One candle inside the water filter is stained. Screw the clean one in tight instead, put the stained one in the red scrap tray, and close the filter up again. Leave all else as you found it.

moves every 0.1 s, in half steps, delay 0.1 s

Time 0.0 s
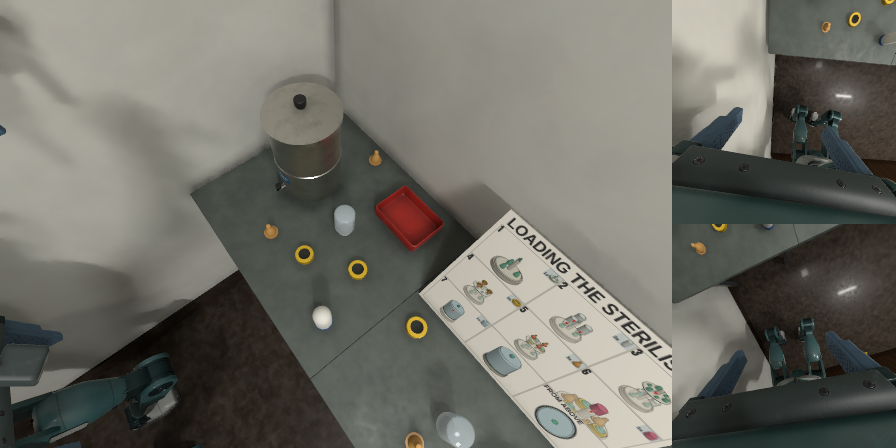C565 R423595249500600500548500412110e422574183 L381578338500600500547500412110e350558280

hold
B503499500
B511497500
B523493500
B535490500
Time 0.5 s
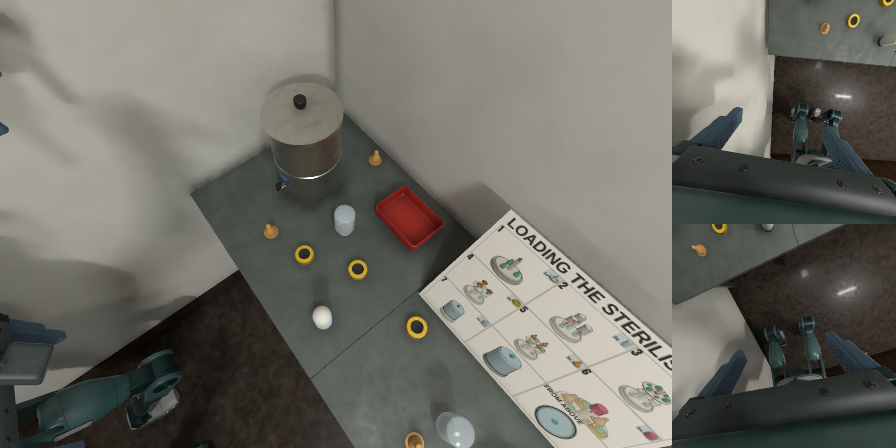C565 R426595250500600500548500412110e427574184 L385577339500600500547500412110e354558281

B546486500
B554484500
B560482500
B564481500
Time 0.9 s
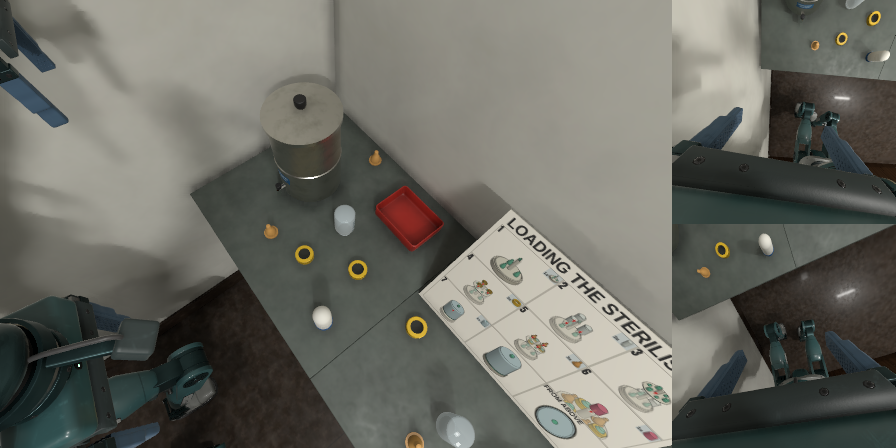C565 R449595255500600500548500412110e448574188 L407577344500600500547500412110e376558285

B566481501
B565481501
B562482500
B557483500
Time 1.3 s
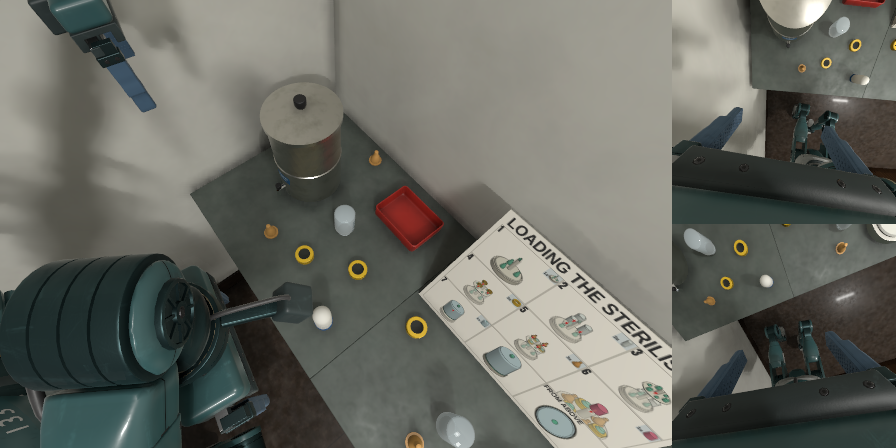C565 R476595261500600500548500412110e476574194 L434578350500600500548500412110e403558291

B549485500
B540488500
B530491500
B519495500
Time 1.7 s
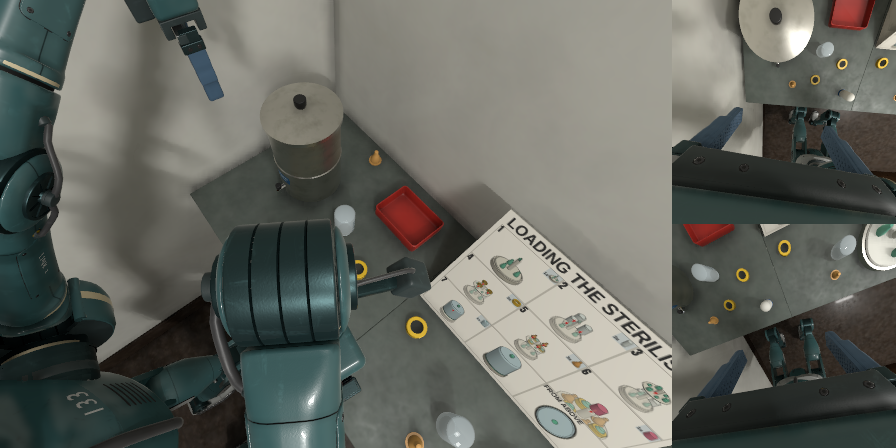C565 R493595264500600500548500412110e491574197 L452578353500600500547500412110e419558294

hold
B501500500
B500500500
B502499500
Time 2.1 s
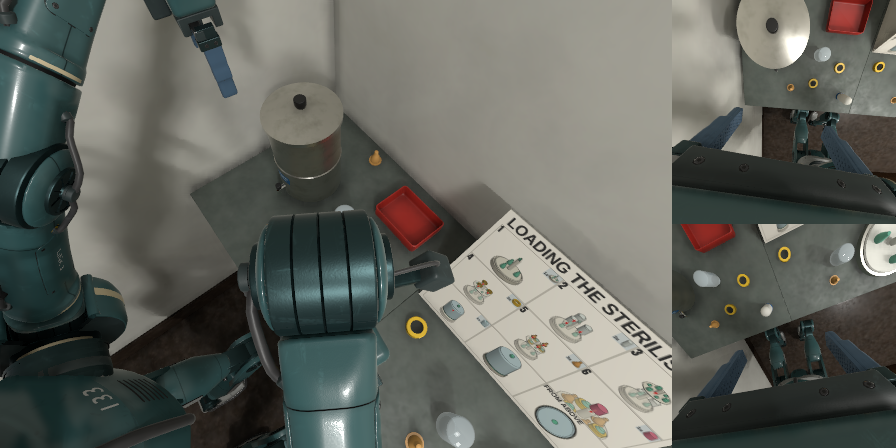C565 R496595265500600500548500412110e496574199 L454577354500600500548500412110e423558295

B504499500
B505498500
B506498500
B506498500
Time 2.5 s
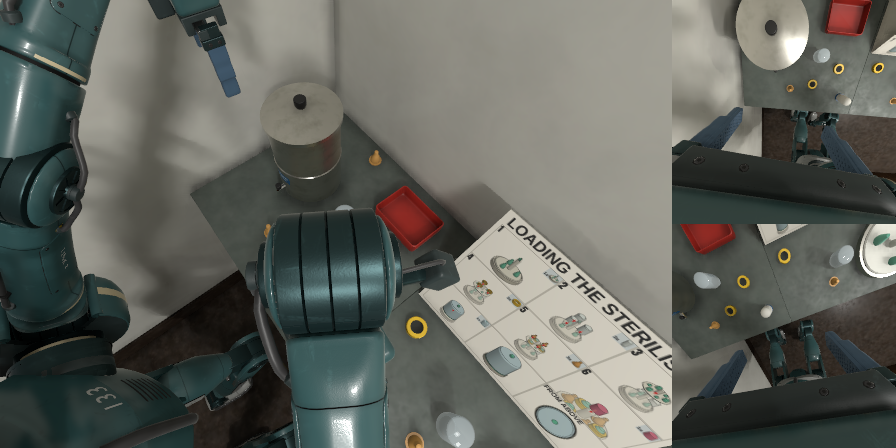C565 R498595265500600500548500412110e498574199 L456578354500600500548500412110e425558296

B507498500
B508498500
B508498500
B509498500
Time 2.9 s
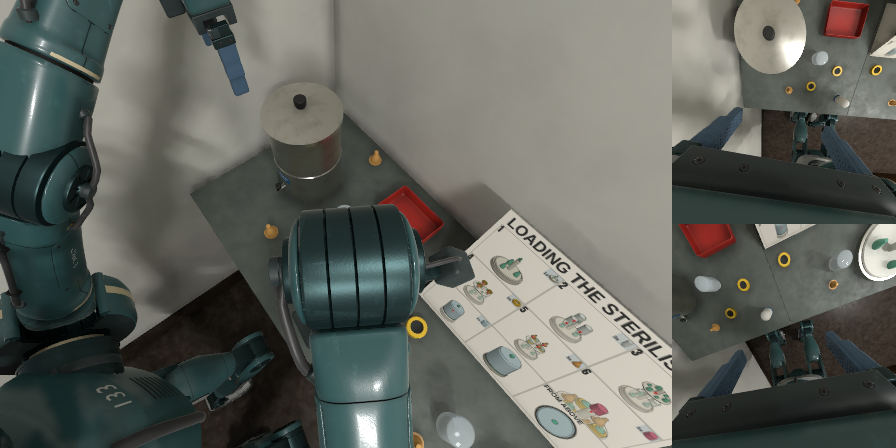C565 R501595266500600500548500412110e501574200 L459578355500600500548500412110e428558296

B509497500
B510497500
B510497500
B510497500
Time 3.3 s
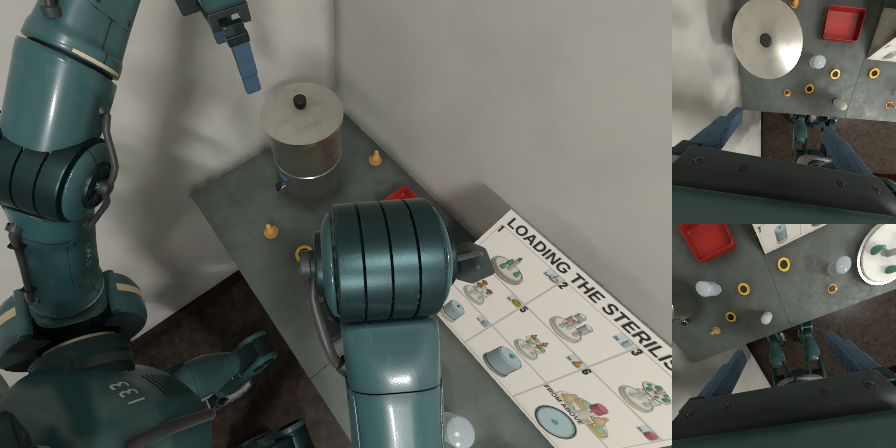C565 R505595267500600500548500412110e505574200 L463577356500600500548500412110e432558297

B510497500
B511497500
B511497500
B511497500
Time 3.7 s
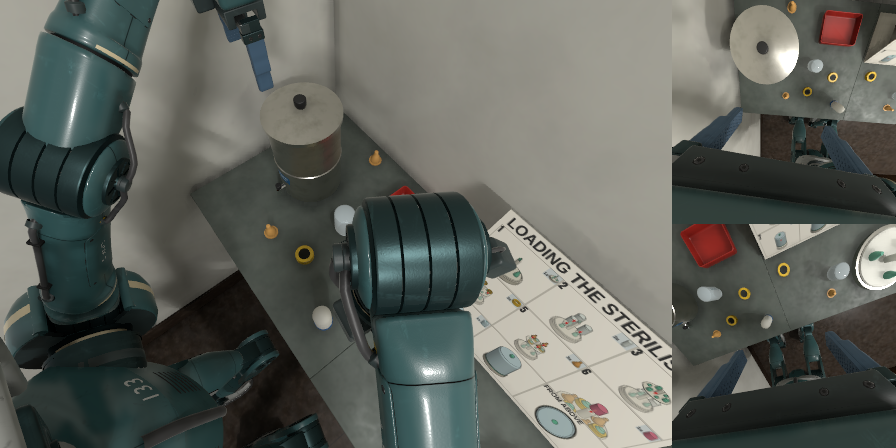C565 R510595268500600500548500412110e509574201 L468578357500600500548500412110e437558298

B511497500
B510496500
B510496500
B510497500
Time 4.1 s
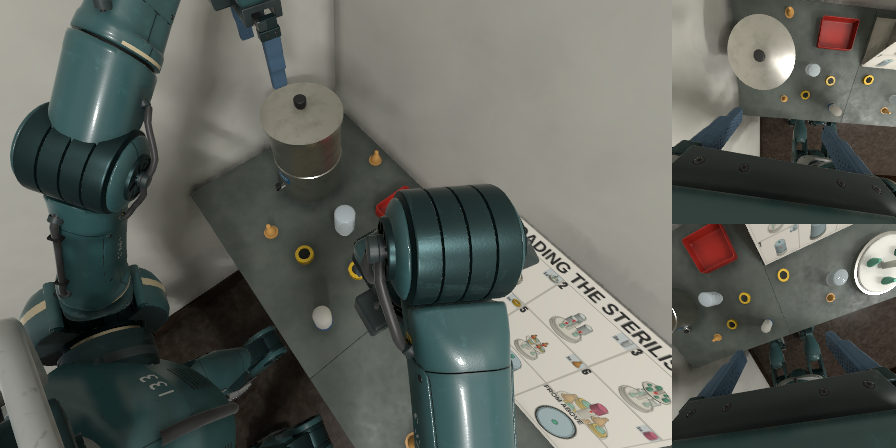C565 R514595269500600500548500412110e514574202 L472578357500600500548500412110e441558299

B510498500
B509498500
B508497500
B508497500
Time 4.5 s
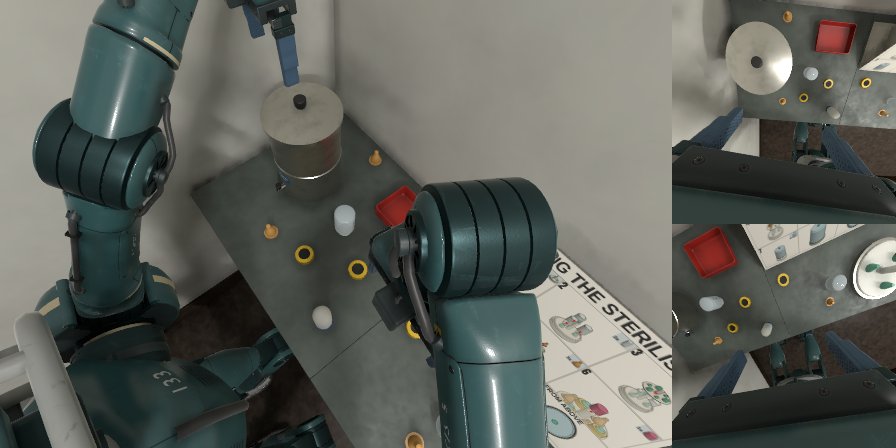C565 R518595270500600500548500412110e518574203 L476578358500600500548500412110e445558300

B507498500
B507498500
B506499500
B505499500
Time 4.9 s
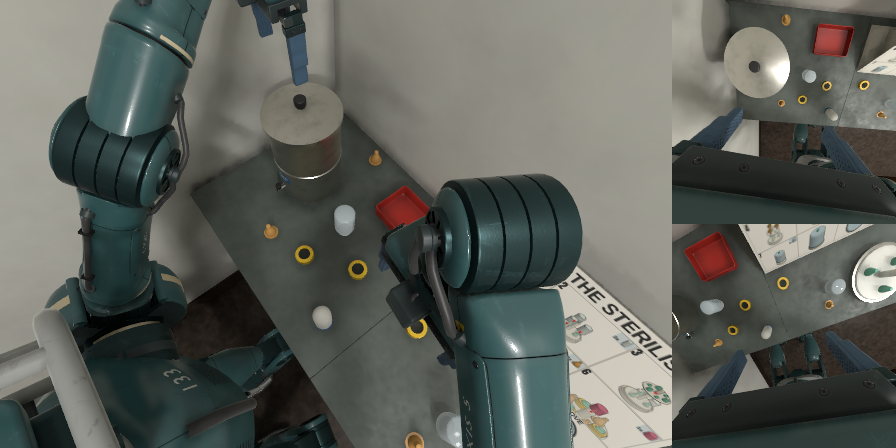C565 R521595270500600500548500412110e521574204 L479578359500600500548500412110e448558301

B503499500
B503499500
hold
hold
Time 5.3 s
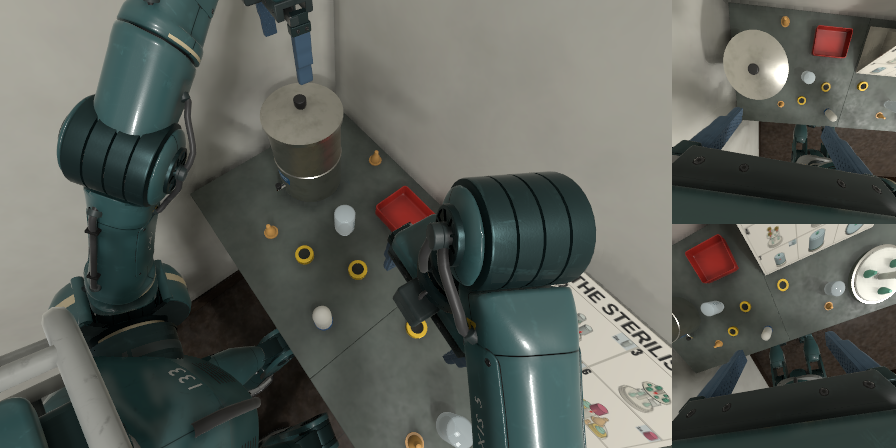C565 R522595270500600500548500412110e522574204 L481577359500600500548500412110e449558301

hold
hold
hold
hold
hold
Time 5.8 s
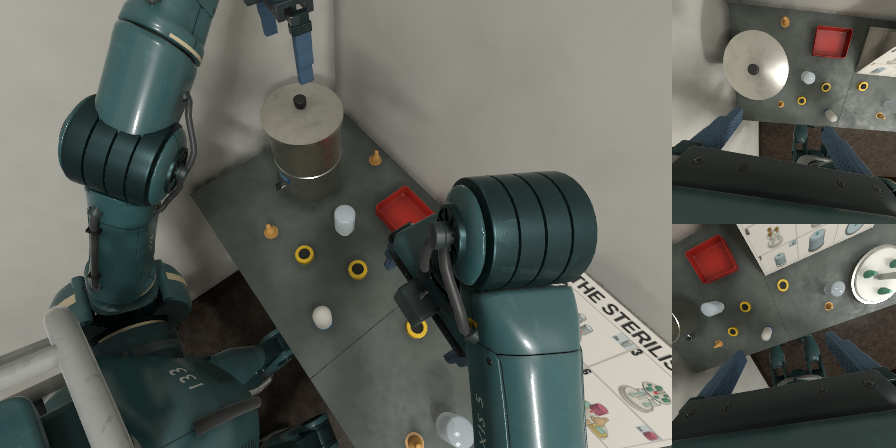C565 R522595271500600500548500412110e522574204 L480578359500600500548500412110e449558301

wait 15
R500496500
R500490500e500490500 L500502500e502490491
R500486500e500484500 Le503482487
R500482500e502480499 Le504476484
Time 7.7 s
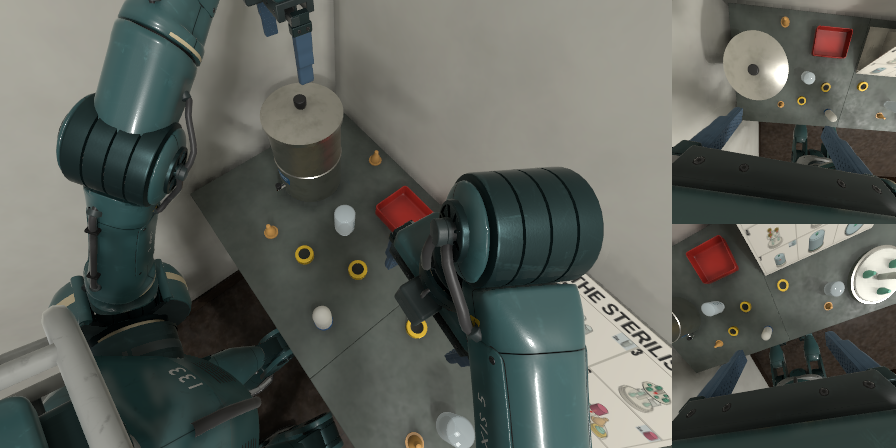C565 R522593271500600500548500412110e522572204 L480578359500600500547500412110e450556300

R500478500e502478499 Le504476484
R500474500e500474500 Le505470482
R500470500e500470500 Le505468482
R500466500e500466500 Le507464481
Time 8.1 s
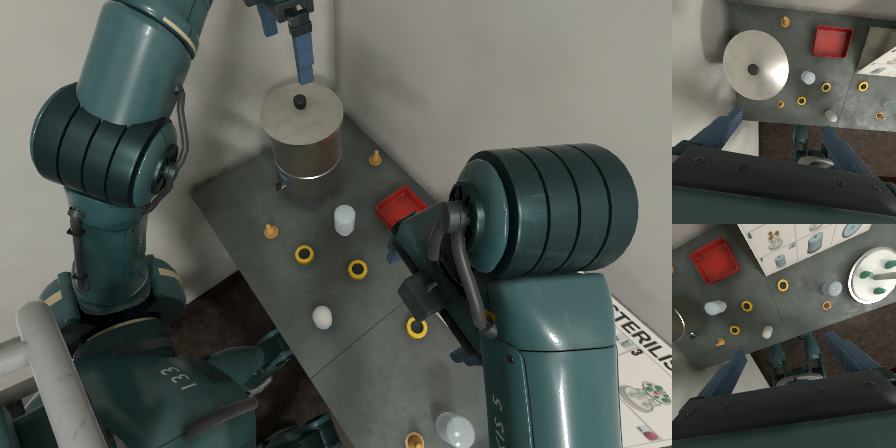C565 R522588271500600500548500412110e522567204 L480578359500600500547500412110e451551296

R500464500e500462500 Le507462481
R500460500e500460500 Le507460481
R500458500e500458500 Le508460483
R500456500e500456500 Le508460483
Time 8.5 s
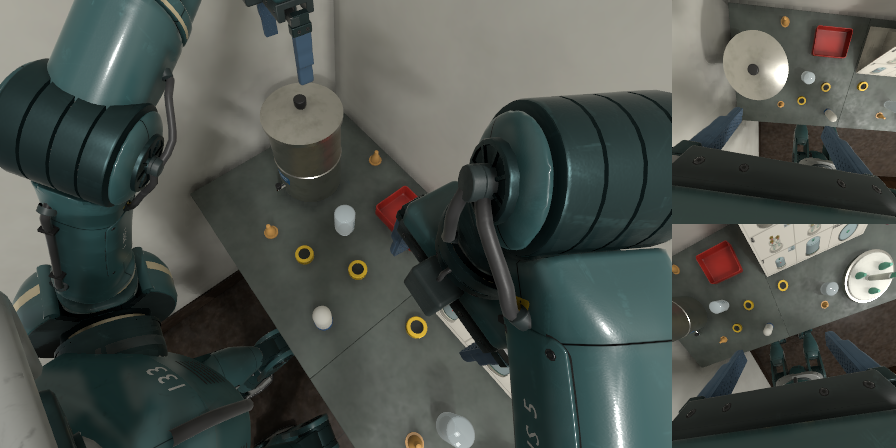C565 R522579271500600500548500412110e522559204 L480578359500600500548500412110e452542293

R500456500e498456501 Le508460485
R500454500e498456501 Le509460487
R500452500e499456502 Le510460489
R500452500e499456502 Le510460489
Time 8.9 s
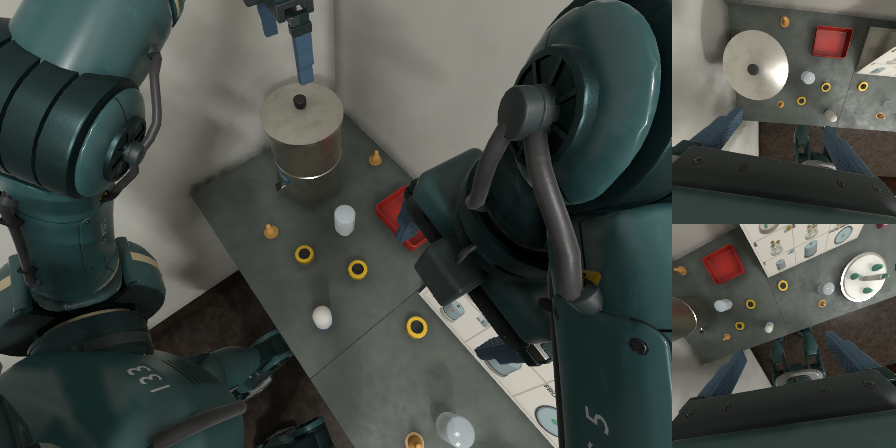C565 R522570270500600500548500412110e521550204 L480578359500600500548500412110e454534290

R500454500e498456501 Le508460492
R500456500e498456501 Le509462494
R500458500e500458500 Le509464494
R500460500e500458500 Le509464495
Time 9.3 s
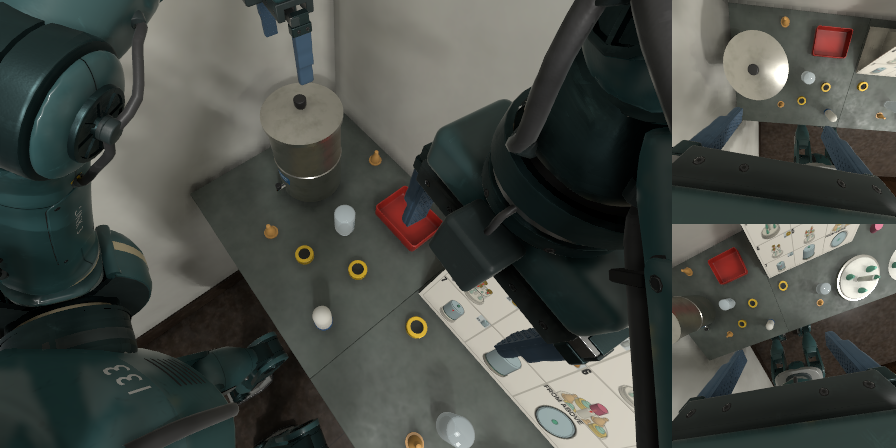C565 R522560270500600500548500412110e521540204 L480578359500600500548500412110e456526288

R500462500e502460499 Le509464495
R500464500e504460499 Le508464498
R500468500e505462497 Le508462498
R500470500e503466497 Le508468498
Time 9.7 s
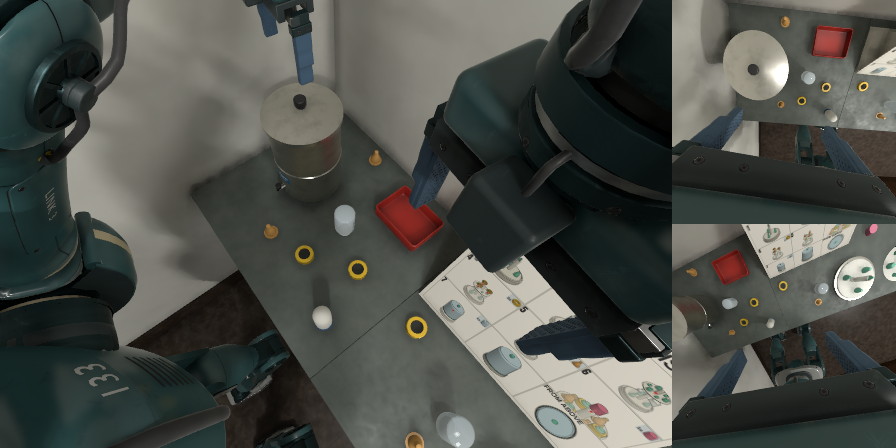C565 R522553271500600500548500412110e522532204 L480578359500600500548500412110e457519288

R500474500e502472499 L500498500e506476498
R500480500e500480500 Le504484501
R500484500e498484501 L500498500
R500488500e498488501
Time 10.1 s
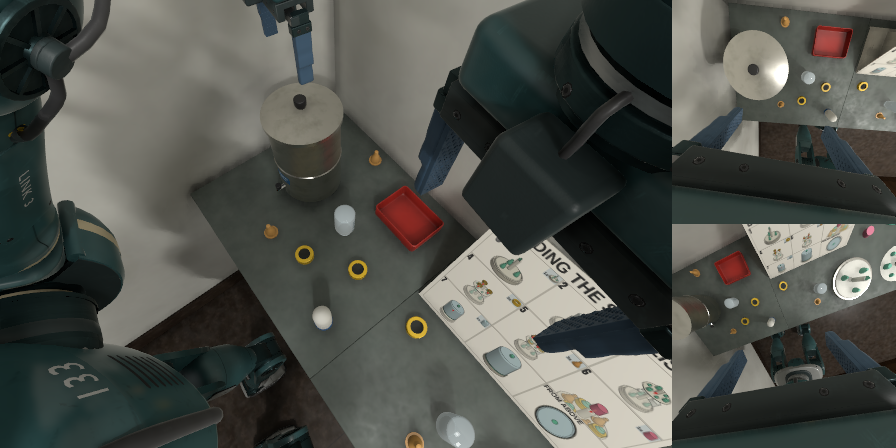C565 R522548271500600500548500412110e522528204 L480578359500600500548500412110e458515288

R500492500e500492500
hold
hold
hold
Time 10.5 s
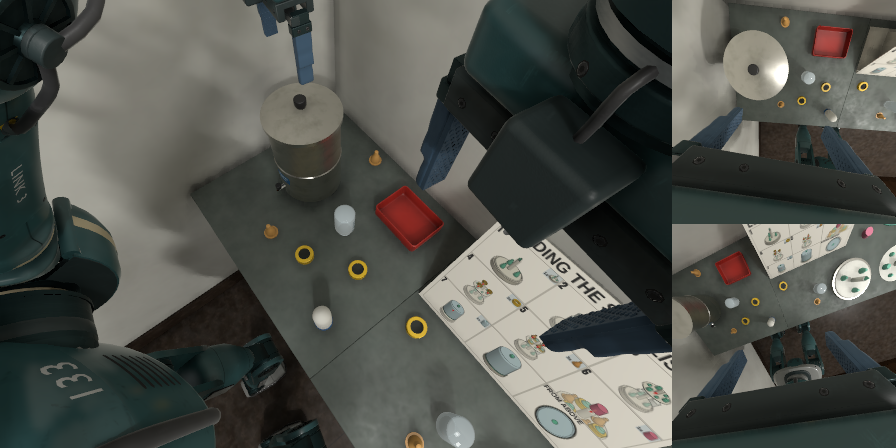C565 R522548271500600500548500412110e522527204 L480578359500600500547500412110e459514288

hold
L500508508500500500497e512510505
L499518519500500500490e522520513
L500532531e525526524
L498540540500500500493e529530531
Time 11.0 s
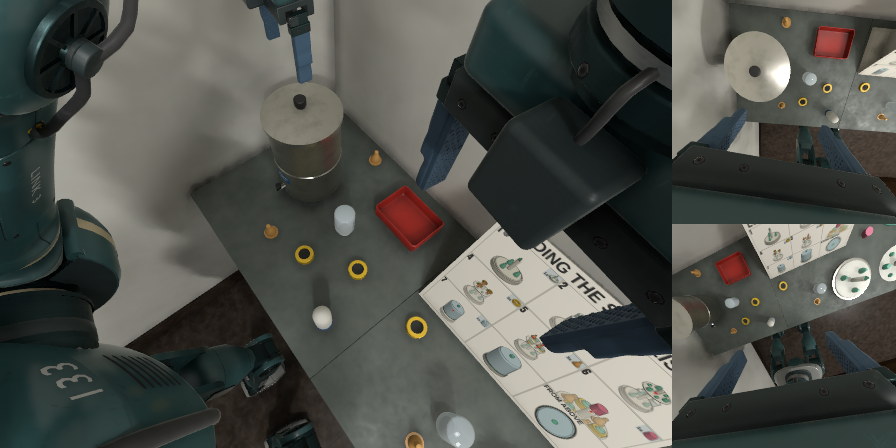C565 R522547270500600500548500412110e522527204 L480581363500600500547500412100e462517290

L496546540
L496546540500500500493
L497546542
L497544544500500500493e519536540
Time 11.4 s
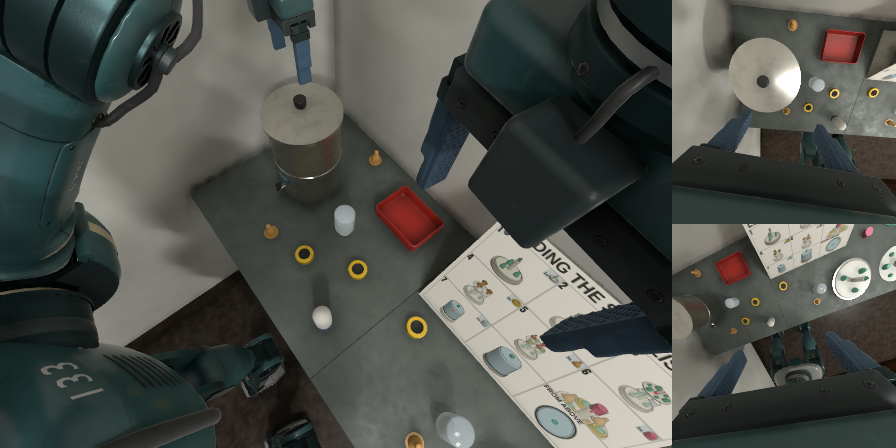C565 R522547271500600500548500412110e522527204 L480591371500600499548499412086e466522299

L496544547e519538540
L495546545502500499493
L497548536502500499500
L497554528500500500492
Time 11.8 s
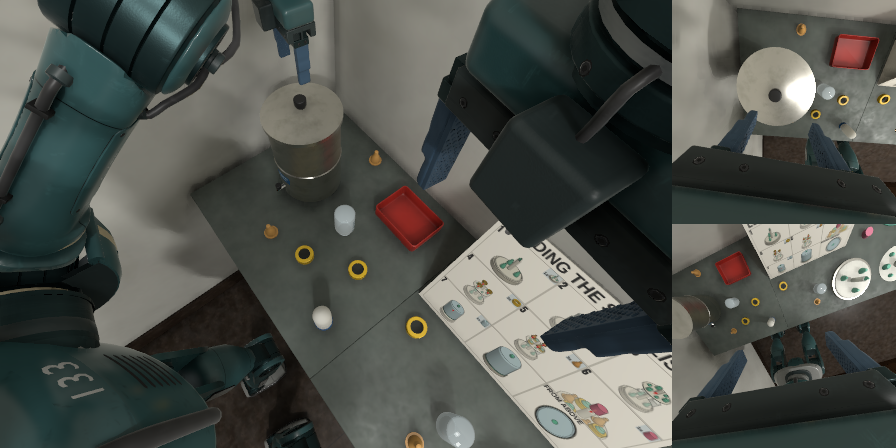C565 R522547271500600500548500412110e522527204 L479600380500600500547500412072e469530307

L497558521
L498560515500500500496
L499548511
L500534508
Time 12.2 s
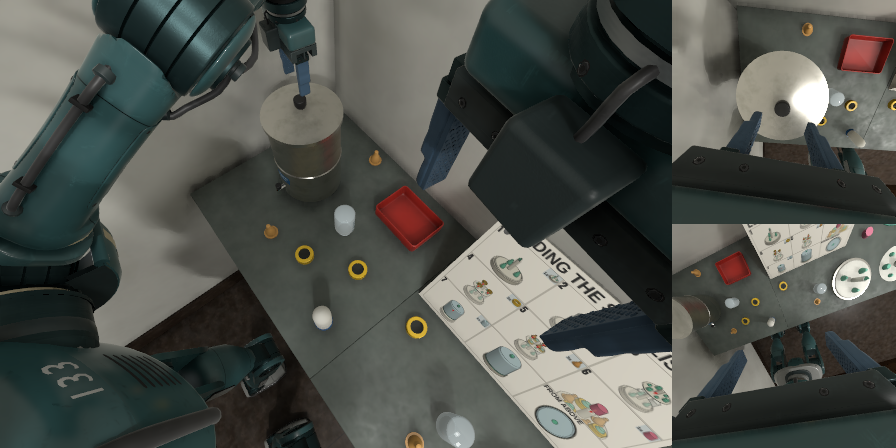C565 R522547271500600500548500412110e522527204 L479612384500600499547499412060e471535312

L501516504
L501506502
hold
L500500500
L500500500500500500497
L500506500
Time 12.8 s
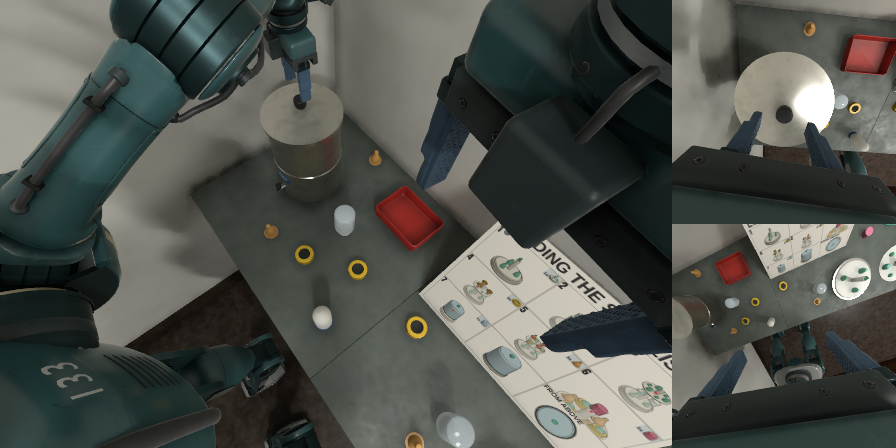C565 R522547271500600500548500412110e522527204 L479614384500600499547500412060e471537313

L500514500500500500494
L502526499
L502532499500500500495
L502536499
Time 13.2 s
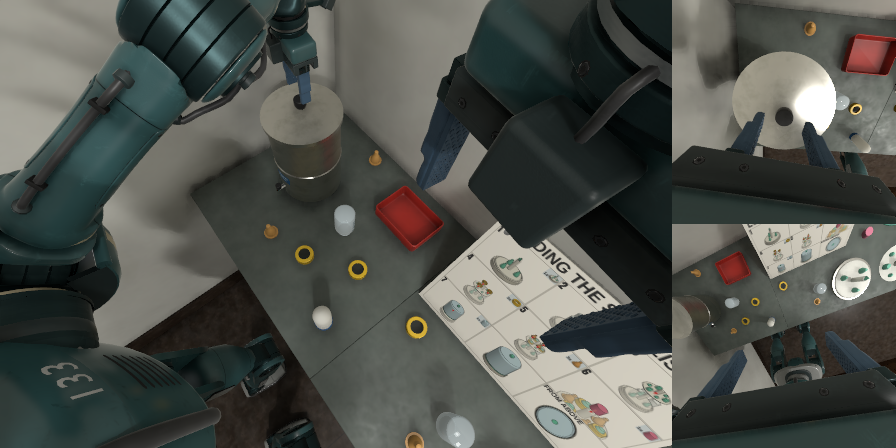C565 R522547271500600500548500412110e522527204 L479618384500600499547500412050e472539314

L500534500
L500526500
L500520500
hold
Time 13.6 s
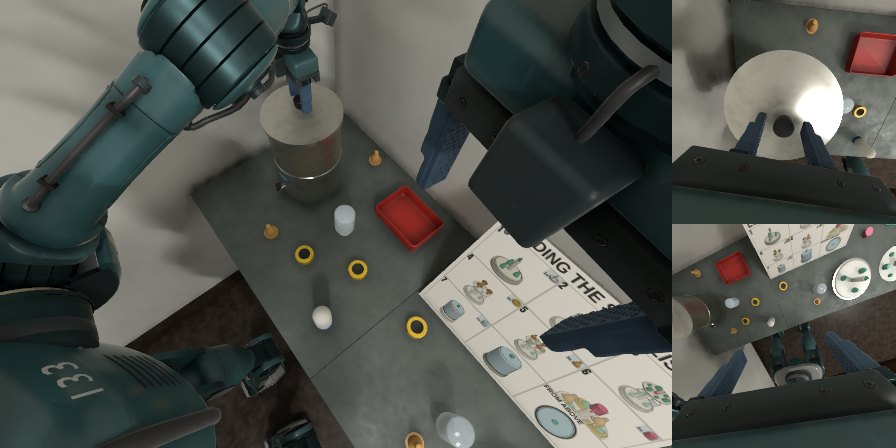C565 R522547271500600500548500412110e522527204 L479624384500600499547500412049e473542315

L500504500500500500497
hold
L500500500500500500460
L500498500500500500460
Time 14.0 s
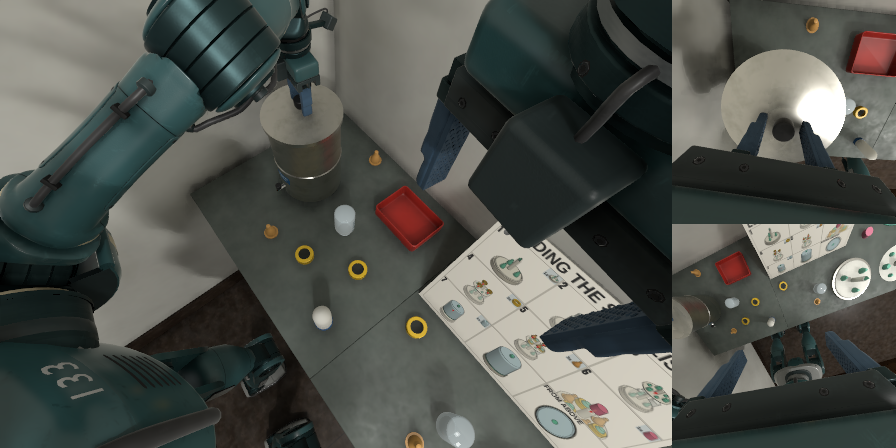C565 R522547271500600500548500412110e522527204 L479625384500600499547500412046e474542315

L500498500500500500463
hold
hold
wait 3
L500494500
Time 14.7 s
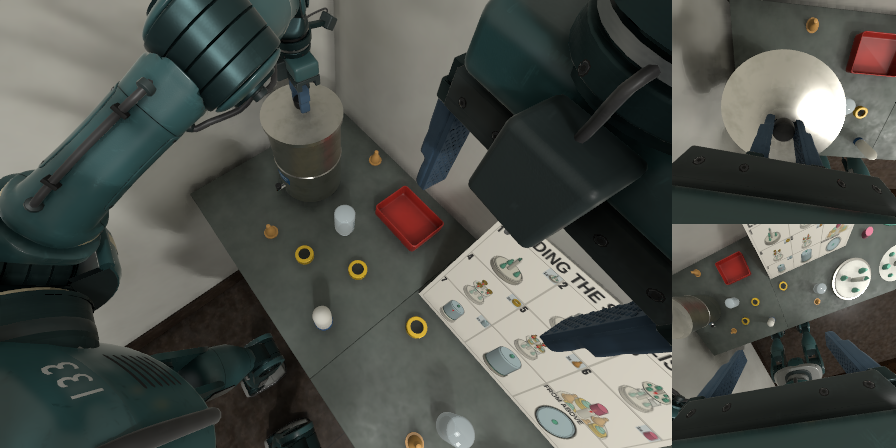C565 R522547271500600500548500412110e522527204 L479625384500600499547500412027e474542315

L500488500
L500478500
L500472500
L500470500
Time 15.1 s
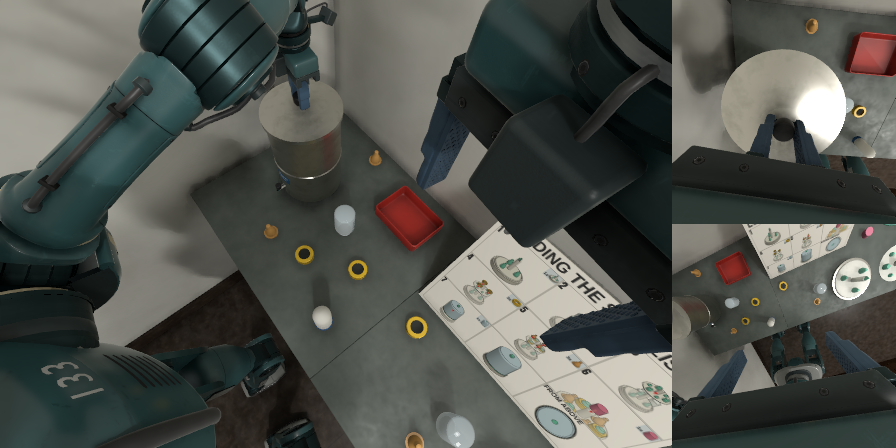C565 R522547271500600500548500412110e522527204 L479622384500600500547500412027e473541314

L499472498e492484494
L500476500e493486496
L500482500e495490497
L500490500
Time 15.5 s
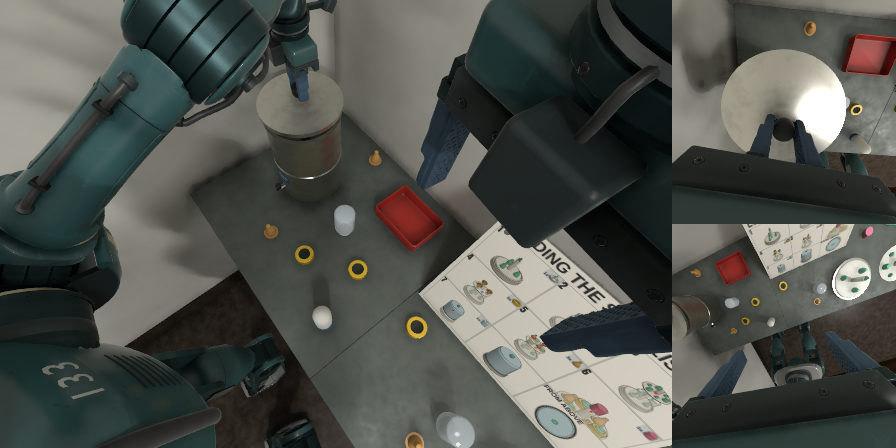C565 R522547271500600500548500412110e522527204 L479616384500600499547500412027e472538313

hold
hold
L486498493
L468496488
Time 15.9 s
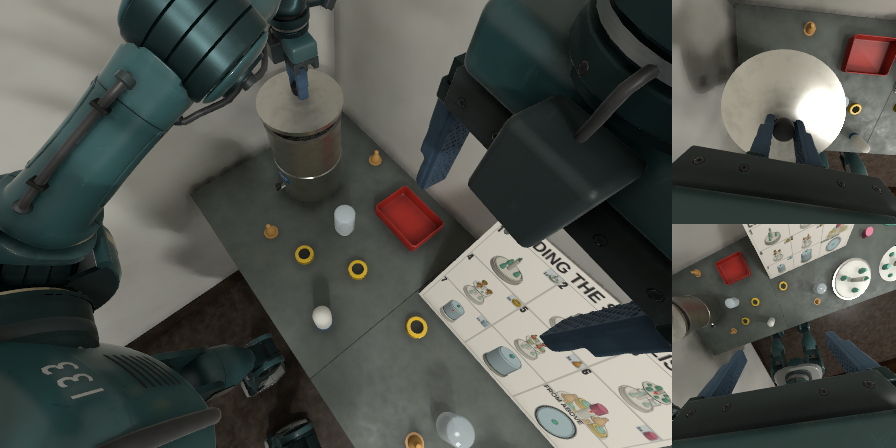C565 R522547271500600500548500412110e522527204 L478616384500600499547500412027e472537313

L447490479
L431488473e485464481
L424490471e479462483
L422496471e478466487
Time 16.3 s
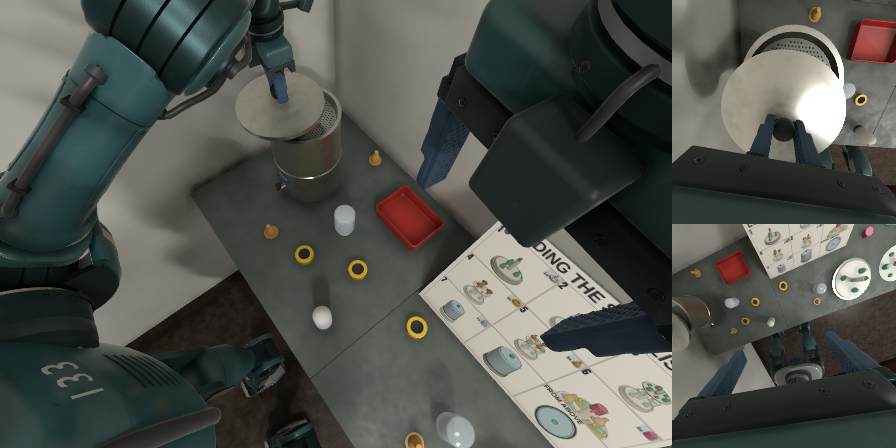C565 R522547271500600500548500412110e522527204 L465614379500600500547500412027e469531309

L424500473e479472491
L424504473e478474496
L424508471e479476499
L424510471e478478502
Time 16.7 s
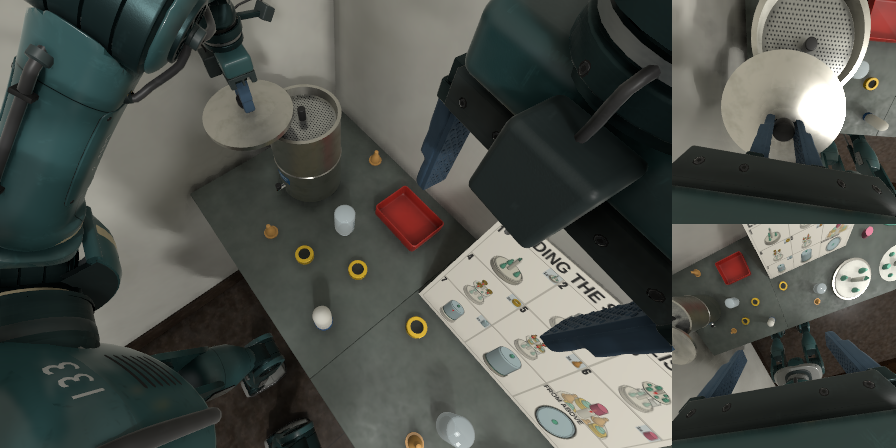C565 R522547271500600500548500412110e522527204 L449615373500600500547500412027e464525308

L424514473e475480507
L427520474e473484514
L431530475e473486522
L437542475
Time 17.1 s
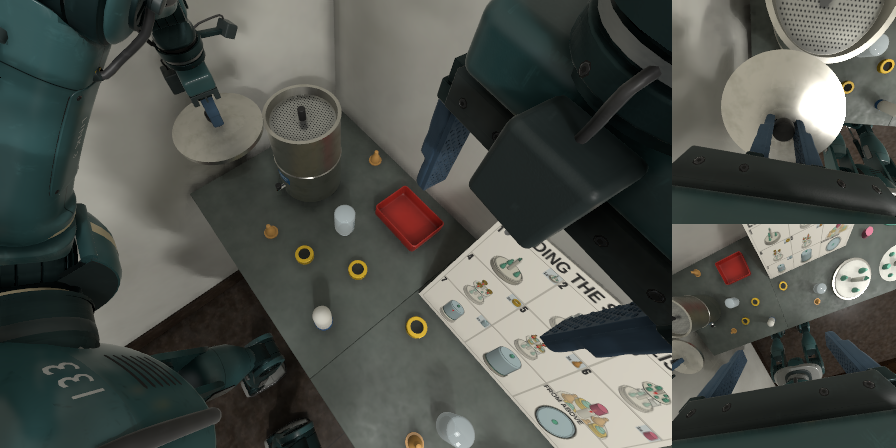C565 R522547271500600500548500412110e522527204 L434620368500600500547500412027e458521311

L456558483
L477570490
L486578495
L489578497e477526554
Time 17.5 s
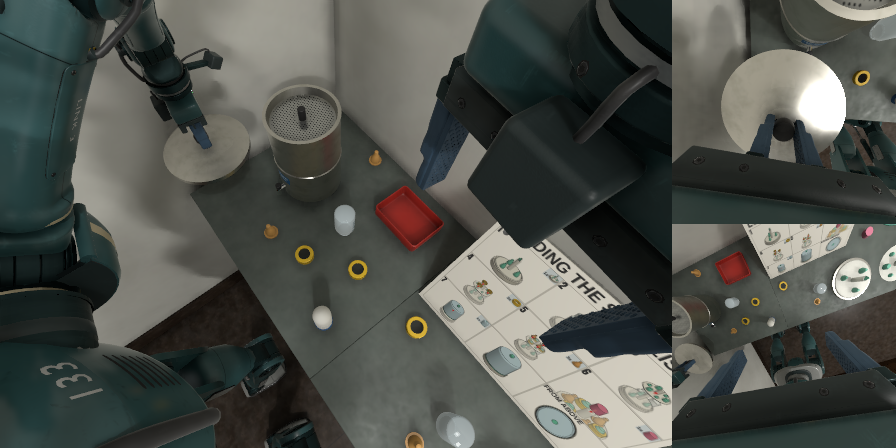C565 R522547271500600500548500412110e522527204 L428634365500600499547499412027e455524321

L491578498
L498578499
L499578498
L499576498
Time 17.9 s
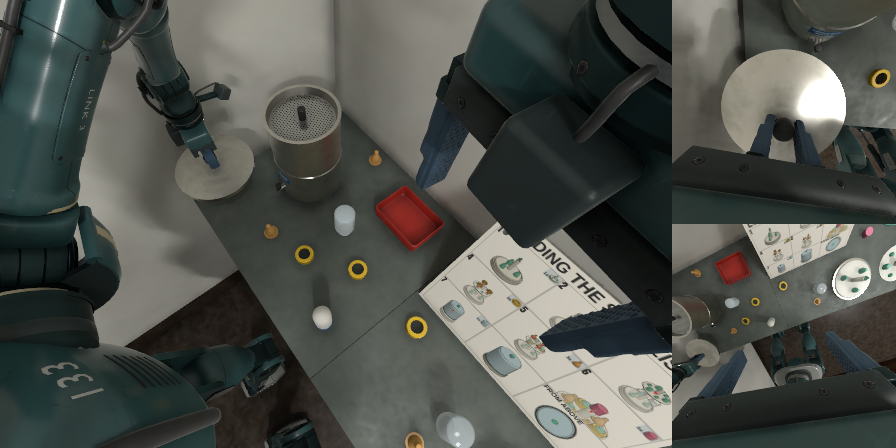C565 R522547271500600500548500412110e522527204 L426650365500600499547499412027e451532332

L499576498
L499576498
L500564500
L498546501
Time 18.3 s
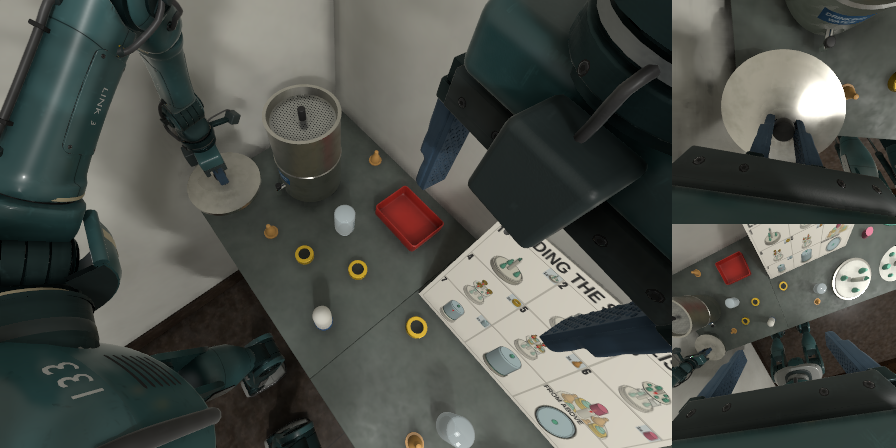C565 R522547271500600500548500412110e522527204 L426666365500600499547500412027e446541342

L498524501
L500506500
hold
hold
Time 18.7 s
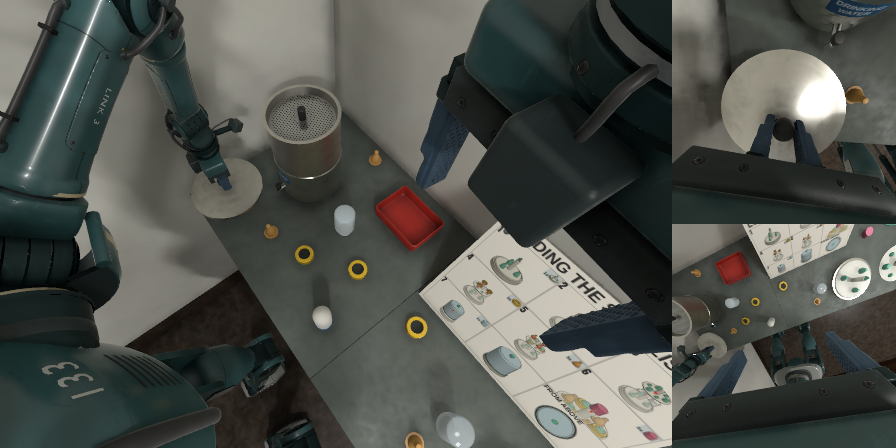C565 R522547271500600500548500412110e522527204 L426669365500600499547500412027e444544344

L500512500e484506510
L500526500e478516518
L498538501e481528522
L498542499e502540516
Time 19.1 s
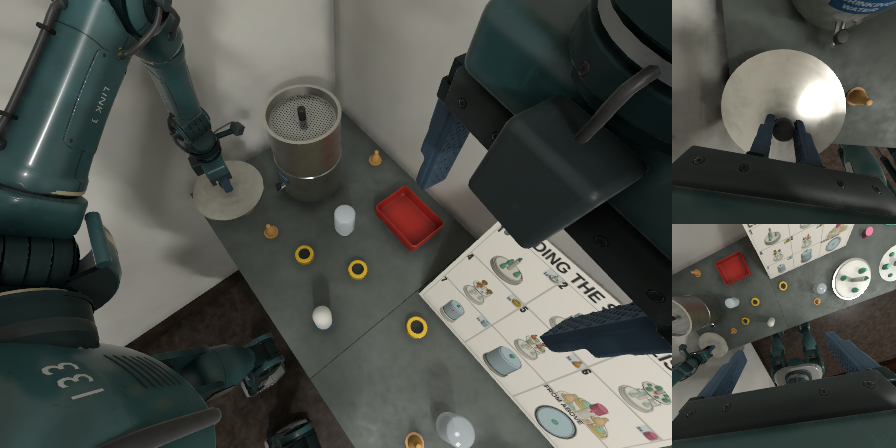C565 R522547271500600500548500412110e522527204 L426672365500600499547500412027e442545346

L500542500e534548503
L502540501e552556494
L504534501e547550491
L502526499e533538493
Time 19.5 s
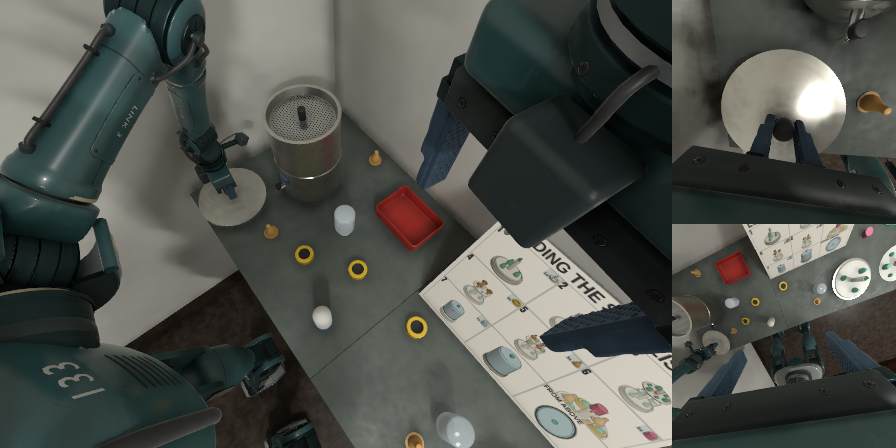C565 R522547271500600500548500412110e522527204 L426682365500600499547500412027e449557347

L500516500e521522494
L500510500e512516497
Le513510494
L500502500
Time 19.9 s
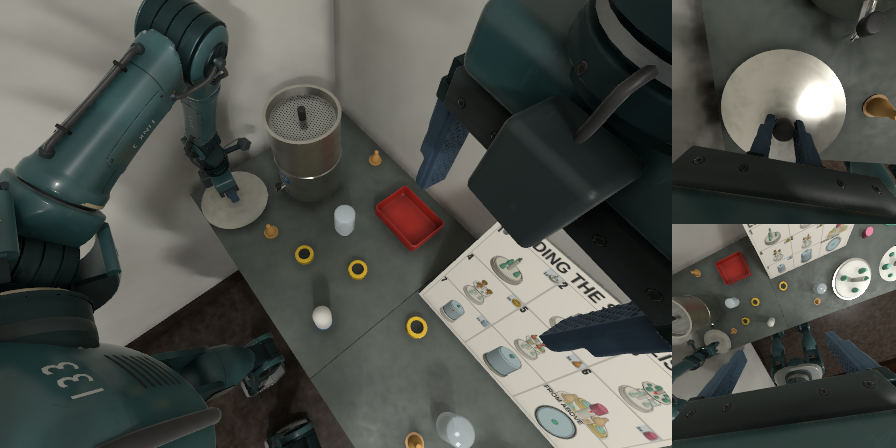C565 R522547271500600500548500412110e522527204 L426685365500600499547499412027e453562346

Le509506495
hold
hold
hold
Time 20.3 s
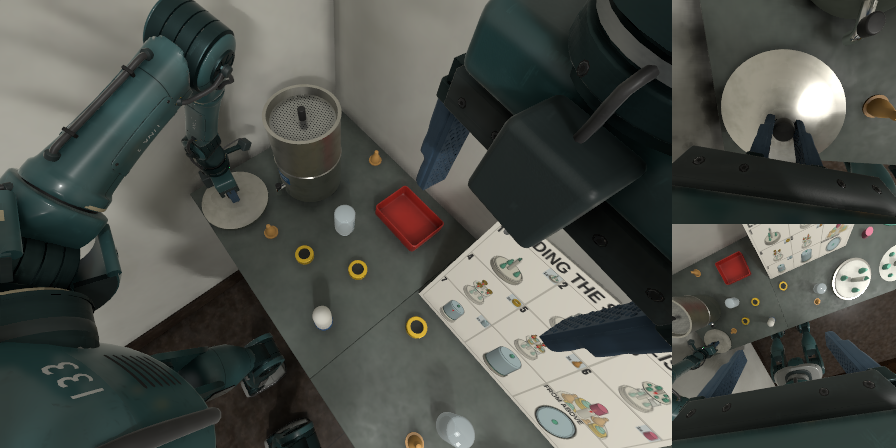C565 R522547271500600500548500412110e522527204 L426685365500600499547500412027e454562345

L498500501500500500519
hold
hold
hold
hold
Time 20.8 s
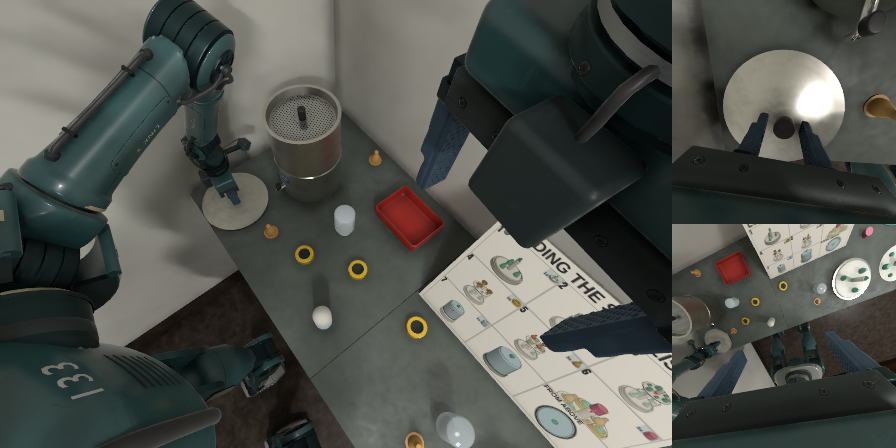C565 R522547271500600500548500412110e522527204 L426685365500600499547500412046e454563345

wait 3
L499482498e517492487
L499460498e531482475
L500434500e547472458
L501418502e540456456
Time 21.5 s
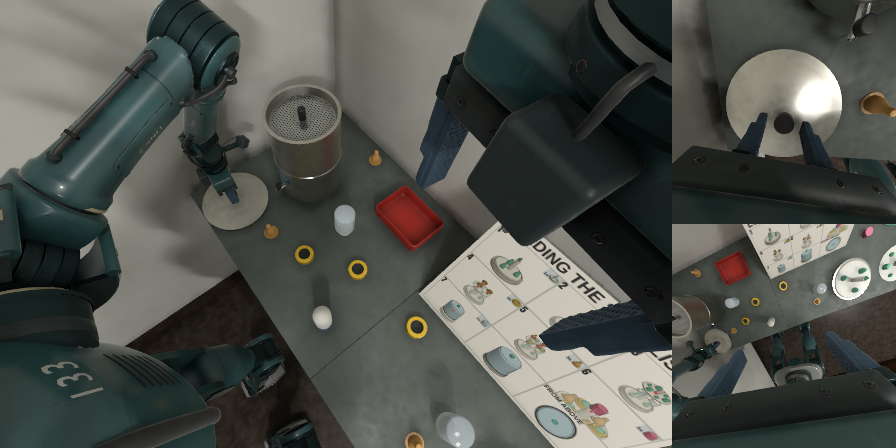C565 R522547271500600500548500412110e522527204 L426680365500600499547500412046e459559341

L505408503
L511408501
L518410504
L524410506
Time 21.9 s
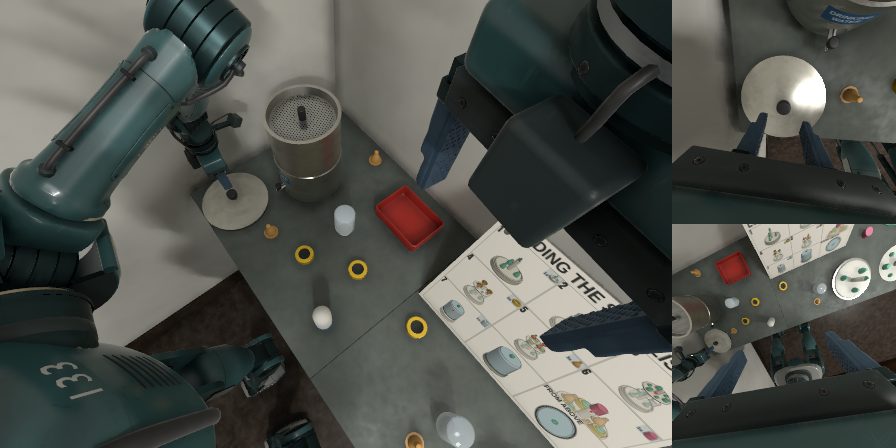C565 R522547271500600500548500412110e522526204 L427661365500600500547500412046e465547331

L527410509500500500500
L527412509
L527414509
L531418508e511464447
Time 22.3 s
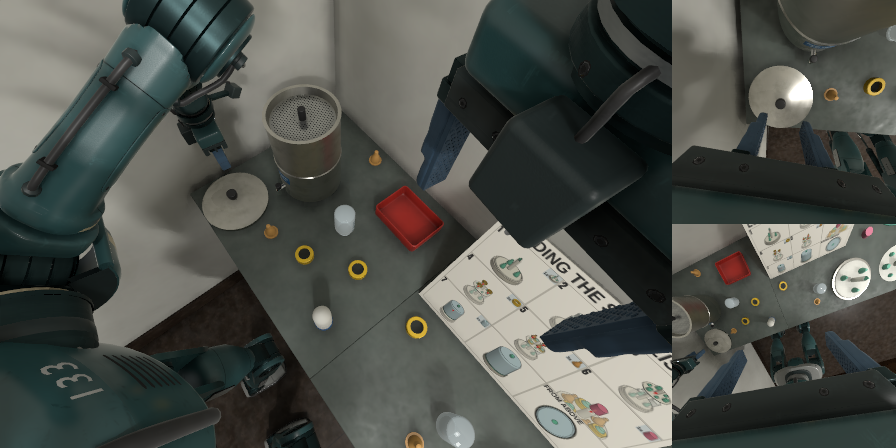C565 R522547271500600500548500412110e522526204 L433642367500600500548500412046e469538319

L540422512
L550430518
L560438521
L566448524
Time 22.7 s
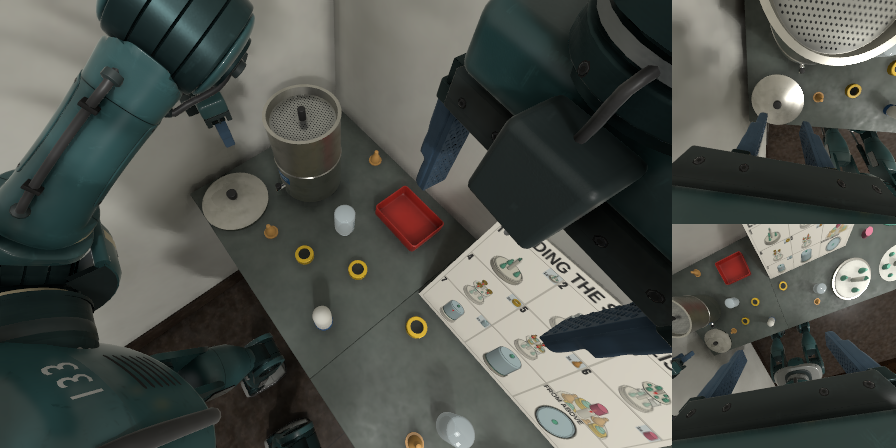C565 R522547270500600500548500412110e522527204 L442626370500600500547500412046e471534310

L575464525
L582480528500500500497e512514492
L585494531
L585500533
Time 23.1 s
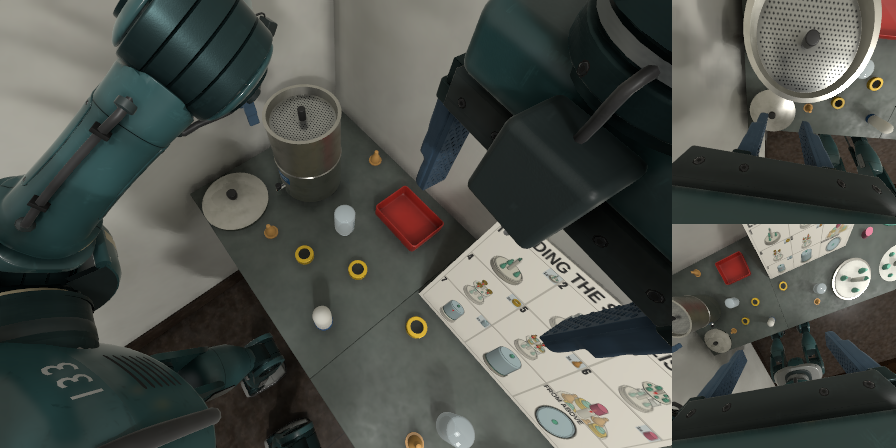C565 R522547271500600500548500412110e522527204 L458620375499600500548500412043e475537307

L584508535
L580514534
L564518528
L547516520e501520518
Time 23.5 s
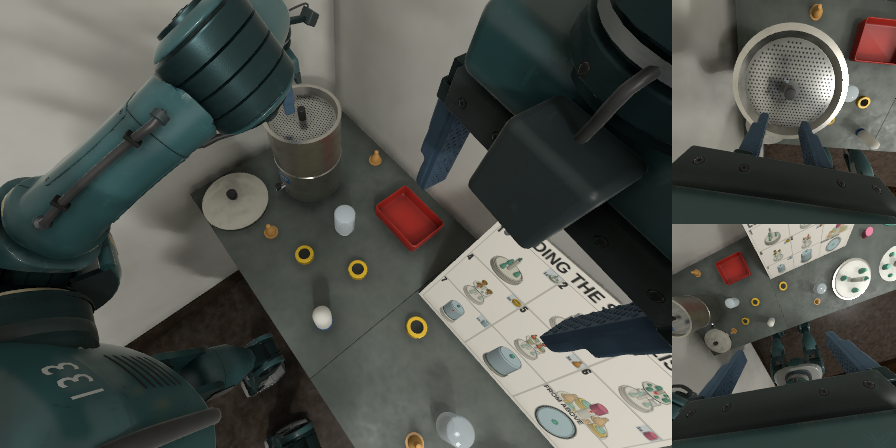C565 R522547271500600500548500412110e522527204 L473621381499600500548500412043e477543310

L526510512
hold
hold
hold
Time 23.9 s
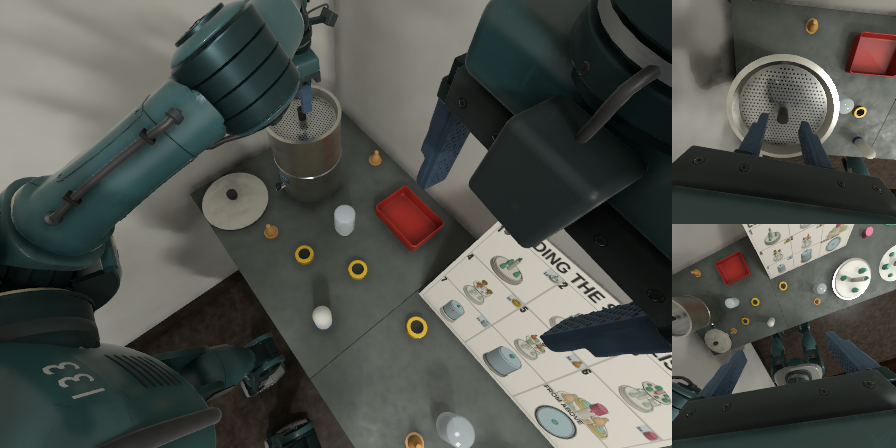C565 R522547271500600500548500412110e522527204 L479623384500600500548500412043e477546312

L500506500
L500516500500500500496
L500526500
L500532500
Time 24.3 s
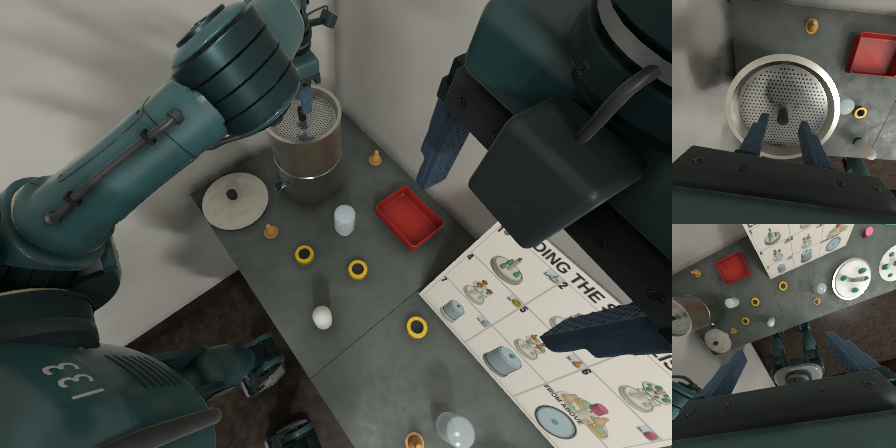C565 R522547270500600500548500412110e522527204 L479625384500600500548500412039e478548312

L500536500
L500536500
L500528500
L500520500500500500497
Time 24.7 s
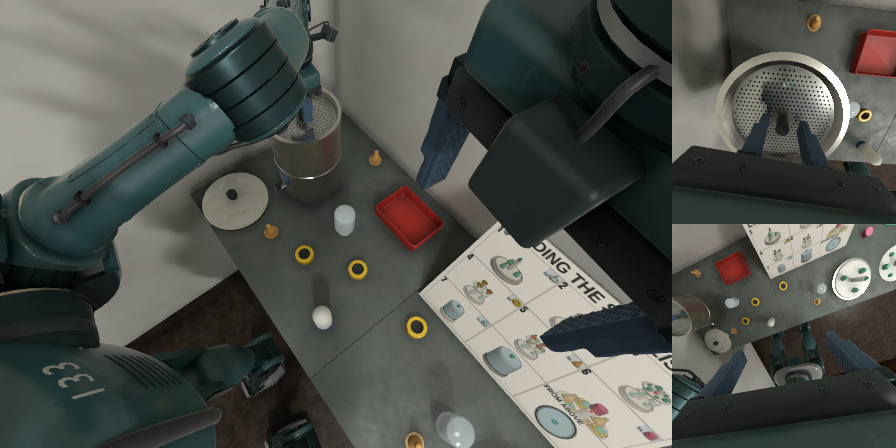C565 R522547271500600500548500412110e522527204 L479632384500600500548500412039e478551314

L500510500
hold
hold
L500500500500500500464
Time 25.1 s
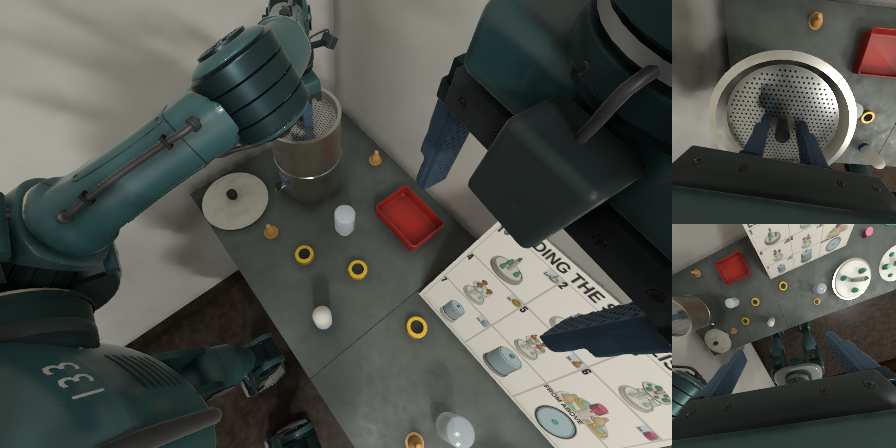C565 R522547271500600500548500412110e522527204 L479634384500600500548500412036e479552314

hold
hold
hold
hold
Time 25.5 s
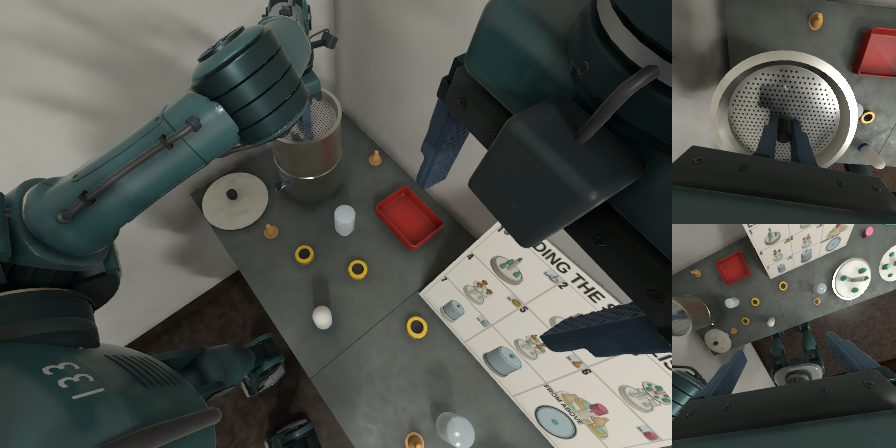C565 R522547271500600500548500412110e522527204 L479634384500600500548500412017e479552314

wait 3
L500496500
L500492500
L500484500
L500478500
L500470500e494480500
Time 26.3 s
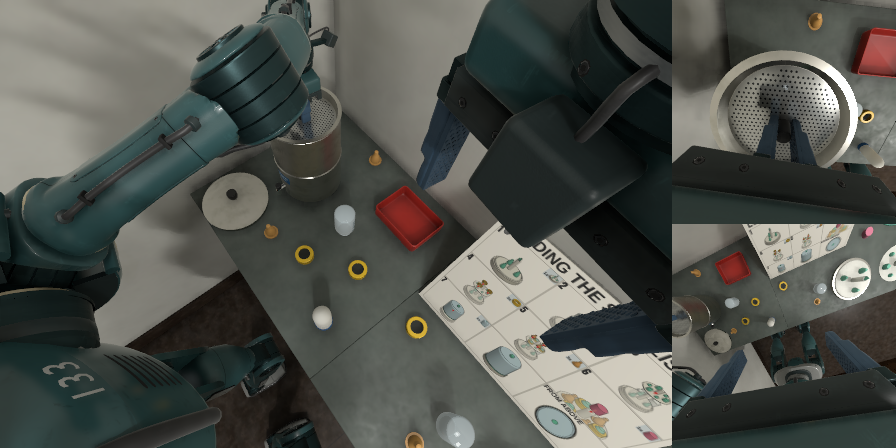C565 R522547271500600500548500412110e522527204 L479632384500600500548500412017e478551313

L501462502
L498456501
L498454501
L498454501
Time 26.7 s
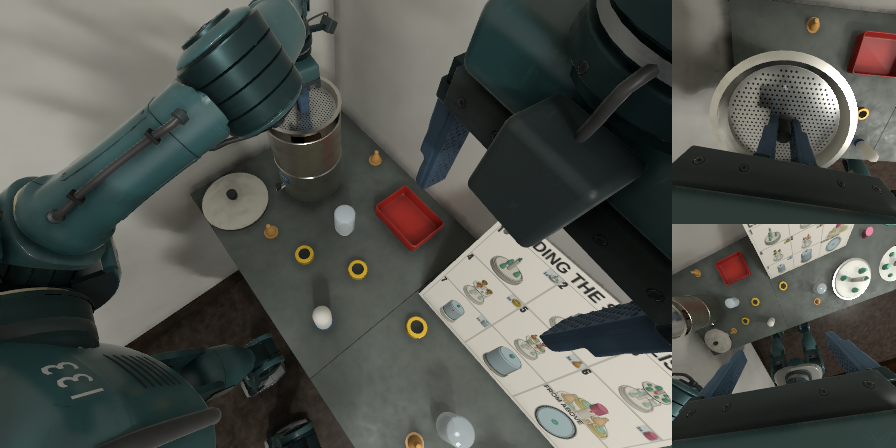C565 R522547271500600500548500412110e522527204 L479624384500600500548500412017e477546312

L500458500
L500466500
L499474498
hold
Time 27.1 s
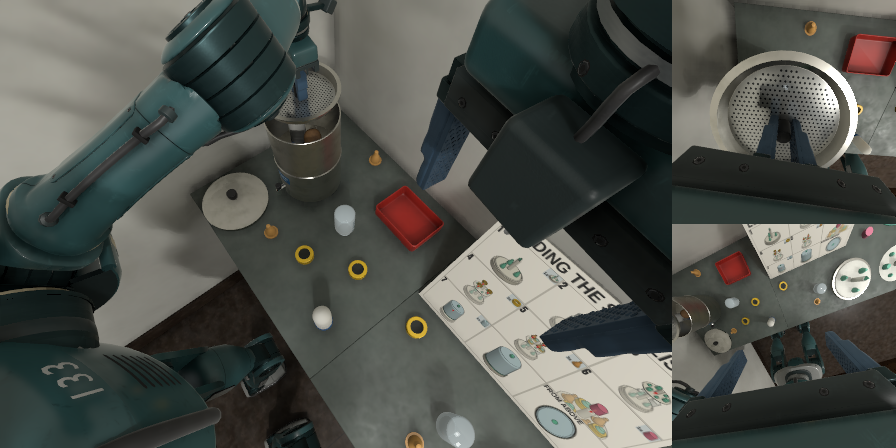C565 R522547271500600500548500412110e522527204 L479616384500600500548500412017e476544311

L502496499
hold
L500500500
L502500499
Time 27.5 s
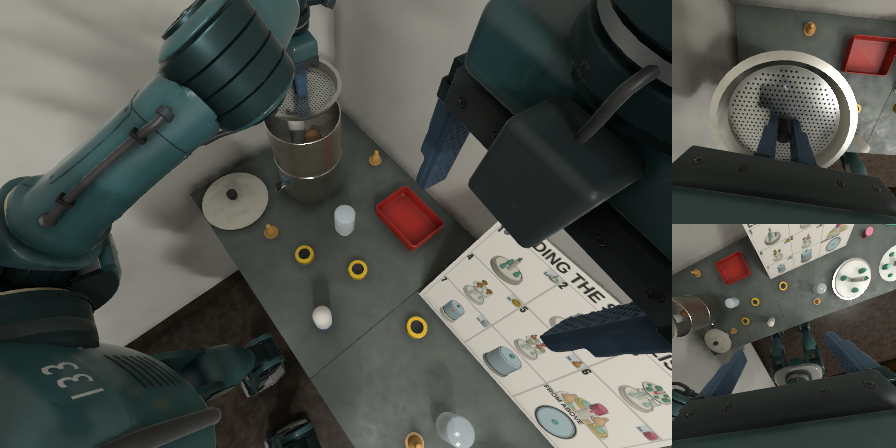C565 R522547271500600500548500412110e522527204 L479615384500600500548500412017e476543311

L517500493
L536502488
L559504480e510506483
L575504471
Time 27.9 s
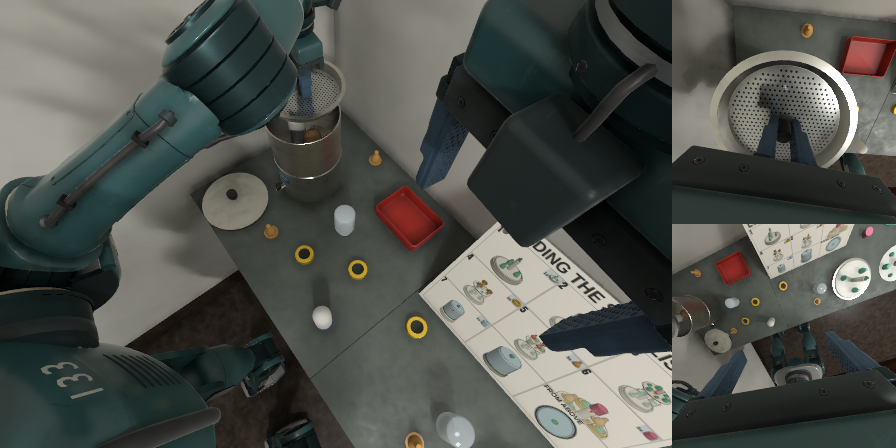C565 R522547271500600500548500412110e522527204 L484616383500600500548500412017e478545309

L583502469
L582504467
L580506468
L582506467
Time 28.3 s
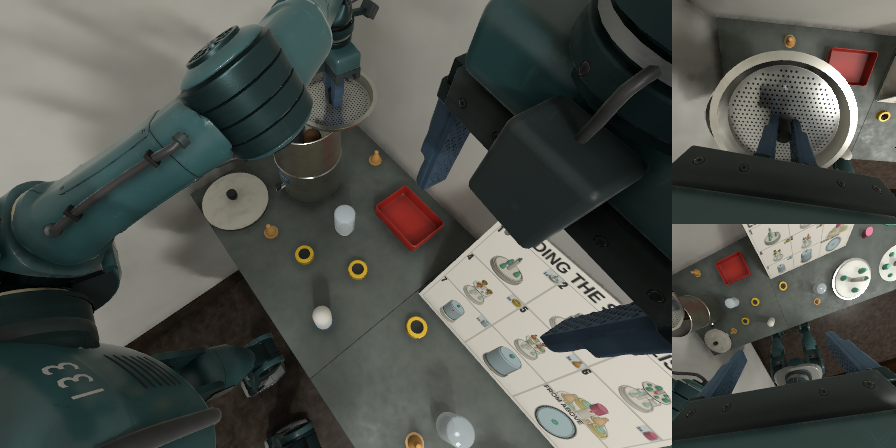C565 R522547271500600500548500412110e522527204 L501617376499600500548500412017e481549304

L582504467
L579508470e506518498
L573522472
L567538474
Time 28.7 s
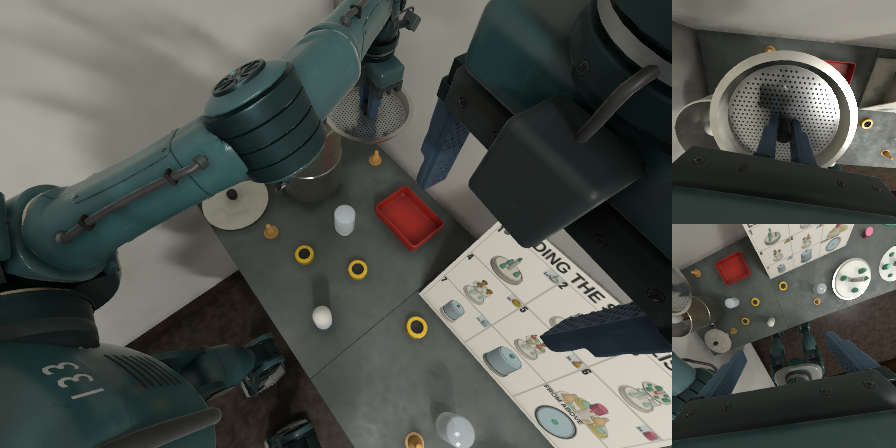C565 R522547270500600500548500412110e522527204 L518619370499600500548500412017e483554304

L559554474
L548562479
L528572488
L512580497
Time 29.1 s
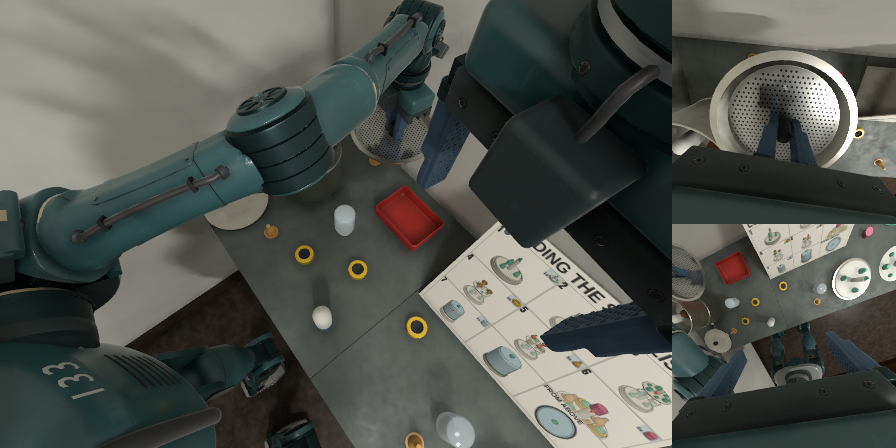C565 R522547271500600500548500412110e522527204 L529630364499600500548500412017e485564305

L502586499e503544510
L502582499e499538511
L501568498
L501550498
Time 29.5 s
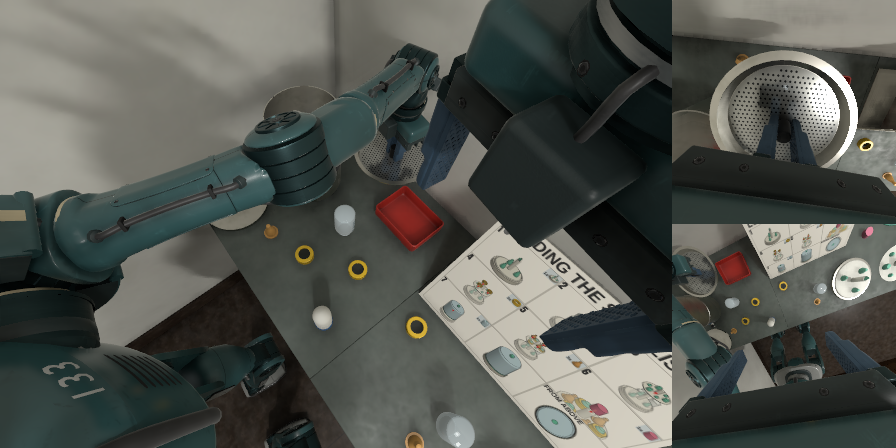C565 R522547271500600500548500412110e522527204 L530647364500600499548500412017e485572307

L501526498
hold
L500498500
hold
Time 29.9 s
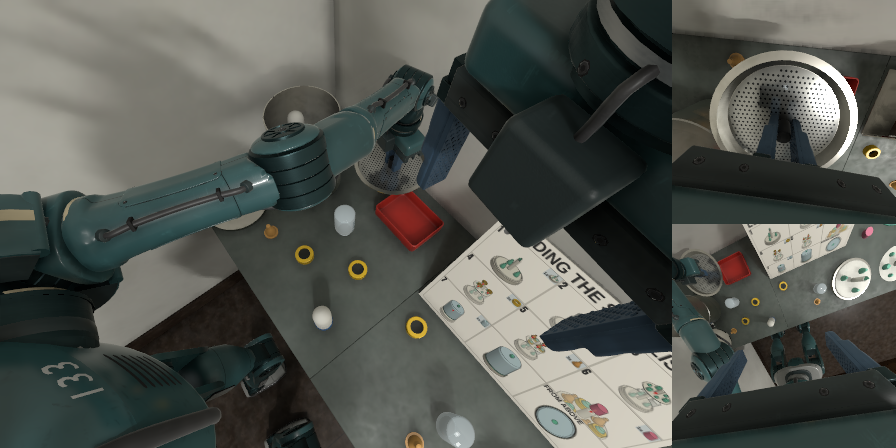C565 R522547271500600500548500412110e522527204 L530652364500600500548500412017e485575308

hold
Le504510493
Re499500498 Le505524486
Le505534488
Le503534487
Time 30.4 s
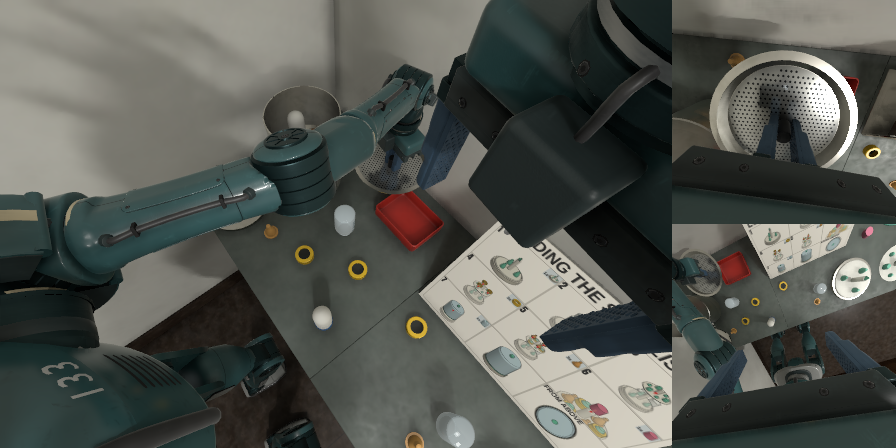C565 R522547271500600500548500412110e522526204 L530652364500600500548500412017e486579306

L500500500e502536491
Le500534494
Le499532496
Le497532497
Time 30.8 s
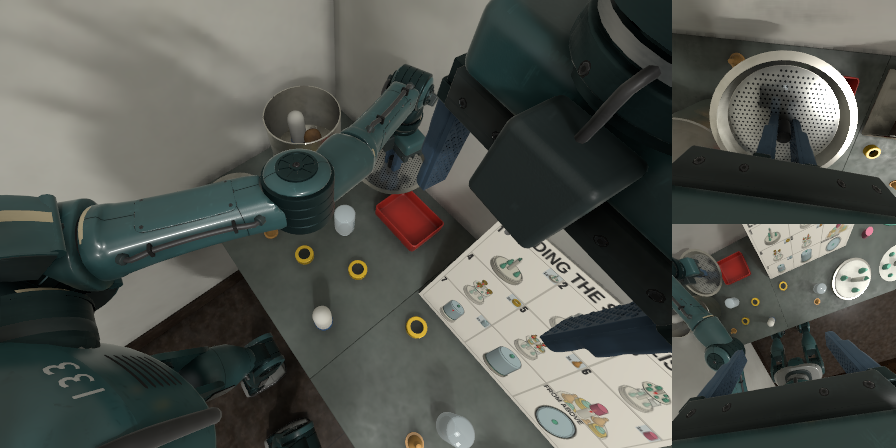C565 R522547271500600500548500412110e522527204 L530652364500600500548500412017e486586304

Le493538498
Le492538500
Le490536503
Le489534505
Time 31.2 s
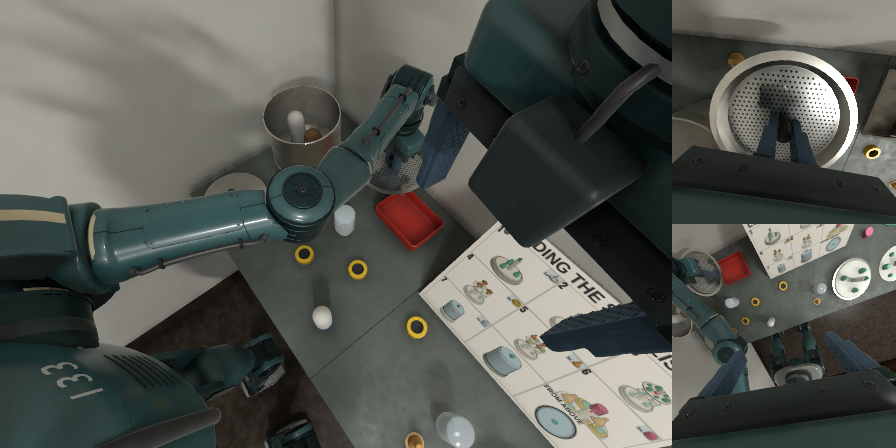C565 R522547271500600500548500412110e522527204 L530652364500600500548500412017e485593304

Le489530507
Le486532510
Le485532512
Le483530515
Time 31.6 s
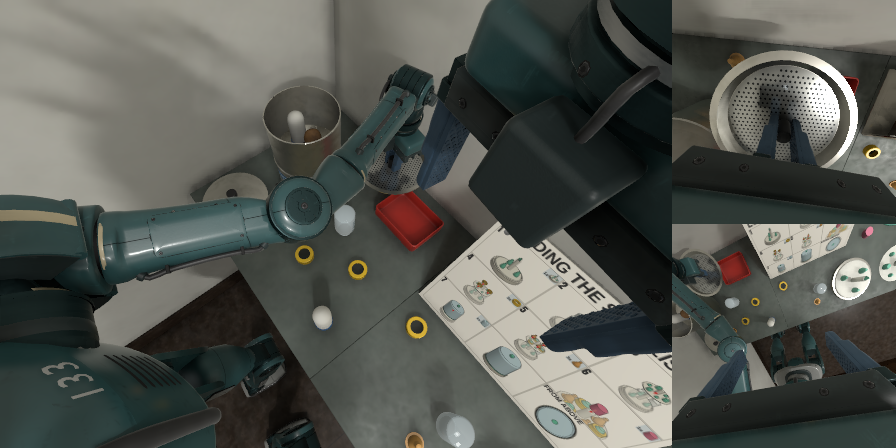C565 R522547271500600500548500412110e522527204 L530652364499600500548500412017e482600306

Le484526517
Le482526517
Le480524520
Le481520522
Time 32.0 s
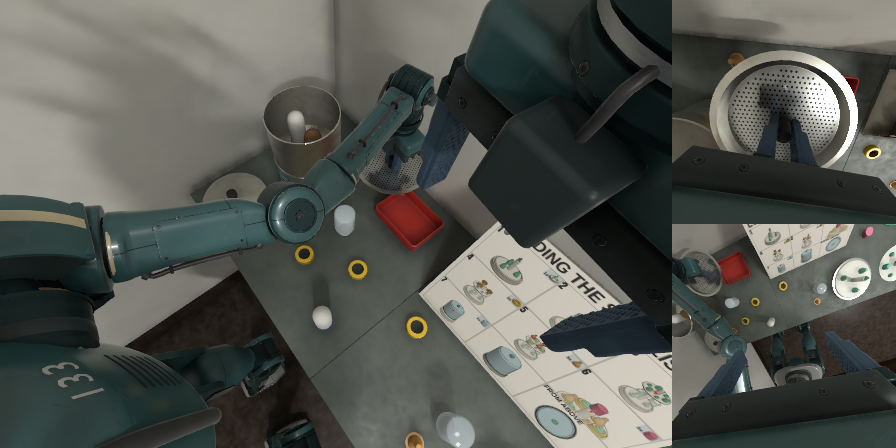C565 R522547271500600500548500412110e522527204 L530652364499600500548500412017e478605310

Le479518522
Le482514519
hold
hold
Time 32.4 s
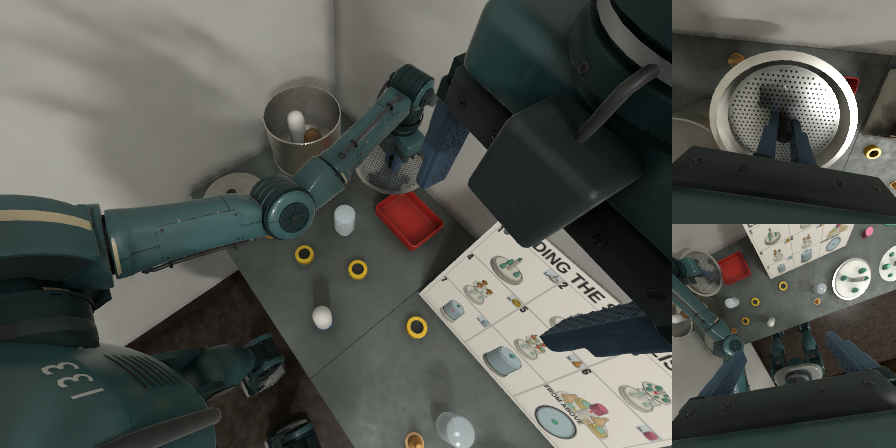C565 R522547271500600500548500412110e522527204 L530652364499600500548500412017e475608313

hold
Le494504508
Le486508518
Le480510524
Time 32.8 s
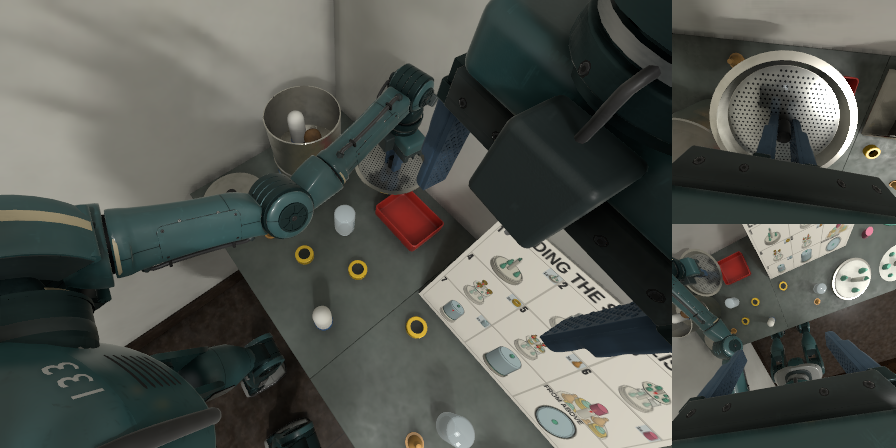C565 R522547270500600500548500412110e522527204 L530652364500600500548500412017e474609315

Le478508527
Le478506527
Le479502529
Le479500529
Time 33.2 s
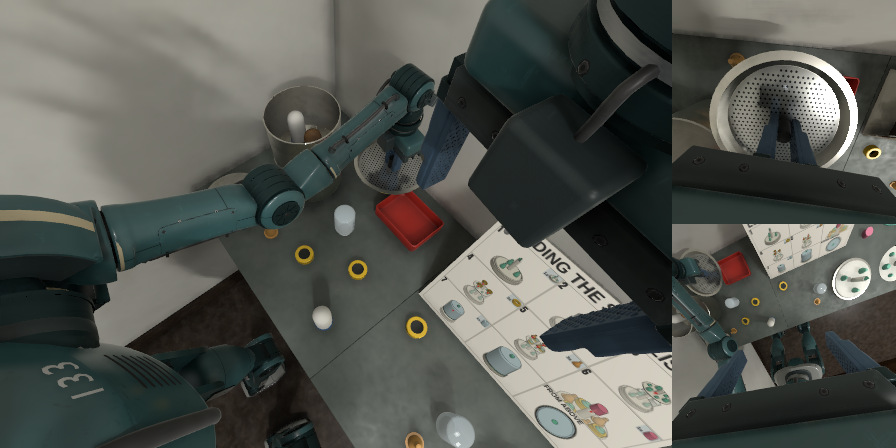C565 R522547271500600500548500412110e522527204 L530652364499600500548500412017e470610321

Le479498529
Le481496528
Le481492528
Le481490528
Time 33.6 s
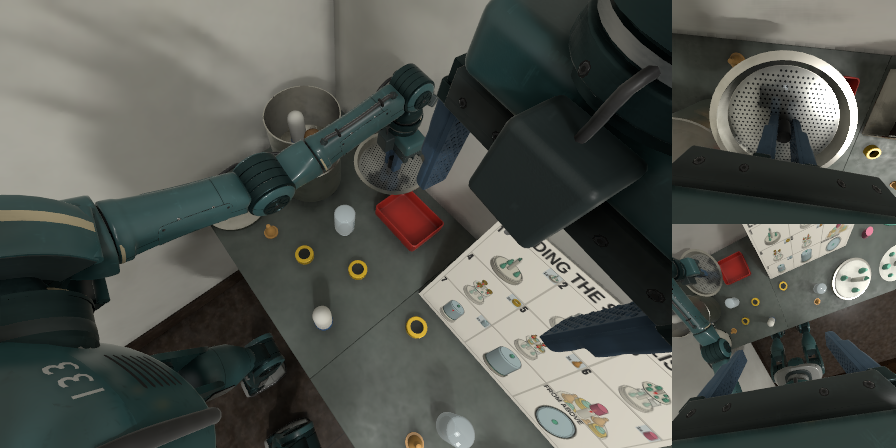C565 R522547271500600500548500412110e522527204 L530652364499600500548500412017e467610325

Le483486527
Le484484525
Le483484523
Le484482525
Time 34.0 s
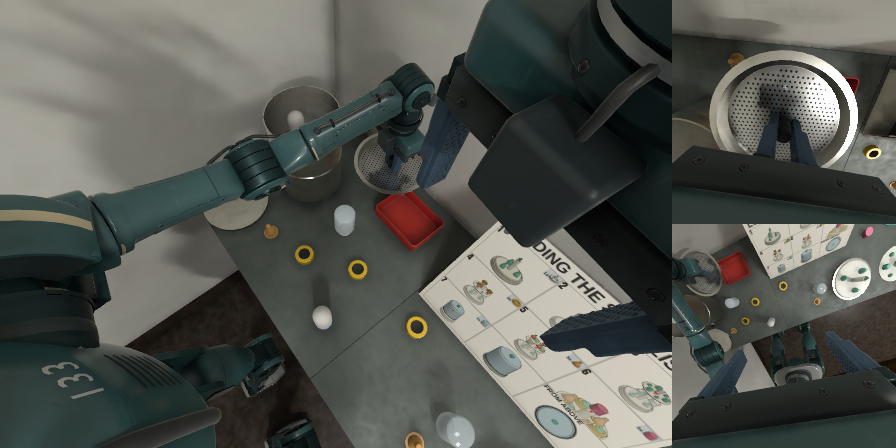C565 R522547271500600500548500412110e522526204 L530652364499600500548500412017e463606332

Le486478525
Le488474524
Le489476520
Le491476519
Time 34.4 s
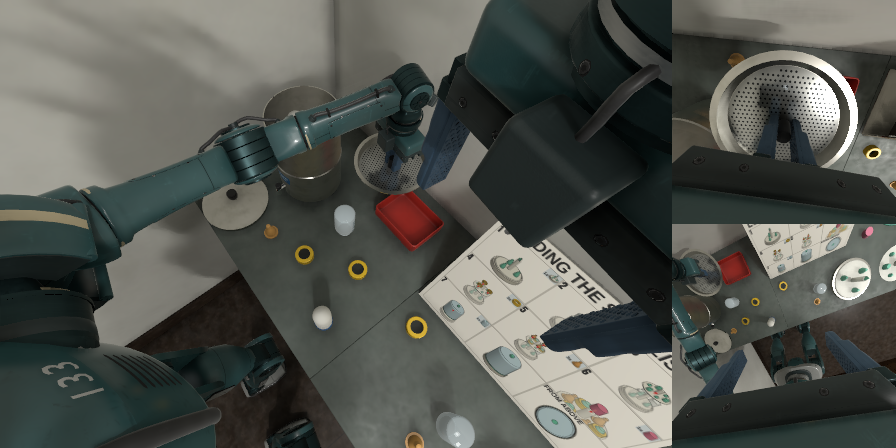C565 R522547271500600500548500412110e522527204 L530652364499600500548500412017e460602337

Le491470519
Le492470517
Le493470514
Le495472512
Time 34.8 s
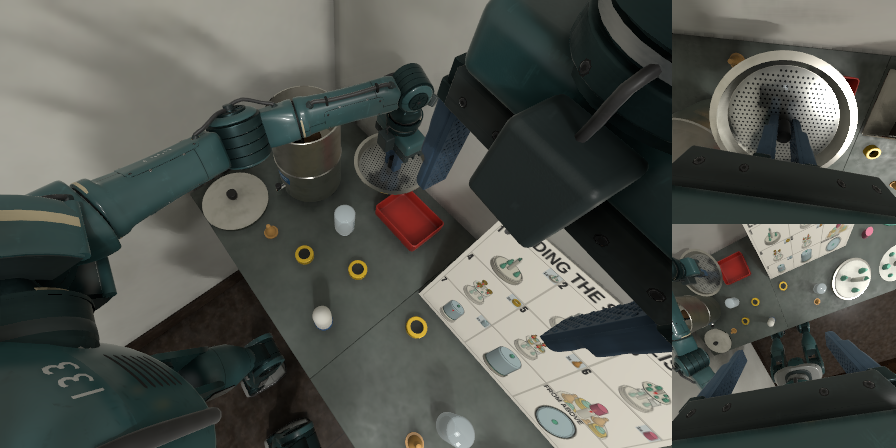C565 R522547271500600500548500412110e522527204 L530652364500600500548500412017e459596340

Le497468511
L499498490
L499500473e486490510
L497502449
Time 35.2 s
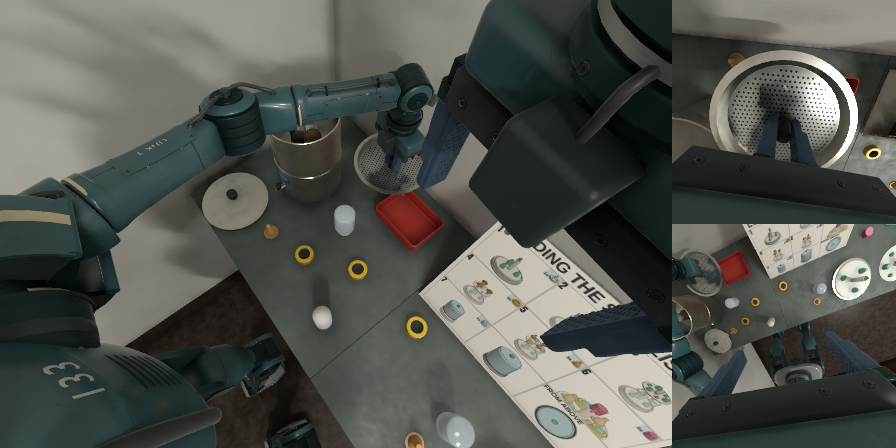C565 R522547271500600500548500412110e522527204 L530652362500600500548500412017e457592342

L493504429
L491504413
L490504409
L491502411
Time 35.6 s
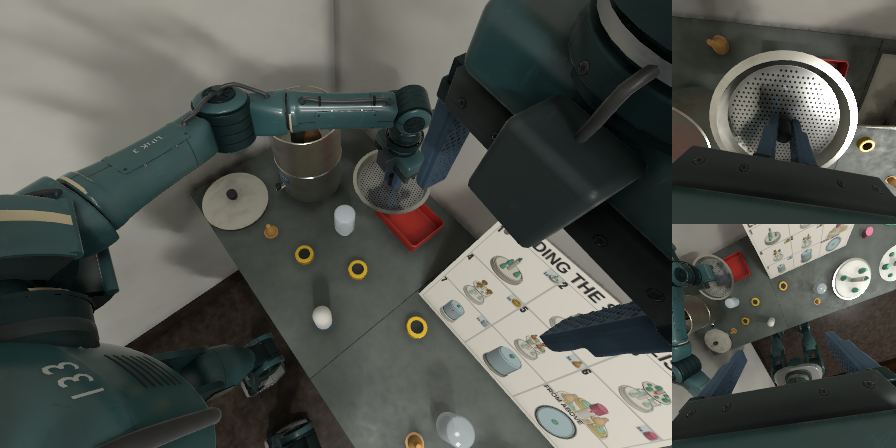C565 R522547271500600500548500412110e522527204 L528653347500600500548500412017e453594345

L489502412
L488502410e499506498
L488504408e505506495
L490504408e510508491
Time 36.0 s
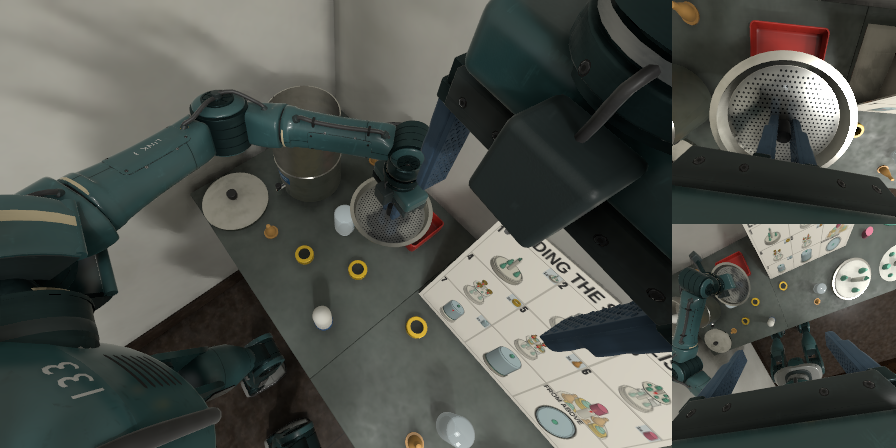C565 R522547271500600500548500412110e522526204 L526654331500600500548500412017e453595345

L490502408
L488502410
L486506409
L486508409
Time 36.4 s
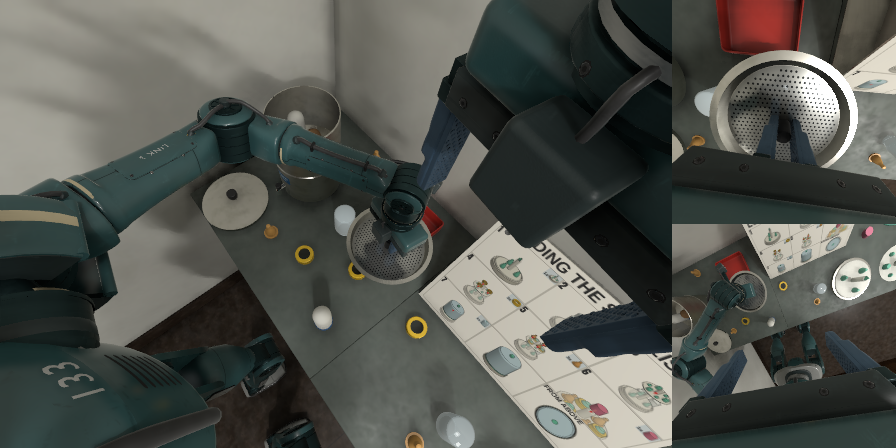C565 R522547271500600500548500412110e522527204 L523655310500600500548500412017e456598341

L488508410
L488508410
L488508410
L488508410e530510467
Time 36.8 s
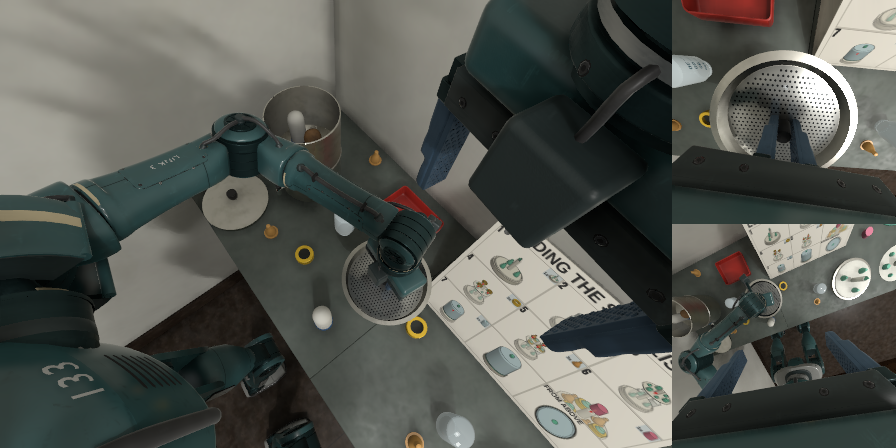C565 R522547271500600500548500412110e522527204 L521656291500600500548500412017e462602335

L486508410
L486506410
L486508410
L485514415
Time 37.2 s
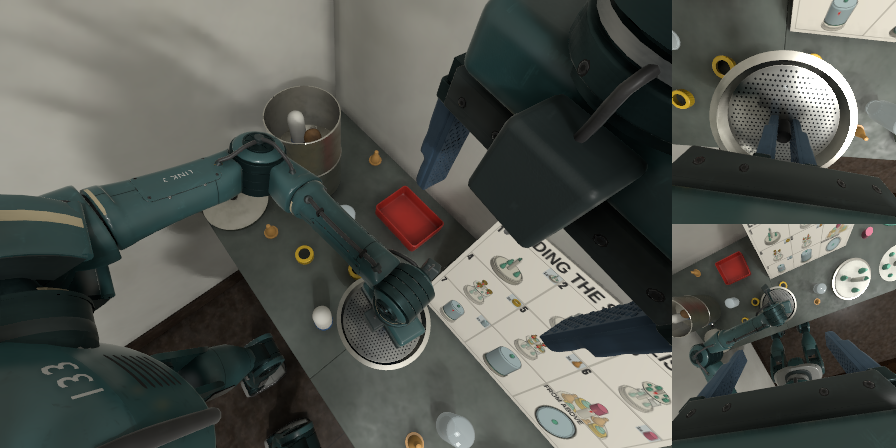C565 R522547271500600500548500412110e522526204 L518658272500600500548500412017e468605327

L481526420
L479540429
L479554439
L484570457
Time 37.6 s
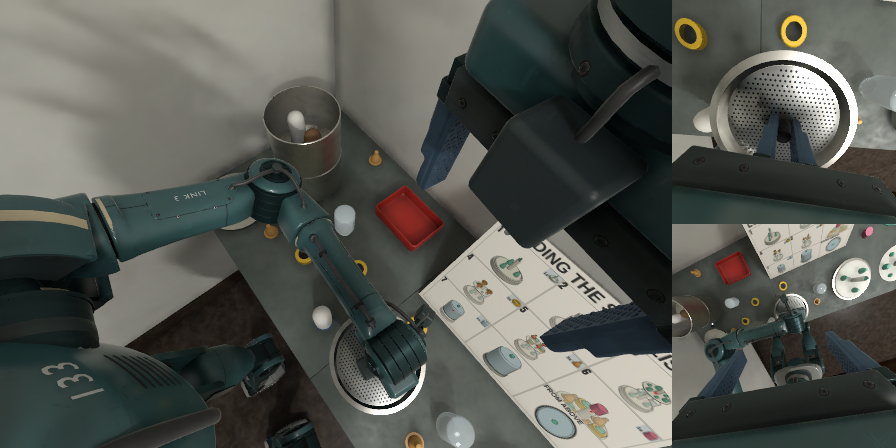C565 R522547271500600500548500412110e522527204 L514665257500600500548500412017e472611317

L489582476e492534477
L494578491e490528486
L496562499e490522492
L496540501
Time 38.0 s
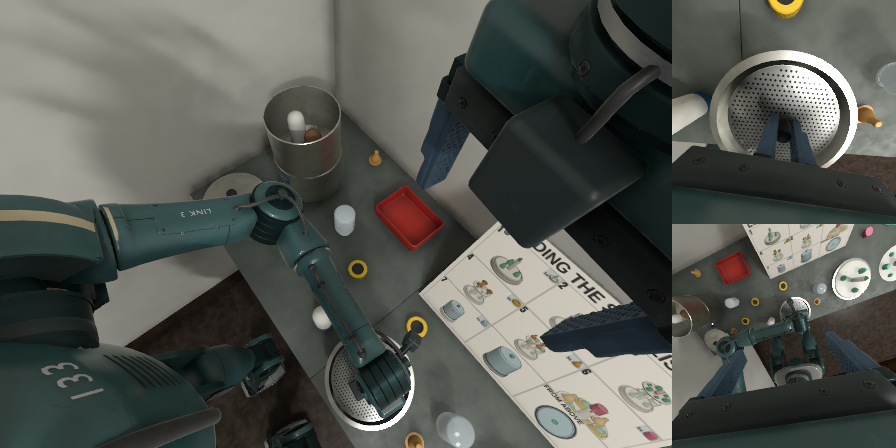C565 R522547271500600500548500412110e522527204 L512679252499600500548500412017e471616314

hold
hold
hold
L500508500
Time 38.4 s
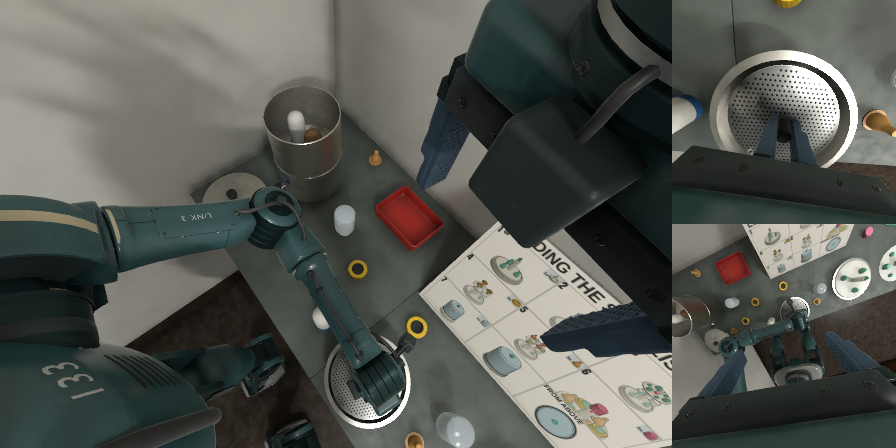C565 R522547271500600500548500412110e522527204 L511684252500600500548500412017e469618313

L500518500
L500524500
L500522500
L500518500
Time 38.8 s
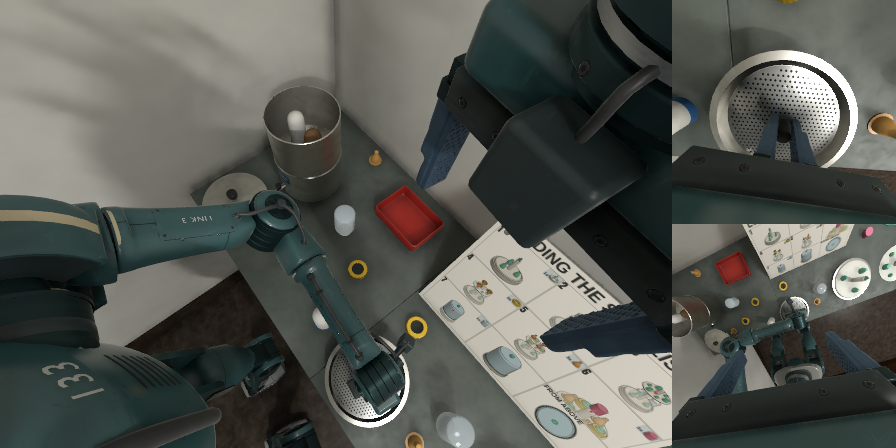C565 R522547271500600500548500412110e522527204 L511688252500600500548500412017e469620312

L500514500
L500510500
L500506500
hold
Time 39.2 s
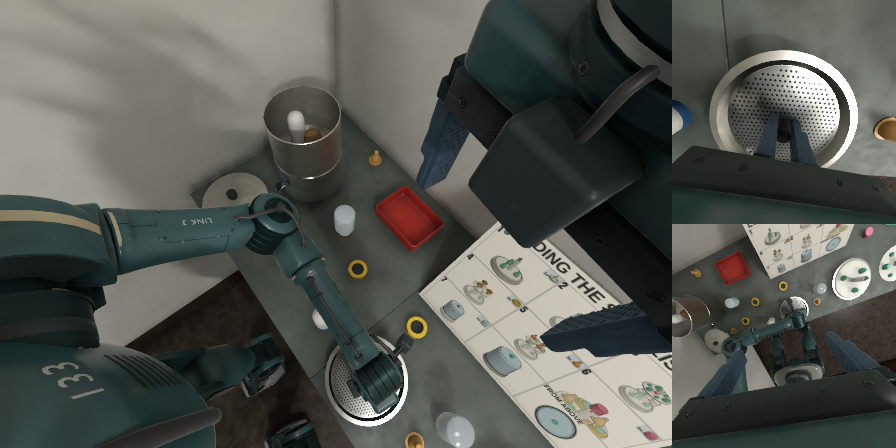C565 R522547271500600500548500412110e522527204 L511691252500600500548500412017e468621312

L500500500
hold
L500500500
L500500500500500500519
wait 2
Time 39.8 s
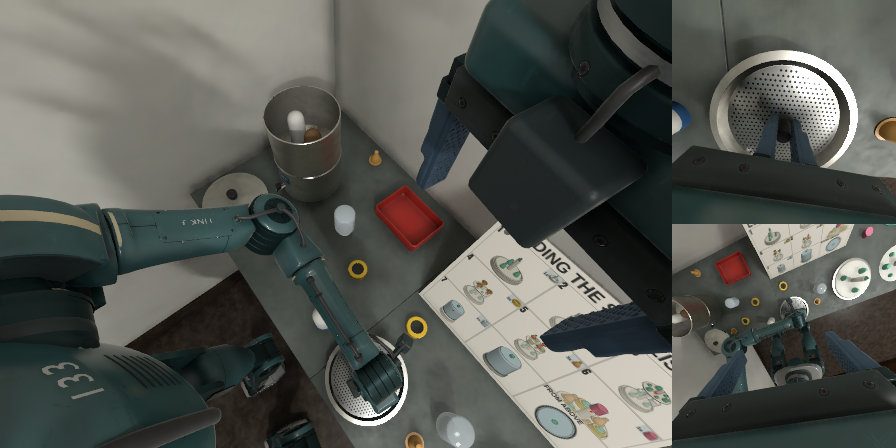C565 R522547271500600500548500412110e522527204 L511691252500600500548500412026e468621312

hold
hold
hold
L500480500
L501458502
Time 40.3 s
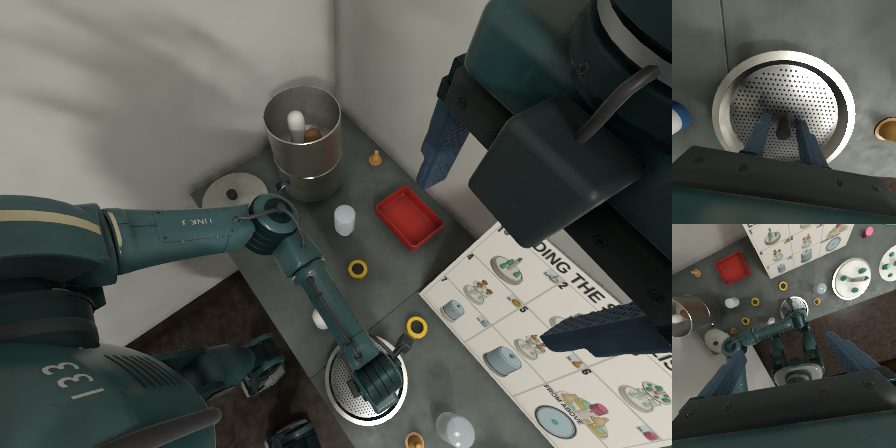C565 R522547271500600500548500412110e522527204 L511691252500600500548500412036e468620312

L501432504500502500500
L500416506500506500504e514460523
L503408520500518500500
L505412534500528500506
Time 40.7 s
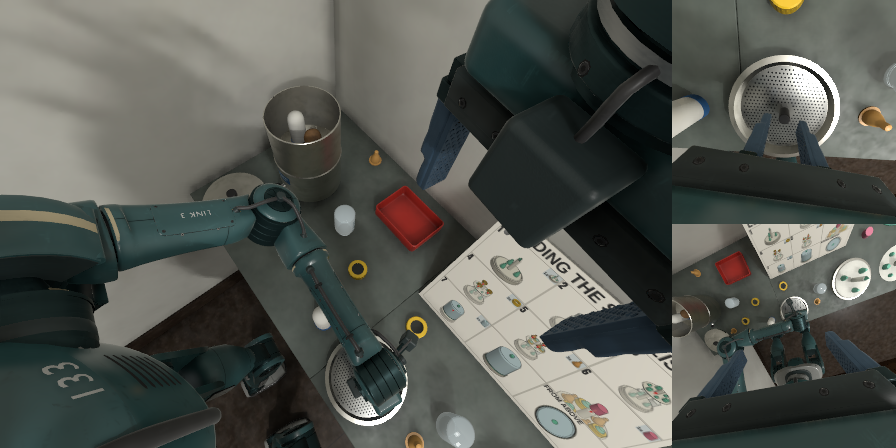C565 R522547271500600500548500412110e522526204 L512676253500600499545499411040e471613317

L505416542500534500500
L503420543501536502500
L499432552501536502500
L496444561500536500503
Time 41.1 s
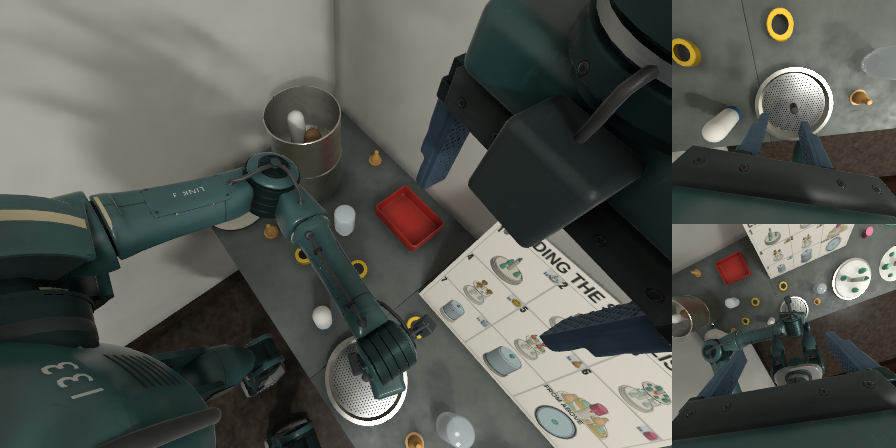C565 R522547271500600500548500412110e522526204 L513658262500600499522500402043e470604325

L490456569500536500500
L487462574500538500500
L486468578501538502500
L486470580502538499500
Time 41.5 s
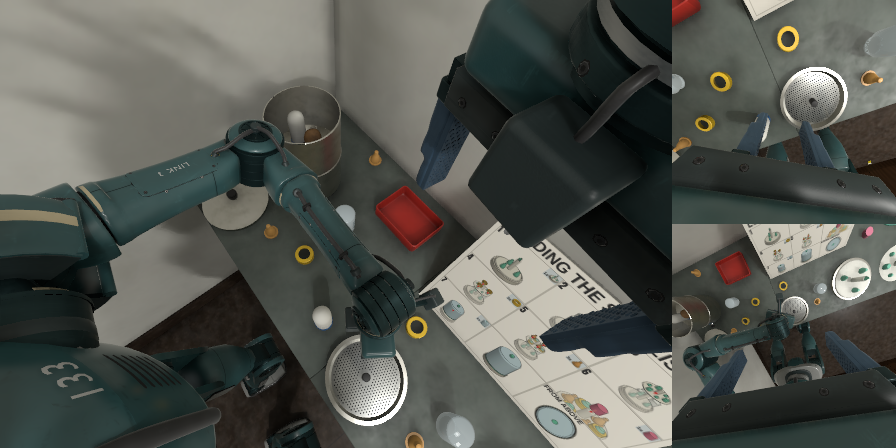C565 R522547271500600500548500412110e522526204 L510649276500600499495499400046e462597337

L486470580502538499500e455464547
L484468579500538500504
L482466579501538502500
L482466579501538502500
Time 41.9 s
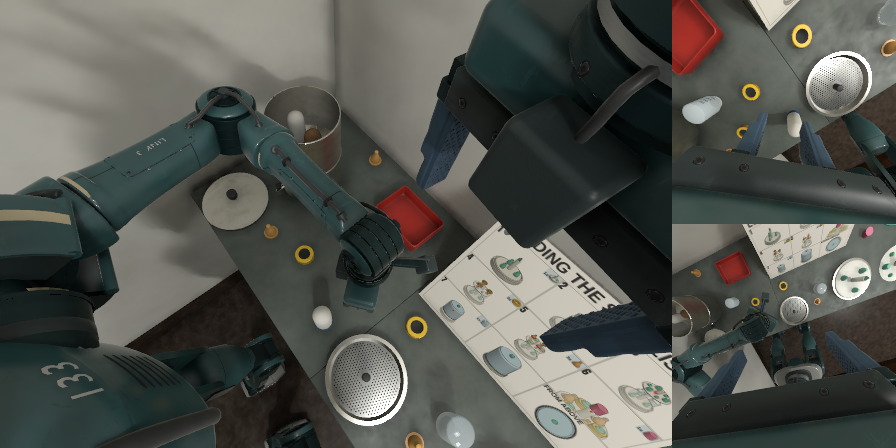C565 R522547271500600500548500412110e522527204 L507643293500600499468500405050e452591346

L484468581500538500500
L484470579500538500500
L484472579500538500500
L486470578502538499503
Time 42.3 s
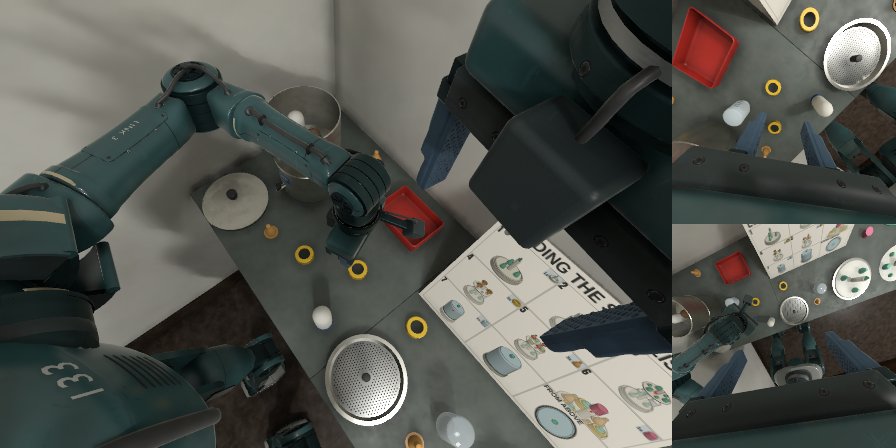C565 R522547271500600500548500412110e522527204 L504636310500600499443499418050e441586353

L486468580502538499500
L484468579501538502500
L484468579501538502500
L486468580500538500500
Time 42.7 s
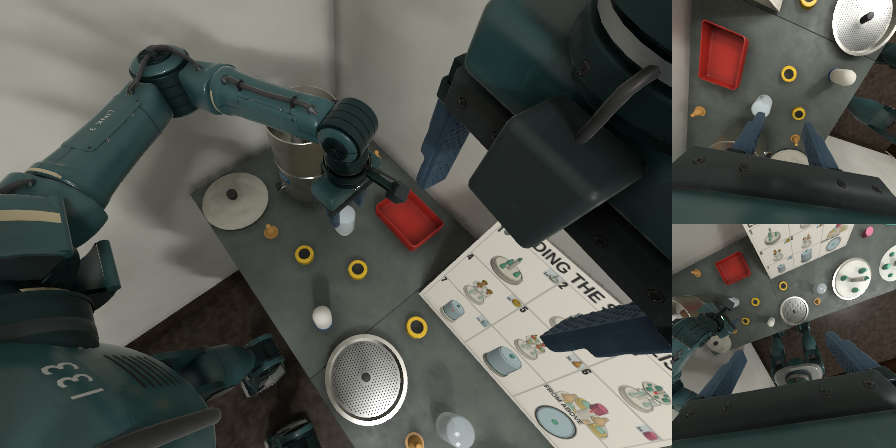C565 R522547271500600500548500412110e522526204 L501630326500600500423499436053e431583356

L486466578500538500500
L486466578502540499503e469476508
Re500502500 L481476576502540499500
L476490573500538500500
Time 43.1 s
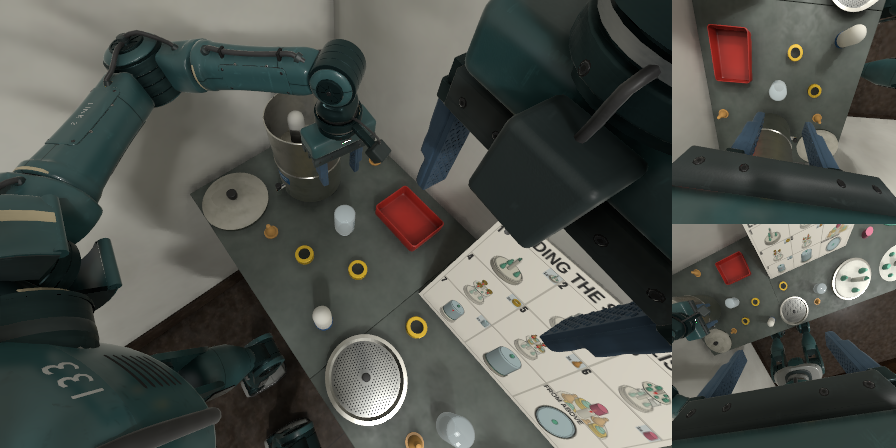C565 R522548270500600500548500412110e521527204 L498623342500600500409500460056e424578358

L472496572500538500500
L471500570500538500500
L470498572502538499500
L468498575502538499500
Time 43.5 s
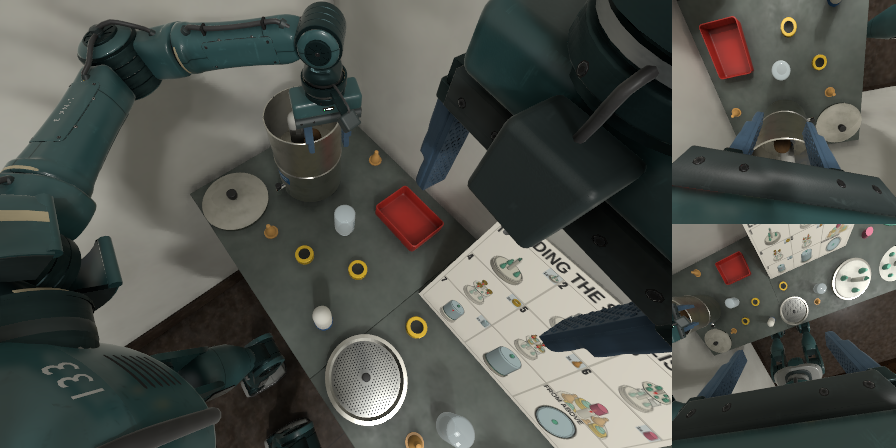C565 R522547271500600500548500412110e522527204 L493622357500600499401500486056e417578359

L470500574500538500500
L474502571501538502500
L478502558502532501500
L484498542502522499500
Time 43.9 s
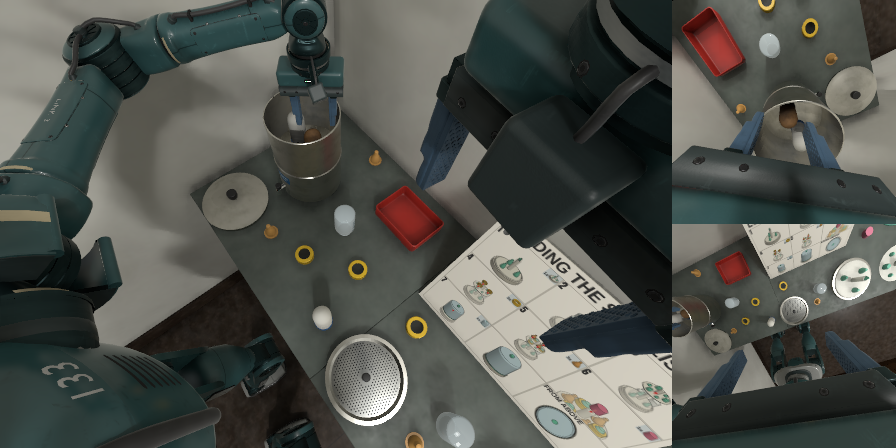C565 R522547271500600500548500412110e522527204 L487622372499600500401499513056e413578359

L491498521500512500500
L498500507500504500500
hold
hold
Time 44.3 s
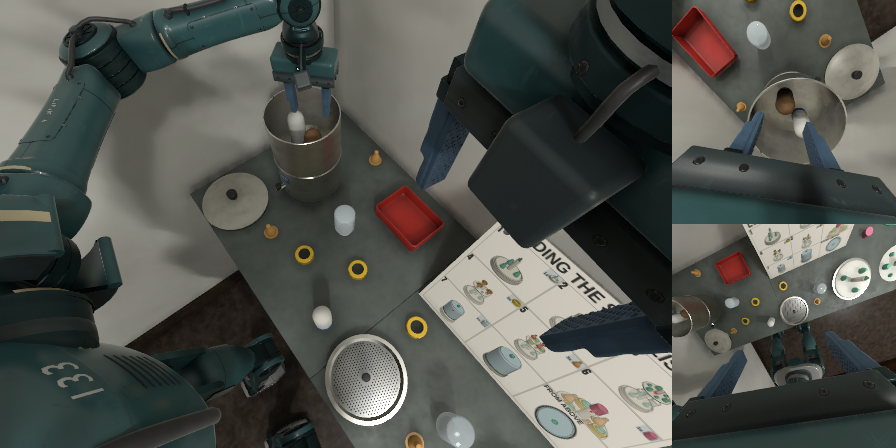C565 R522547271500600500548500412110e522527204 L485622376500600500402500520056e413578359

L500502500500506500500
L500506500500516500497
L500512500500526500500
L500516500500532500500
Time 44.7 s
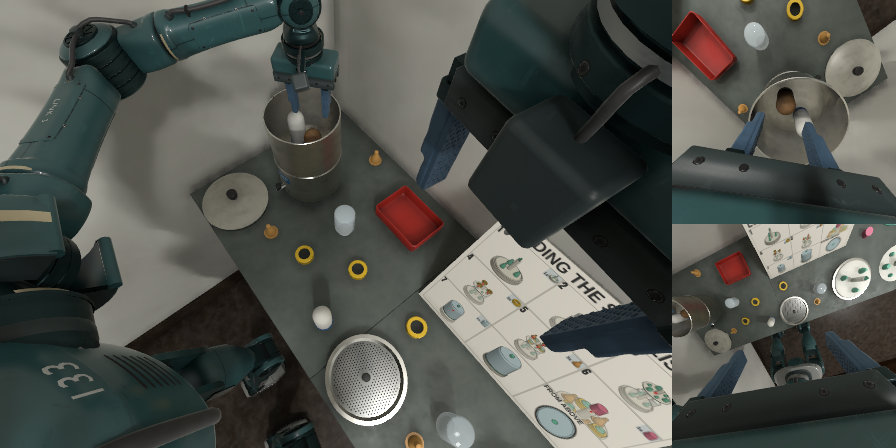C565 R522547271500600500548500412110e522527204 L485623376500600500405500530053e413578359

L500518500500534500500
L500520500500536500500
L500518500500536500500
L498518501500536500497
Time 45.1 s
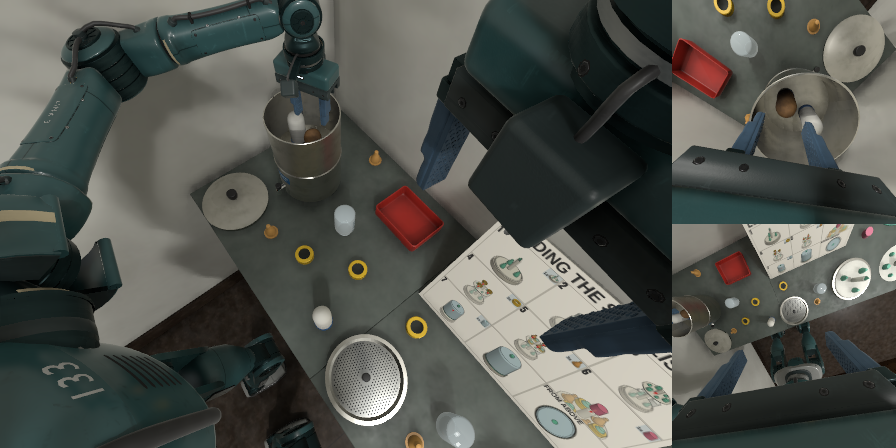C565 R522547271500600500548500412110e522527204 L485626376500600500414500551053e412579359

L498520501500536500497
L500520500500536500500
L502518499500534500500
L500518500500534500500
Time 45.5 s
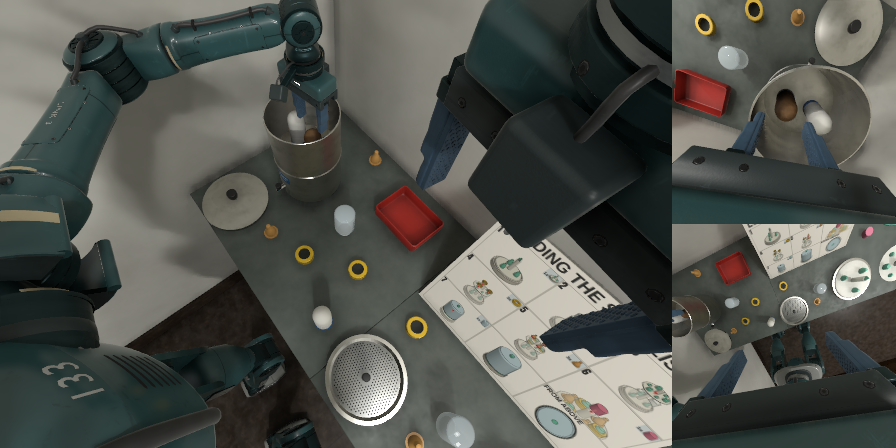C565 R522547271500600500548500412110e522527204 L485631376500600500432500573053e412581359

L498520499500536500496
L498518499500534500500
L500514500500528500500
L500510500500520500500
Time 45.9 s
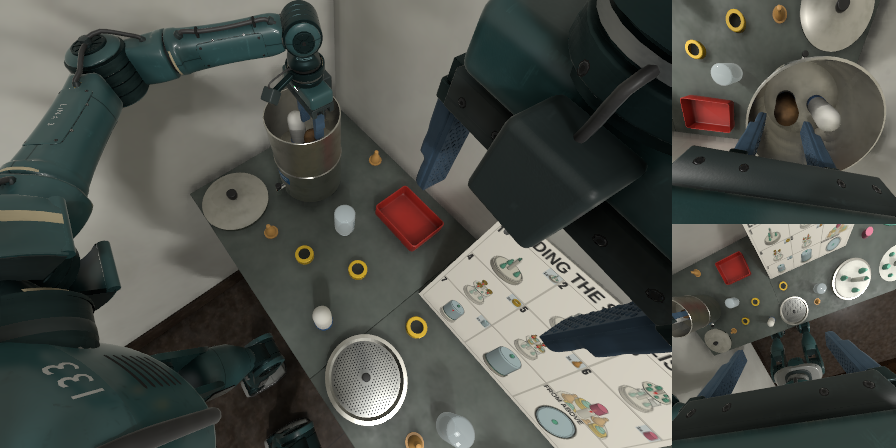C565 R522547271500600500548500412110e522527204 L485634376500600500451500587049e412582359

L500506500500512500500
hold
hold
L497504503499500498504
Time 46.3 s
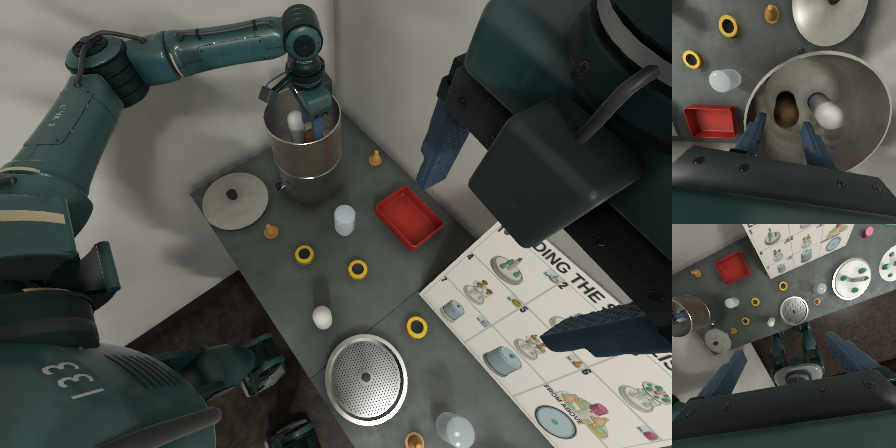C565 R522547271500600500548500412110e522527204 L485635376500600500456499590049e412582358

L493510506
L495518503e496494501
L498524501e500500500
L502530499e502506499
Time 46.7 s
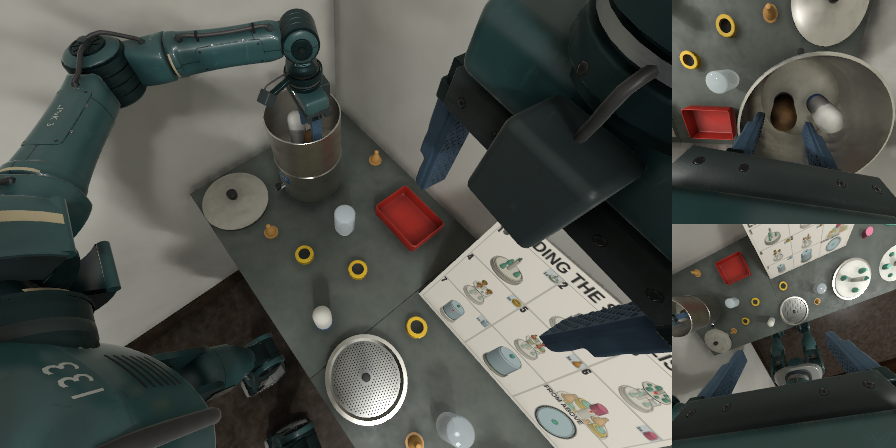C565 R522547271500600500548500412110e522527204 L484638377500600500456500590053e411582359

L500536500
L501536502
L500532500
L499526498
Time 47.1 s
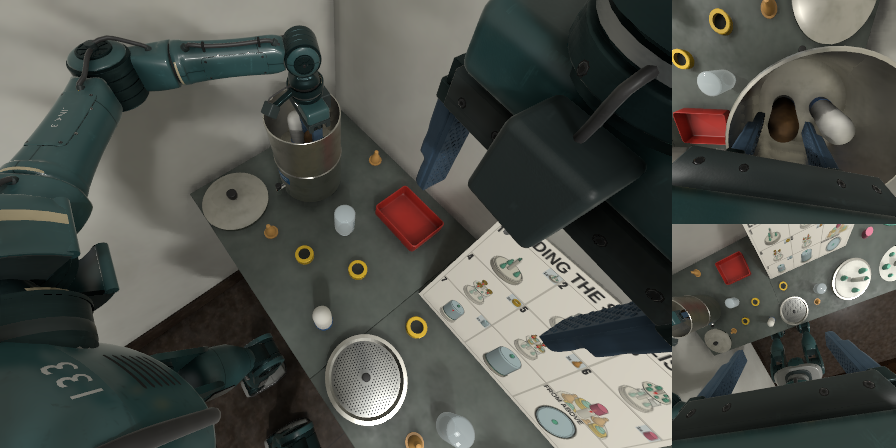C565 R522547271500600500548500412110e522527204 L484646377500600500456500590053e411584358

L499520498
L500510500
hold
hold
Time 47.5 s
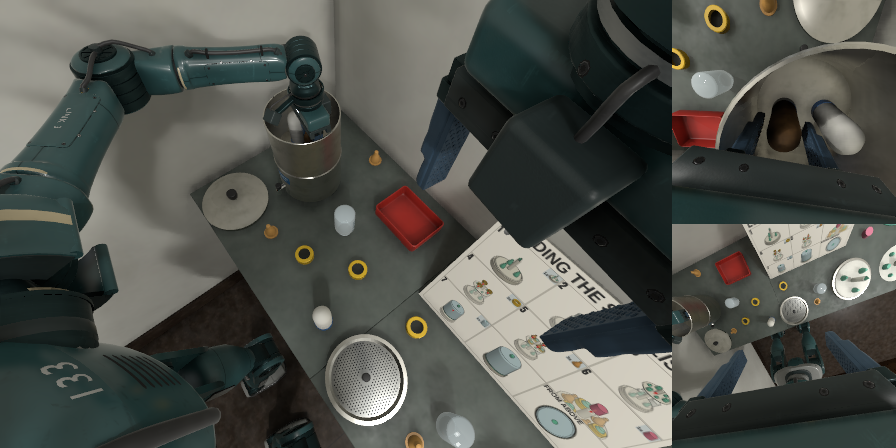C565 R522547271500600500548500412110e522527204 L484648377500600500456500590053e411585358

L500500500500500500460
L500500500500500500460
L500500500500500500460
L500500500500500500460
hold
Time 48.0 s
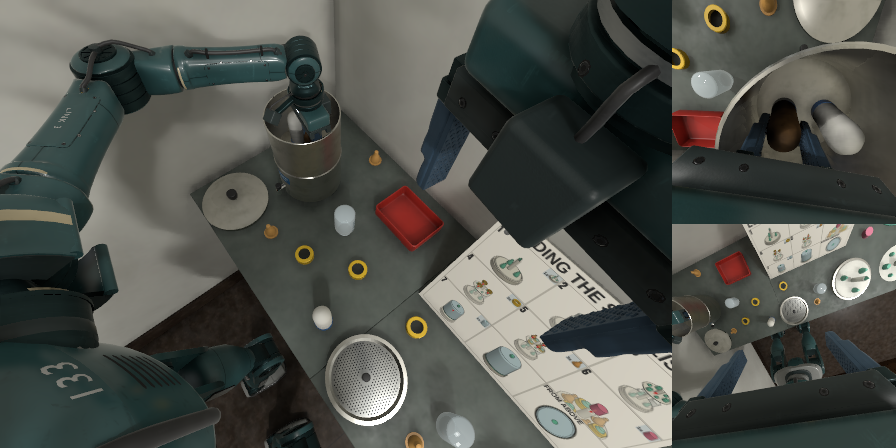C565 R522547271500600500548500412110e522527204 L484648377500600500456500590040e411585358

hold
L500500500500494500500
L500500500500488500500
L500500500500480500500
L500500500500476500500
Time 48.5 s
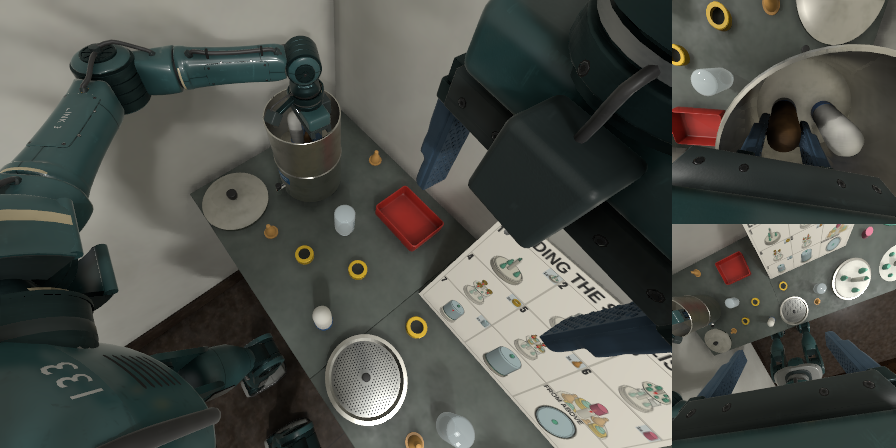C565 R522547271500600500548500412110e522527204 L484648377500600500450500587040e411585358

L500502500500472500500
L500502500500468500500
L500502500500466500500
L500500500500466500500
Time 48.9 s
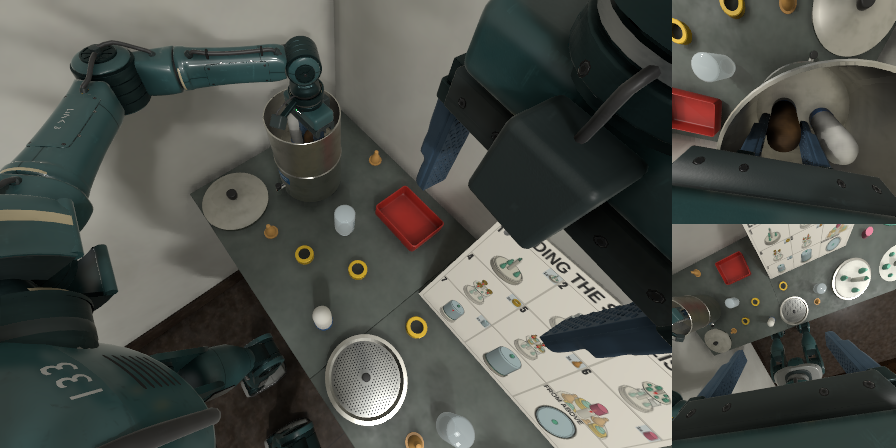C565 R522547270500600500548500412110e522527204 L484648377500600500433500574040e411585358

L500500500500466500500
L500500500500466500500
L501500502500464500500
L501500502500464500500
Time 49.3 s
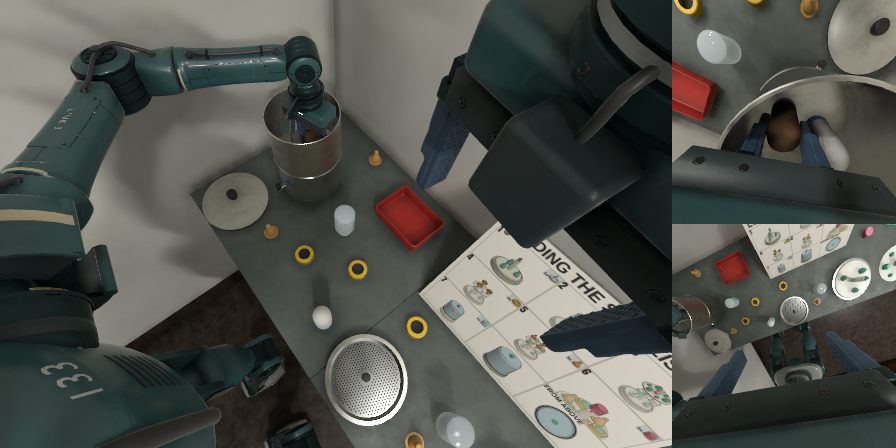C565 R522547270500600500548500412110e522527204 L484648377500600500417500556040e411585358

L501500502500476500500
hold
hold
L501500502500482500500
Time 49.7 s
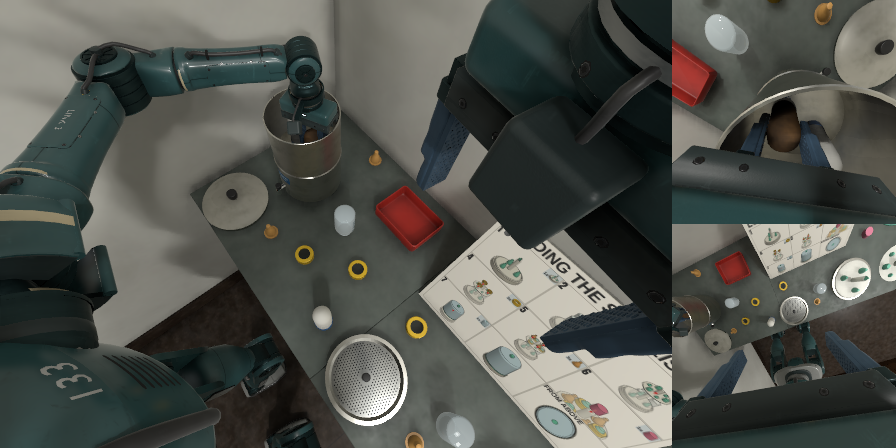C565 R522547270500600500548500412110e522527204 L484648377500600500411500546040e411586358

L501500502500462500500
L501500502500440500500e502494501
L500500500500424500500
L500500500500414500500
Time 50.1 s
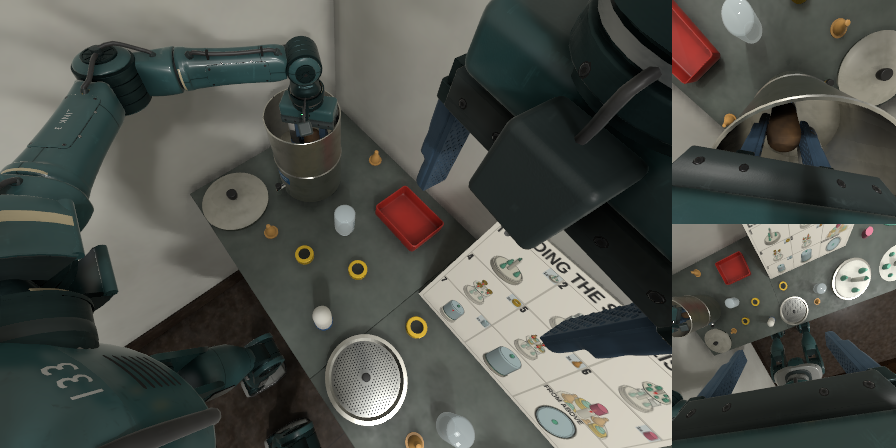C565 R522547270500600500548500412110e522527204 L484648377500600500401500517040e411585358

L498500501500412500500
L498500501500414500500
L499500502500412500500
L499500502500412500500
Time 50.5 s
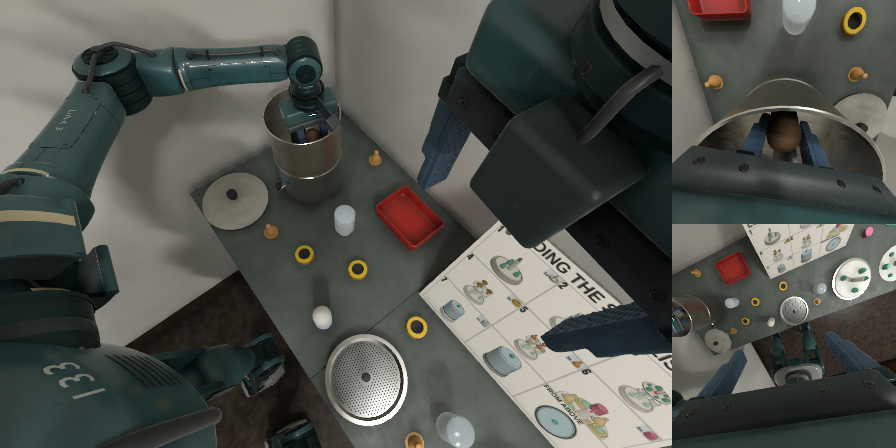C565 R522547270500600500548500412110e522527204 L484648377500600500414500449040e411586358

L499500502500412500500
L499500502500412500500e500498500
L499500502500412500500
L498498501500412500500
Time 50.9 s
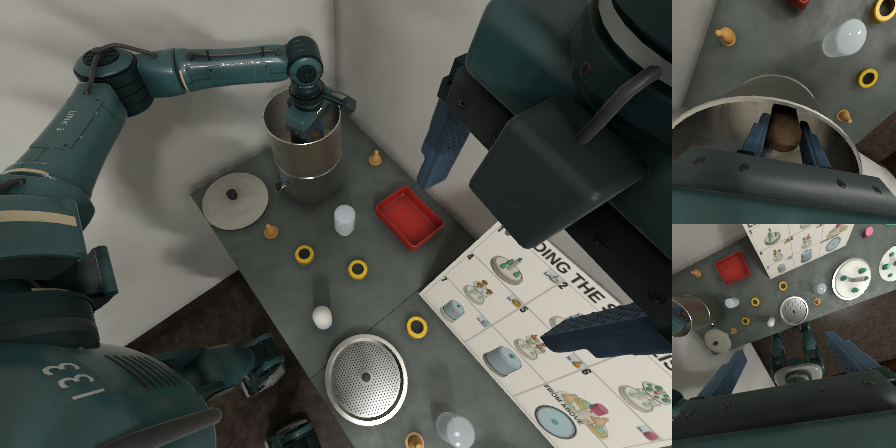C565 R522547270500600500548500412110e522527204 L484648377500600500461500408040e412586358

L498498501500412500500
L498498501500412500500
L498498501500416500500e498494501
L498498501500430500500
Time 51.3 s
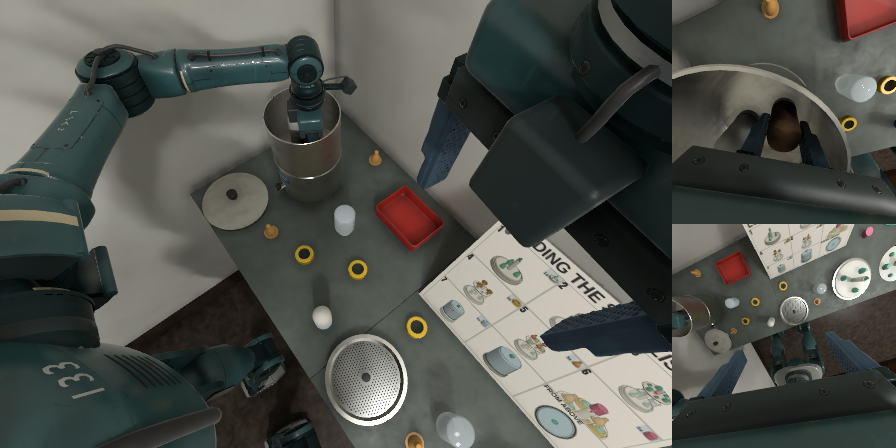C565 R522547271500600500548500412110e522527204 L484648377500600500515500401040e412587358

L498498499500448500500
L498498499500472500500
hold
hold
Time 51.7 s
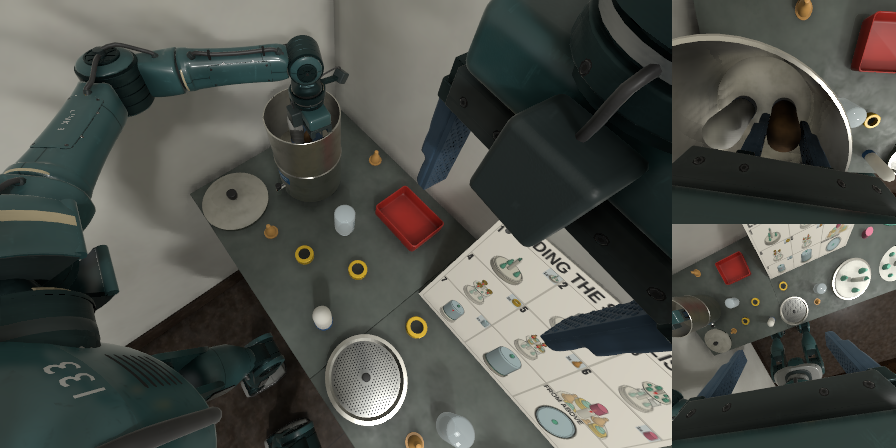C565 R522547271500600500548500412110e522527204 L484648377500600500544500410040e412586358

L498498499500484500500
L498498499500466500500
L498498499500444500500
L498498499500428500500
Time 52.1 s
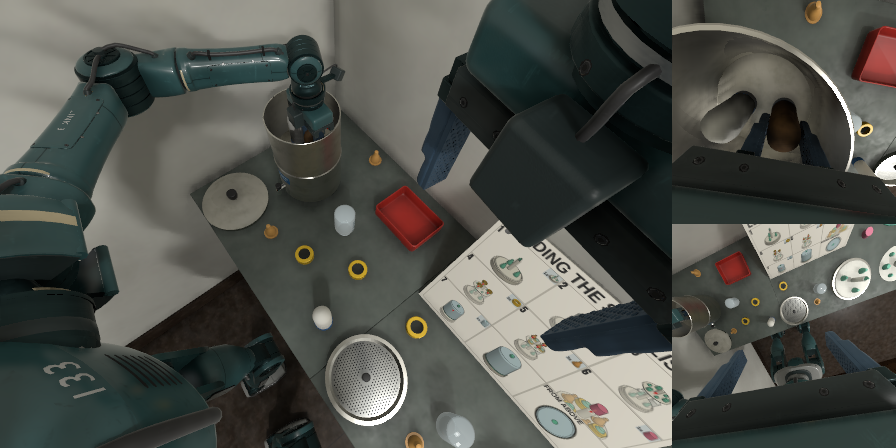C565 R522547271500600500548500412110e522527204 L484648377500600500563500423040e412586358

L498498499500420500500
L498496499500420500500
L498496499500420500500
L498496499500418500500e498494501
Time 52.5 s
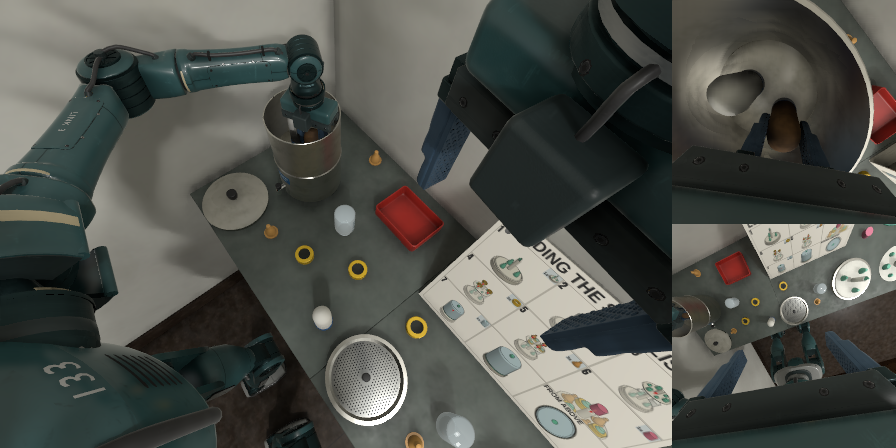C565 R522547271500600500548500412110e522527204 L484648377500600500595500469040e412587358

L498496499500418500500
L498496499500418500500
L499496498500418500500
L499496498500420500500
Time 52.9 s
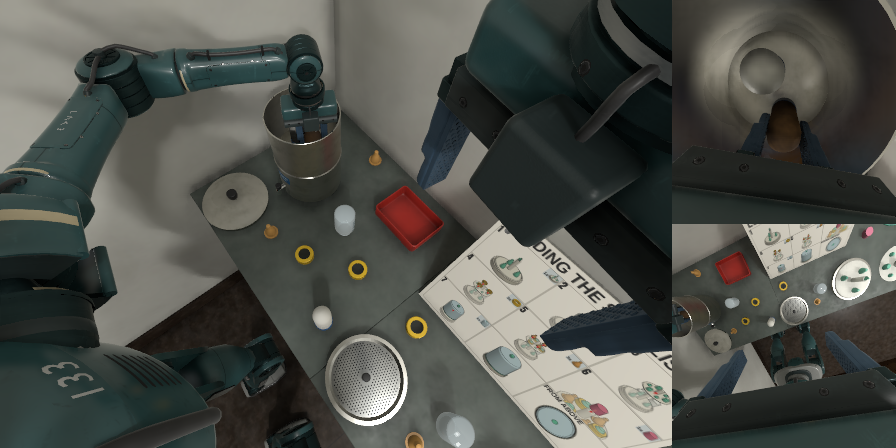C565 R522547271500600500548500412110e522527204 L484648377500600500596500527040e411587358

L499496498500420500500
L499496498500418500500
L499496498500420500500e498494501
L499494498500418500500
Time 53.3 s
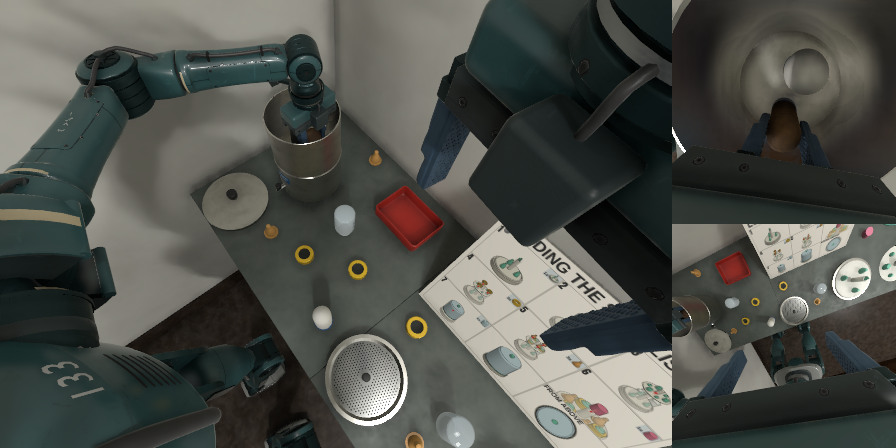C565 R522547271500600500548500412110e522527204 L484648377500600500566500575040e411587358

L499494498500418500500
L499494498500422500500
L499494498500436500500
L499494498500452500500
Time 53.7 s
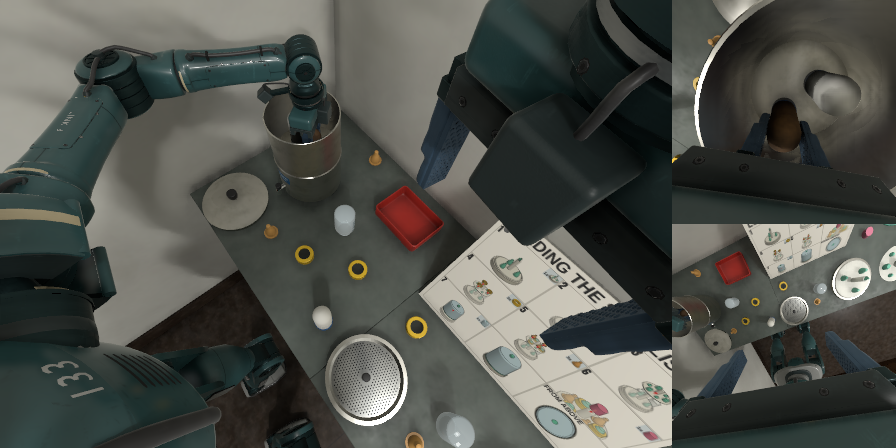C565 R522547271500600500548500412110e522526204 L484648377500600500518500598040e411587358

L499494498500474500500
hold
hold
L500496500
L500500500500500500515
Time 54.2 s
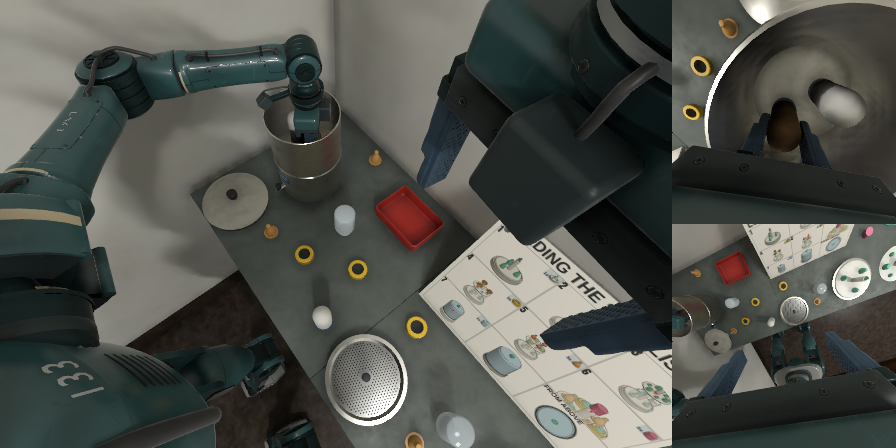C565 R522547271500600500548500412110e522526204 L484648377500600500506500600040e411587358

L500500500500500500512
hold
hold
hold
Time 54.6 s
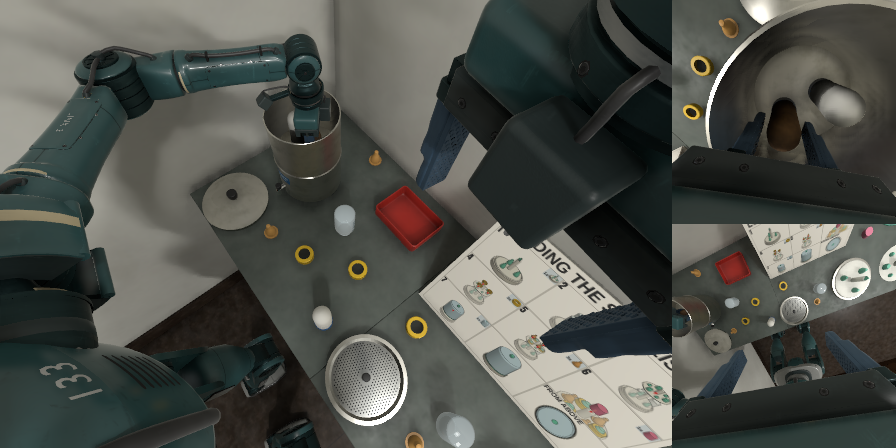C565 R522547271500600500548500412110e522526204 L484648377501600500506500600052e411587358

hold
L500502500500522500500
L500502500500546500500
L500500500500574500500
L500500500500594500500
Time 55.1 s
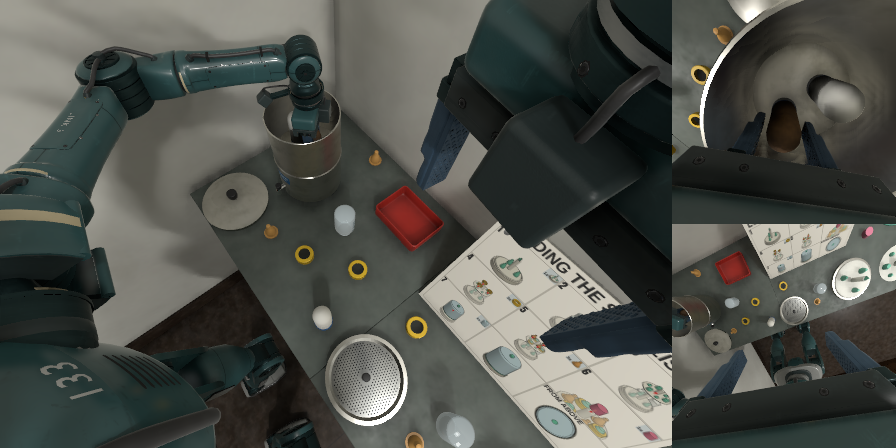C565 R522547271500600500548500412110e522527204 L484648377500600500528500596052e411588358

L500500500500604500500e502494501
L500500500500608500500
L500500500502608499500
L500500500500606500500
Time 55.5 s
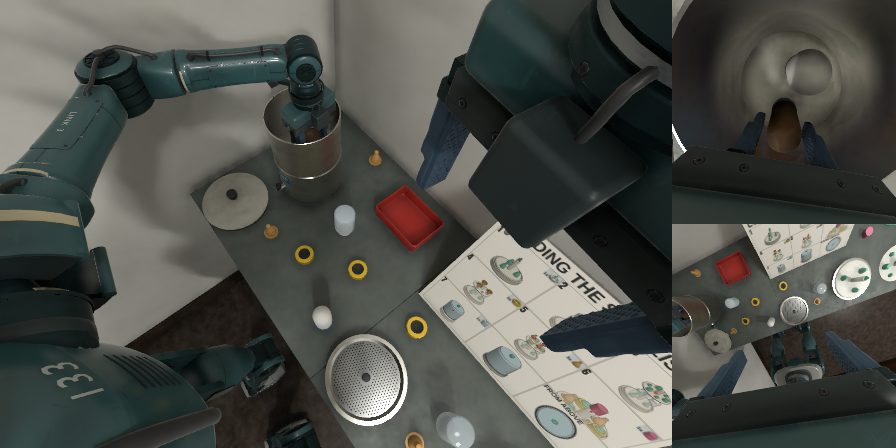C565 R522547271500600500548500412110e522527204 L484648377500600500585500552052e411587358

L500500500500608500500
L500500500500608500500e502494501
L499500498500606500500
L500498500500606500500
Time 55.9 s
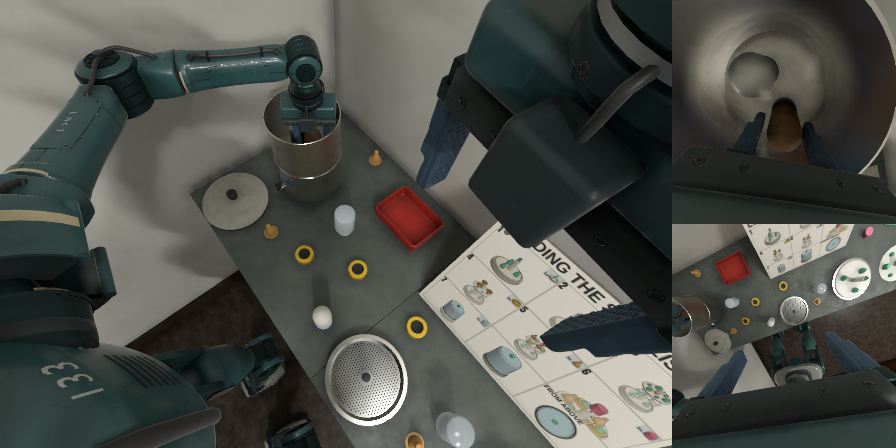C565 R522547271500600500548500412110e522527204 L484648377500600500598500478052e411586358

L500498500500608500500
L500500500500608500500
L500500500500608500500
L500500500500608500500e502492501
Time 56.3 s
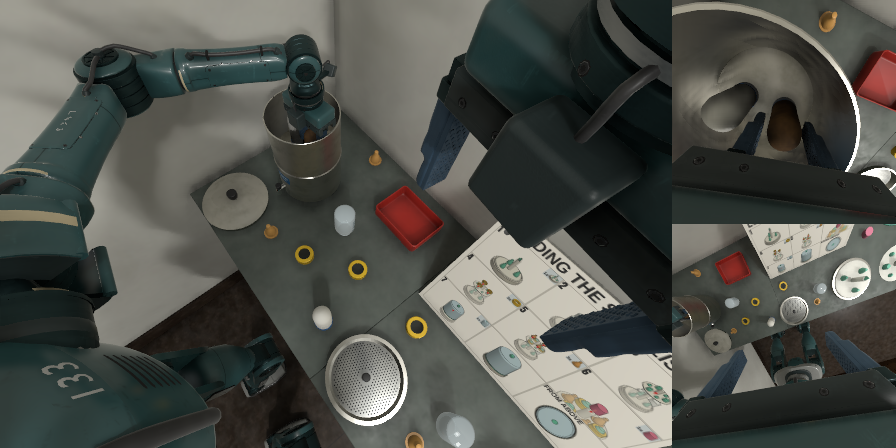C565 R522547271500600500548500412110e522527204 L484648377500600499555499416052e411587358

L500500500500606500500
L501500502500606500500
L501500502500608500500
L500500500502608499500
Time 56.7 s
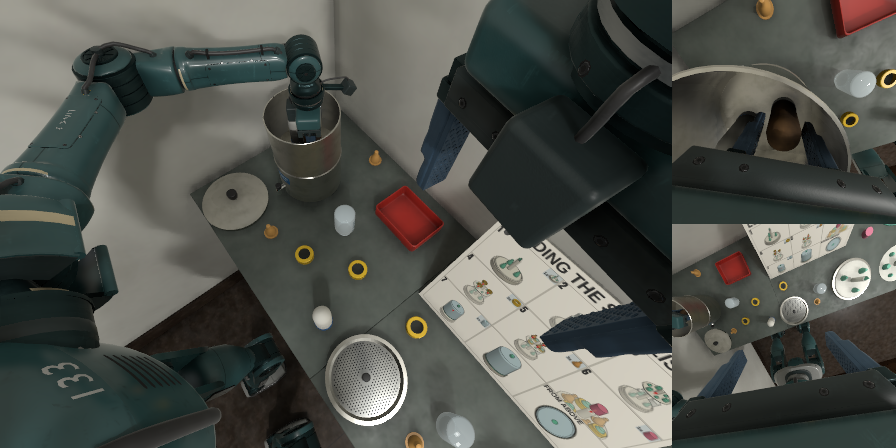C565 R522547271500600500548500412110e522527204 L484648377500600499482499402052e412586358

L500500500502608499500
L500500500500608500500
L500500500500608500500e502494501
L500500500500606500500
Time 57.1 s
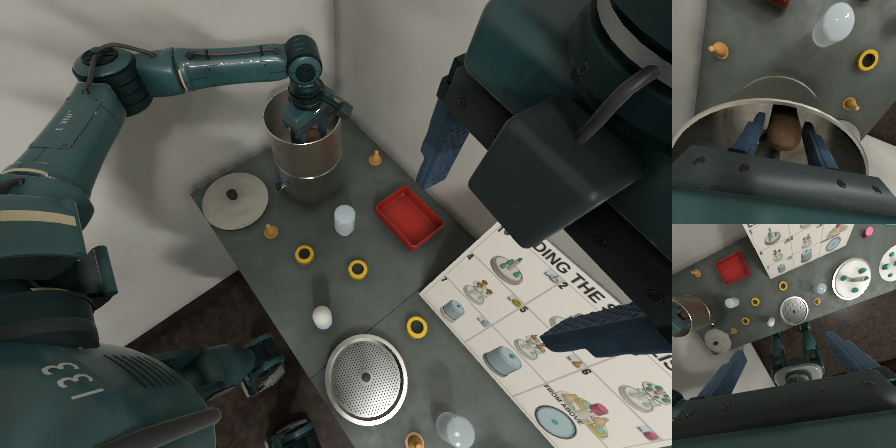C565 R522547271500600500548500412110e522527204 L484648377500600500418500442052e411586358

L500500500500606500500
L500500500500608500500
L500500500500608500500
L500500500500608500500
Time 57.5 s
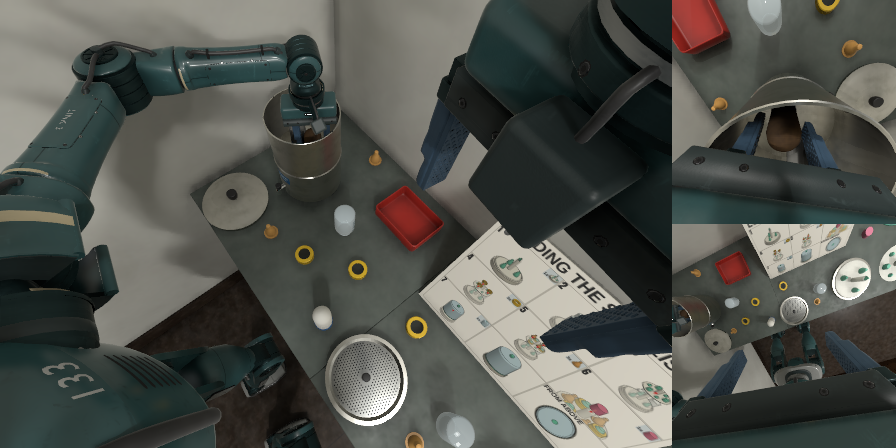C565 R522547271500600500548500412110e522527204 L484648377500600500401500515052e411586358

L499500498500606500500e498490501
L499500498500602500500
L500500500500586500500
L500500500500564500500
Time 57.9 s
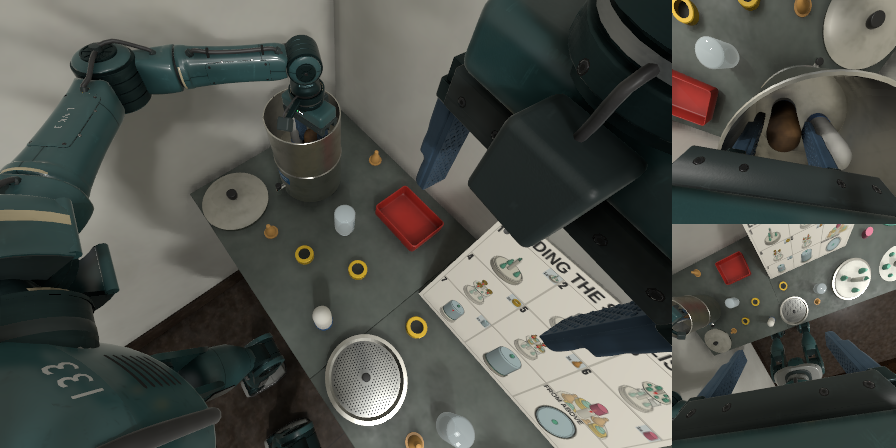C565 R522547271500600500548500412110e522527204 L484648377500600500437500578052e412584358

L500500500500534500500
hold
hold
hold
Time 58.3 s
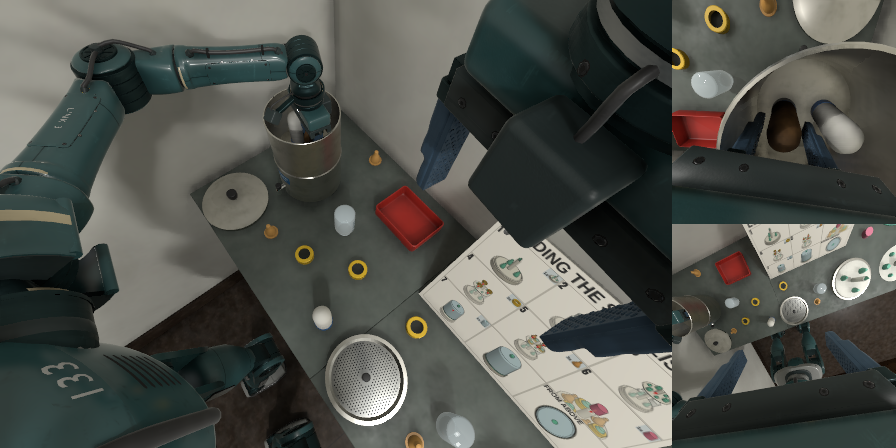C565 R522547271500600500548500412110e522527204 L484648377500600500456500590052e412585358

L500500500500500500460
L500500500500500500460
L500500500500500500460
L500500500499500498460
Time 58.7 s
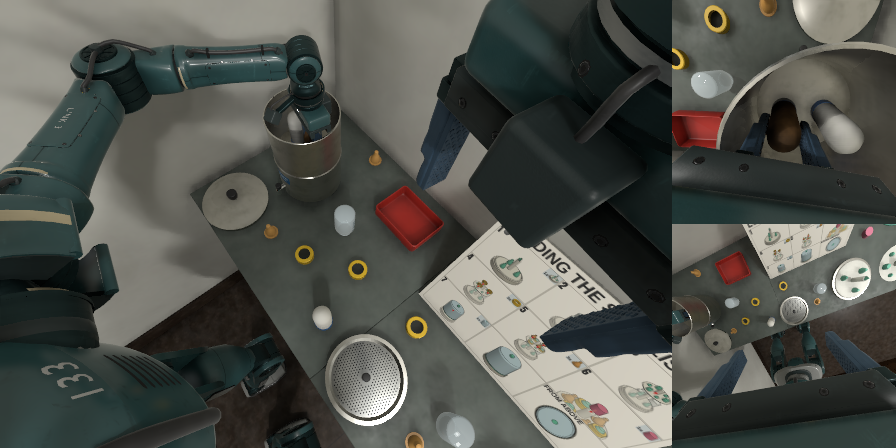C565 R522547271500600500548500412110e522527204 L484648377500600500456500590040e412585358

hold
hold
L500500500500500500500
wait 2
L500500500500484500500
L500500500500464500500
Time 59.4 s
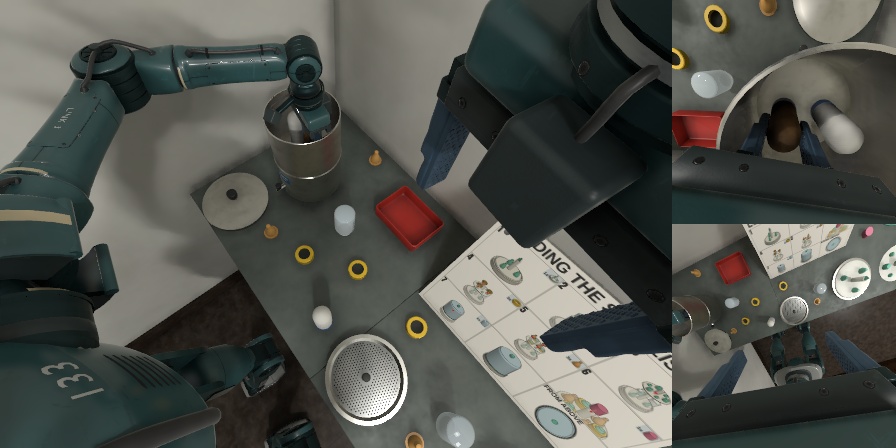C565 R522547271500600500548500412110e522527204 L484648377500600500452500588040e411585358

L502500499500444500500
L502498499500428500500
L501498502500420500500
L501498502500420500500
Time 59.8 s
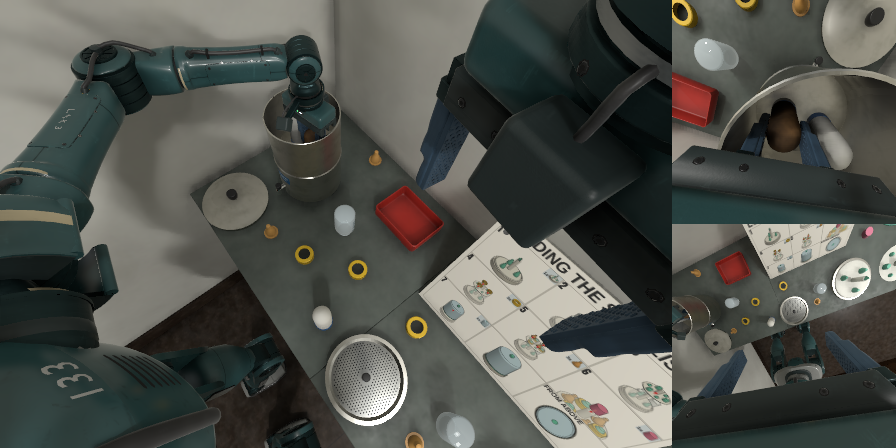C565 R522547271500600500548500412110e522527204 L484648377500600500418500557040e411585358

L501498502500418500500
L501498502500418500500e500496500
L501496502500420500500
L501496502500420500500
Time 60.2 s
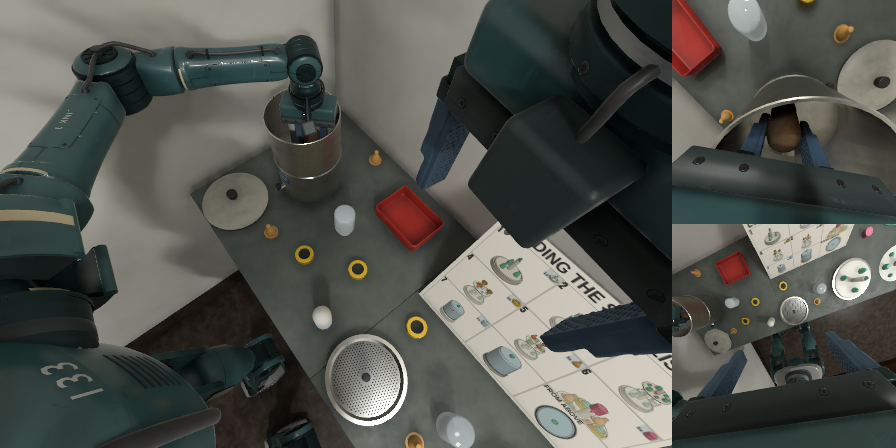C565 R522547271500600500548500412110e522526204 L484648377500600500400500502040e412585358

L500496500500418500500
L500494500500418500500
L500494500500420500500
L498494501500420500500e498496501
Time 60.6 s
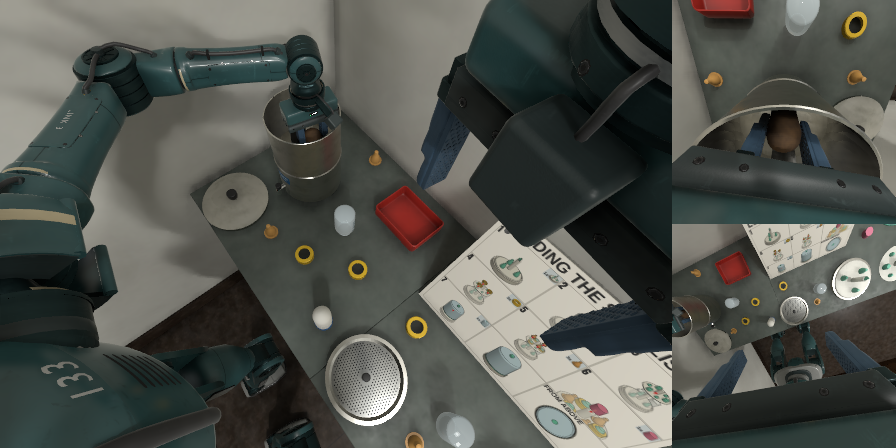C565 R522547271500600500548500412110e522526204 L484648377500600500415500447040e411586358

L498494501500418500500
L499494502500418500500
L499492502500420500500
L498492501500422500500
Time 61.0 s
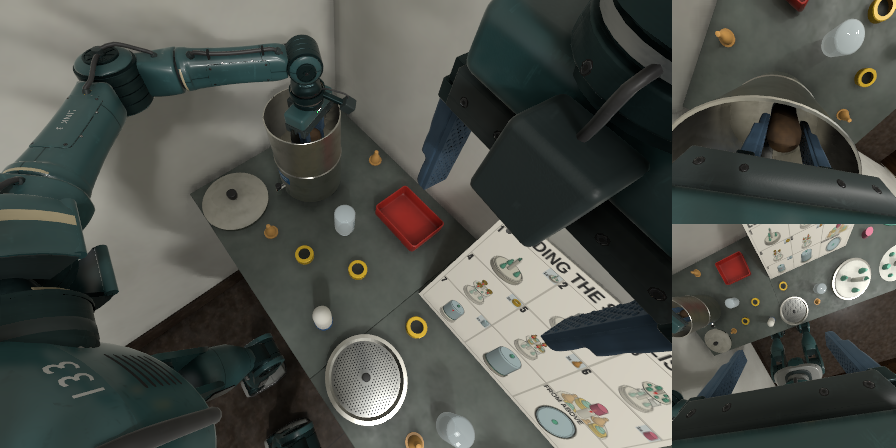C565 R522547271500600500548500412110e522527204 L484648377500600500458500409040e412586358

L498492501500434500500
L498492501500452500500
L498492501500474500500
hold
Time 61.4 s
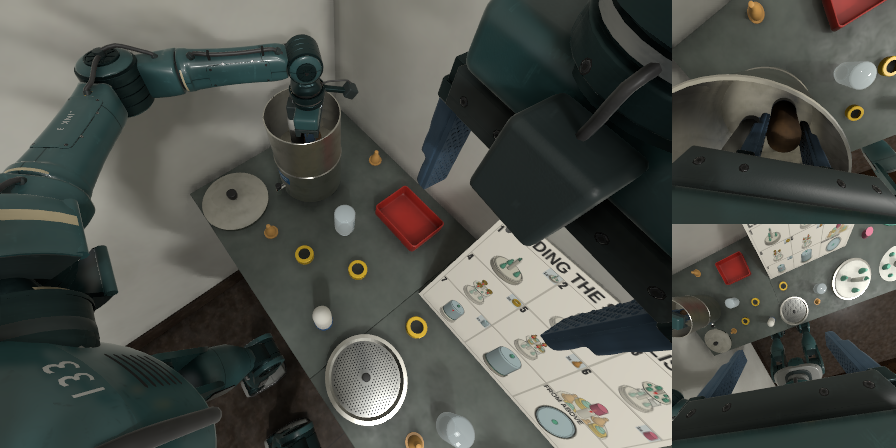C565 R522547271500600500548500412110e522527204 L484648377500600500493500400040e411586358

hold
L498492501500482500500e501488502
L498492501500462500500e502494501
L498492501500440500500e500500500
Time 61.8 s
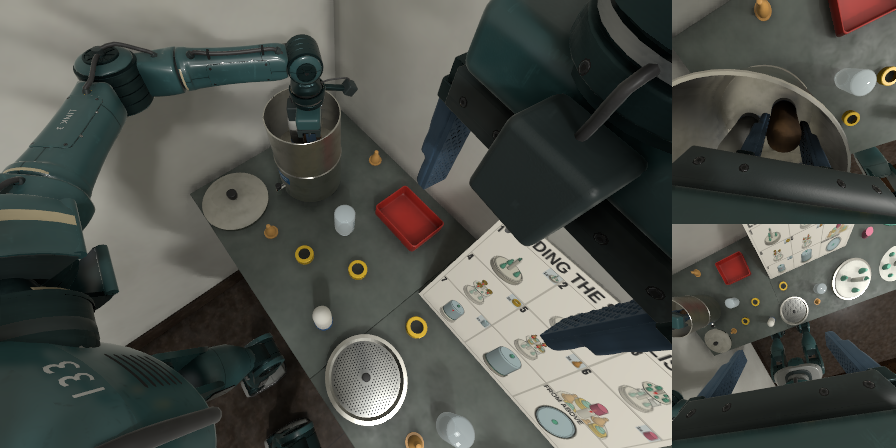C565 R522548271500600500548500412110e522527204 L484648377500600500502500400040e412586358

L498492501500424500500e500500500
L498492501500416500500e502496501
L498492501500412500500
L498492501500412500500
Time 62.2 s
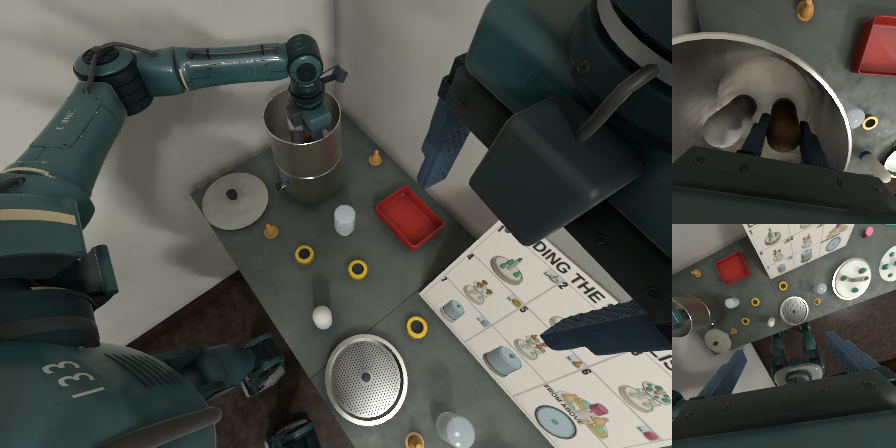C565 R522548271500600500548500412110e522527204 L484648377500600500560500420040e412586358

L499492498500412500500
L499492498500412500500
L499492498500412500500
L499492498500414500500
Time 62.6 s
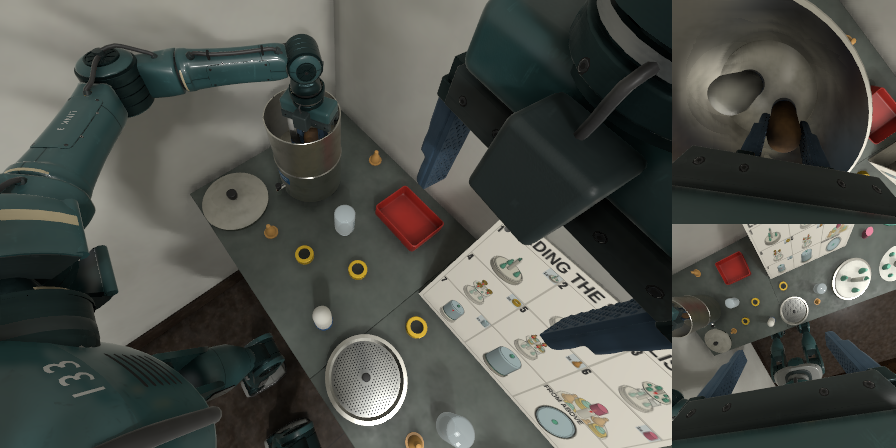C565 R522547271500600500548500412110e522527204 L484648377500600500596500470040e411587358

L499492498500412500500
L499492498500412500500e498492501
L499492498500412500500
L499490498500412500500
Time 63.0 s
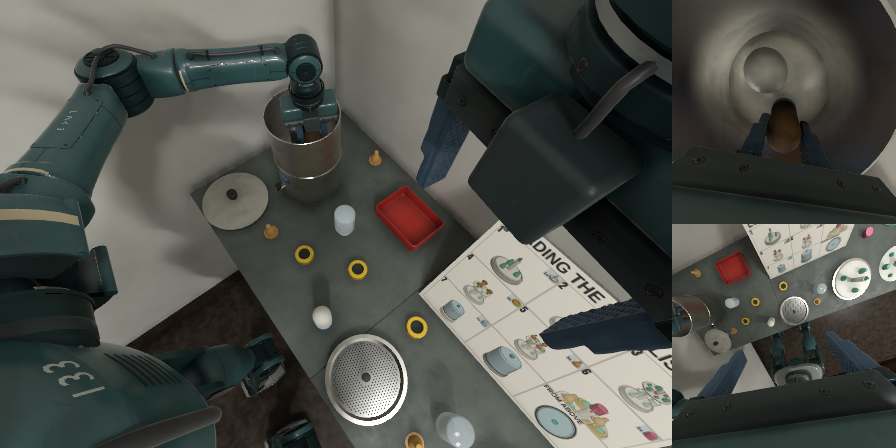C565 R522547271500600500548500412110e522527204 L484648377500600500595500532040e411586358

L499490498500412500500
L500490500500412500500
L500490500500412500500
L500492500500412500500
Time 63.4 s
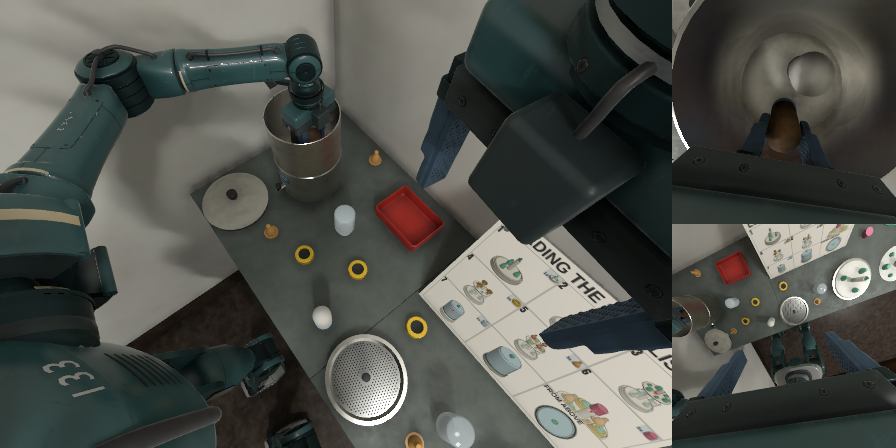C565 R522547271500600500548500412110e522527204 L484648377500600500557500582040e411587358

L500492500500416500500
L502492499500430500500e502492501
L502492499500448500500e502492501
L502492499500472500500
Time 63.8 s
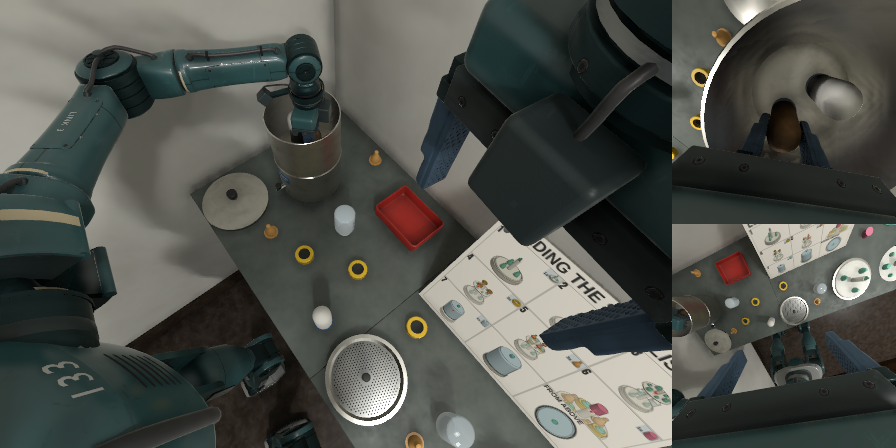C565 R522547271500600500548500412110e522527204 L484648377500600500511500599040e411587358

hold
L502492499500498500500
hold
hold
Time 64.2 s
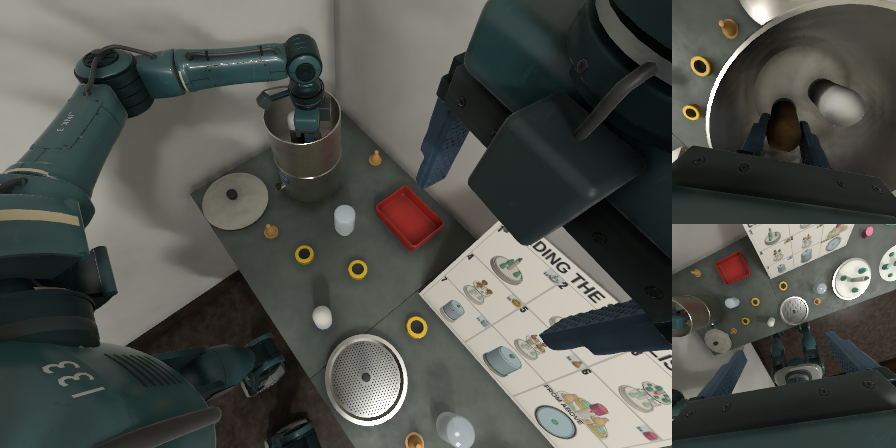C565 R522547271500600500548500412110e522527204 L484648377500600500506500600040e411587358

L502490499
L502488499
L502486499
L502484499
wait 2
L502492499
L502498499499500498515
L502500499499500498512
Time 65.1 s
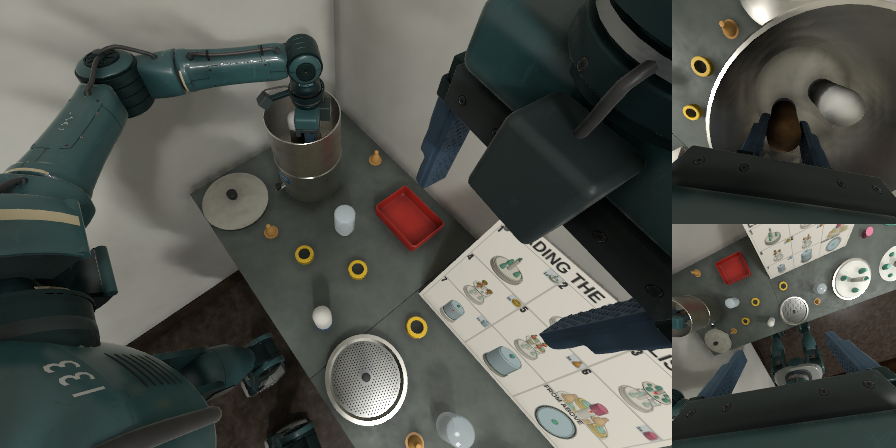C565 R522547271500600500548500412110e522527204 L484647377500600500506500600042e411587358

hold
hold
L498504501501504502500
L498502499501522502500
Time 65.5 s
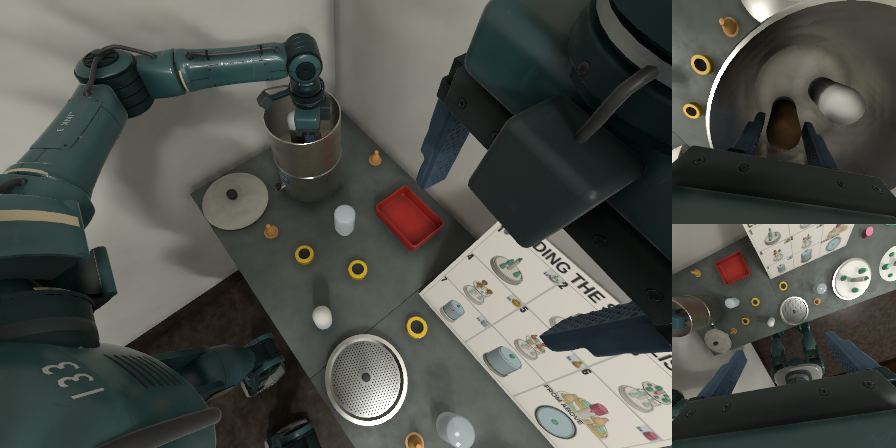C565 R522547271500600500548500412110e522527204 L484647377500600500507500600052e411587358

L499502498500546500500
L500502500500574500500
L500500500500594500500
L500500500500604500500
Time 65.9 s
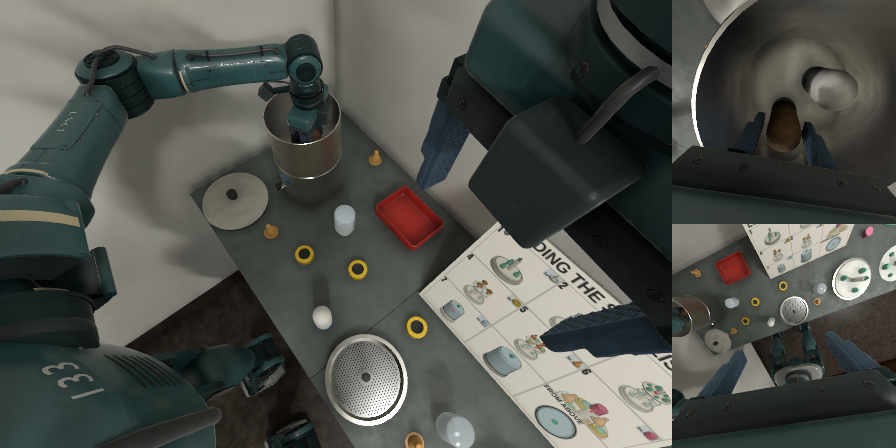C565 R522547271500600500548500412110e522527204 L484648377500600500552500586052e411587358

L499500498500608500500
L498500501500608500500e498494501
L500500500500608500500
L500500500500606500500
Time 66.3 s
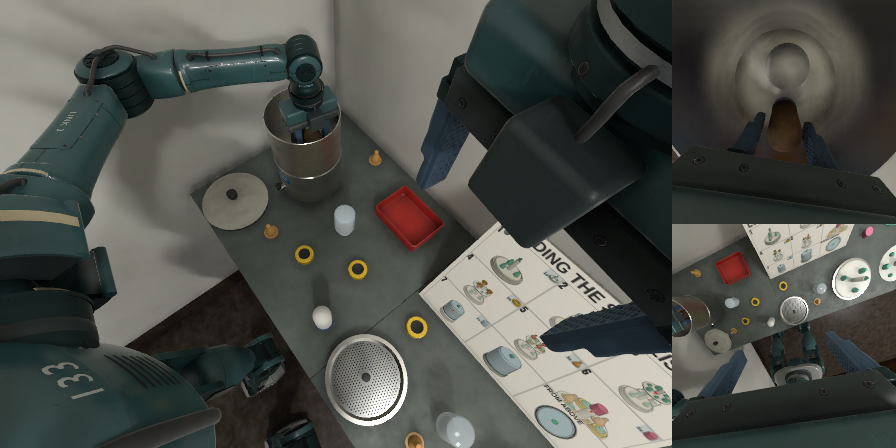C565 R522547271500600500548500412110e522527204 L484648377501600500597500525052e411587358

L500500500500606500500
L500500500500608500500
L500500500500608500500e502494501
L500500500500606500500
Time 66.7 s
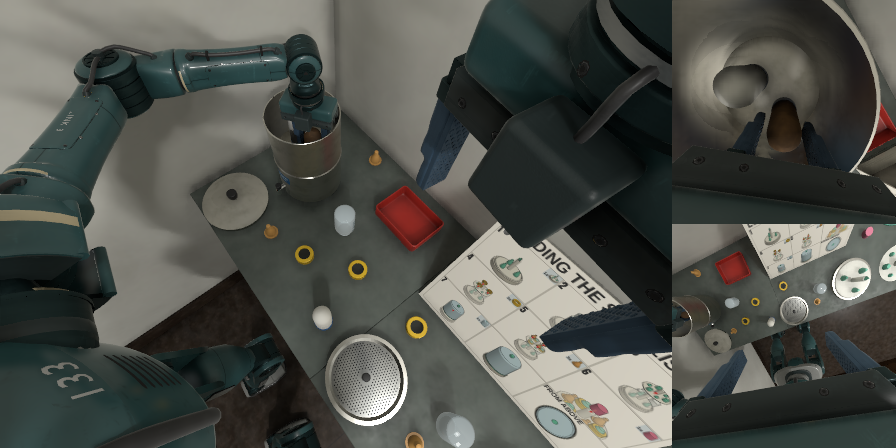C565 R522547271500600500548500412110e522527204 L484648377500600500587500451052e411586358

L500498500500608500500
L500498500500608500500
L500500500500606500500
L500502500500606500500
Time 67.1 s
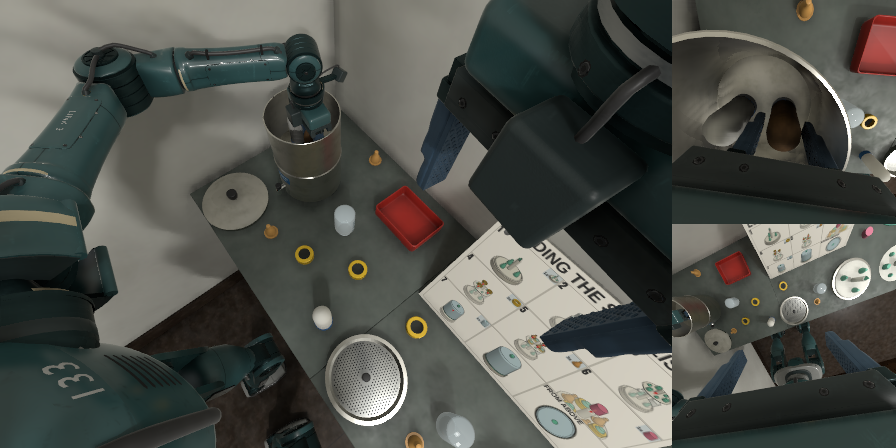C565 R522547271500600500548500412110e522527204 L484647377500600499529499404052e411586358

L500502500500608500500e498490501
L500500500500608500500
L498498501502606499500
L498500501502608499500
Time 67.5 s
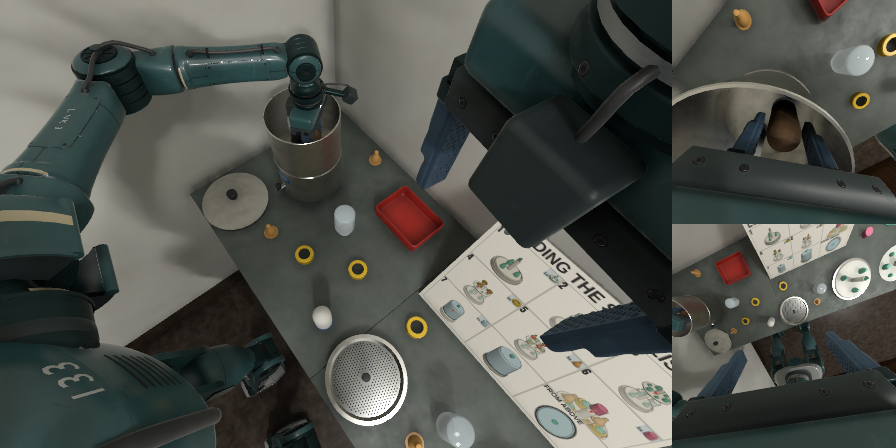C565 R522547271500600500548500412110e522527204 L484648377500600500454500411052e411585358

L500500500500606500500
L500500500500606500500
L500500500500608500500
L500500500500608500500
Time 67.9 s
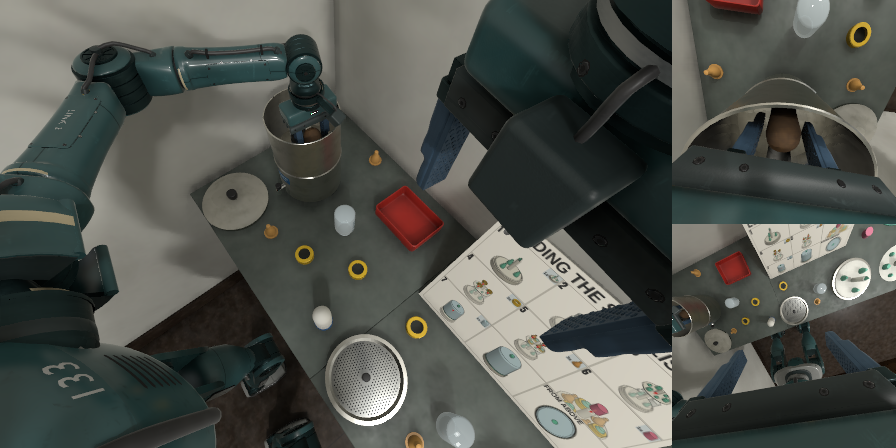C565 R522547271500600500548500412110e522527204 L484648377500600500405500468052e411586358

L500500500500606500500e504496501
L500500500500608500500
L500498500502608499500
L500500500500606500500
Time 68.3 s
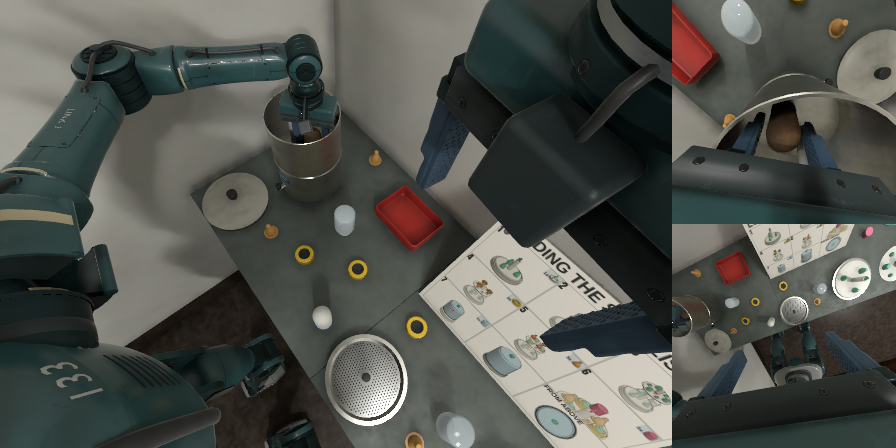C565 R522547271500600500548500412110e522527204 L484648377500600500410500543052e411585358

L500500500500604500500
L500500500500586500500e502494501
L500500500500562500500
L500500500500534500500
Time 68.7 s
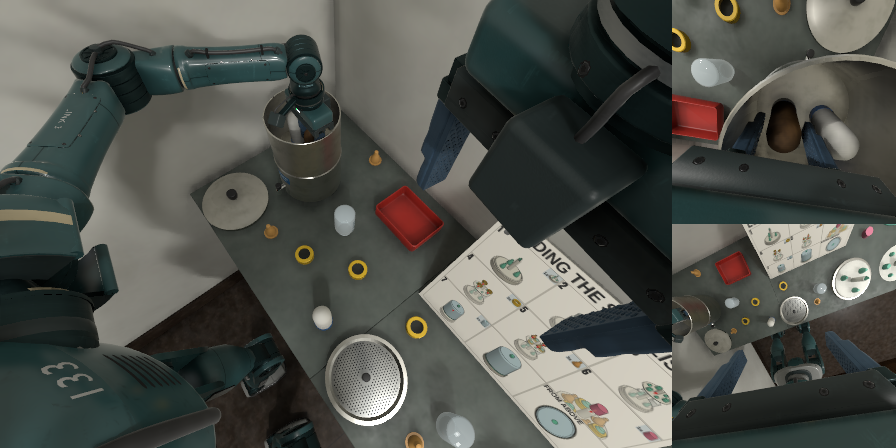C565 R522547271500600500548500412110e522527204 L484648377500600500451500587052e411584358

L500500500
hold
L502500499500500500460
L502500499500500500460
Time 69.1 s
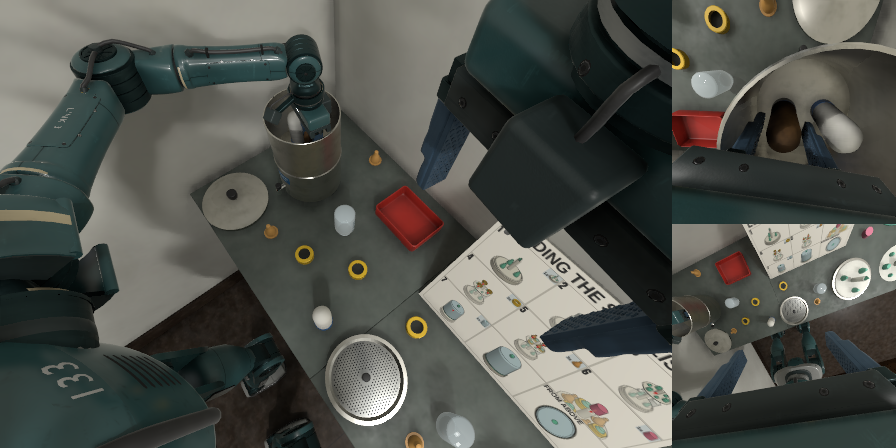C565 R522547271500600500548500412110e522527204 L484648377500600500456500590050e412585358

L500500500500500500460
L500500500500500500460
hold
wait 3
L500500500499484498500
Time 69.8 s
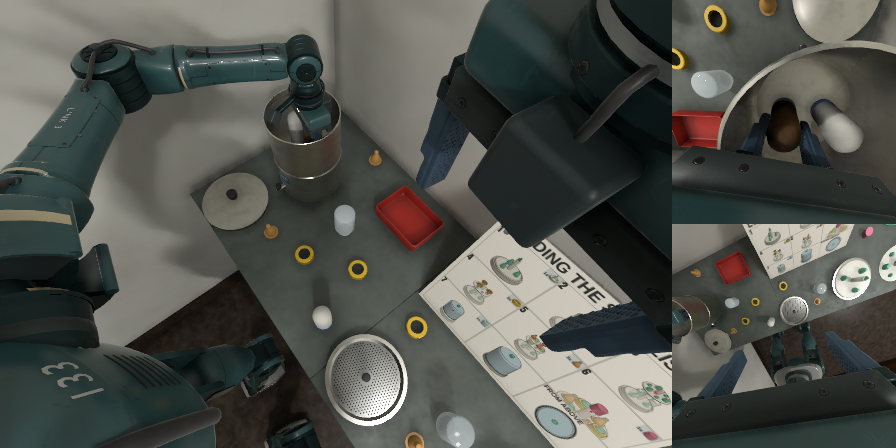C565 R522547271500600500548500412110e522527204 L484648377500600500456499590040e412585358

L500498500499466498500
L500498500500446500500
L500498500500432500500
L500496500500426500500
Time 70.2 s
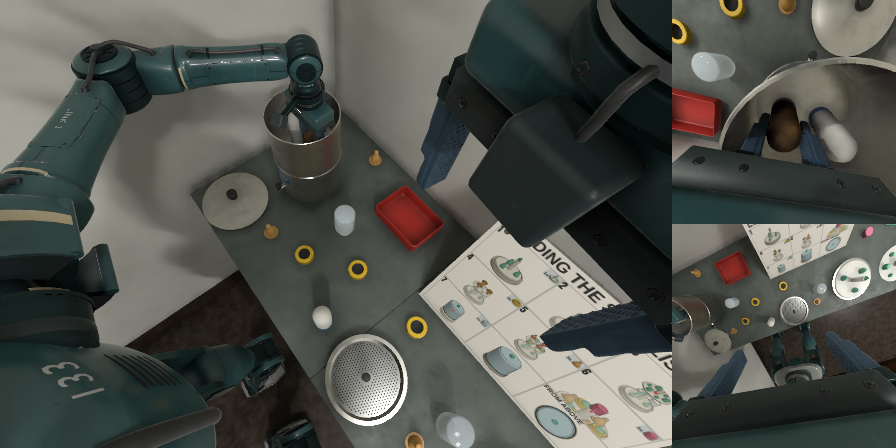C565 R522547271500600500548500412110e522527204 L484648377500600500428499569040e412585358

L500496500500424500500
L500494500500424500500
L500492500500424500500e498492501
L500492500500424500500
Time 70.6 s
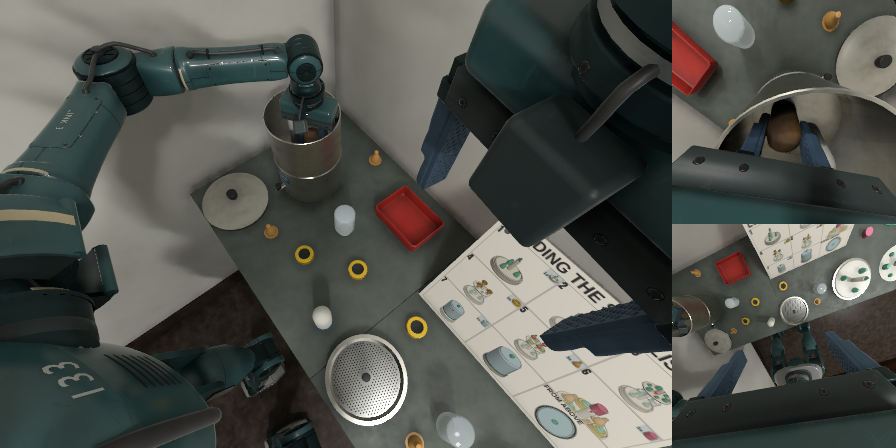C565 R522547271500600500548500412110e522527204 L484648377499600500402499522040e412585358

L500490500500424500500
L500490500500424500500
L500490500500422500500
L500488500502422499500
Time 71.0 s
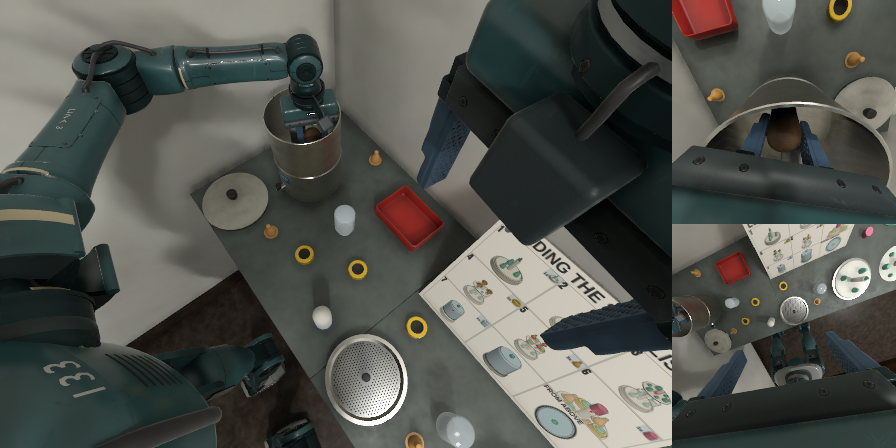C565 R522547271500600500548500412110e522527204 L484648377500600500405499468040e411585358

L500488500502426499500
L500488500500440500500
L500486500500456500500
L500486500500474500500
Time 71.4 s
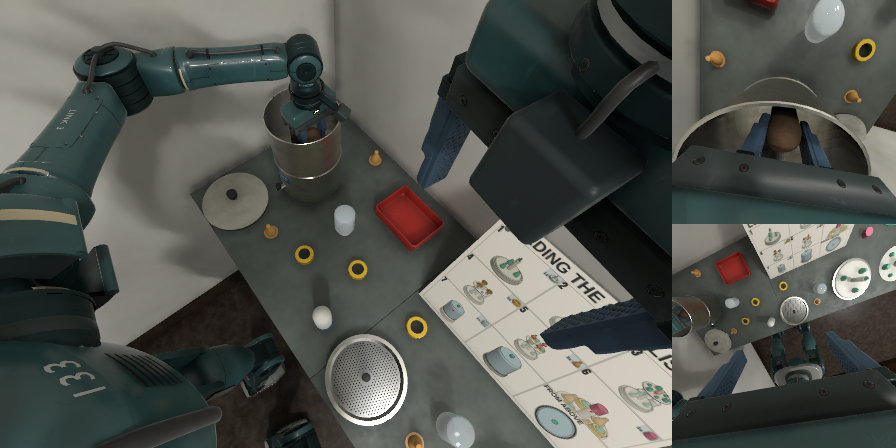C565 R522547271500600500548500412110e522527204 L484648377500600500428499431040e411586358

hold
hold
hold
L498486501500482500500
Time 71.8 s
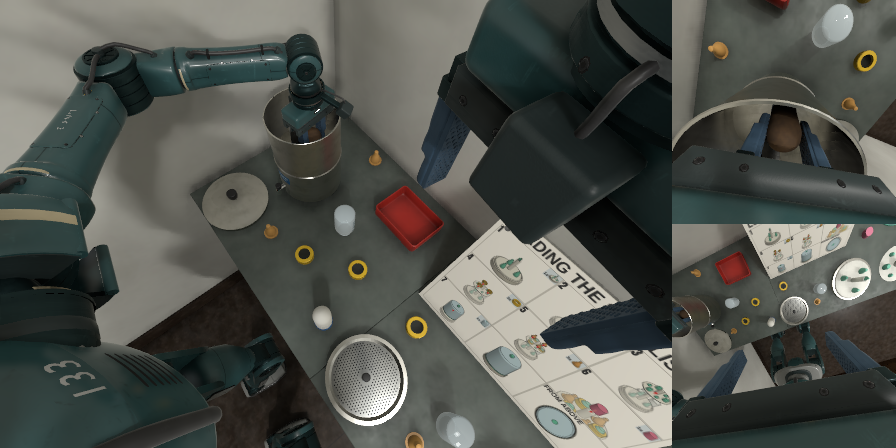C565 R522547271500600500548500412110e522527204 L484648377500600500431499427040e411586358

L498486501500460500500e498492501
L500486500500434500500e502490501
L500486500500414500500
L500486500500404500500
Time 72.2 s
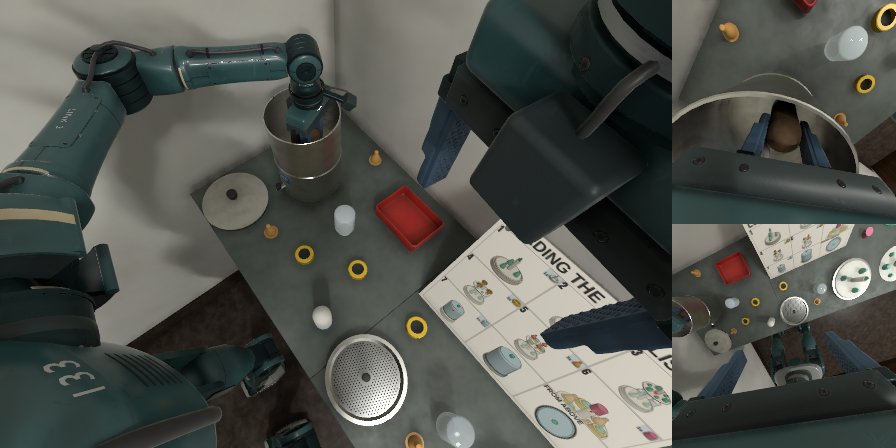C565 R522548271500600500548500412110e522527204 L484647377500600499468499405040e411585358

L500486500500404500500
L500486500500402500500
L499486498500402500500
L499486498500402500500
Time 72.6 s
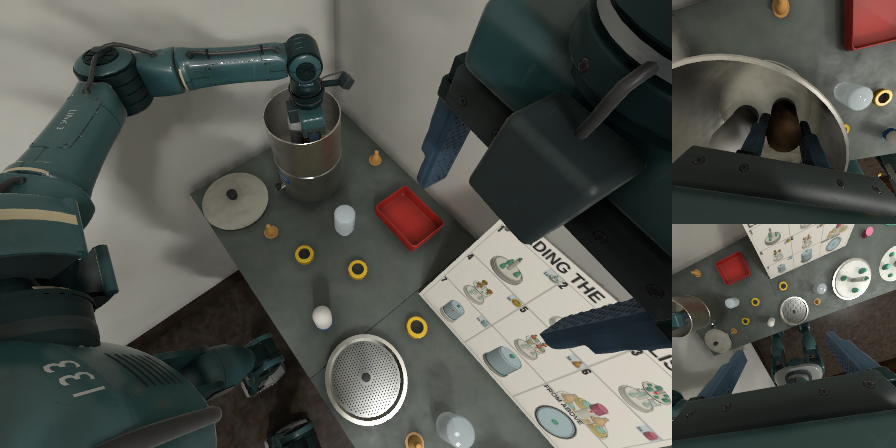C565 R522548271500600500548500412110e522527204 L484647377500600500537499407040e411586358

L499488498500404500500e502492501
L499488498500402500500
L499488498500402500500
L499488498500402500500
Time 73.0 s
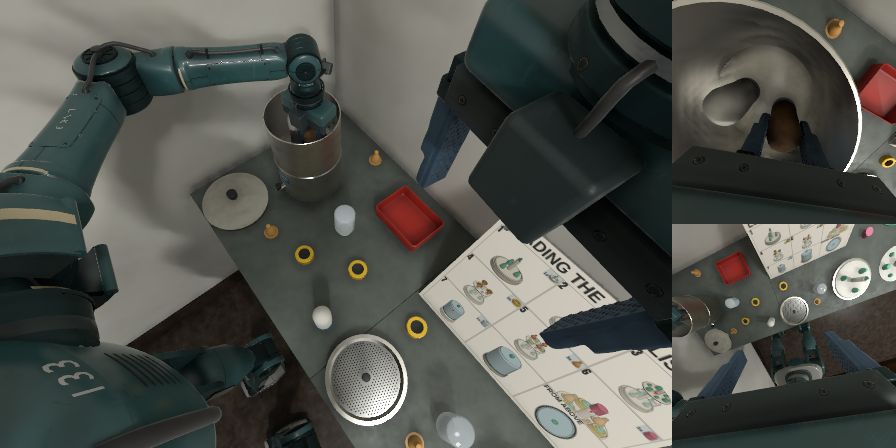C565 R522547271500600500548500412110e522526204 L484647377500600500583499445040e411586358

L499488498500402500500
L499486498500402500500
L499486498500402500500
L499486498500402500500e502494501
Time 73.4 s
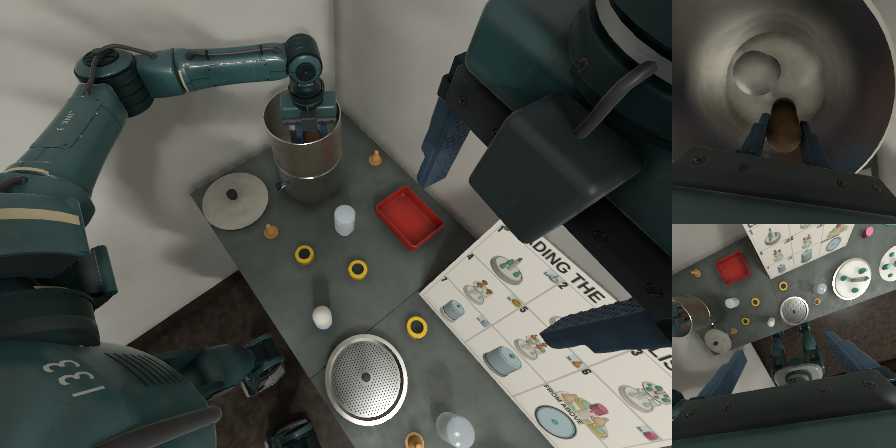C565 R522548271500600500548500412110e522527204 L484647377500600500598500520040e411587358

L499486498500402500500e502492501
L500486500500402500500
L500486500500404500500
L500486500500404500500
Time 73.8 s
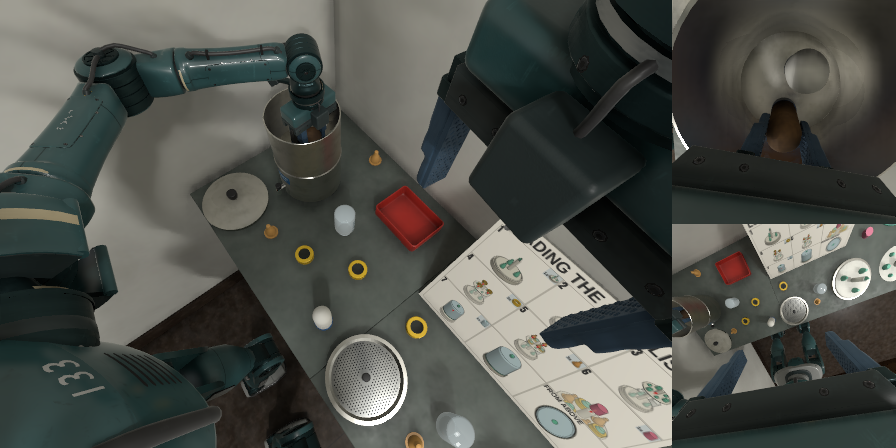C565 R522547271500600500548500412110e522527204 L484647377500600500563500578040e411587358

L500488500500404500500
L500488500500420500500
L500488500500444500500
L500488500500470500500
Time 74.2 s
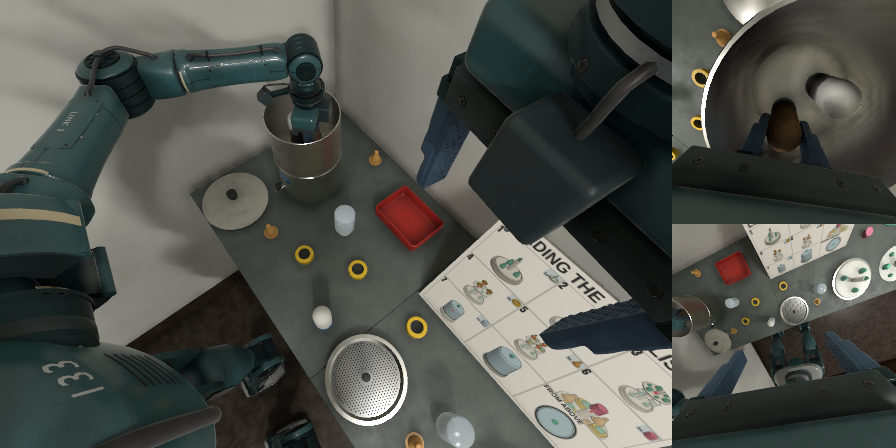C565 R522547271500600500548500412110e522527204 L484647377500600500512500599040e411587358

L500488500500488500500
hold
hold
L500494500
L500498500500502500515
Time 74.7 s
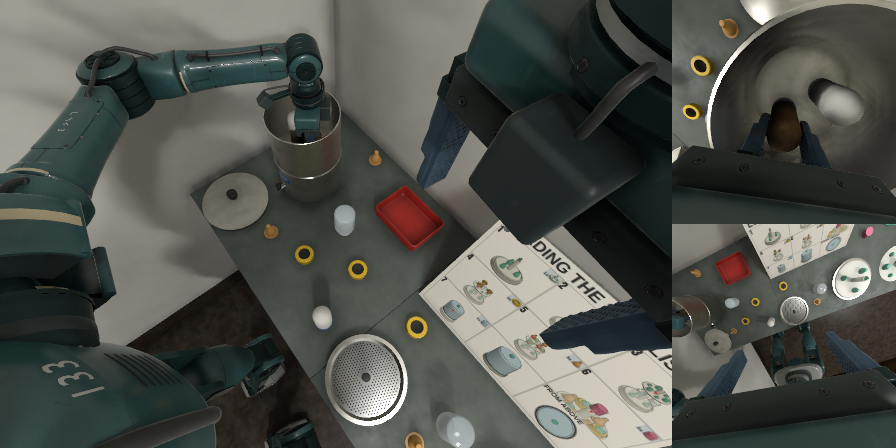C565 R522547271500600500548500412110e522527204 L484647377500600500506500600040e411588358

L500498500500502500512
L499502498
hold
L498506499500504500500
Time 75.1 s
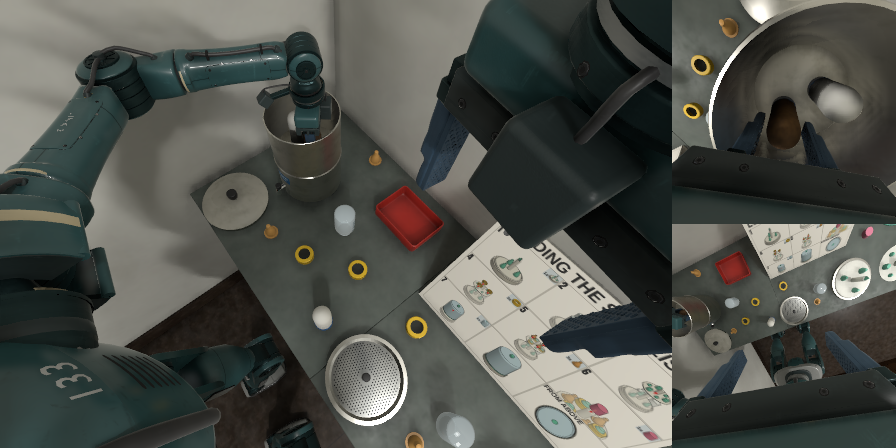C565 R522548271500600500548500412110e522527204 L484647377500600500507500600052e412587358

L498502499500520500500e496492501
L498500499500544500500
L500500500500572500500
L499502498500594500500
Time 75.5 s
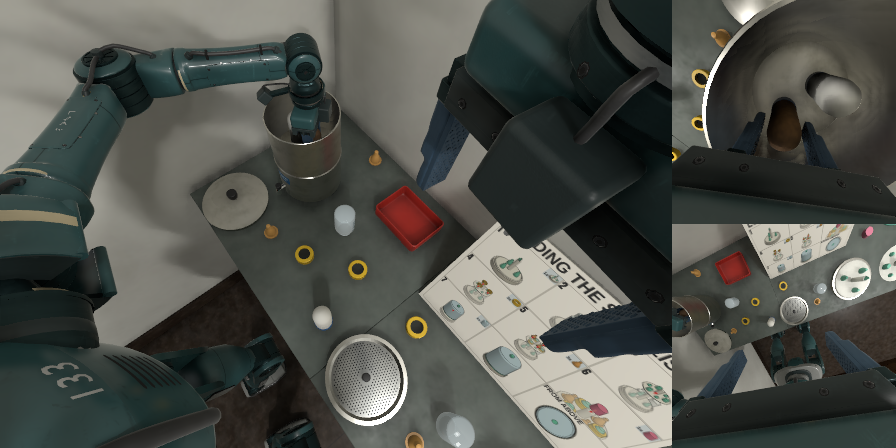C565 R522547271500600500548500412110e522527204 L484647377501600500535499594052e411587358

L500500500500606500500
L500500500500608500500
L500500500501608502500
L499500498501606502500e504496501
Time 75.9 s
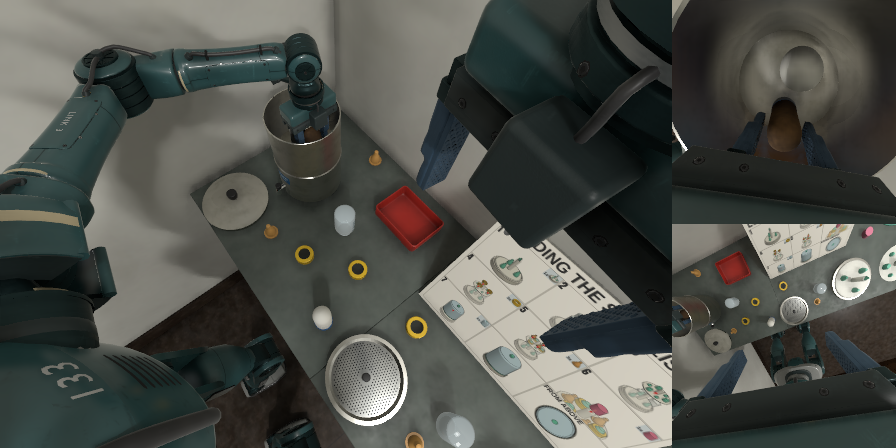C565 R522547271500600500548500412110e522527204 L484647377500600500590500544052e411587358

L500500500500608500500
L498500501500606500500
L498500501500606500500
L500498500500608500500e502494501
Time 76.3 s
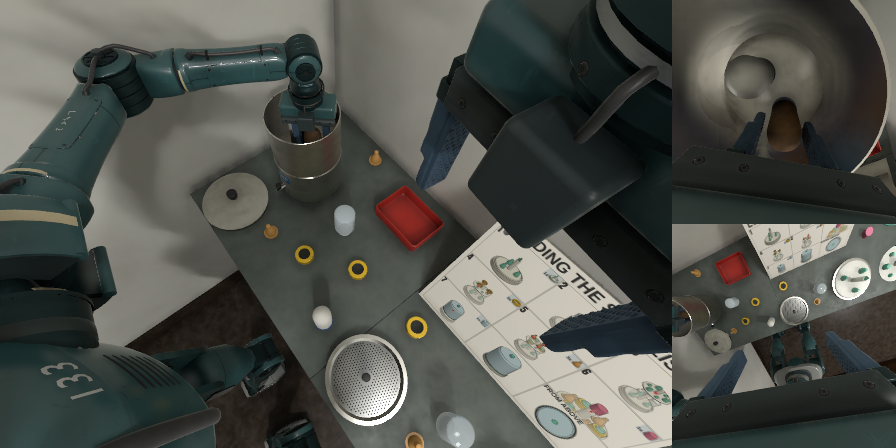C565 R522547271500600500548500412110e522527204 L484647377500600500595500469052e411587358

L501500502500608500500
L501500502500606500500
L500500500500608500500
L499498498500608500500
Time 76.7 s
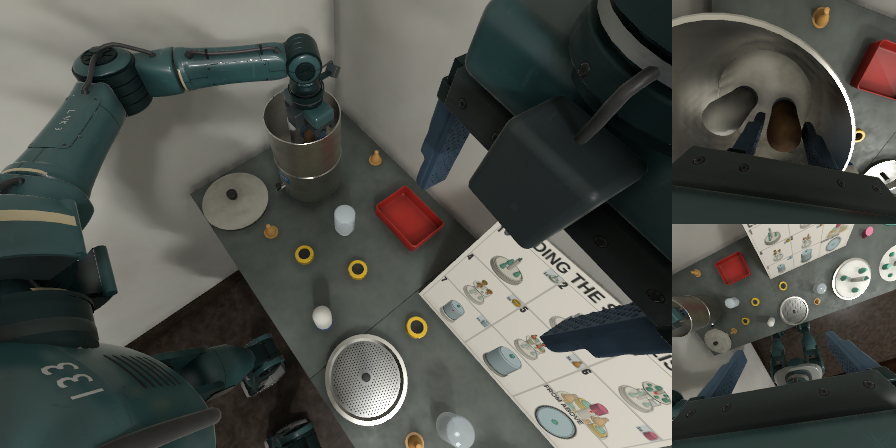C565 R522547271500600500548500412110e522527204 L484647377500600500547500412052e411586358

L499500498501608502500
L500500500501608502500e504496501
L500500500500608500500
L500500500500606500500
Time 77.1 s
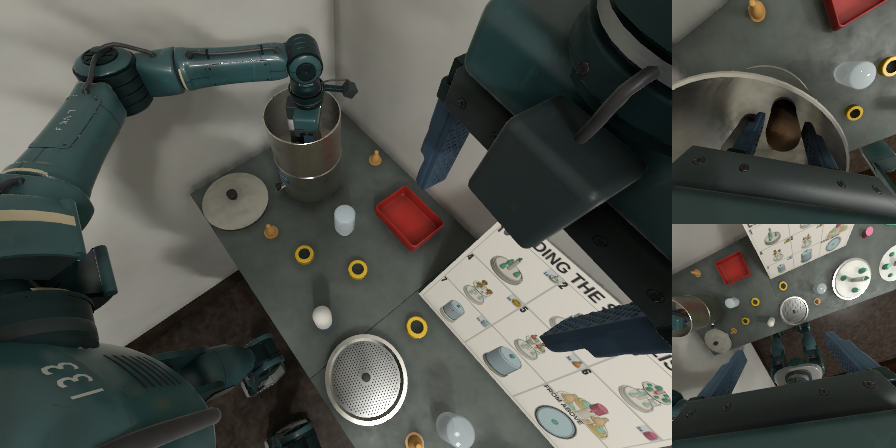C565 R522547271500600500548500412110e522527204 L484647377500600500472500404052e411586358

L500500500500606500500
L500498500500606500500e498492501
L500498500500606500500
L501500502500606500500
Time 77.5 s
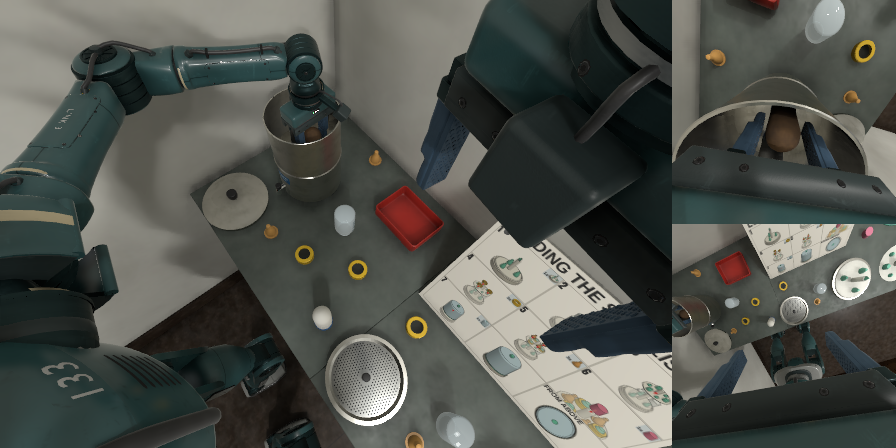C565 R522547271500600500548500412110e522527204 L484647377500600500413500450052e411585358

L501502502500608500500
L500500500500608500500
L500500500500608500500
L500500500500606500500
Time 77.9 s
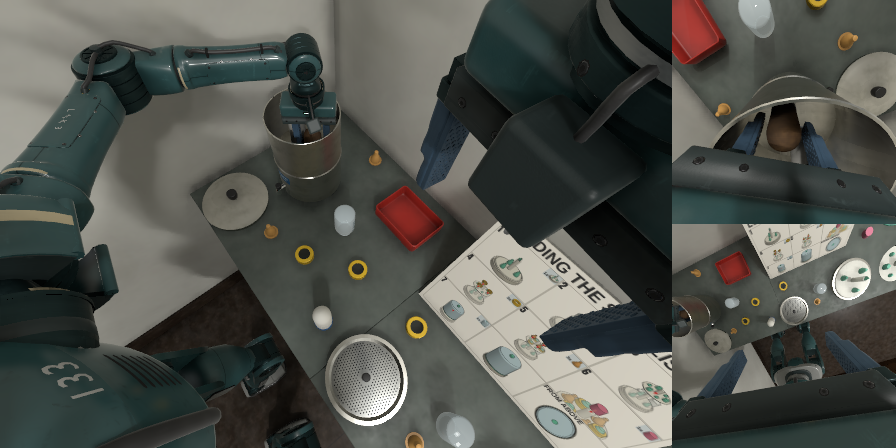C565 R522547271500600500548500412110e522527204 L484647377500600500403500525052e411585358

L500500500500606500500e498492501
L500500500500604500500
L501498502500586500500
L502500499500564500500
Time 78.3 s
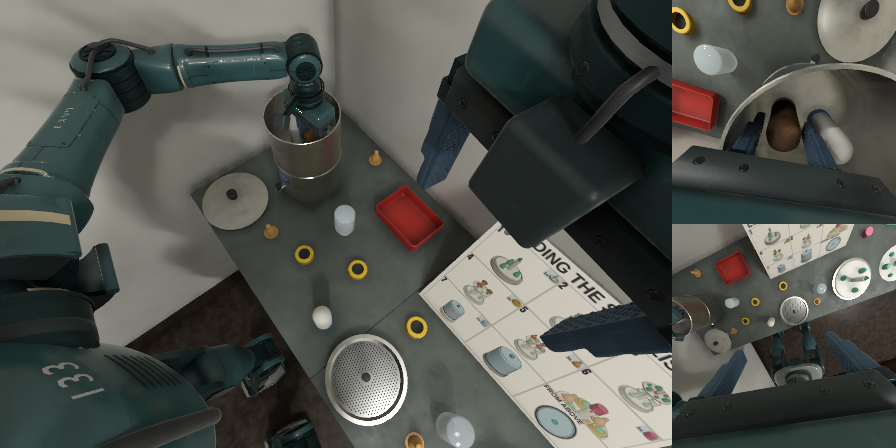C565 R522547270500600500548500412110e522527204 L484647377500600500442500582052e412584358

L502500499500536500500
hold
hold
L500500500500498500460
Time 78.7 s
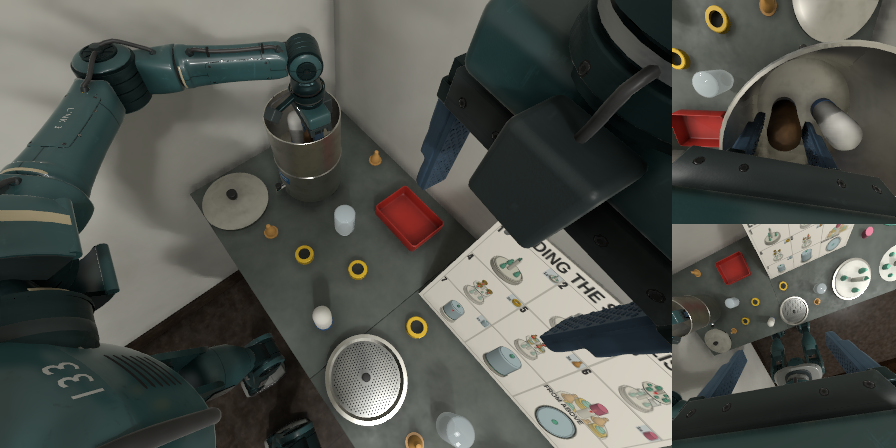C565 R522547271500600500548500412110e522527204 L484647377500600500456500590052e412584358

L500500500500500500460
L500500500500500500460
L500500500500500500460
hold
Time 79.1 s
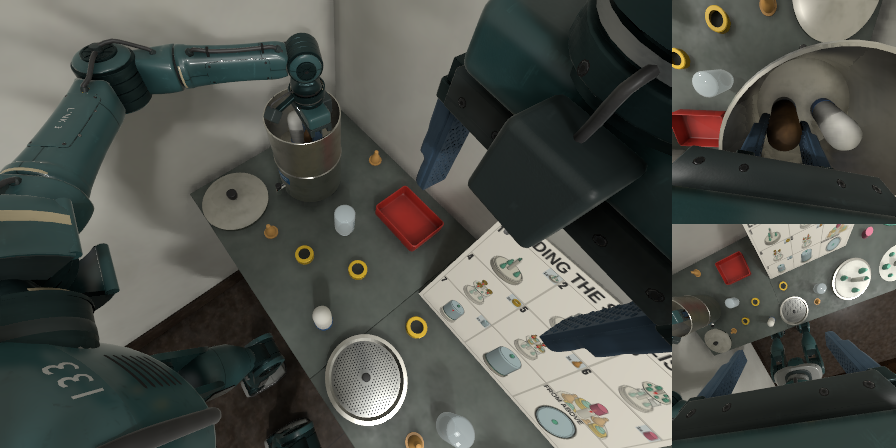C565 R522547271500600500548500412110e522527204 L484647377500600500456499590040e412584358

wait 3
L500500500500484500500
L500498500500464500500
L500498500500444500500
L498498501500428500500
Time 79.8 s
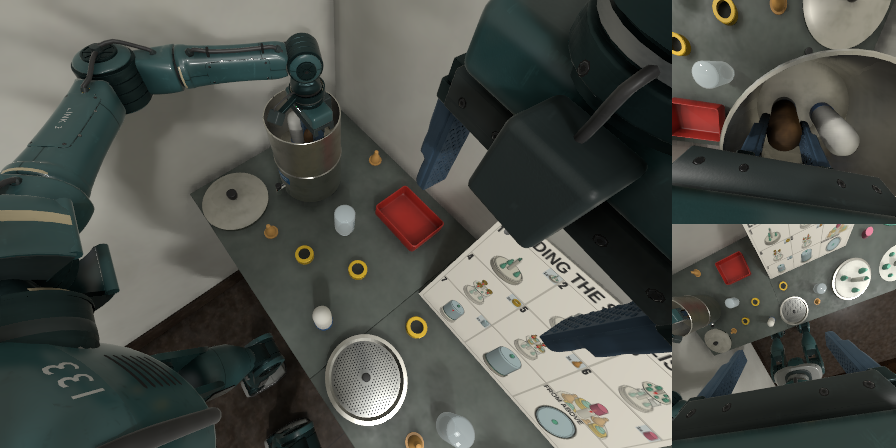C565 R522547271500600500548500412110e522527204 L484647377500600500437499577040e412585358

L498498499500420500500
L499498498500418500500
L499496498500420500500e498492501
L499496498500420500500
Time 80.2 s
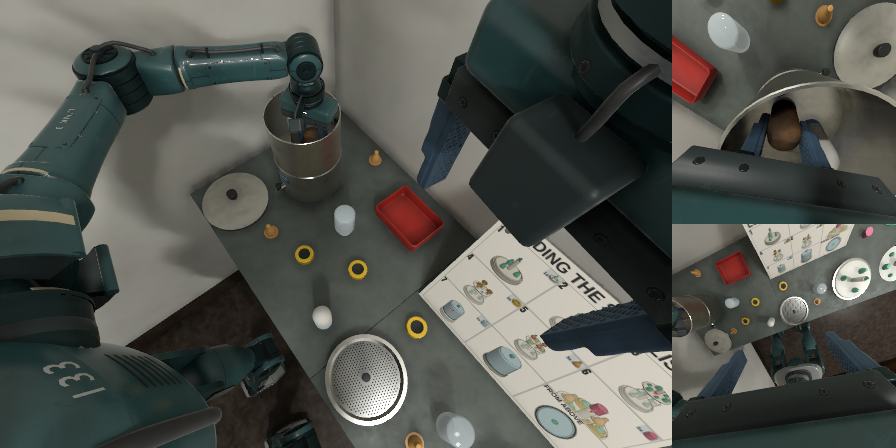C565 R522547271500600500548500412110e522527204 L484647377500600500405500531039e412585358

L499496498500418500500
L498494501500418500500
L499494498500418500500
L499494498500418500500
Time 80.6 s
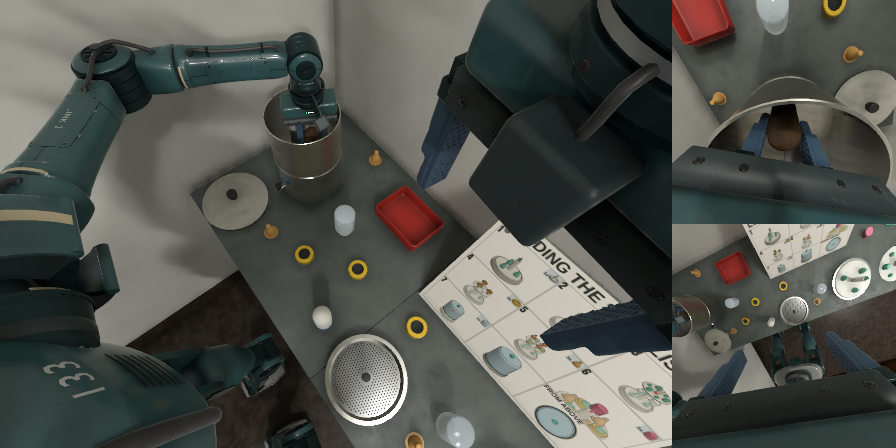C565 R522547271500600500548500412110e522527204 L484647377500600500404500473039e411585358

L499492498500418500500
L499492498500418500500
L500496500500420500500
L501498502500420500500e500496500
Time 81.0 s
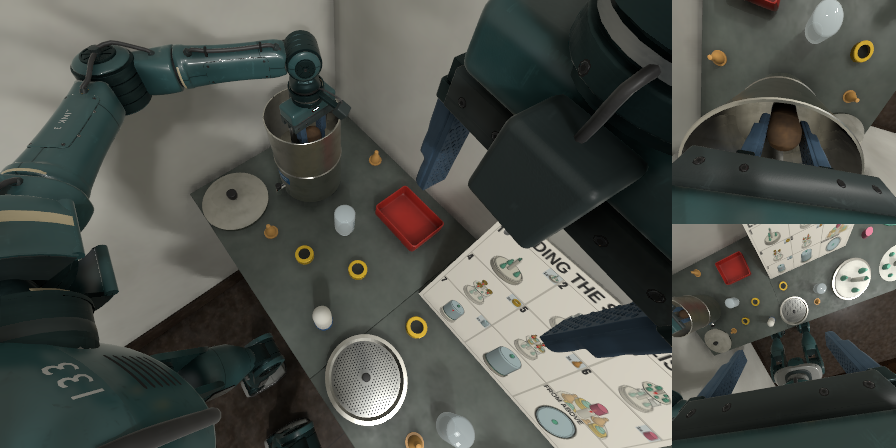C565 R522547271500600500548500412110e522527204 L484646377500600500434500425039e411585358

L500498500500418500500
L500498500500422500500
L500498500500436500500
L501498502500452500500
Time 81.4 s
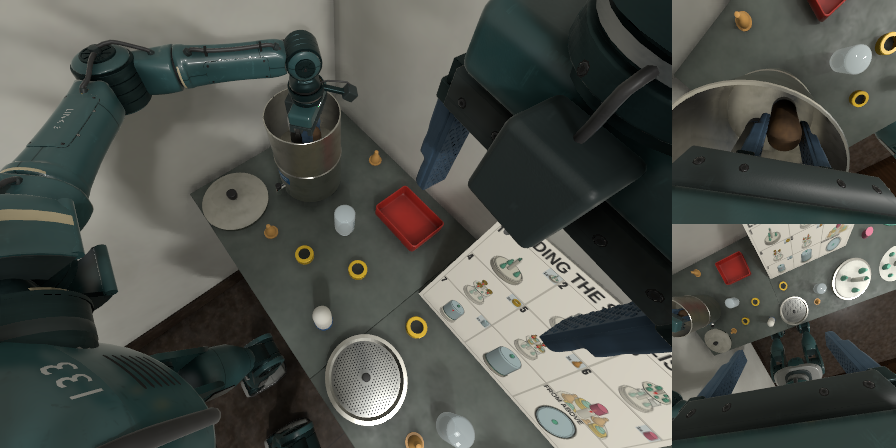C565 R522547271500600500548500412110e522527204 L484646377500600500482500402039e411585358

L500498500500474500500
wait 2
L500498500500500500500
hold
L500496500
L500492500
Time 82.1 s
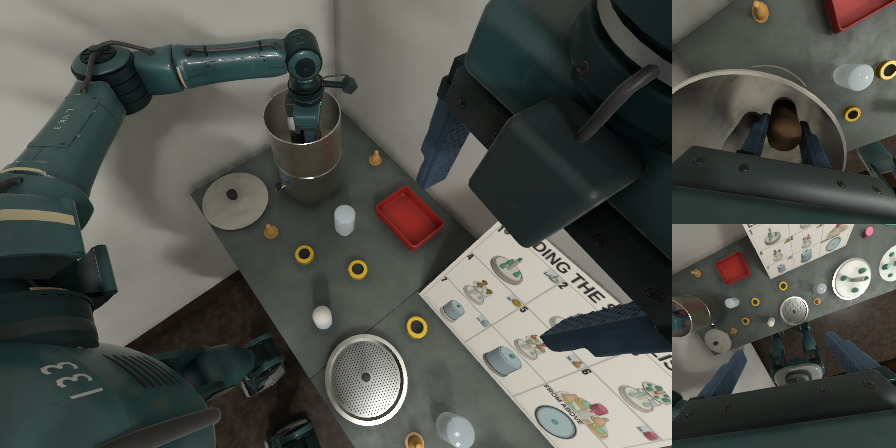C565 R522547271500600500548500412110e522526204 L484645377500600500494500400039e411585358

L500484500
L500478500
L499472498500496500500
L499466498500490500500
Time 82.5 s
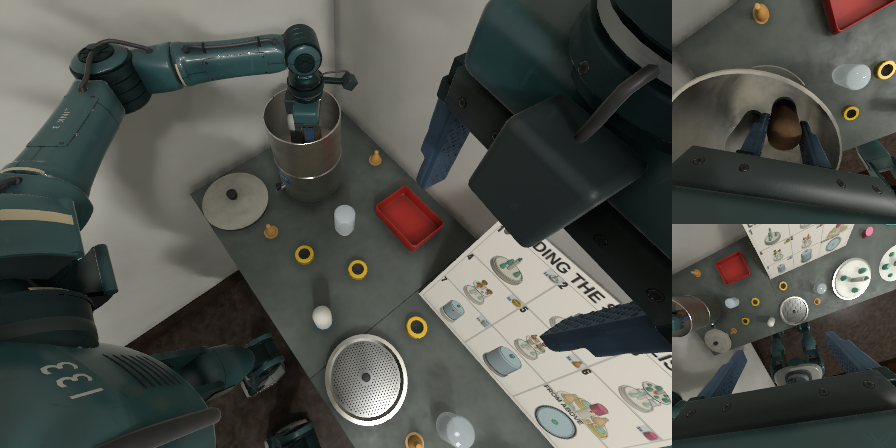C565 R522547271500600500548500412110e522526204 L484642377500600500494500400040e411584358

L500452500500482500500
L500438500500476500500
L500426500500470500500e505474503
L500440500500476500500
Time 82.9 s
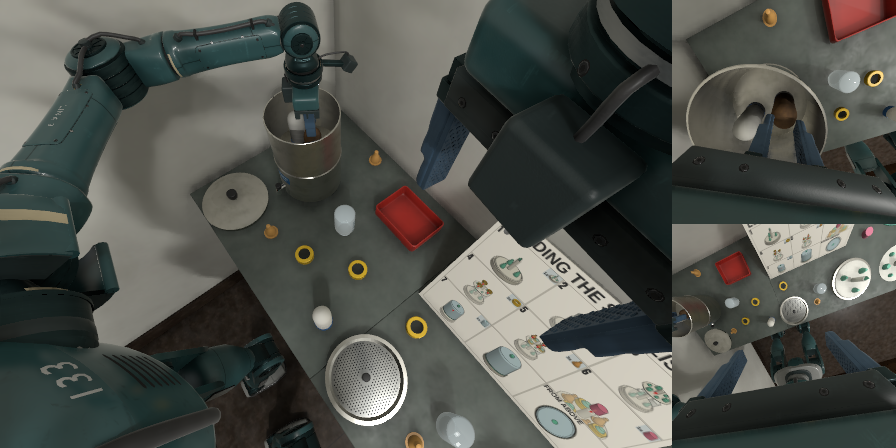C565 R522547271500600500548500412110e522527204 L484631377500600500508500400020e411581359

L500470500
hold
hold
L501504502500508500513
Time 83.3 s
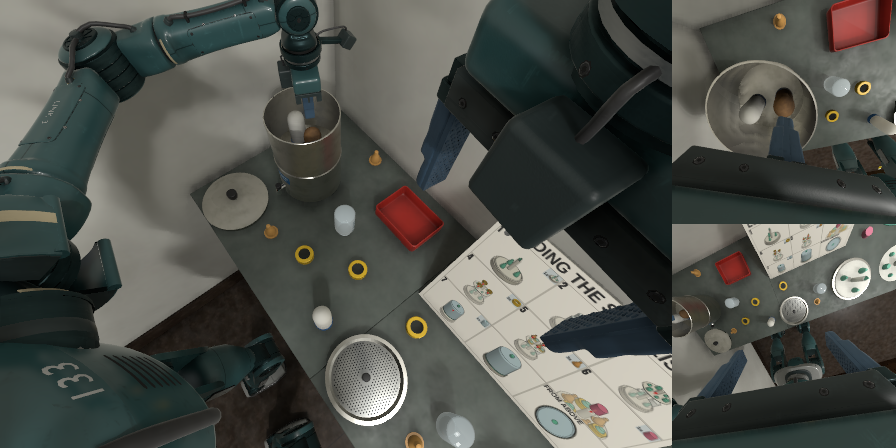C565 R522547271500600500548500412110e522527204 L484625377500600500516500401000e411579359

L501508502498516501529
L499514502499526502500
L498518501500534500533
L500520500500538500500
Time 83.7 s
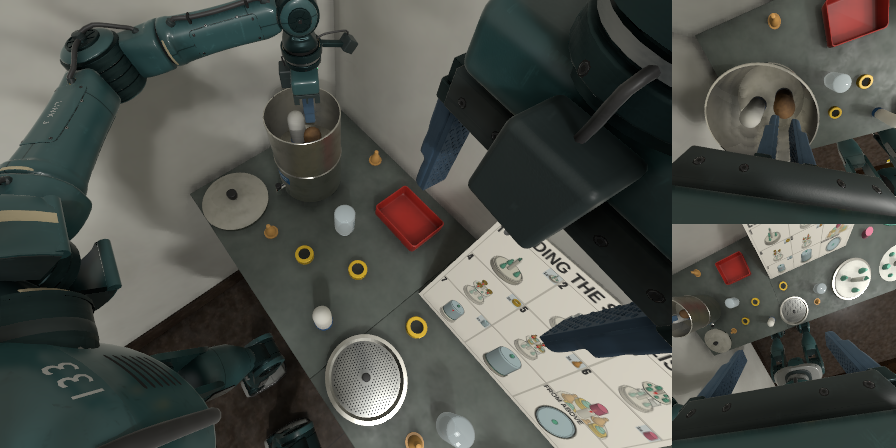C565 R522547271500600500548500412110e522527204 L484627378499600499502499400025e412580359

L500520500500540500524
L500518500500540500500
L500516500500538500500
L500512500500538500500
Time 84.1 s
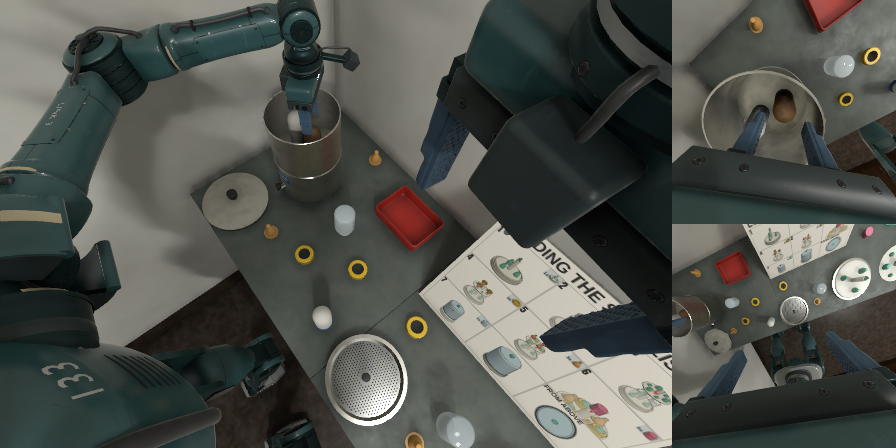C565 R522547271500600500548500412110e522527204 L484631377500600499474499404053e411581359

L502512501500538500500
L502512501500538500500
L500512500500538500500
L500514500500538500500
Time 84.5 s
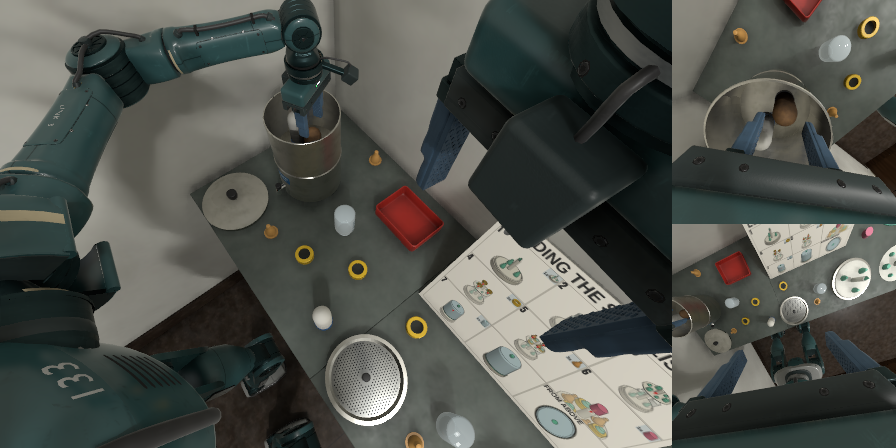C565 R522547271500600500548500412110e522527204 L484634378499600499449499414053e412582358

L500518500502538499500
L502526499500538500500
L500532500500538500500
L501534502500536500500e500500500
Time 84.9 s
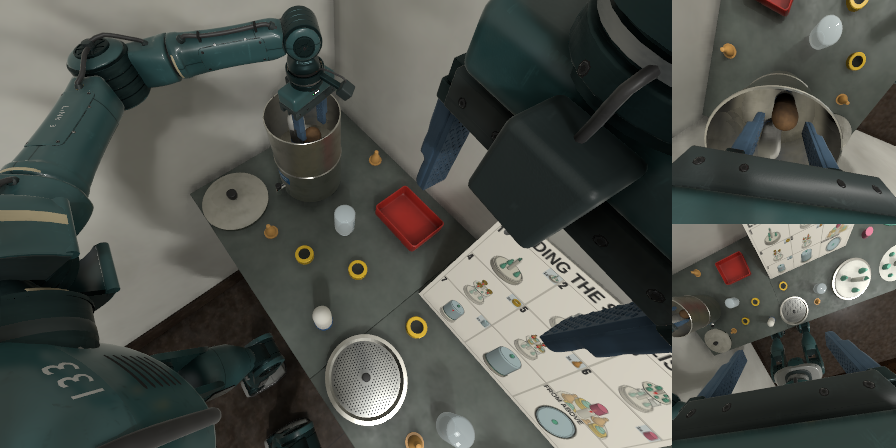C565 R522547271500600500548500412110e522527204 L484638378499600500427499432053e412584358

L500534500500530500500e500500500
L502532499500524500500
L501530498500520500500
L500522500500514500500
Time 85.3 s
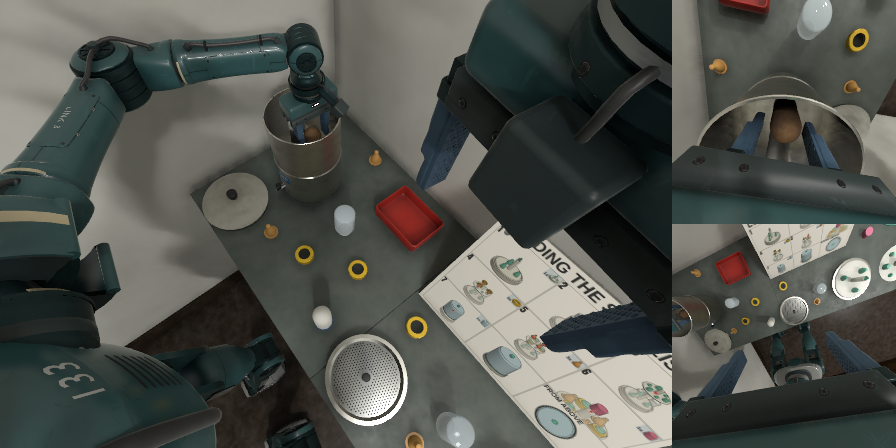C565 R522547270500600500548500412110e522527204 L484645378499600500414499448053e412584358

L500514500
L500508500500502500500
hold
hold
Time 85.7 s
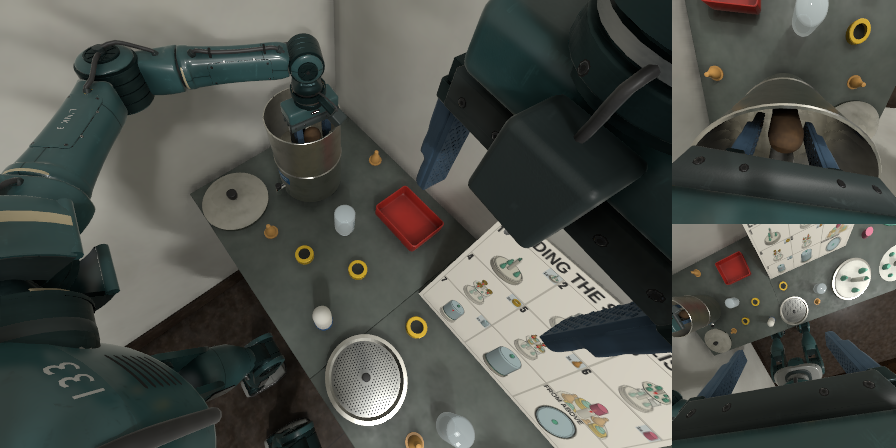C565 R522547271500600500548500412110e522527204 L484648377499600500412499453053e412585358

hold
L500500500500500500460
L500500500500500500460
L500500500500500500460
L500500500500500500460
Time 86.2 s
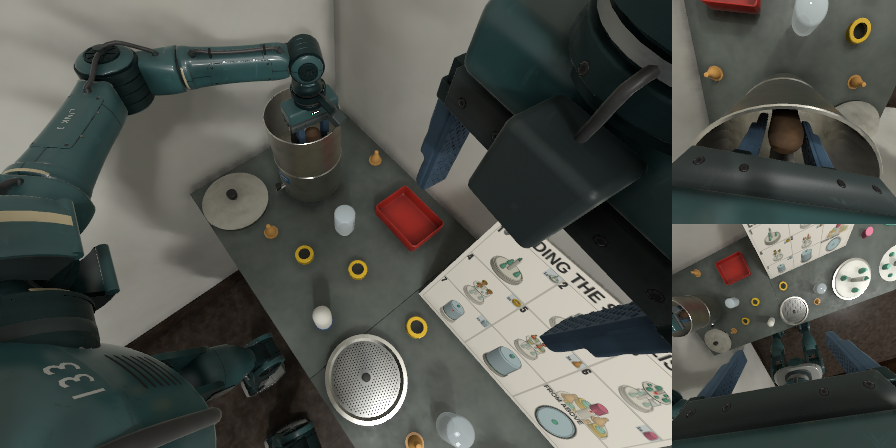C565 R522547270500600500548500412110e522527204 L484648377499600500412499453040e412585358

L502500501499500498490
L502500501499500498490
L502500501500500500490
hold
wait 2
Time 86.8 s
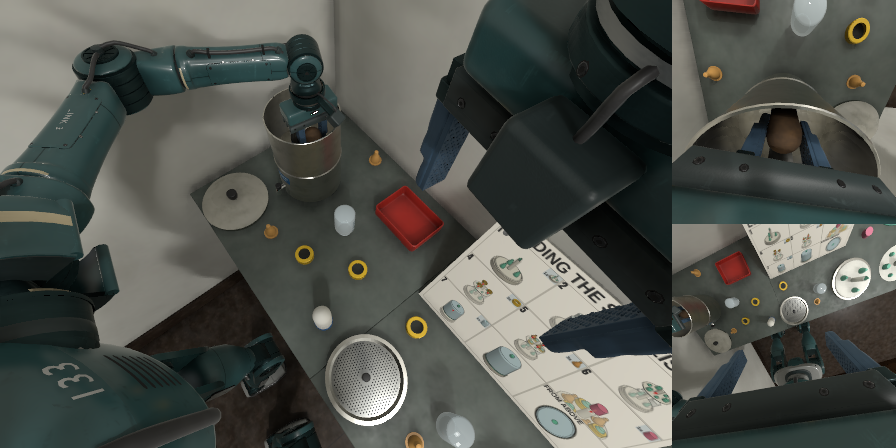C565 R522547270500600500548500412110e522527204 L484648377499600500412499453039e412585358

hold
L503498503500486500500
L502498501500468500500
L502496501502448499500
L502496501500430500500
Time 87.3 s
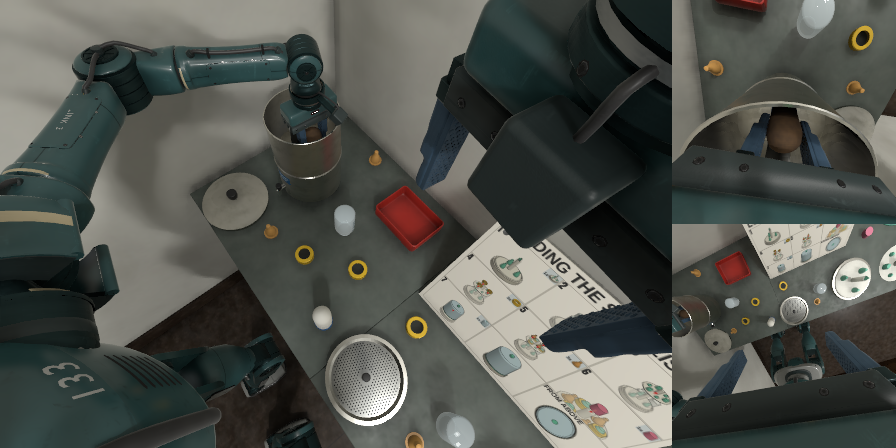C565 R522547271500600500548500412110e522527204 L484648377500600500422499438041e412585358

L502496501500422500500
L501494502500422500500
L501494502501422502500
L502494499500422500490
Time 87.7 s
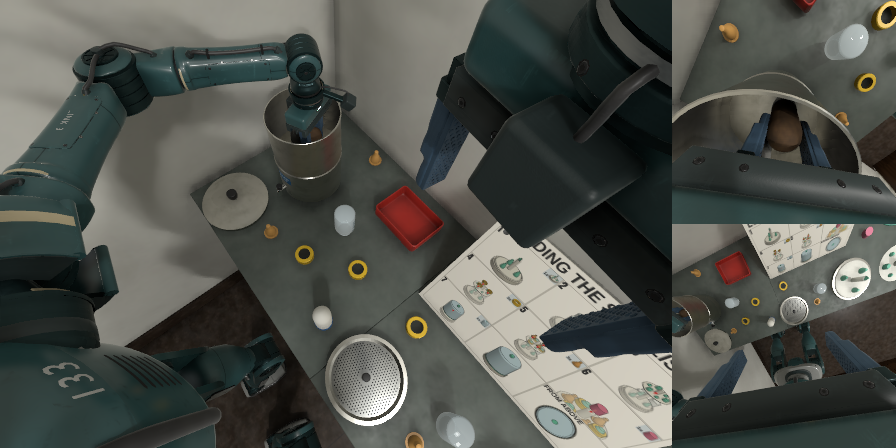C565 R522547271500600500548500412110e522527204 L484648377500600500457500410040e412586358

L502492499500420500490
L500492500500422500490e502492501
L500492500500422500490
L500492500500426500500
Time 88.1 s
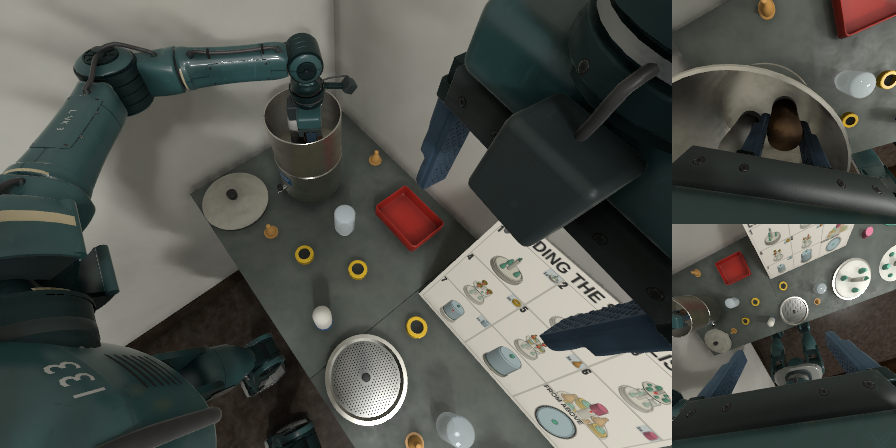C565 R522547271500600500548500412110e522527204 L484647377499600500514500401041e412585358

L500494500500436500490
L500494500500452500490
L500498500500474500490
L500500500500490500500
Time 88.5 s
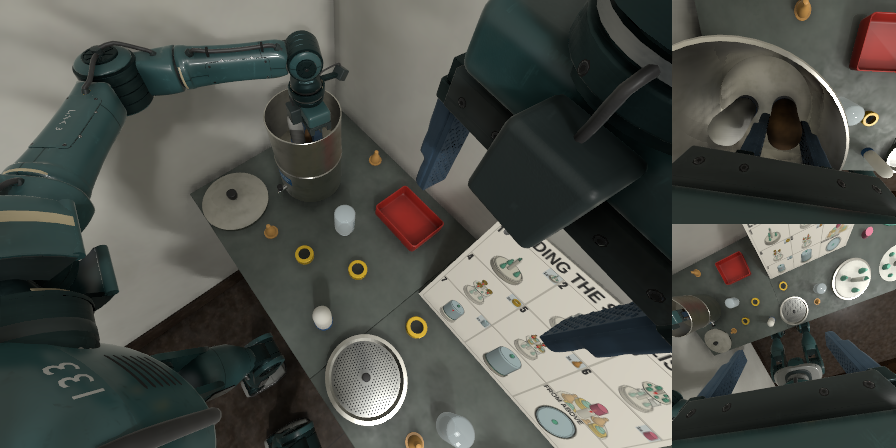C565 R522547271500600500548500412110e522527204 L484646377500600499547500412040e412586358

hold
hold
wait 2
L500498500500484500500
L500494500500468500500
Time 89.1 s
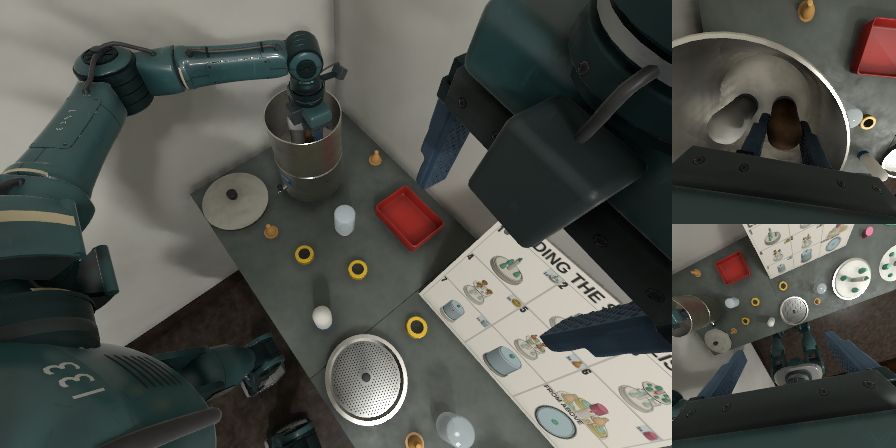C565 R522547271500600500548500412110e522527204 L484646377500600499548500412040e412586358

L500490500500462500500
L501488502500460500500
L501486502500460500500
L500486500500460500500
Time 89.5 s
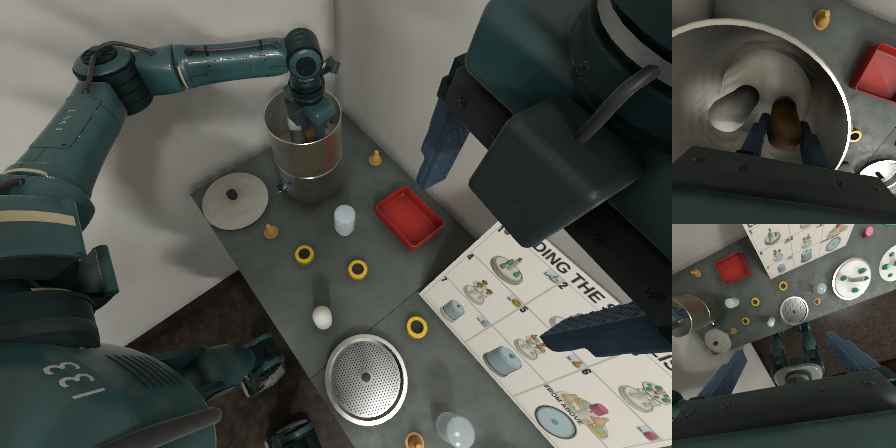C565 R522547271500600500548500412110e522527204 L484645378500600499571500429040e412585358

L502488499500460500500
L500490500500464500500
L500494500500476500500
hold
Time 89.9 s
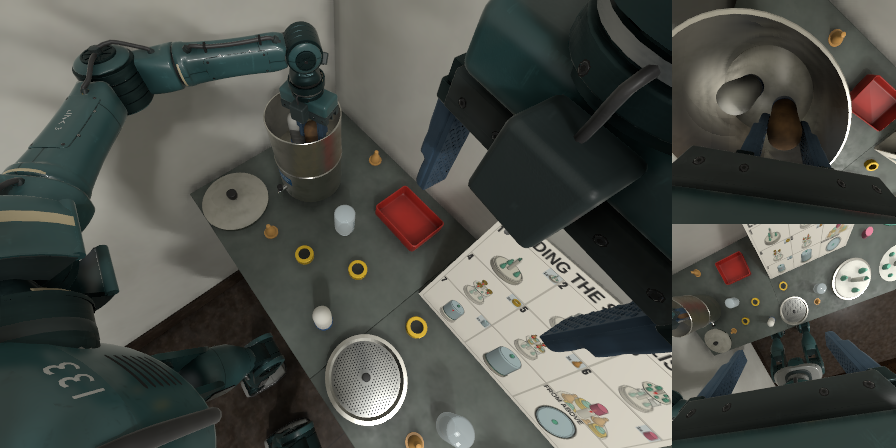C565 R522547271500600500548500412110e522527204 L484642377500600499587500451040e412585358

hold
hold
L499494498500492500500
L499488498500482500500
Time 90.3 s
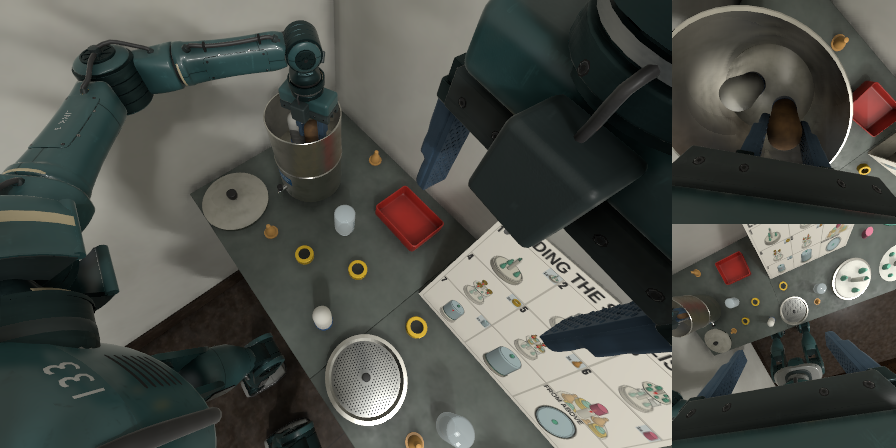C565 R522547271500600500548500412110e522527204 L484642377500600499588500453040e412585358

L500482500500474500500
L500480500500472500500
L501472502500472500500e498488501
L501464502500476500500e502486501
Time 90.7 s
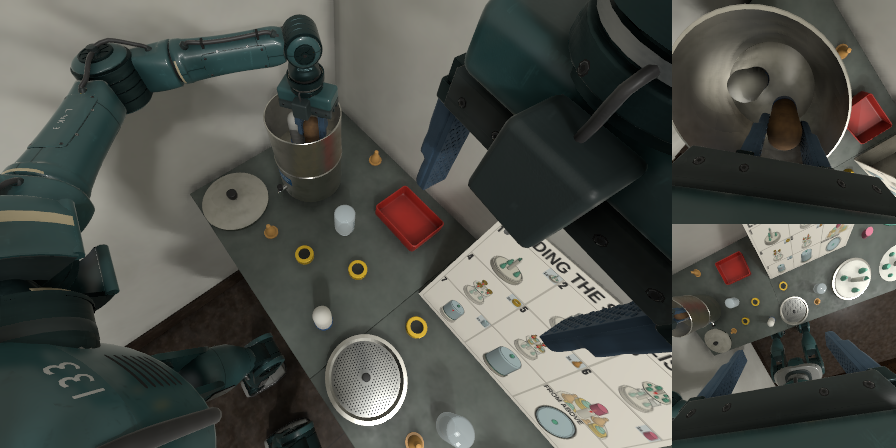C565 R522547271500600500548500412110e522527204 L484639377500600499595500470040e411584358

L501454502500478500500e502484501
L500448500500480500500e502486501
L498438499500482500500e502484501
L498432499500486500500e502480501
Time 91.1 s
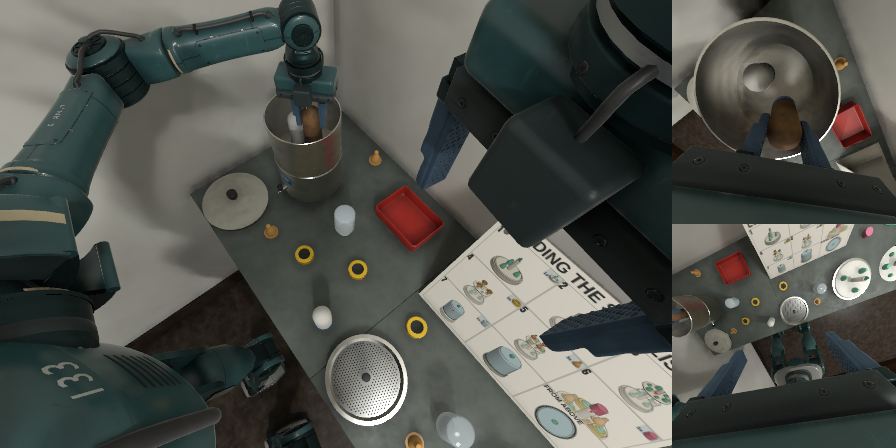C565 R522547271500600500548500412110e522527204 L484629378500600499599500485040e412581359

L499430498500488500500
L502432499500490500500
L504442499500490500500
L501454498500492500500
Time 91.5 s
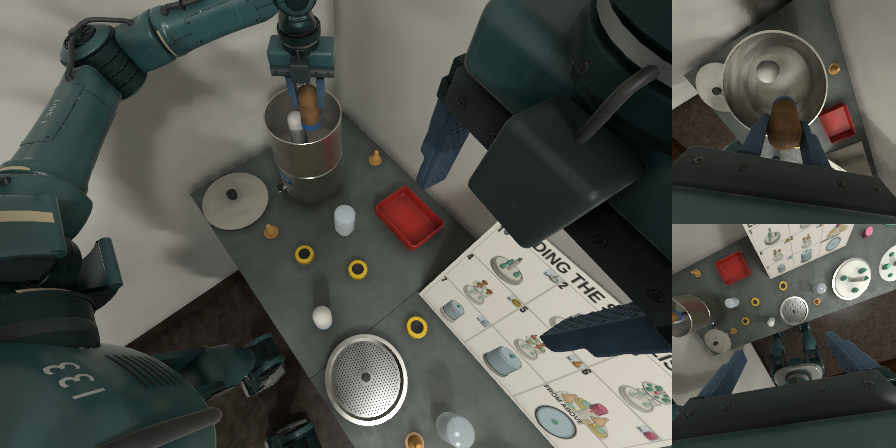C565 R522547271500600500548500412110e522527204 L484615377501600499600499494040e414577359

L499474498500494500500
hold
hold
hold
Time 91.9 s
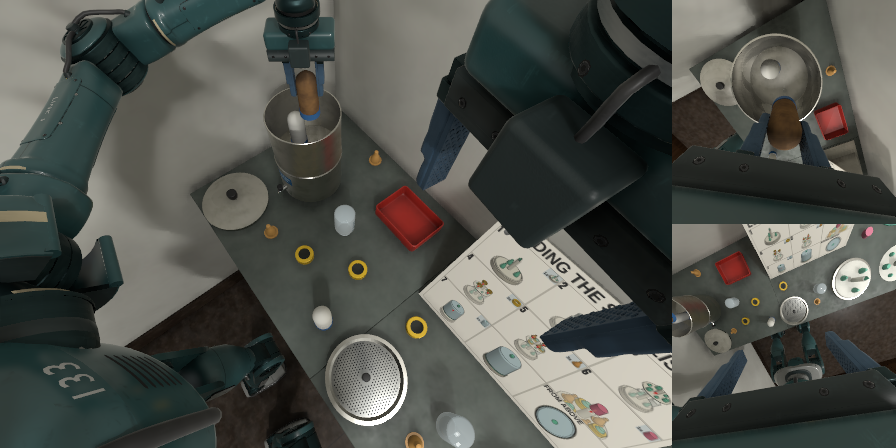C565 R522547271500600500548500412110e522527204 L484611377501600499600499497040e414576359

L519498493
L539496483
L561494471
L574494461
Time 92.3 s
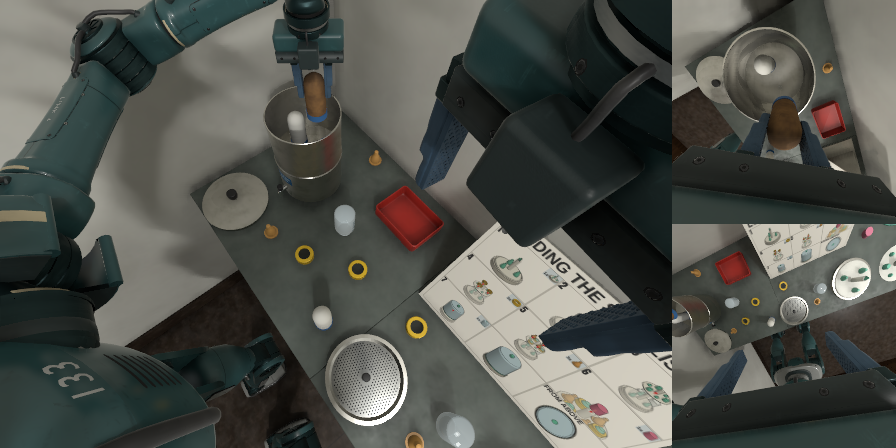C565 R522547271500600500548500412110e522527204 L491610374500600499600500497040e421576358

L584494457
L584496457
L582506457e575492480
L580518458e570498477
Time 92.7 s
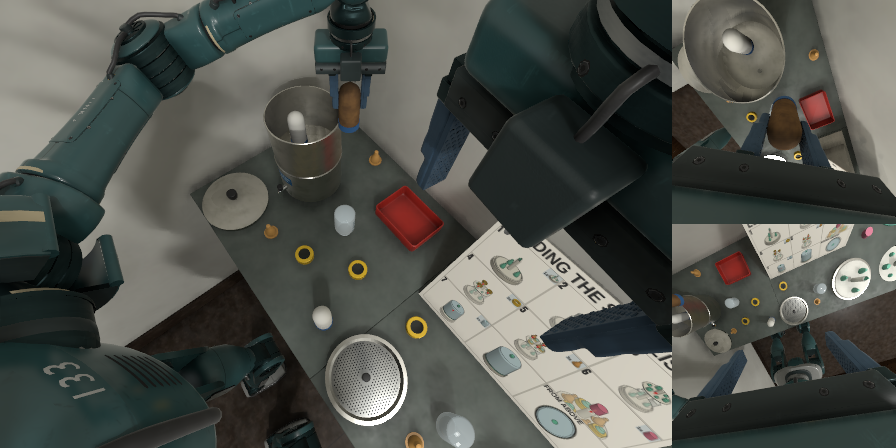C565 R522547271500600500548500412110e522527204 L508610365500600499600500497040e437575355

L578526458e569504473
L577530456e569508471
L578530458e569506465
L574532461e568504461
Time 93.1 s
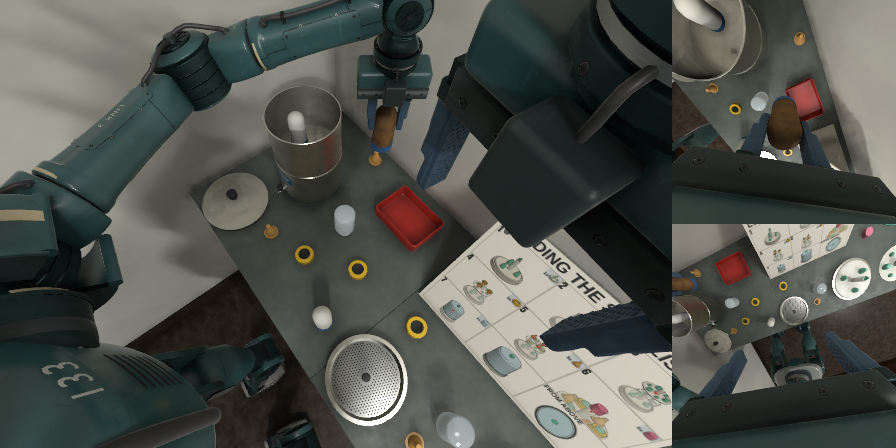C565 R522547271500600500548500412110e522527204 L524616356500600499600500497040e451576348

L560548469
L545566475
L533582483
L527586486
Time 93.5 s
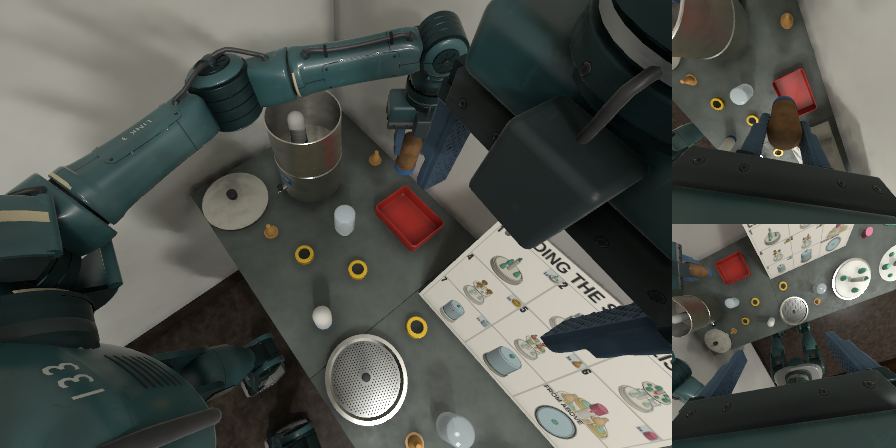C565 R522547271500600500548500412110e522527204 L535629351500600499600500497040e461581342

L516590491
L507592496
L500590500
L500588500
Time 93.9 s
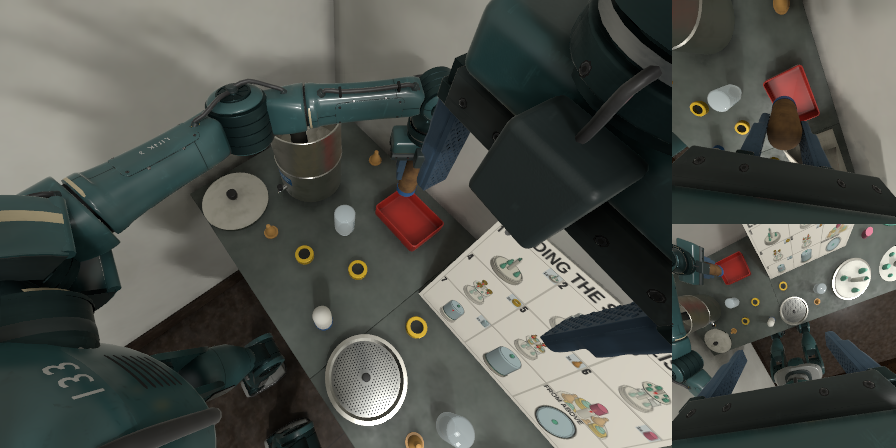C565 R522547271500600500548500412110e522527204 L537648349500600499600500497040e463590338

L499588498e507534486
L499588496
L498572499
L498552501
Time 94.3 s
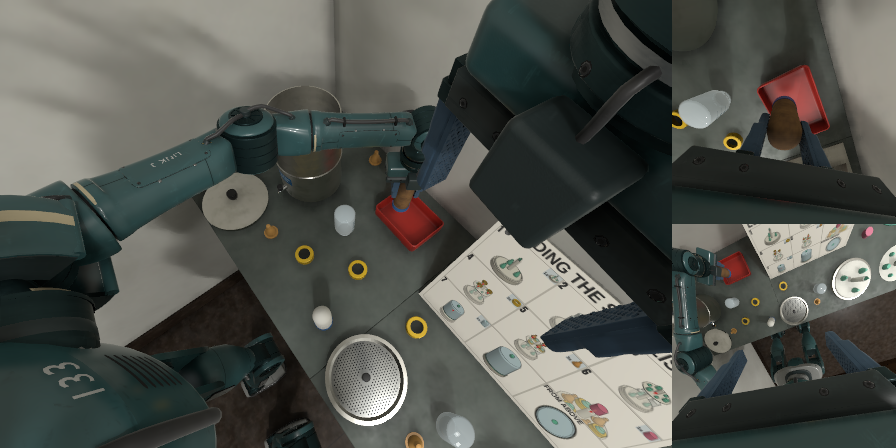C565 R522547271500600500548500412110e522527204 L537666349500600499600500497040e464597335

L499524502
L500508500
hold
hold
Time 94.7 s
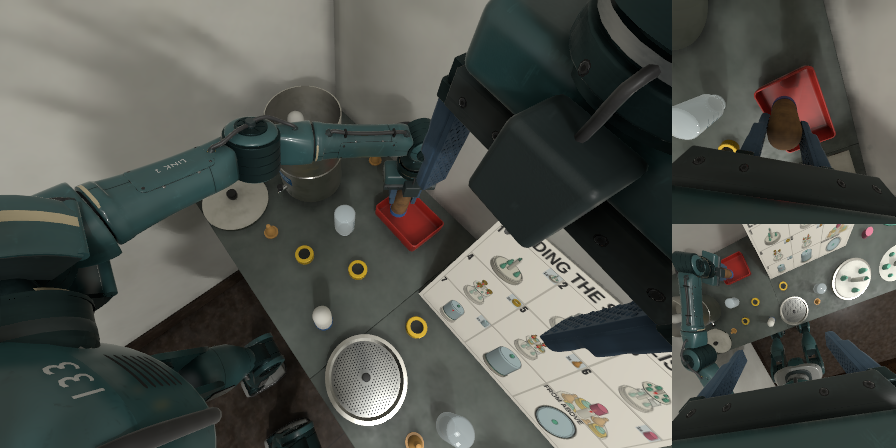C565 R522547271500600500548500412110e522527204 L537669349501600499600499497040e465599334

L501506496
L502516493
L501526496
L500528500
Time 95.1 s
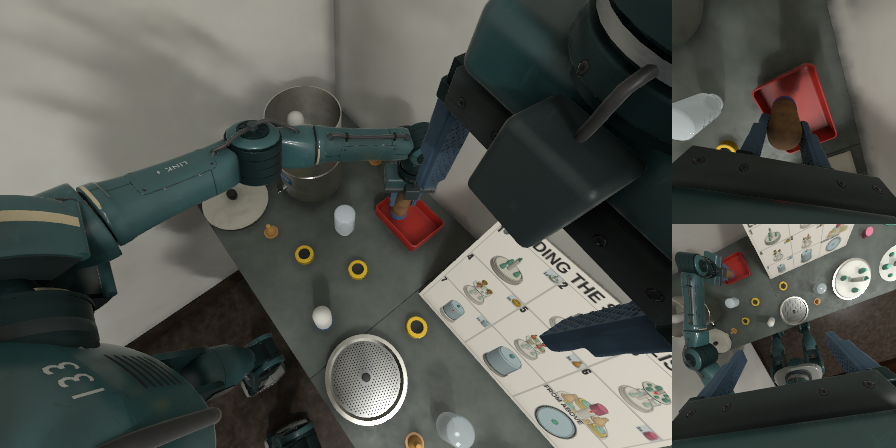C565 R522547271500600500548500412110e522527204 L537672348501600499600499497040e466600332

L500526500
L502522499
L501516502
L501512502
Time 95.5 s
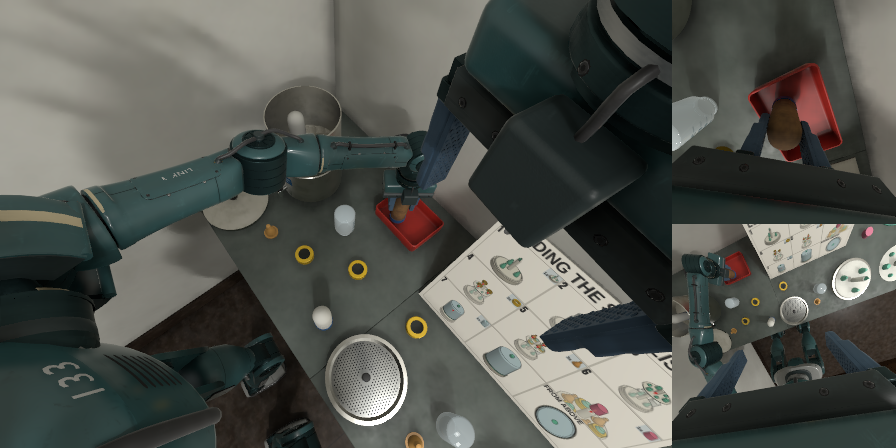C565 R522547271500600500548500412110e522527204 L537677349500600499600499497040e467602330

L500508500
L500506500
hold
hold
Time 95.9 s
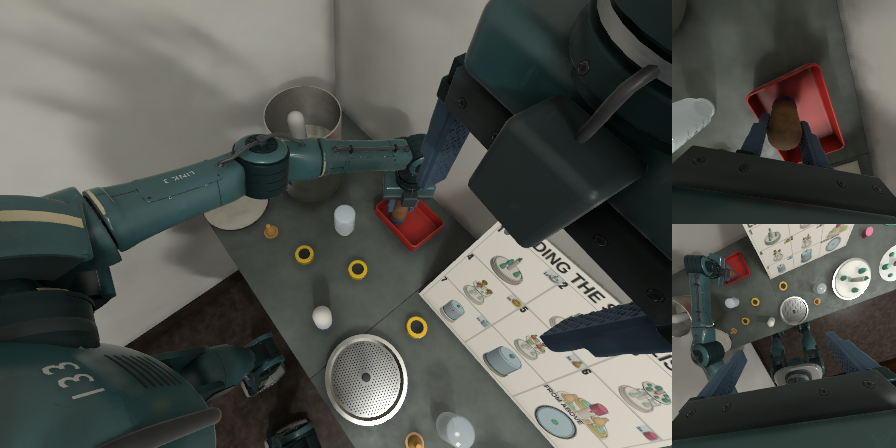C565 R522547270500600500548500412110e522527204 L537679349501600499600499497040e468603329

hold
L501504502
L501506502
hold
hold
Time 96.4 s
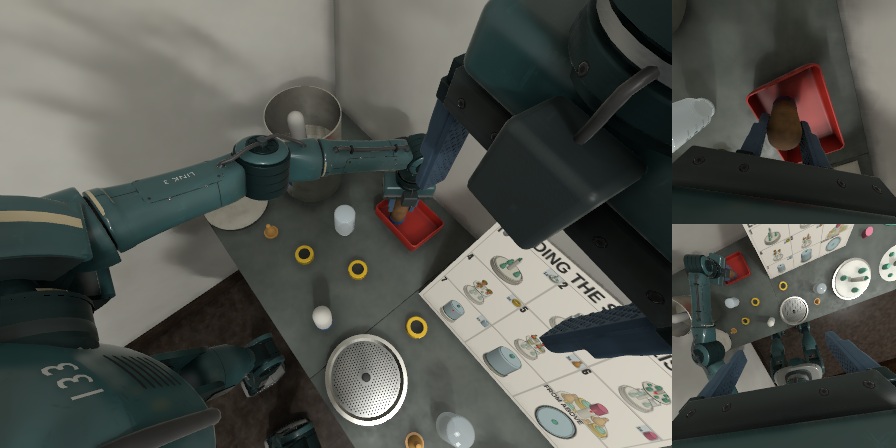C565 R522547270500600500548500412110e522527204 L537679349500600499600500497040e468603328

L501504502
L501504502500500500524
hold
hold
L501500498
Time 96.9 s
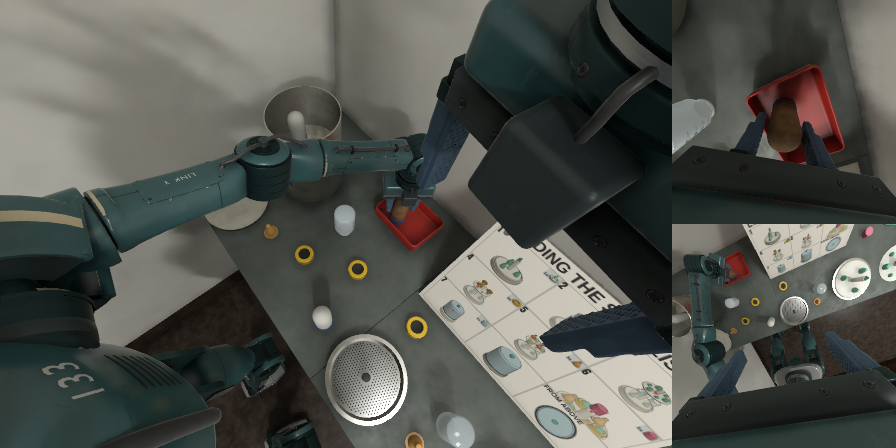C565 R522547271500600500548500412110e522527204 L537679349500600499600500497057e469603328

hold
hold
L500500500
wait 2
L500480500
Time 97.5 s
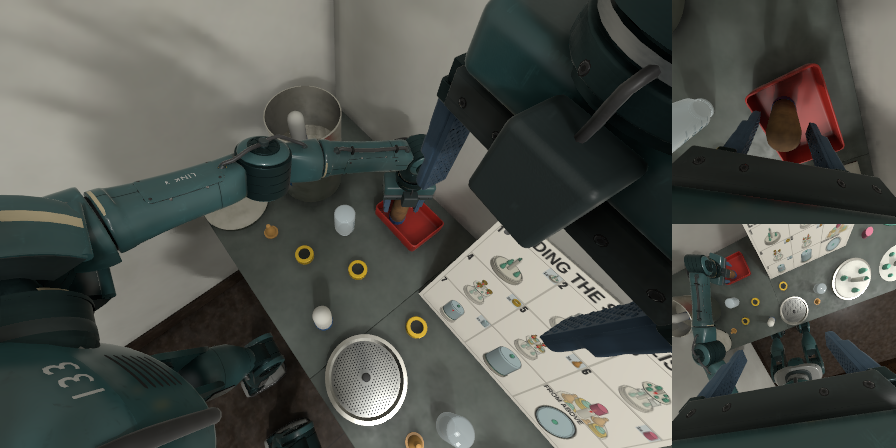C565 R522547271500600500548500412110e522527204 L537679349500600499600500497064e469603328

L500460500
L502434501
L499420496e479462537
L489422476
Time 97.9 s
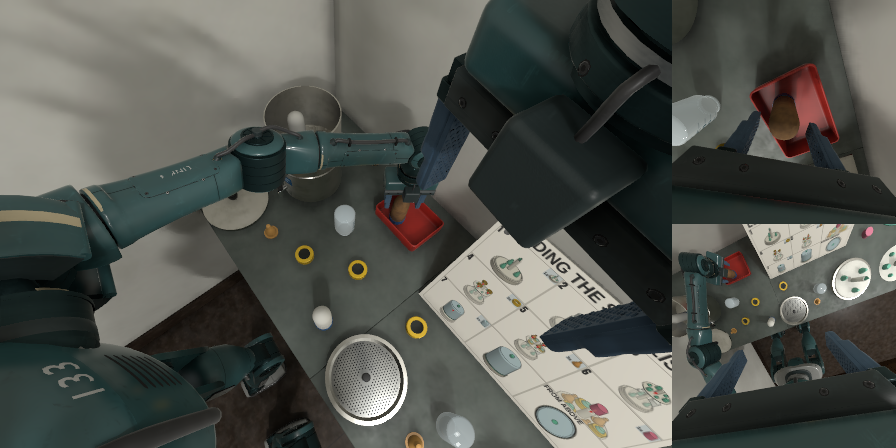C565 R522547271500600500548500412110e522527204 L538669349501600499600499497064e465598334

L473440455
L465450441500500500500
L462458436
L456476429
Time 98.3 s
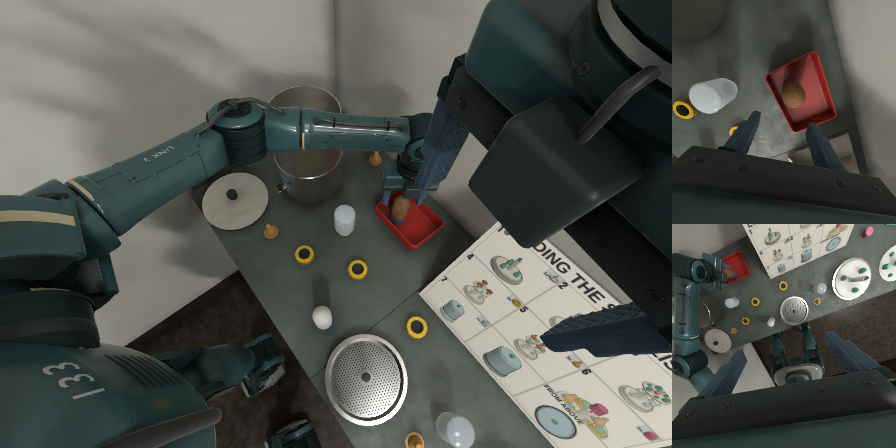C565 R522547271500600500548500412110e522527204 L532657339501600500600499497064e456595342

L449494427
L447506425
L446506423e473506514
L446506423
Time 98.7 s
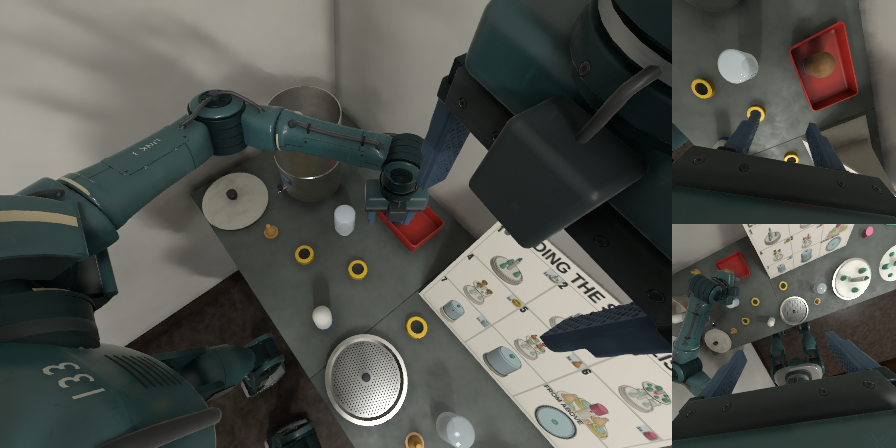C565 R522547271500600500548500412110e522527204 L523655326501600500600499497064e451596346

L447504427
L445508428
L445508426
L445506426
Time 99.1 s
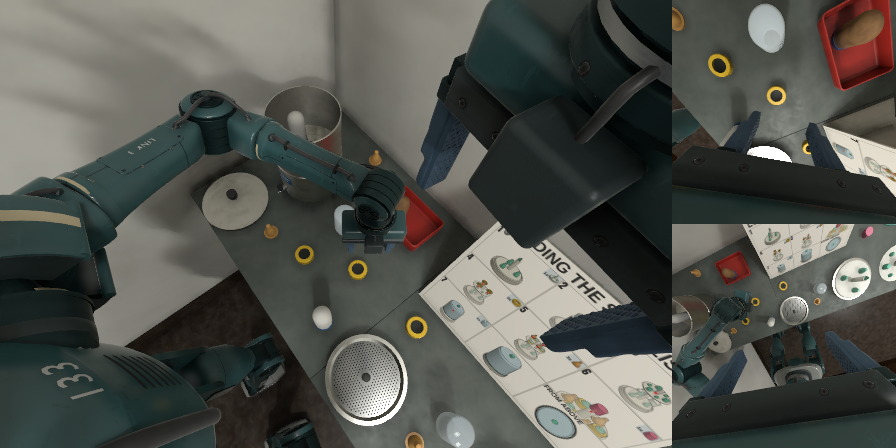C565 R522547271500600500548500412110e522527204 L511656309501600500600499497064e446599347

L445506428e498510499
L448508429
L449512433
L446526438
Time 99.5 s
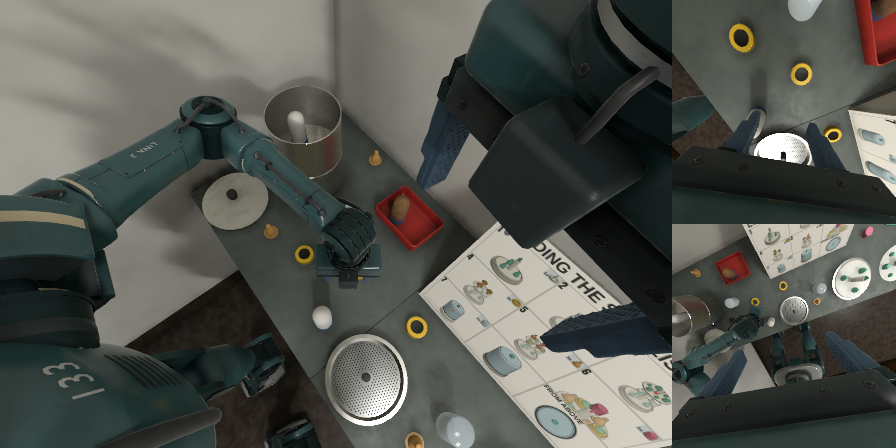C565 R522547271500600500548500412110e522527204 L499658294501600500600499497064e445602347

L446538444
L455538456
L468528467
L485514483
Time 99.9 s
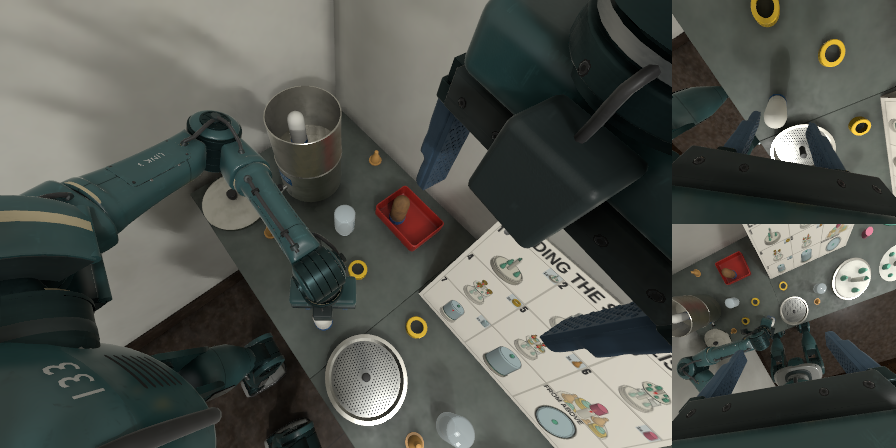C565 R522547271500600500548500412110e522527204 L489664284501600500600499497064e445608344

hold
L500500500
hold
L500502500
L502506499
L502512499500500500496
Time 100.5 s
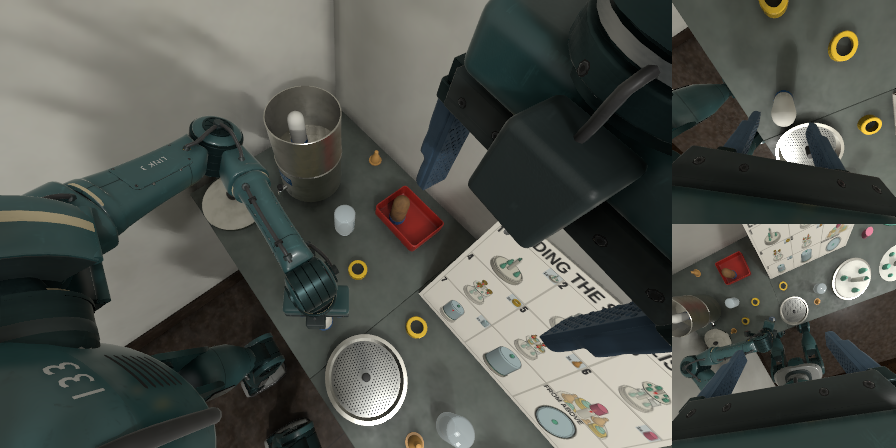C565 R522547271500600500548500412110e522527204 L488666282501600500600499497064e445609344

L500522500
L498530499500500500497
L498538501e497508497
L500540500
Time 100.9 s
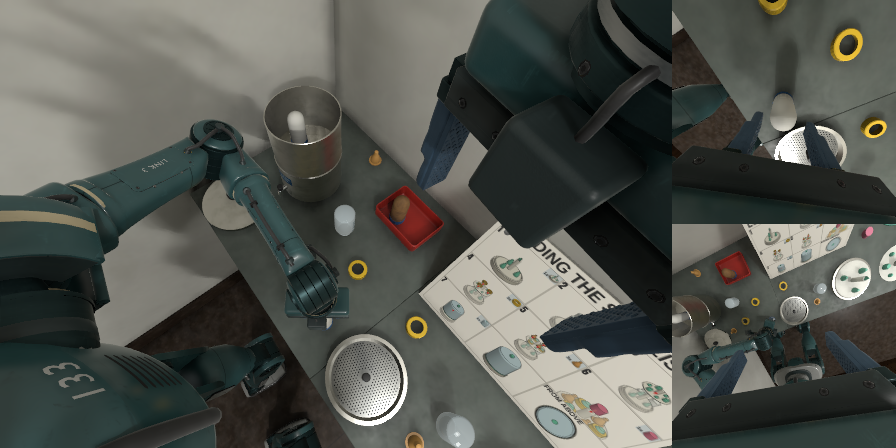C565 R522547271500600500548500412110e522527204 L488670282501600500600499497057e444610343

L502536501
L500532500
L500526500
L500518500
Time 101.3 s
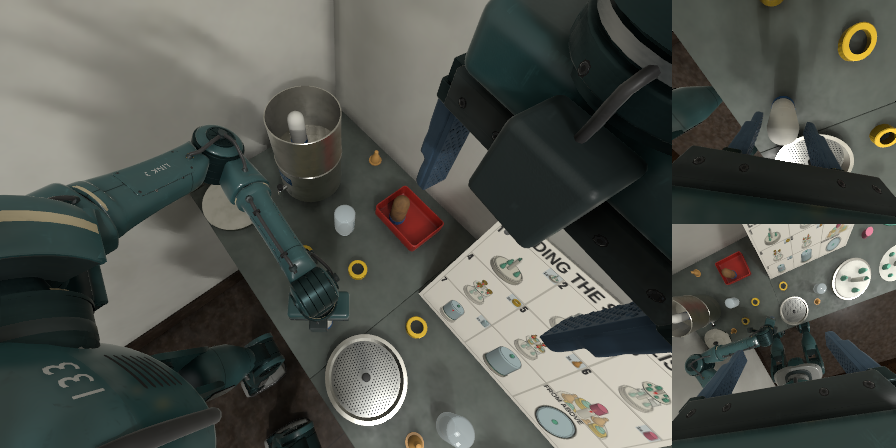C565 R522547271500600500548500412110e522527204 L488678282500600500600500497057e443613342

L500510500
hold
hold
hold
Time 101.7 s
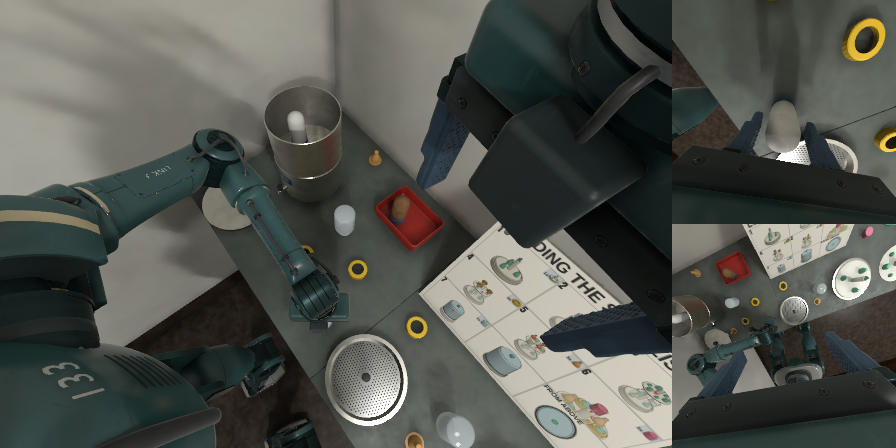C565 R522547271500600500548500412110e522527204 L488680282501600500600499497057e443614342

L500500500500500500460
L500500500500500500460
L500500500500500500460
hold
L500500500500500500460
L500500500500500500460
L500500500500500500490
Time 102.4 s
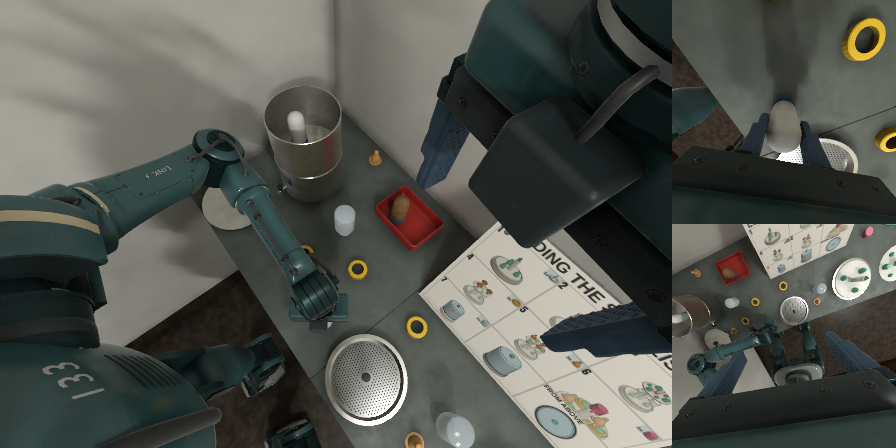C565 R522547271500600500548500412110e522527204 L488680282501600500600499497041e443614342

L500500500500500500490
L500500500500500500490
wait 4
L500480500500498500500
L498460501500496500500
L499436511500490500500
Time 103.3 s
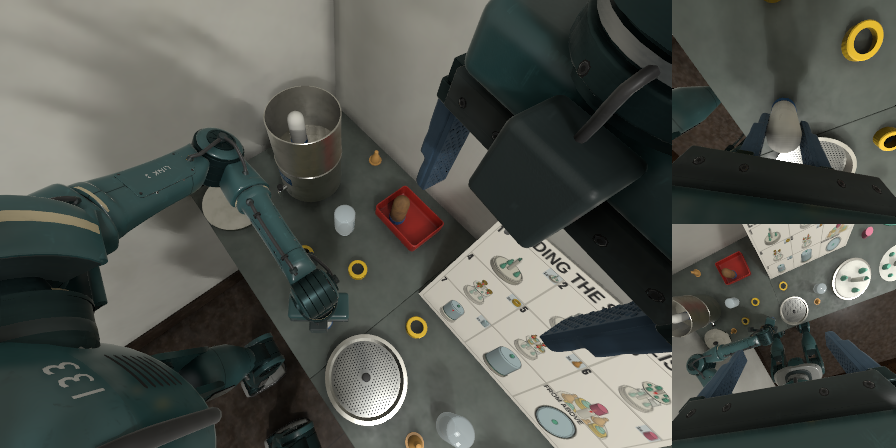C565 R522547271500600500548500412110e522527204 L488676282500600500600500498040e443613342

L499424525500484500500
L501420543500476500500e480456532
L501426558500472500500e471454533
L501430566500470500500e465454532
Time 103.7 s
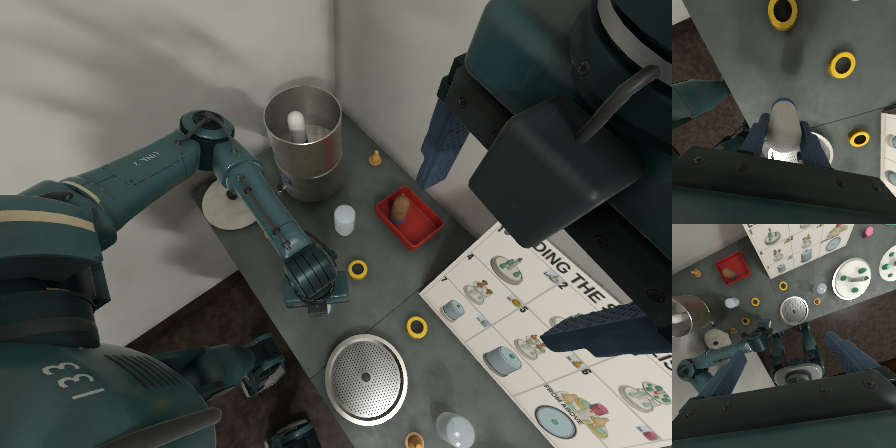C565 R522547271500600500548500412110e522527204 L488661290501600500599499514040e439605348

L502432568500470500500
L504432569500468500500
L504432569500468500500
L502432570501468502500
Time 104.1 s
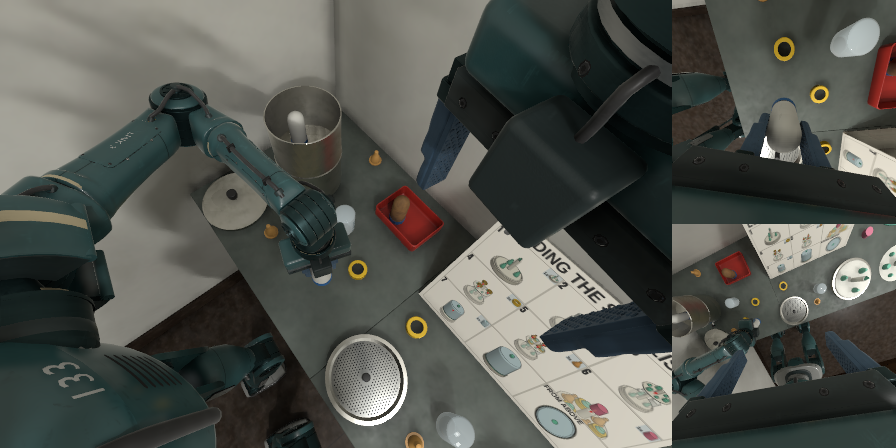C565 R522547271500600500548500412110e522527204 L488646304501600499593499536040e431596354

L502434568501470502500
L502432568500468500500
L500434570502466499500
L499438573502466499500
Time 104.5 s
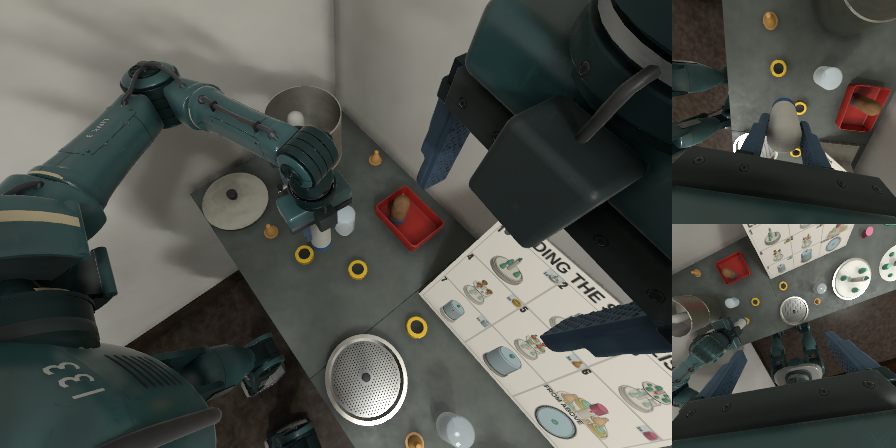C565 R522547271500600500548500412110e522527204 L489633319501600500583500556040e425589357

L497442575500464500500
L496444578500462500500
L498446577500462500500
L498446577500462500500e485470504
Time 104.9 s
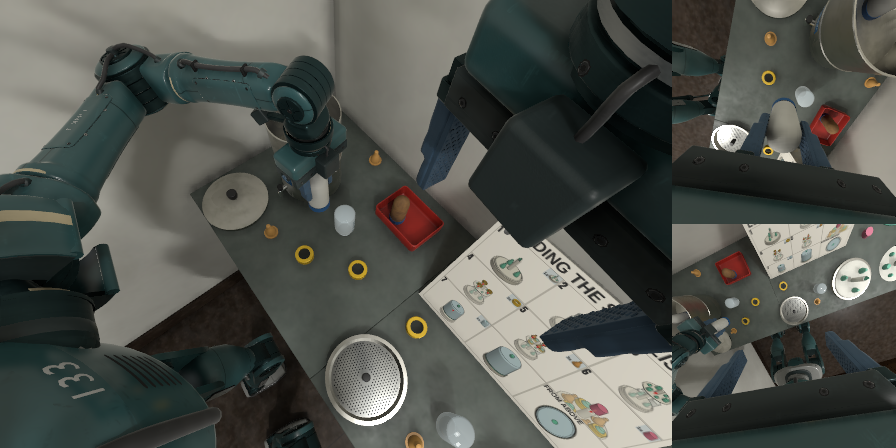C565 R522547271500600500548500412110e522527204 L488621335501600500565500576040e419584358

L498446577500462500500
L495446580502462499500
L494454578502462499500
L491476583502462501500
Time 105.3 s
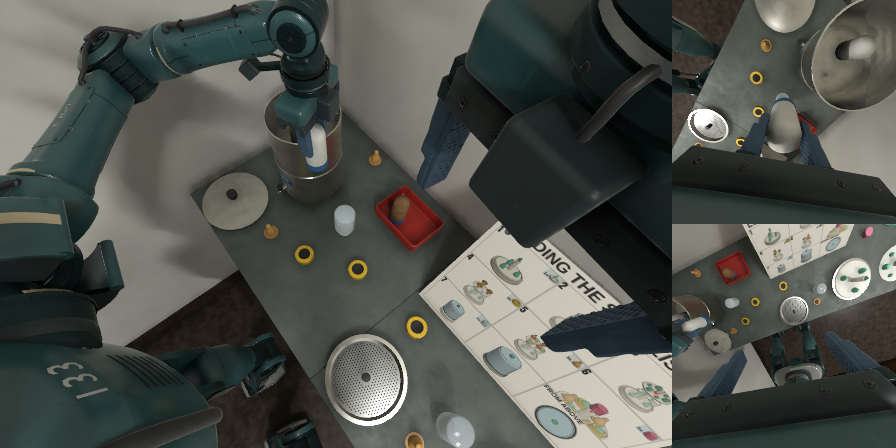C565 R522547271500600500548500412110e521527204 L488610351501600500542500591040e417579359

L489498590501462502500
L486510595500464500500
L485510591502466499500
L487508574502472499500
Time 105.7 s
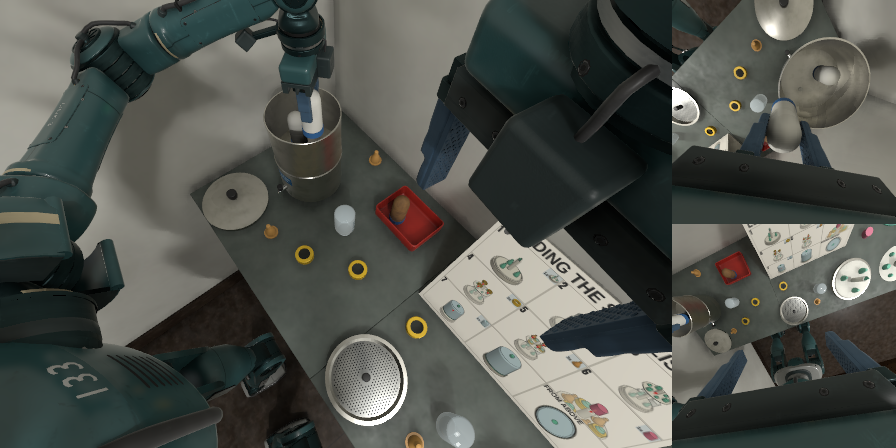C565 R522547271500600500548500412110e521527204 L485611370500600500516500599040e415579359

L492506554500478500500
L495504528
L498502509502496499500
L500500500
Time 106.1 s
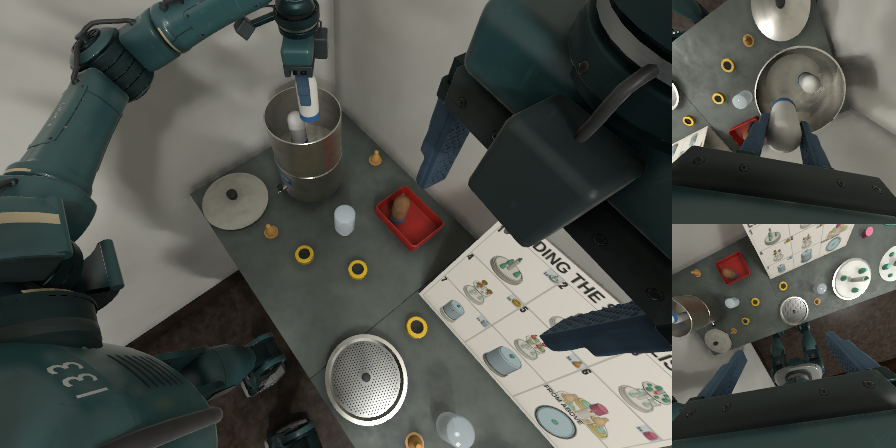C565 R522547271500600500548500412110e521527204 L484612377500600500506500600040e414580359

hold
hold
L500506500
L501514502
L501530502
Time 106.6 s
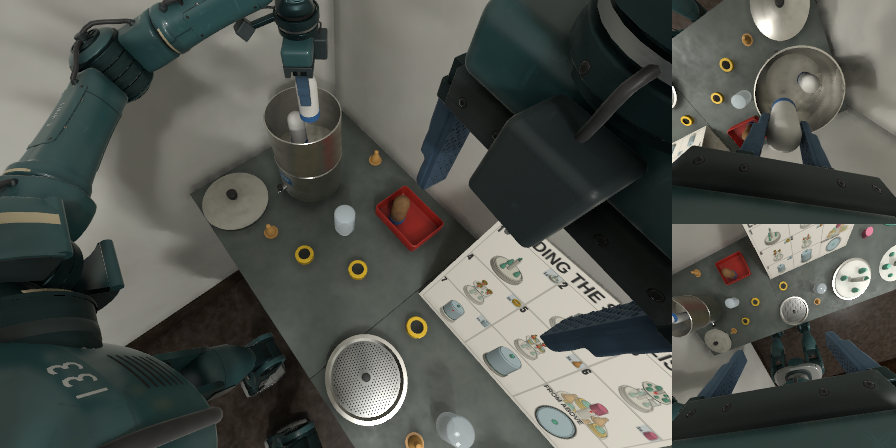C565 R522547271500600500548500412110e521527204 L484613377500600501506499600040e414580359

L501544502e494508500
L500558500e487508499
L499566498
L501570496
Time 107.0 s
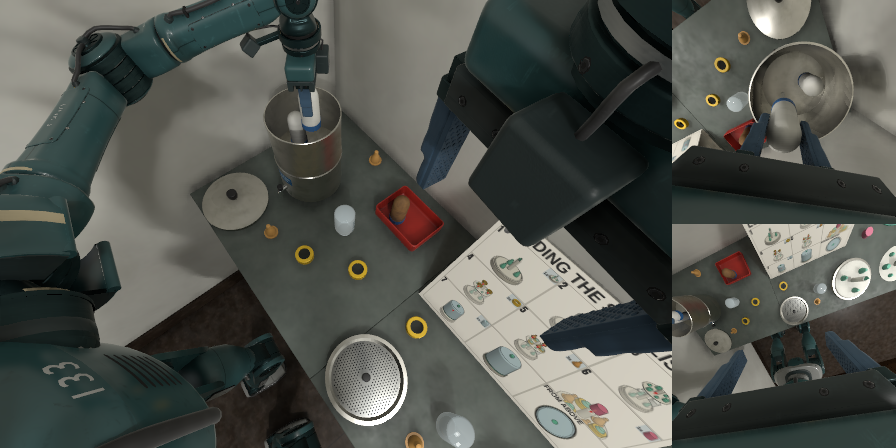C565 R522547271500600500548500412110e522527204 L484623377500600501506499600040e412582358

L501568498
L499562498
L499554498
L498544499
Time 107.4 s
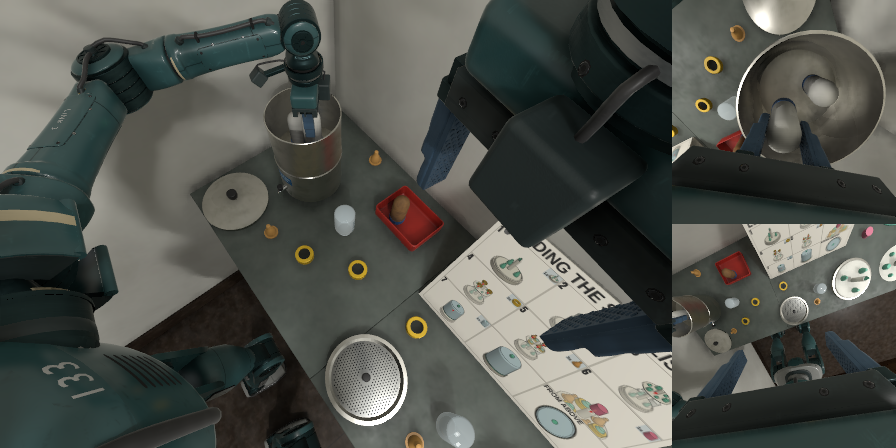C565 R522547271500600500548500412110e522527204 L484637377500600501506499600040e411586358

L498532501
L498516501
L500504500
hold
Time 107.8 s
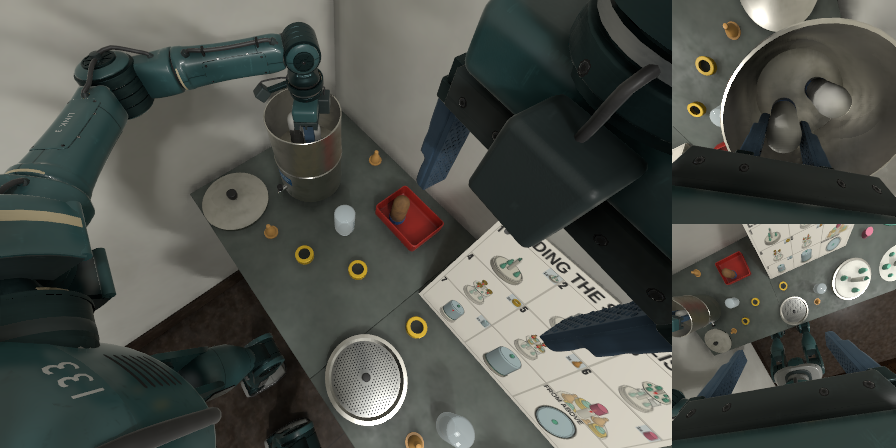C565 R522547271500600500548500412110e522527204 L484643377500600501506499600040e411588358

hold
L502502499
L503504497
L503508497
L502508499
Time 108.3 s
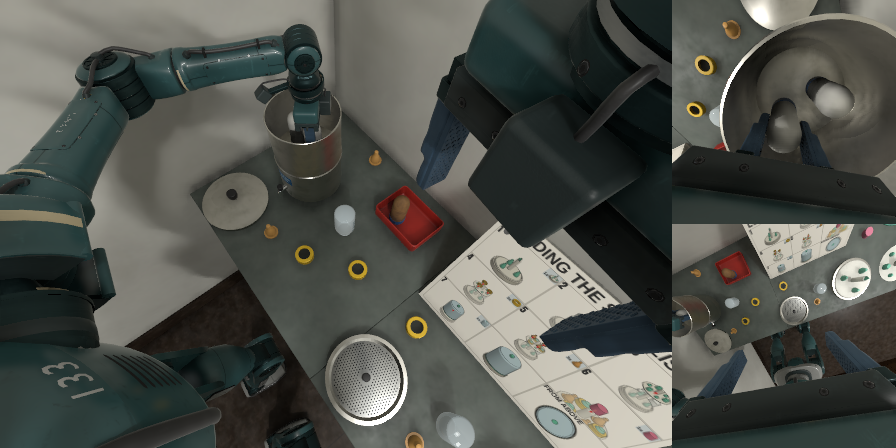C565 R522547271500600500548500412110e522527204 L484644377500600501506499600040e411588358

L500510500
L500510500
L500510500
L501508502
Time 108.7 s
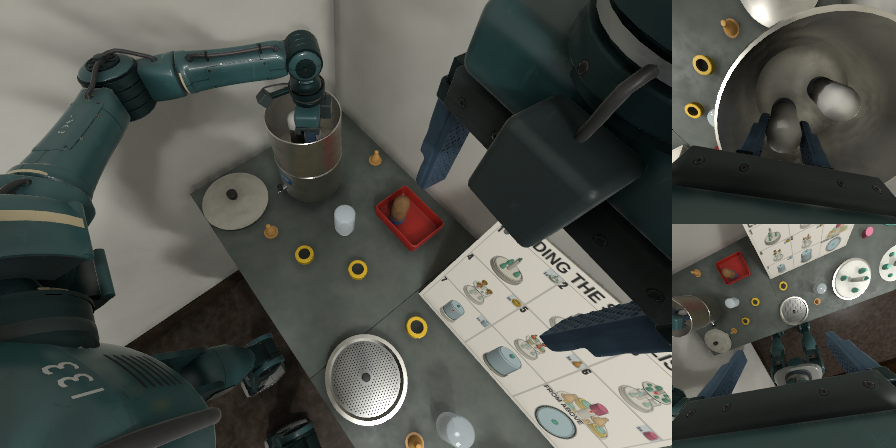C565 R522547271500600500548500412110e522527204 L484646377501600501506499600040e411589358

L500508500
L500508500
L500506500
L499504498
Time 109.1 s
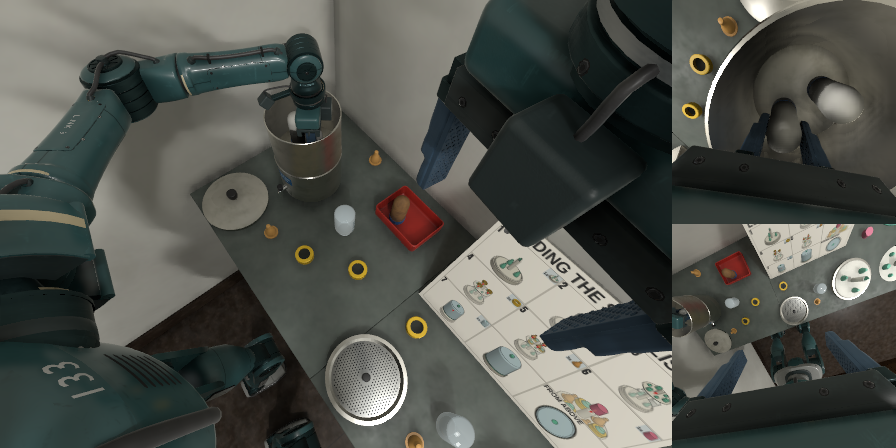C565 R522547271500600500548500412110e522527204 L485647377501600501506499600040e412589358

hold
hold
L497504497
L495506497
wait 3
L497504497500508500500
L497504497500518500500
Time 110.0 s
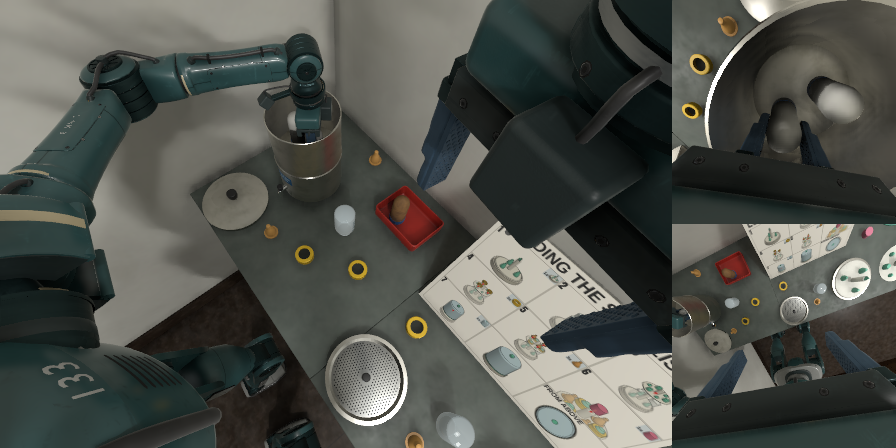C565 R522547271500600500548500412110e522527204 L485647377501600501506499600040e412589358

L498504499500528500500
L498504499500534500500
L498504499500538500500
L498504499500542500500
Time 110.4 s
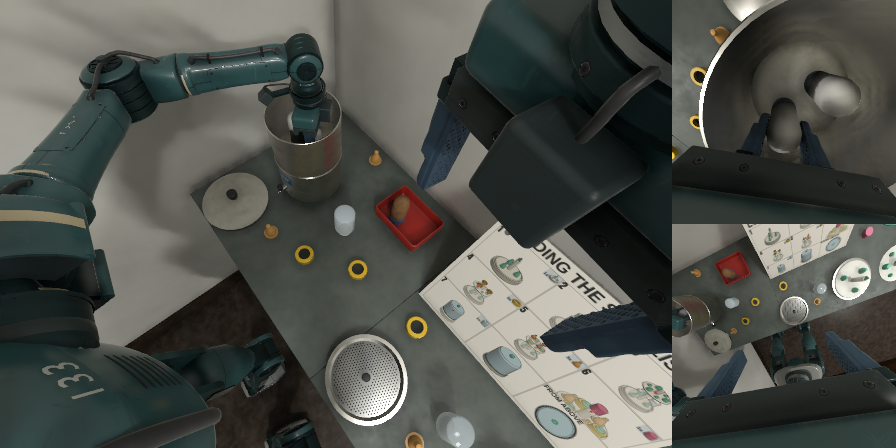C565 R522547270500600500548500412110e522527204 L485647377501600501526499596040e412589358

L498504499500554500500
L498504499500568500500e496492501
L498506499500576500500
L498506499500576500500
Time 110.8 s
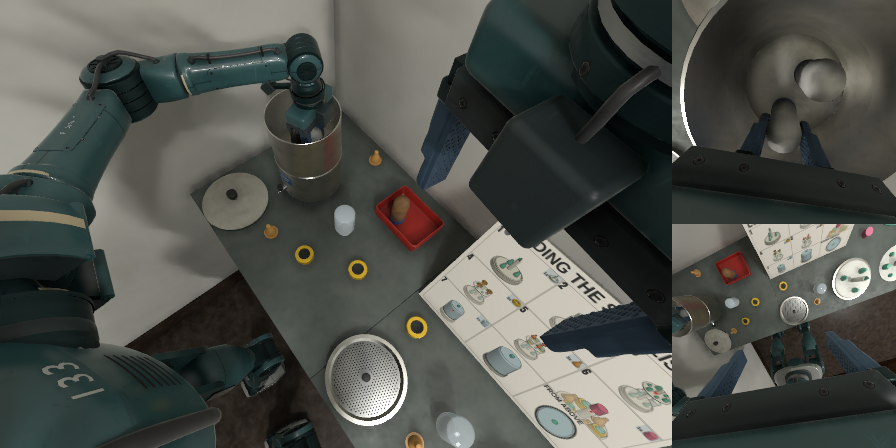C565 R522547271500600500548500412110e522527204 L485647377501600500563499578040e412588358

L498506499500576500500
L498504499500578500500
L498504499500578500500
L497504497500574500500
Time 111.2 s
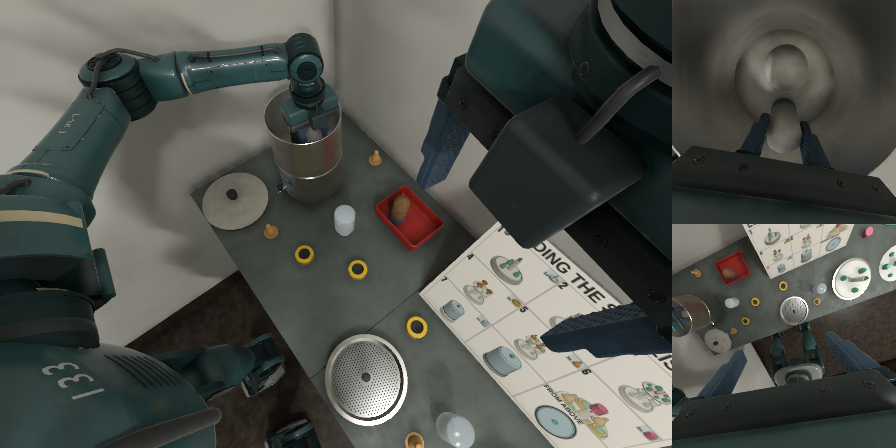C565 R522547271500600500548500412110e522527204 L484647377501600500594499534040e412588358

L497504497500562500500
L498504499500546500500
L498504499500526500500
hold
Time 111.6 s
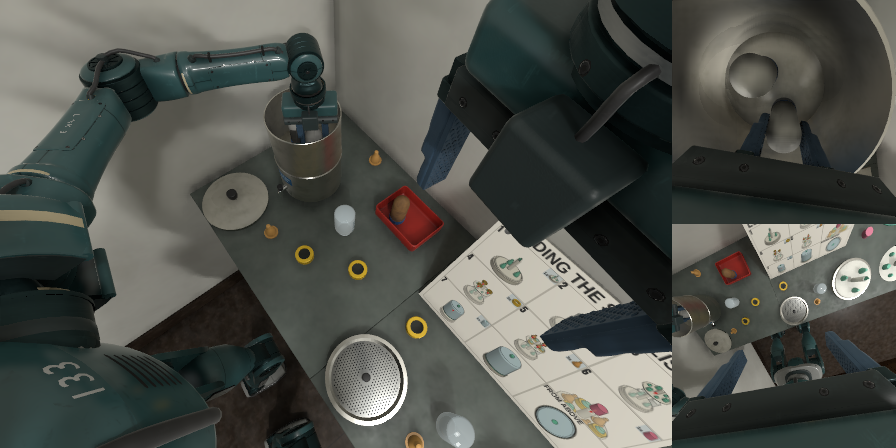C565 R522547271500600500548500412110e522527204 L484647377501600499600499496040e412589358

hold
L499504498500514500500
L500504500500528500500
L500504500500538500500
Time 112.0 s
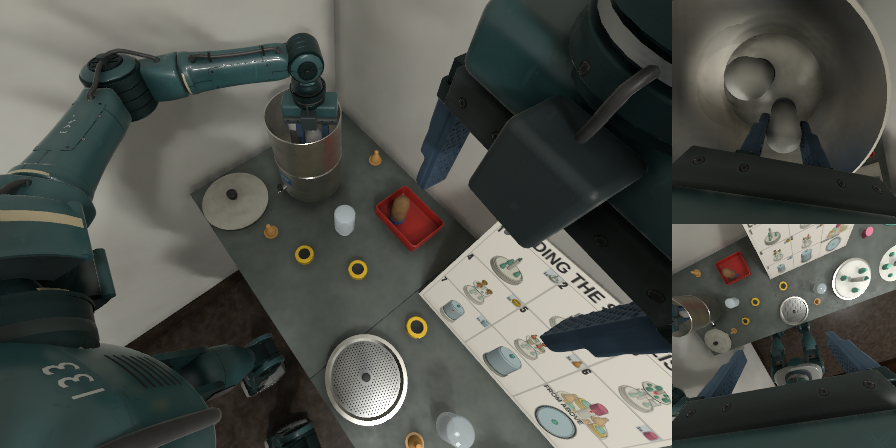C565 R522547271500600500548500412110e522527204 L485647377501600499599499488040e412589358

L500504500500544500500
L500506500500558500500e502494501
L500506500500572500500
L500506500500580500500
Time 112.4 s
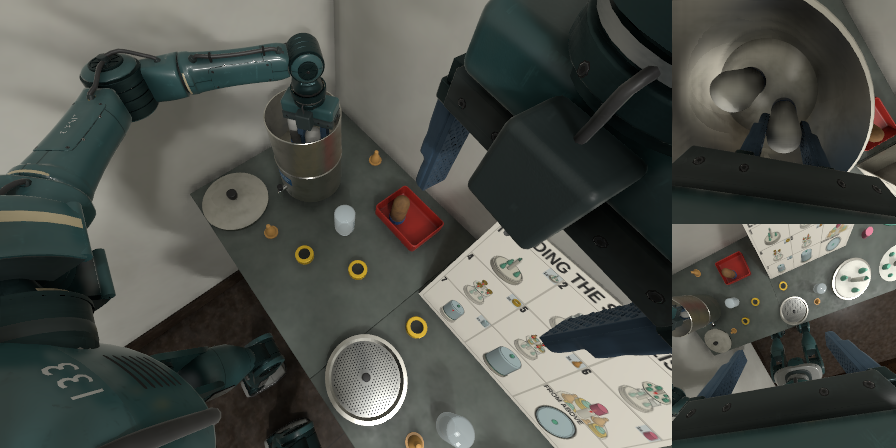C565 R522547270500600500548500412110e522527204 L485647377500600499589499454040e412588358

L500504500500582500500
L500504500500582500500
L500504500500582500500
L498504501500582500500
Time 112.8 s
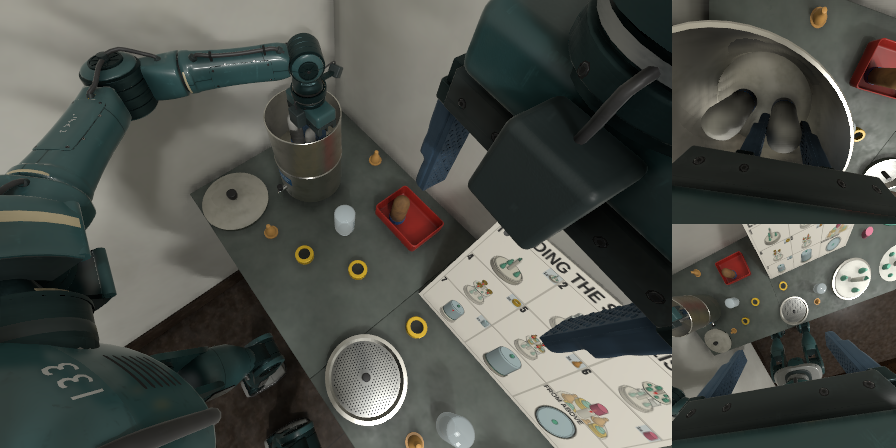C565 R522547270500600500548500412110e522527204 L485647377500600499550499413040e413588358

L498504501500580500500
L498504501500566500500e498494501
L498504501500548500500
L498504501500526500500
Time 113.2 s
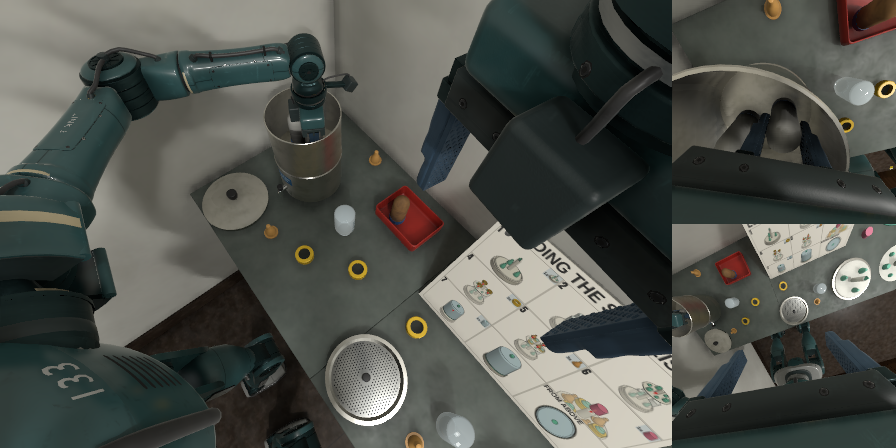C565 R522547270500600500548500412110e522527204 L485648377499600499502499400040e413587358

L498504501500510500500
hold
hold
L498504501500516500500
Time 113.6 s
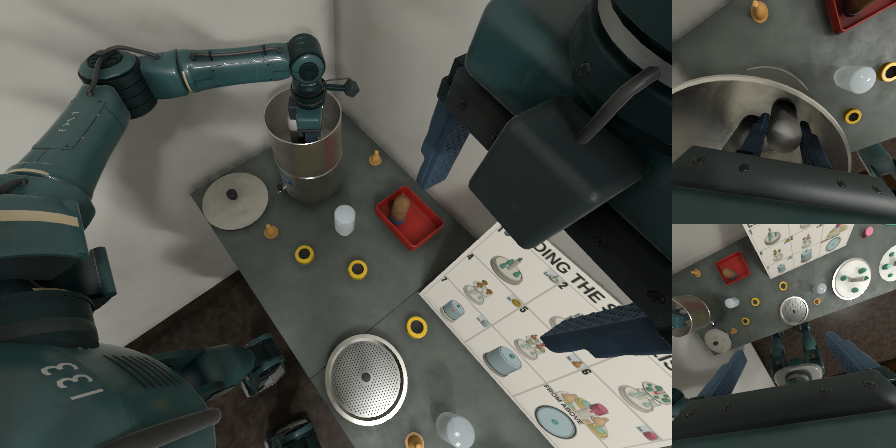C565 R522547270500600500548500412110e522527204 L485648377499600499494499400040e413587358

L498506501500536500500
L498504501500556500500
L498504501500572500500
L498504501500580500500
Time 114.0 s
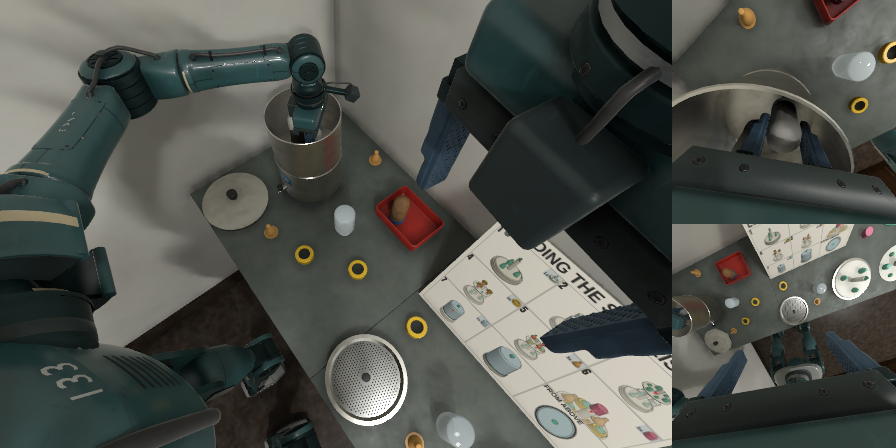C565 R522547270500600500548500412110e522527204 L485648377499600500466499406040e413587358

L498504501500582500500
L498504501500582500500
L498504501500582500500e496492501
L498504501500582500500
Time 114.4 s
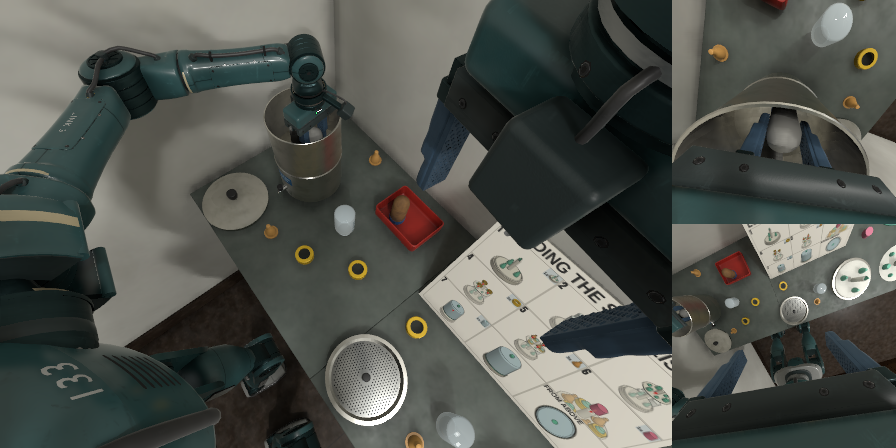C565 R522547270500600500548500412110e522527204 L485648377499600500420499440040e413587358

L498504501500582500500
L498506501500582500500
L498506501500582500500
L498506501500582500500
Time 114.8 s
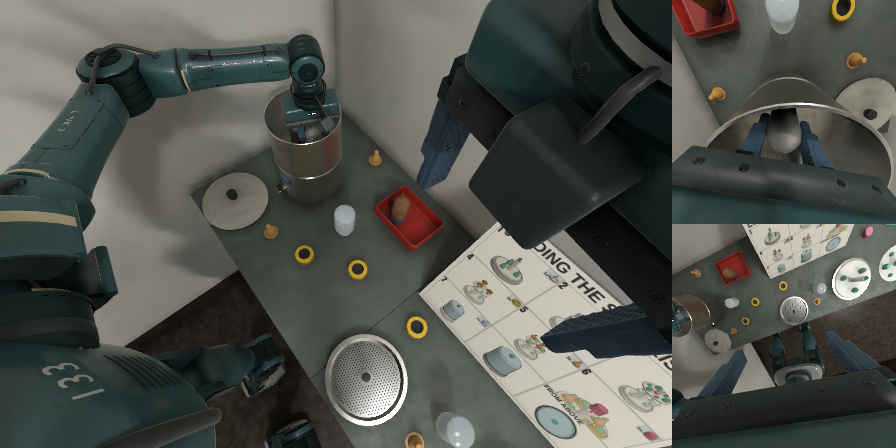C565 R522547270500600500548500412110e522527204 L485648377499600501400499494040e412587358

L501506502500582500500
L501506502500582500500
L501506502500582500500
L501504502500582500500
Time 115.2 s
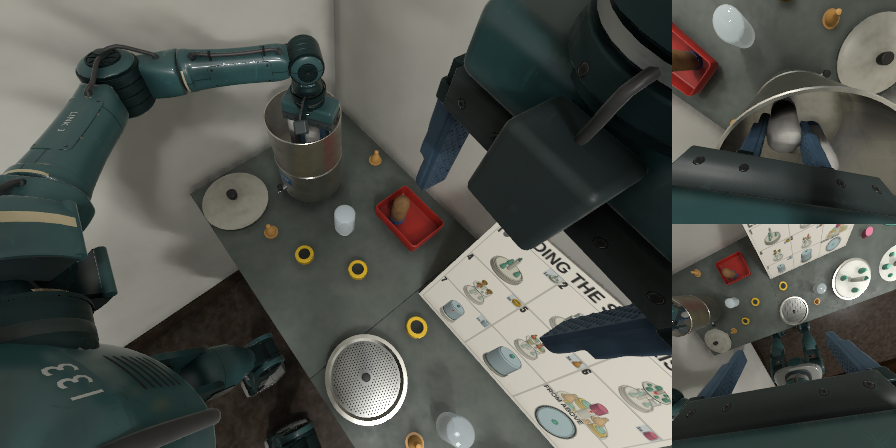C565 R522547270500600500548500412110e522527204 L485648377500600501414499550040e412587358

L501504502500578500500e498494501
L501504502500566500500
L501504502500550500500
L502504501500528500500
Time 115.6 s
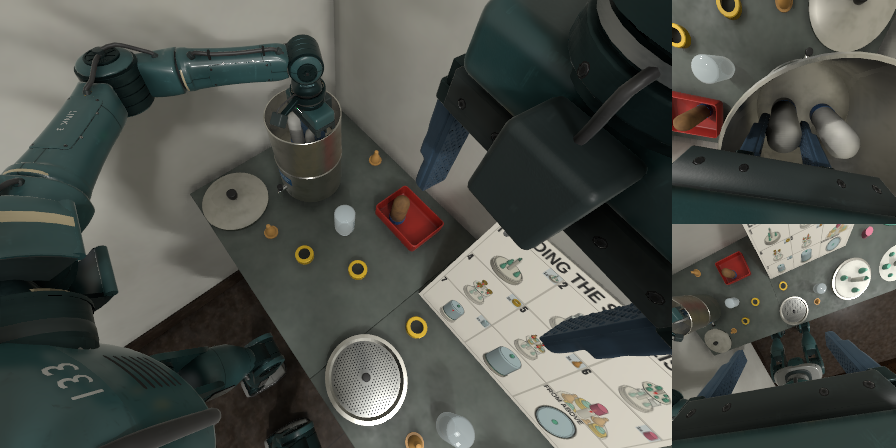C565 R522547270500600500548500412110e522527204 L485648377500600501449499586040e412586358

hold
hold
L502502501
L502504501500500500515
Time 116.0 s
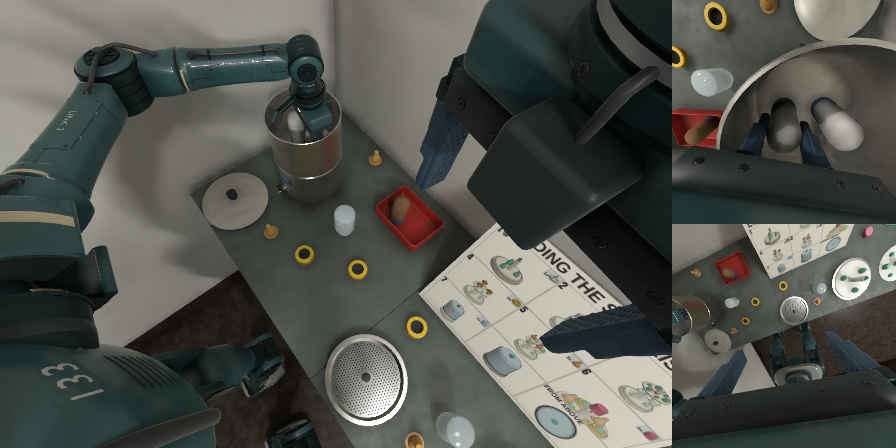C565 R522547270500600500548500412110e522527204 L485648377500600501456499590040e412586358

L503502503500500500511
hold
hold
L499500498500496500500
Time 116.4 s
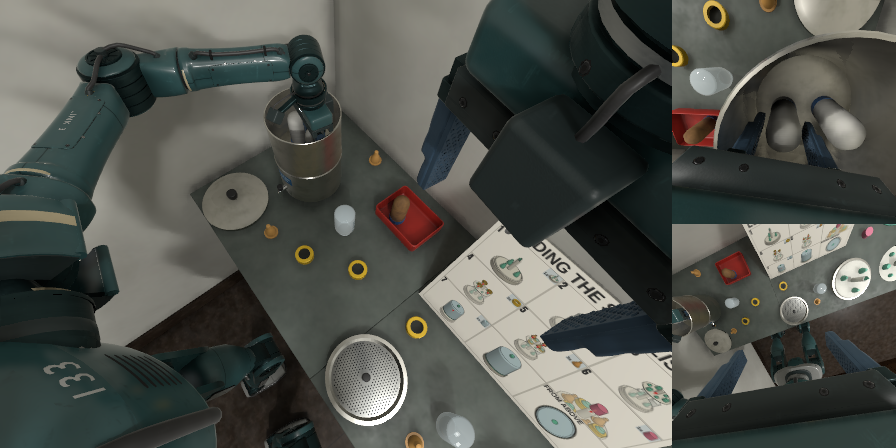C565 R522547271500600500548500412110e522527204 L485648377500600501456499590051e413586358

L500500500500478500500
L498500501500456500500
L498500501500428500500
L500500500500406500500
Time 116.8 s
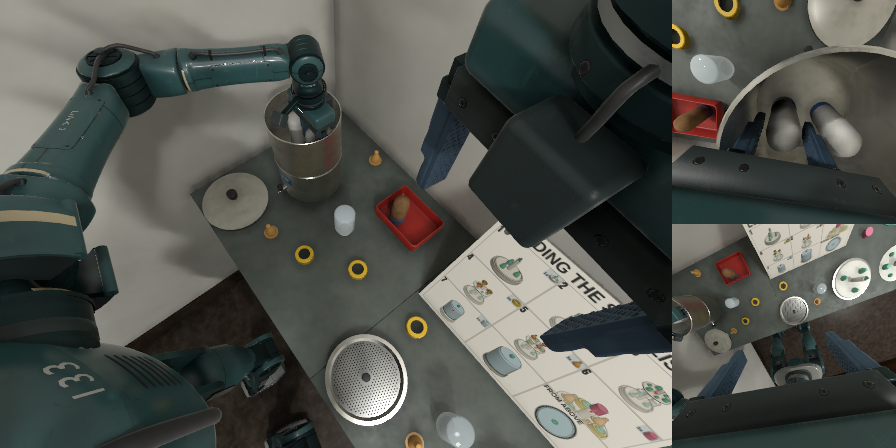C565 R522547271500600500548500412110e522527204 L485648377500600501431499573051e412586358

L500500500500394500500e504498501
L500500500500392500500
L500500500500394500500
L500502500500394500500
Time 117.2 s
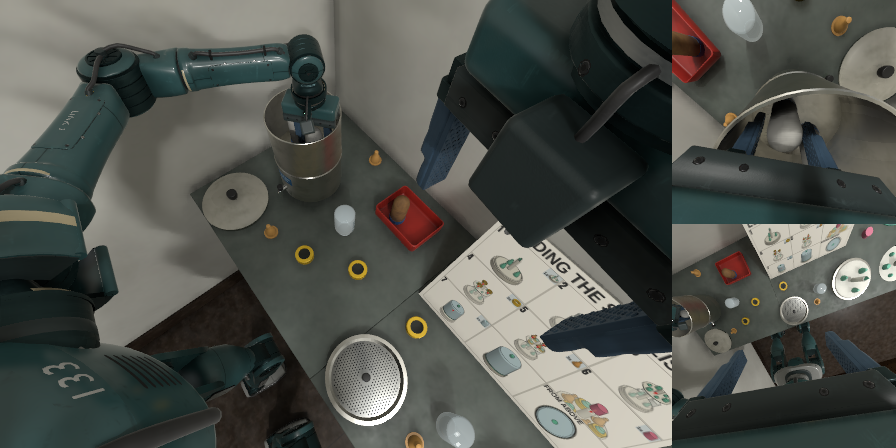C565 R522547271500600500548500412110e522527204 L485648378500600501400500506051e412587358

L500502500500392500500
L500500500500392500500
L500498500500392500500e500498500
L500500500500394500500
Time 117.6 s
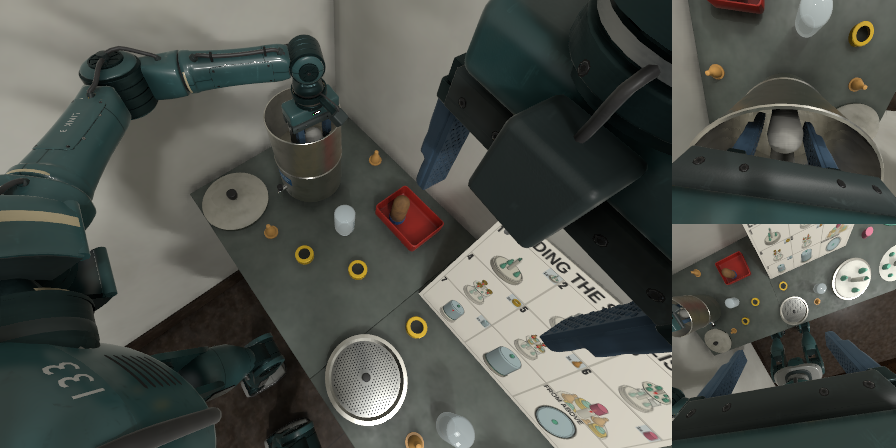C565 R522547271500600500548500412110e522527204 L485648378499600500424499435051e413587358

L500500500500392500500
L498502501500394500500
L500500500500394500500e500500500
L499500498500392500500
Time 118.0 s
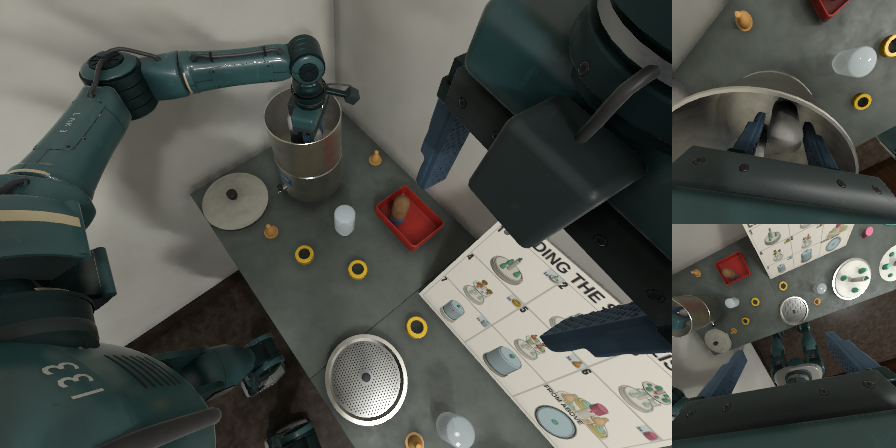C565 R522547271500600500548500412110e522527204 L485648378499600500491500400051e413588358

L500498500500392500500
L500500500500394500500
L500500500500394500500e498496501
L499500498500392500500
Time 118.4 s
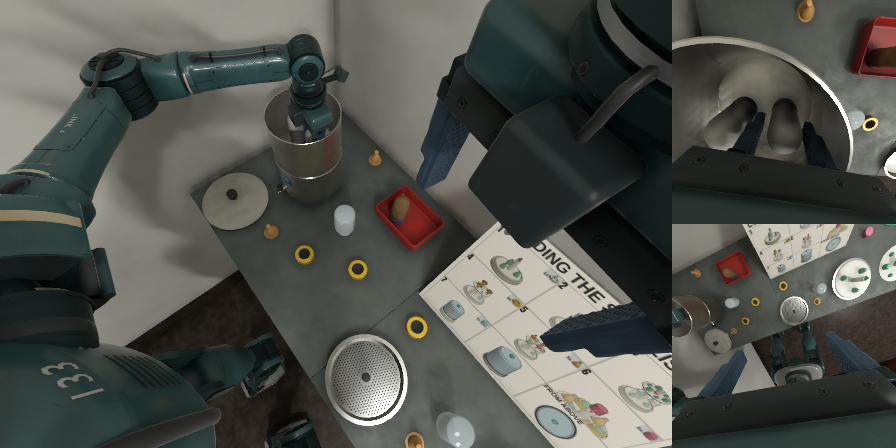C565 R522547271500600500548500412110e522527204 L485648377500600500562500422051e413588358

L500498500500392500500
L500500500500394500500
L500502500500394500500
L500500500500392500500
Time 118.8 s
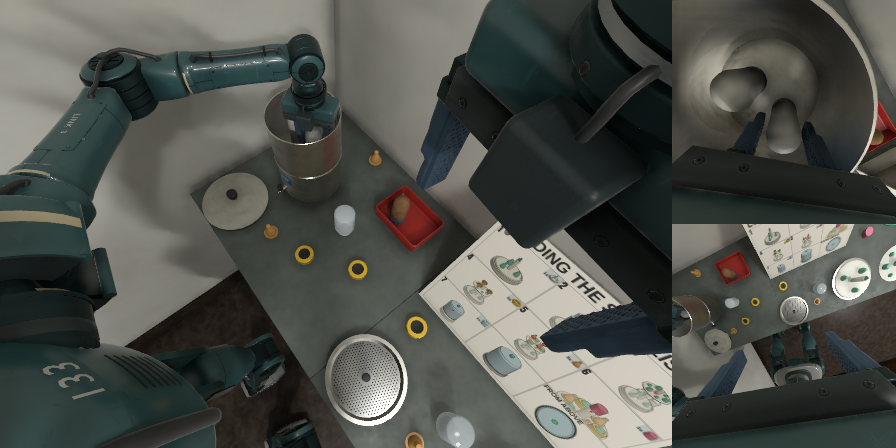C565 R522547271500600500548500412110e522527204 L484648377500600500599500487051e412588358

L500500500499392498500
L500500500500392500500e498494501
L500500500500392500500
L500498500500392500500
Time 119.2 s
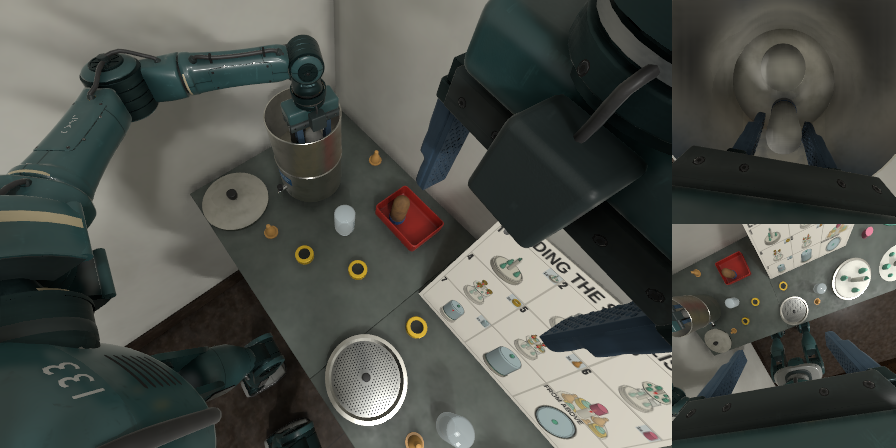C565 R522547271500600500548500412110e522527204 L485648377500600500580500560051e412588358

L500500500500394500500
L500500500500396500500
L500502500500414500500
L500500500500436500500
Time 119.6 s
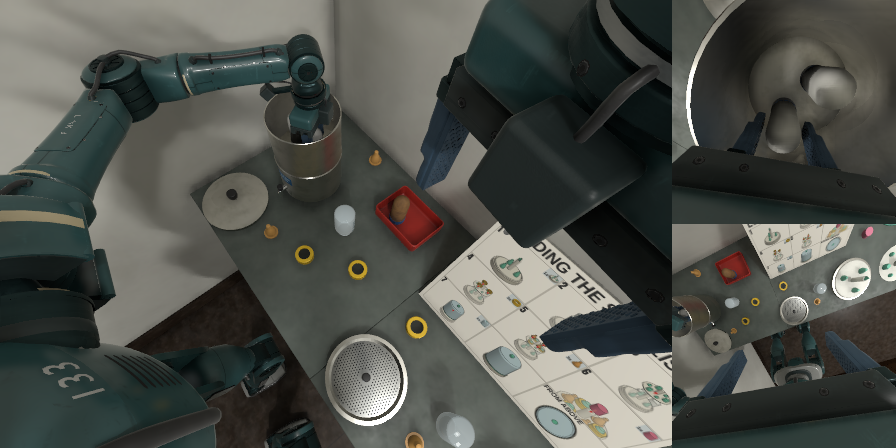C565 R522547271500600500548500412110e522527204 L485648377500600500521500598051e412589358

L500500500500466500500
hold
hold
L500500500500500500460
L500500500500500500460
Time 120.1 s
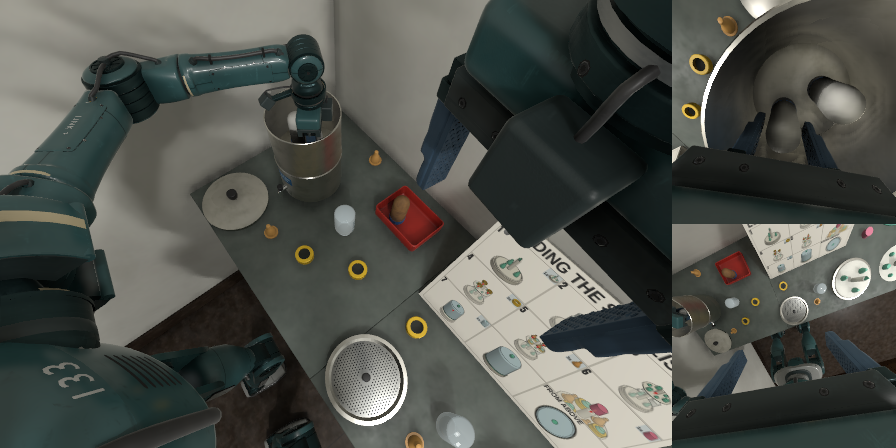C565 R522547271500600500548500412110e522527204 L485648377500600500506500600051e412590358

L500500500500500500460
L500500500500500500460
L501500502502504499490
L501500502502518499490
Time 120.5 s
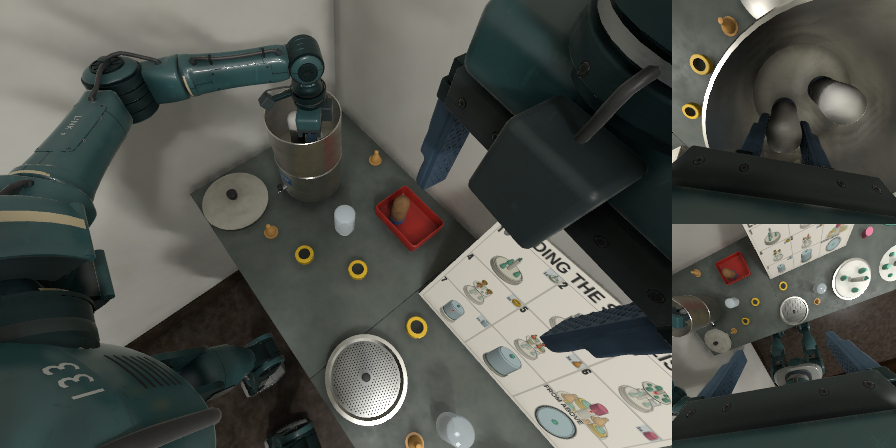C565 R522547270500600500548500412110e522527204 L485648377500600500506500600040e412590358

L500500500500538500490
L500500500500564500500
L500500500500584500500e498492501
L500500500500592500500
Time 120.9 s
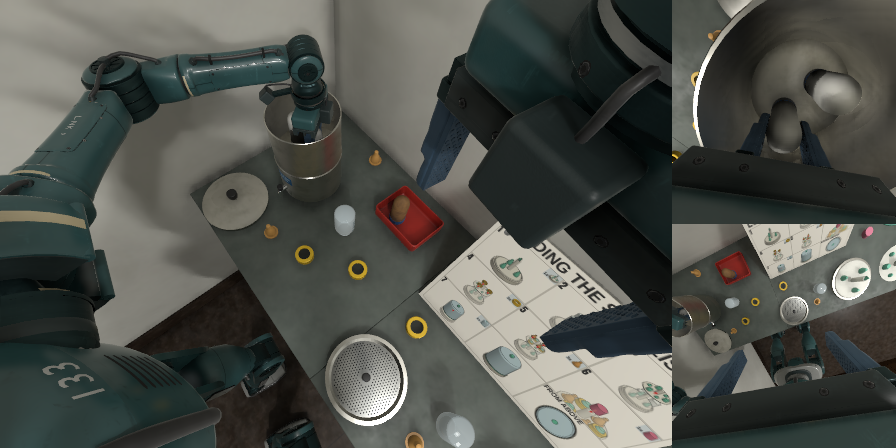C565 R522547271500600500548500412110e522527204 L485648377500600500532500595040e412590358

L500500500500596500500
L501500502500594500500
L501500502500596500500
L501500502500594500500
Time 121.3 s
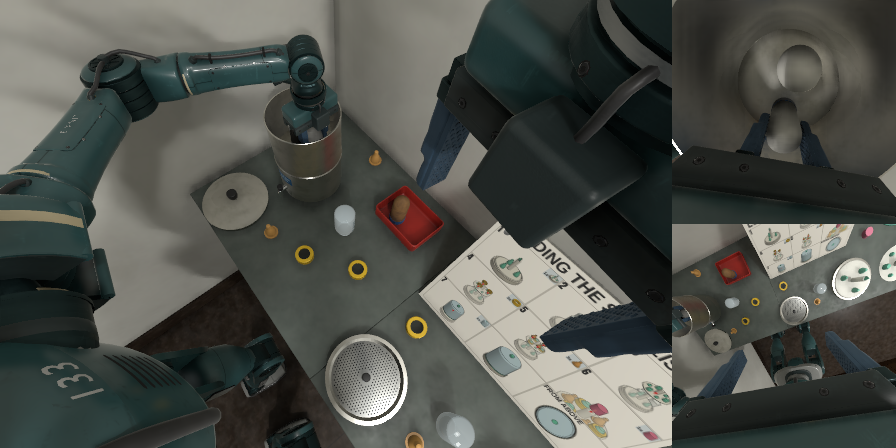C565 R522547270500600500548500412110e522527204 L485648377500600500588500547040e412589358

L501500502500594500500
L500500500500594500500e498494501
L500502500500594500500
L500502500500596500500
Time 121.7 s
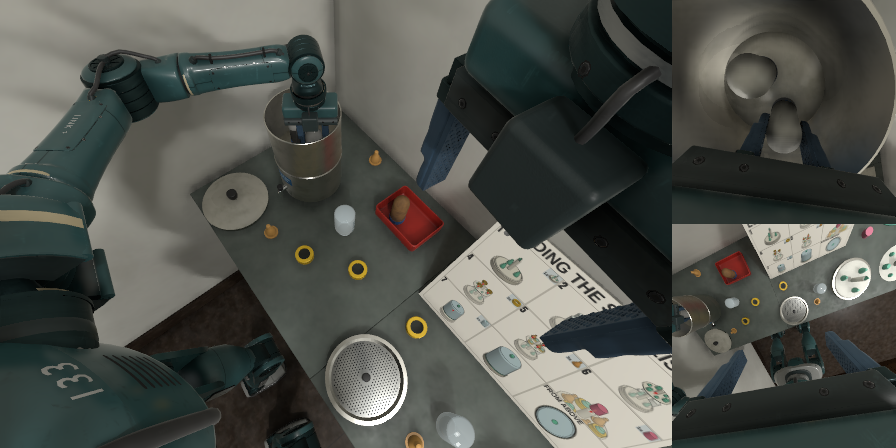C565 R522547271500600500548500412110e522527204 L484648377500600500598500482040e412588358

L500502500500594500500
L501502502500596500500
L501502502500596500500
L501502502500596500500e502494501
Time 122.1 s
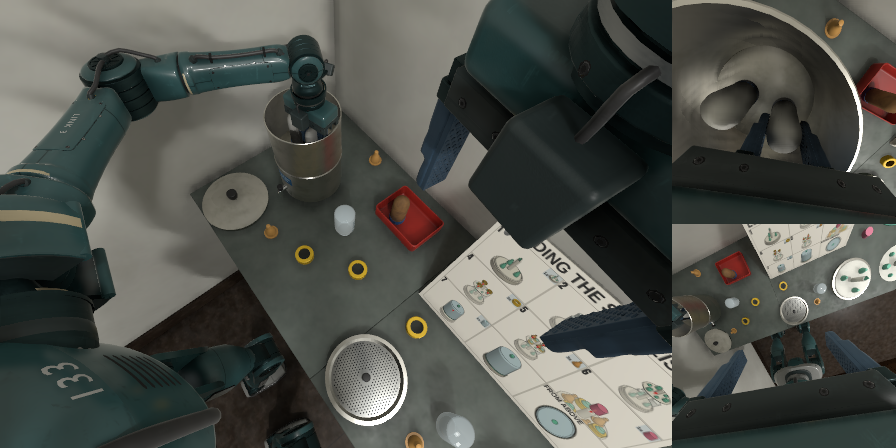C565 R522547270500600500548500412110e522527204 L484648377500600500565500424040e412588358

L501502502500594500500
L501502502500594500500
L500502500500594500500
L500502500500594500500
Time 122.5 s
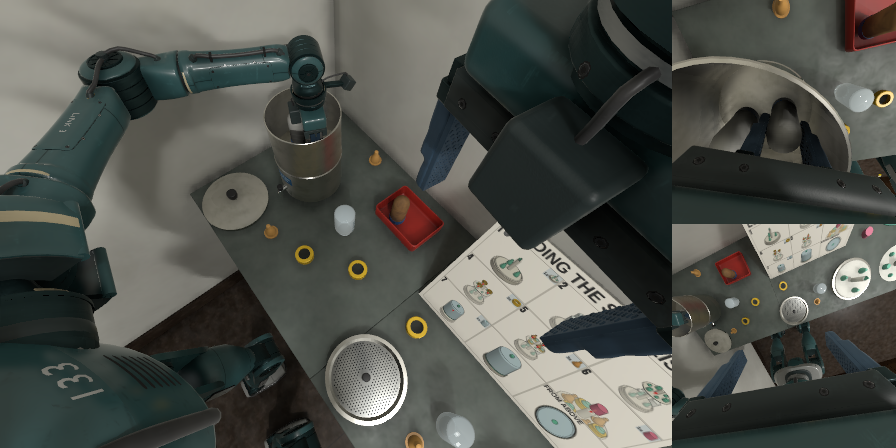C565 R522547270500600500548500412110e522527204 L485648377500600500503500400040e412588358

L501502502500596500500
L501502502500596500500
L501502502500596500500e498492501
L501502502500594500500
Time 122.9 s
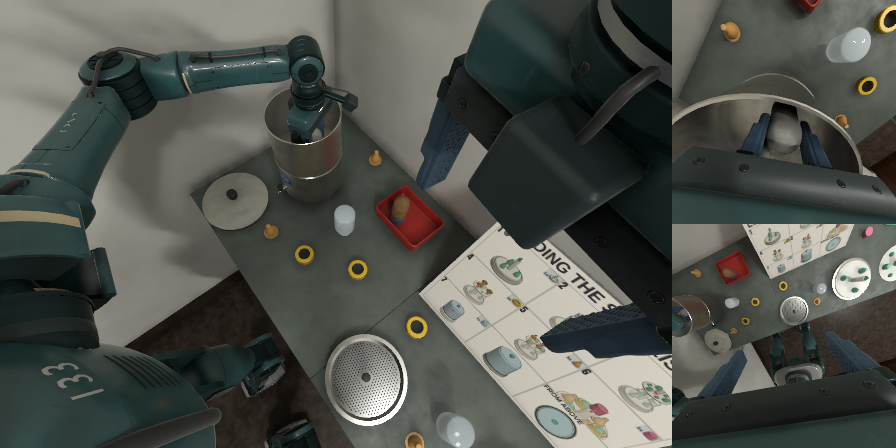C565 R522547270500600500548500412110e522527204 L485648377500600500446500416040e412588358

L501502502500594500500
L500502500500594500500
L500502500500594500500
L500502500500594500500
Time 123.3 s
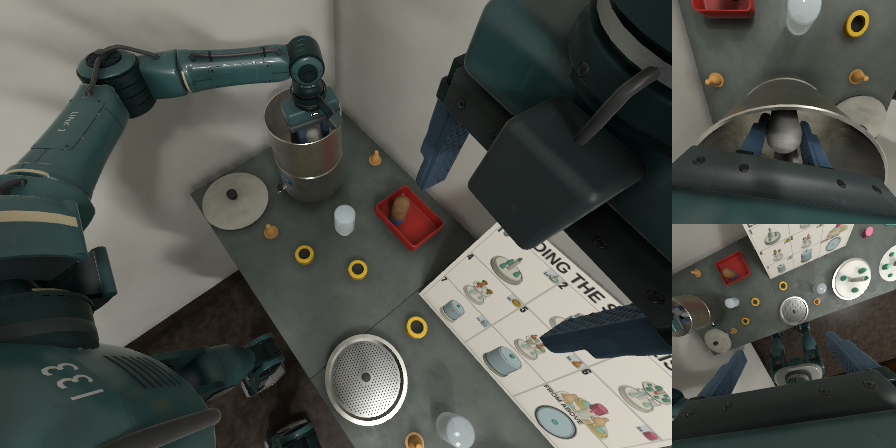C565 R522547270500600500548500412110e522527204 L485648377500600500403500475040e412587358

L500502500500596500500
L500502500500594500500
L500502500500594500500e502494501
L500502500500596500500
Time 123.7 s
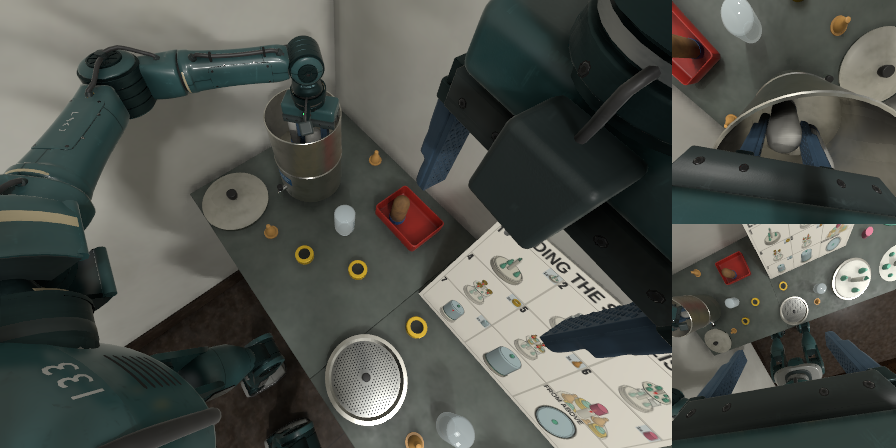C565 R522547270500600500548500412110e522527204 L485648377500600500409500542040e412587358

L500502500500592500500
L498502501500576500500
L499502502500556500500
L499502502500530500500
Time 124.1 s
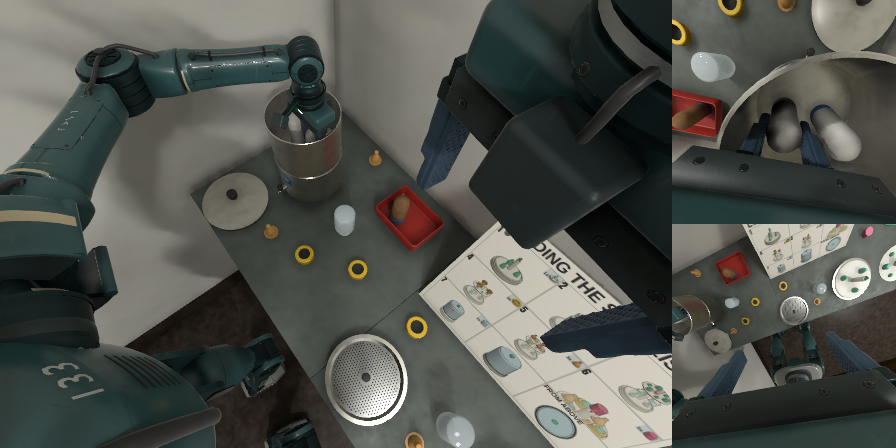C565 R522547270500600500548500412110e522527204 L485648377500600500444500583040e412586358

hold
L499502502500502500500
hold
hold
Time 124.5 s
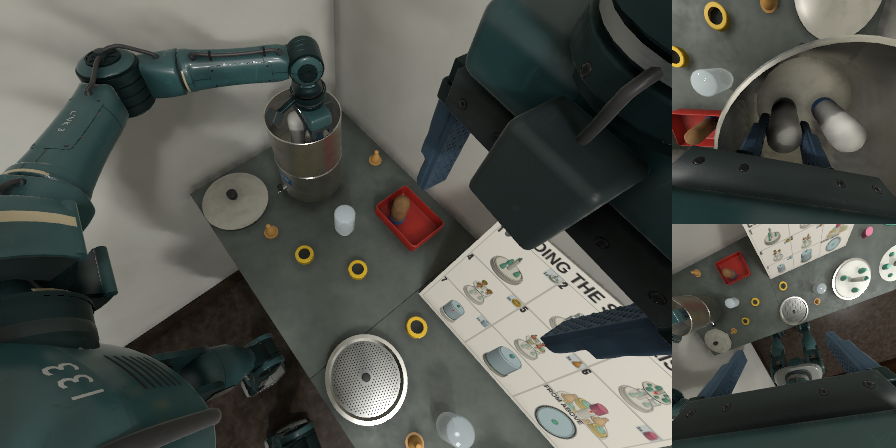C565 R522547270500600500548500412110e522527204 L485648377500600500456500590040e412586358

hold
L501500502500498500515
L501500502500498500511
hold
hold
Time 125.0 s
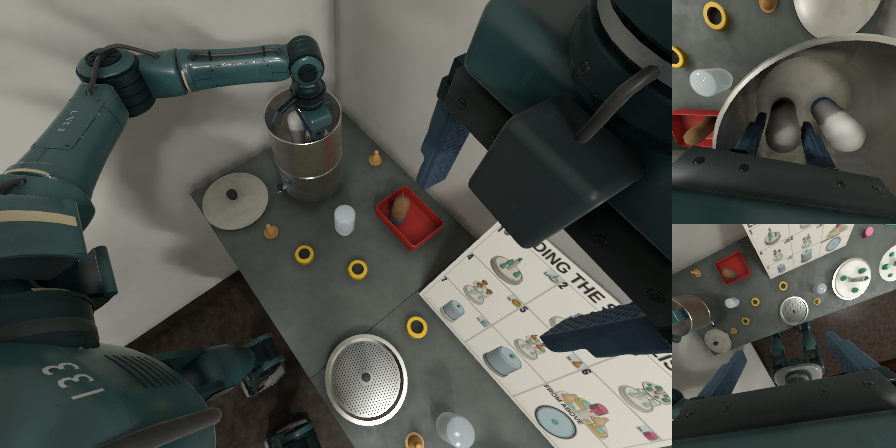C565 R522547271500600500548500412110e522527204 L485648377500600500456500590051e412586358

L500500500500496500500
L500500500500478500500
L500500500500456500500
L499500498500428500500
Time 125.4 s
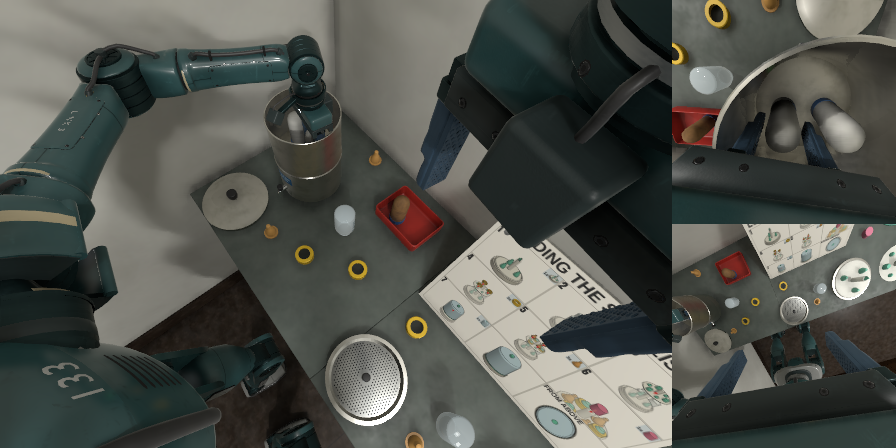C565 R522547271500600500548500412110e522527204 L485648377500600500447500585051e412587358

L499500498500406500500e498494501
L500500500500396500500
L501500502500394500500
L501500502500392500500
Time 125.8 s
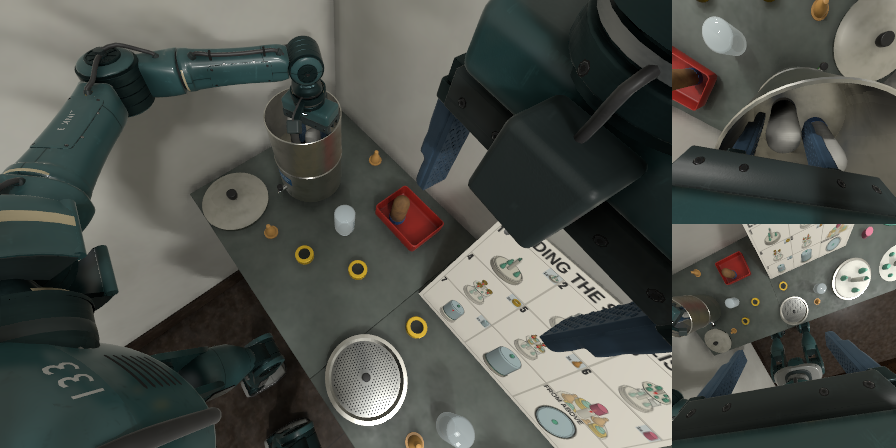C565 R522547271500600500548500412110e522527204 L485648377500600500406500534051e412586358

L500500500500392500500
L498500501501392502500
L500500500500394500500
L500498500500392500500e500498500
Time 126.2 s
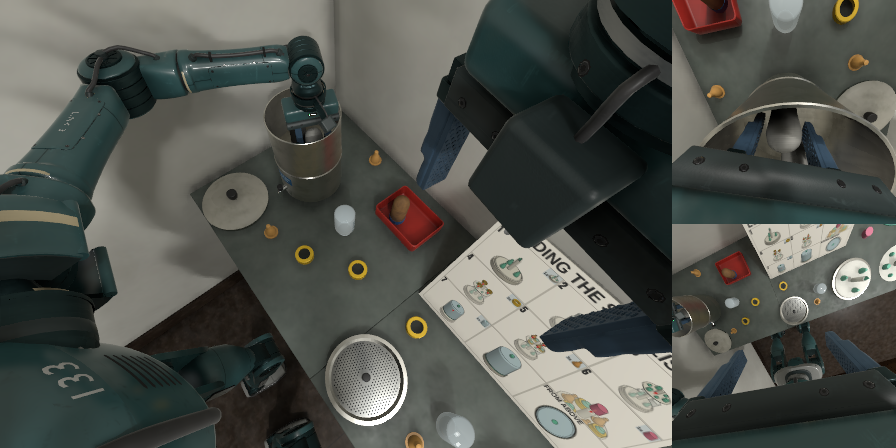C565 R522547271500600500548500412110e522527204 L485648378499600500409499459051e412587358

L499500498500392500500
L500500500500392500500
L500500500500394500500
L500500500500394500500
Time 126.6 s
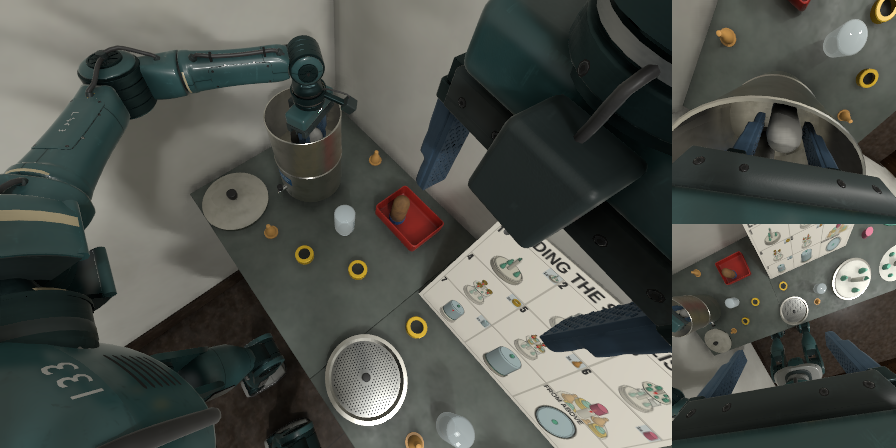C565 R522547271500600500548500412110e522527204 L485648378499600500463500407051e412588358

L500500500500392500500e498494501
L500500500500394500500
L500498500500394500500
L500500500500394500500
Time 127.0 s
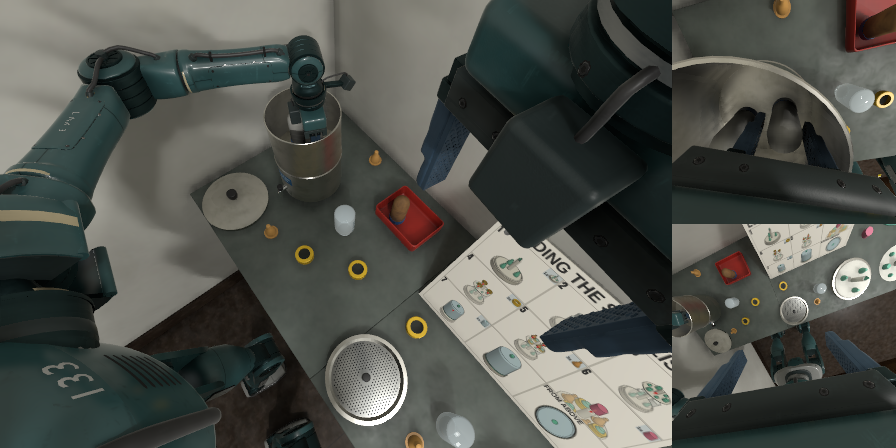C565 R522547270500600500548500412110e522527204 L484648378500600500538500407051e412587358

L500500500500392500500
L500500500500392500500
L500500500500392500500
L502500499499392498500
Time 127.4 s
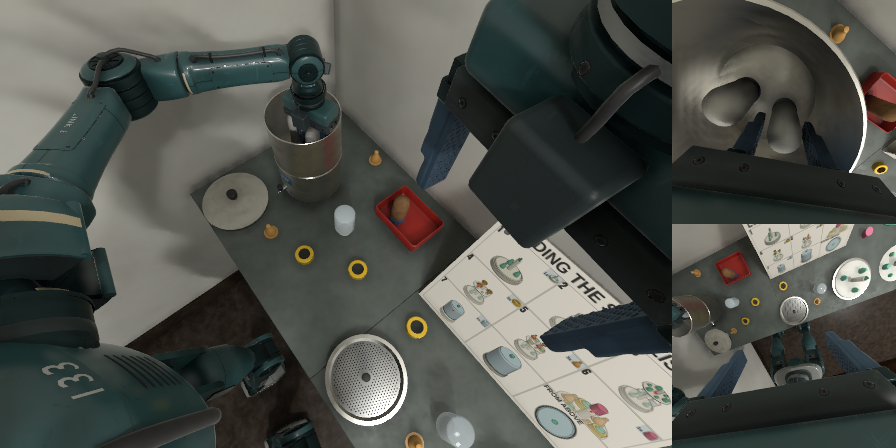C565 R522547271500600500548500412110e522527204 L484648377500600500592500460051e412589358

L500502500499394498500e496494501
L500500500500394500500
L500498500500392500500
L500500500500392500500
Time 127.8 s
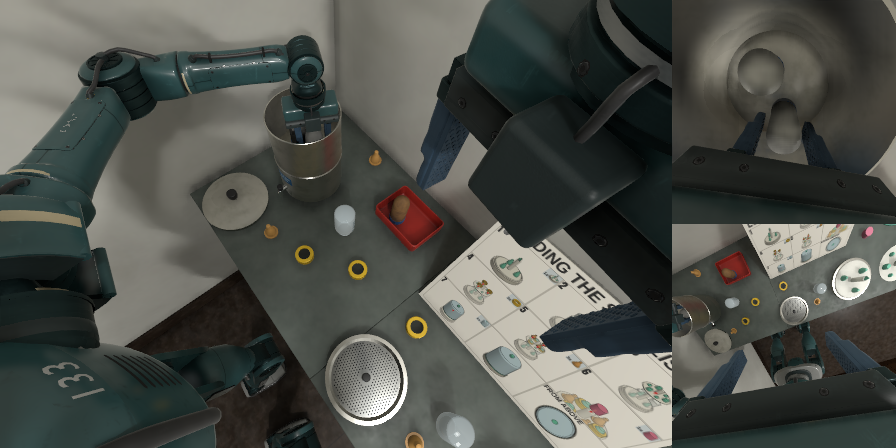C565 R522547271500600500548500412110e522527204 L485648377501600500594499534051e412588358

L500500500500392500500
L500500500500394500500
L500502500500396500500
L500500500500414500500
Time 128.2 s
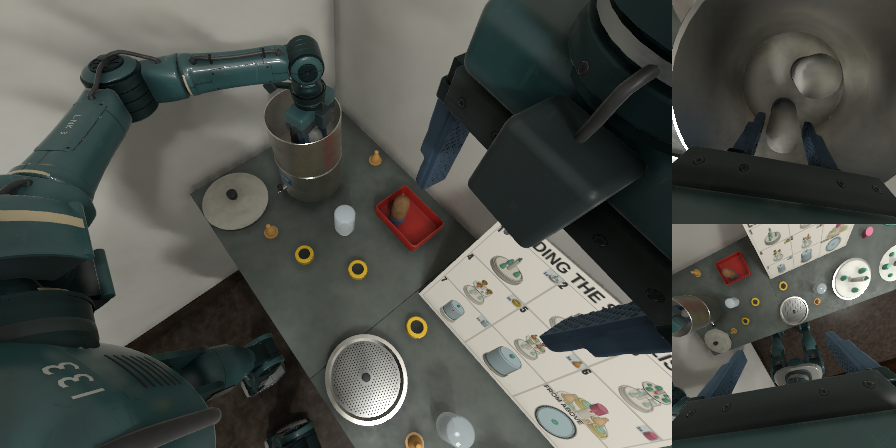C565 R522547271500600500548500412110e522527204 L485648377501600500544499590051e412589358

L500502500500436500500
L500500500500466500500
hold
hold
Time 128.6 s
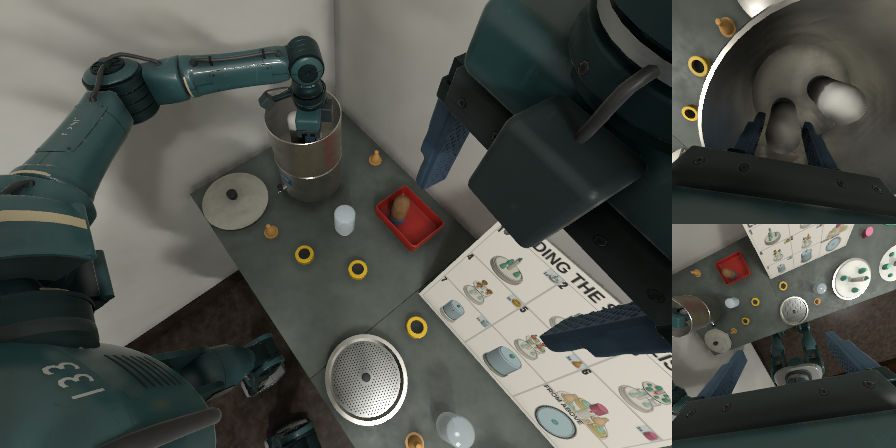C565 R522547271500600500548500412110e522527204 L485648377500600500506500600051e412590357

L500500500500500500460
L500500500500500500460
L500500500500500500460
L501500502500500500460
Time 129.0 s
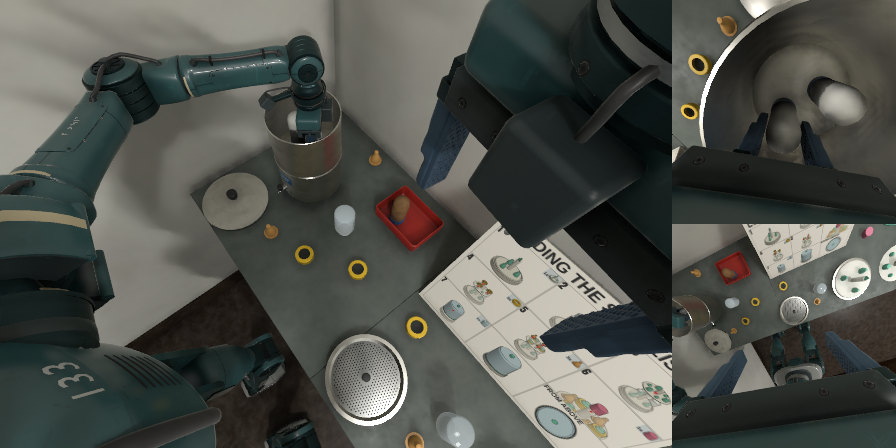C565 R522547271500600500548500412110e522527204 L485648377500600500506500600041e412590357

L501500502500504500500
L501500502500520500500e498492501
L501500502500538500500
L501500502500564500500
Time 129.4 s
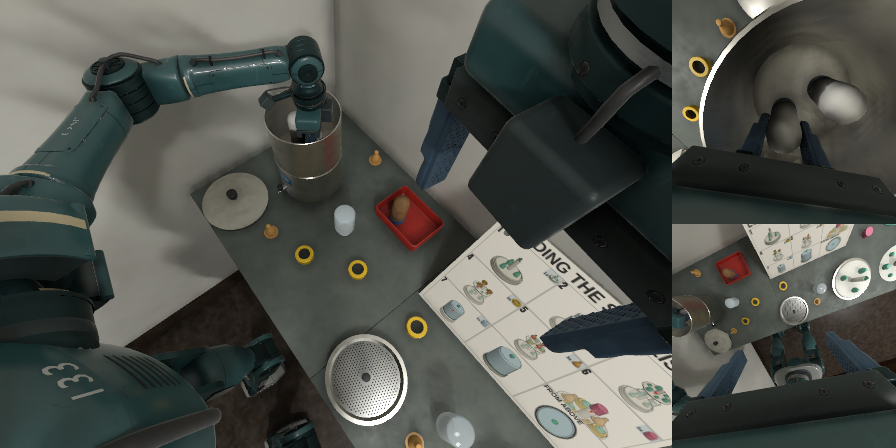C565 R522547270500600500548500412110e522527204 L485648377500600500515500599040e412589358

L501500502500582500500
L501500502500594500500
L501500502500594500500
L500500500500596500500
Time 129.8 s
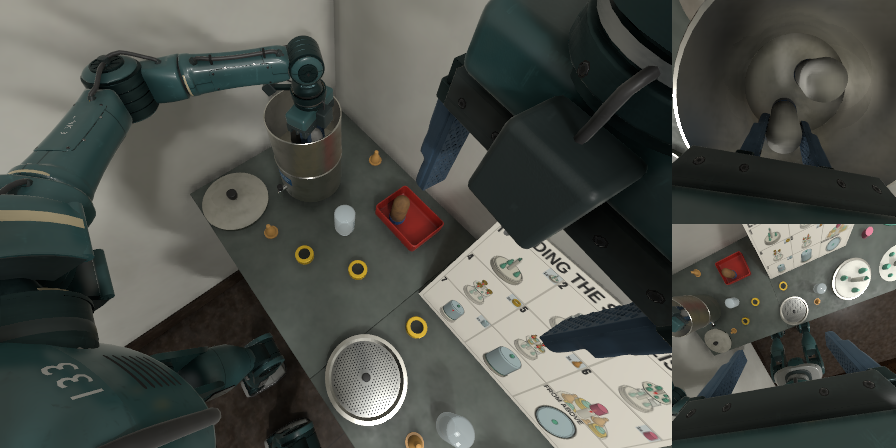C565 R522547270500600500548500412110e522527204 L485648377500600500567500574040e412589358

L500500500500596500500e498496501
L501500502500594500500
L501502502500594500500
L501502502500594500500
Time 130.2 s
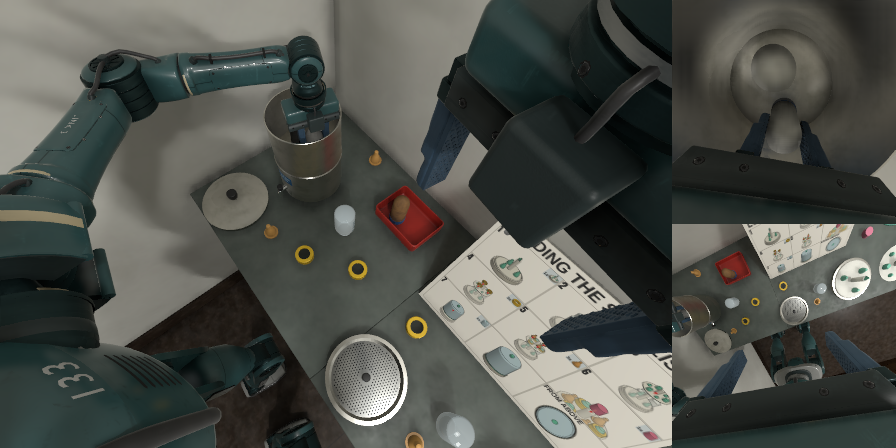C565 R522547270500600500548500412110e522527204 L484648377500600500599500516040e412589358

L501500502500594500500e498492501
L500500500500594500500
L500500500500594500500
L500500500500594500500
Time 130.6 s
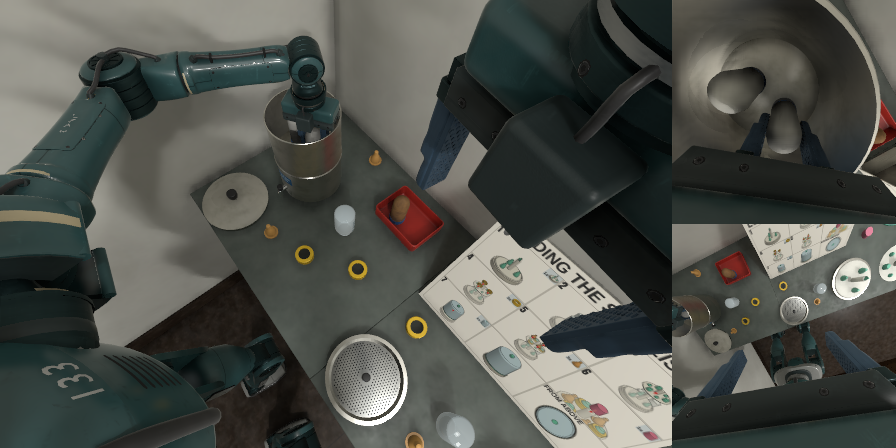C565 R522547271500600500548500412110e522527204 L484649377500600500587500451040e412588358

L500502500500594500500
L500502500500594500500
L500502500500594500500
L501502502500594500500
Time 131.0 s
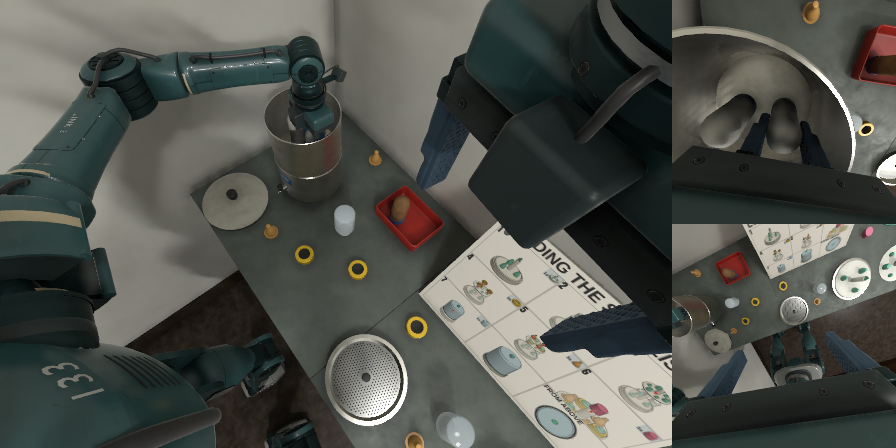C565 R522547270500600500548500412110e522527204 L485649377500600500538500407040e412588358

L501502502500594500500e502494501
L501502502500594500500
L501502502500594500500
L501502502500594500500
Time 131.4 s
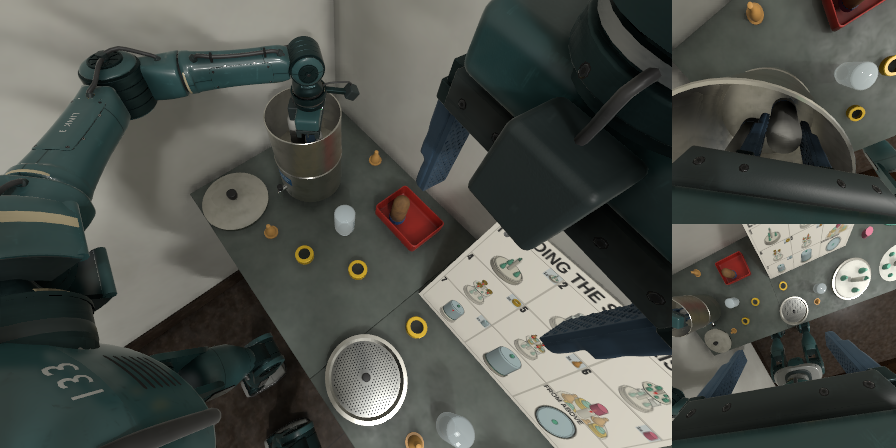C565 R522547270500600500548500412110e522527204 L485649377500600500472500404040e412587358

L501502502500594500500
L501502502500594500500
L501502502500594500500e502492501
L501504502500594500500
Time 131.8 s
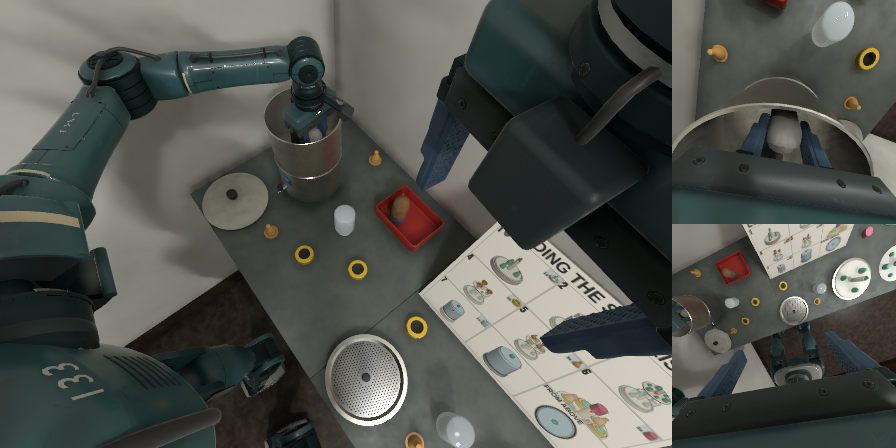C565 R522547270500600500548500412110e522527204 L485649377500600500418500443040e412587358

L501504502500590500500
L501504502500576500500
L501504502500556500500
L501504502500530500500
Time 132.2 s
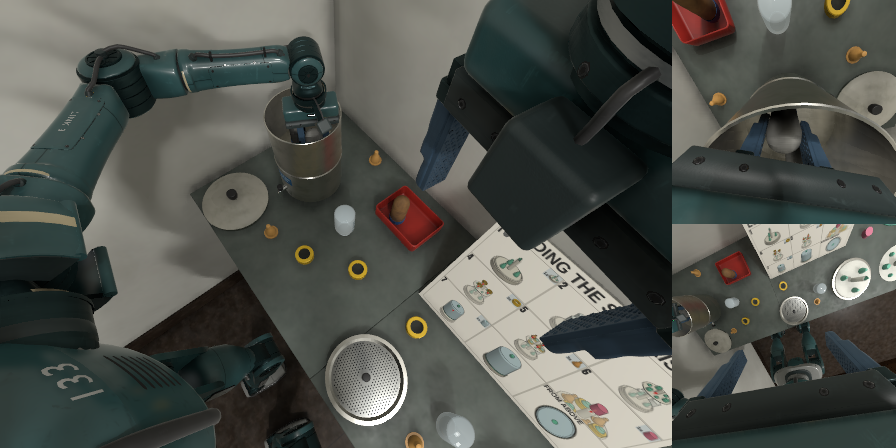C565 R522547270500600500548500412110e522527204 L485649377500600500400500498040e412587358

hold
hold
L501504502500514500500
L501504502500528500500
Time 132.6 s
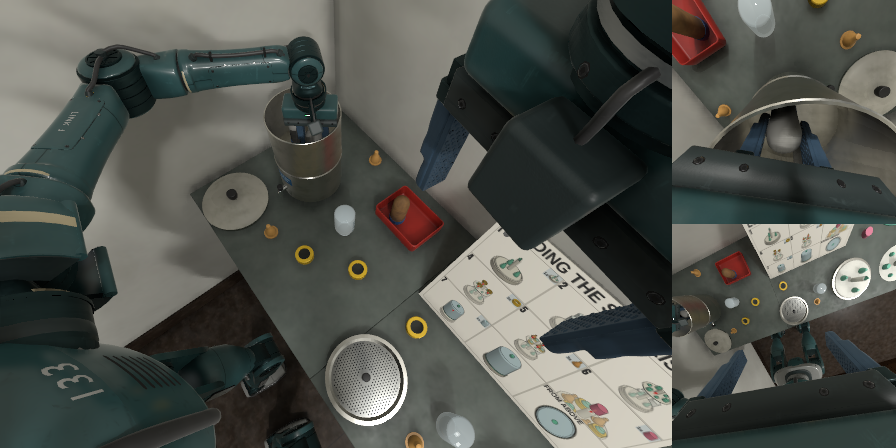C565 R522547270500600500548500412110e522527204 L485649377500600500400500507040e412587358

L501504502500536500500
L501504502500534500500
L501504502500522500500
hold
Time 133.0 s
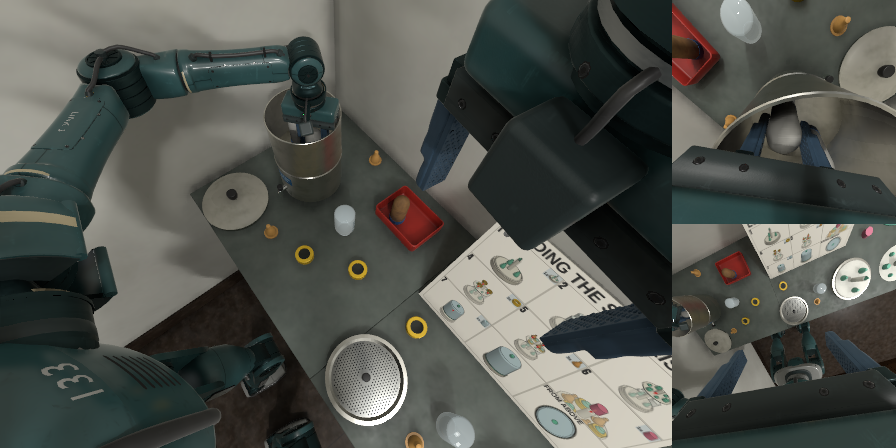C565 R522547270500600500548500412110e522527204 L485649377500600500404500529040e412587358

hold
L501504502500514500500
L501504502500528500500
L501504502500536500500
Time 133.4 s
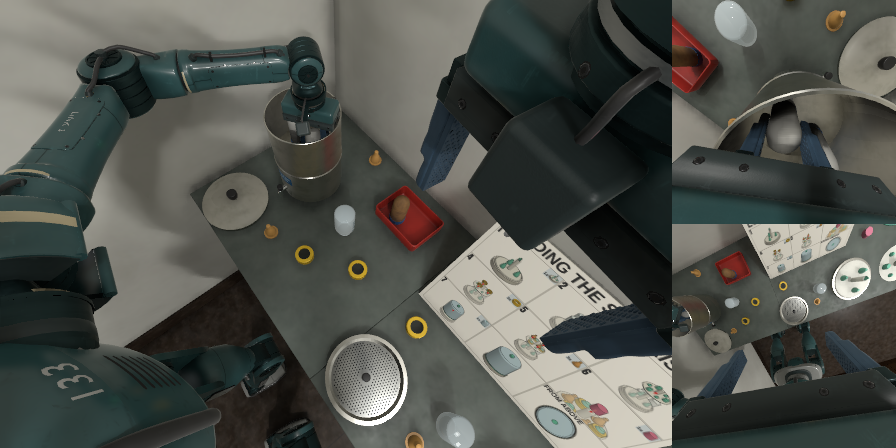C565 R522547270500600500548500412110e522527204 L485649377500600500408500539040e412587358

L501504502500534500500
L501504502500520500500
L501504502500508500500
hold
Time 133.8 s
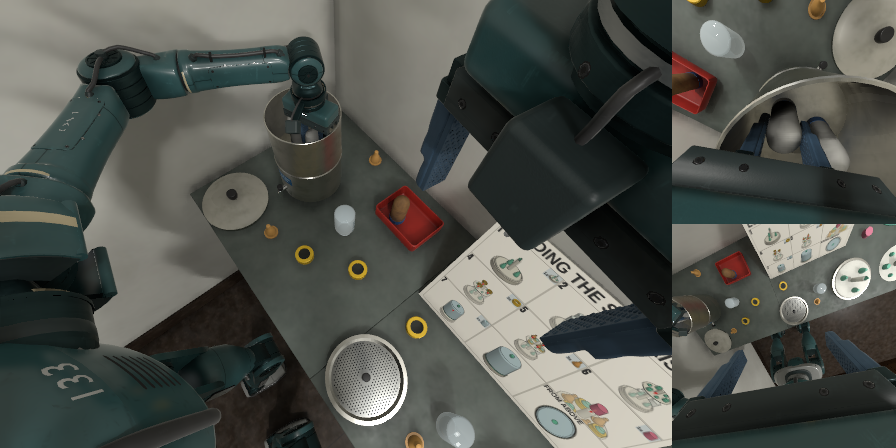C565 R522547270500600500548500412110e522527204 L485649377500600500417500555040e412587358

hold
L501504502500512500500
L501504502500528500500
L501504502500536500500
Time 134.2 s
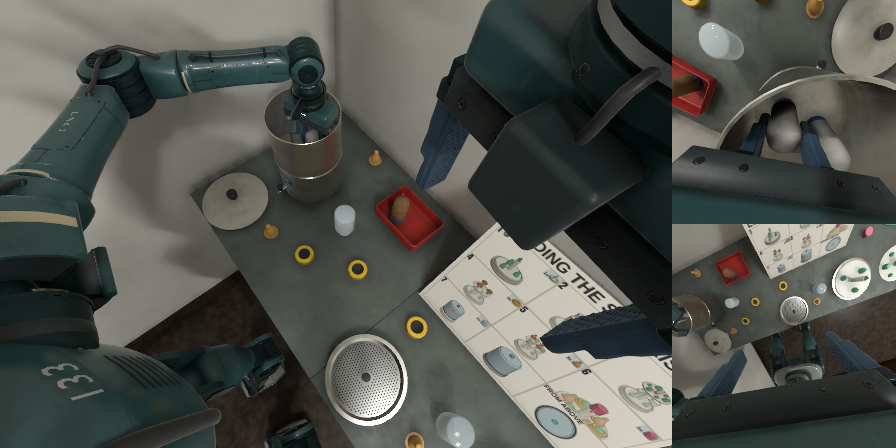C565 R522547270500600500548500412110e522527204 L485649377500600500421500561040e412587358

L501504502500532500500
L501504502500520500500
hold
hold
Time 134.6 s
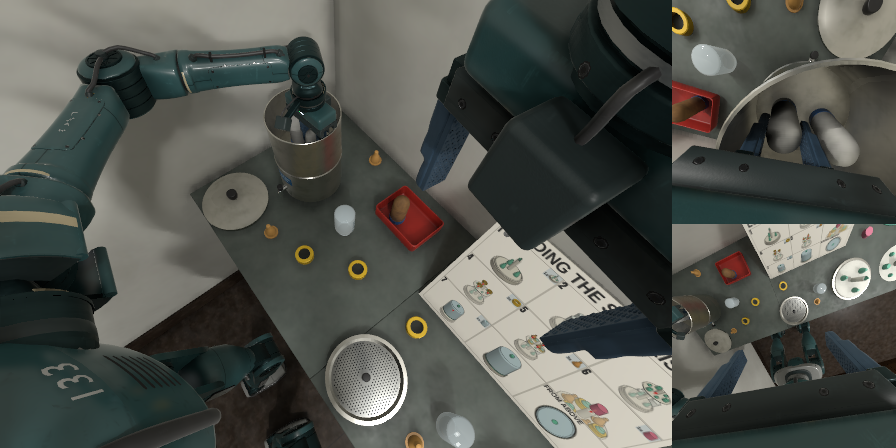C565 R522547270500600500548500412110e522527204 L485649377500600500434500575040e412587358

L501504502500514500500
L501504502500528500500e498490501
L501504502500536500500
L501504502500534500500
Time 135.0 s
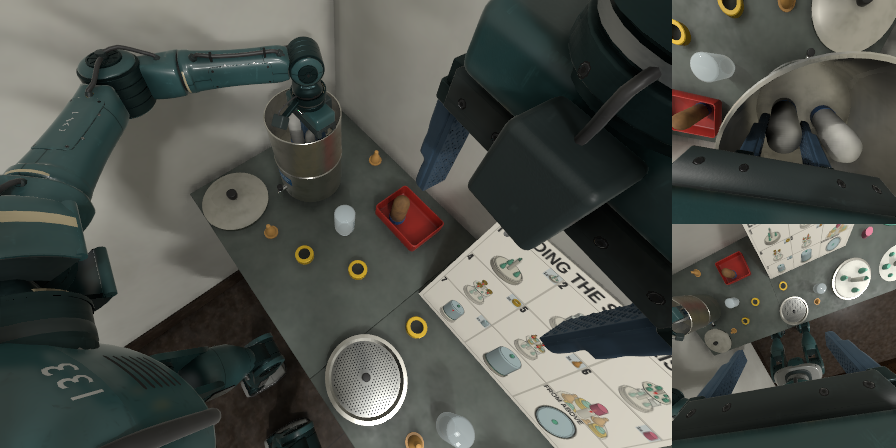C565 R522547270500600500548500412110e522527204 L485649377500600500444500583040e412586358

L501504502500522500500
hold
hold
L501502502
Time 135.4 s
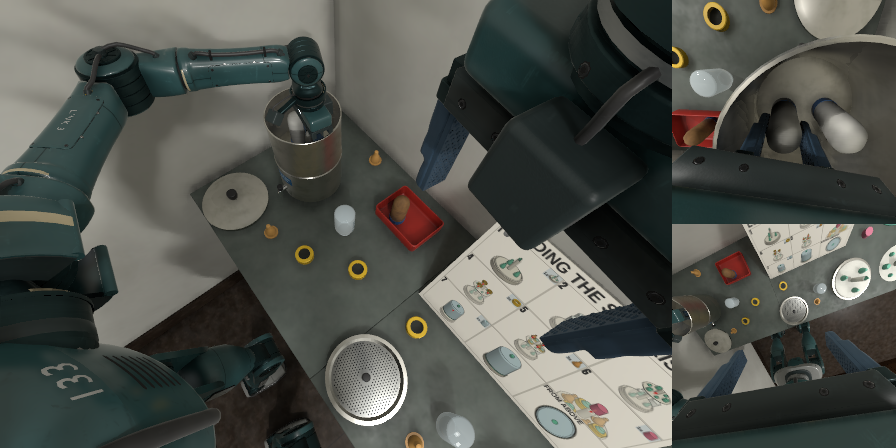C565 R522547270500600500548500412110e522527204 L485649377500600500456500590040e412586358

L501500502500500500515
L501500502500500500511
hold
hold
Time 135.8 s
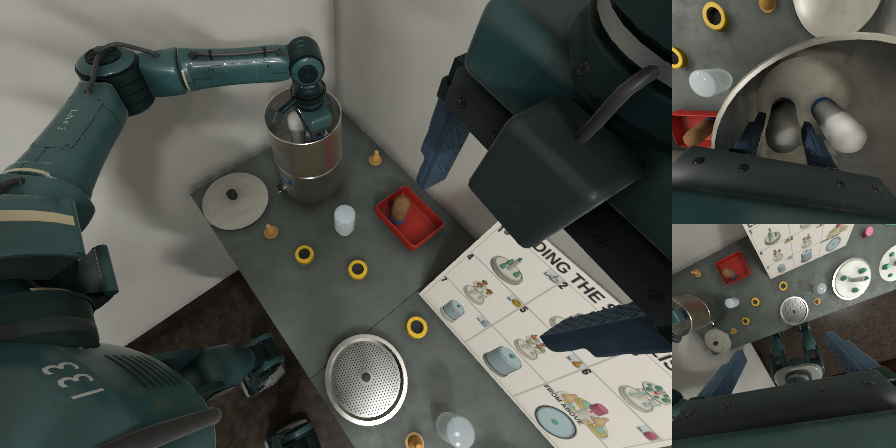C565 R522547271500600500548500412110e522527204 L485649377500600500456500590051e412586358

L500500500500496500500
L500500500500478500500
L500500500500454500500
L500500500500426500500
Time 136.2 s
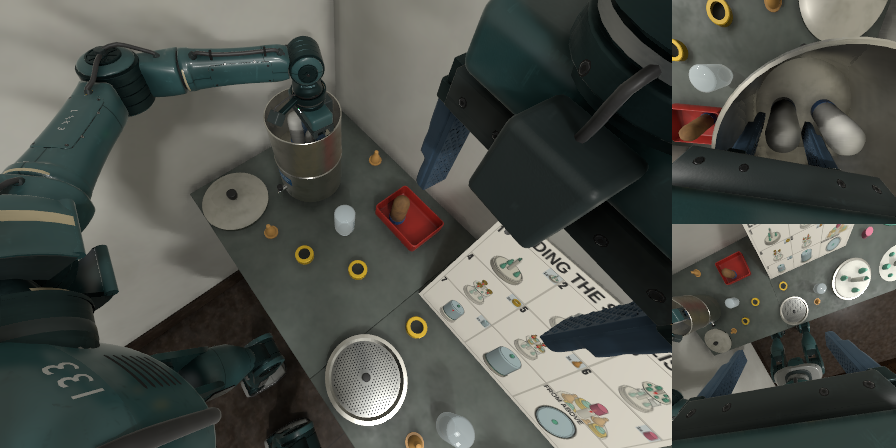C565 R522547271500600500548500412110e522527204 L485649377500600500442500582051e412586358

L500500500500406500500
L500500500500396500500
L500500500500394500500
L499500498501394502500
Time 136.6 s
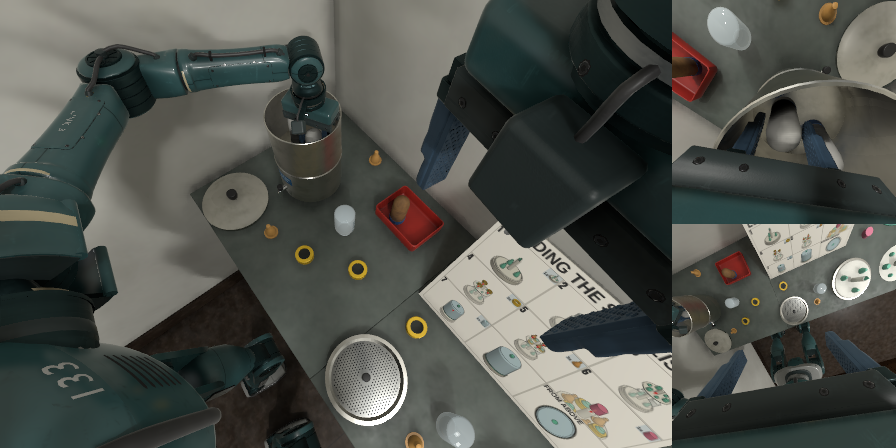C565 R522547271500600500548500412110e522527204 L485649378500600500403500525051e412587358

L499500498500394500500e502496501
L500500500500392500500
L501498502500392500500
L500500500500392500500
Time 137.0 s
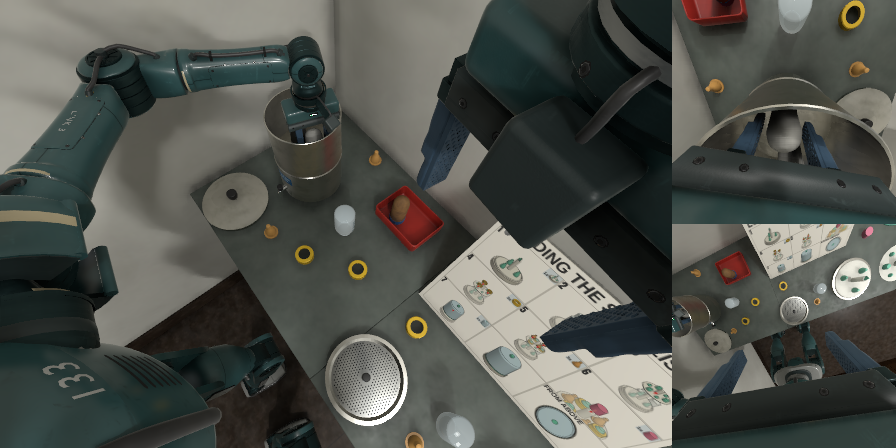C565 R522547271500600500548500412110e522527204 L485649378500600500413500451051e413587358

L500502500500394500500
L500500500500394500500
L500500500500394500500
L500500500500392500500e500498500
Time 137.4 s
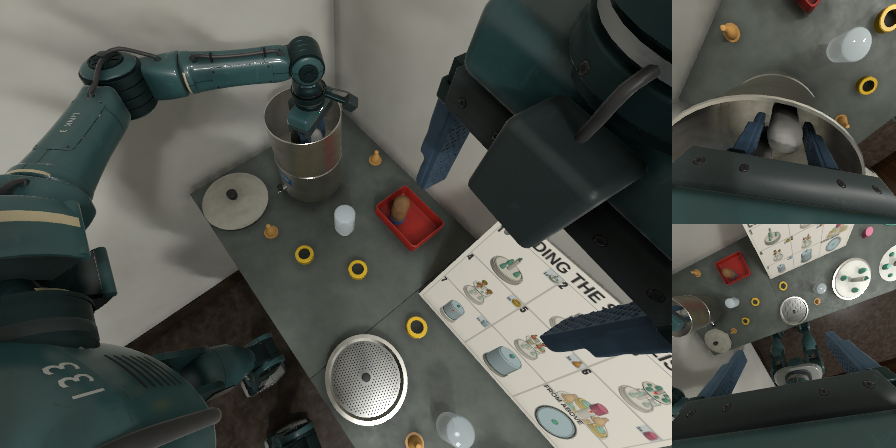C565 R522547271500600500548500412110e522527204 L485649378500600500471500404051e412588358

L500500500500392500500
L500498500500392500500
L499500498500398500500
L500500500500416500500
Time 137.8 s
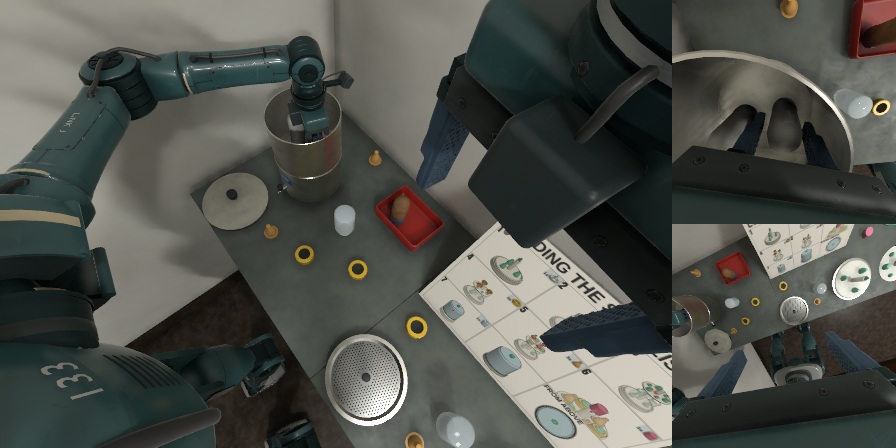C565 R522547271500600500548500412110e522527204 L485649377500600500545500411051e412588358

L500500500500438500500
L500500500500466500500
L499500498500488500500
hold
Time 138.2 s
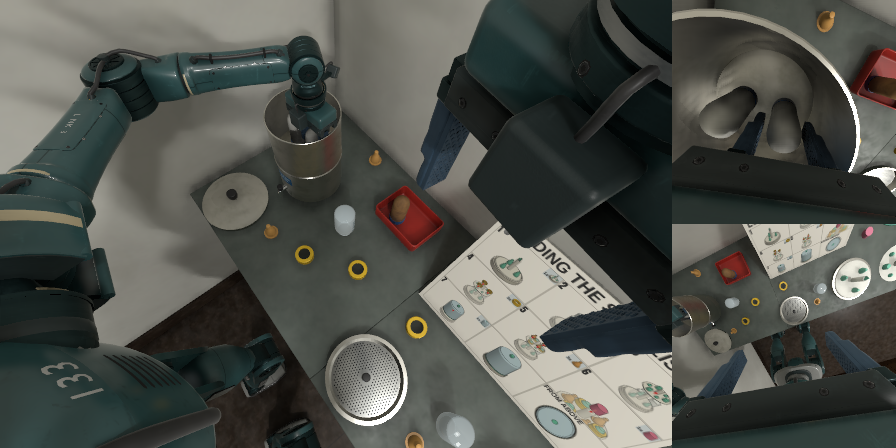C565 R522547271500600500548500412110e522527204 L485649377500600500569500427051e412589358

L500500500500500500460
L501500502500500500460
L500500500500500500460
L500500500500500500460
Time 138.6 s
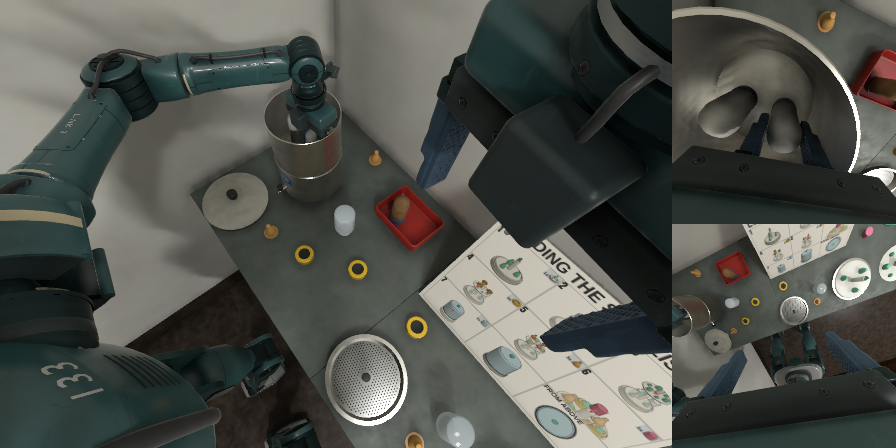C565 R522547271500600500548500412110e522527204 L485649377500600500569500427040e412589358

L500500500500500500490
L500500500500500500490
L500500500500500500490
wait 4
L500502500500514500500
L500504500500526500500
L500506500500532500500e502496501
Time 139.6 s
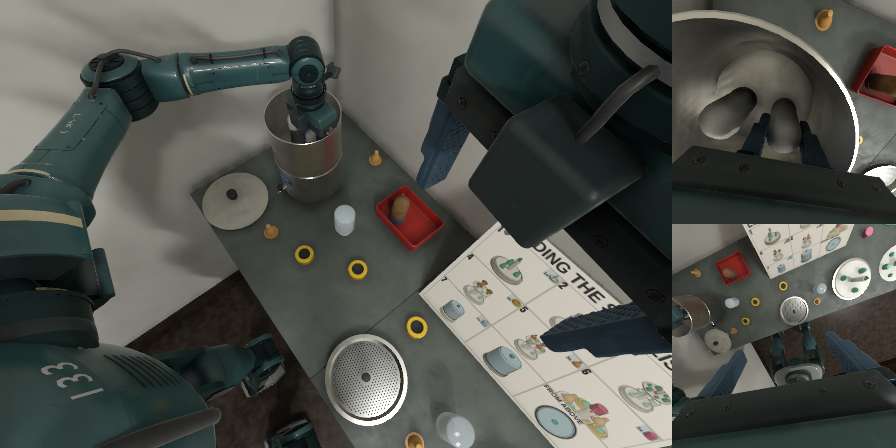C565 R522547270500600500548500412110e522527204 L485649377500600500562500422039e412589358

L500508500500530500500
L500508500500520500500
hold
hold
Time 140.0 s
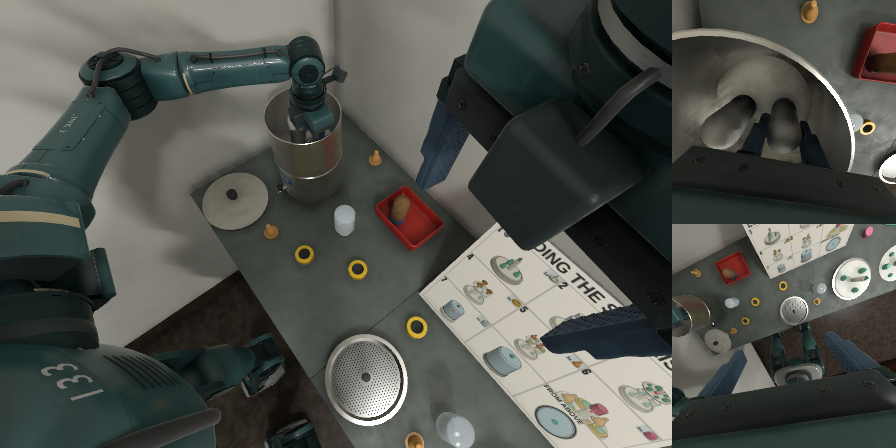C565 R522547270500600500548500412110e522527204 L485649377500600500550500414039e413588358

L500508500498512501500
L500508500498524501500
L500508500500532500500
L500508500500530500500
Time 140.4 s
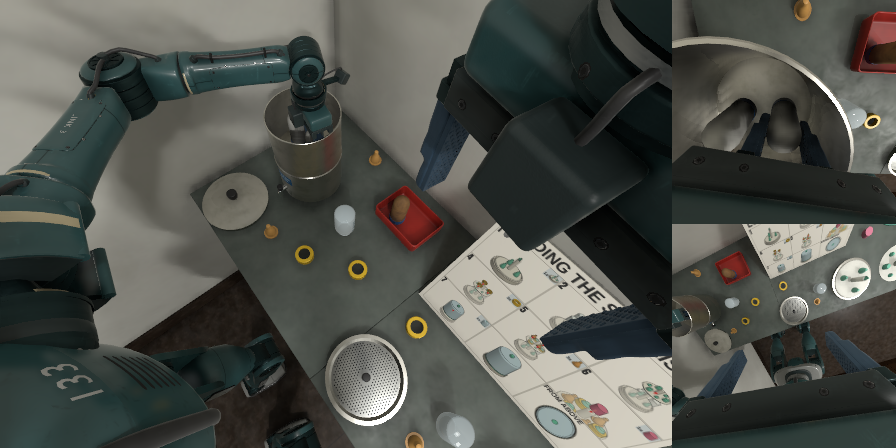C565 R522547270500600500548500412110e522527204 L485649377500600500538500408039e413588358

L500508500500520500500
hold
hold
L500508500500514500500
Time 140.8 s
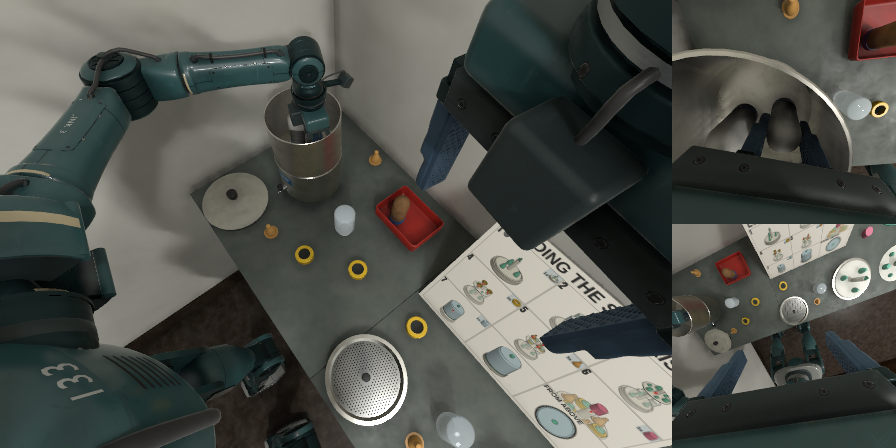C565 R522547270500600500548500412110e522527204 L485649377500600500530500405039e413588358

L500508500500526500500
L500508500500532500500
L500508500500530500500
L500508500500520500500
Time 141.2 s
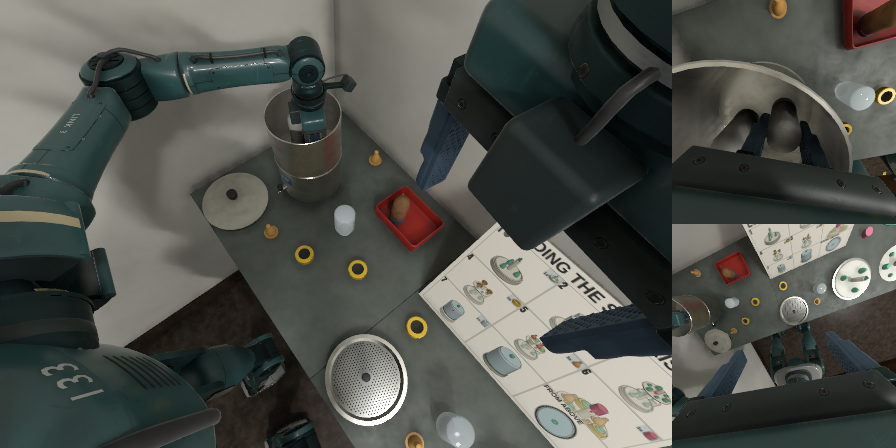C565 R522547270500600500548500412110e522527204 L485649377500600500513500401039e413588358

hold
hold
L500506500500512500500
L500506500500524500500
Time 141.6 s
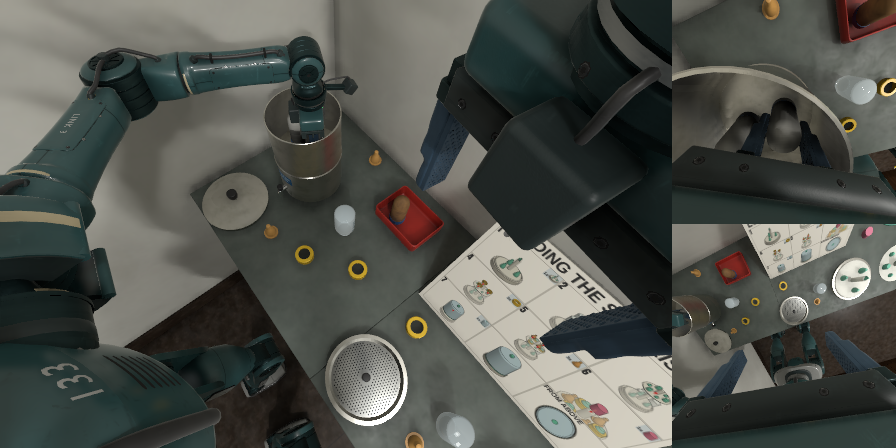C565 R522547270500600500548500412110e522527204 L485649377500600500505500400039e413588358

L500506500500532500500
L500506500500530500500
L498506501500520500500
hold
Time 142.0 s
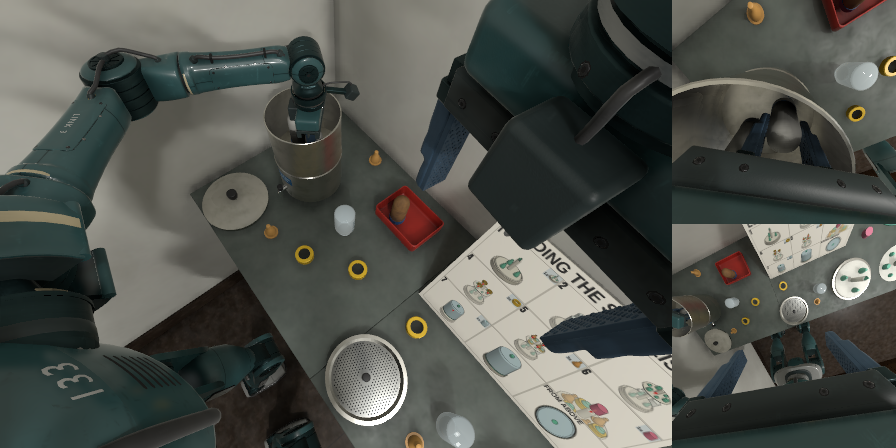C565 R522547270500600500548500412110e522527204 L485649377500600500486500401039e412588358

hold
L501506502500512500500
L501506502500526500500
L501506502500532500500e502492501
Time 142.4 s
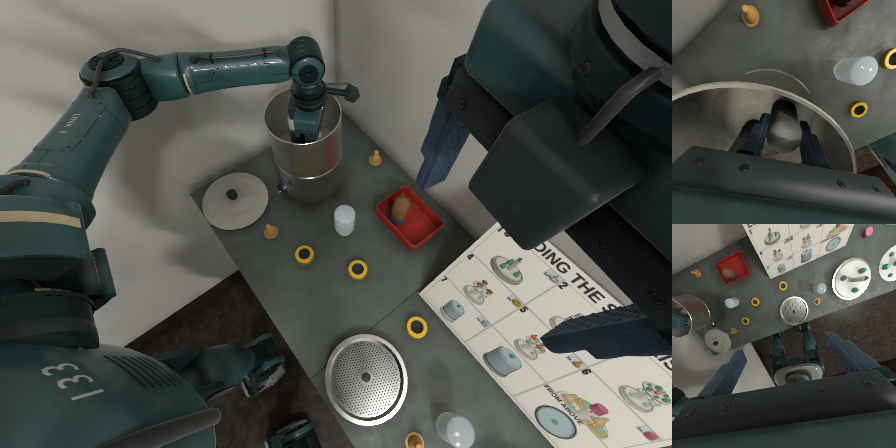C565 R522547270500600500548500412110e522527204 L485649377500600500477500403039e413588358

L500506500500530500500
L498506501500518500500
L498506501500508500500
hold
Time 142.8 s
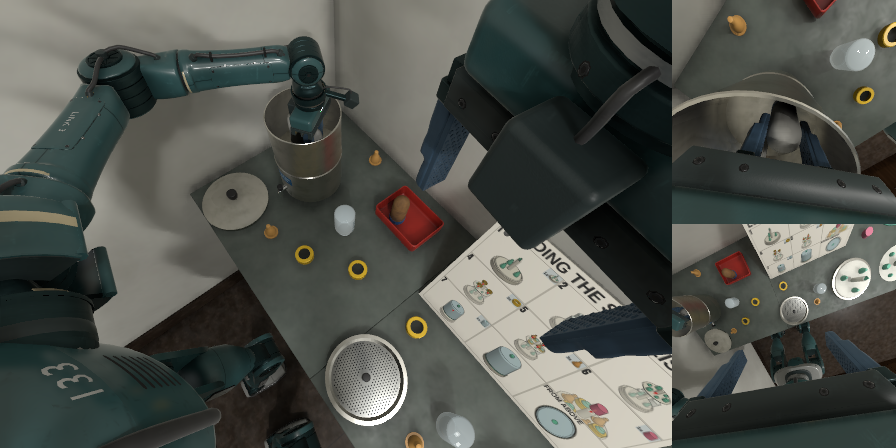C565 R522547270500600500548500412110e522527204 L485649377500600500464500407039e412587358

hold
L501506502500512500500
L501506502500526500500
L501506502500532500500
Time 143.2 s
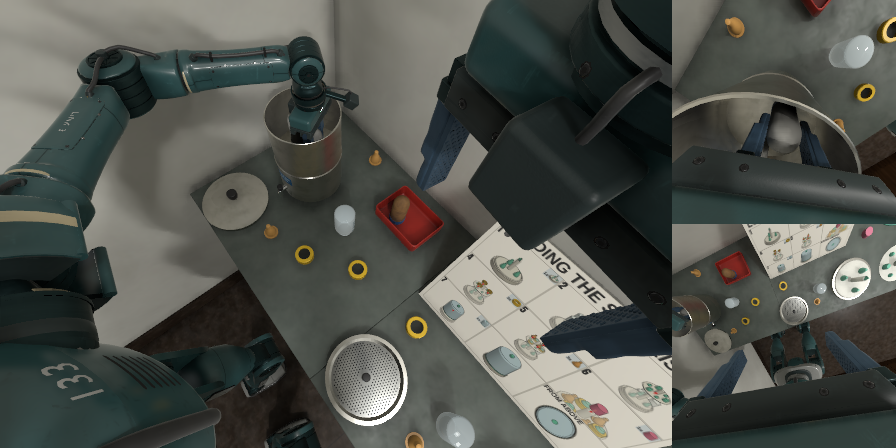C565 R522547270500600500548500412110e522527204 L485649377500600500458500409039e413587358

L500506500500530500500
L500506500500520500500
hold
hold
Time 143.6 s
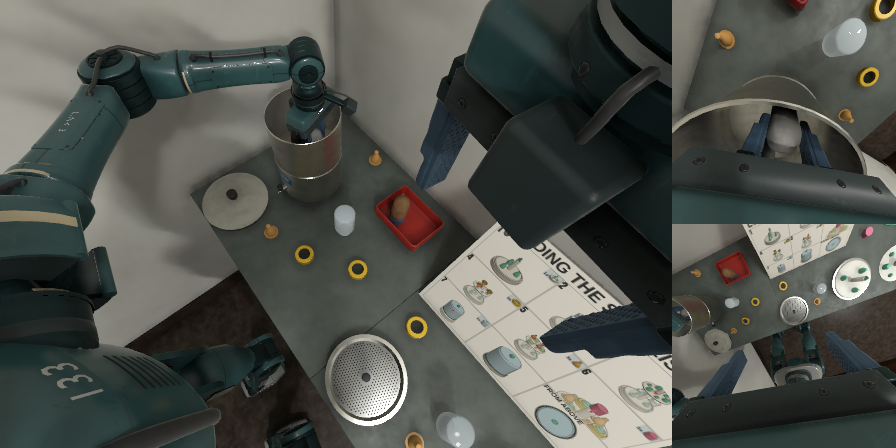C565 R522547270500600500548500412110e522527204 L485649377500600500444500417039e412587358

L501506502500514500500
L501506502500528500500
L501506502500534500500
L501506502500532500500
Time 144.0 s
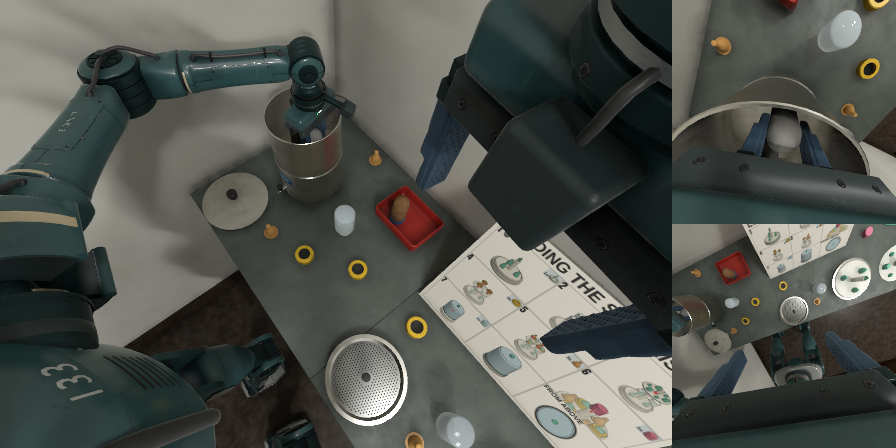C565 R522547270500600500548500412110e522527204 L485649377500600500433500426039e413587358

L501506502500522500500
hold
hold
L501506502500516500500
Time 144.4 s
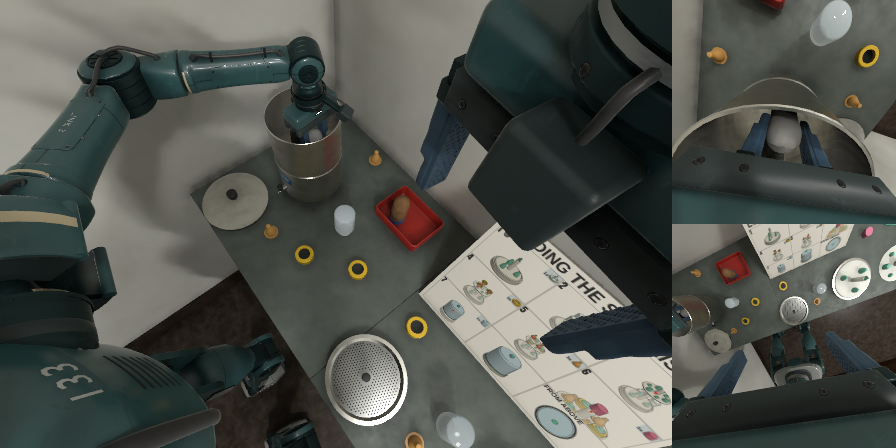C565 R522547270500600500548500412110e522527204 L485649377500600500427500432039e413587358

L501506502500528500500
L501506502500536500500
L499506502500536500500
L499506502501526502500
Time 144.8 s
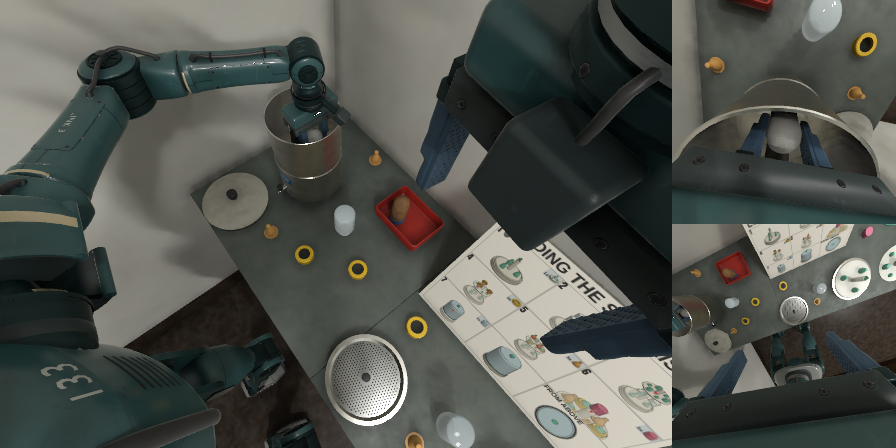C565 R522547270500600500548500412110e522527204 L485649377500600500416500446040e412587358

hold
hold
L500504500500516500500
L500504500500524500500
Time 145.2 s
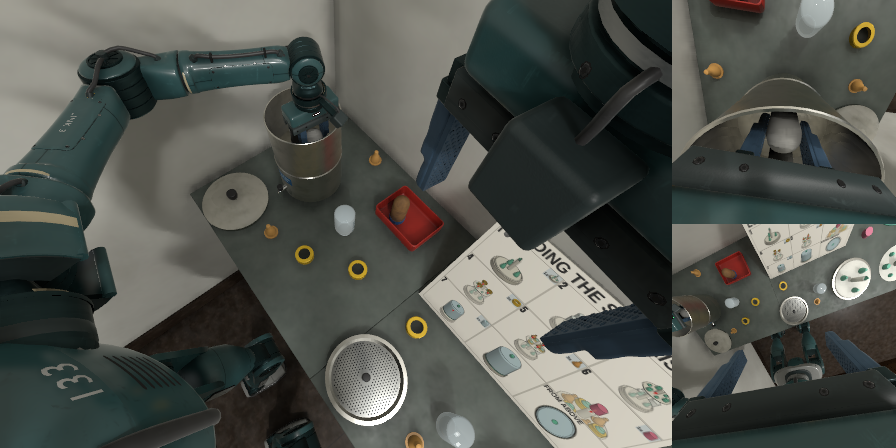C565 R522547270500600500548500412110e522527204 L485649377499600500413500451041e412587358

L500504500500520500500
hold
hold
L500498500500502500500
L500494500500500500500
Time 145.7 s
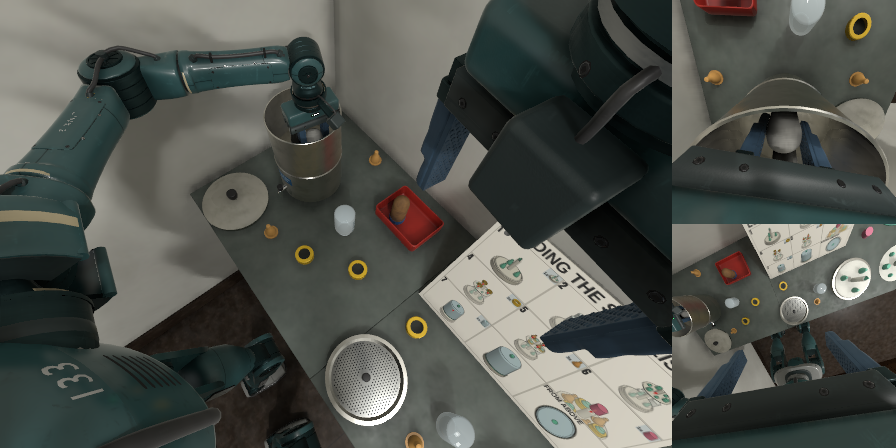C565 R522547270500600500548500412110e522527204 L485649377500600500410500457040e412587358

hold
L500494500500498500500
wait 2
L500496500
L500498500500498500515
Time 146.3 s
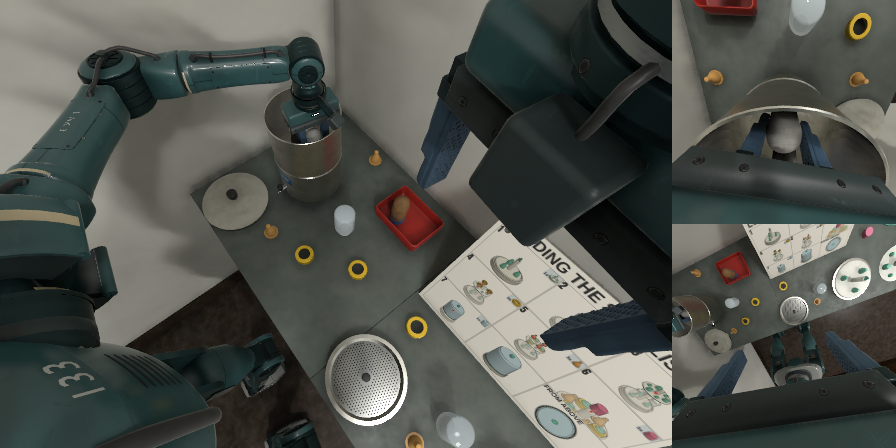C565 R522547271500600500548500412110e522527204 L485649377500600500410500457040e412587358

hold
hold
hold
hold
L500496500
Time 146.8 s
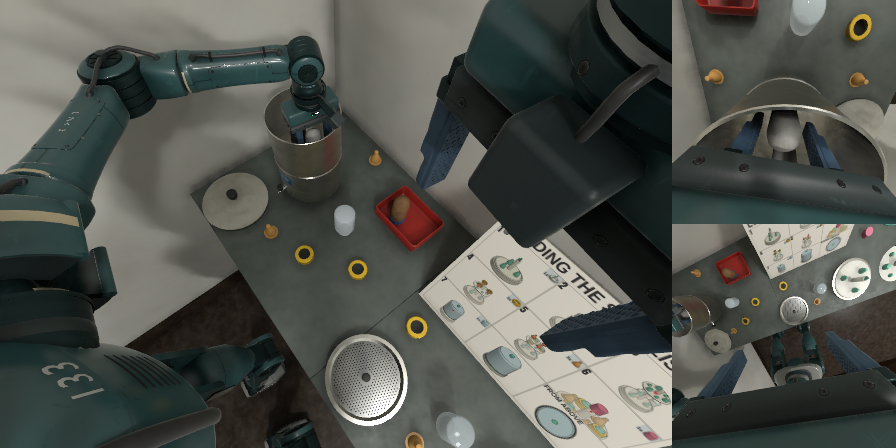C565 R522547271500600500548500412110e522527204 L485649378500600500410500456055e412587358

L500488500
L498474501
L498462501
L498448501500496500500
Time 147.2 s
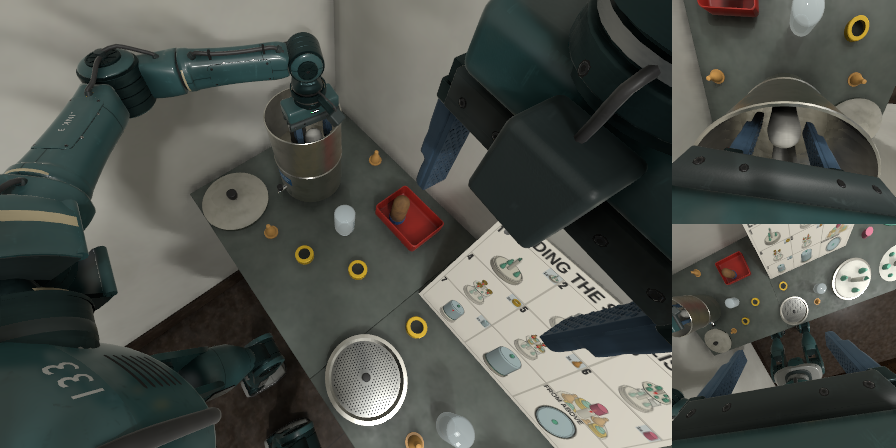C565 R522547271500600500548500412110e522527204 L485645378500600500410500456055e412586358

L502442499500488500500
L501436498500478500500
L499438496498470501500e501478502
L498446499500464500500
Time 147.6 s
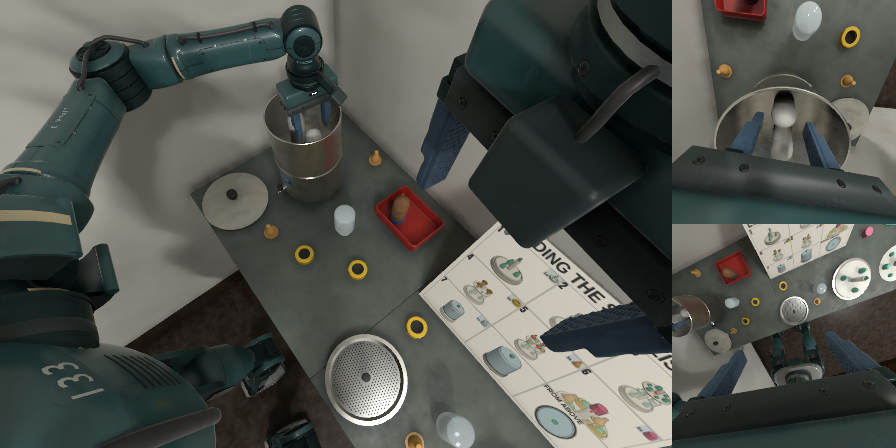C565 R522547271500600500548500412110e522527204 L485633377500600500416500446055e412582358

L498458501500464500500
L500476500501478502500
hold
hold
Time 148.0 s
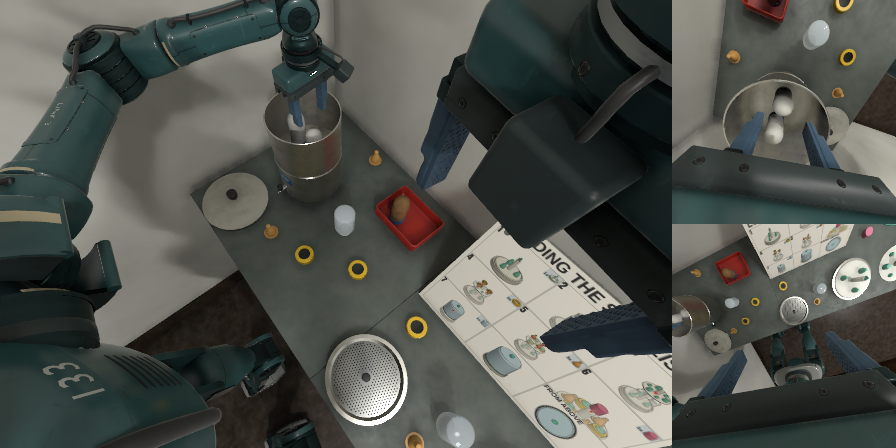C565 R522547271500600500548500412110e522527204 L484625377499600500428500431055e412580359

hold
L505502482500492500500
L510502462500484500497
L518502437500474500500
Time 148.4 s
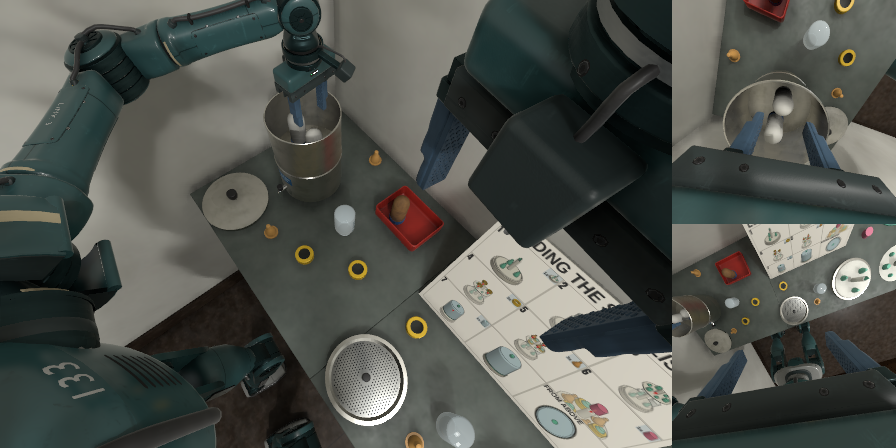C565 R522547271500600500548500412110e522527204 L485625375499600500430500428055e413581359

L524502421498466499497
L526504410498464499500
L525506408500464500500
L525508408500462500500e529502499
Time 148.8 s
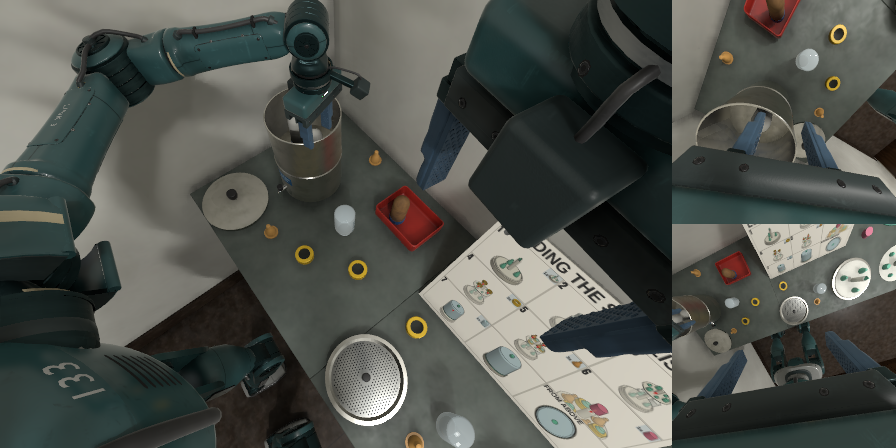C565 R522547271500600500548500412110e522527204 L489626359500600500449500414052e416582358

L526510410500462500497
L524514411498466501500
L520522412498470501500
L518530412498472501500
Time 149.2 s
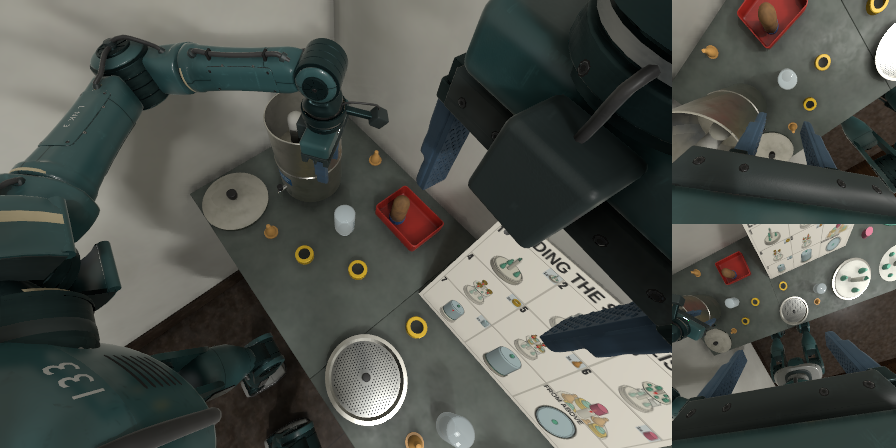C565 R522547271500600500548500412110e522527204 L494628340499600500472500404049e423584358

L515536411500474500500
L516538413500474500500
L518536414500476500497
L518536414498476501500e551520482
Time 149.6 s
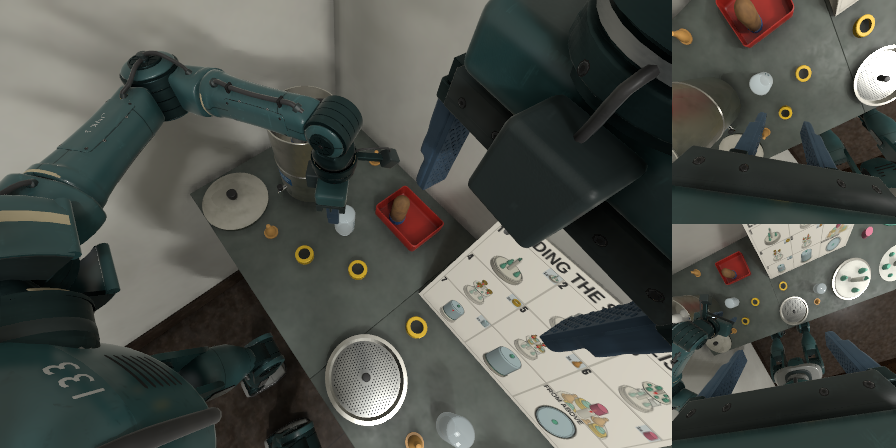C565 R522547271500600500548500412110e522527204 L498636322499600500491500400049e433589355

L519538416499476498500e551520480
L519536416499474498500
L518536414500474500500
L518536414498476501500
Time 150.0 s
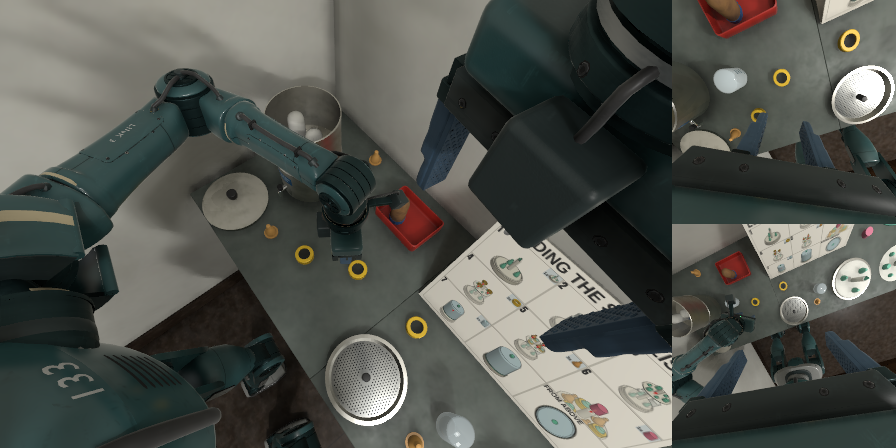C565 R522547271500600500548500412110e522527204 L501643304500600500508500400046e445594350

L518540414500476500497
L519542416500476500500
L519540416500476500500
L519540416499474498500
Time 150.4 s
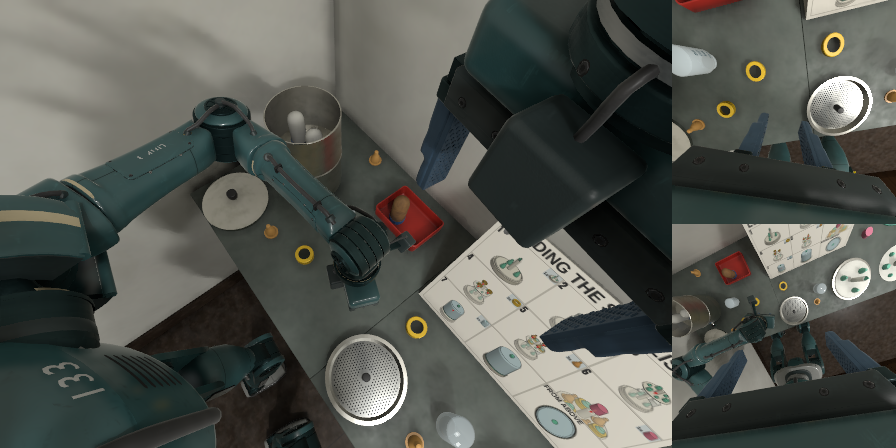C565 R522547271500600500548500412110e522527204 L505651289499600500523500403043e454599343

L519538416499476498500
L516544419500480500500e543528445
L514550422498486501497
L513552424499488498500
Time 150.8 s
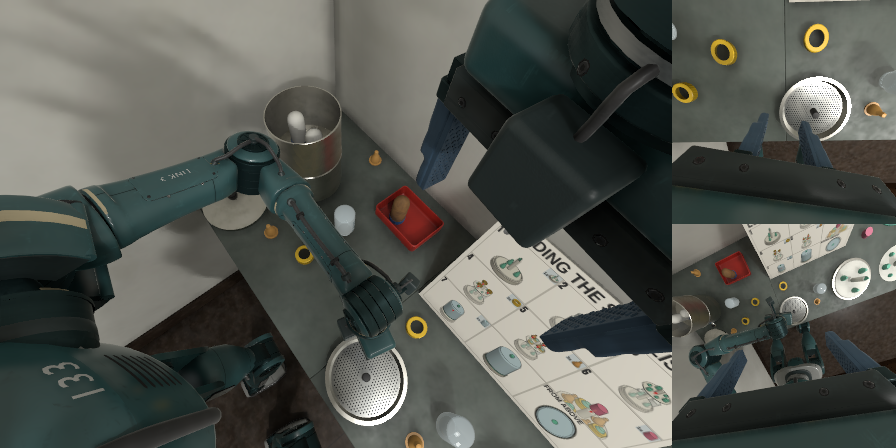C565 R522547271500600500548500412110e522527204 L509661269499600500541500409043e466608328

L511554425499490498500
L509560433499492498500
L509564448500494500500
L504560470
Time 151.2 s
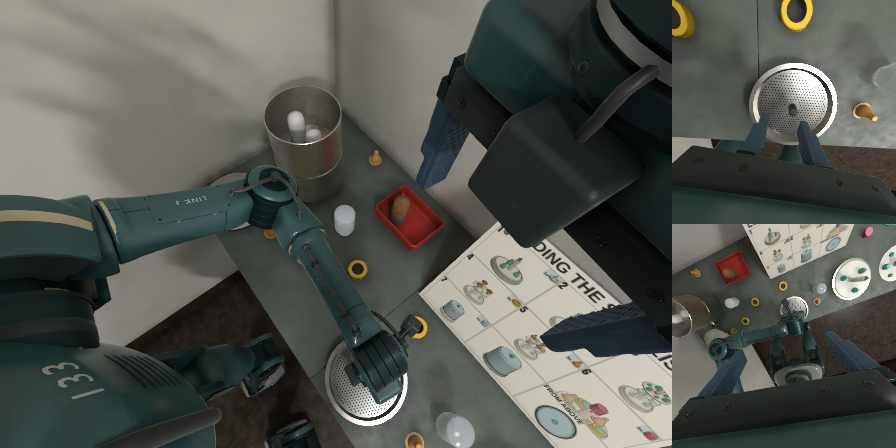C565 R522547270500600500548500412110e522527204 L511673255500600500547500412040e470615316

L501548489
L499528498
hold
L500500500
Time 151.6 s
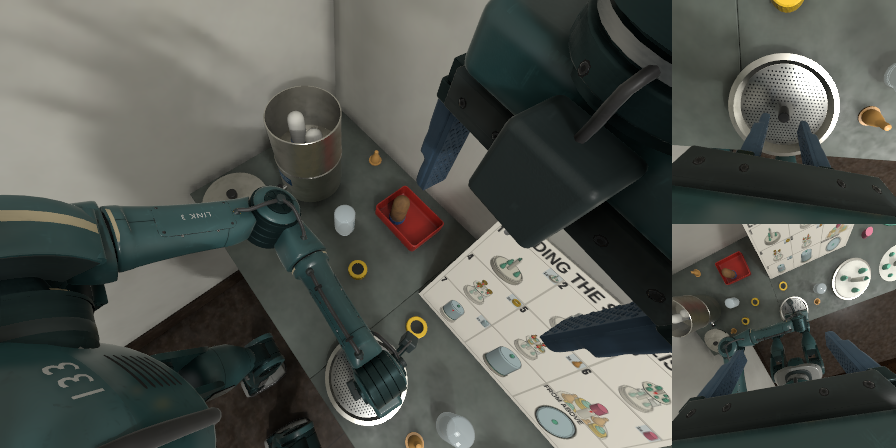C565 R522547271500600500548500412110e522527204 L511681252500600500548500412040e469618313

hold
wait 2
L502506501500500500497
L502512501
L501522502
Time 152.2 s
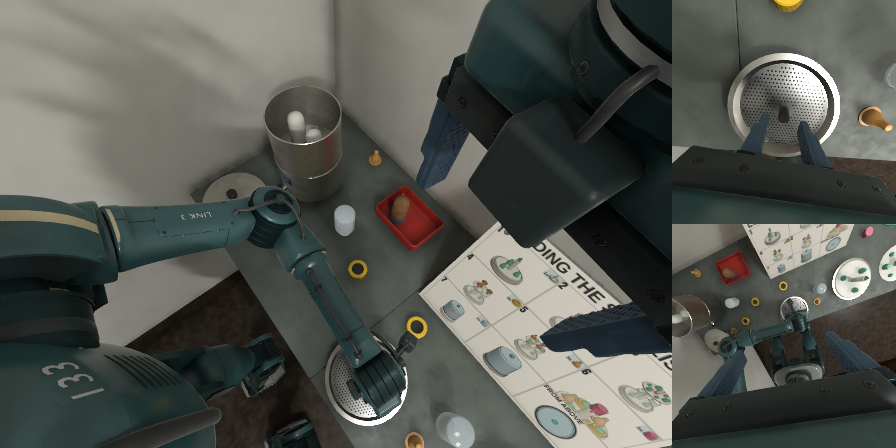C565 R522547271500600500548500412110e522527204 L511682252500600500547500412037e469618313

L501530502
L501536502e497508495
L500534500e497508495
L500528500e497508495
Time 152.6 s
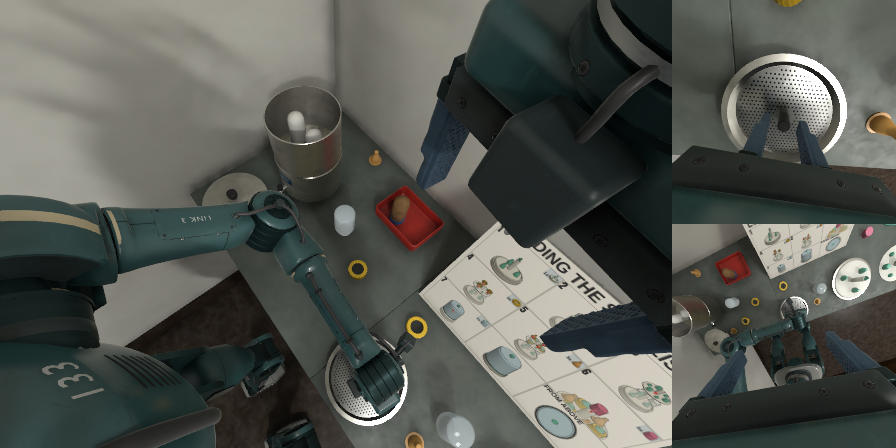C565 R522547271500600500548500412110e522527204 L512688253500600500547500412037e468620312

L500522500e497506497
L500512500
L500506500
hold
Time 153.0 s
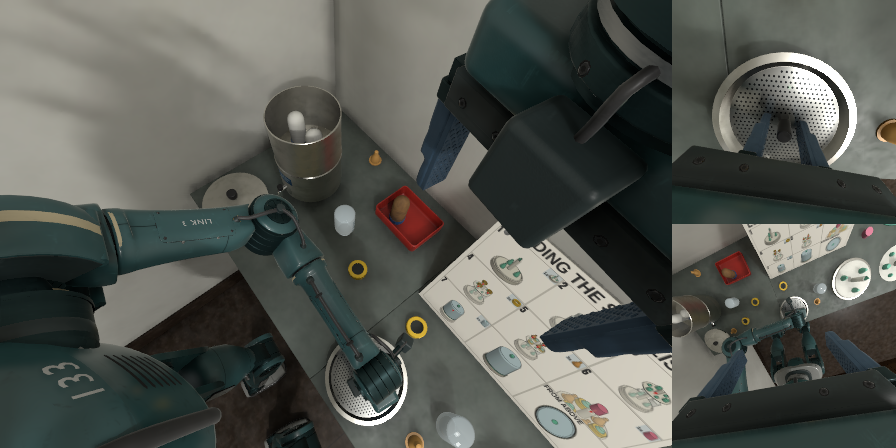C565 R522547271500600500548500412110e522527204 L512692253500600500547500412037e468621311

hold
L500500500500500500463
hold
hold
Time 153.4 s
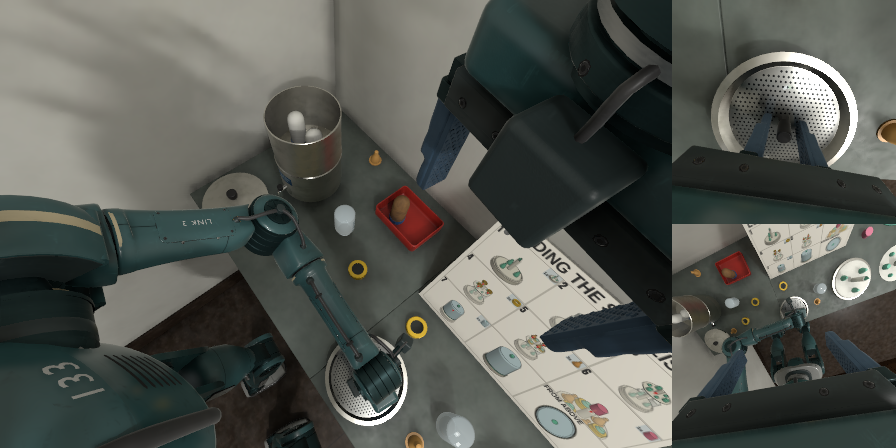C565 R522547271500600500548500412110e522527204 L512692253500600500547500412026e468621311

hold
hold
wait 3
L500482500
L501462502
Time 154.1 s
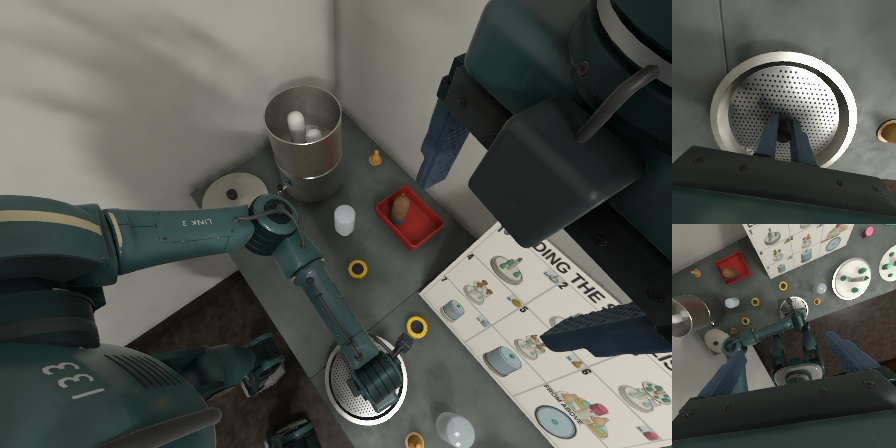C565 R522547271500600500548500412110e522527204 L511692253500600500547500412017e468621312

L500436508
L497422519
L492416531
L487418543
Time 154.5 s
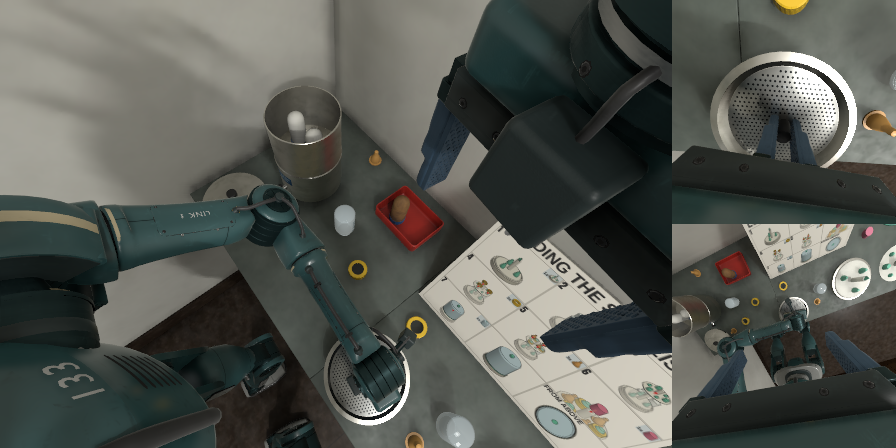C565 R522547271500600500548500412110e522527204 L511678255500600500547500412017e468616318

L484420550e487460553
L485424554e484458554
L486432562e477462554
L484440571e468466556
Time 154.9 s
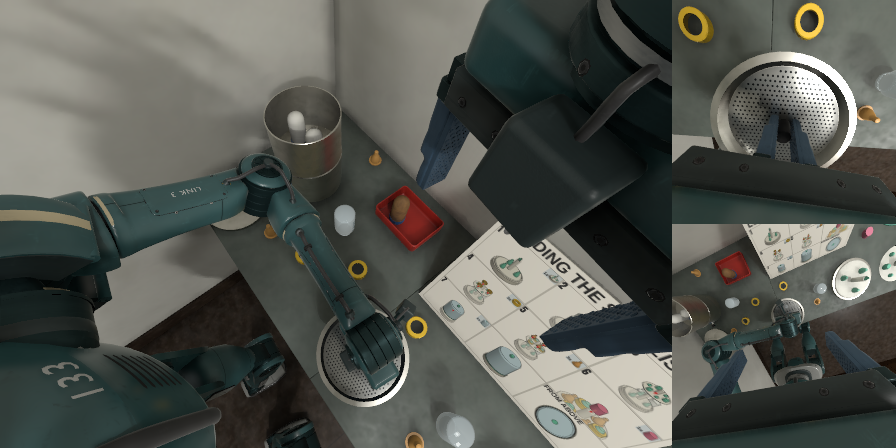C565 R522547271500600500548500412110e522527204 L508662266500600500547499412017e465608329

L483446575e462466558
L483446577
L483446575
L485444575
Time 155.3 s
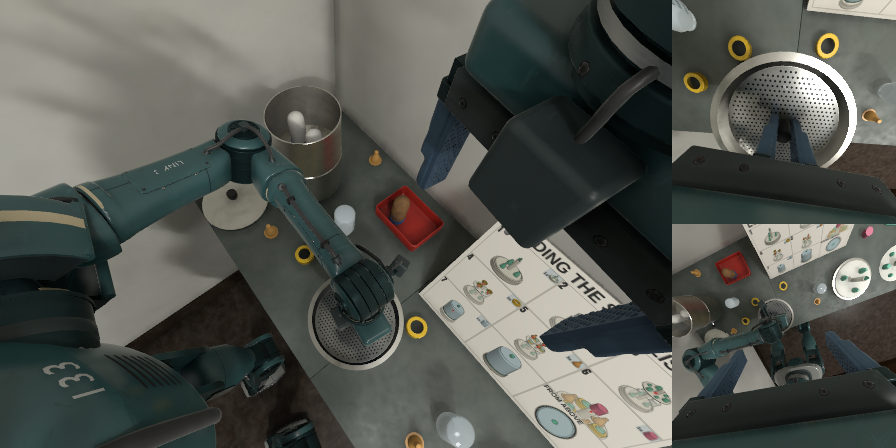C565 R522547271500600500548500412110e522527204 L505650281500600500547500412017e456601340

L480446574
L481446576
L480446574
L483446575
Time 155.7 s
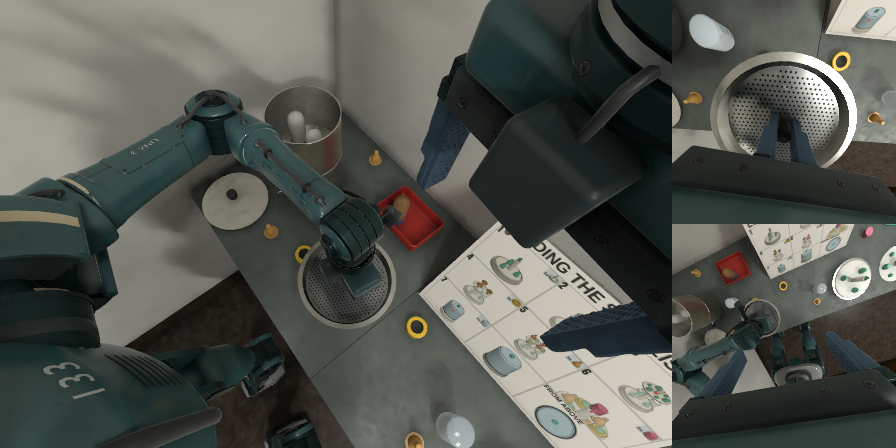C565 R522547271500600500548500412110e522527204 L501639297500600500547500412017e446594349

L481448576
L481450576
L482450577
L484450579
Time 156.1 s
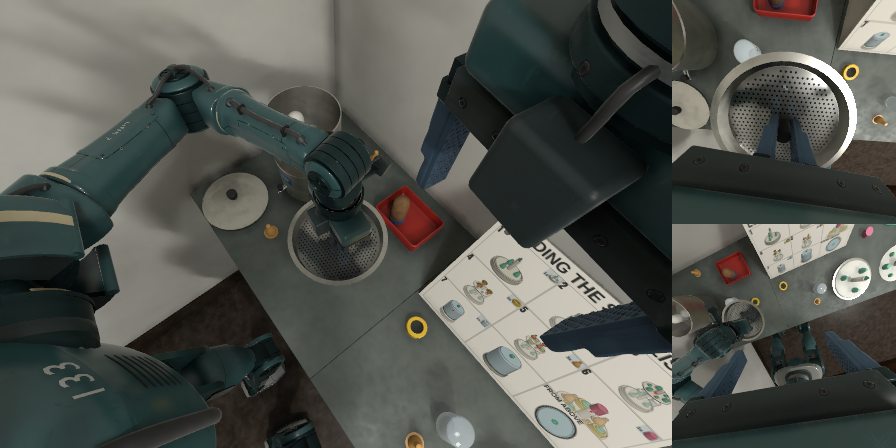C565 R522547271500600500548500412110e522527204 L497628313500600500547500412017e435588354

L482456579e449468518
L480466578500500500500
L481474584
L482480588
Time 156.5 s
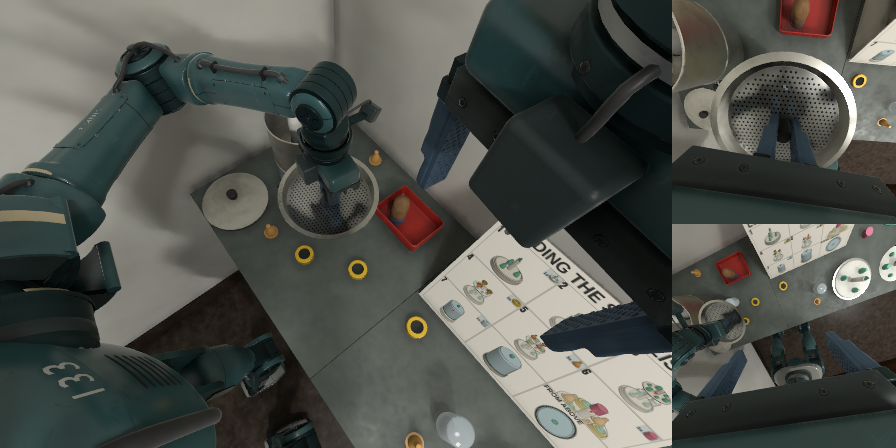C565 R522547271500600500548500412110e522527204 L493620329500600499547499412017e425583357

L481482590
L478484589
L477490591
L477496591
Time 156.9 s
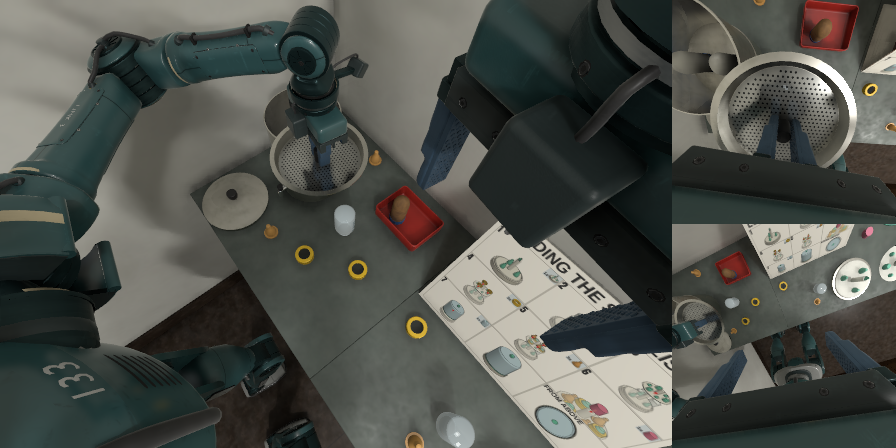C565 R522547271500600500548500412110e522527204 L489616348500600499547499412017e417581358

L476502589
L476506589
L474508590
L474508588
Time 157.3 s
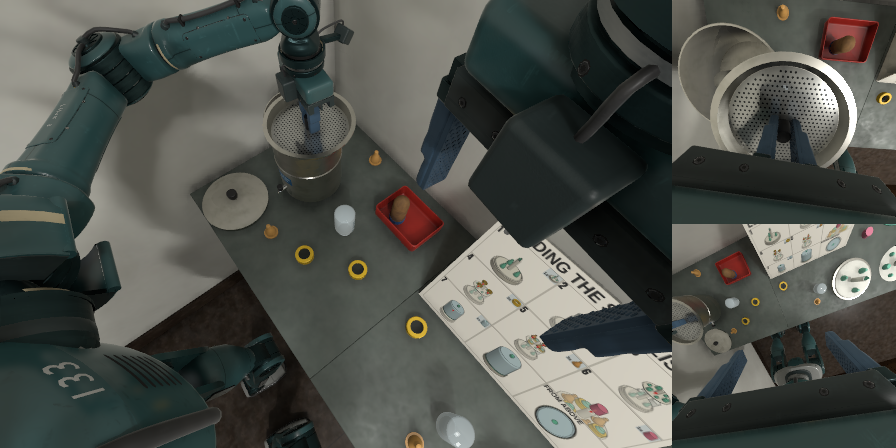C565 R522547271500600500548500412110e522527204 L484617367500600499547499412017e412581359

L475510585
L477516577
L486528547e496498501
L496538518
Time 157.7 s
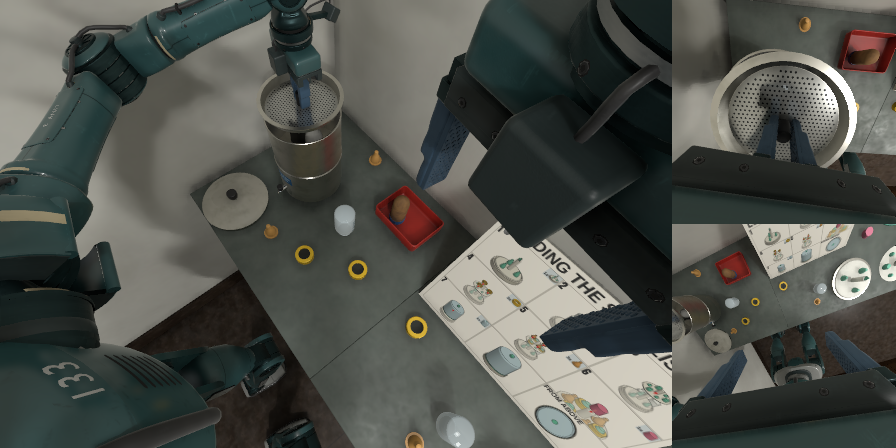C565 R522547271500600500548500412110e522527204 L479620383500600499547499412017e411581359

L502526501
hold
L500500500
hold
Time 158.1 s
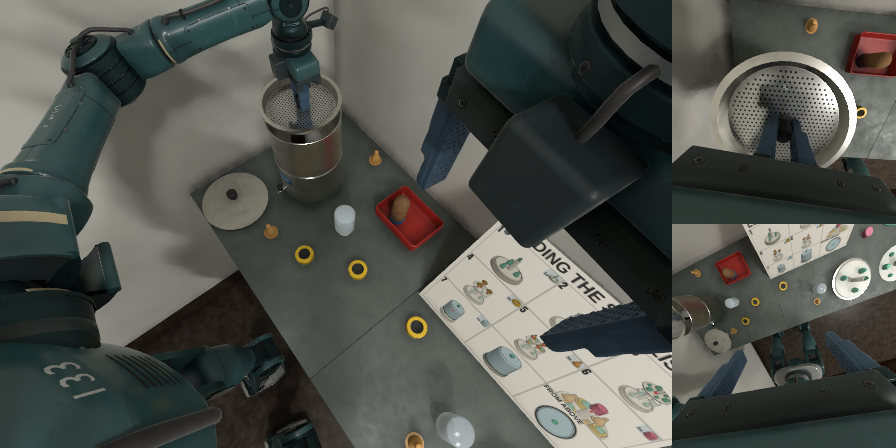C565 R522547271500600500548500412110e522527204 L479625384500600500547500412017e410582359

hold
L501502502
L501506504
L501512502
L500516500
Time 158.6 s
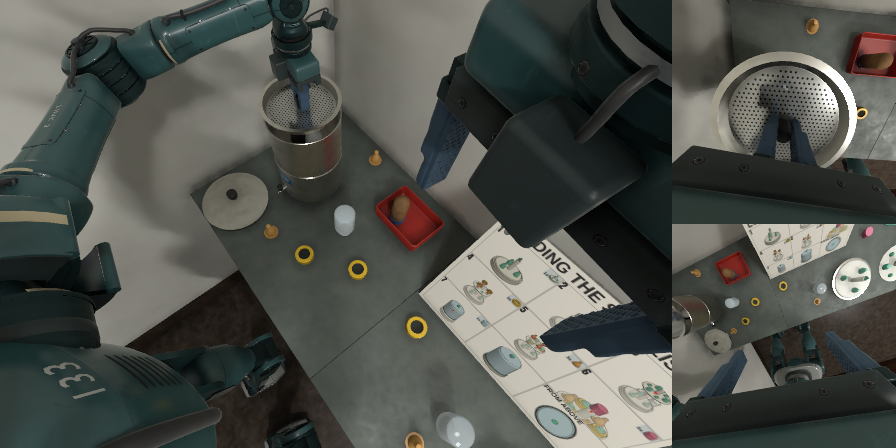C565 R522547271500600500548500412110e522527204 L480626385500600499547500412017e410582358

L500518500
L500518500
L500520500
L498520499
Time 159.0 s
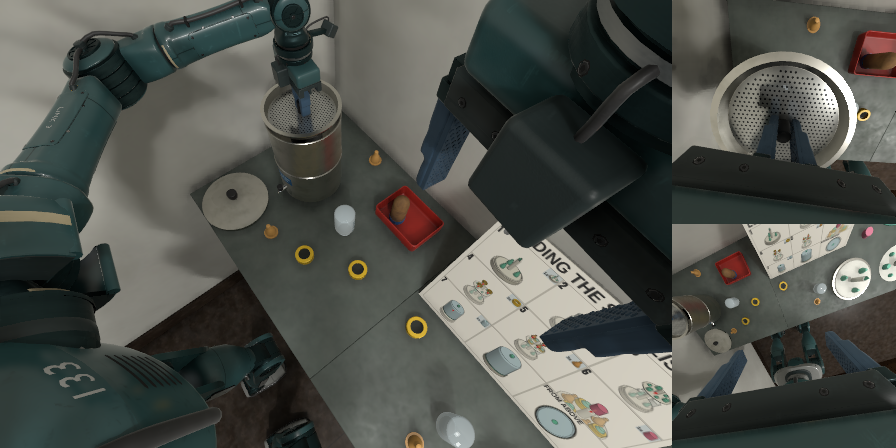C565 R522547271500600500548500412110e522527204 L480630385500600499547500412017e410583358

L499520498
L499516498
L500514500
L500510500
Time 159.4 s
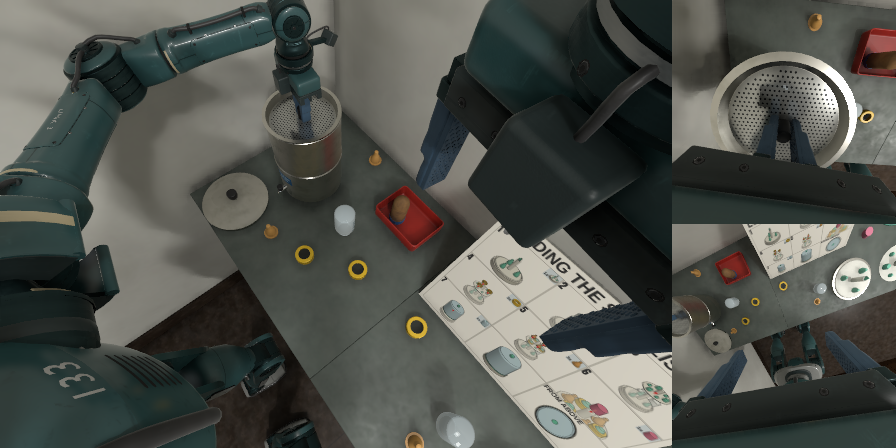C565 R522547271500600500548500412110e522527204 L479634385500600499547500412017e409584358

L501508502
hold
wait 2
L500504500
L500502500
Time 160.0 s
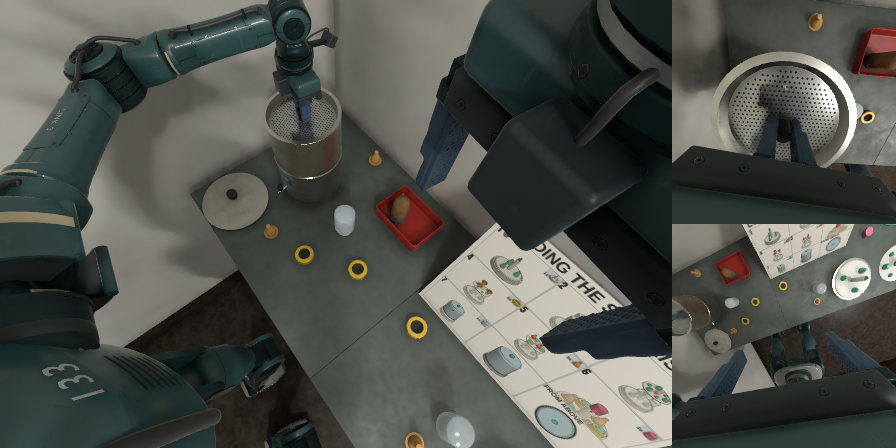C565 R522547270500600500548500412110e522527204 L479634385500600500547500412017e410584358

hold
hold
L501502498500500500519
hold
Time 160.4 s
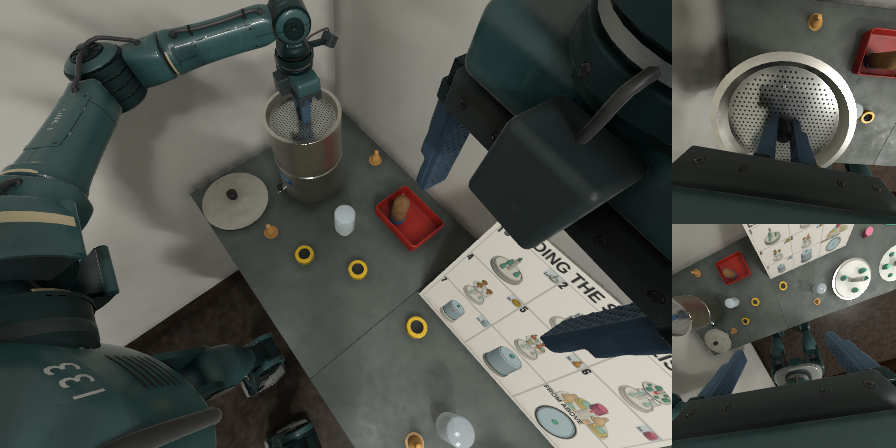C565 R522547270500600500548500412110e522527204 L479634385500600500547500412022e409584358

hold
hold
hold
L500492500
L500482500500500500504
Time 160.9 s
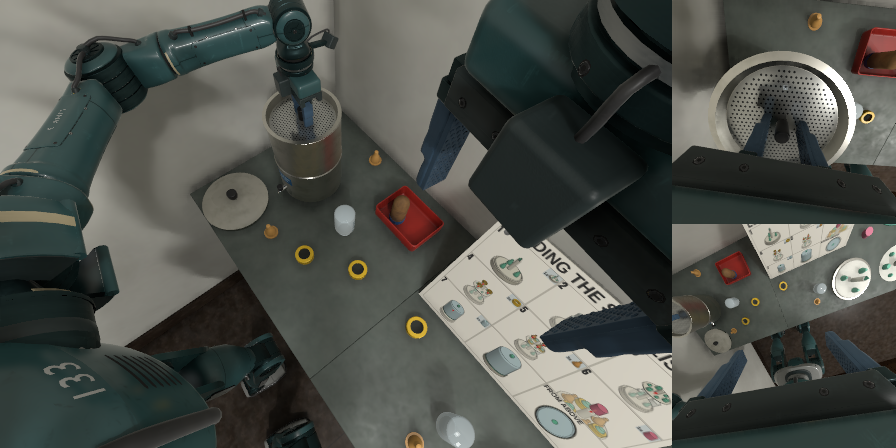C565 R522547271500600500548500412110e522527204 L480634384500600500547500412036e409584358

L501470502
L501462502500500500508
L502458499
L502458499500500500503
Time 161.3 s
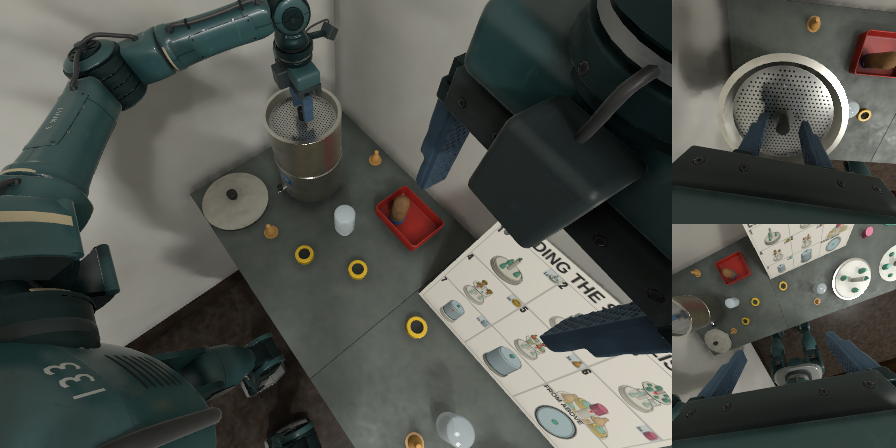C565 R522547271500600500548500412110e522527204 L480628385500600500547500412044e410583358

L500464500
L498472501
hold
L500496500
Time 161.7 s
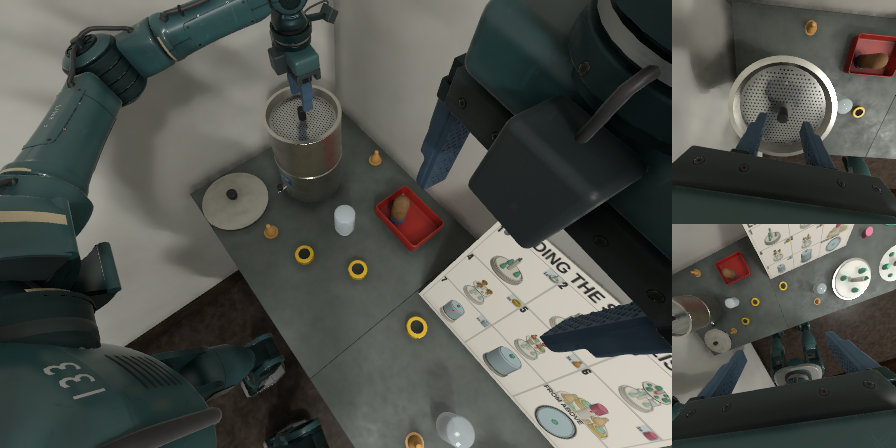C565 R522547271500600500548500412110e522527204 L480621384500600500547500412047e411581359

hold
hold
B500498500
B499492500
B499483500
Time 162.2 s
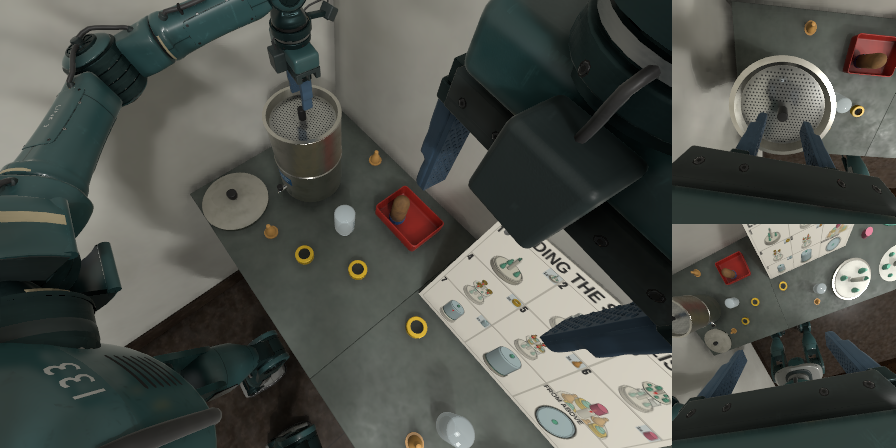C565 R522547270500600500548500412110e522527203 L480621384500600499547499412047e411581357

B499475500
B498470500
L502498499 B498469501
B498471501
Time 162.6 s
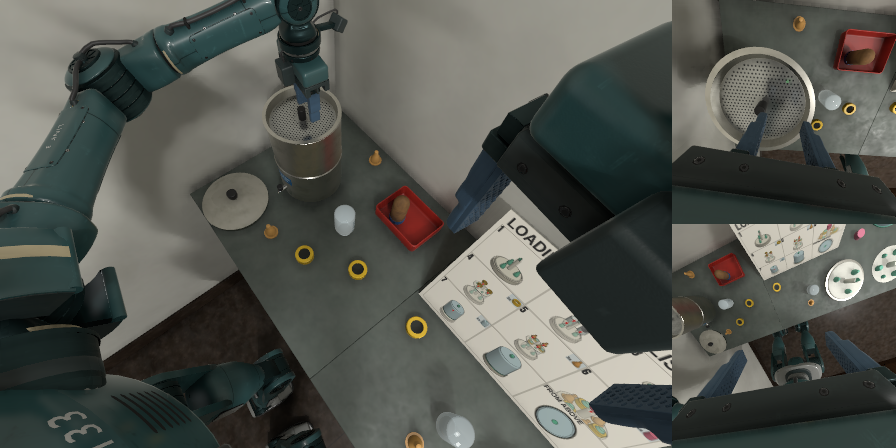C565 R527547261500600500548500412110e526527196 L484621375500600500547500412047e415581350

B499476500
B499483500
B499492500
hold
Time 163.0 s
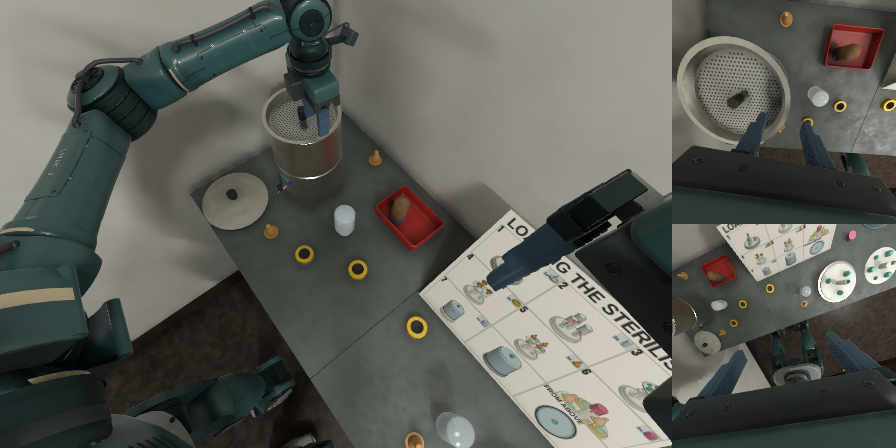C565 R531547252500600500548500412110e530527186 L488620366500600500547500412047e419581340

hold
hold
hold
hold
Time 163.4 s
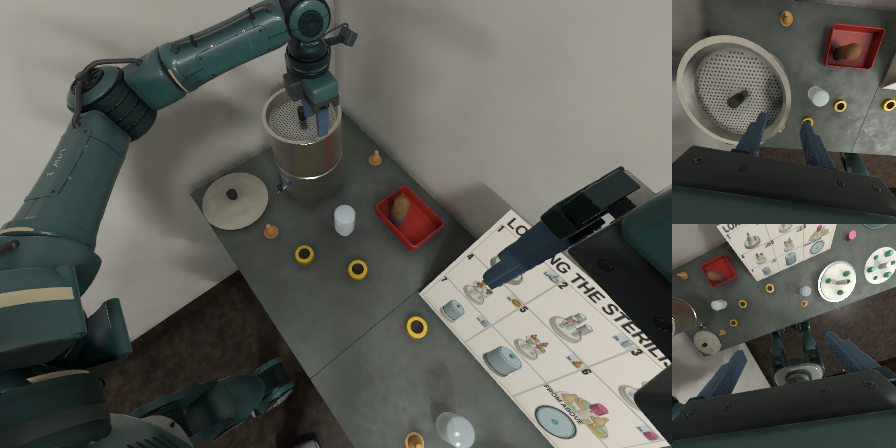C565 R530547253500600500548500412110e530527186 L488621366500600500547500412047e419581340

hold
hold
L485500500
L469502500
L444502501
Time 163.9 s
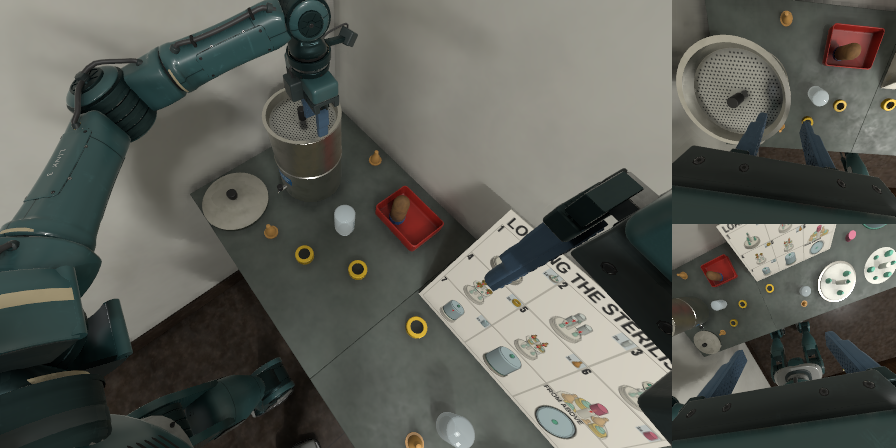C565 R531547252500600500548500412110e530527186 L486621366500600500547500412047e416581340

L430504502
L422506504
L424506502498500501503
L424506502
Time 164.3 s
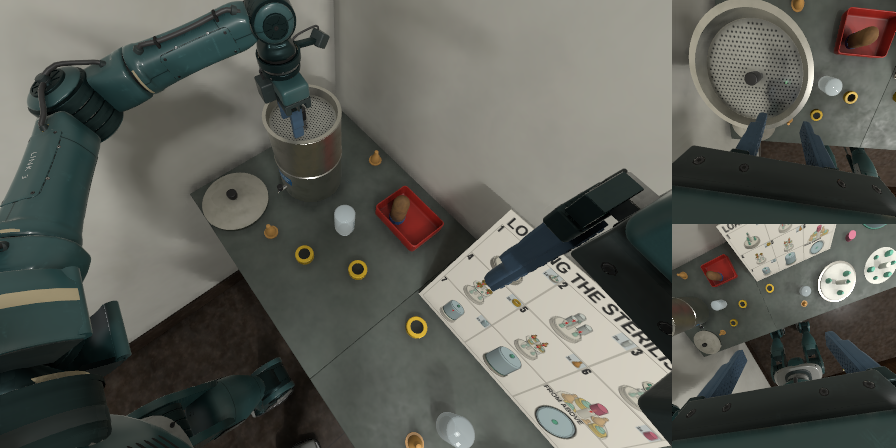C565 R530547252500600500548500412110e530527186 L472622367500600500547500412047e402579338

L422508502
L426516501500500500500
L430526502
L435536499
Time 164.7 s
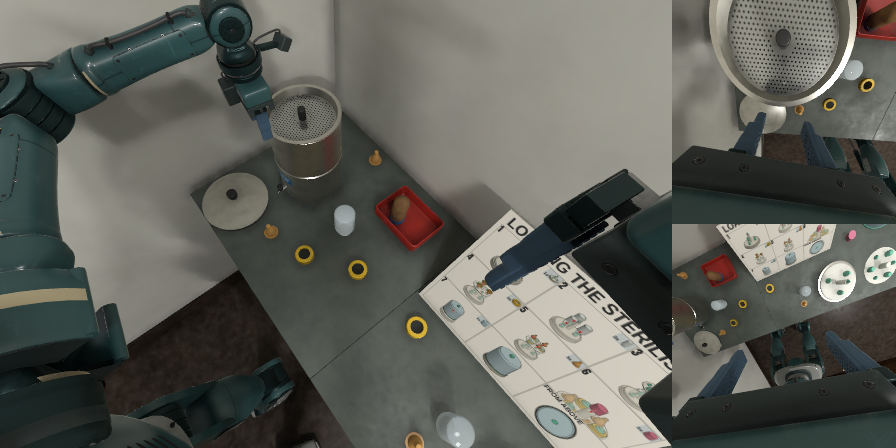C565 R530547252500600500548500412110e530527186 L458624367500600499547499412050e391577335

L437542496500500500503
L439544496
L439546498
L444548499
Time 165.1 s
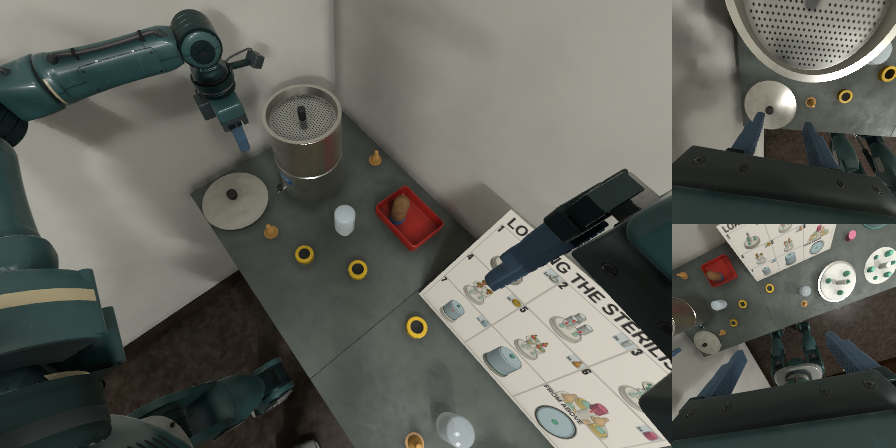C565 R530547252500600500548500412110e530527186 L443633367500600500547499412053e378572327

L449552497
L457560495e482496486
L464568495
L465570495
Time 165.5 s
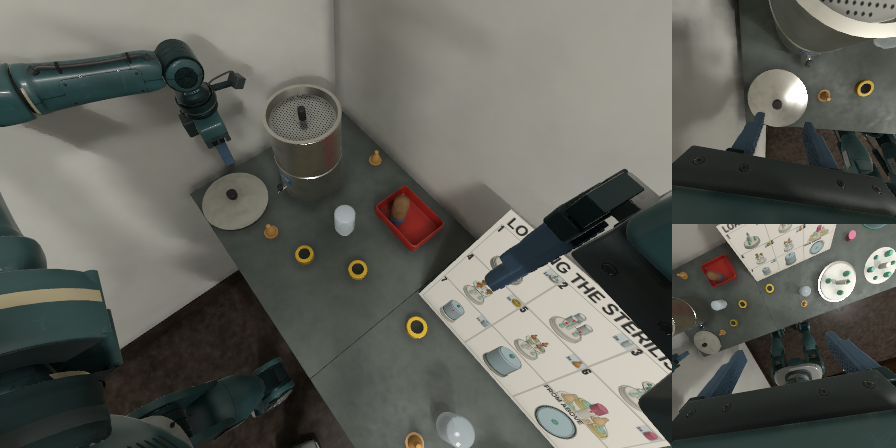C565 R530547252500600500548500412110e530527186 L433645366500600499547499412053e374570324

L465570493
L474570495
L483570498
L492574500
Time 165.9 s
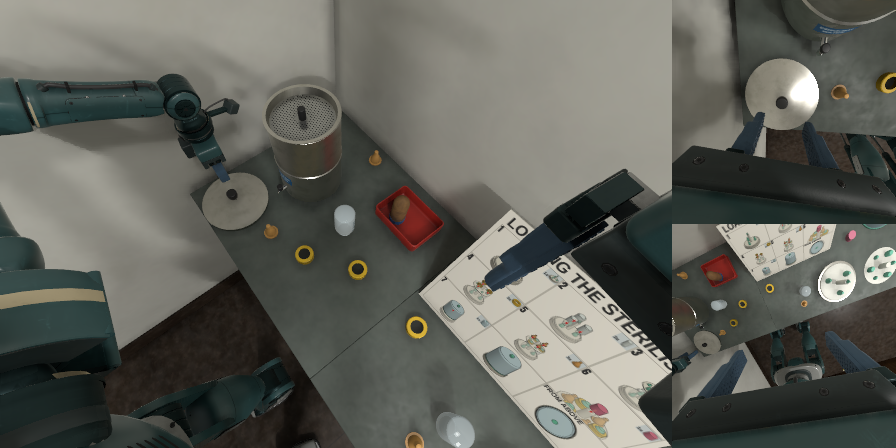C565 R530547252500600500548500412110e530527186 L427659365500600499547499412053e375570325

L496574499
L502560499
L502542499
L502520499
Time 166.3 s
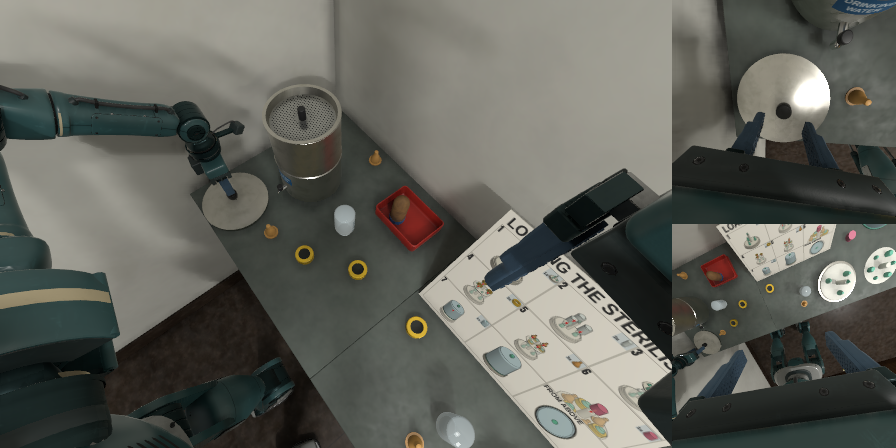C565 R530547253500600500548500412110e530527186 L427673365500600499547499412053e379573328

L498508501
hold
L500500500
L502500499500500500493
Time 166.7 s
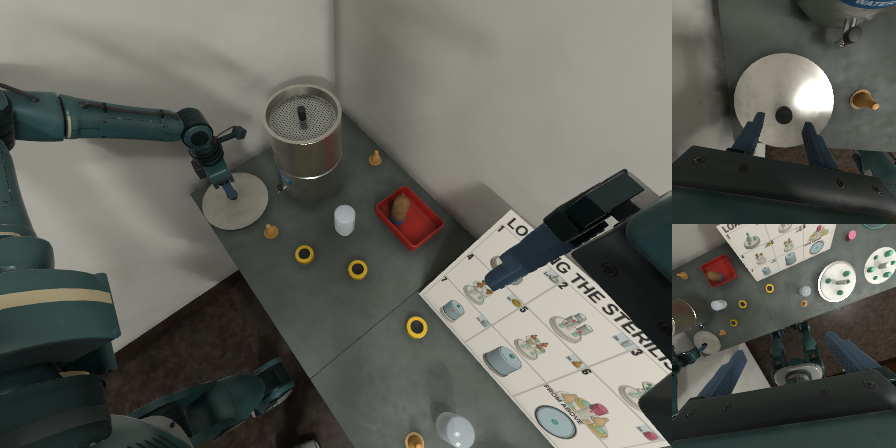C565 R530547252500600500548500412110e530527186 L426675365500600500547499412053e380574329

L499504498
L498512499
L496522499
L498530501
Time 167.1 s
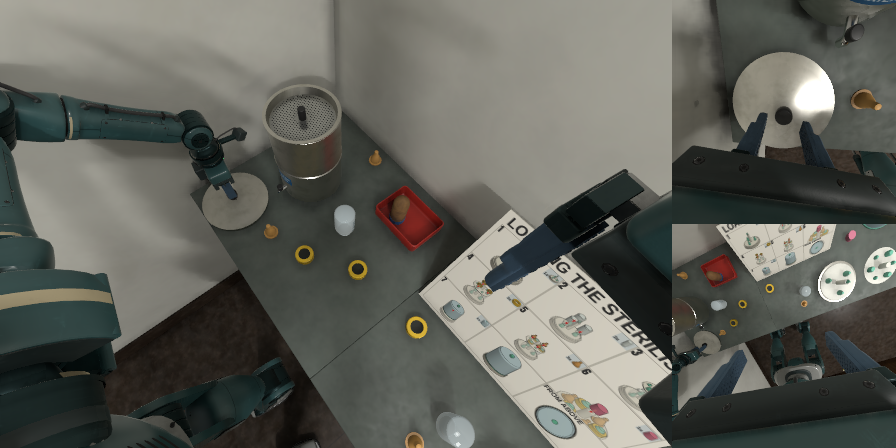C565 R530547252500600500548500412110e530527186 L426677365500600499547499412046e380574329

L501532502
L500532500
L500526500
L500518500
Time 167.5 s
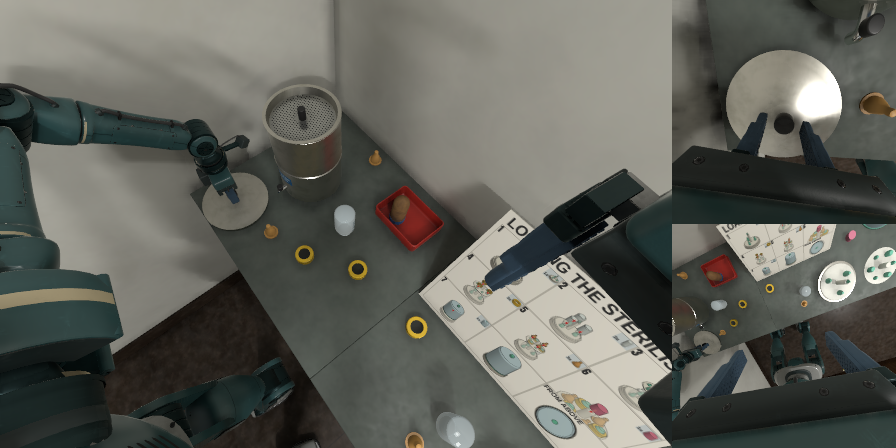C565 R530547252500600500548500412110e530527186 L426684365500600499547499412046e383577331

L500512500
L499508498
hold
hold
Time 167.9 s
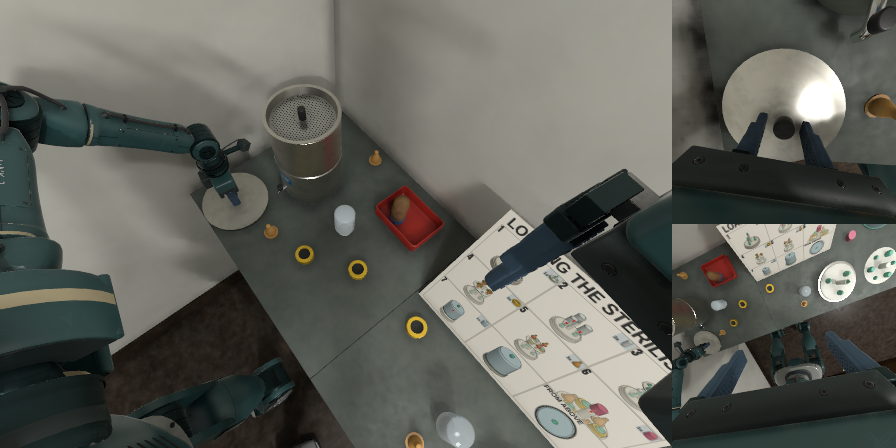C565 R530547252500600500548500412110e530527186 L426686365500600499547499412046e384578331

hold
L500500500500500500460
L500500500500500500460
L500500500500500500460
hold
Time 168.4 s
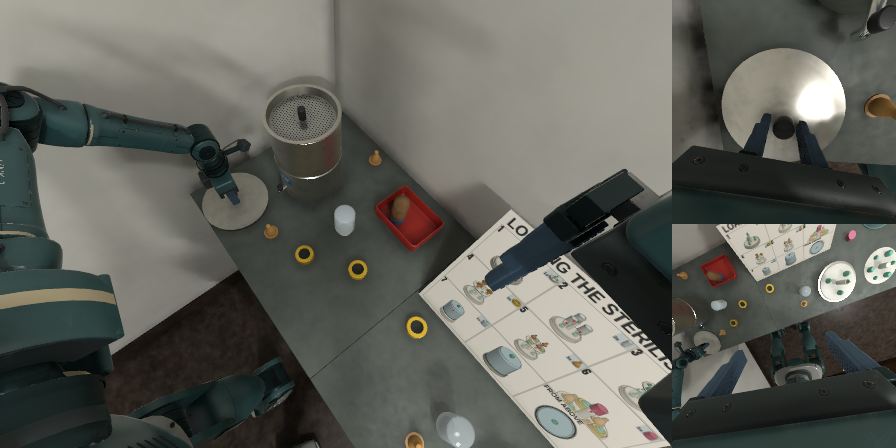C565 R530547252500600500548500412110e530527186 L426686365500600500547499412028e384578331

hold
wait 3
L500484500
L500464500
L500440500
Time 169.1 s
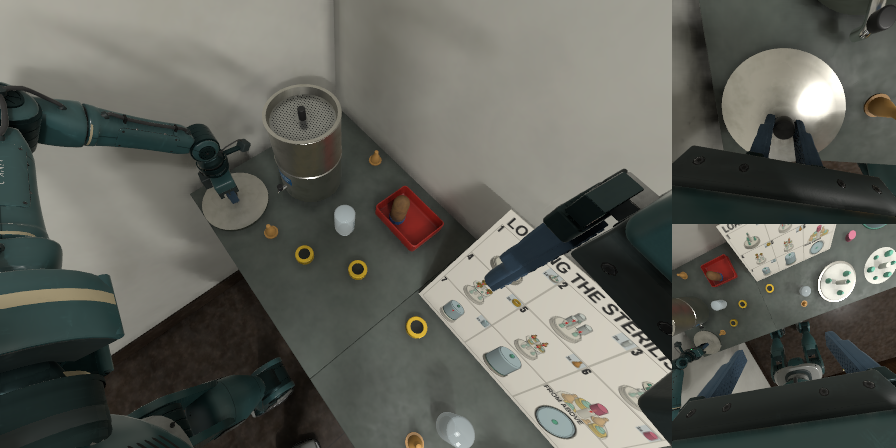C565 R530547253500600500548500412110e530527186 L426684365500600500547500412027e382576330

L500426500
L500418500
L502418499e467480476
L502420499e469484475
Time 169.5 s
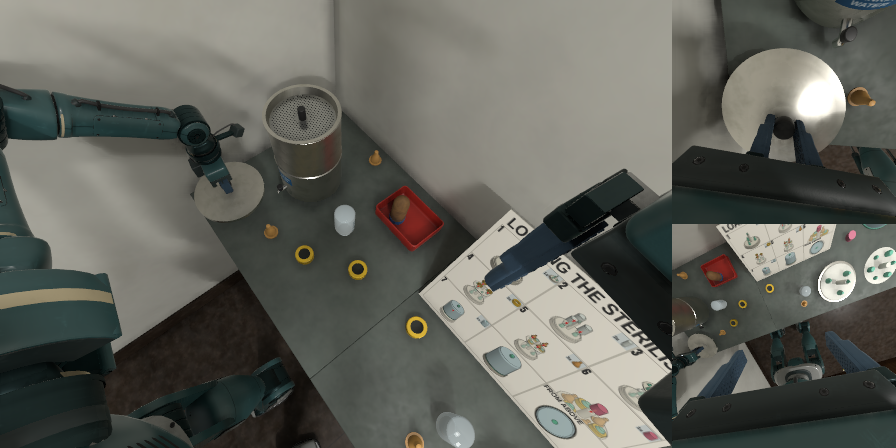C565 R530547252500600500548500412110e530527186 L426668365500600500547500412027e376571326

L500422500e473486478
L498422501e478486481
L501420502e481488482
L502422501e486492487
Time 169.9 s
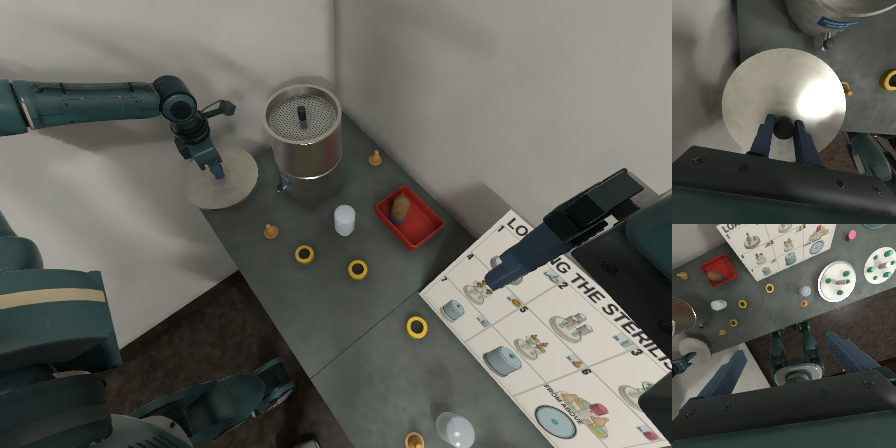C565 R530547253500600500548500412110e530527186 L426652365500600500547500412027e371568322

L505422503
L507422504
L509424504
L512422505
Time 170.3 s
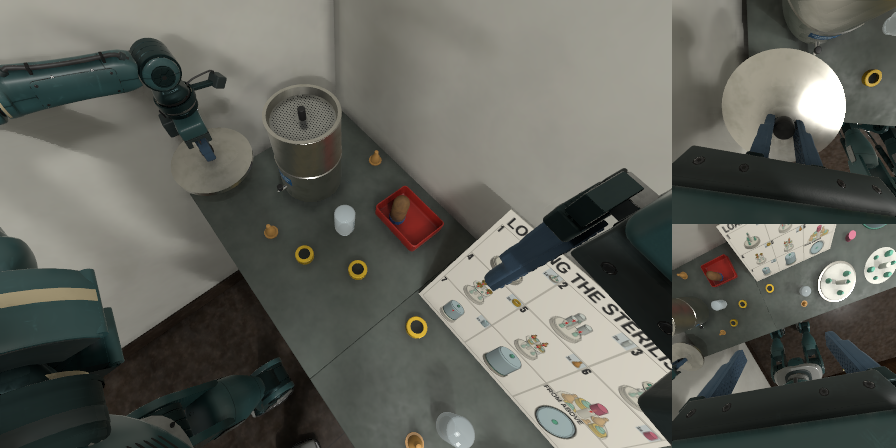C565 R530547253500600500548500412110e530527186 L427636366500600500547500412027e369567320

L514422507
L525430510
L539442514
L550450518
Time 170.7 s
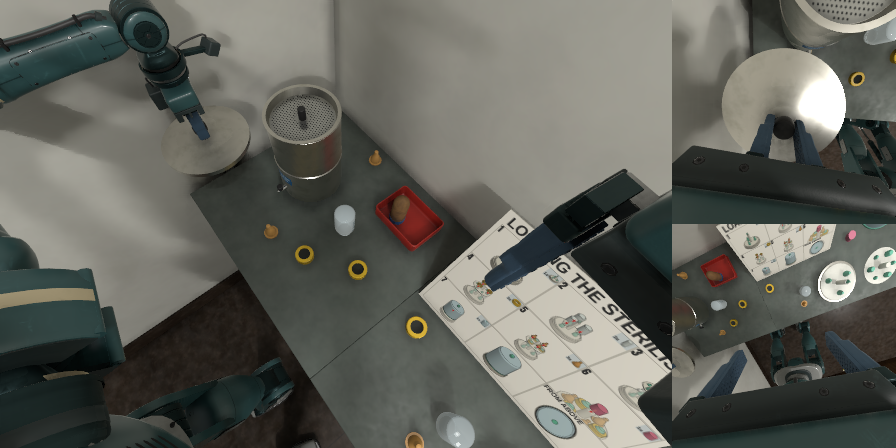C565 R530547252500600500548500412110e530527186 L431620367500600499547499412027e372568323

L557458520
L566472524
L573490526
L575500525
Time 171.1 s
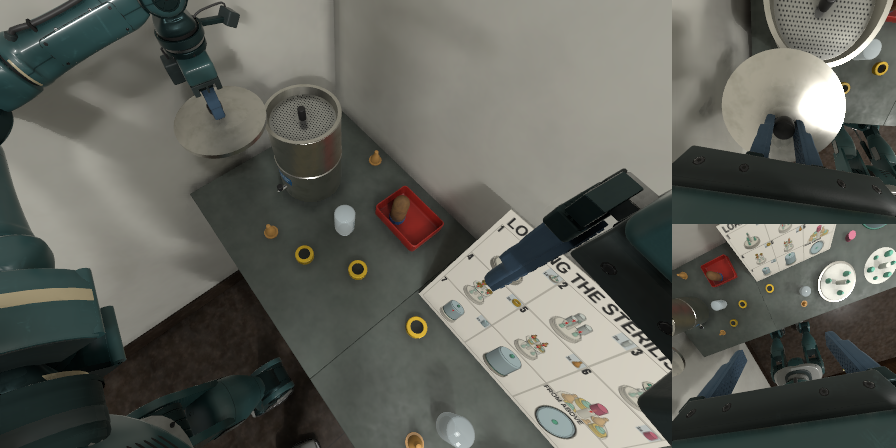C565 R530547252500600500548500412110e530527186 L444613371500600499547499412027e385574332

L575500525
L576498527
L574500530
L574502530
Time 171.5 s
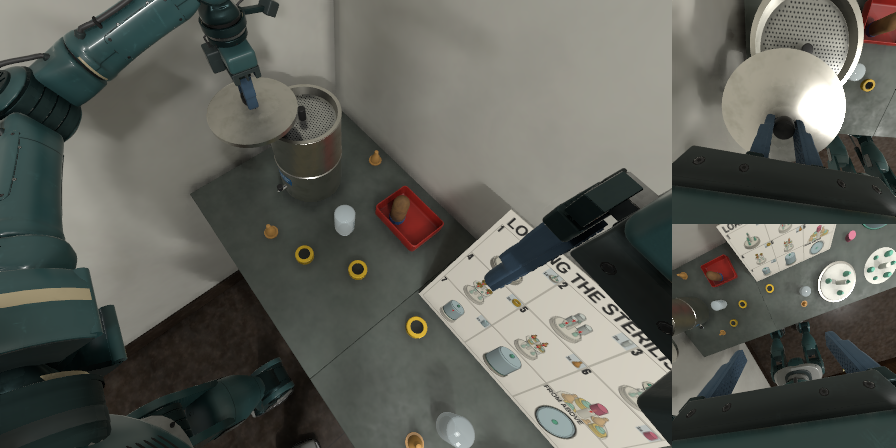C565 R530547252500600500548500412110e530527186 L459613377500600499547499412027e402580338

L574504528
L575508525e582502511
L571514524
L546522517
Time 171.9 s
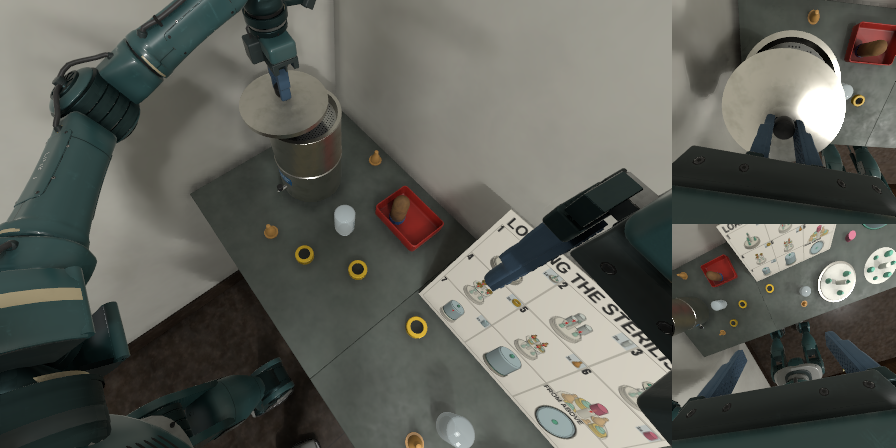C565 R531547253500600500548500412110e530527186 L475615383500600499547499412027e419581340

L521526509
L503518503
hold
L500500500
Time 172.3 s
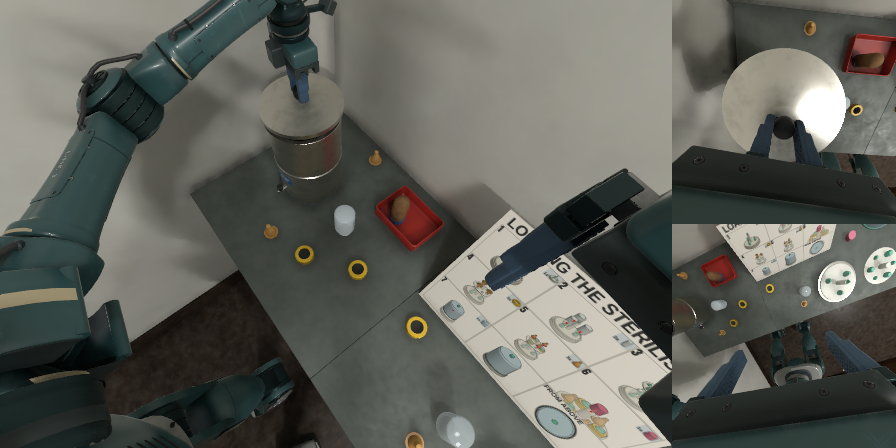C565 R530547253500600500548500412110e530527186 L479619384500600499547499412027e421582340

hold
L500500500
L498502499
L498506499
L498508499
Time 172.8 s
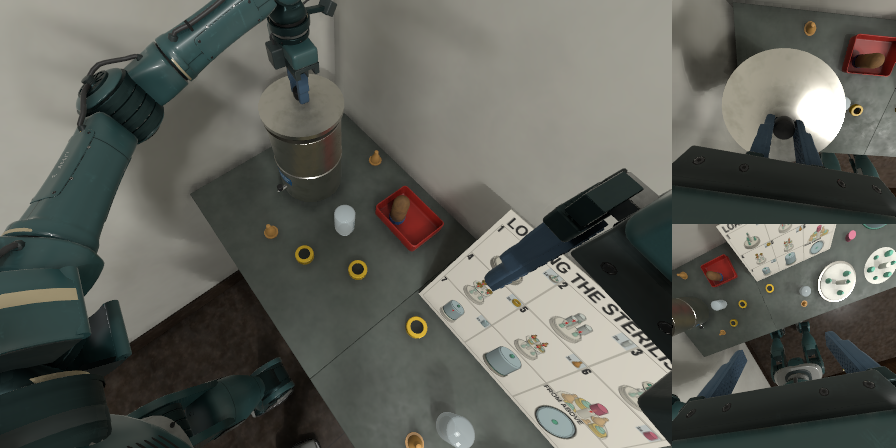C565 R530547253500600500548500412110e530527186 L479619384500600500547500412027e421582340

L500512500
L500514500
L500514500
L500512500
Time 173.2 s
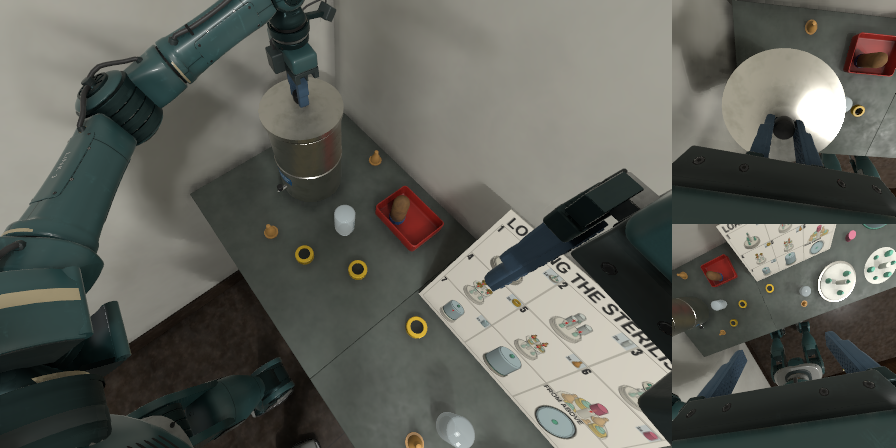C565 R530547253500600500548500412110e530527186 L479622384500600499547499412027e420583340

L502510499
L502508499
L501508498
L499508498
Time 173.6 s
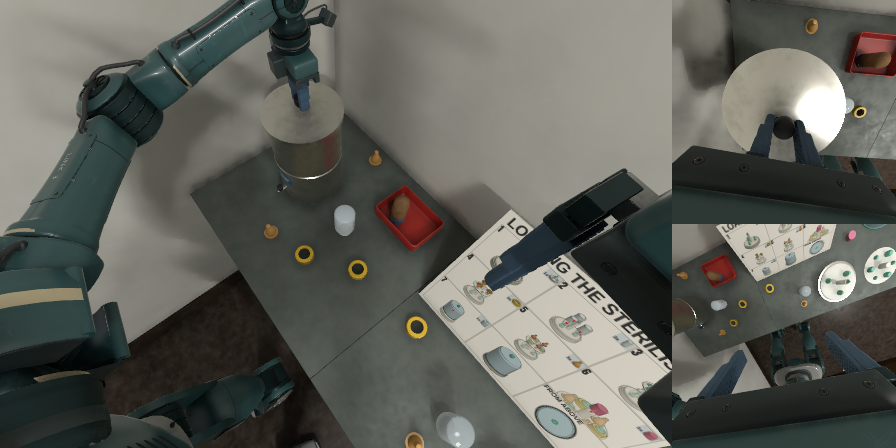C565 R530547253500600500548500412110e530527186 L479624384500600499547499412027e420584340

L500506500
hold
hold
hold
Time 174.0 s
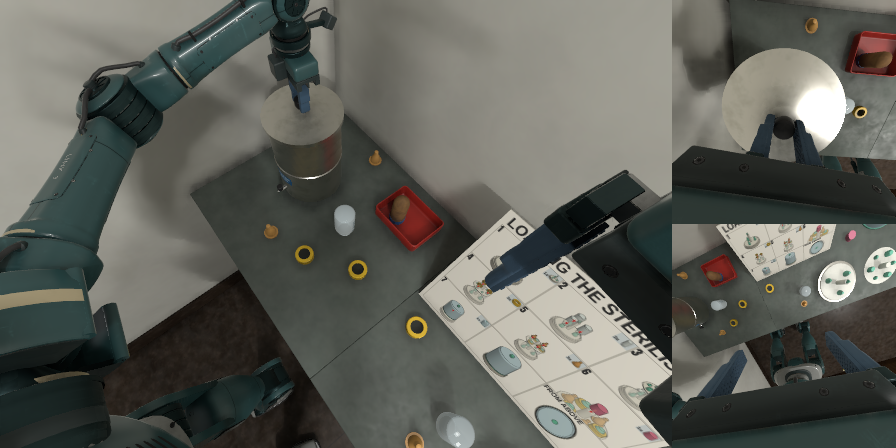C565 R530547252500600500548500412110e530527186 L479625384500600500547500412027e420584340

L500504500500500500528
hold
hold
hold
hold
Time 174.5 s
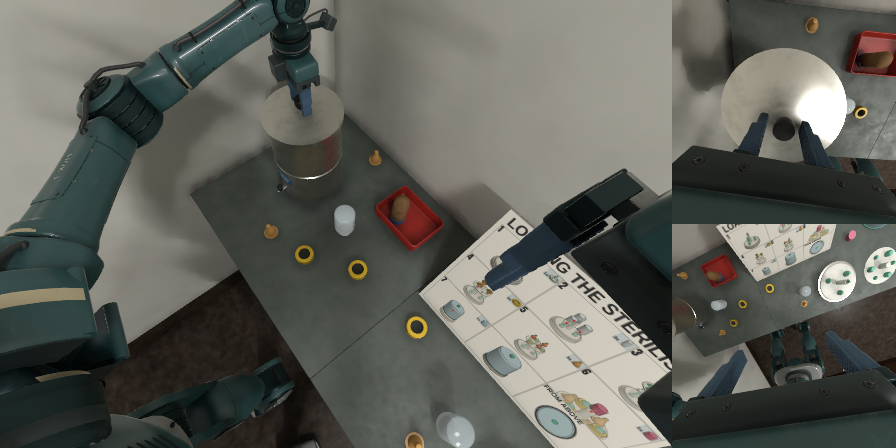C565 R530547252500600500548500412110e530527186 L479625384500600500547499412053e420584340

hold
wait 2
L500484500500500500505
L500466500500500500515
L503446495
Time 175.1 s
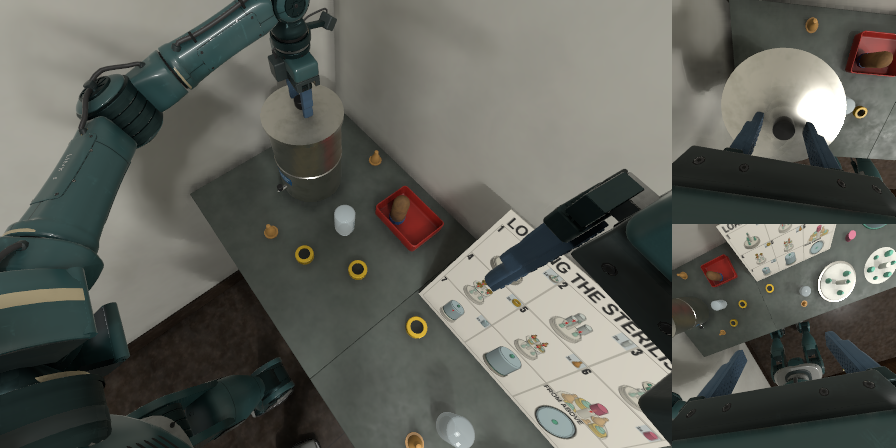C565 R530547253500600500548500412110e530527186 L479623384500600500547499412064e420583340

L504440484500500500515
L507450459
L510468435500500500516
L512480420
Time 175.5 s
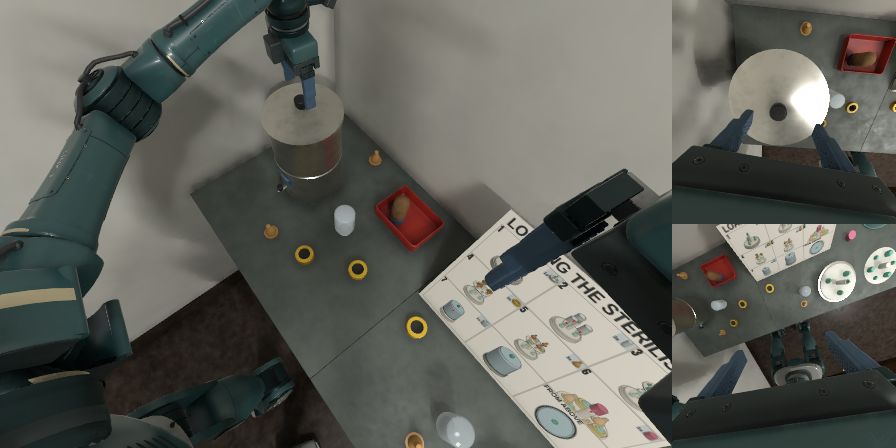C565 R531547252500600500548500412110e530527186 L480612378501600500547500412088e419581340

L513482418498500501507
L511488416
L510496414498500501504
L509500417e487500499
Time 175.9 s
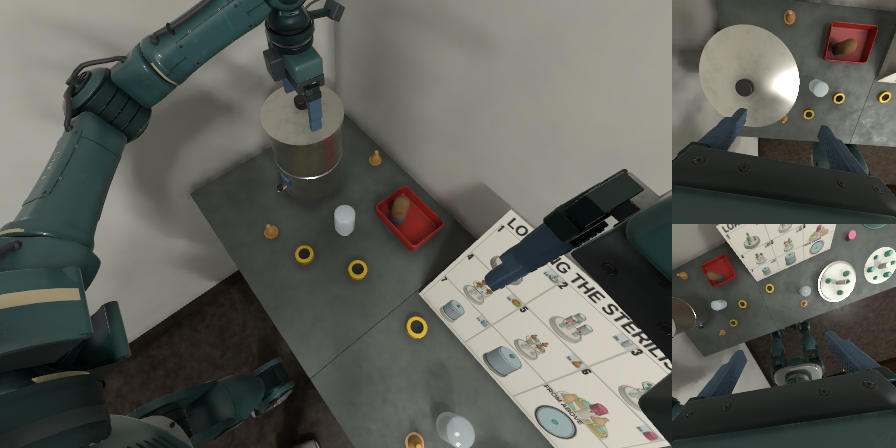C565 R530547252500600500548500412110e530527186 L483609361500600500547500412103e416582340

L507502417498500501505e487498499
L507500417e492490500
L507500419e498490501
L507500434e504494501
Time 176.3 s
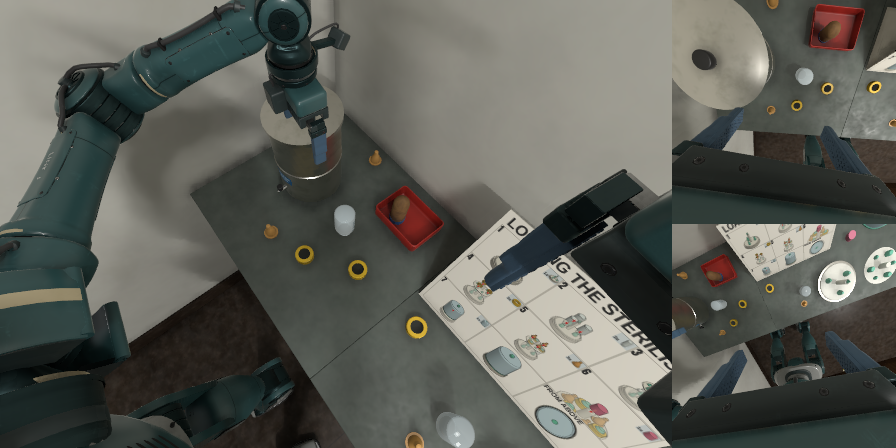C565 R530547252500600500548500412110e530527186 L484609344500600500547500412108e414581340

L503502451e506498500
L501502475
hold
hold
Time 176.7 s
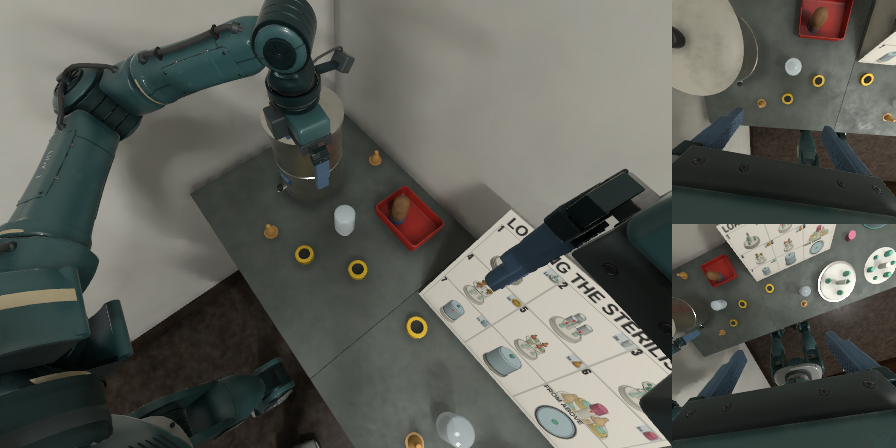C565 R530547252500600500548500412110e530527186 L485609336500600499547499412108e415581340

L500500500
hold
hold
hold
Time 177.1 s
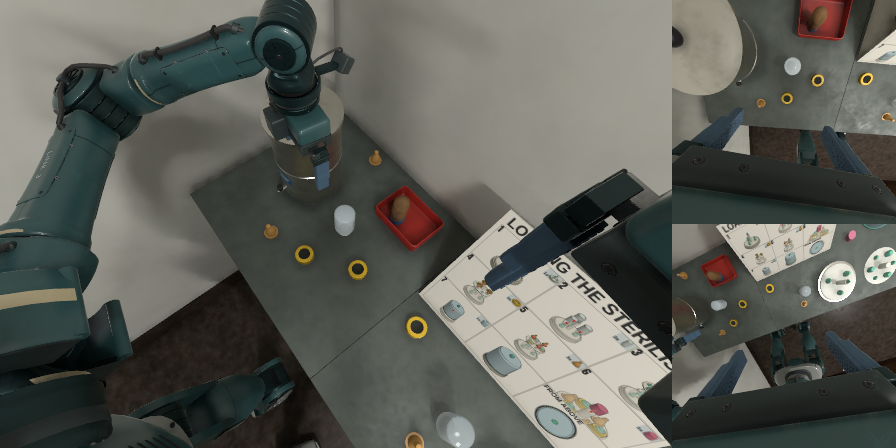C565 R530547252500600500548500412110e530527186 L485609336500600499547499412108e415581340

hold
hold
hold
hold
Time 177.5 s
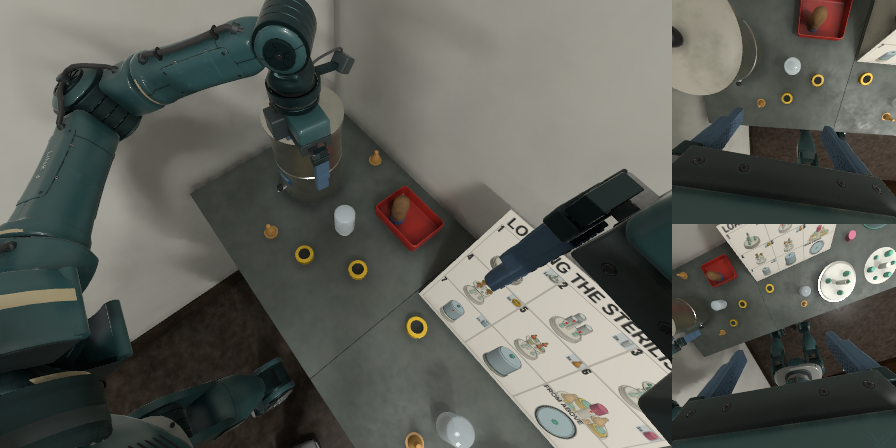C565 R530547252500600500548500412110e530527186 L485609336500600499547499412108e415581340

done
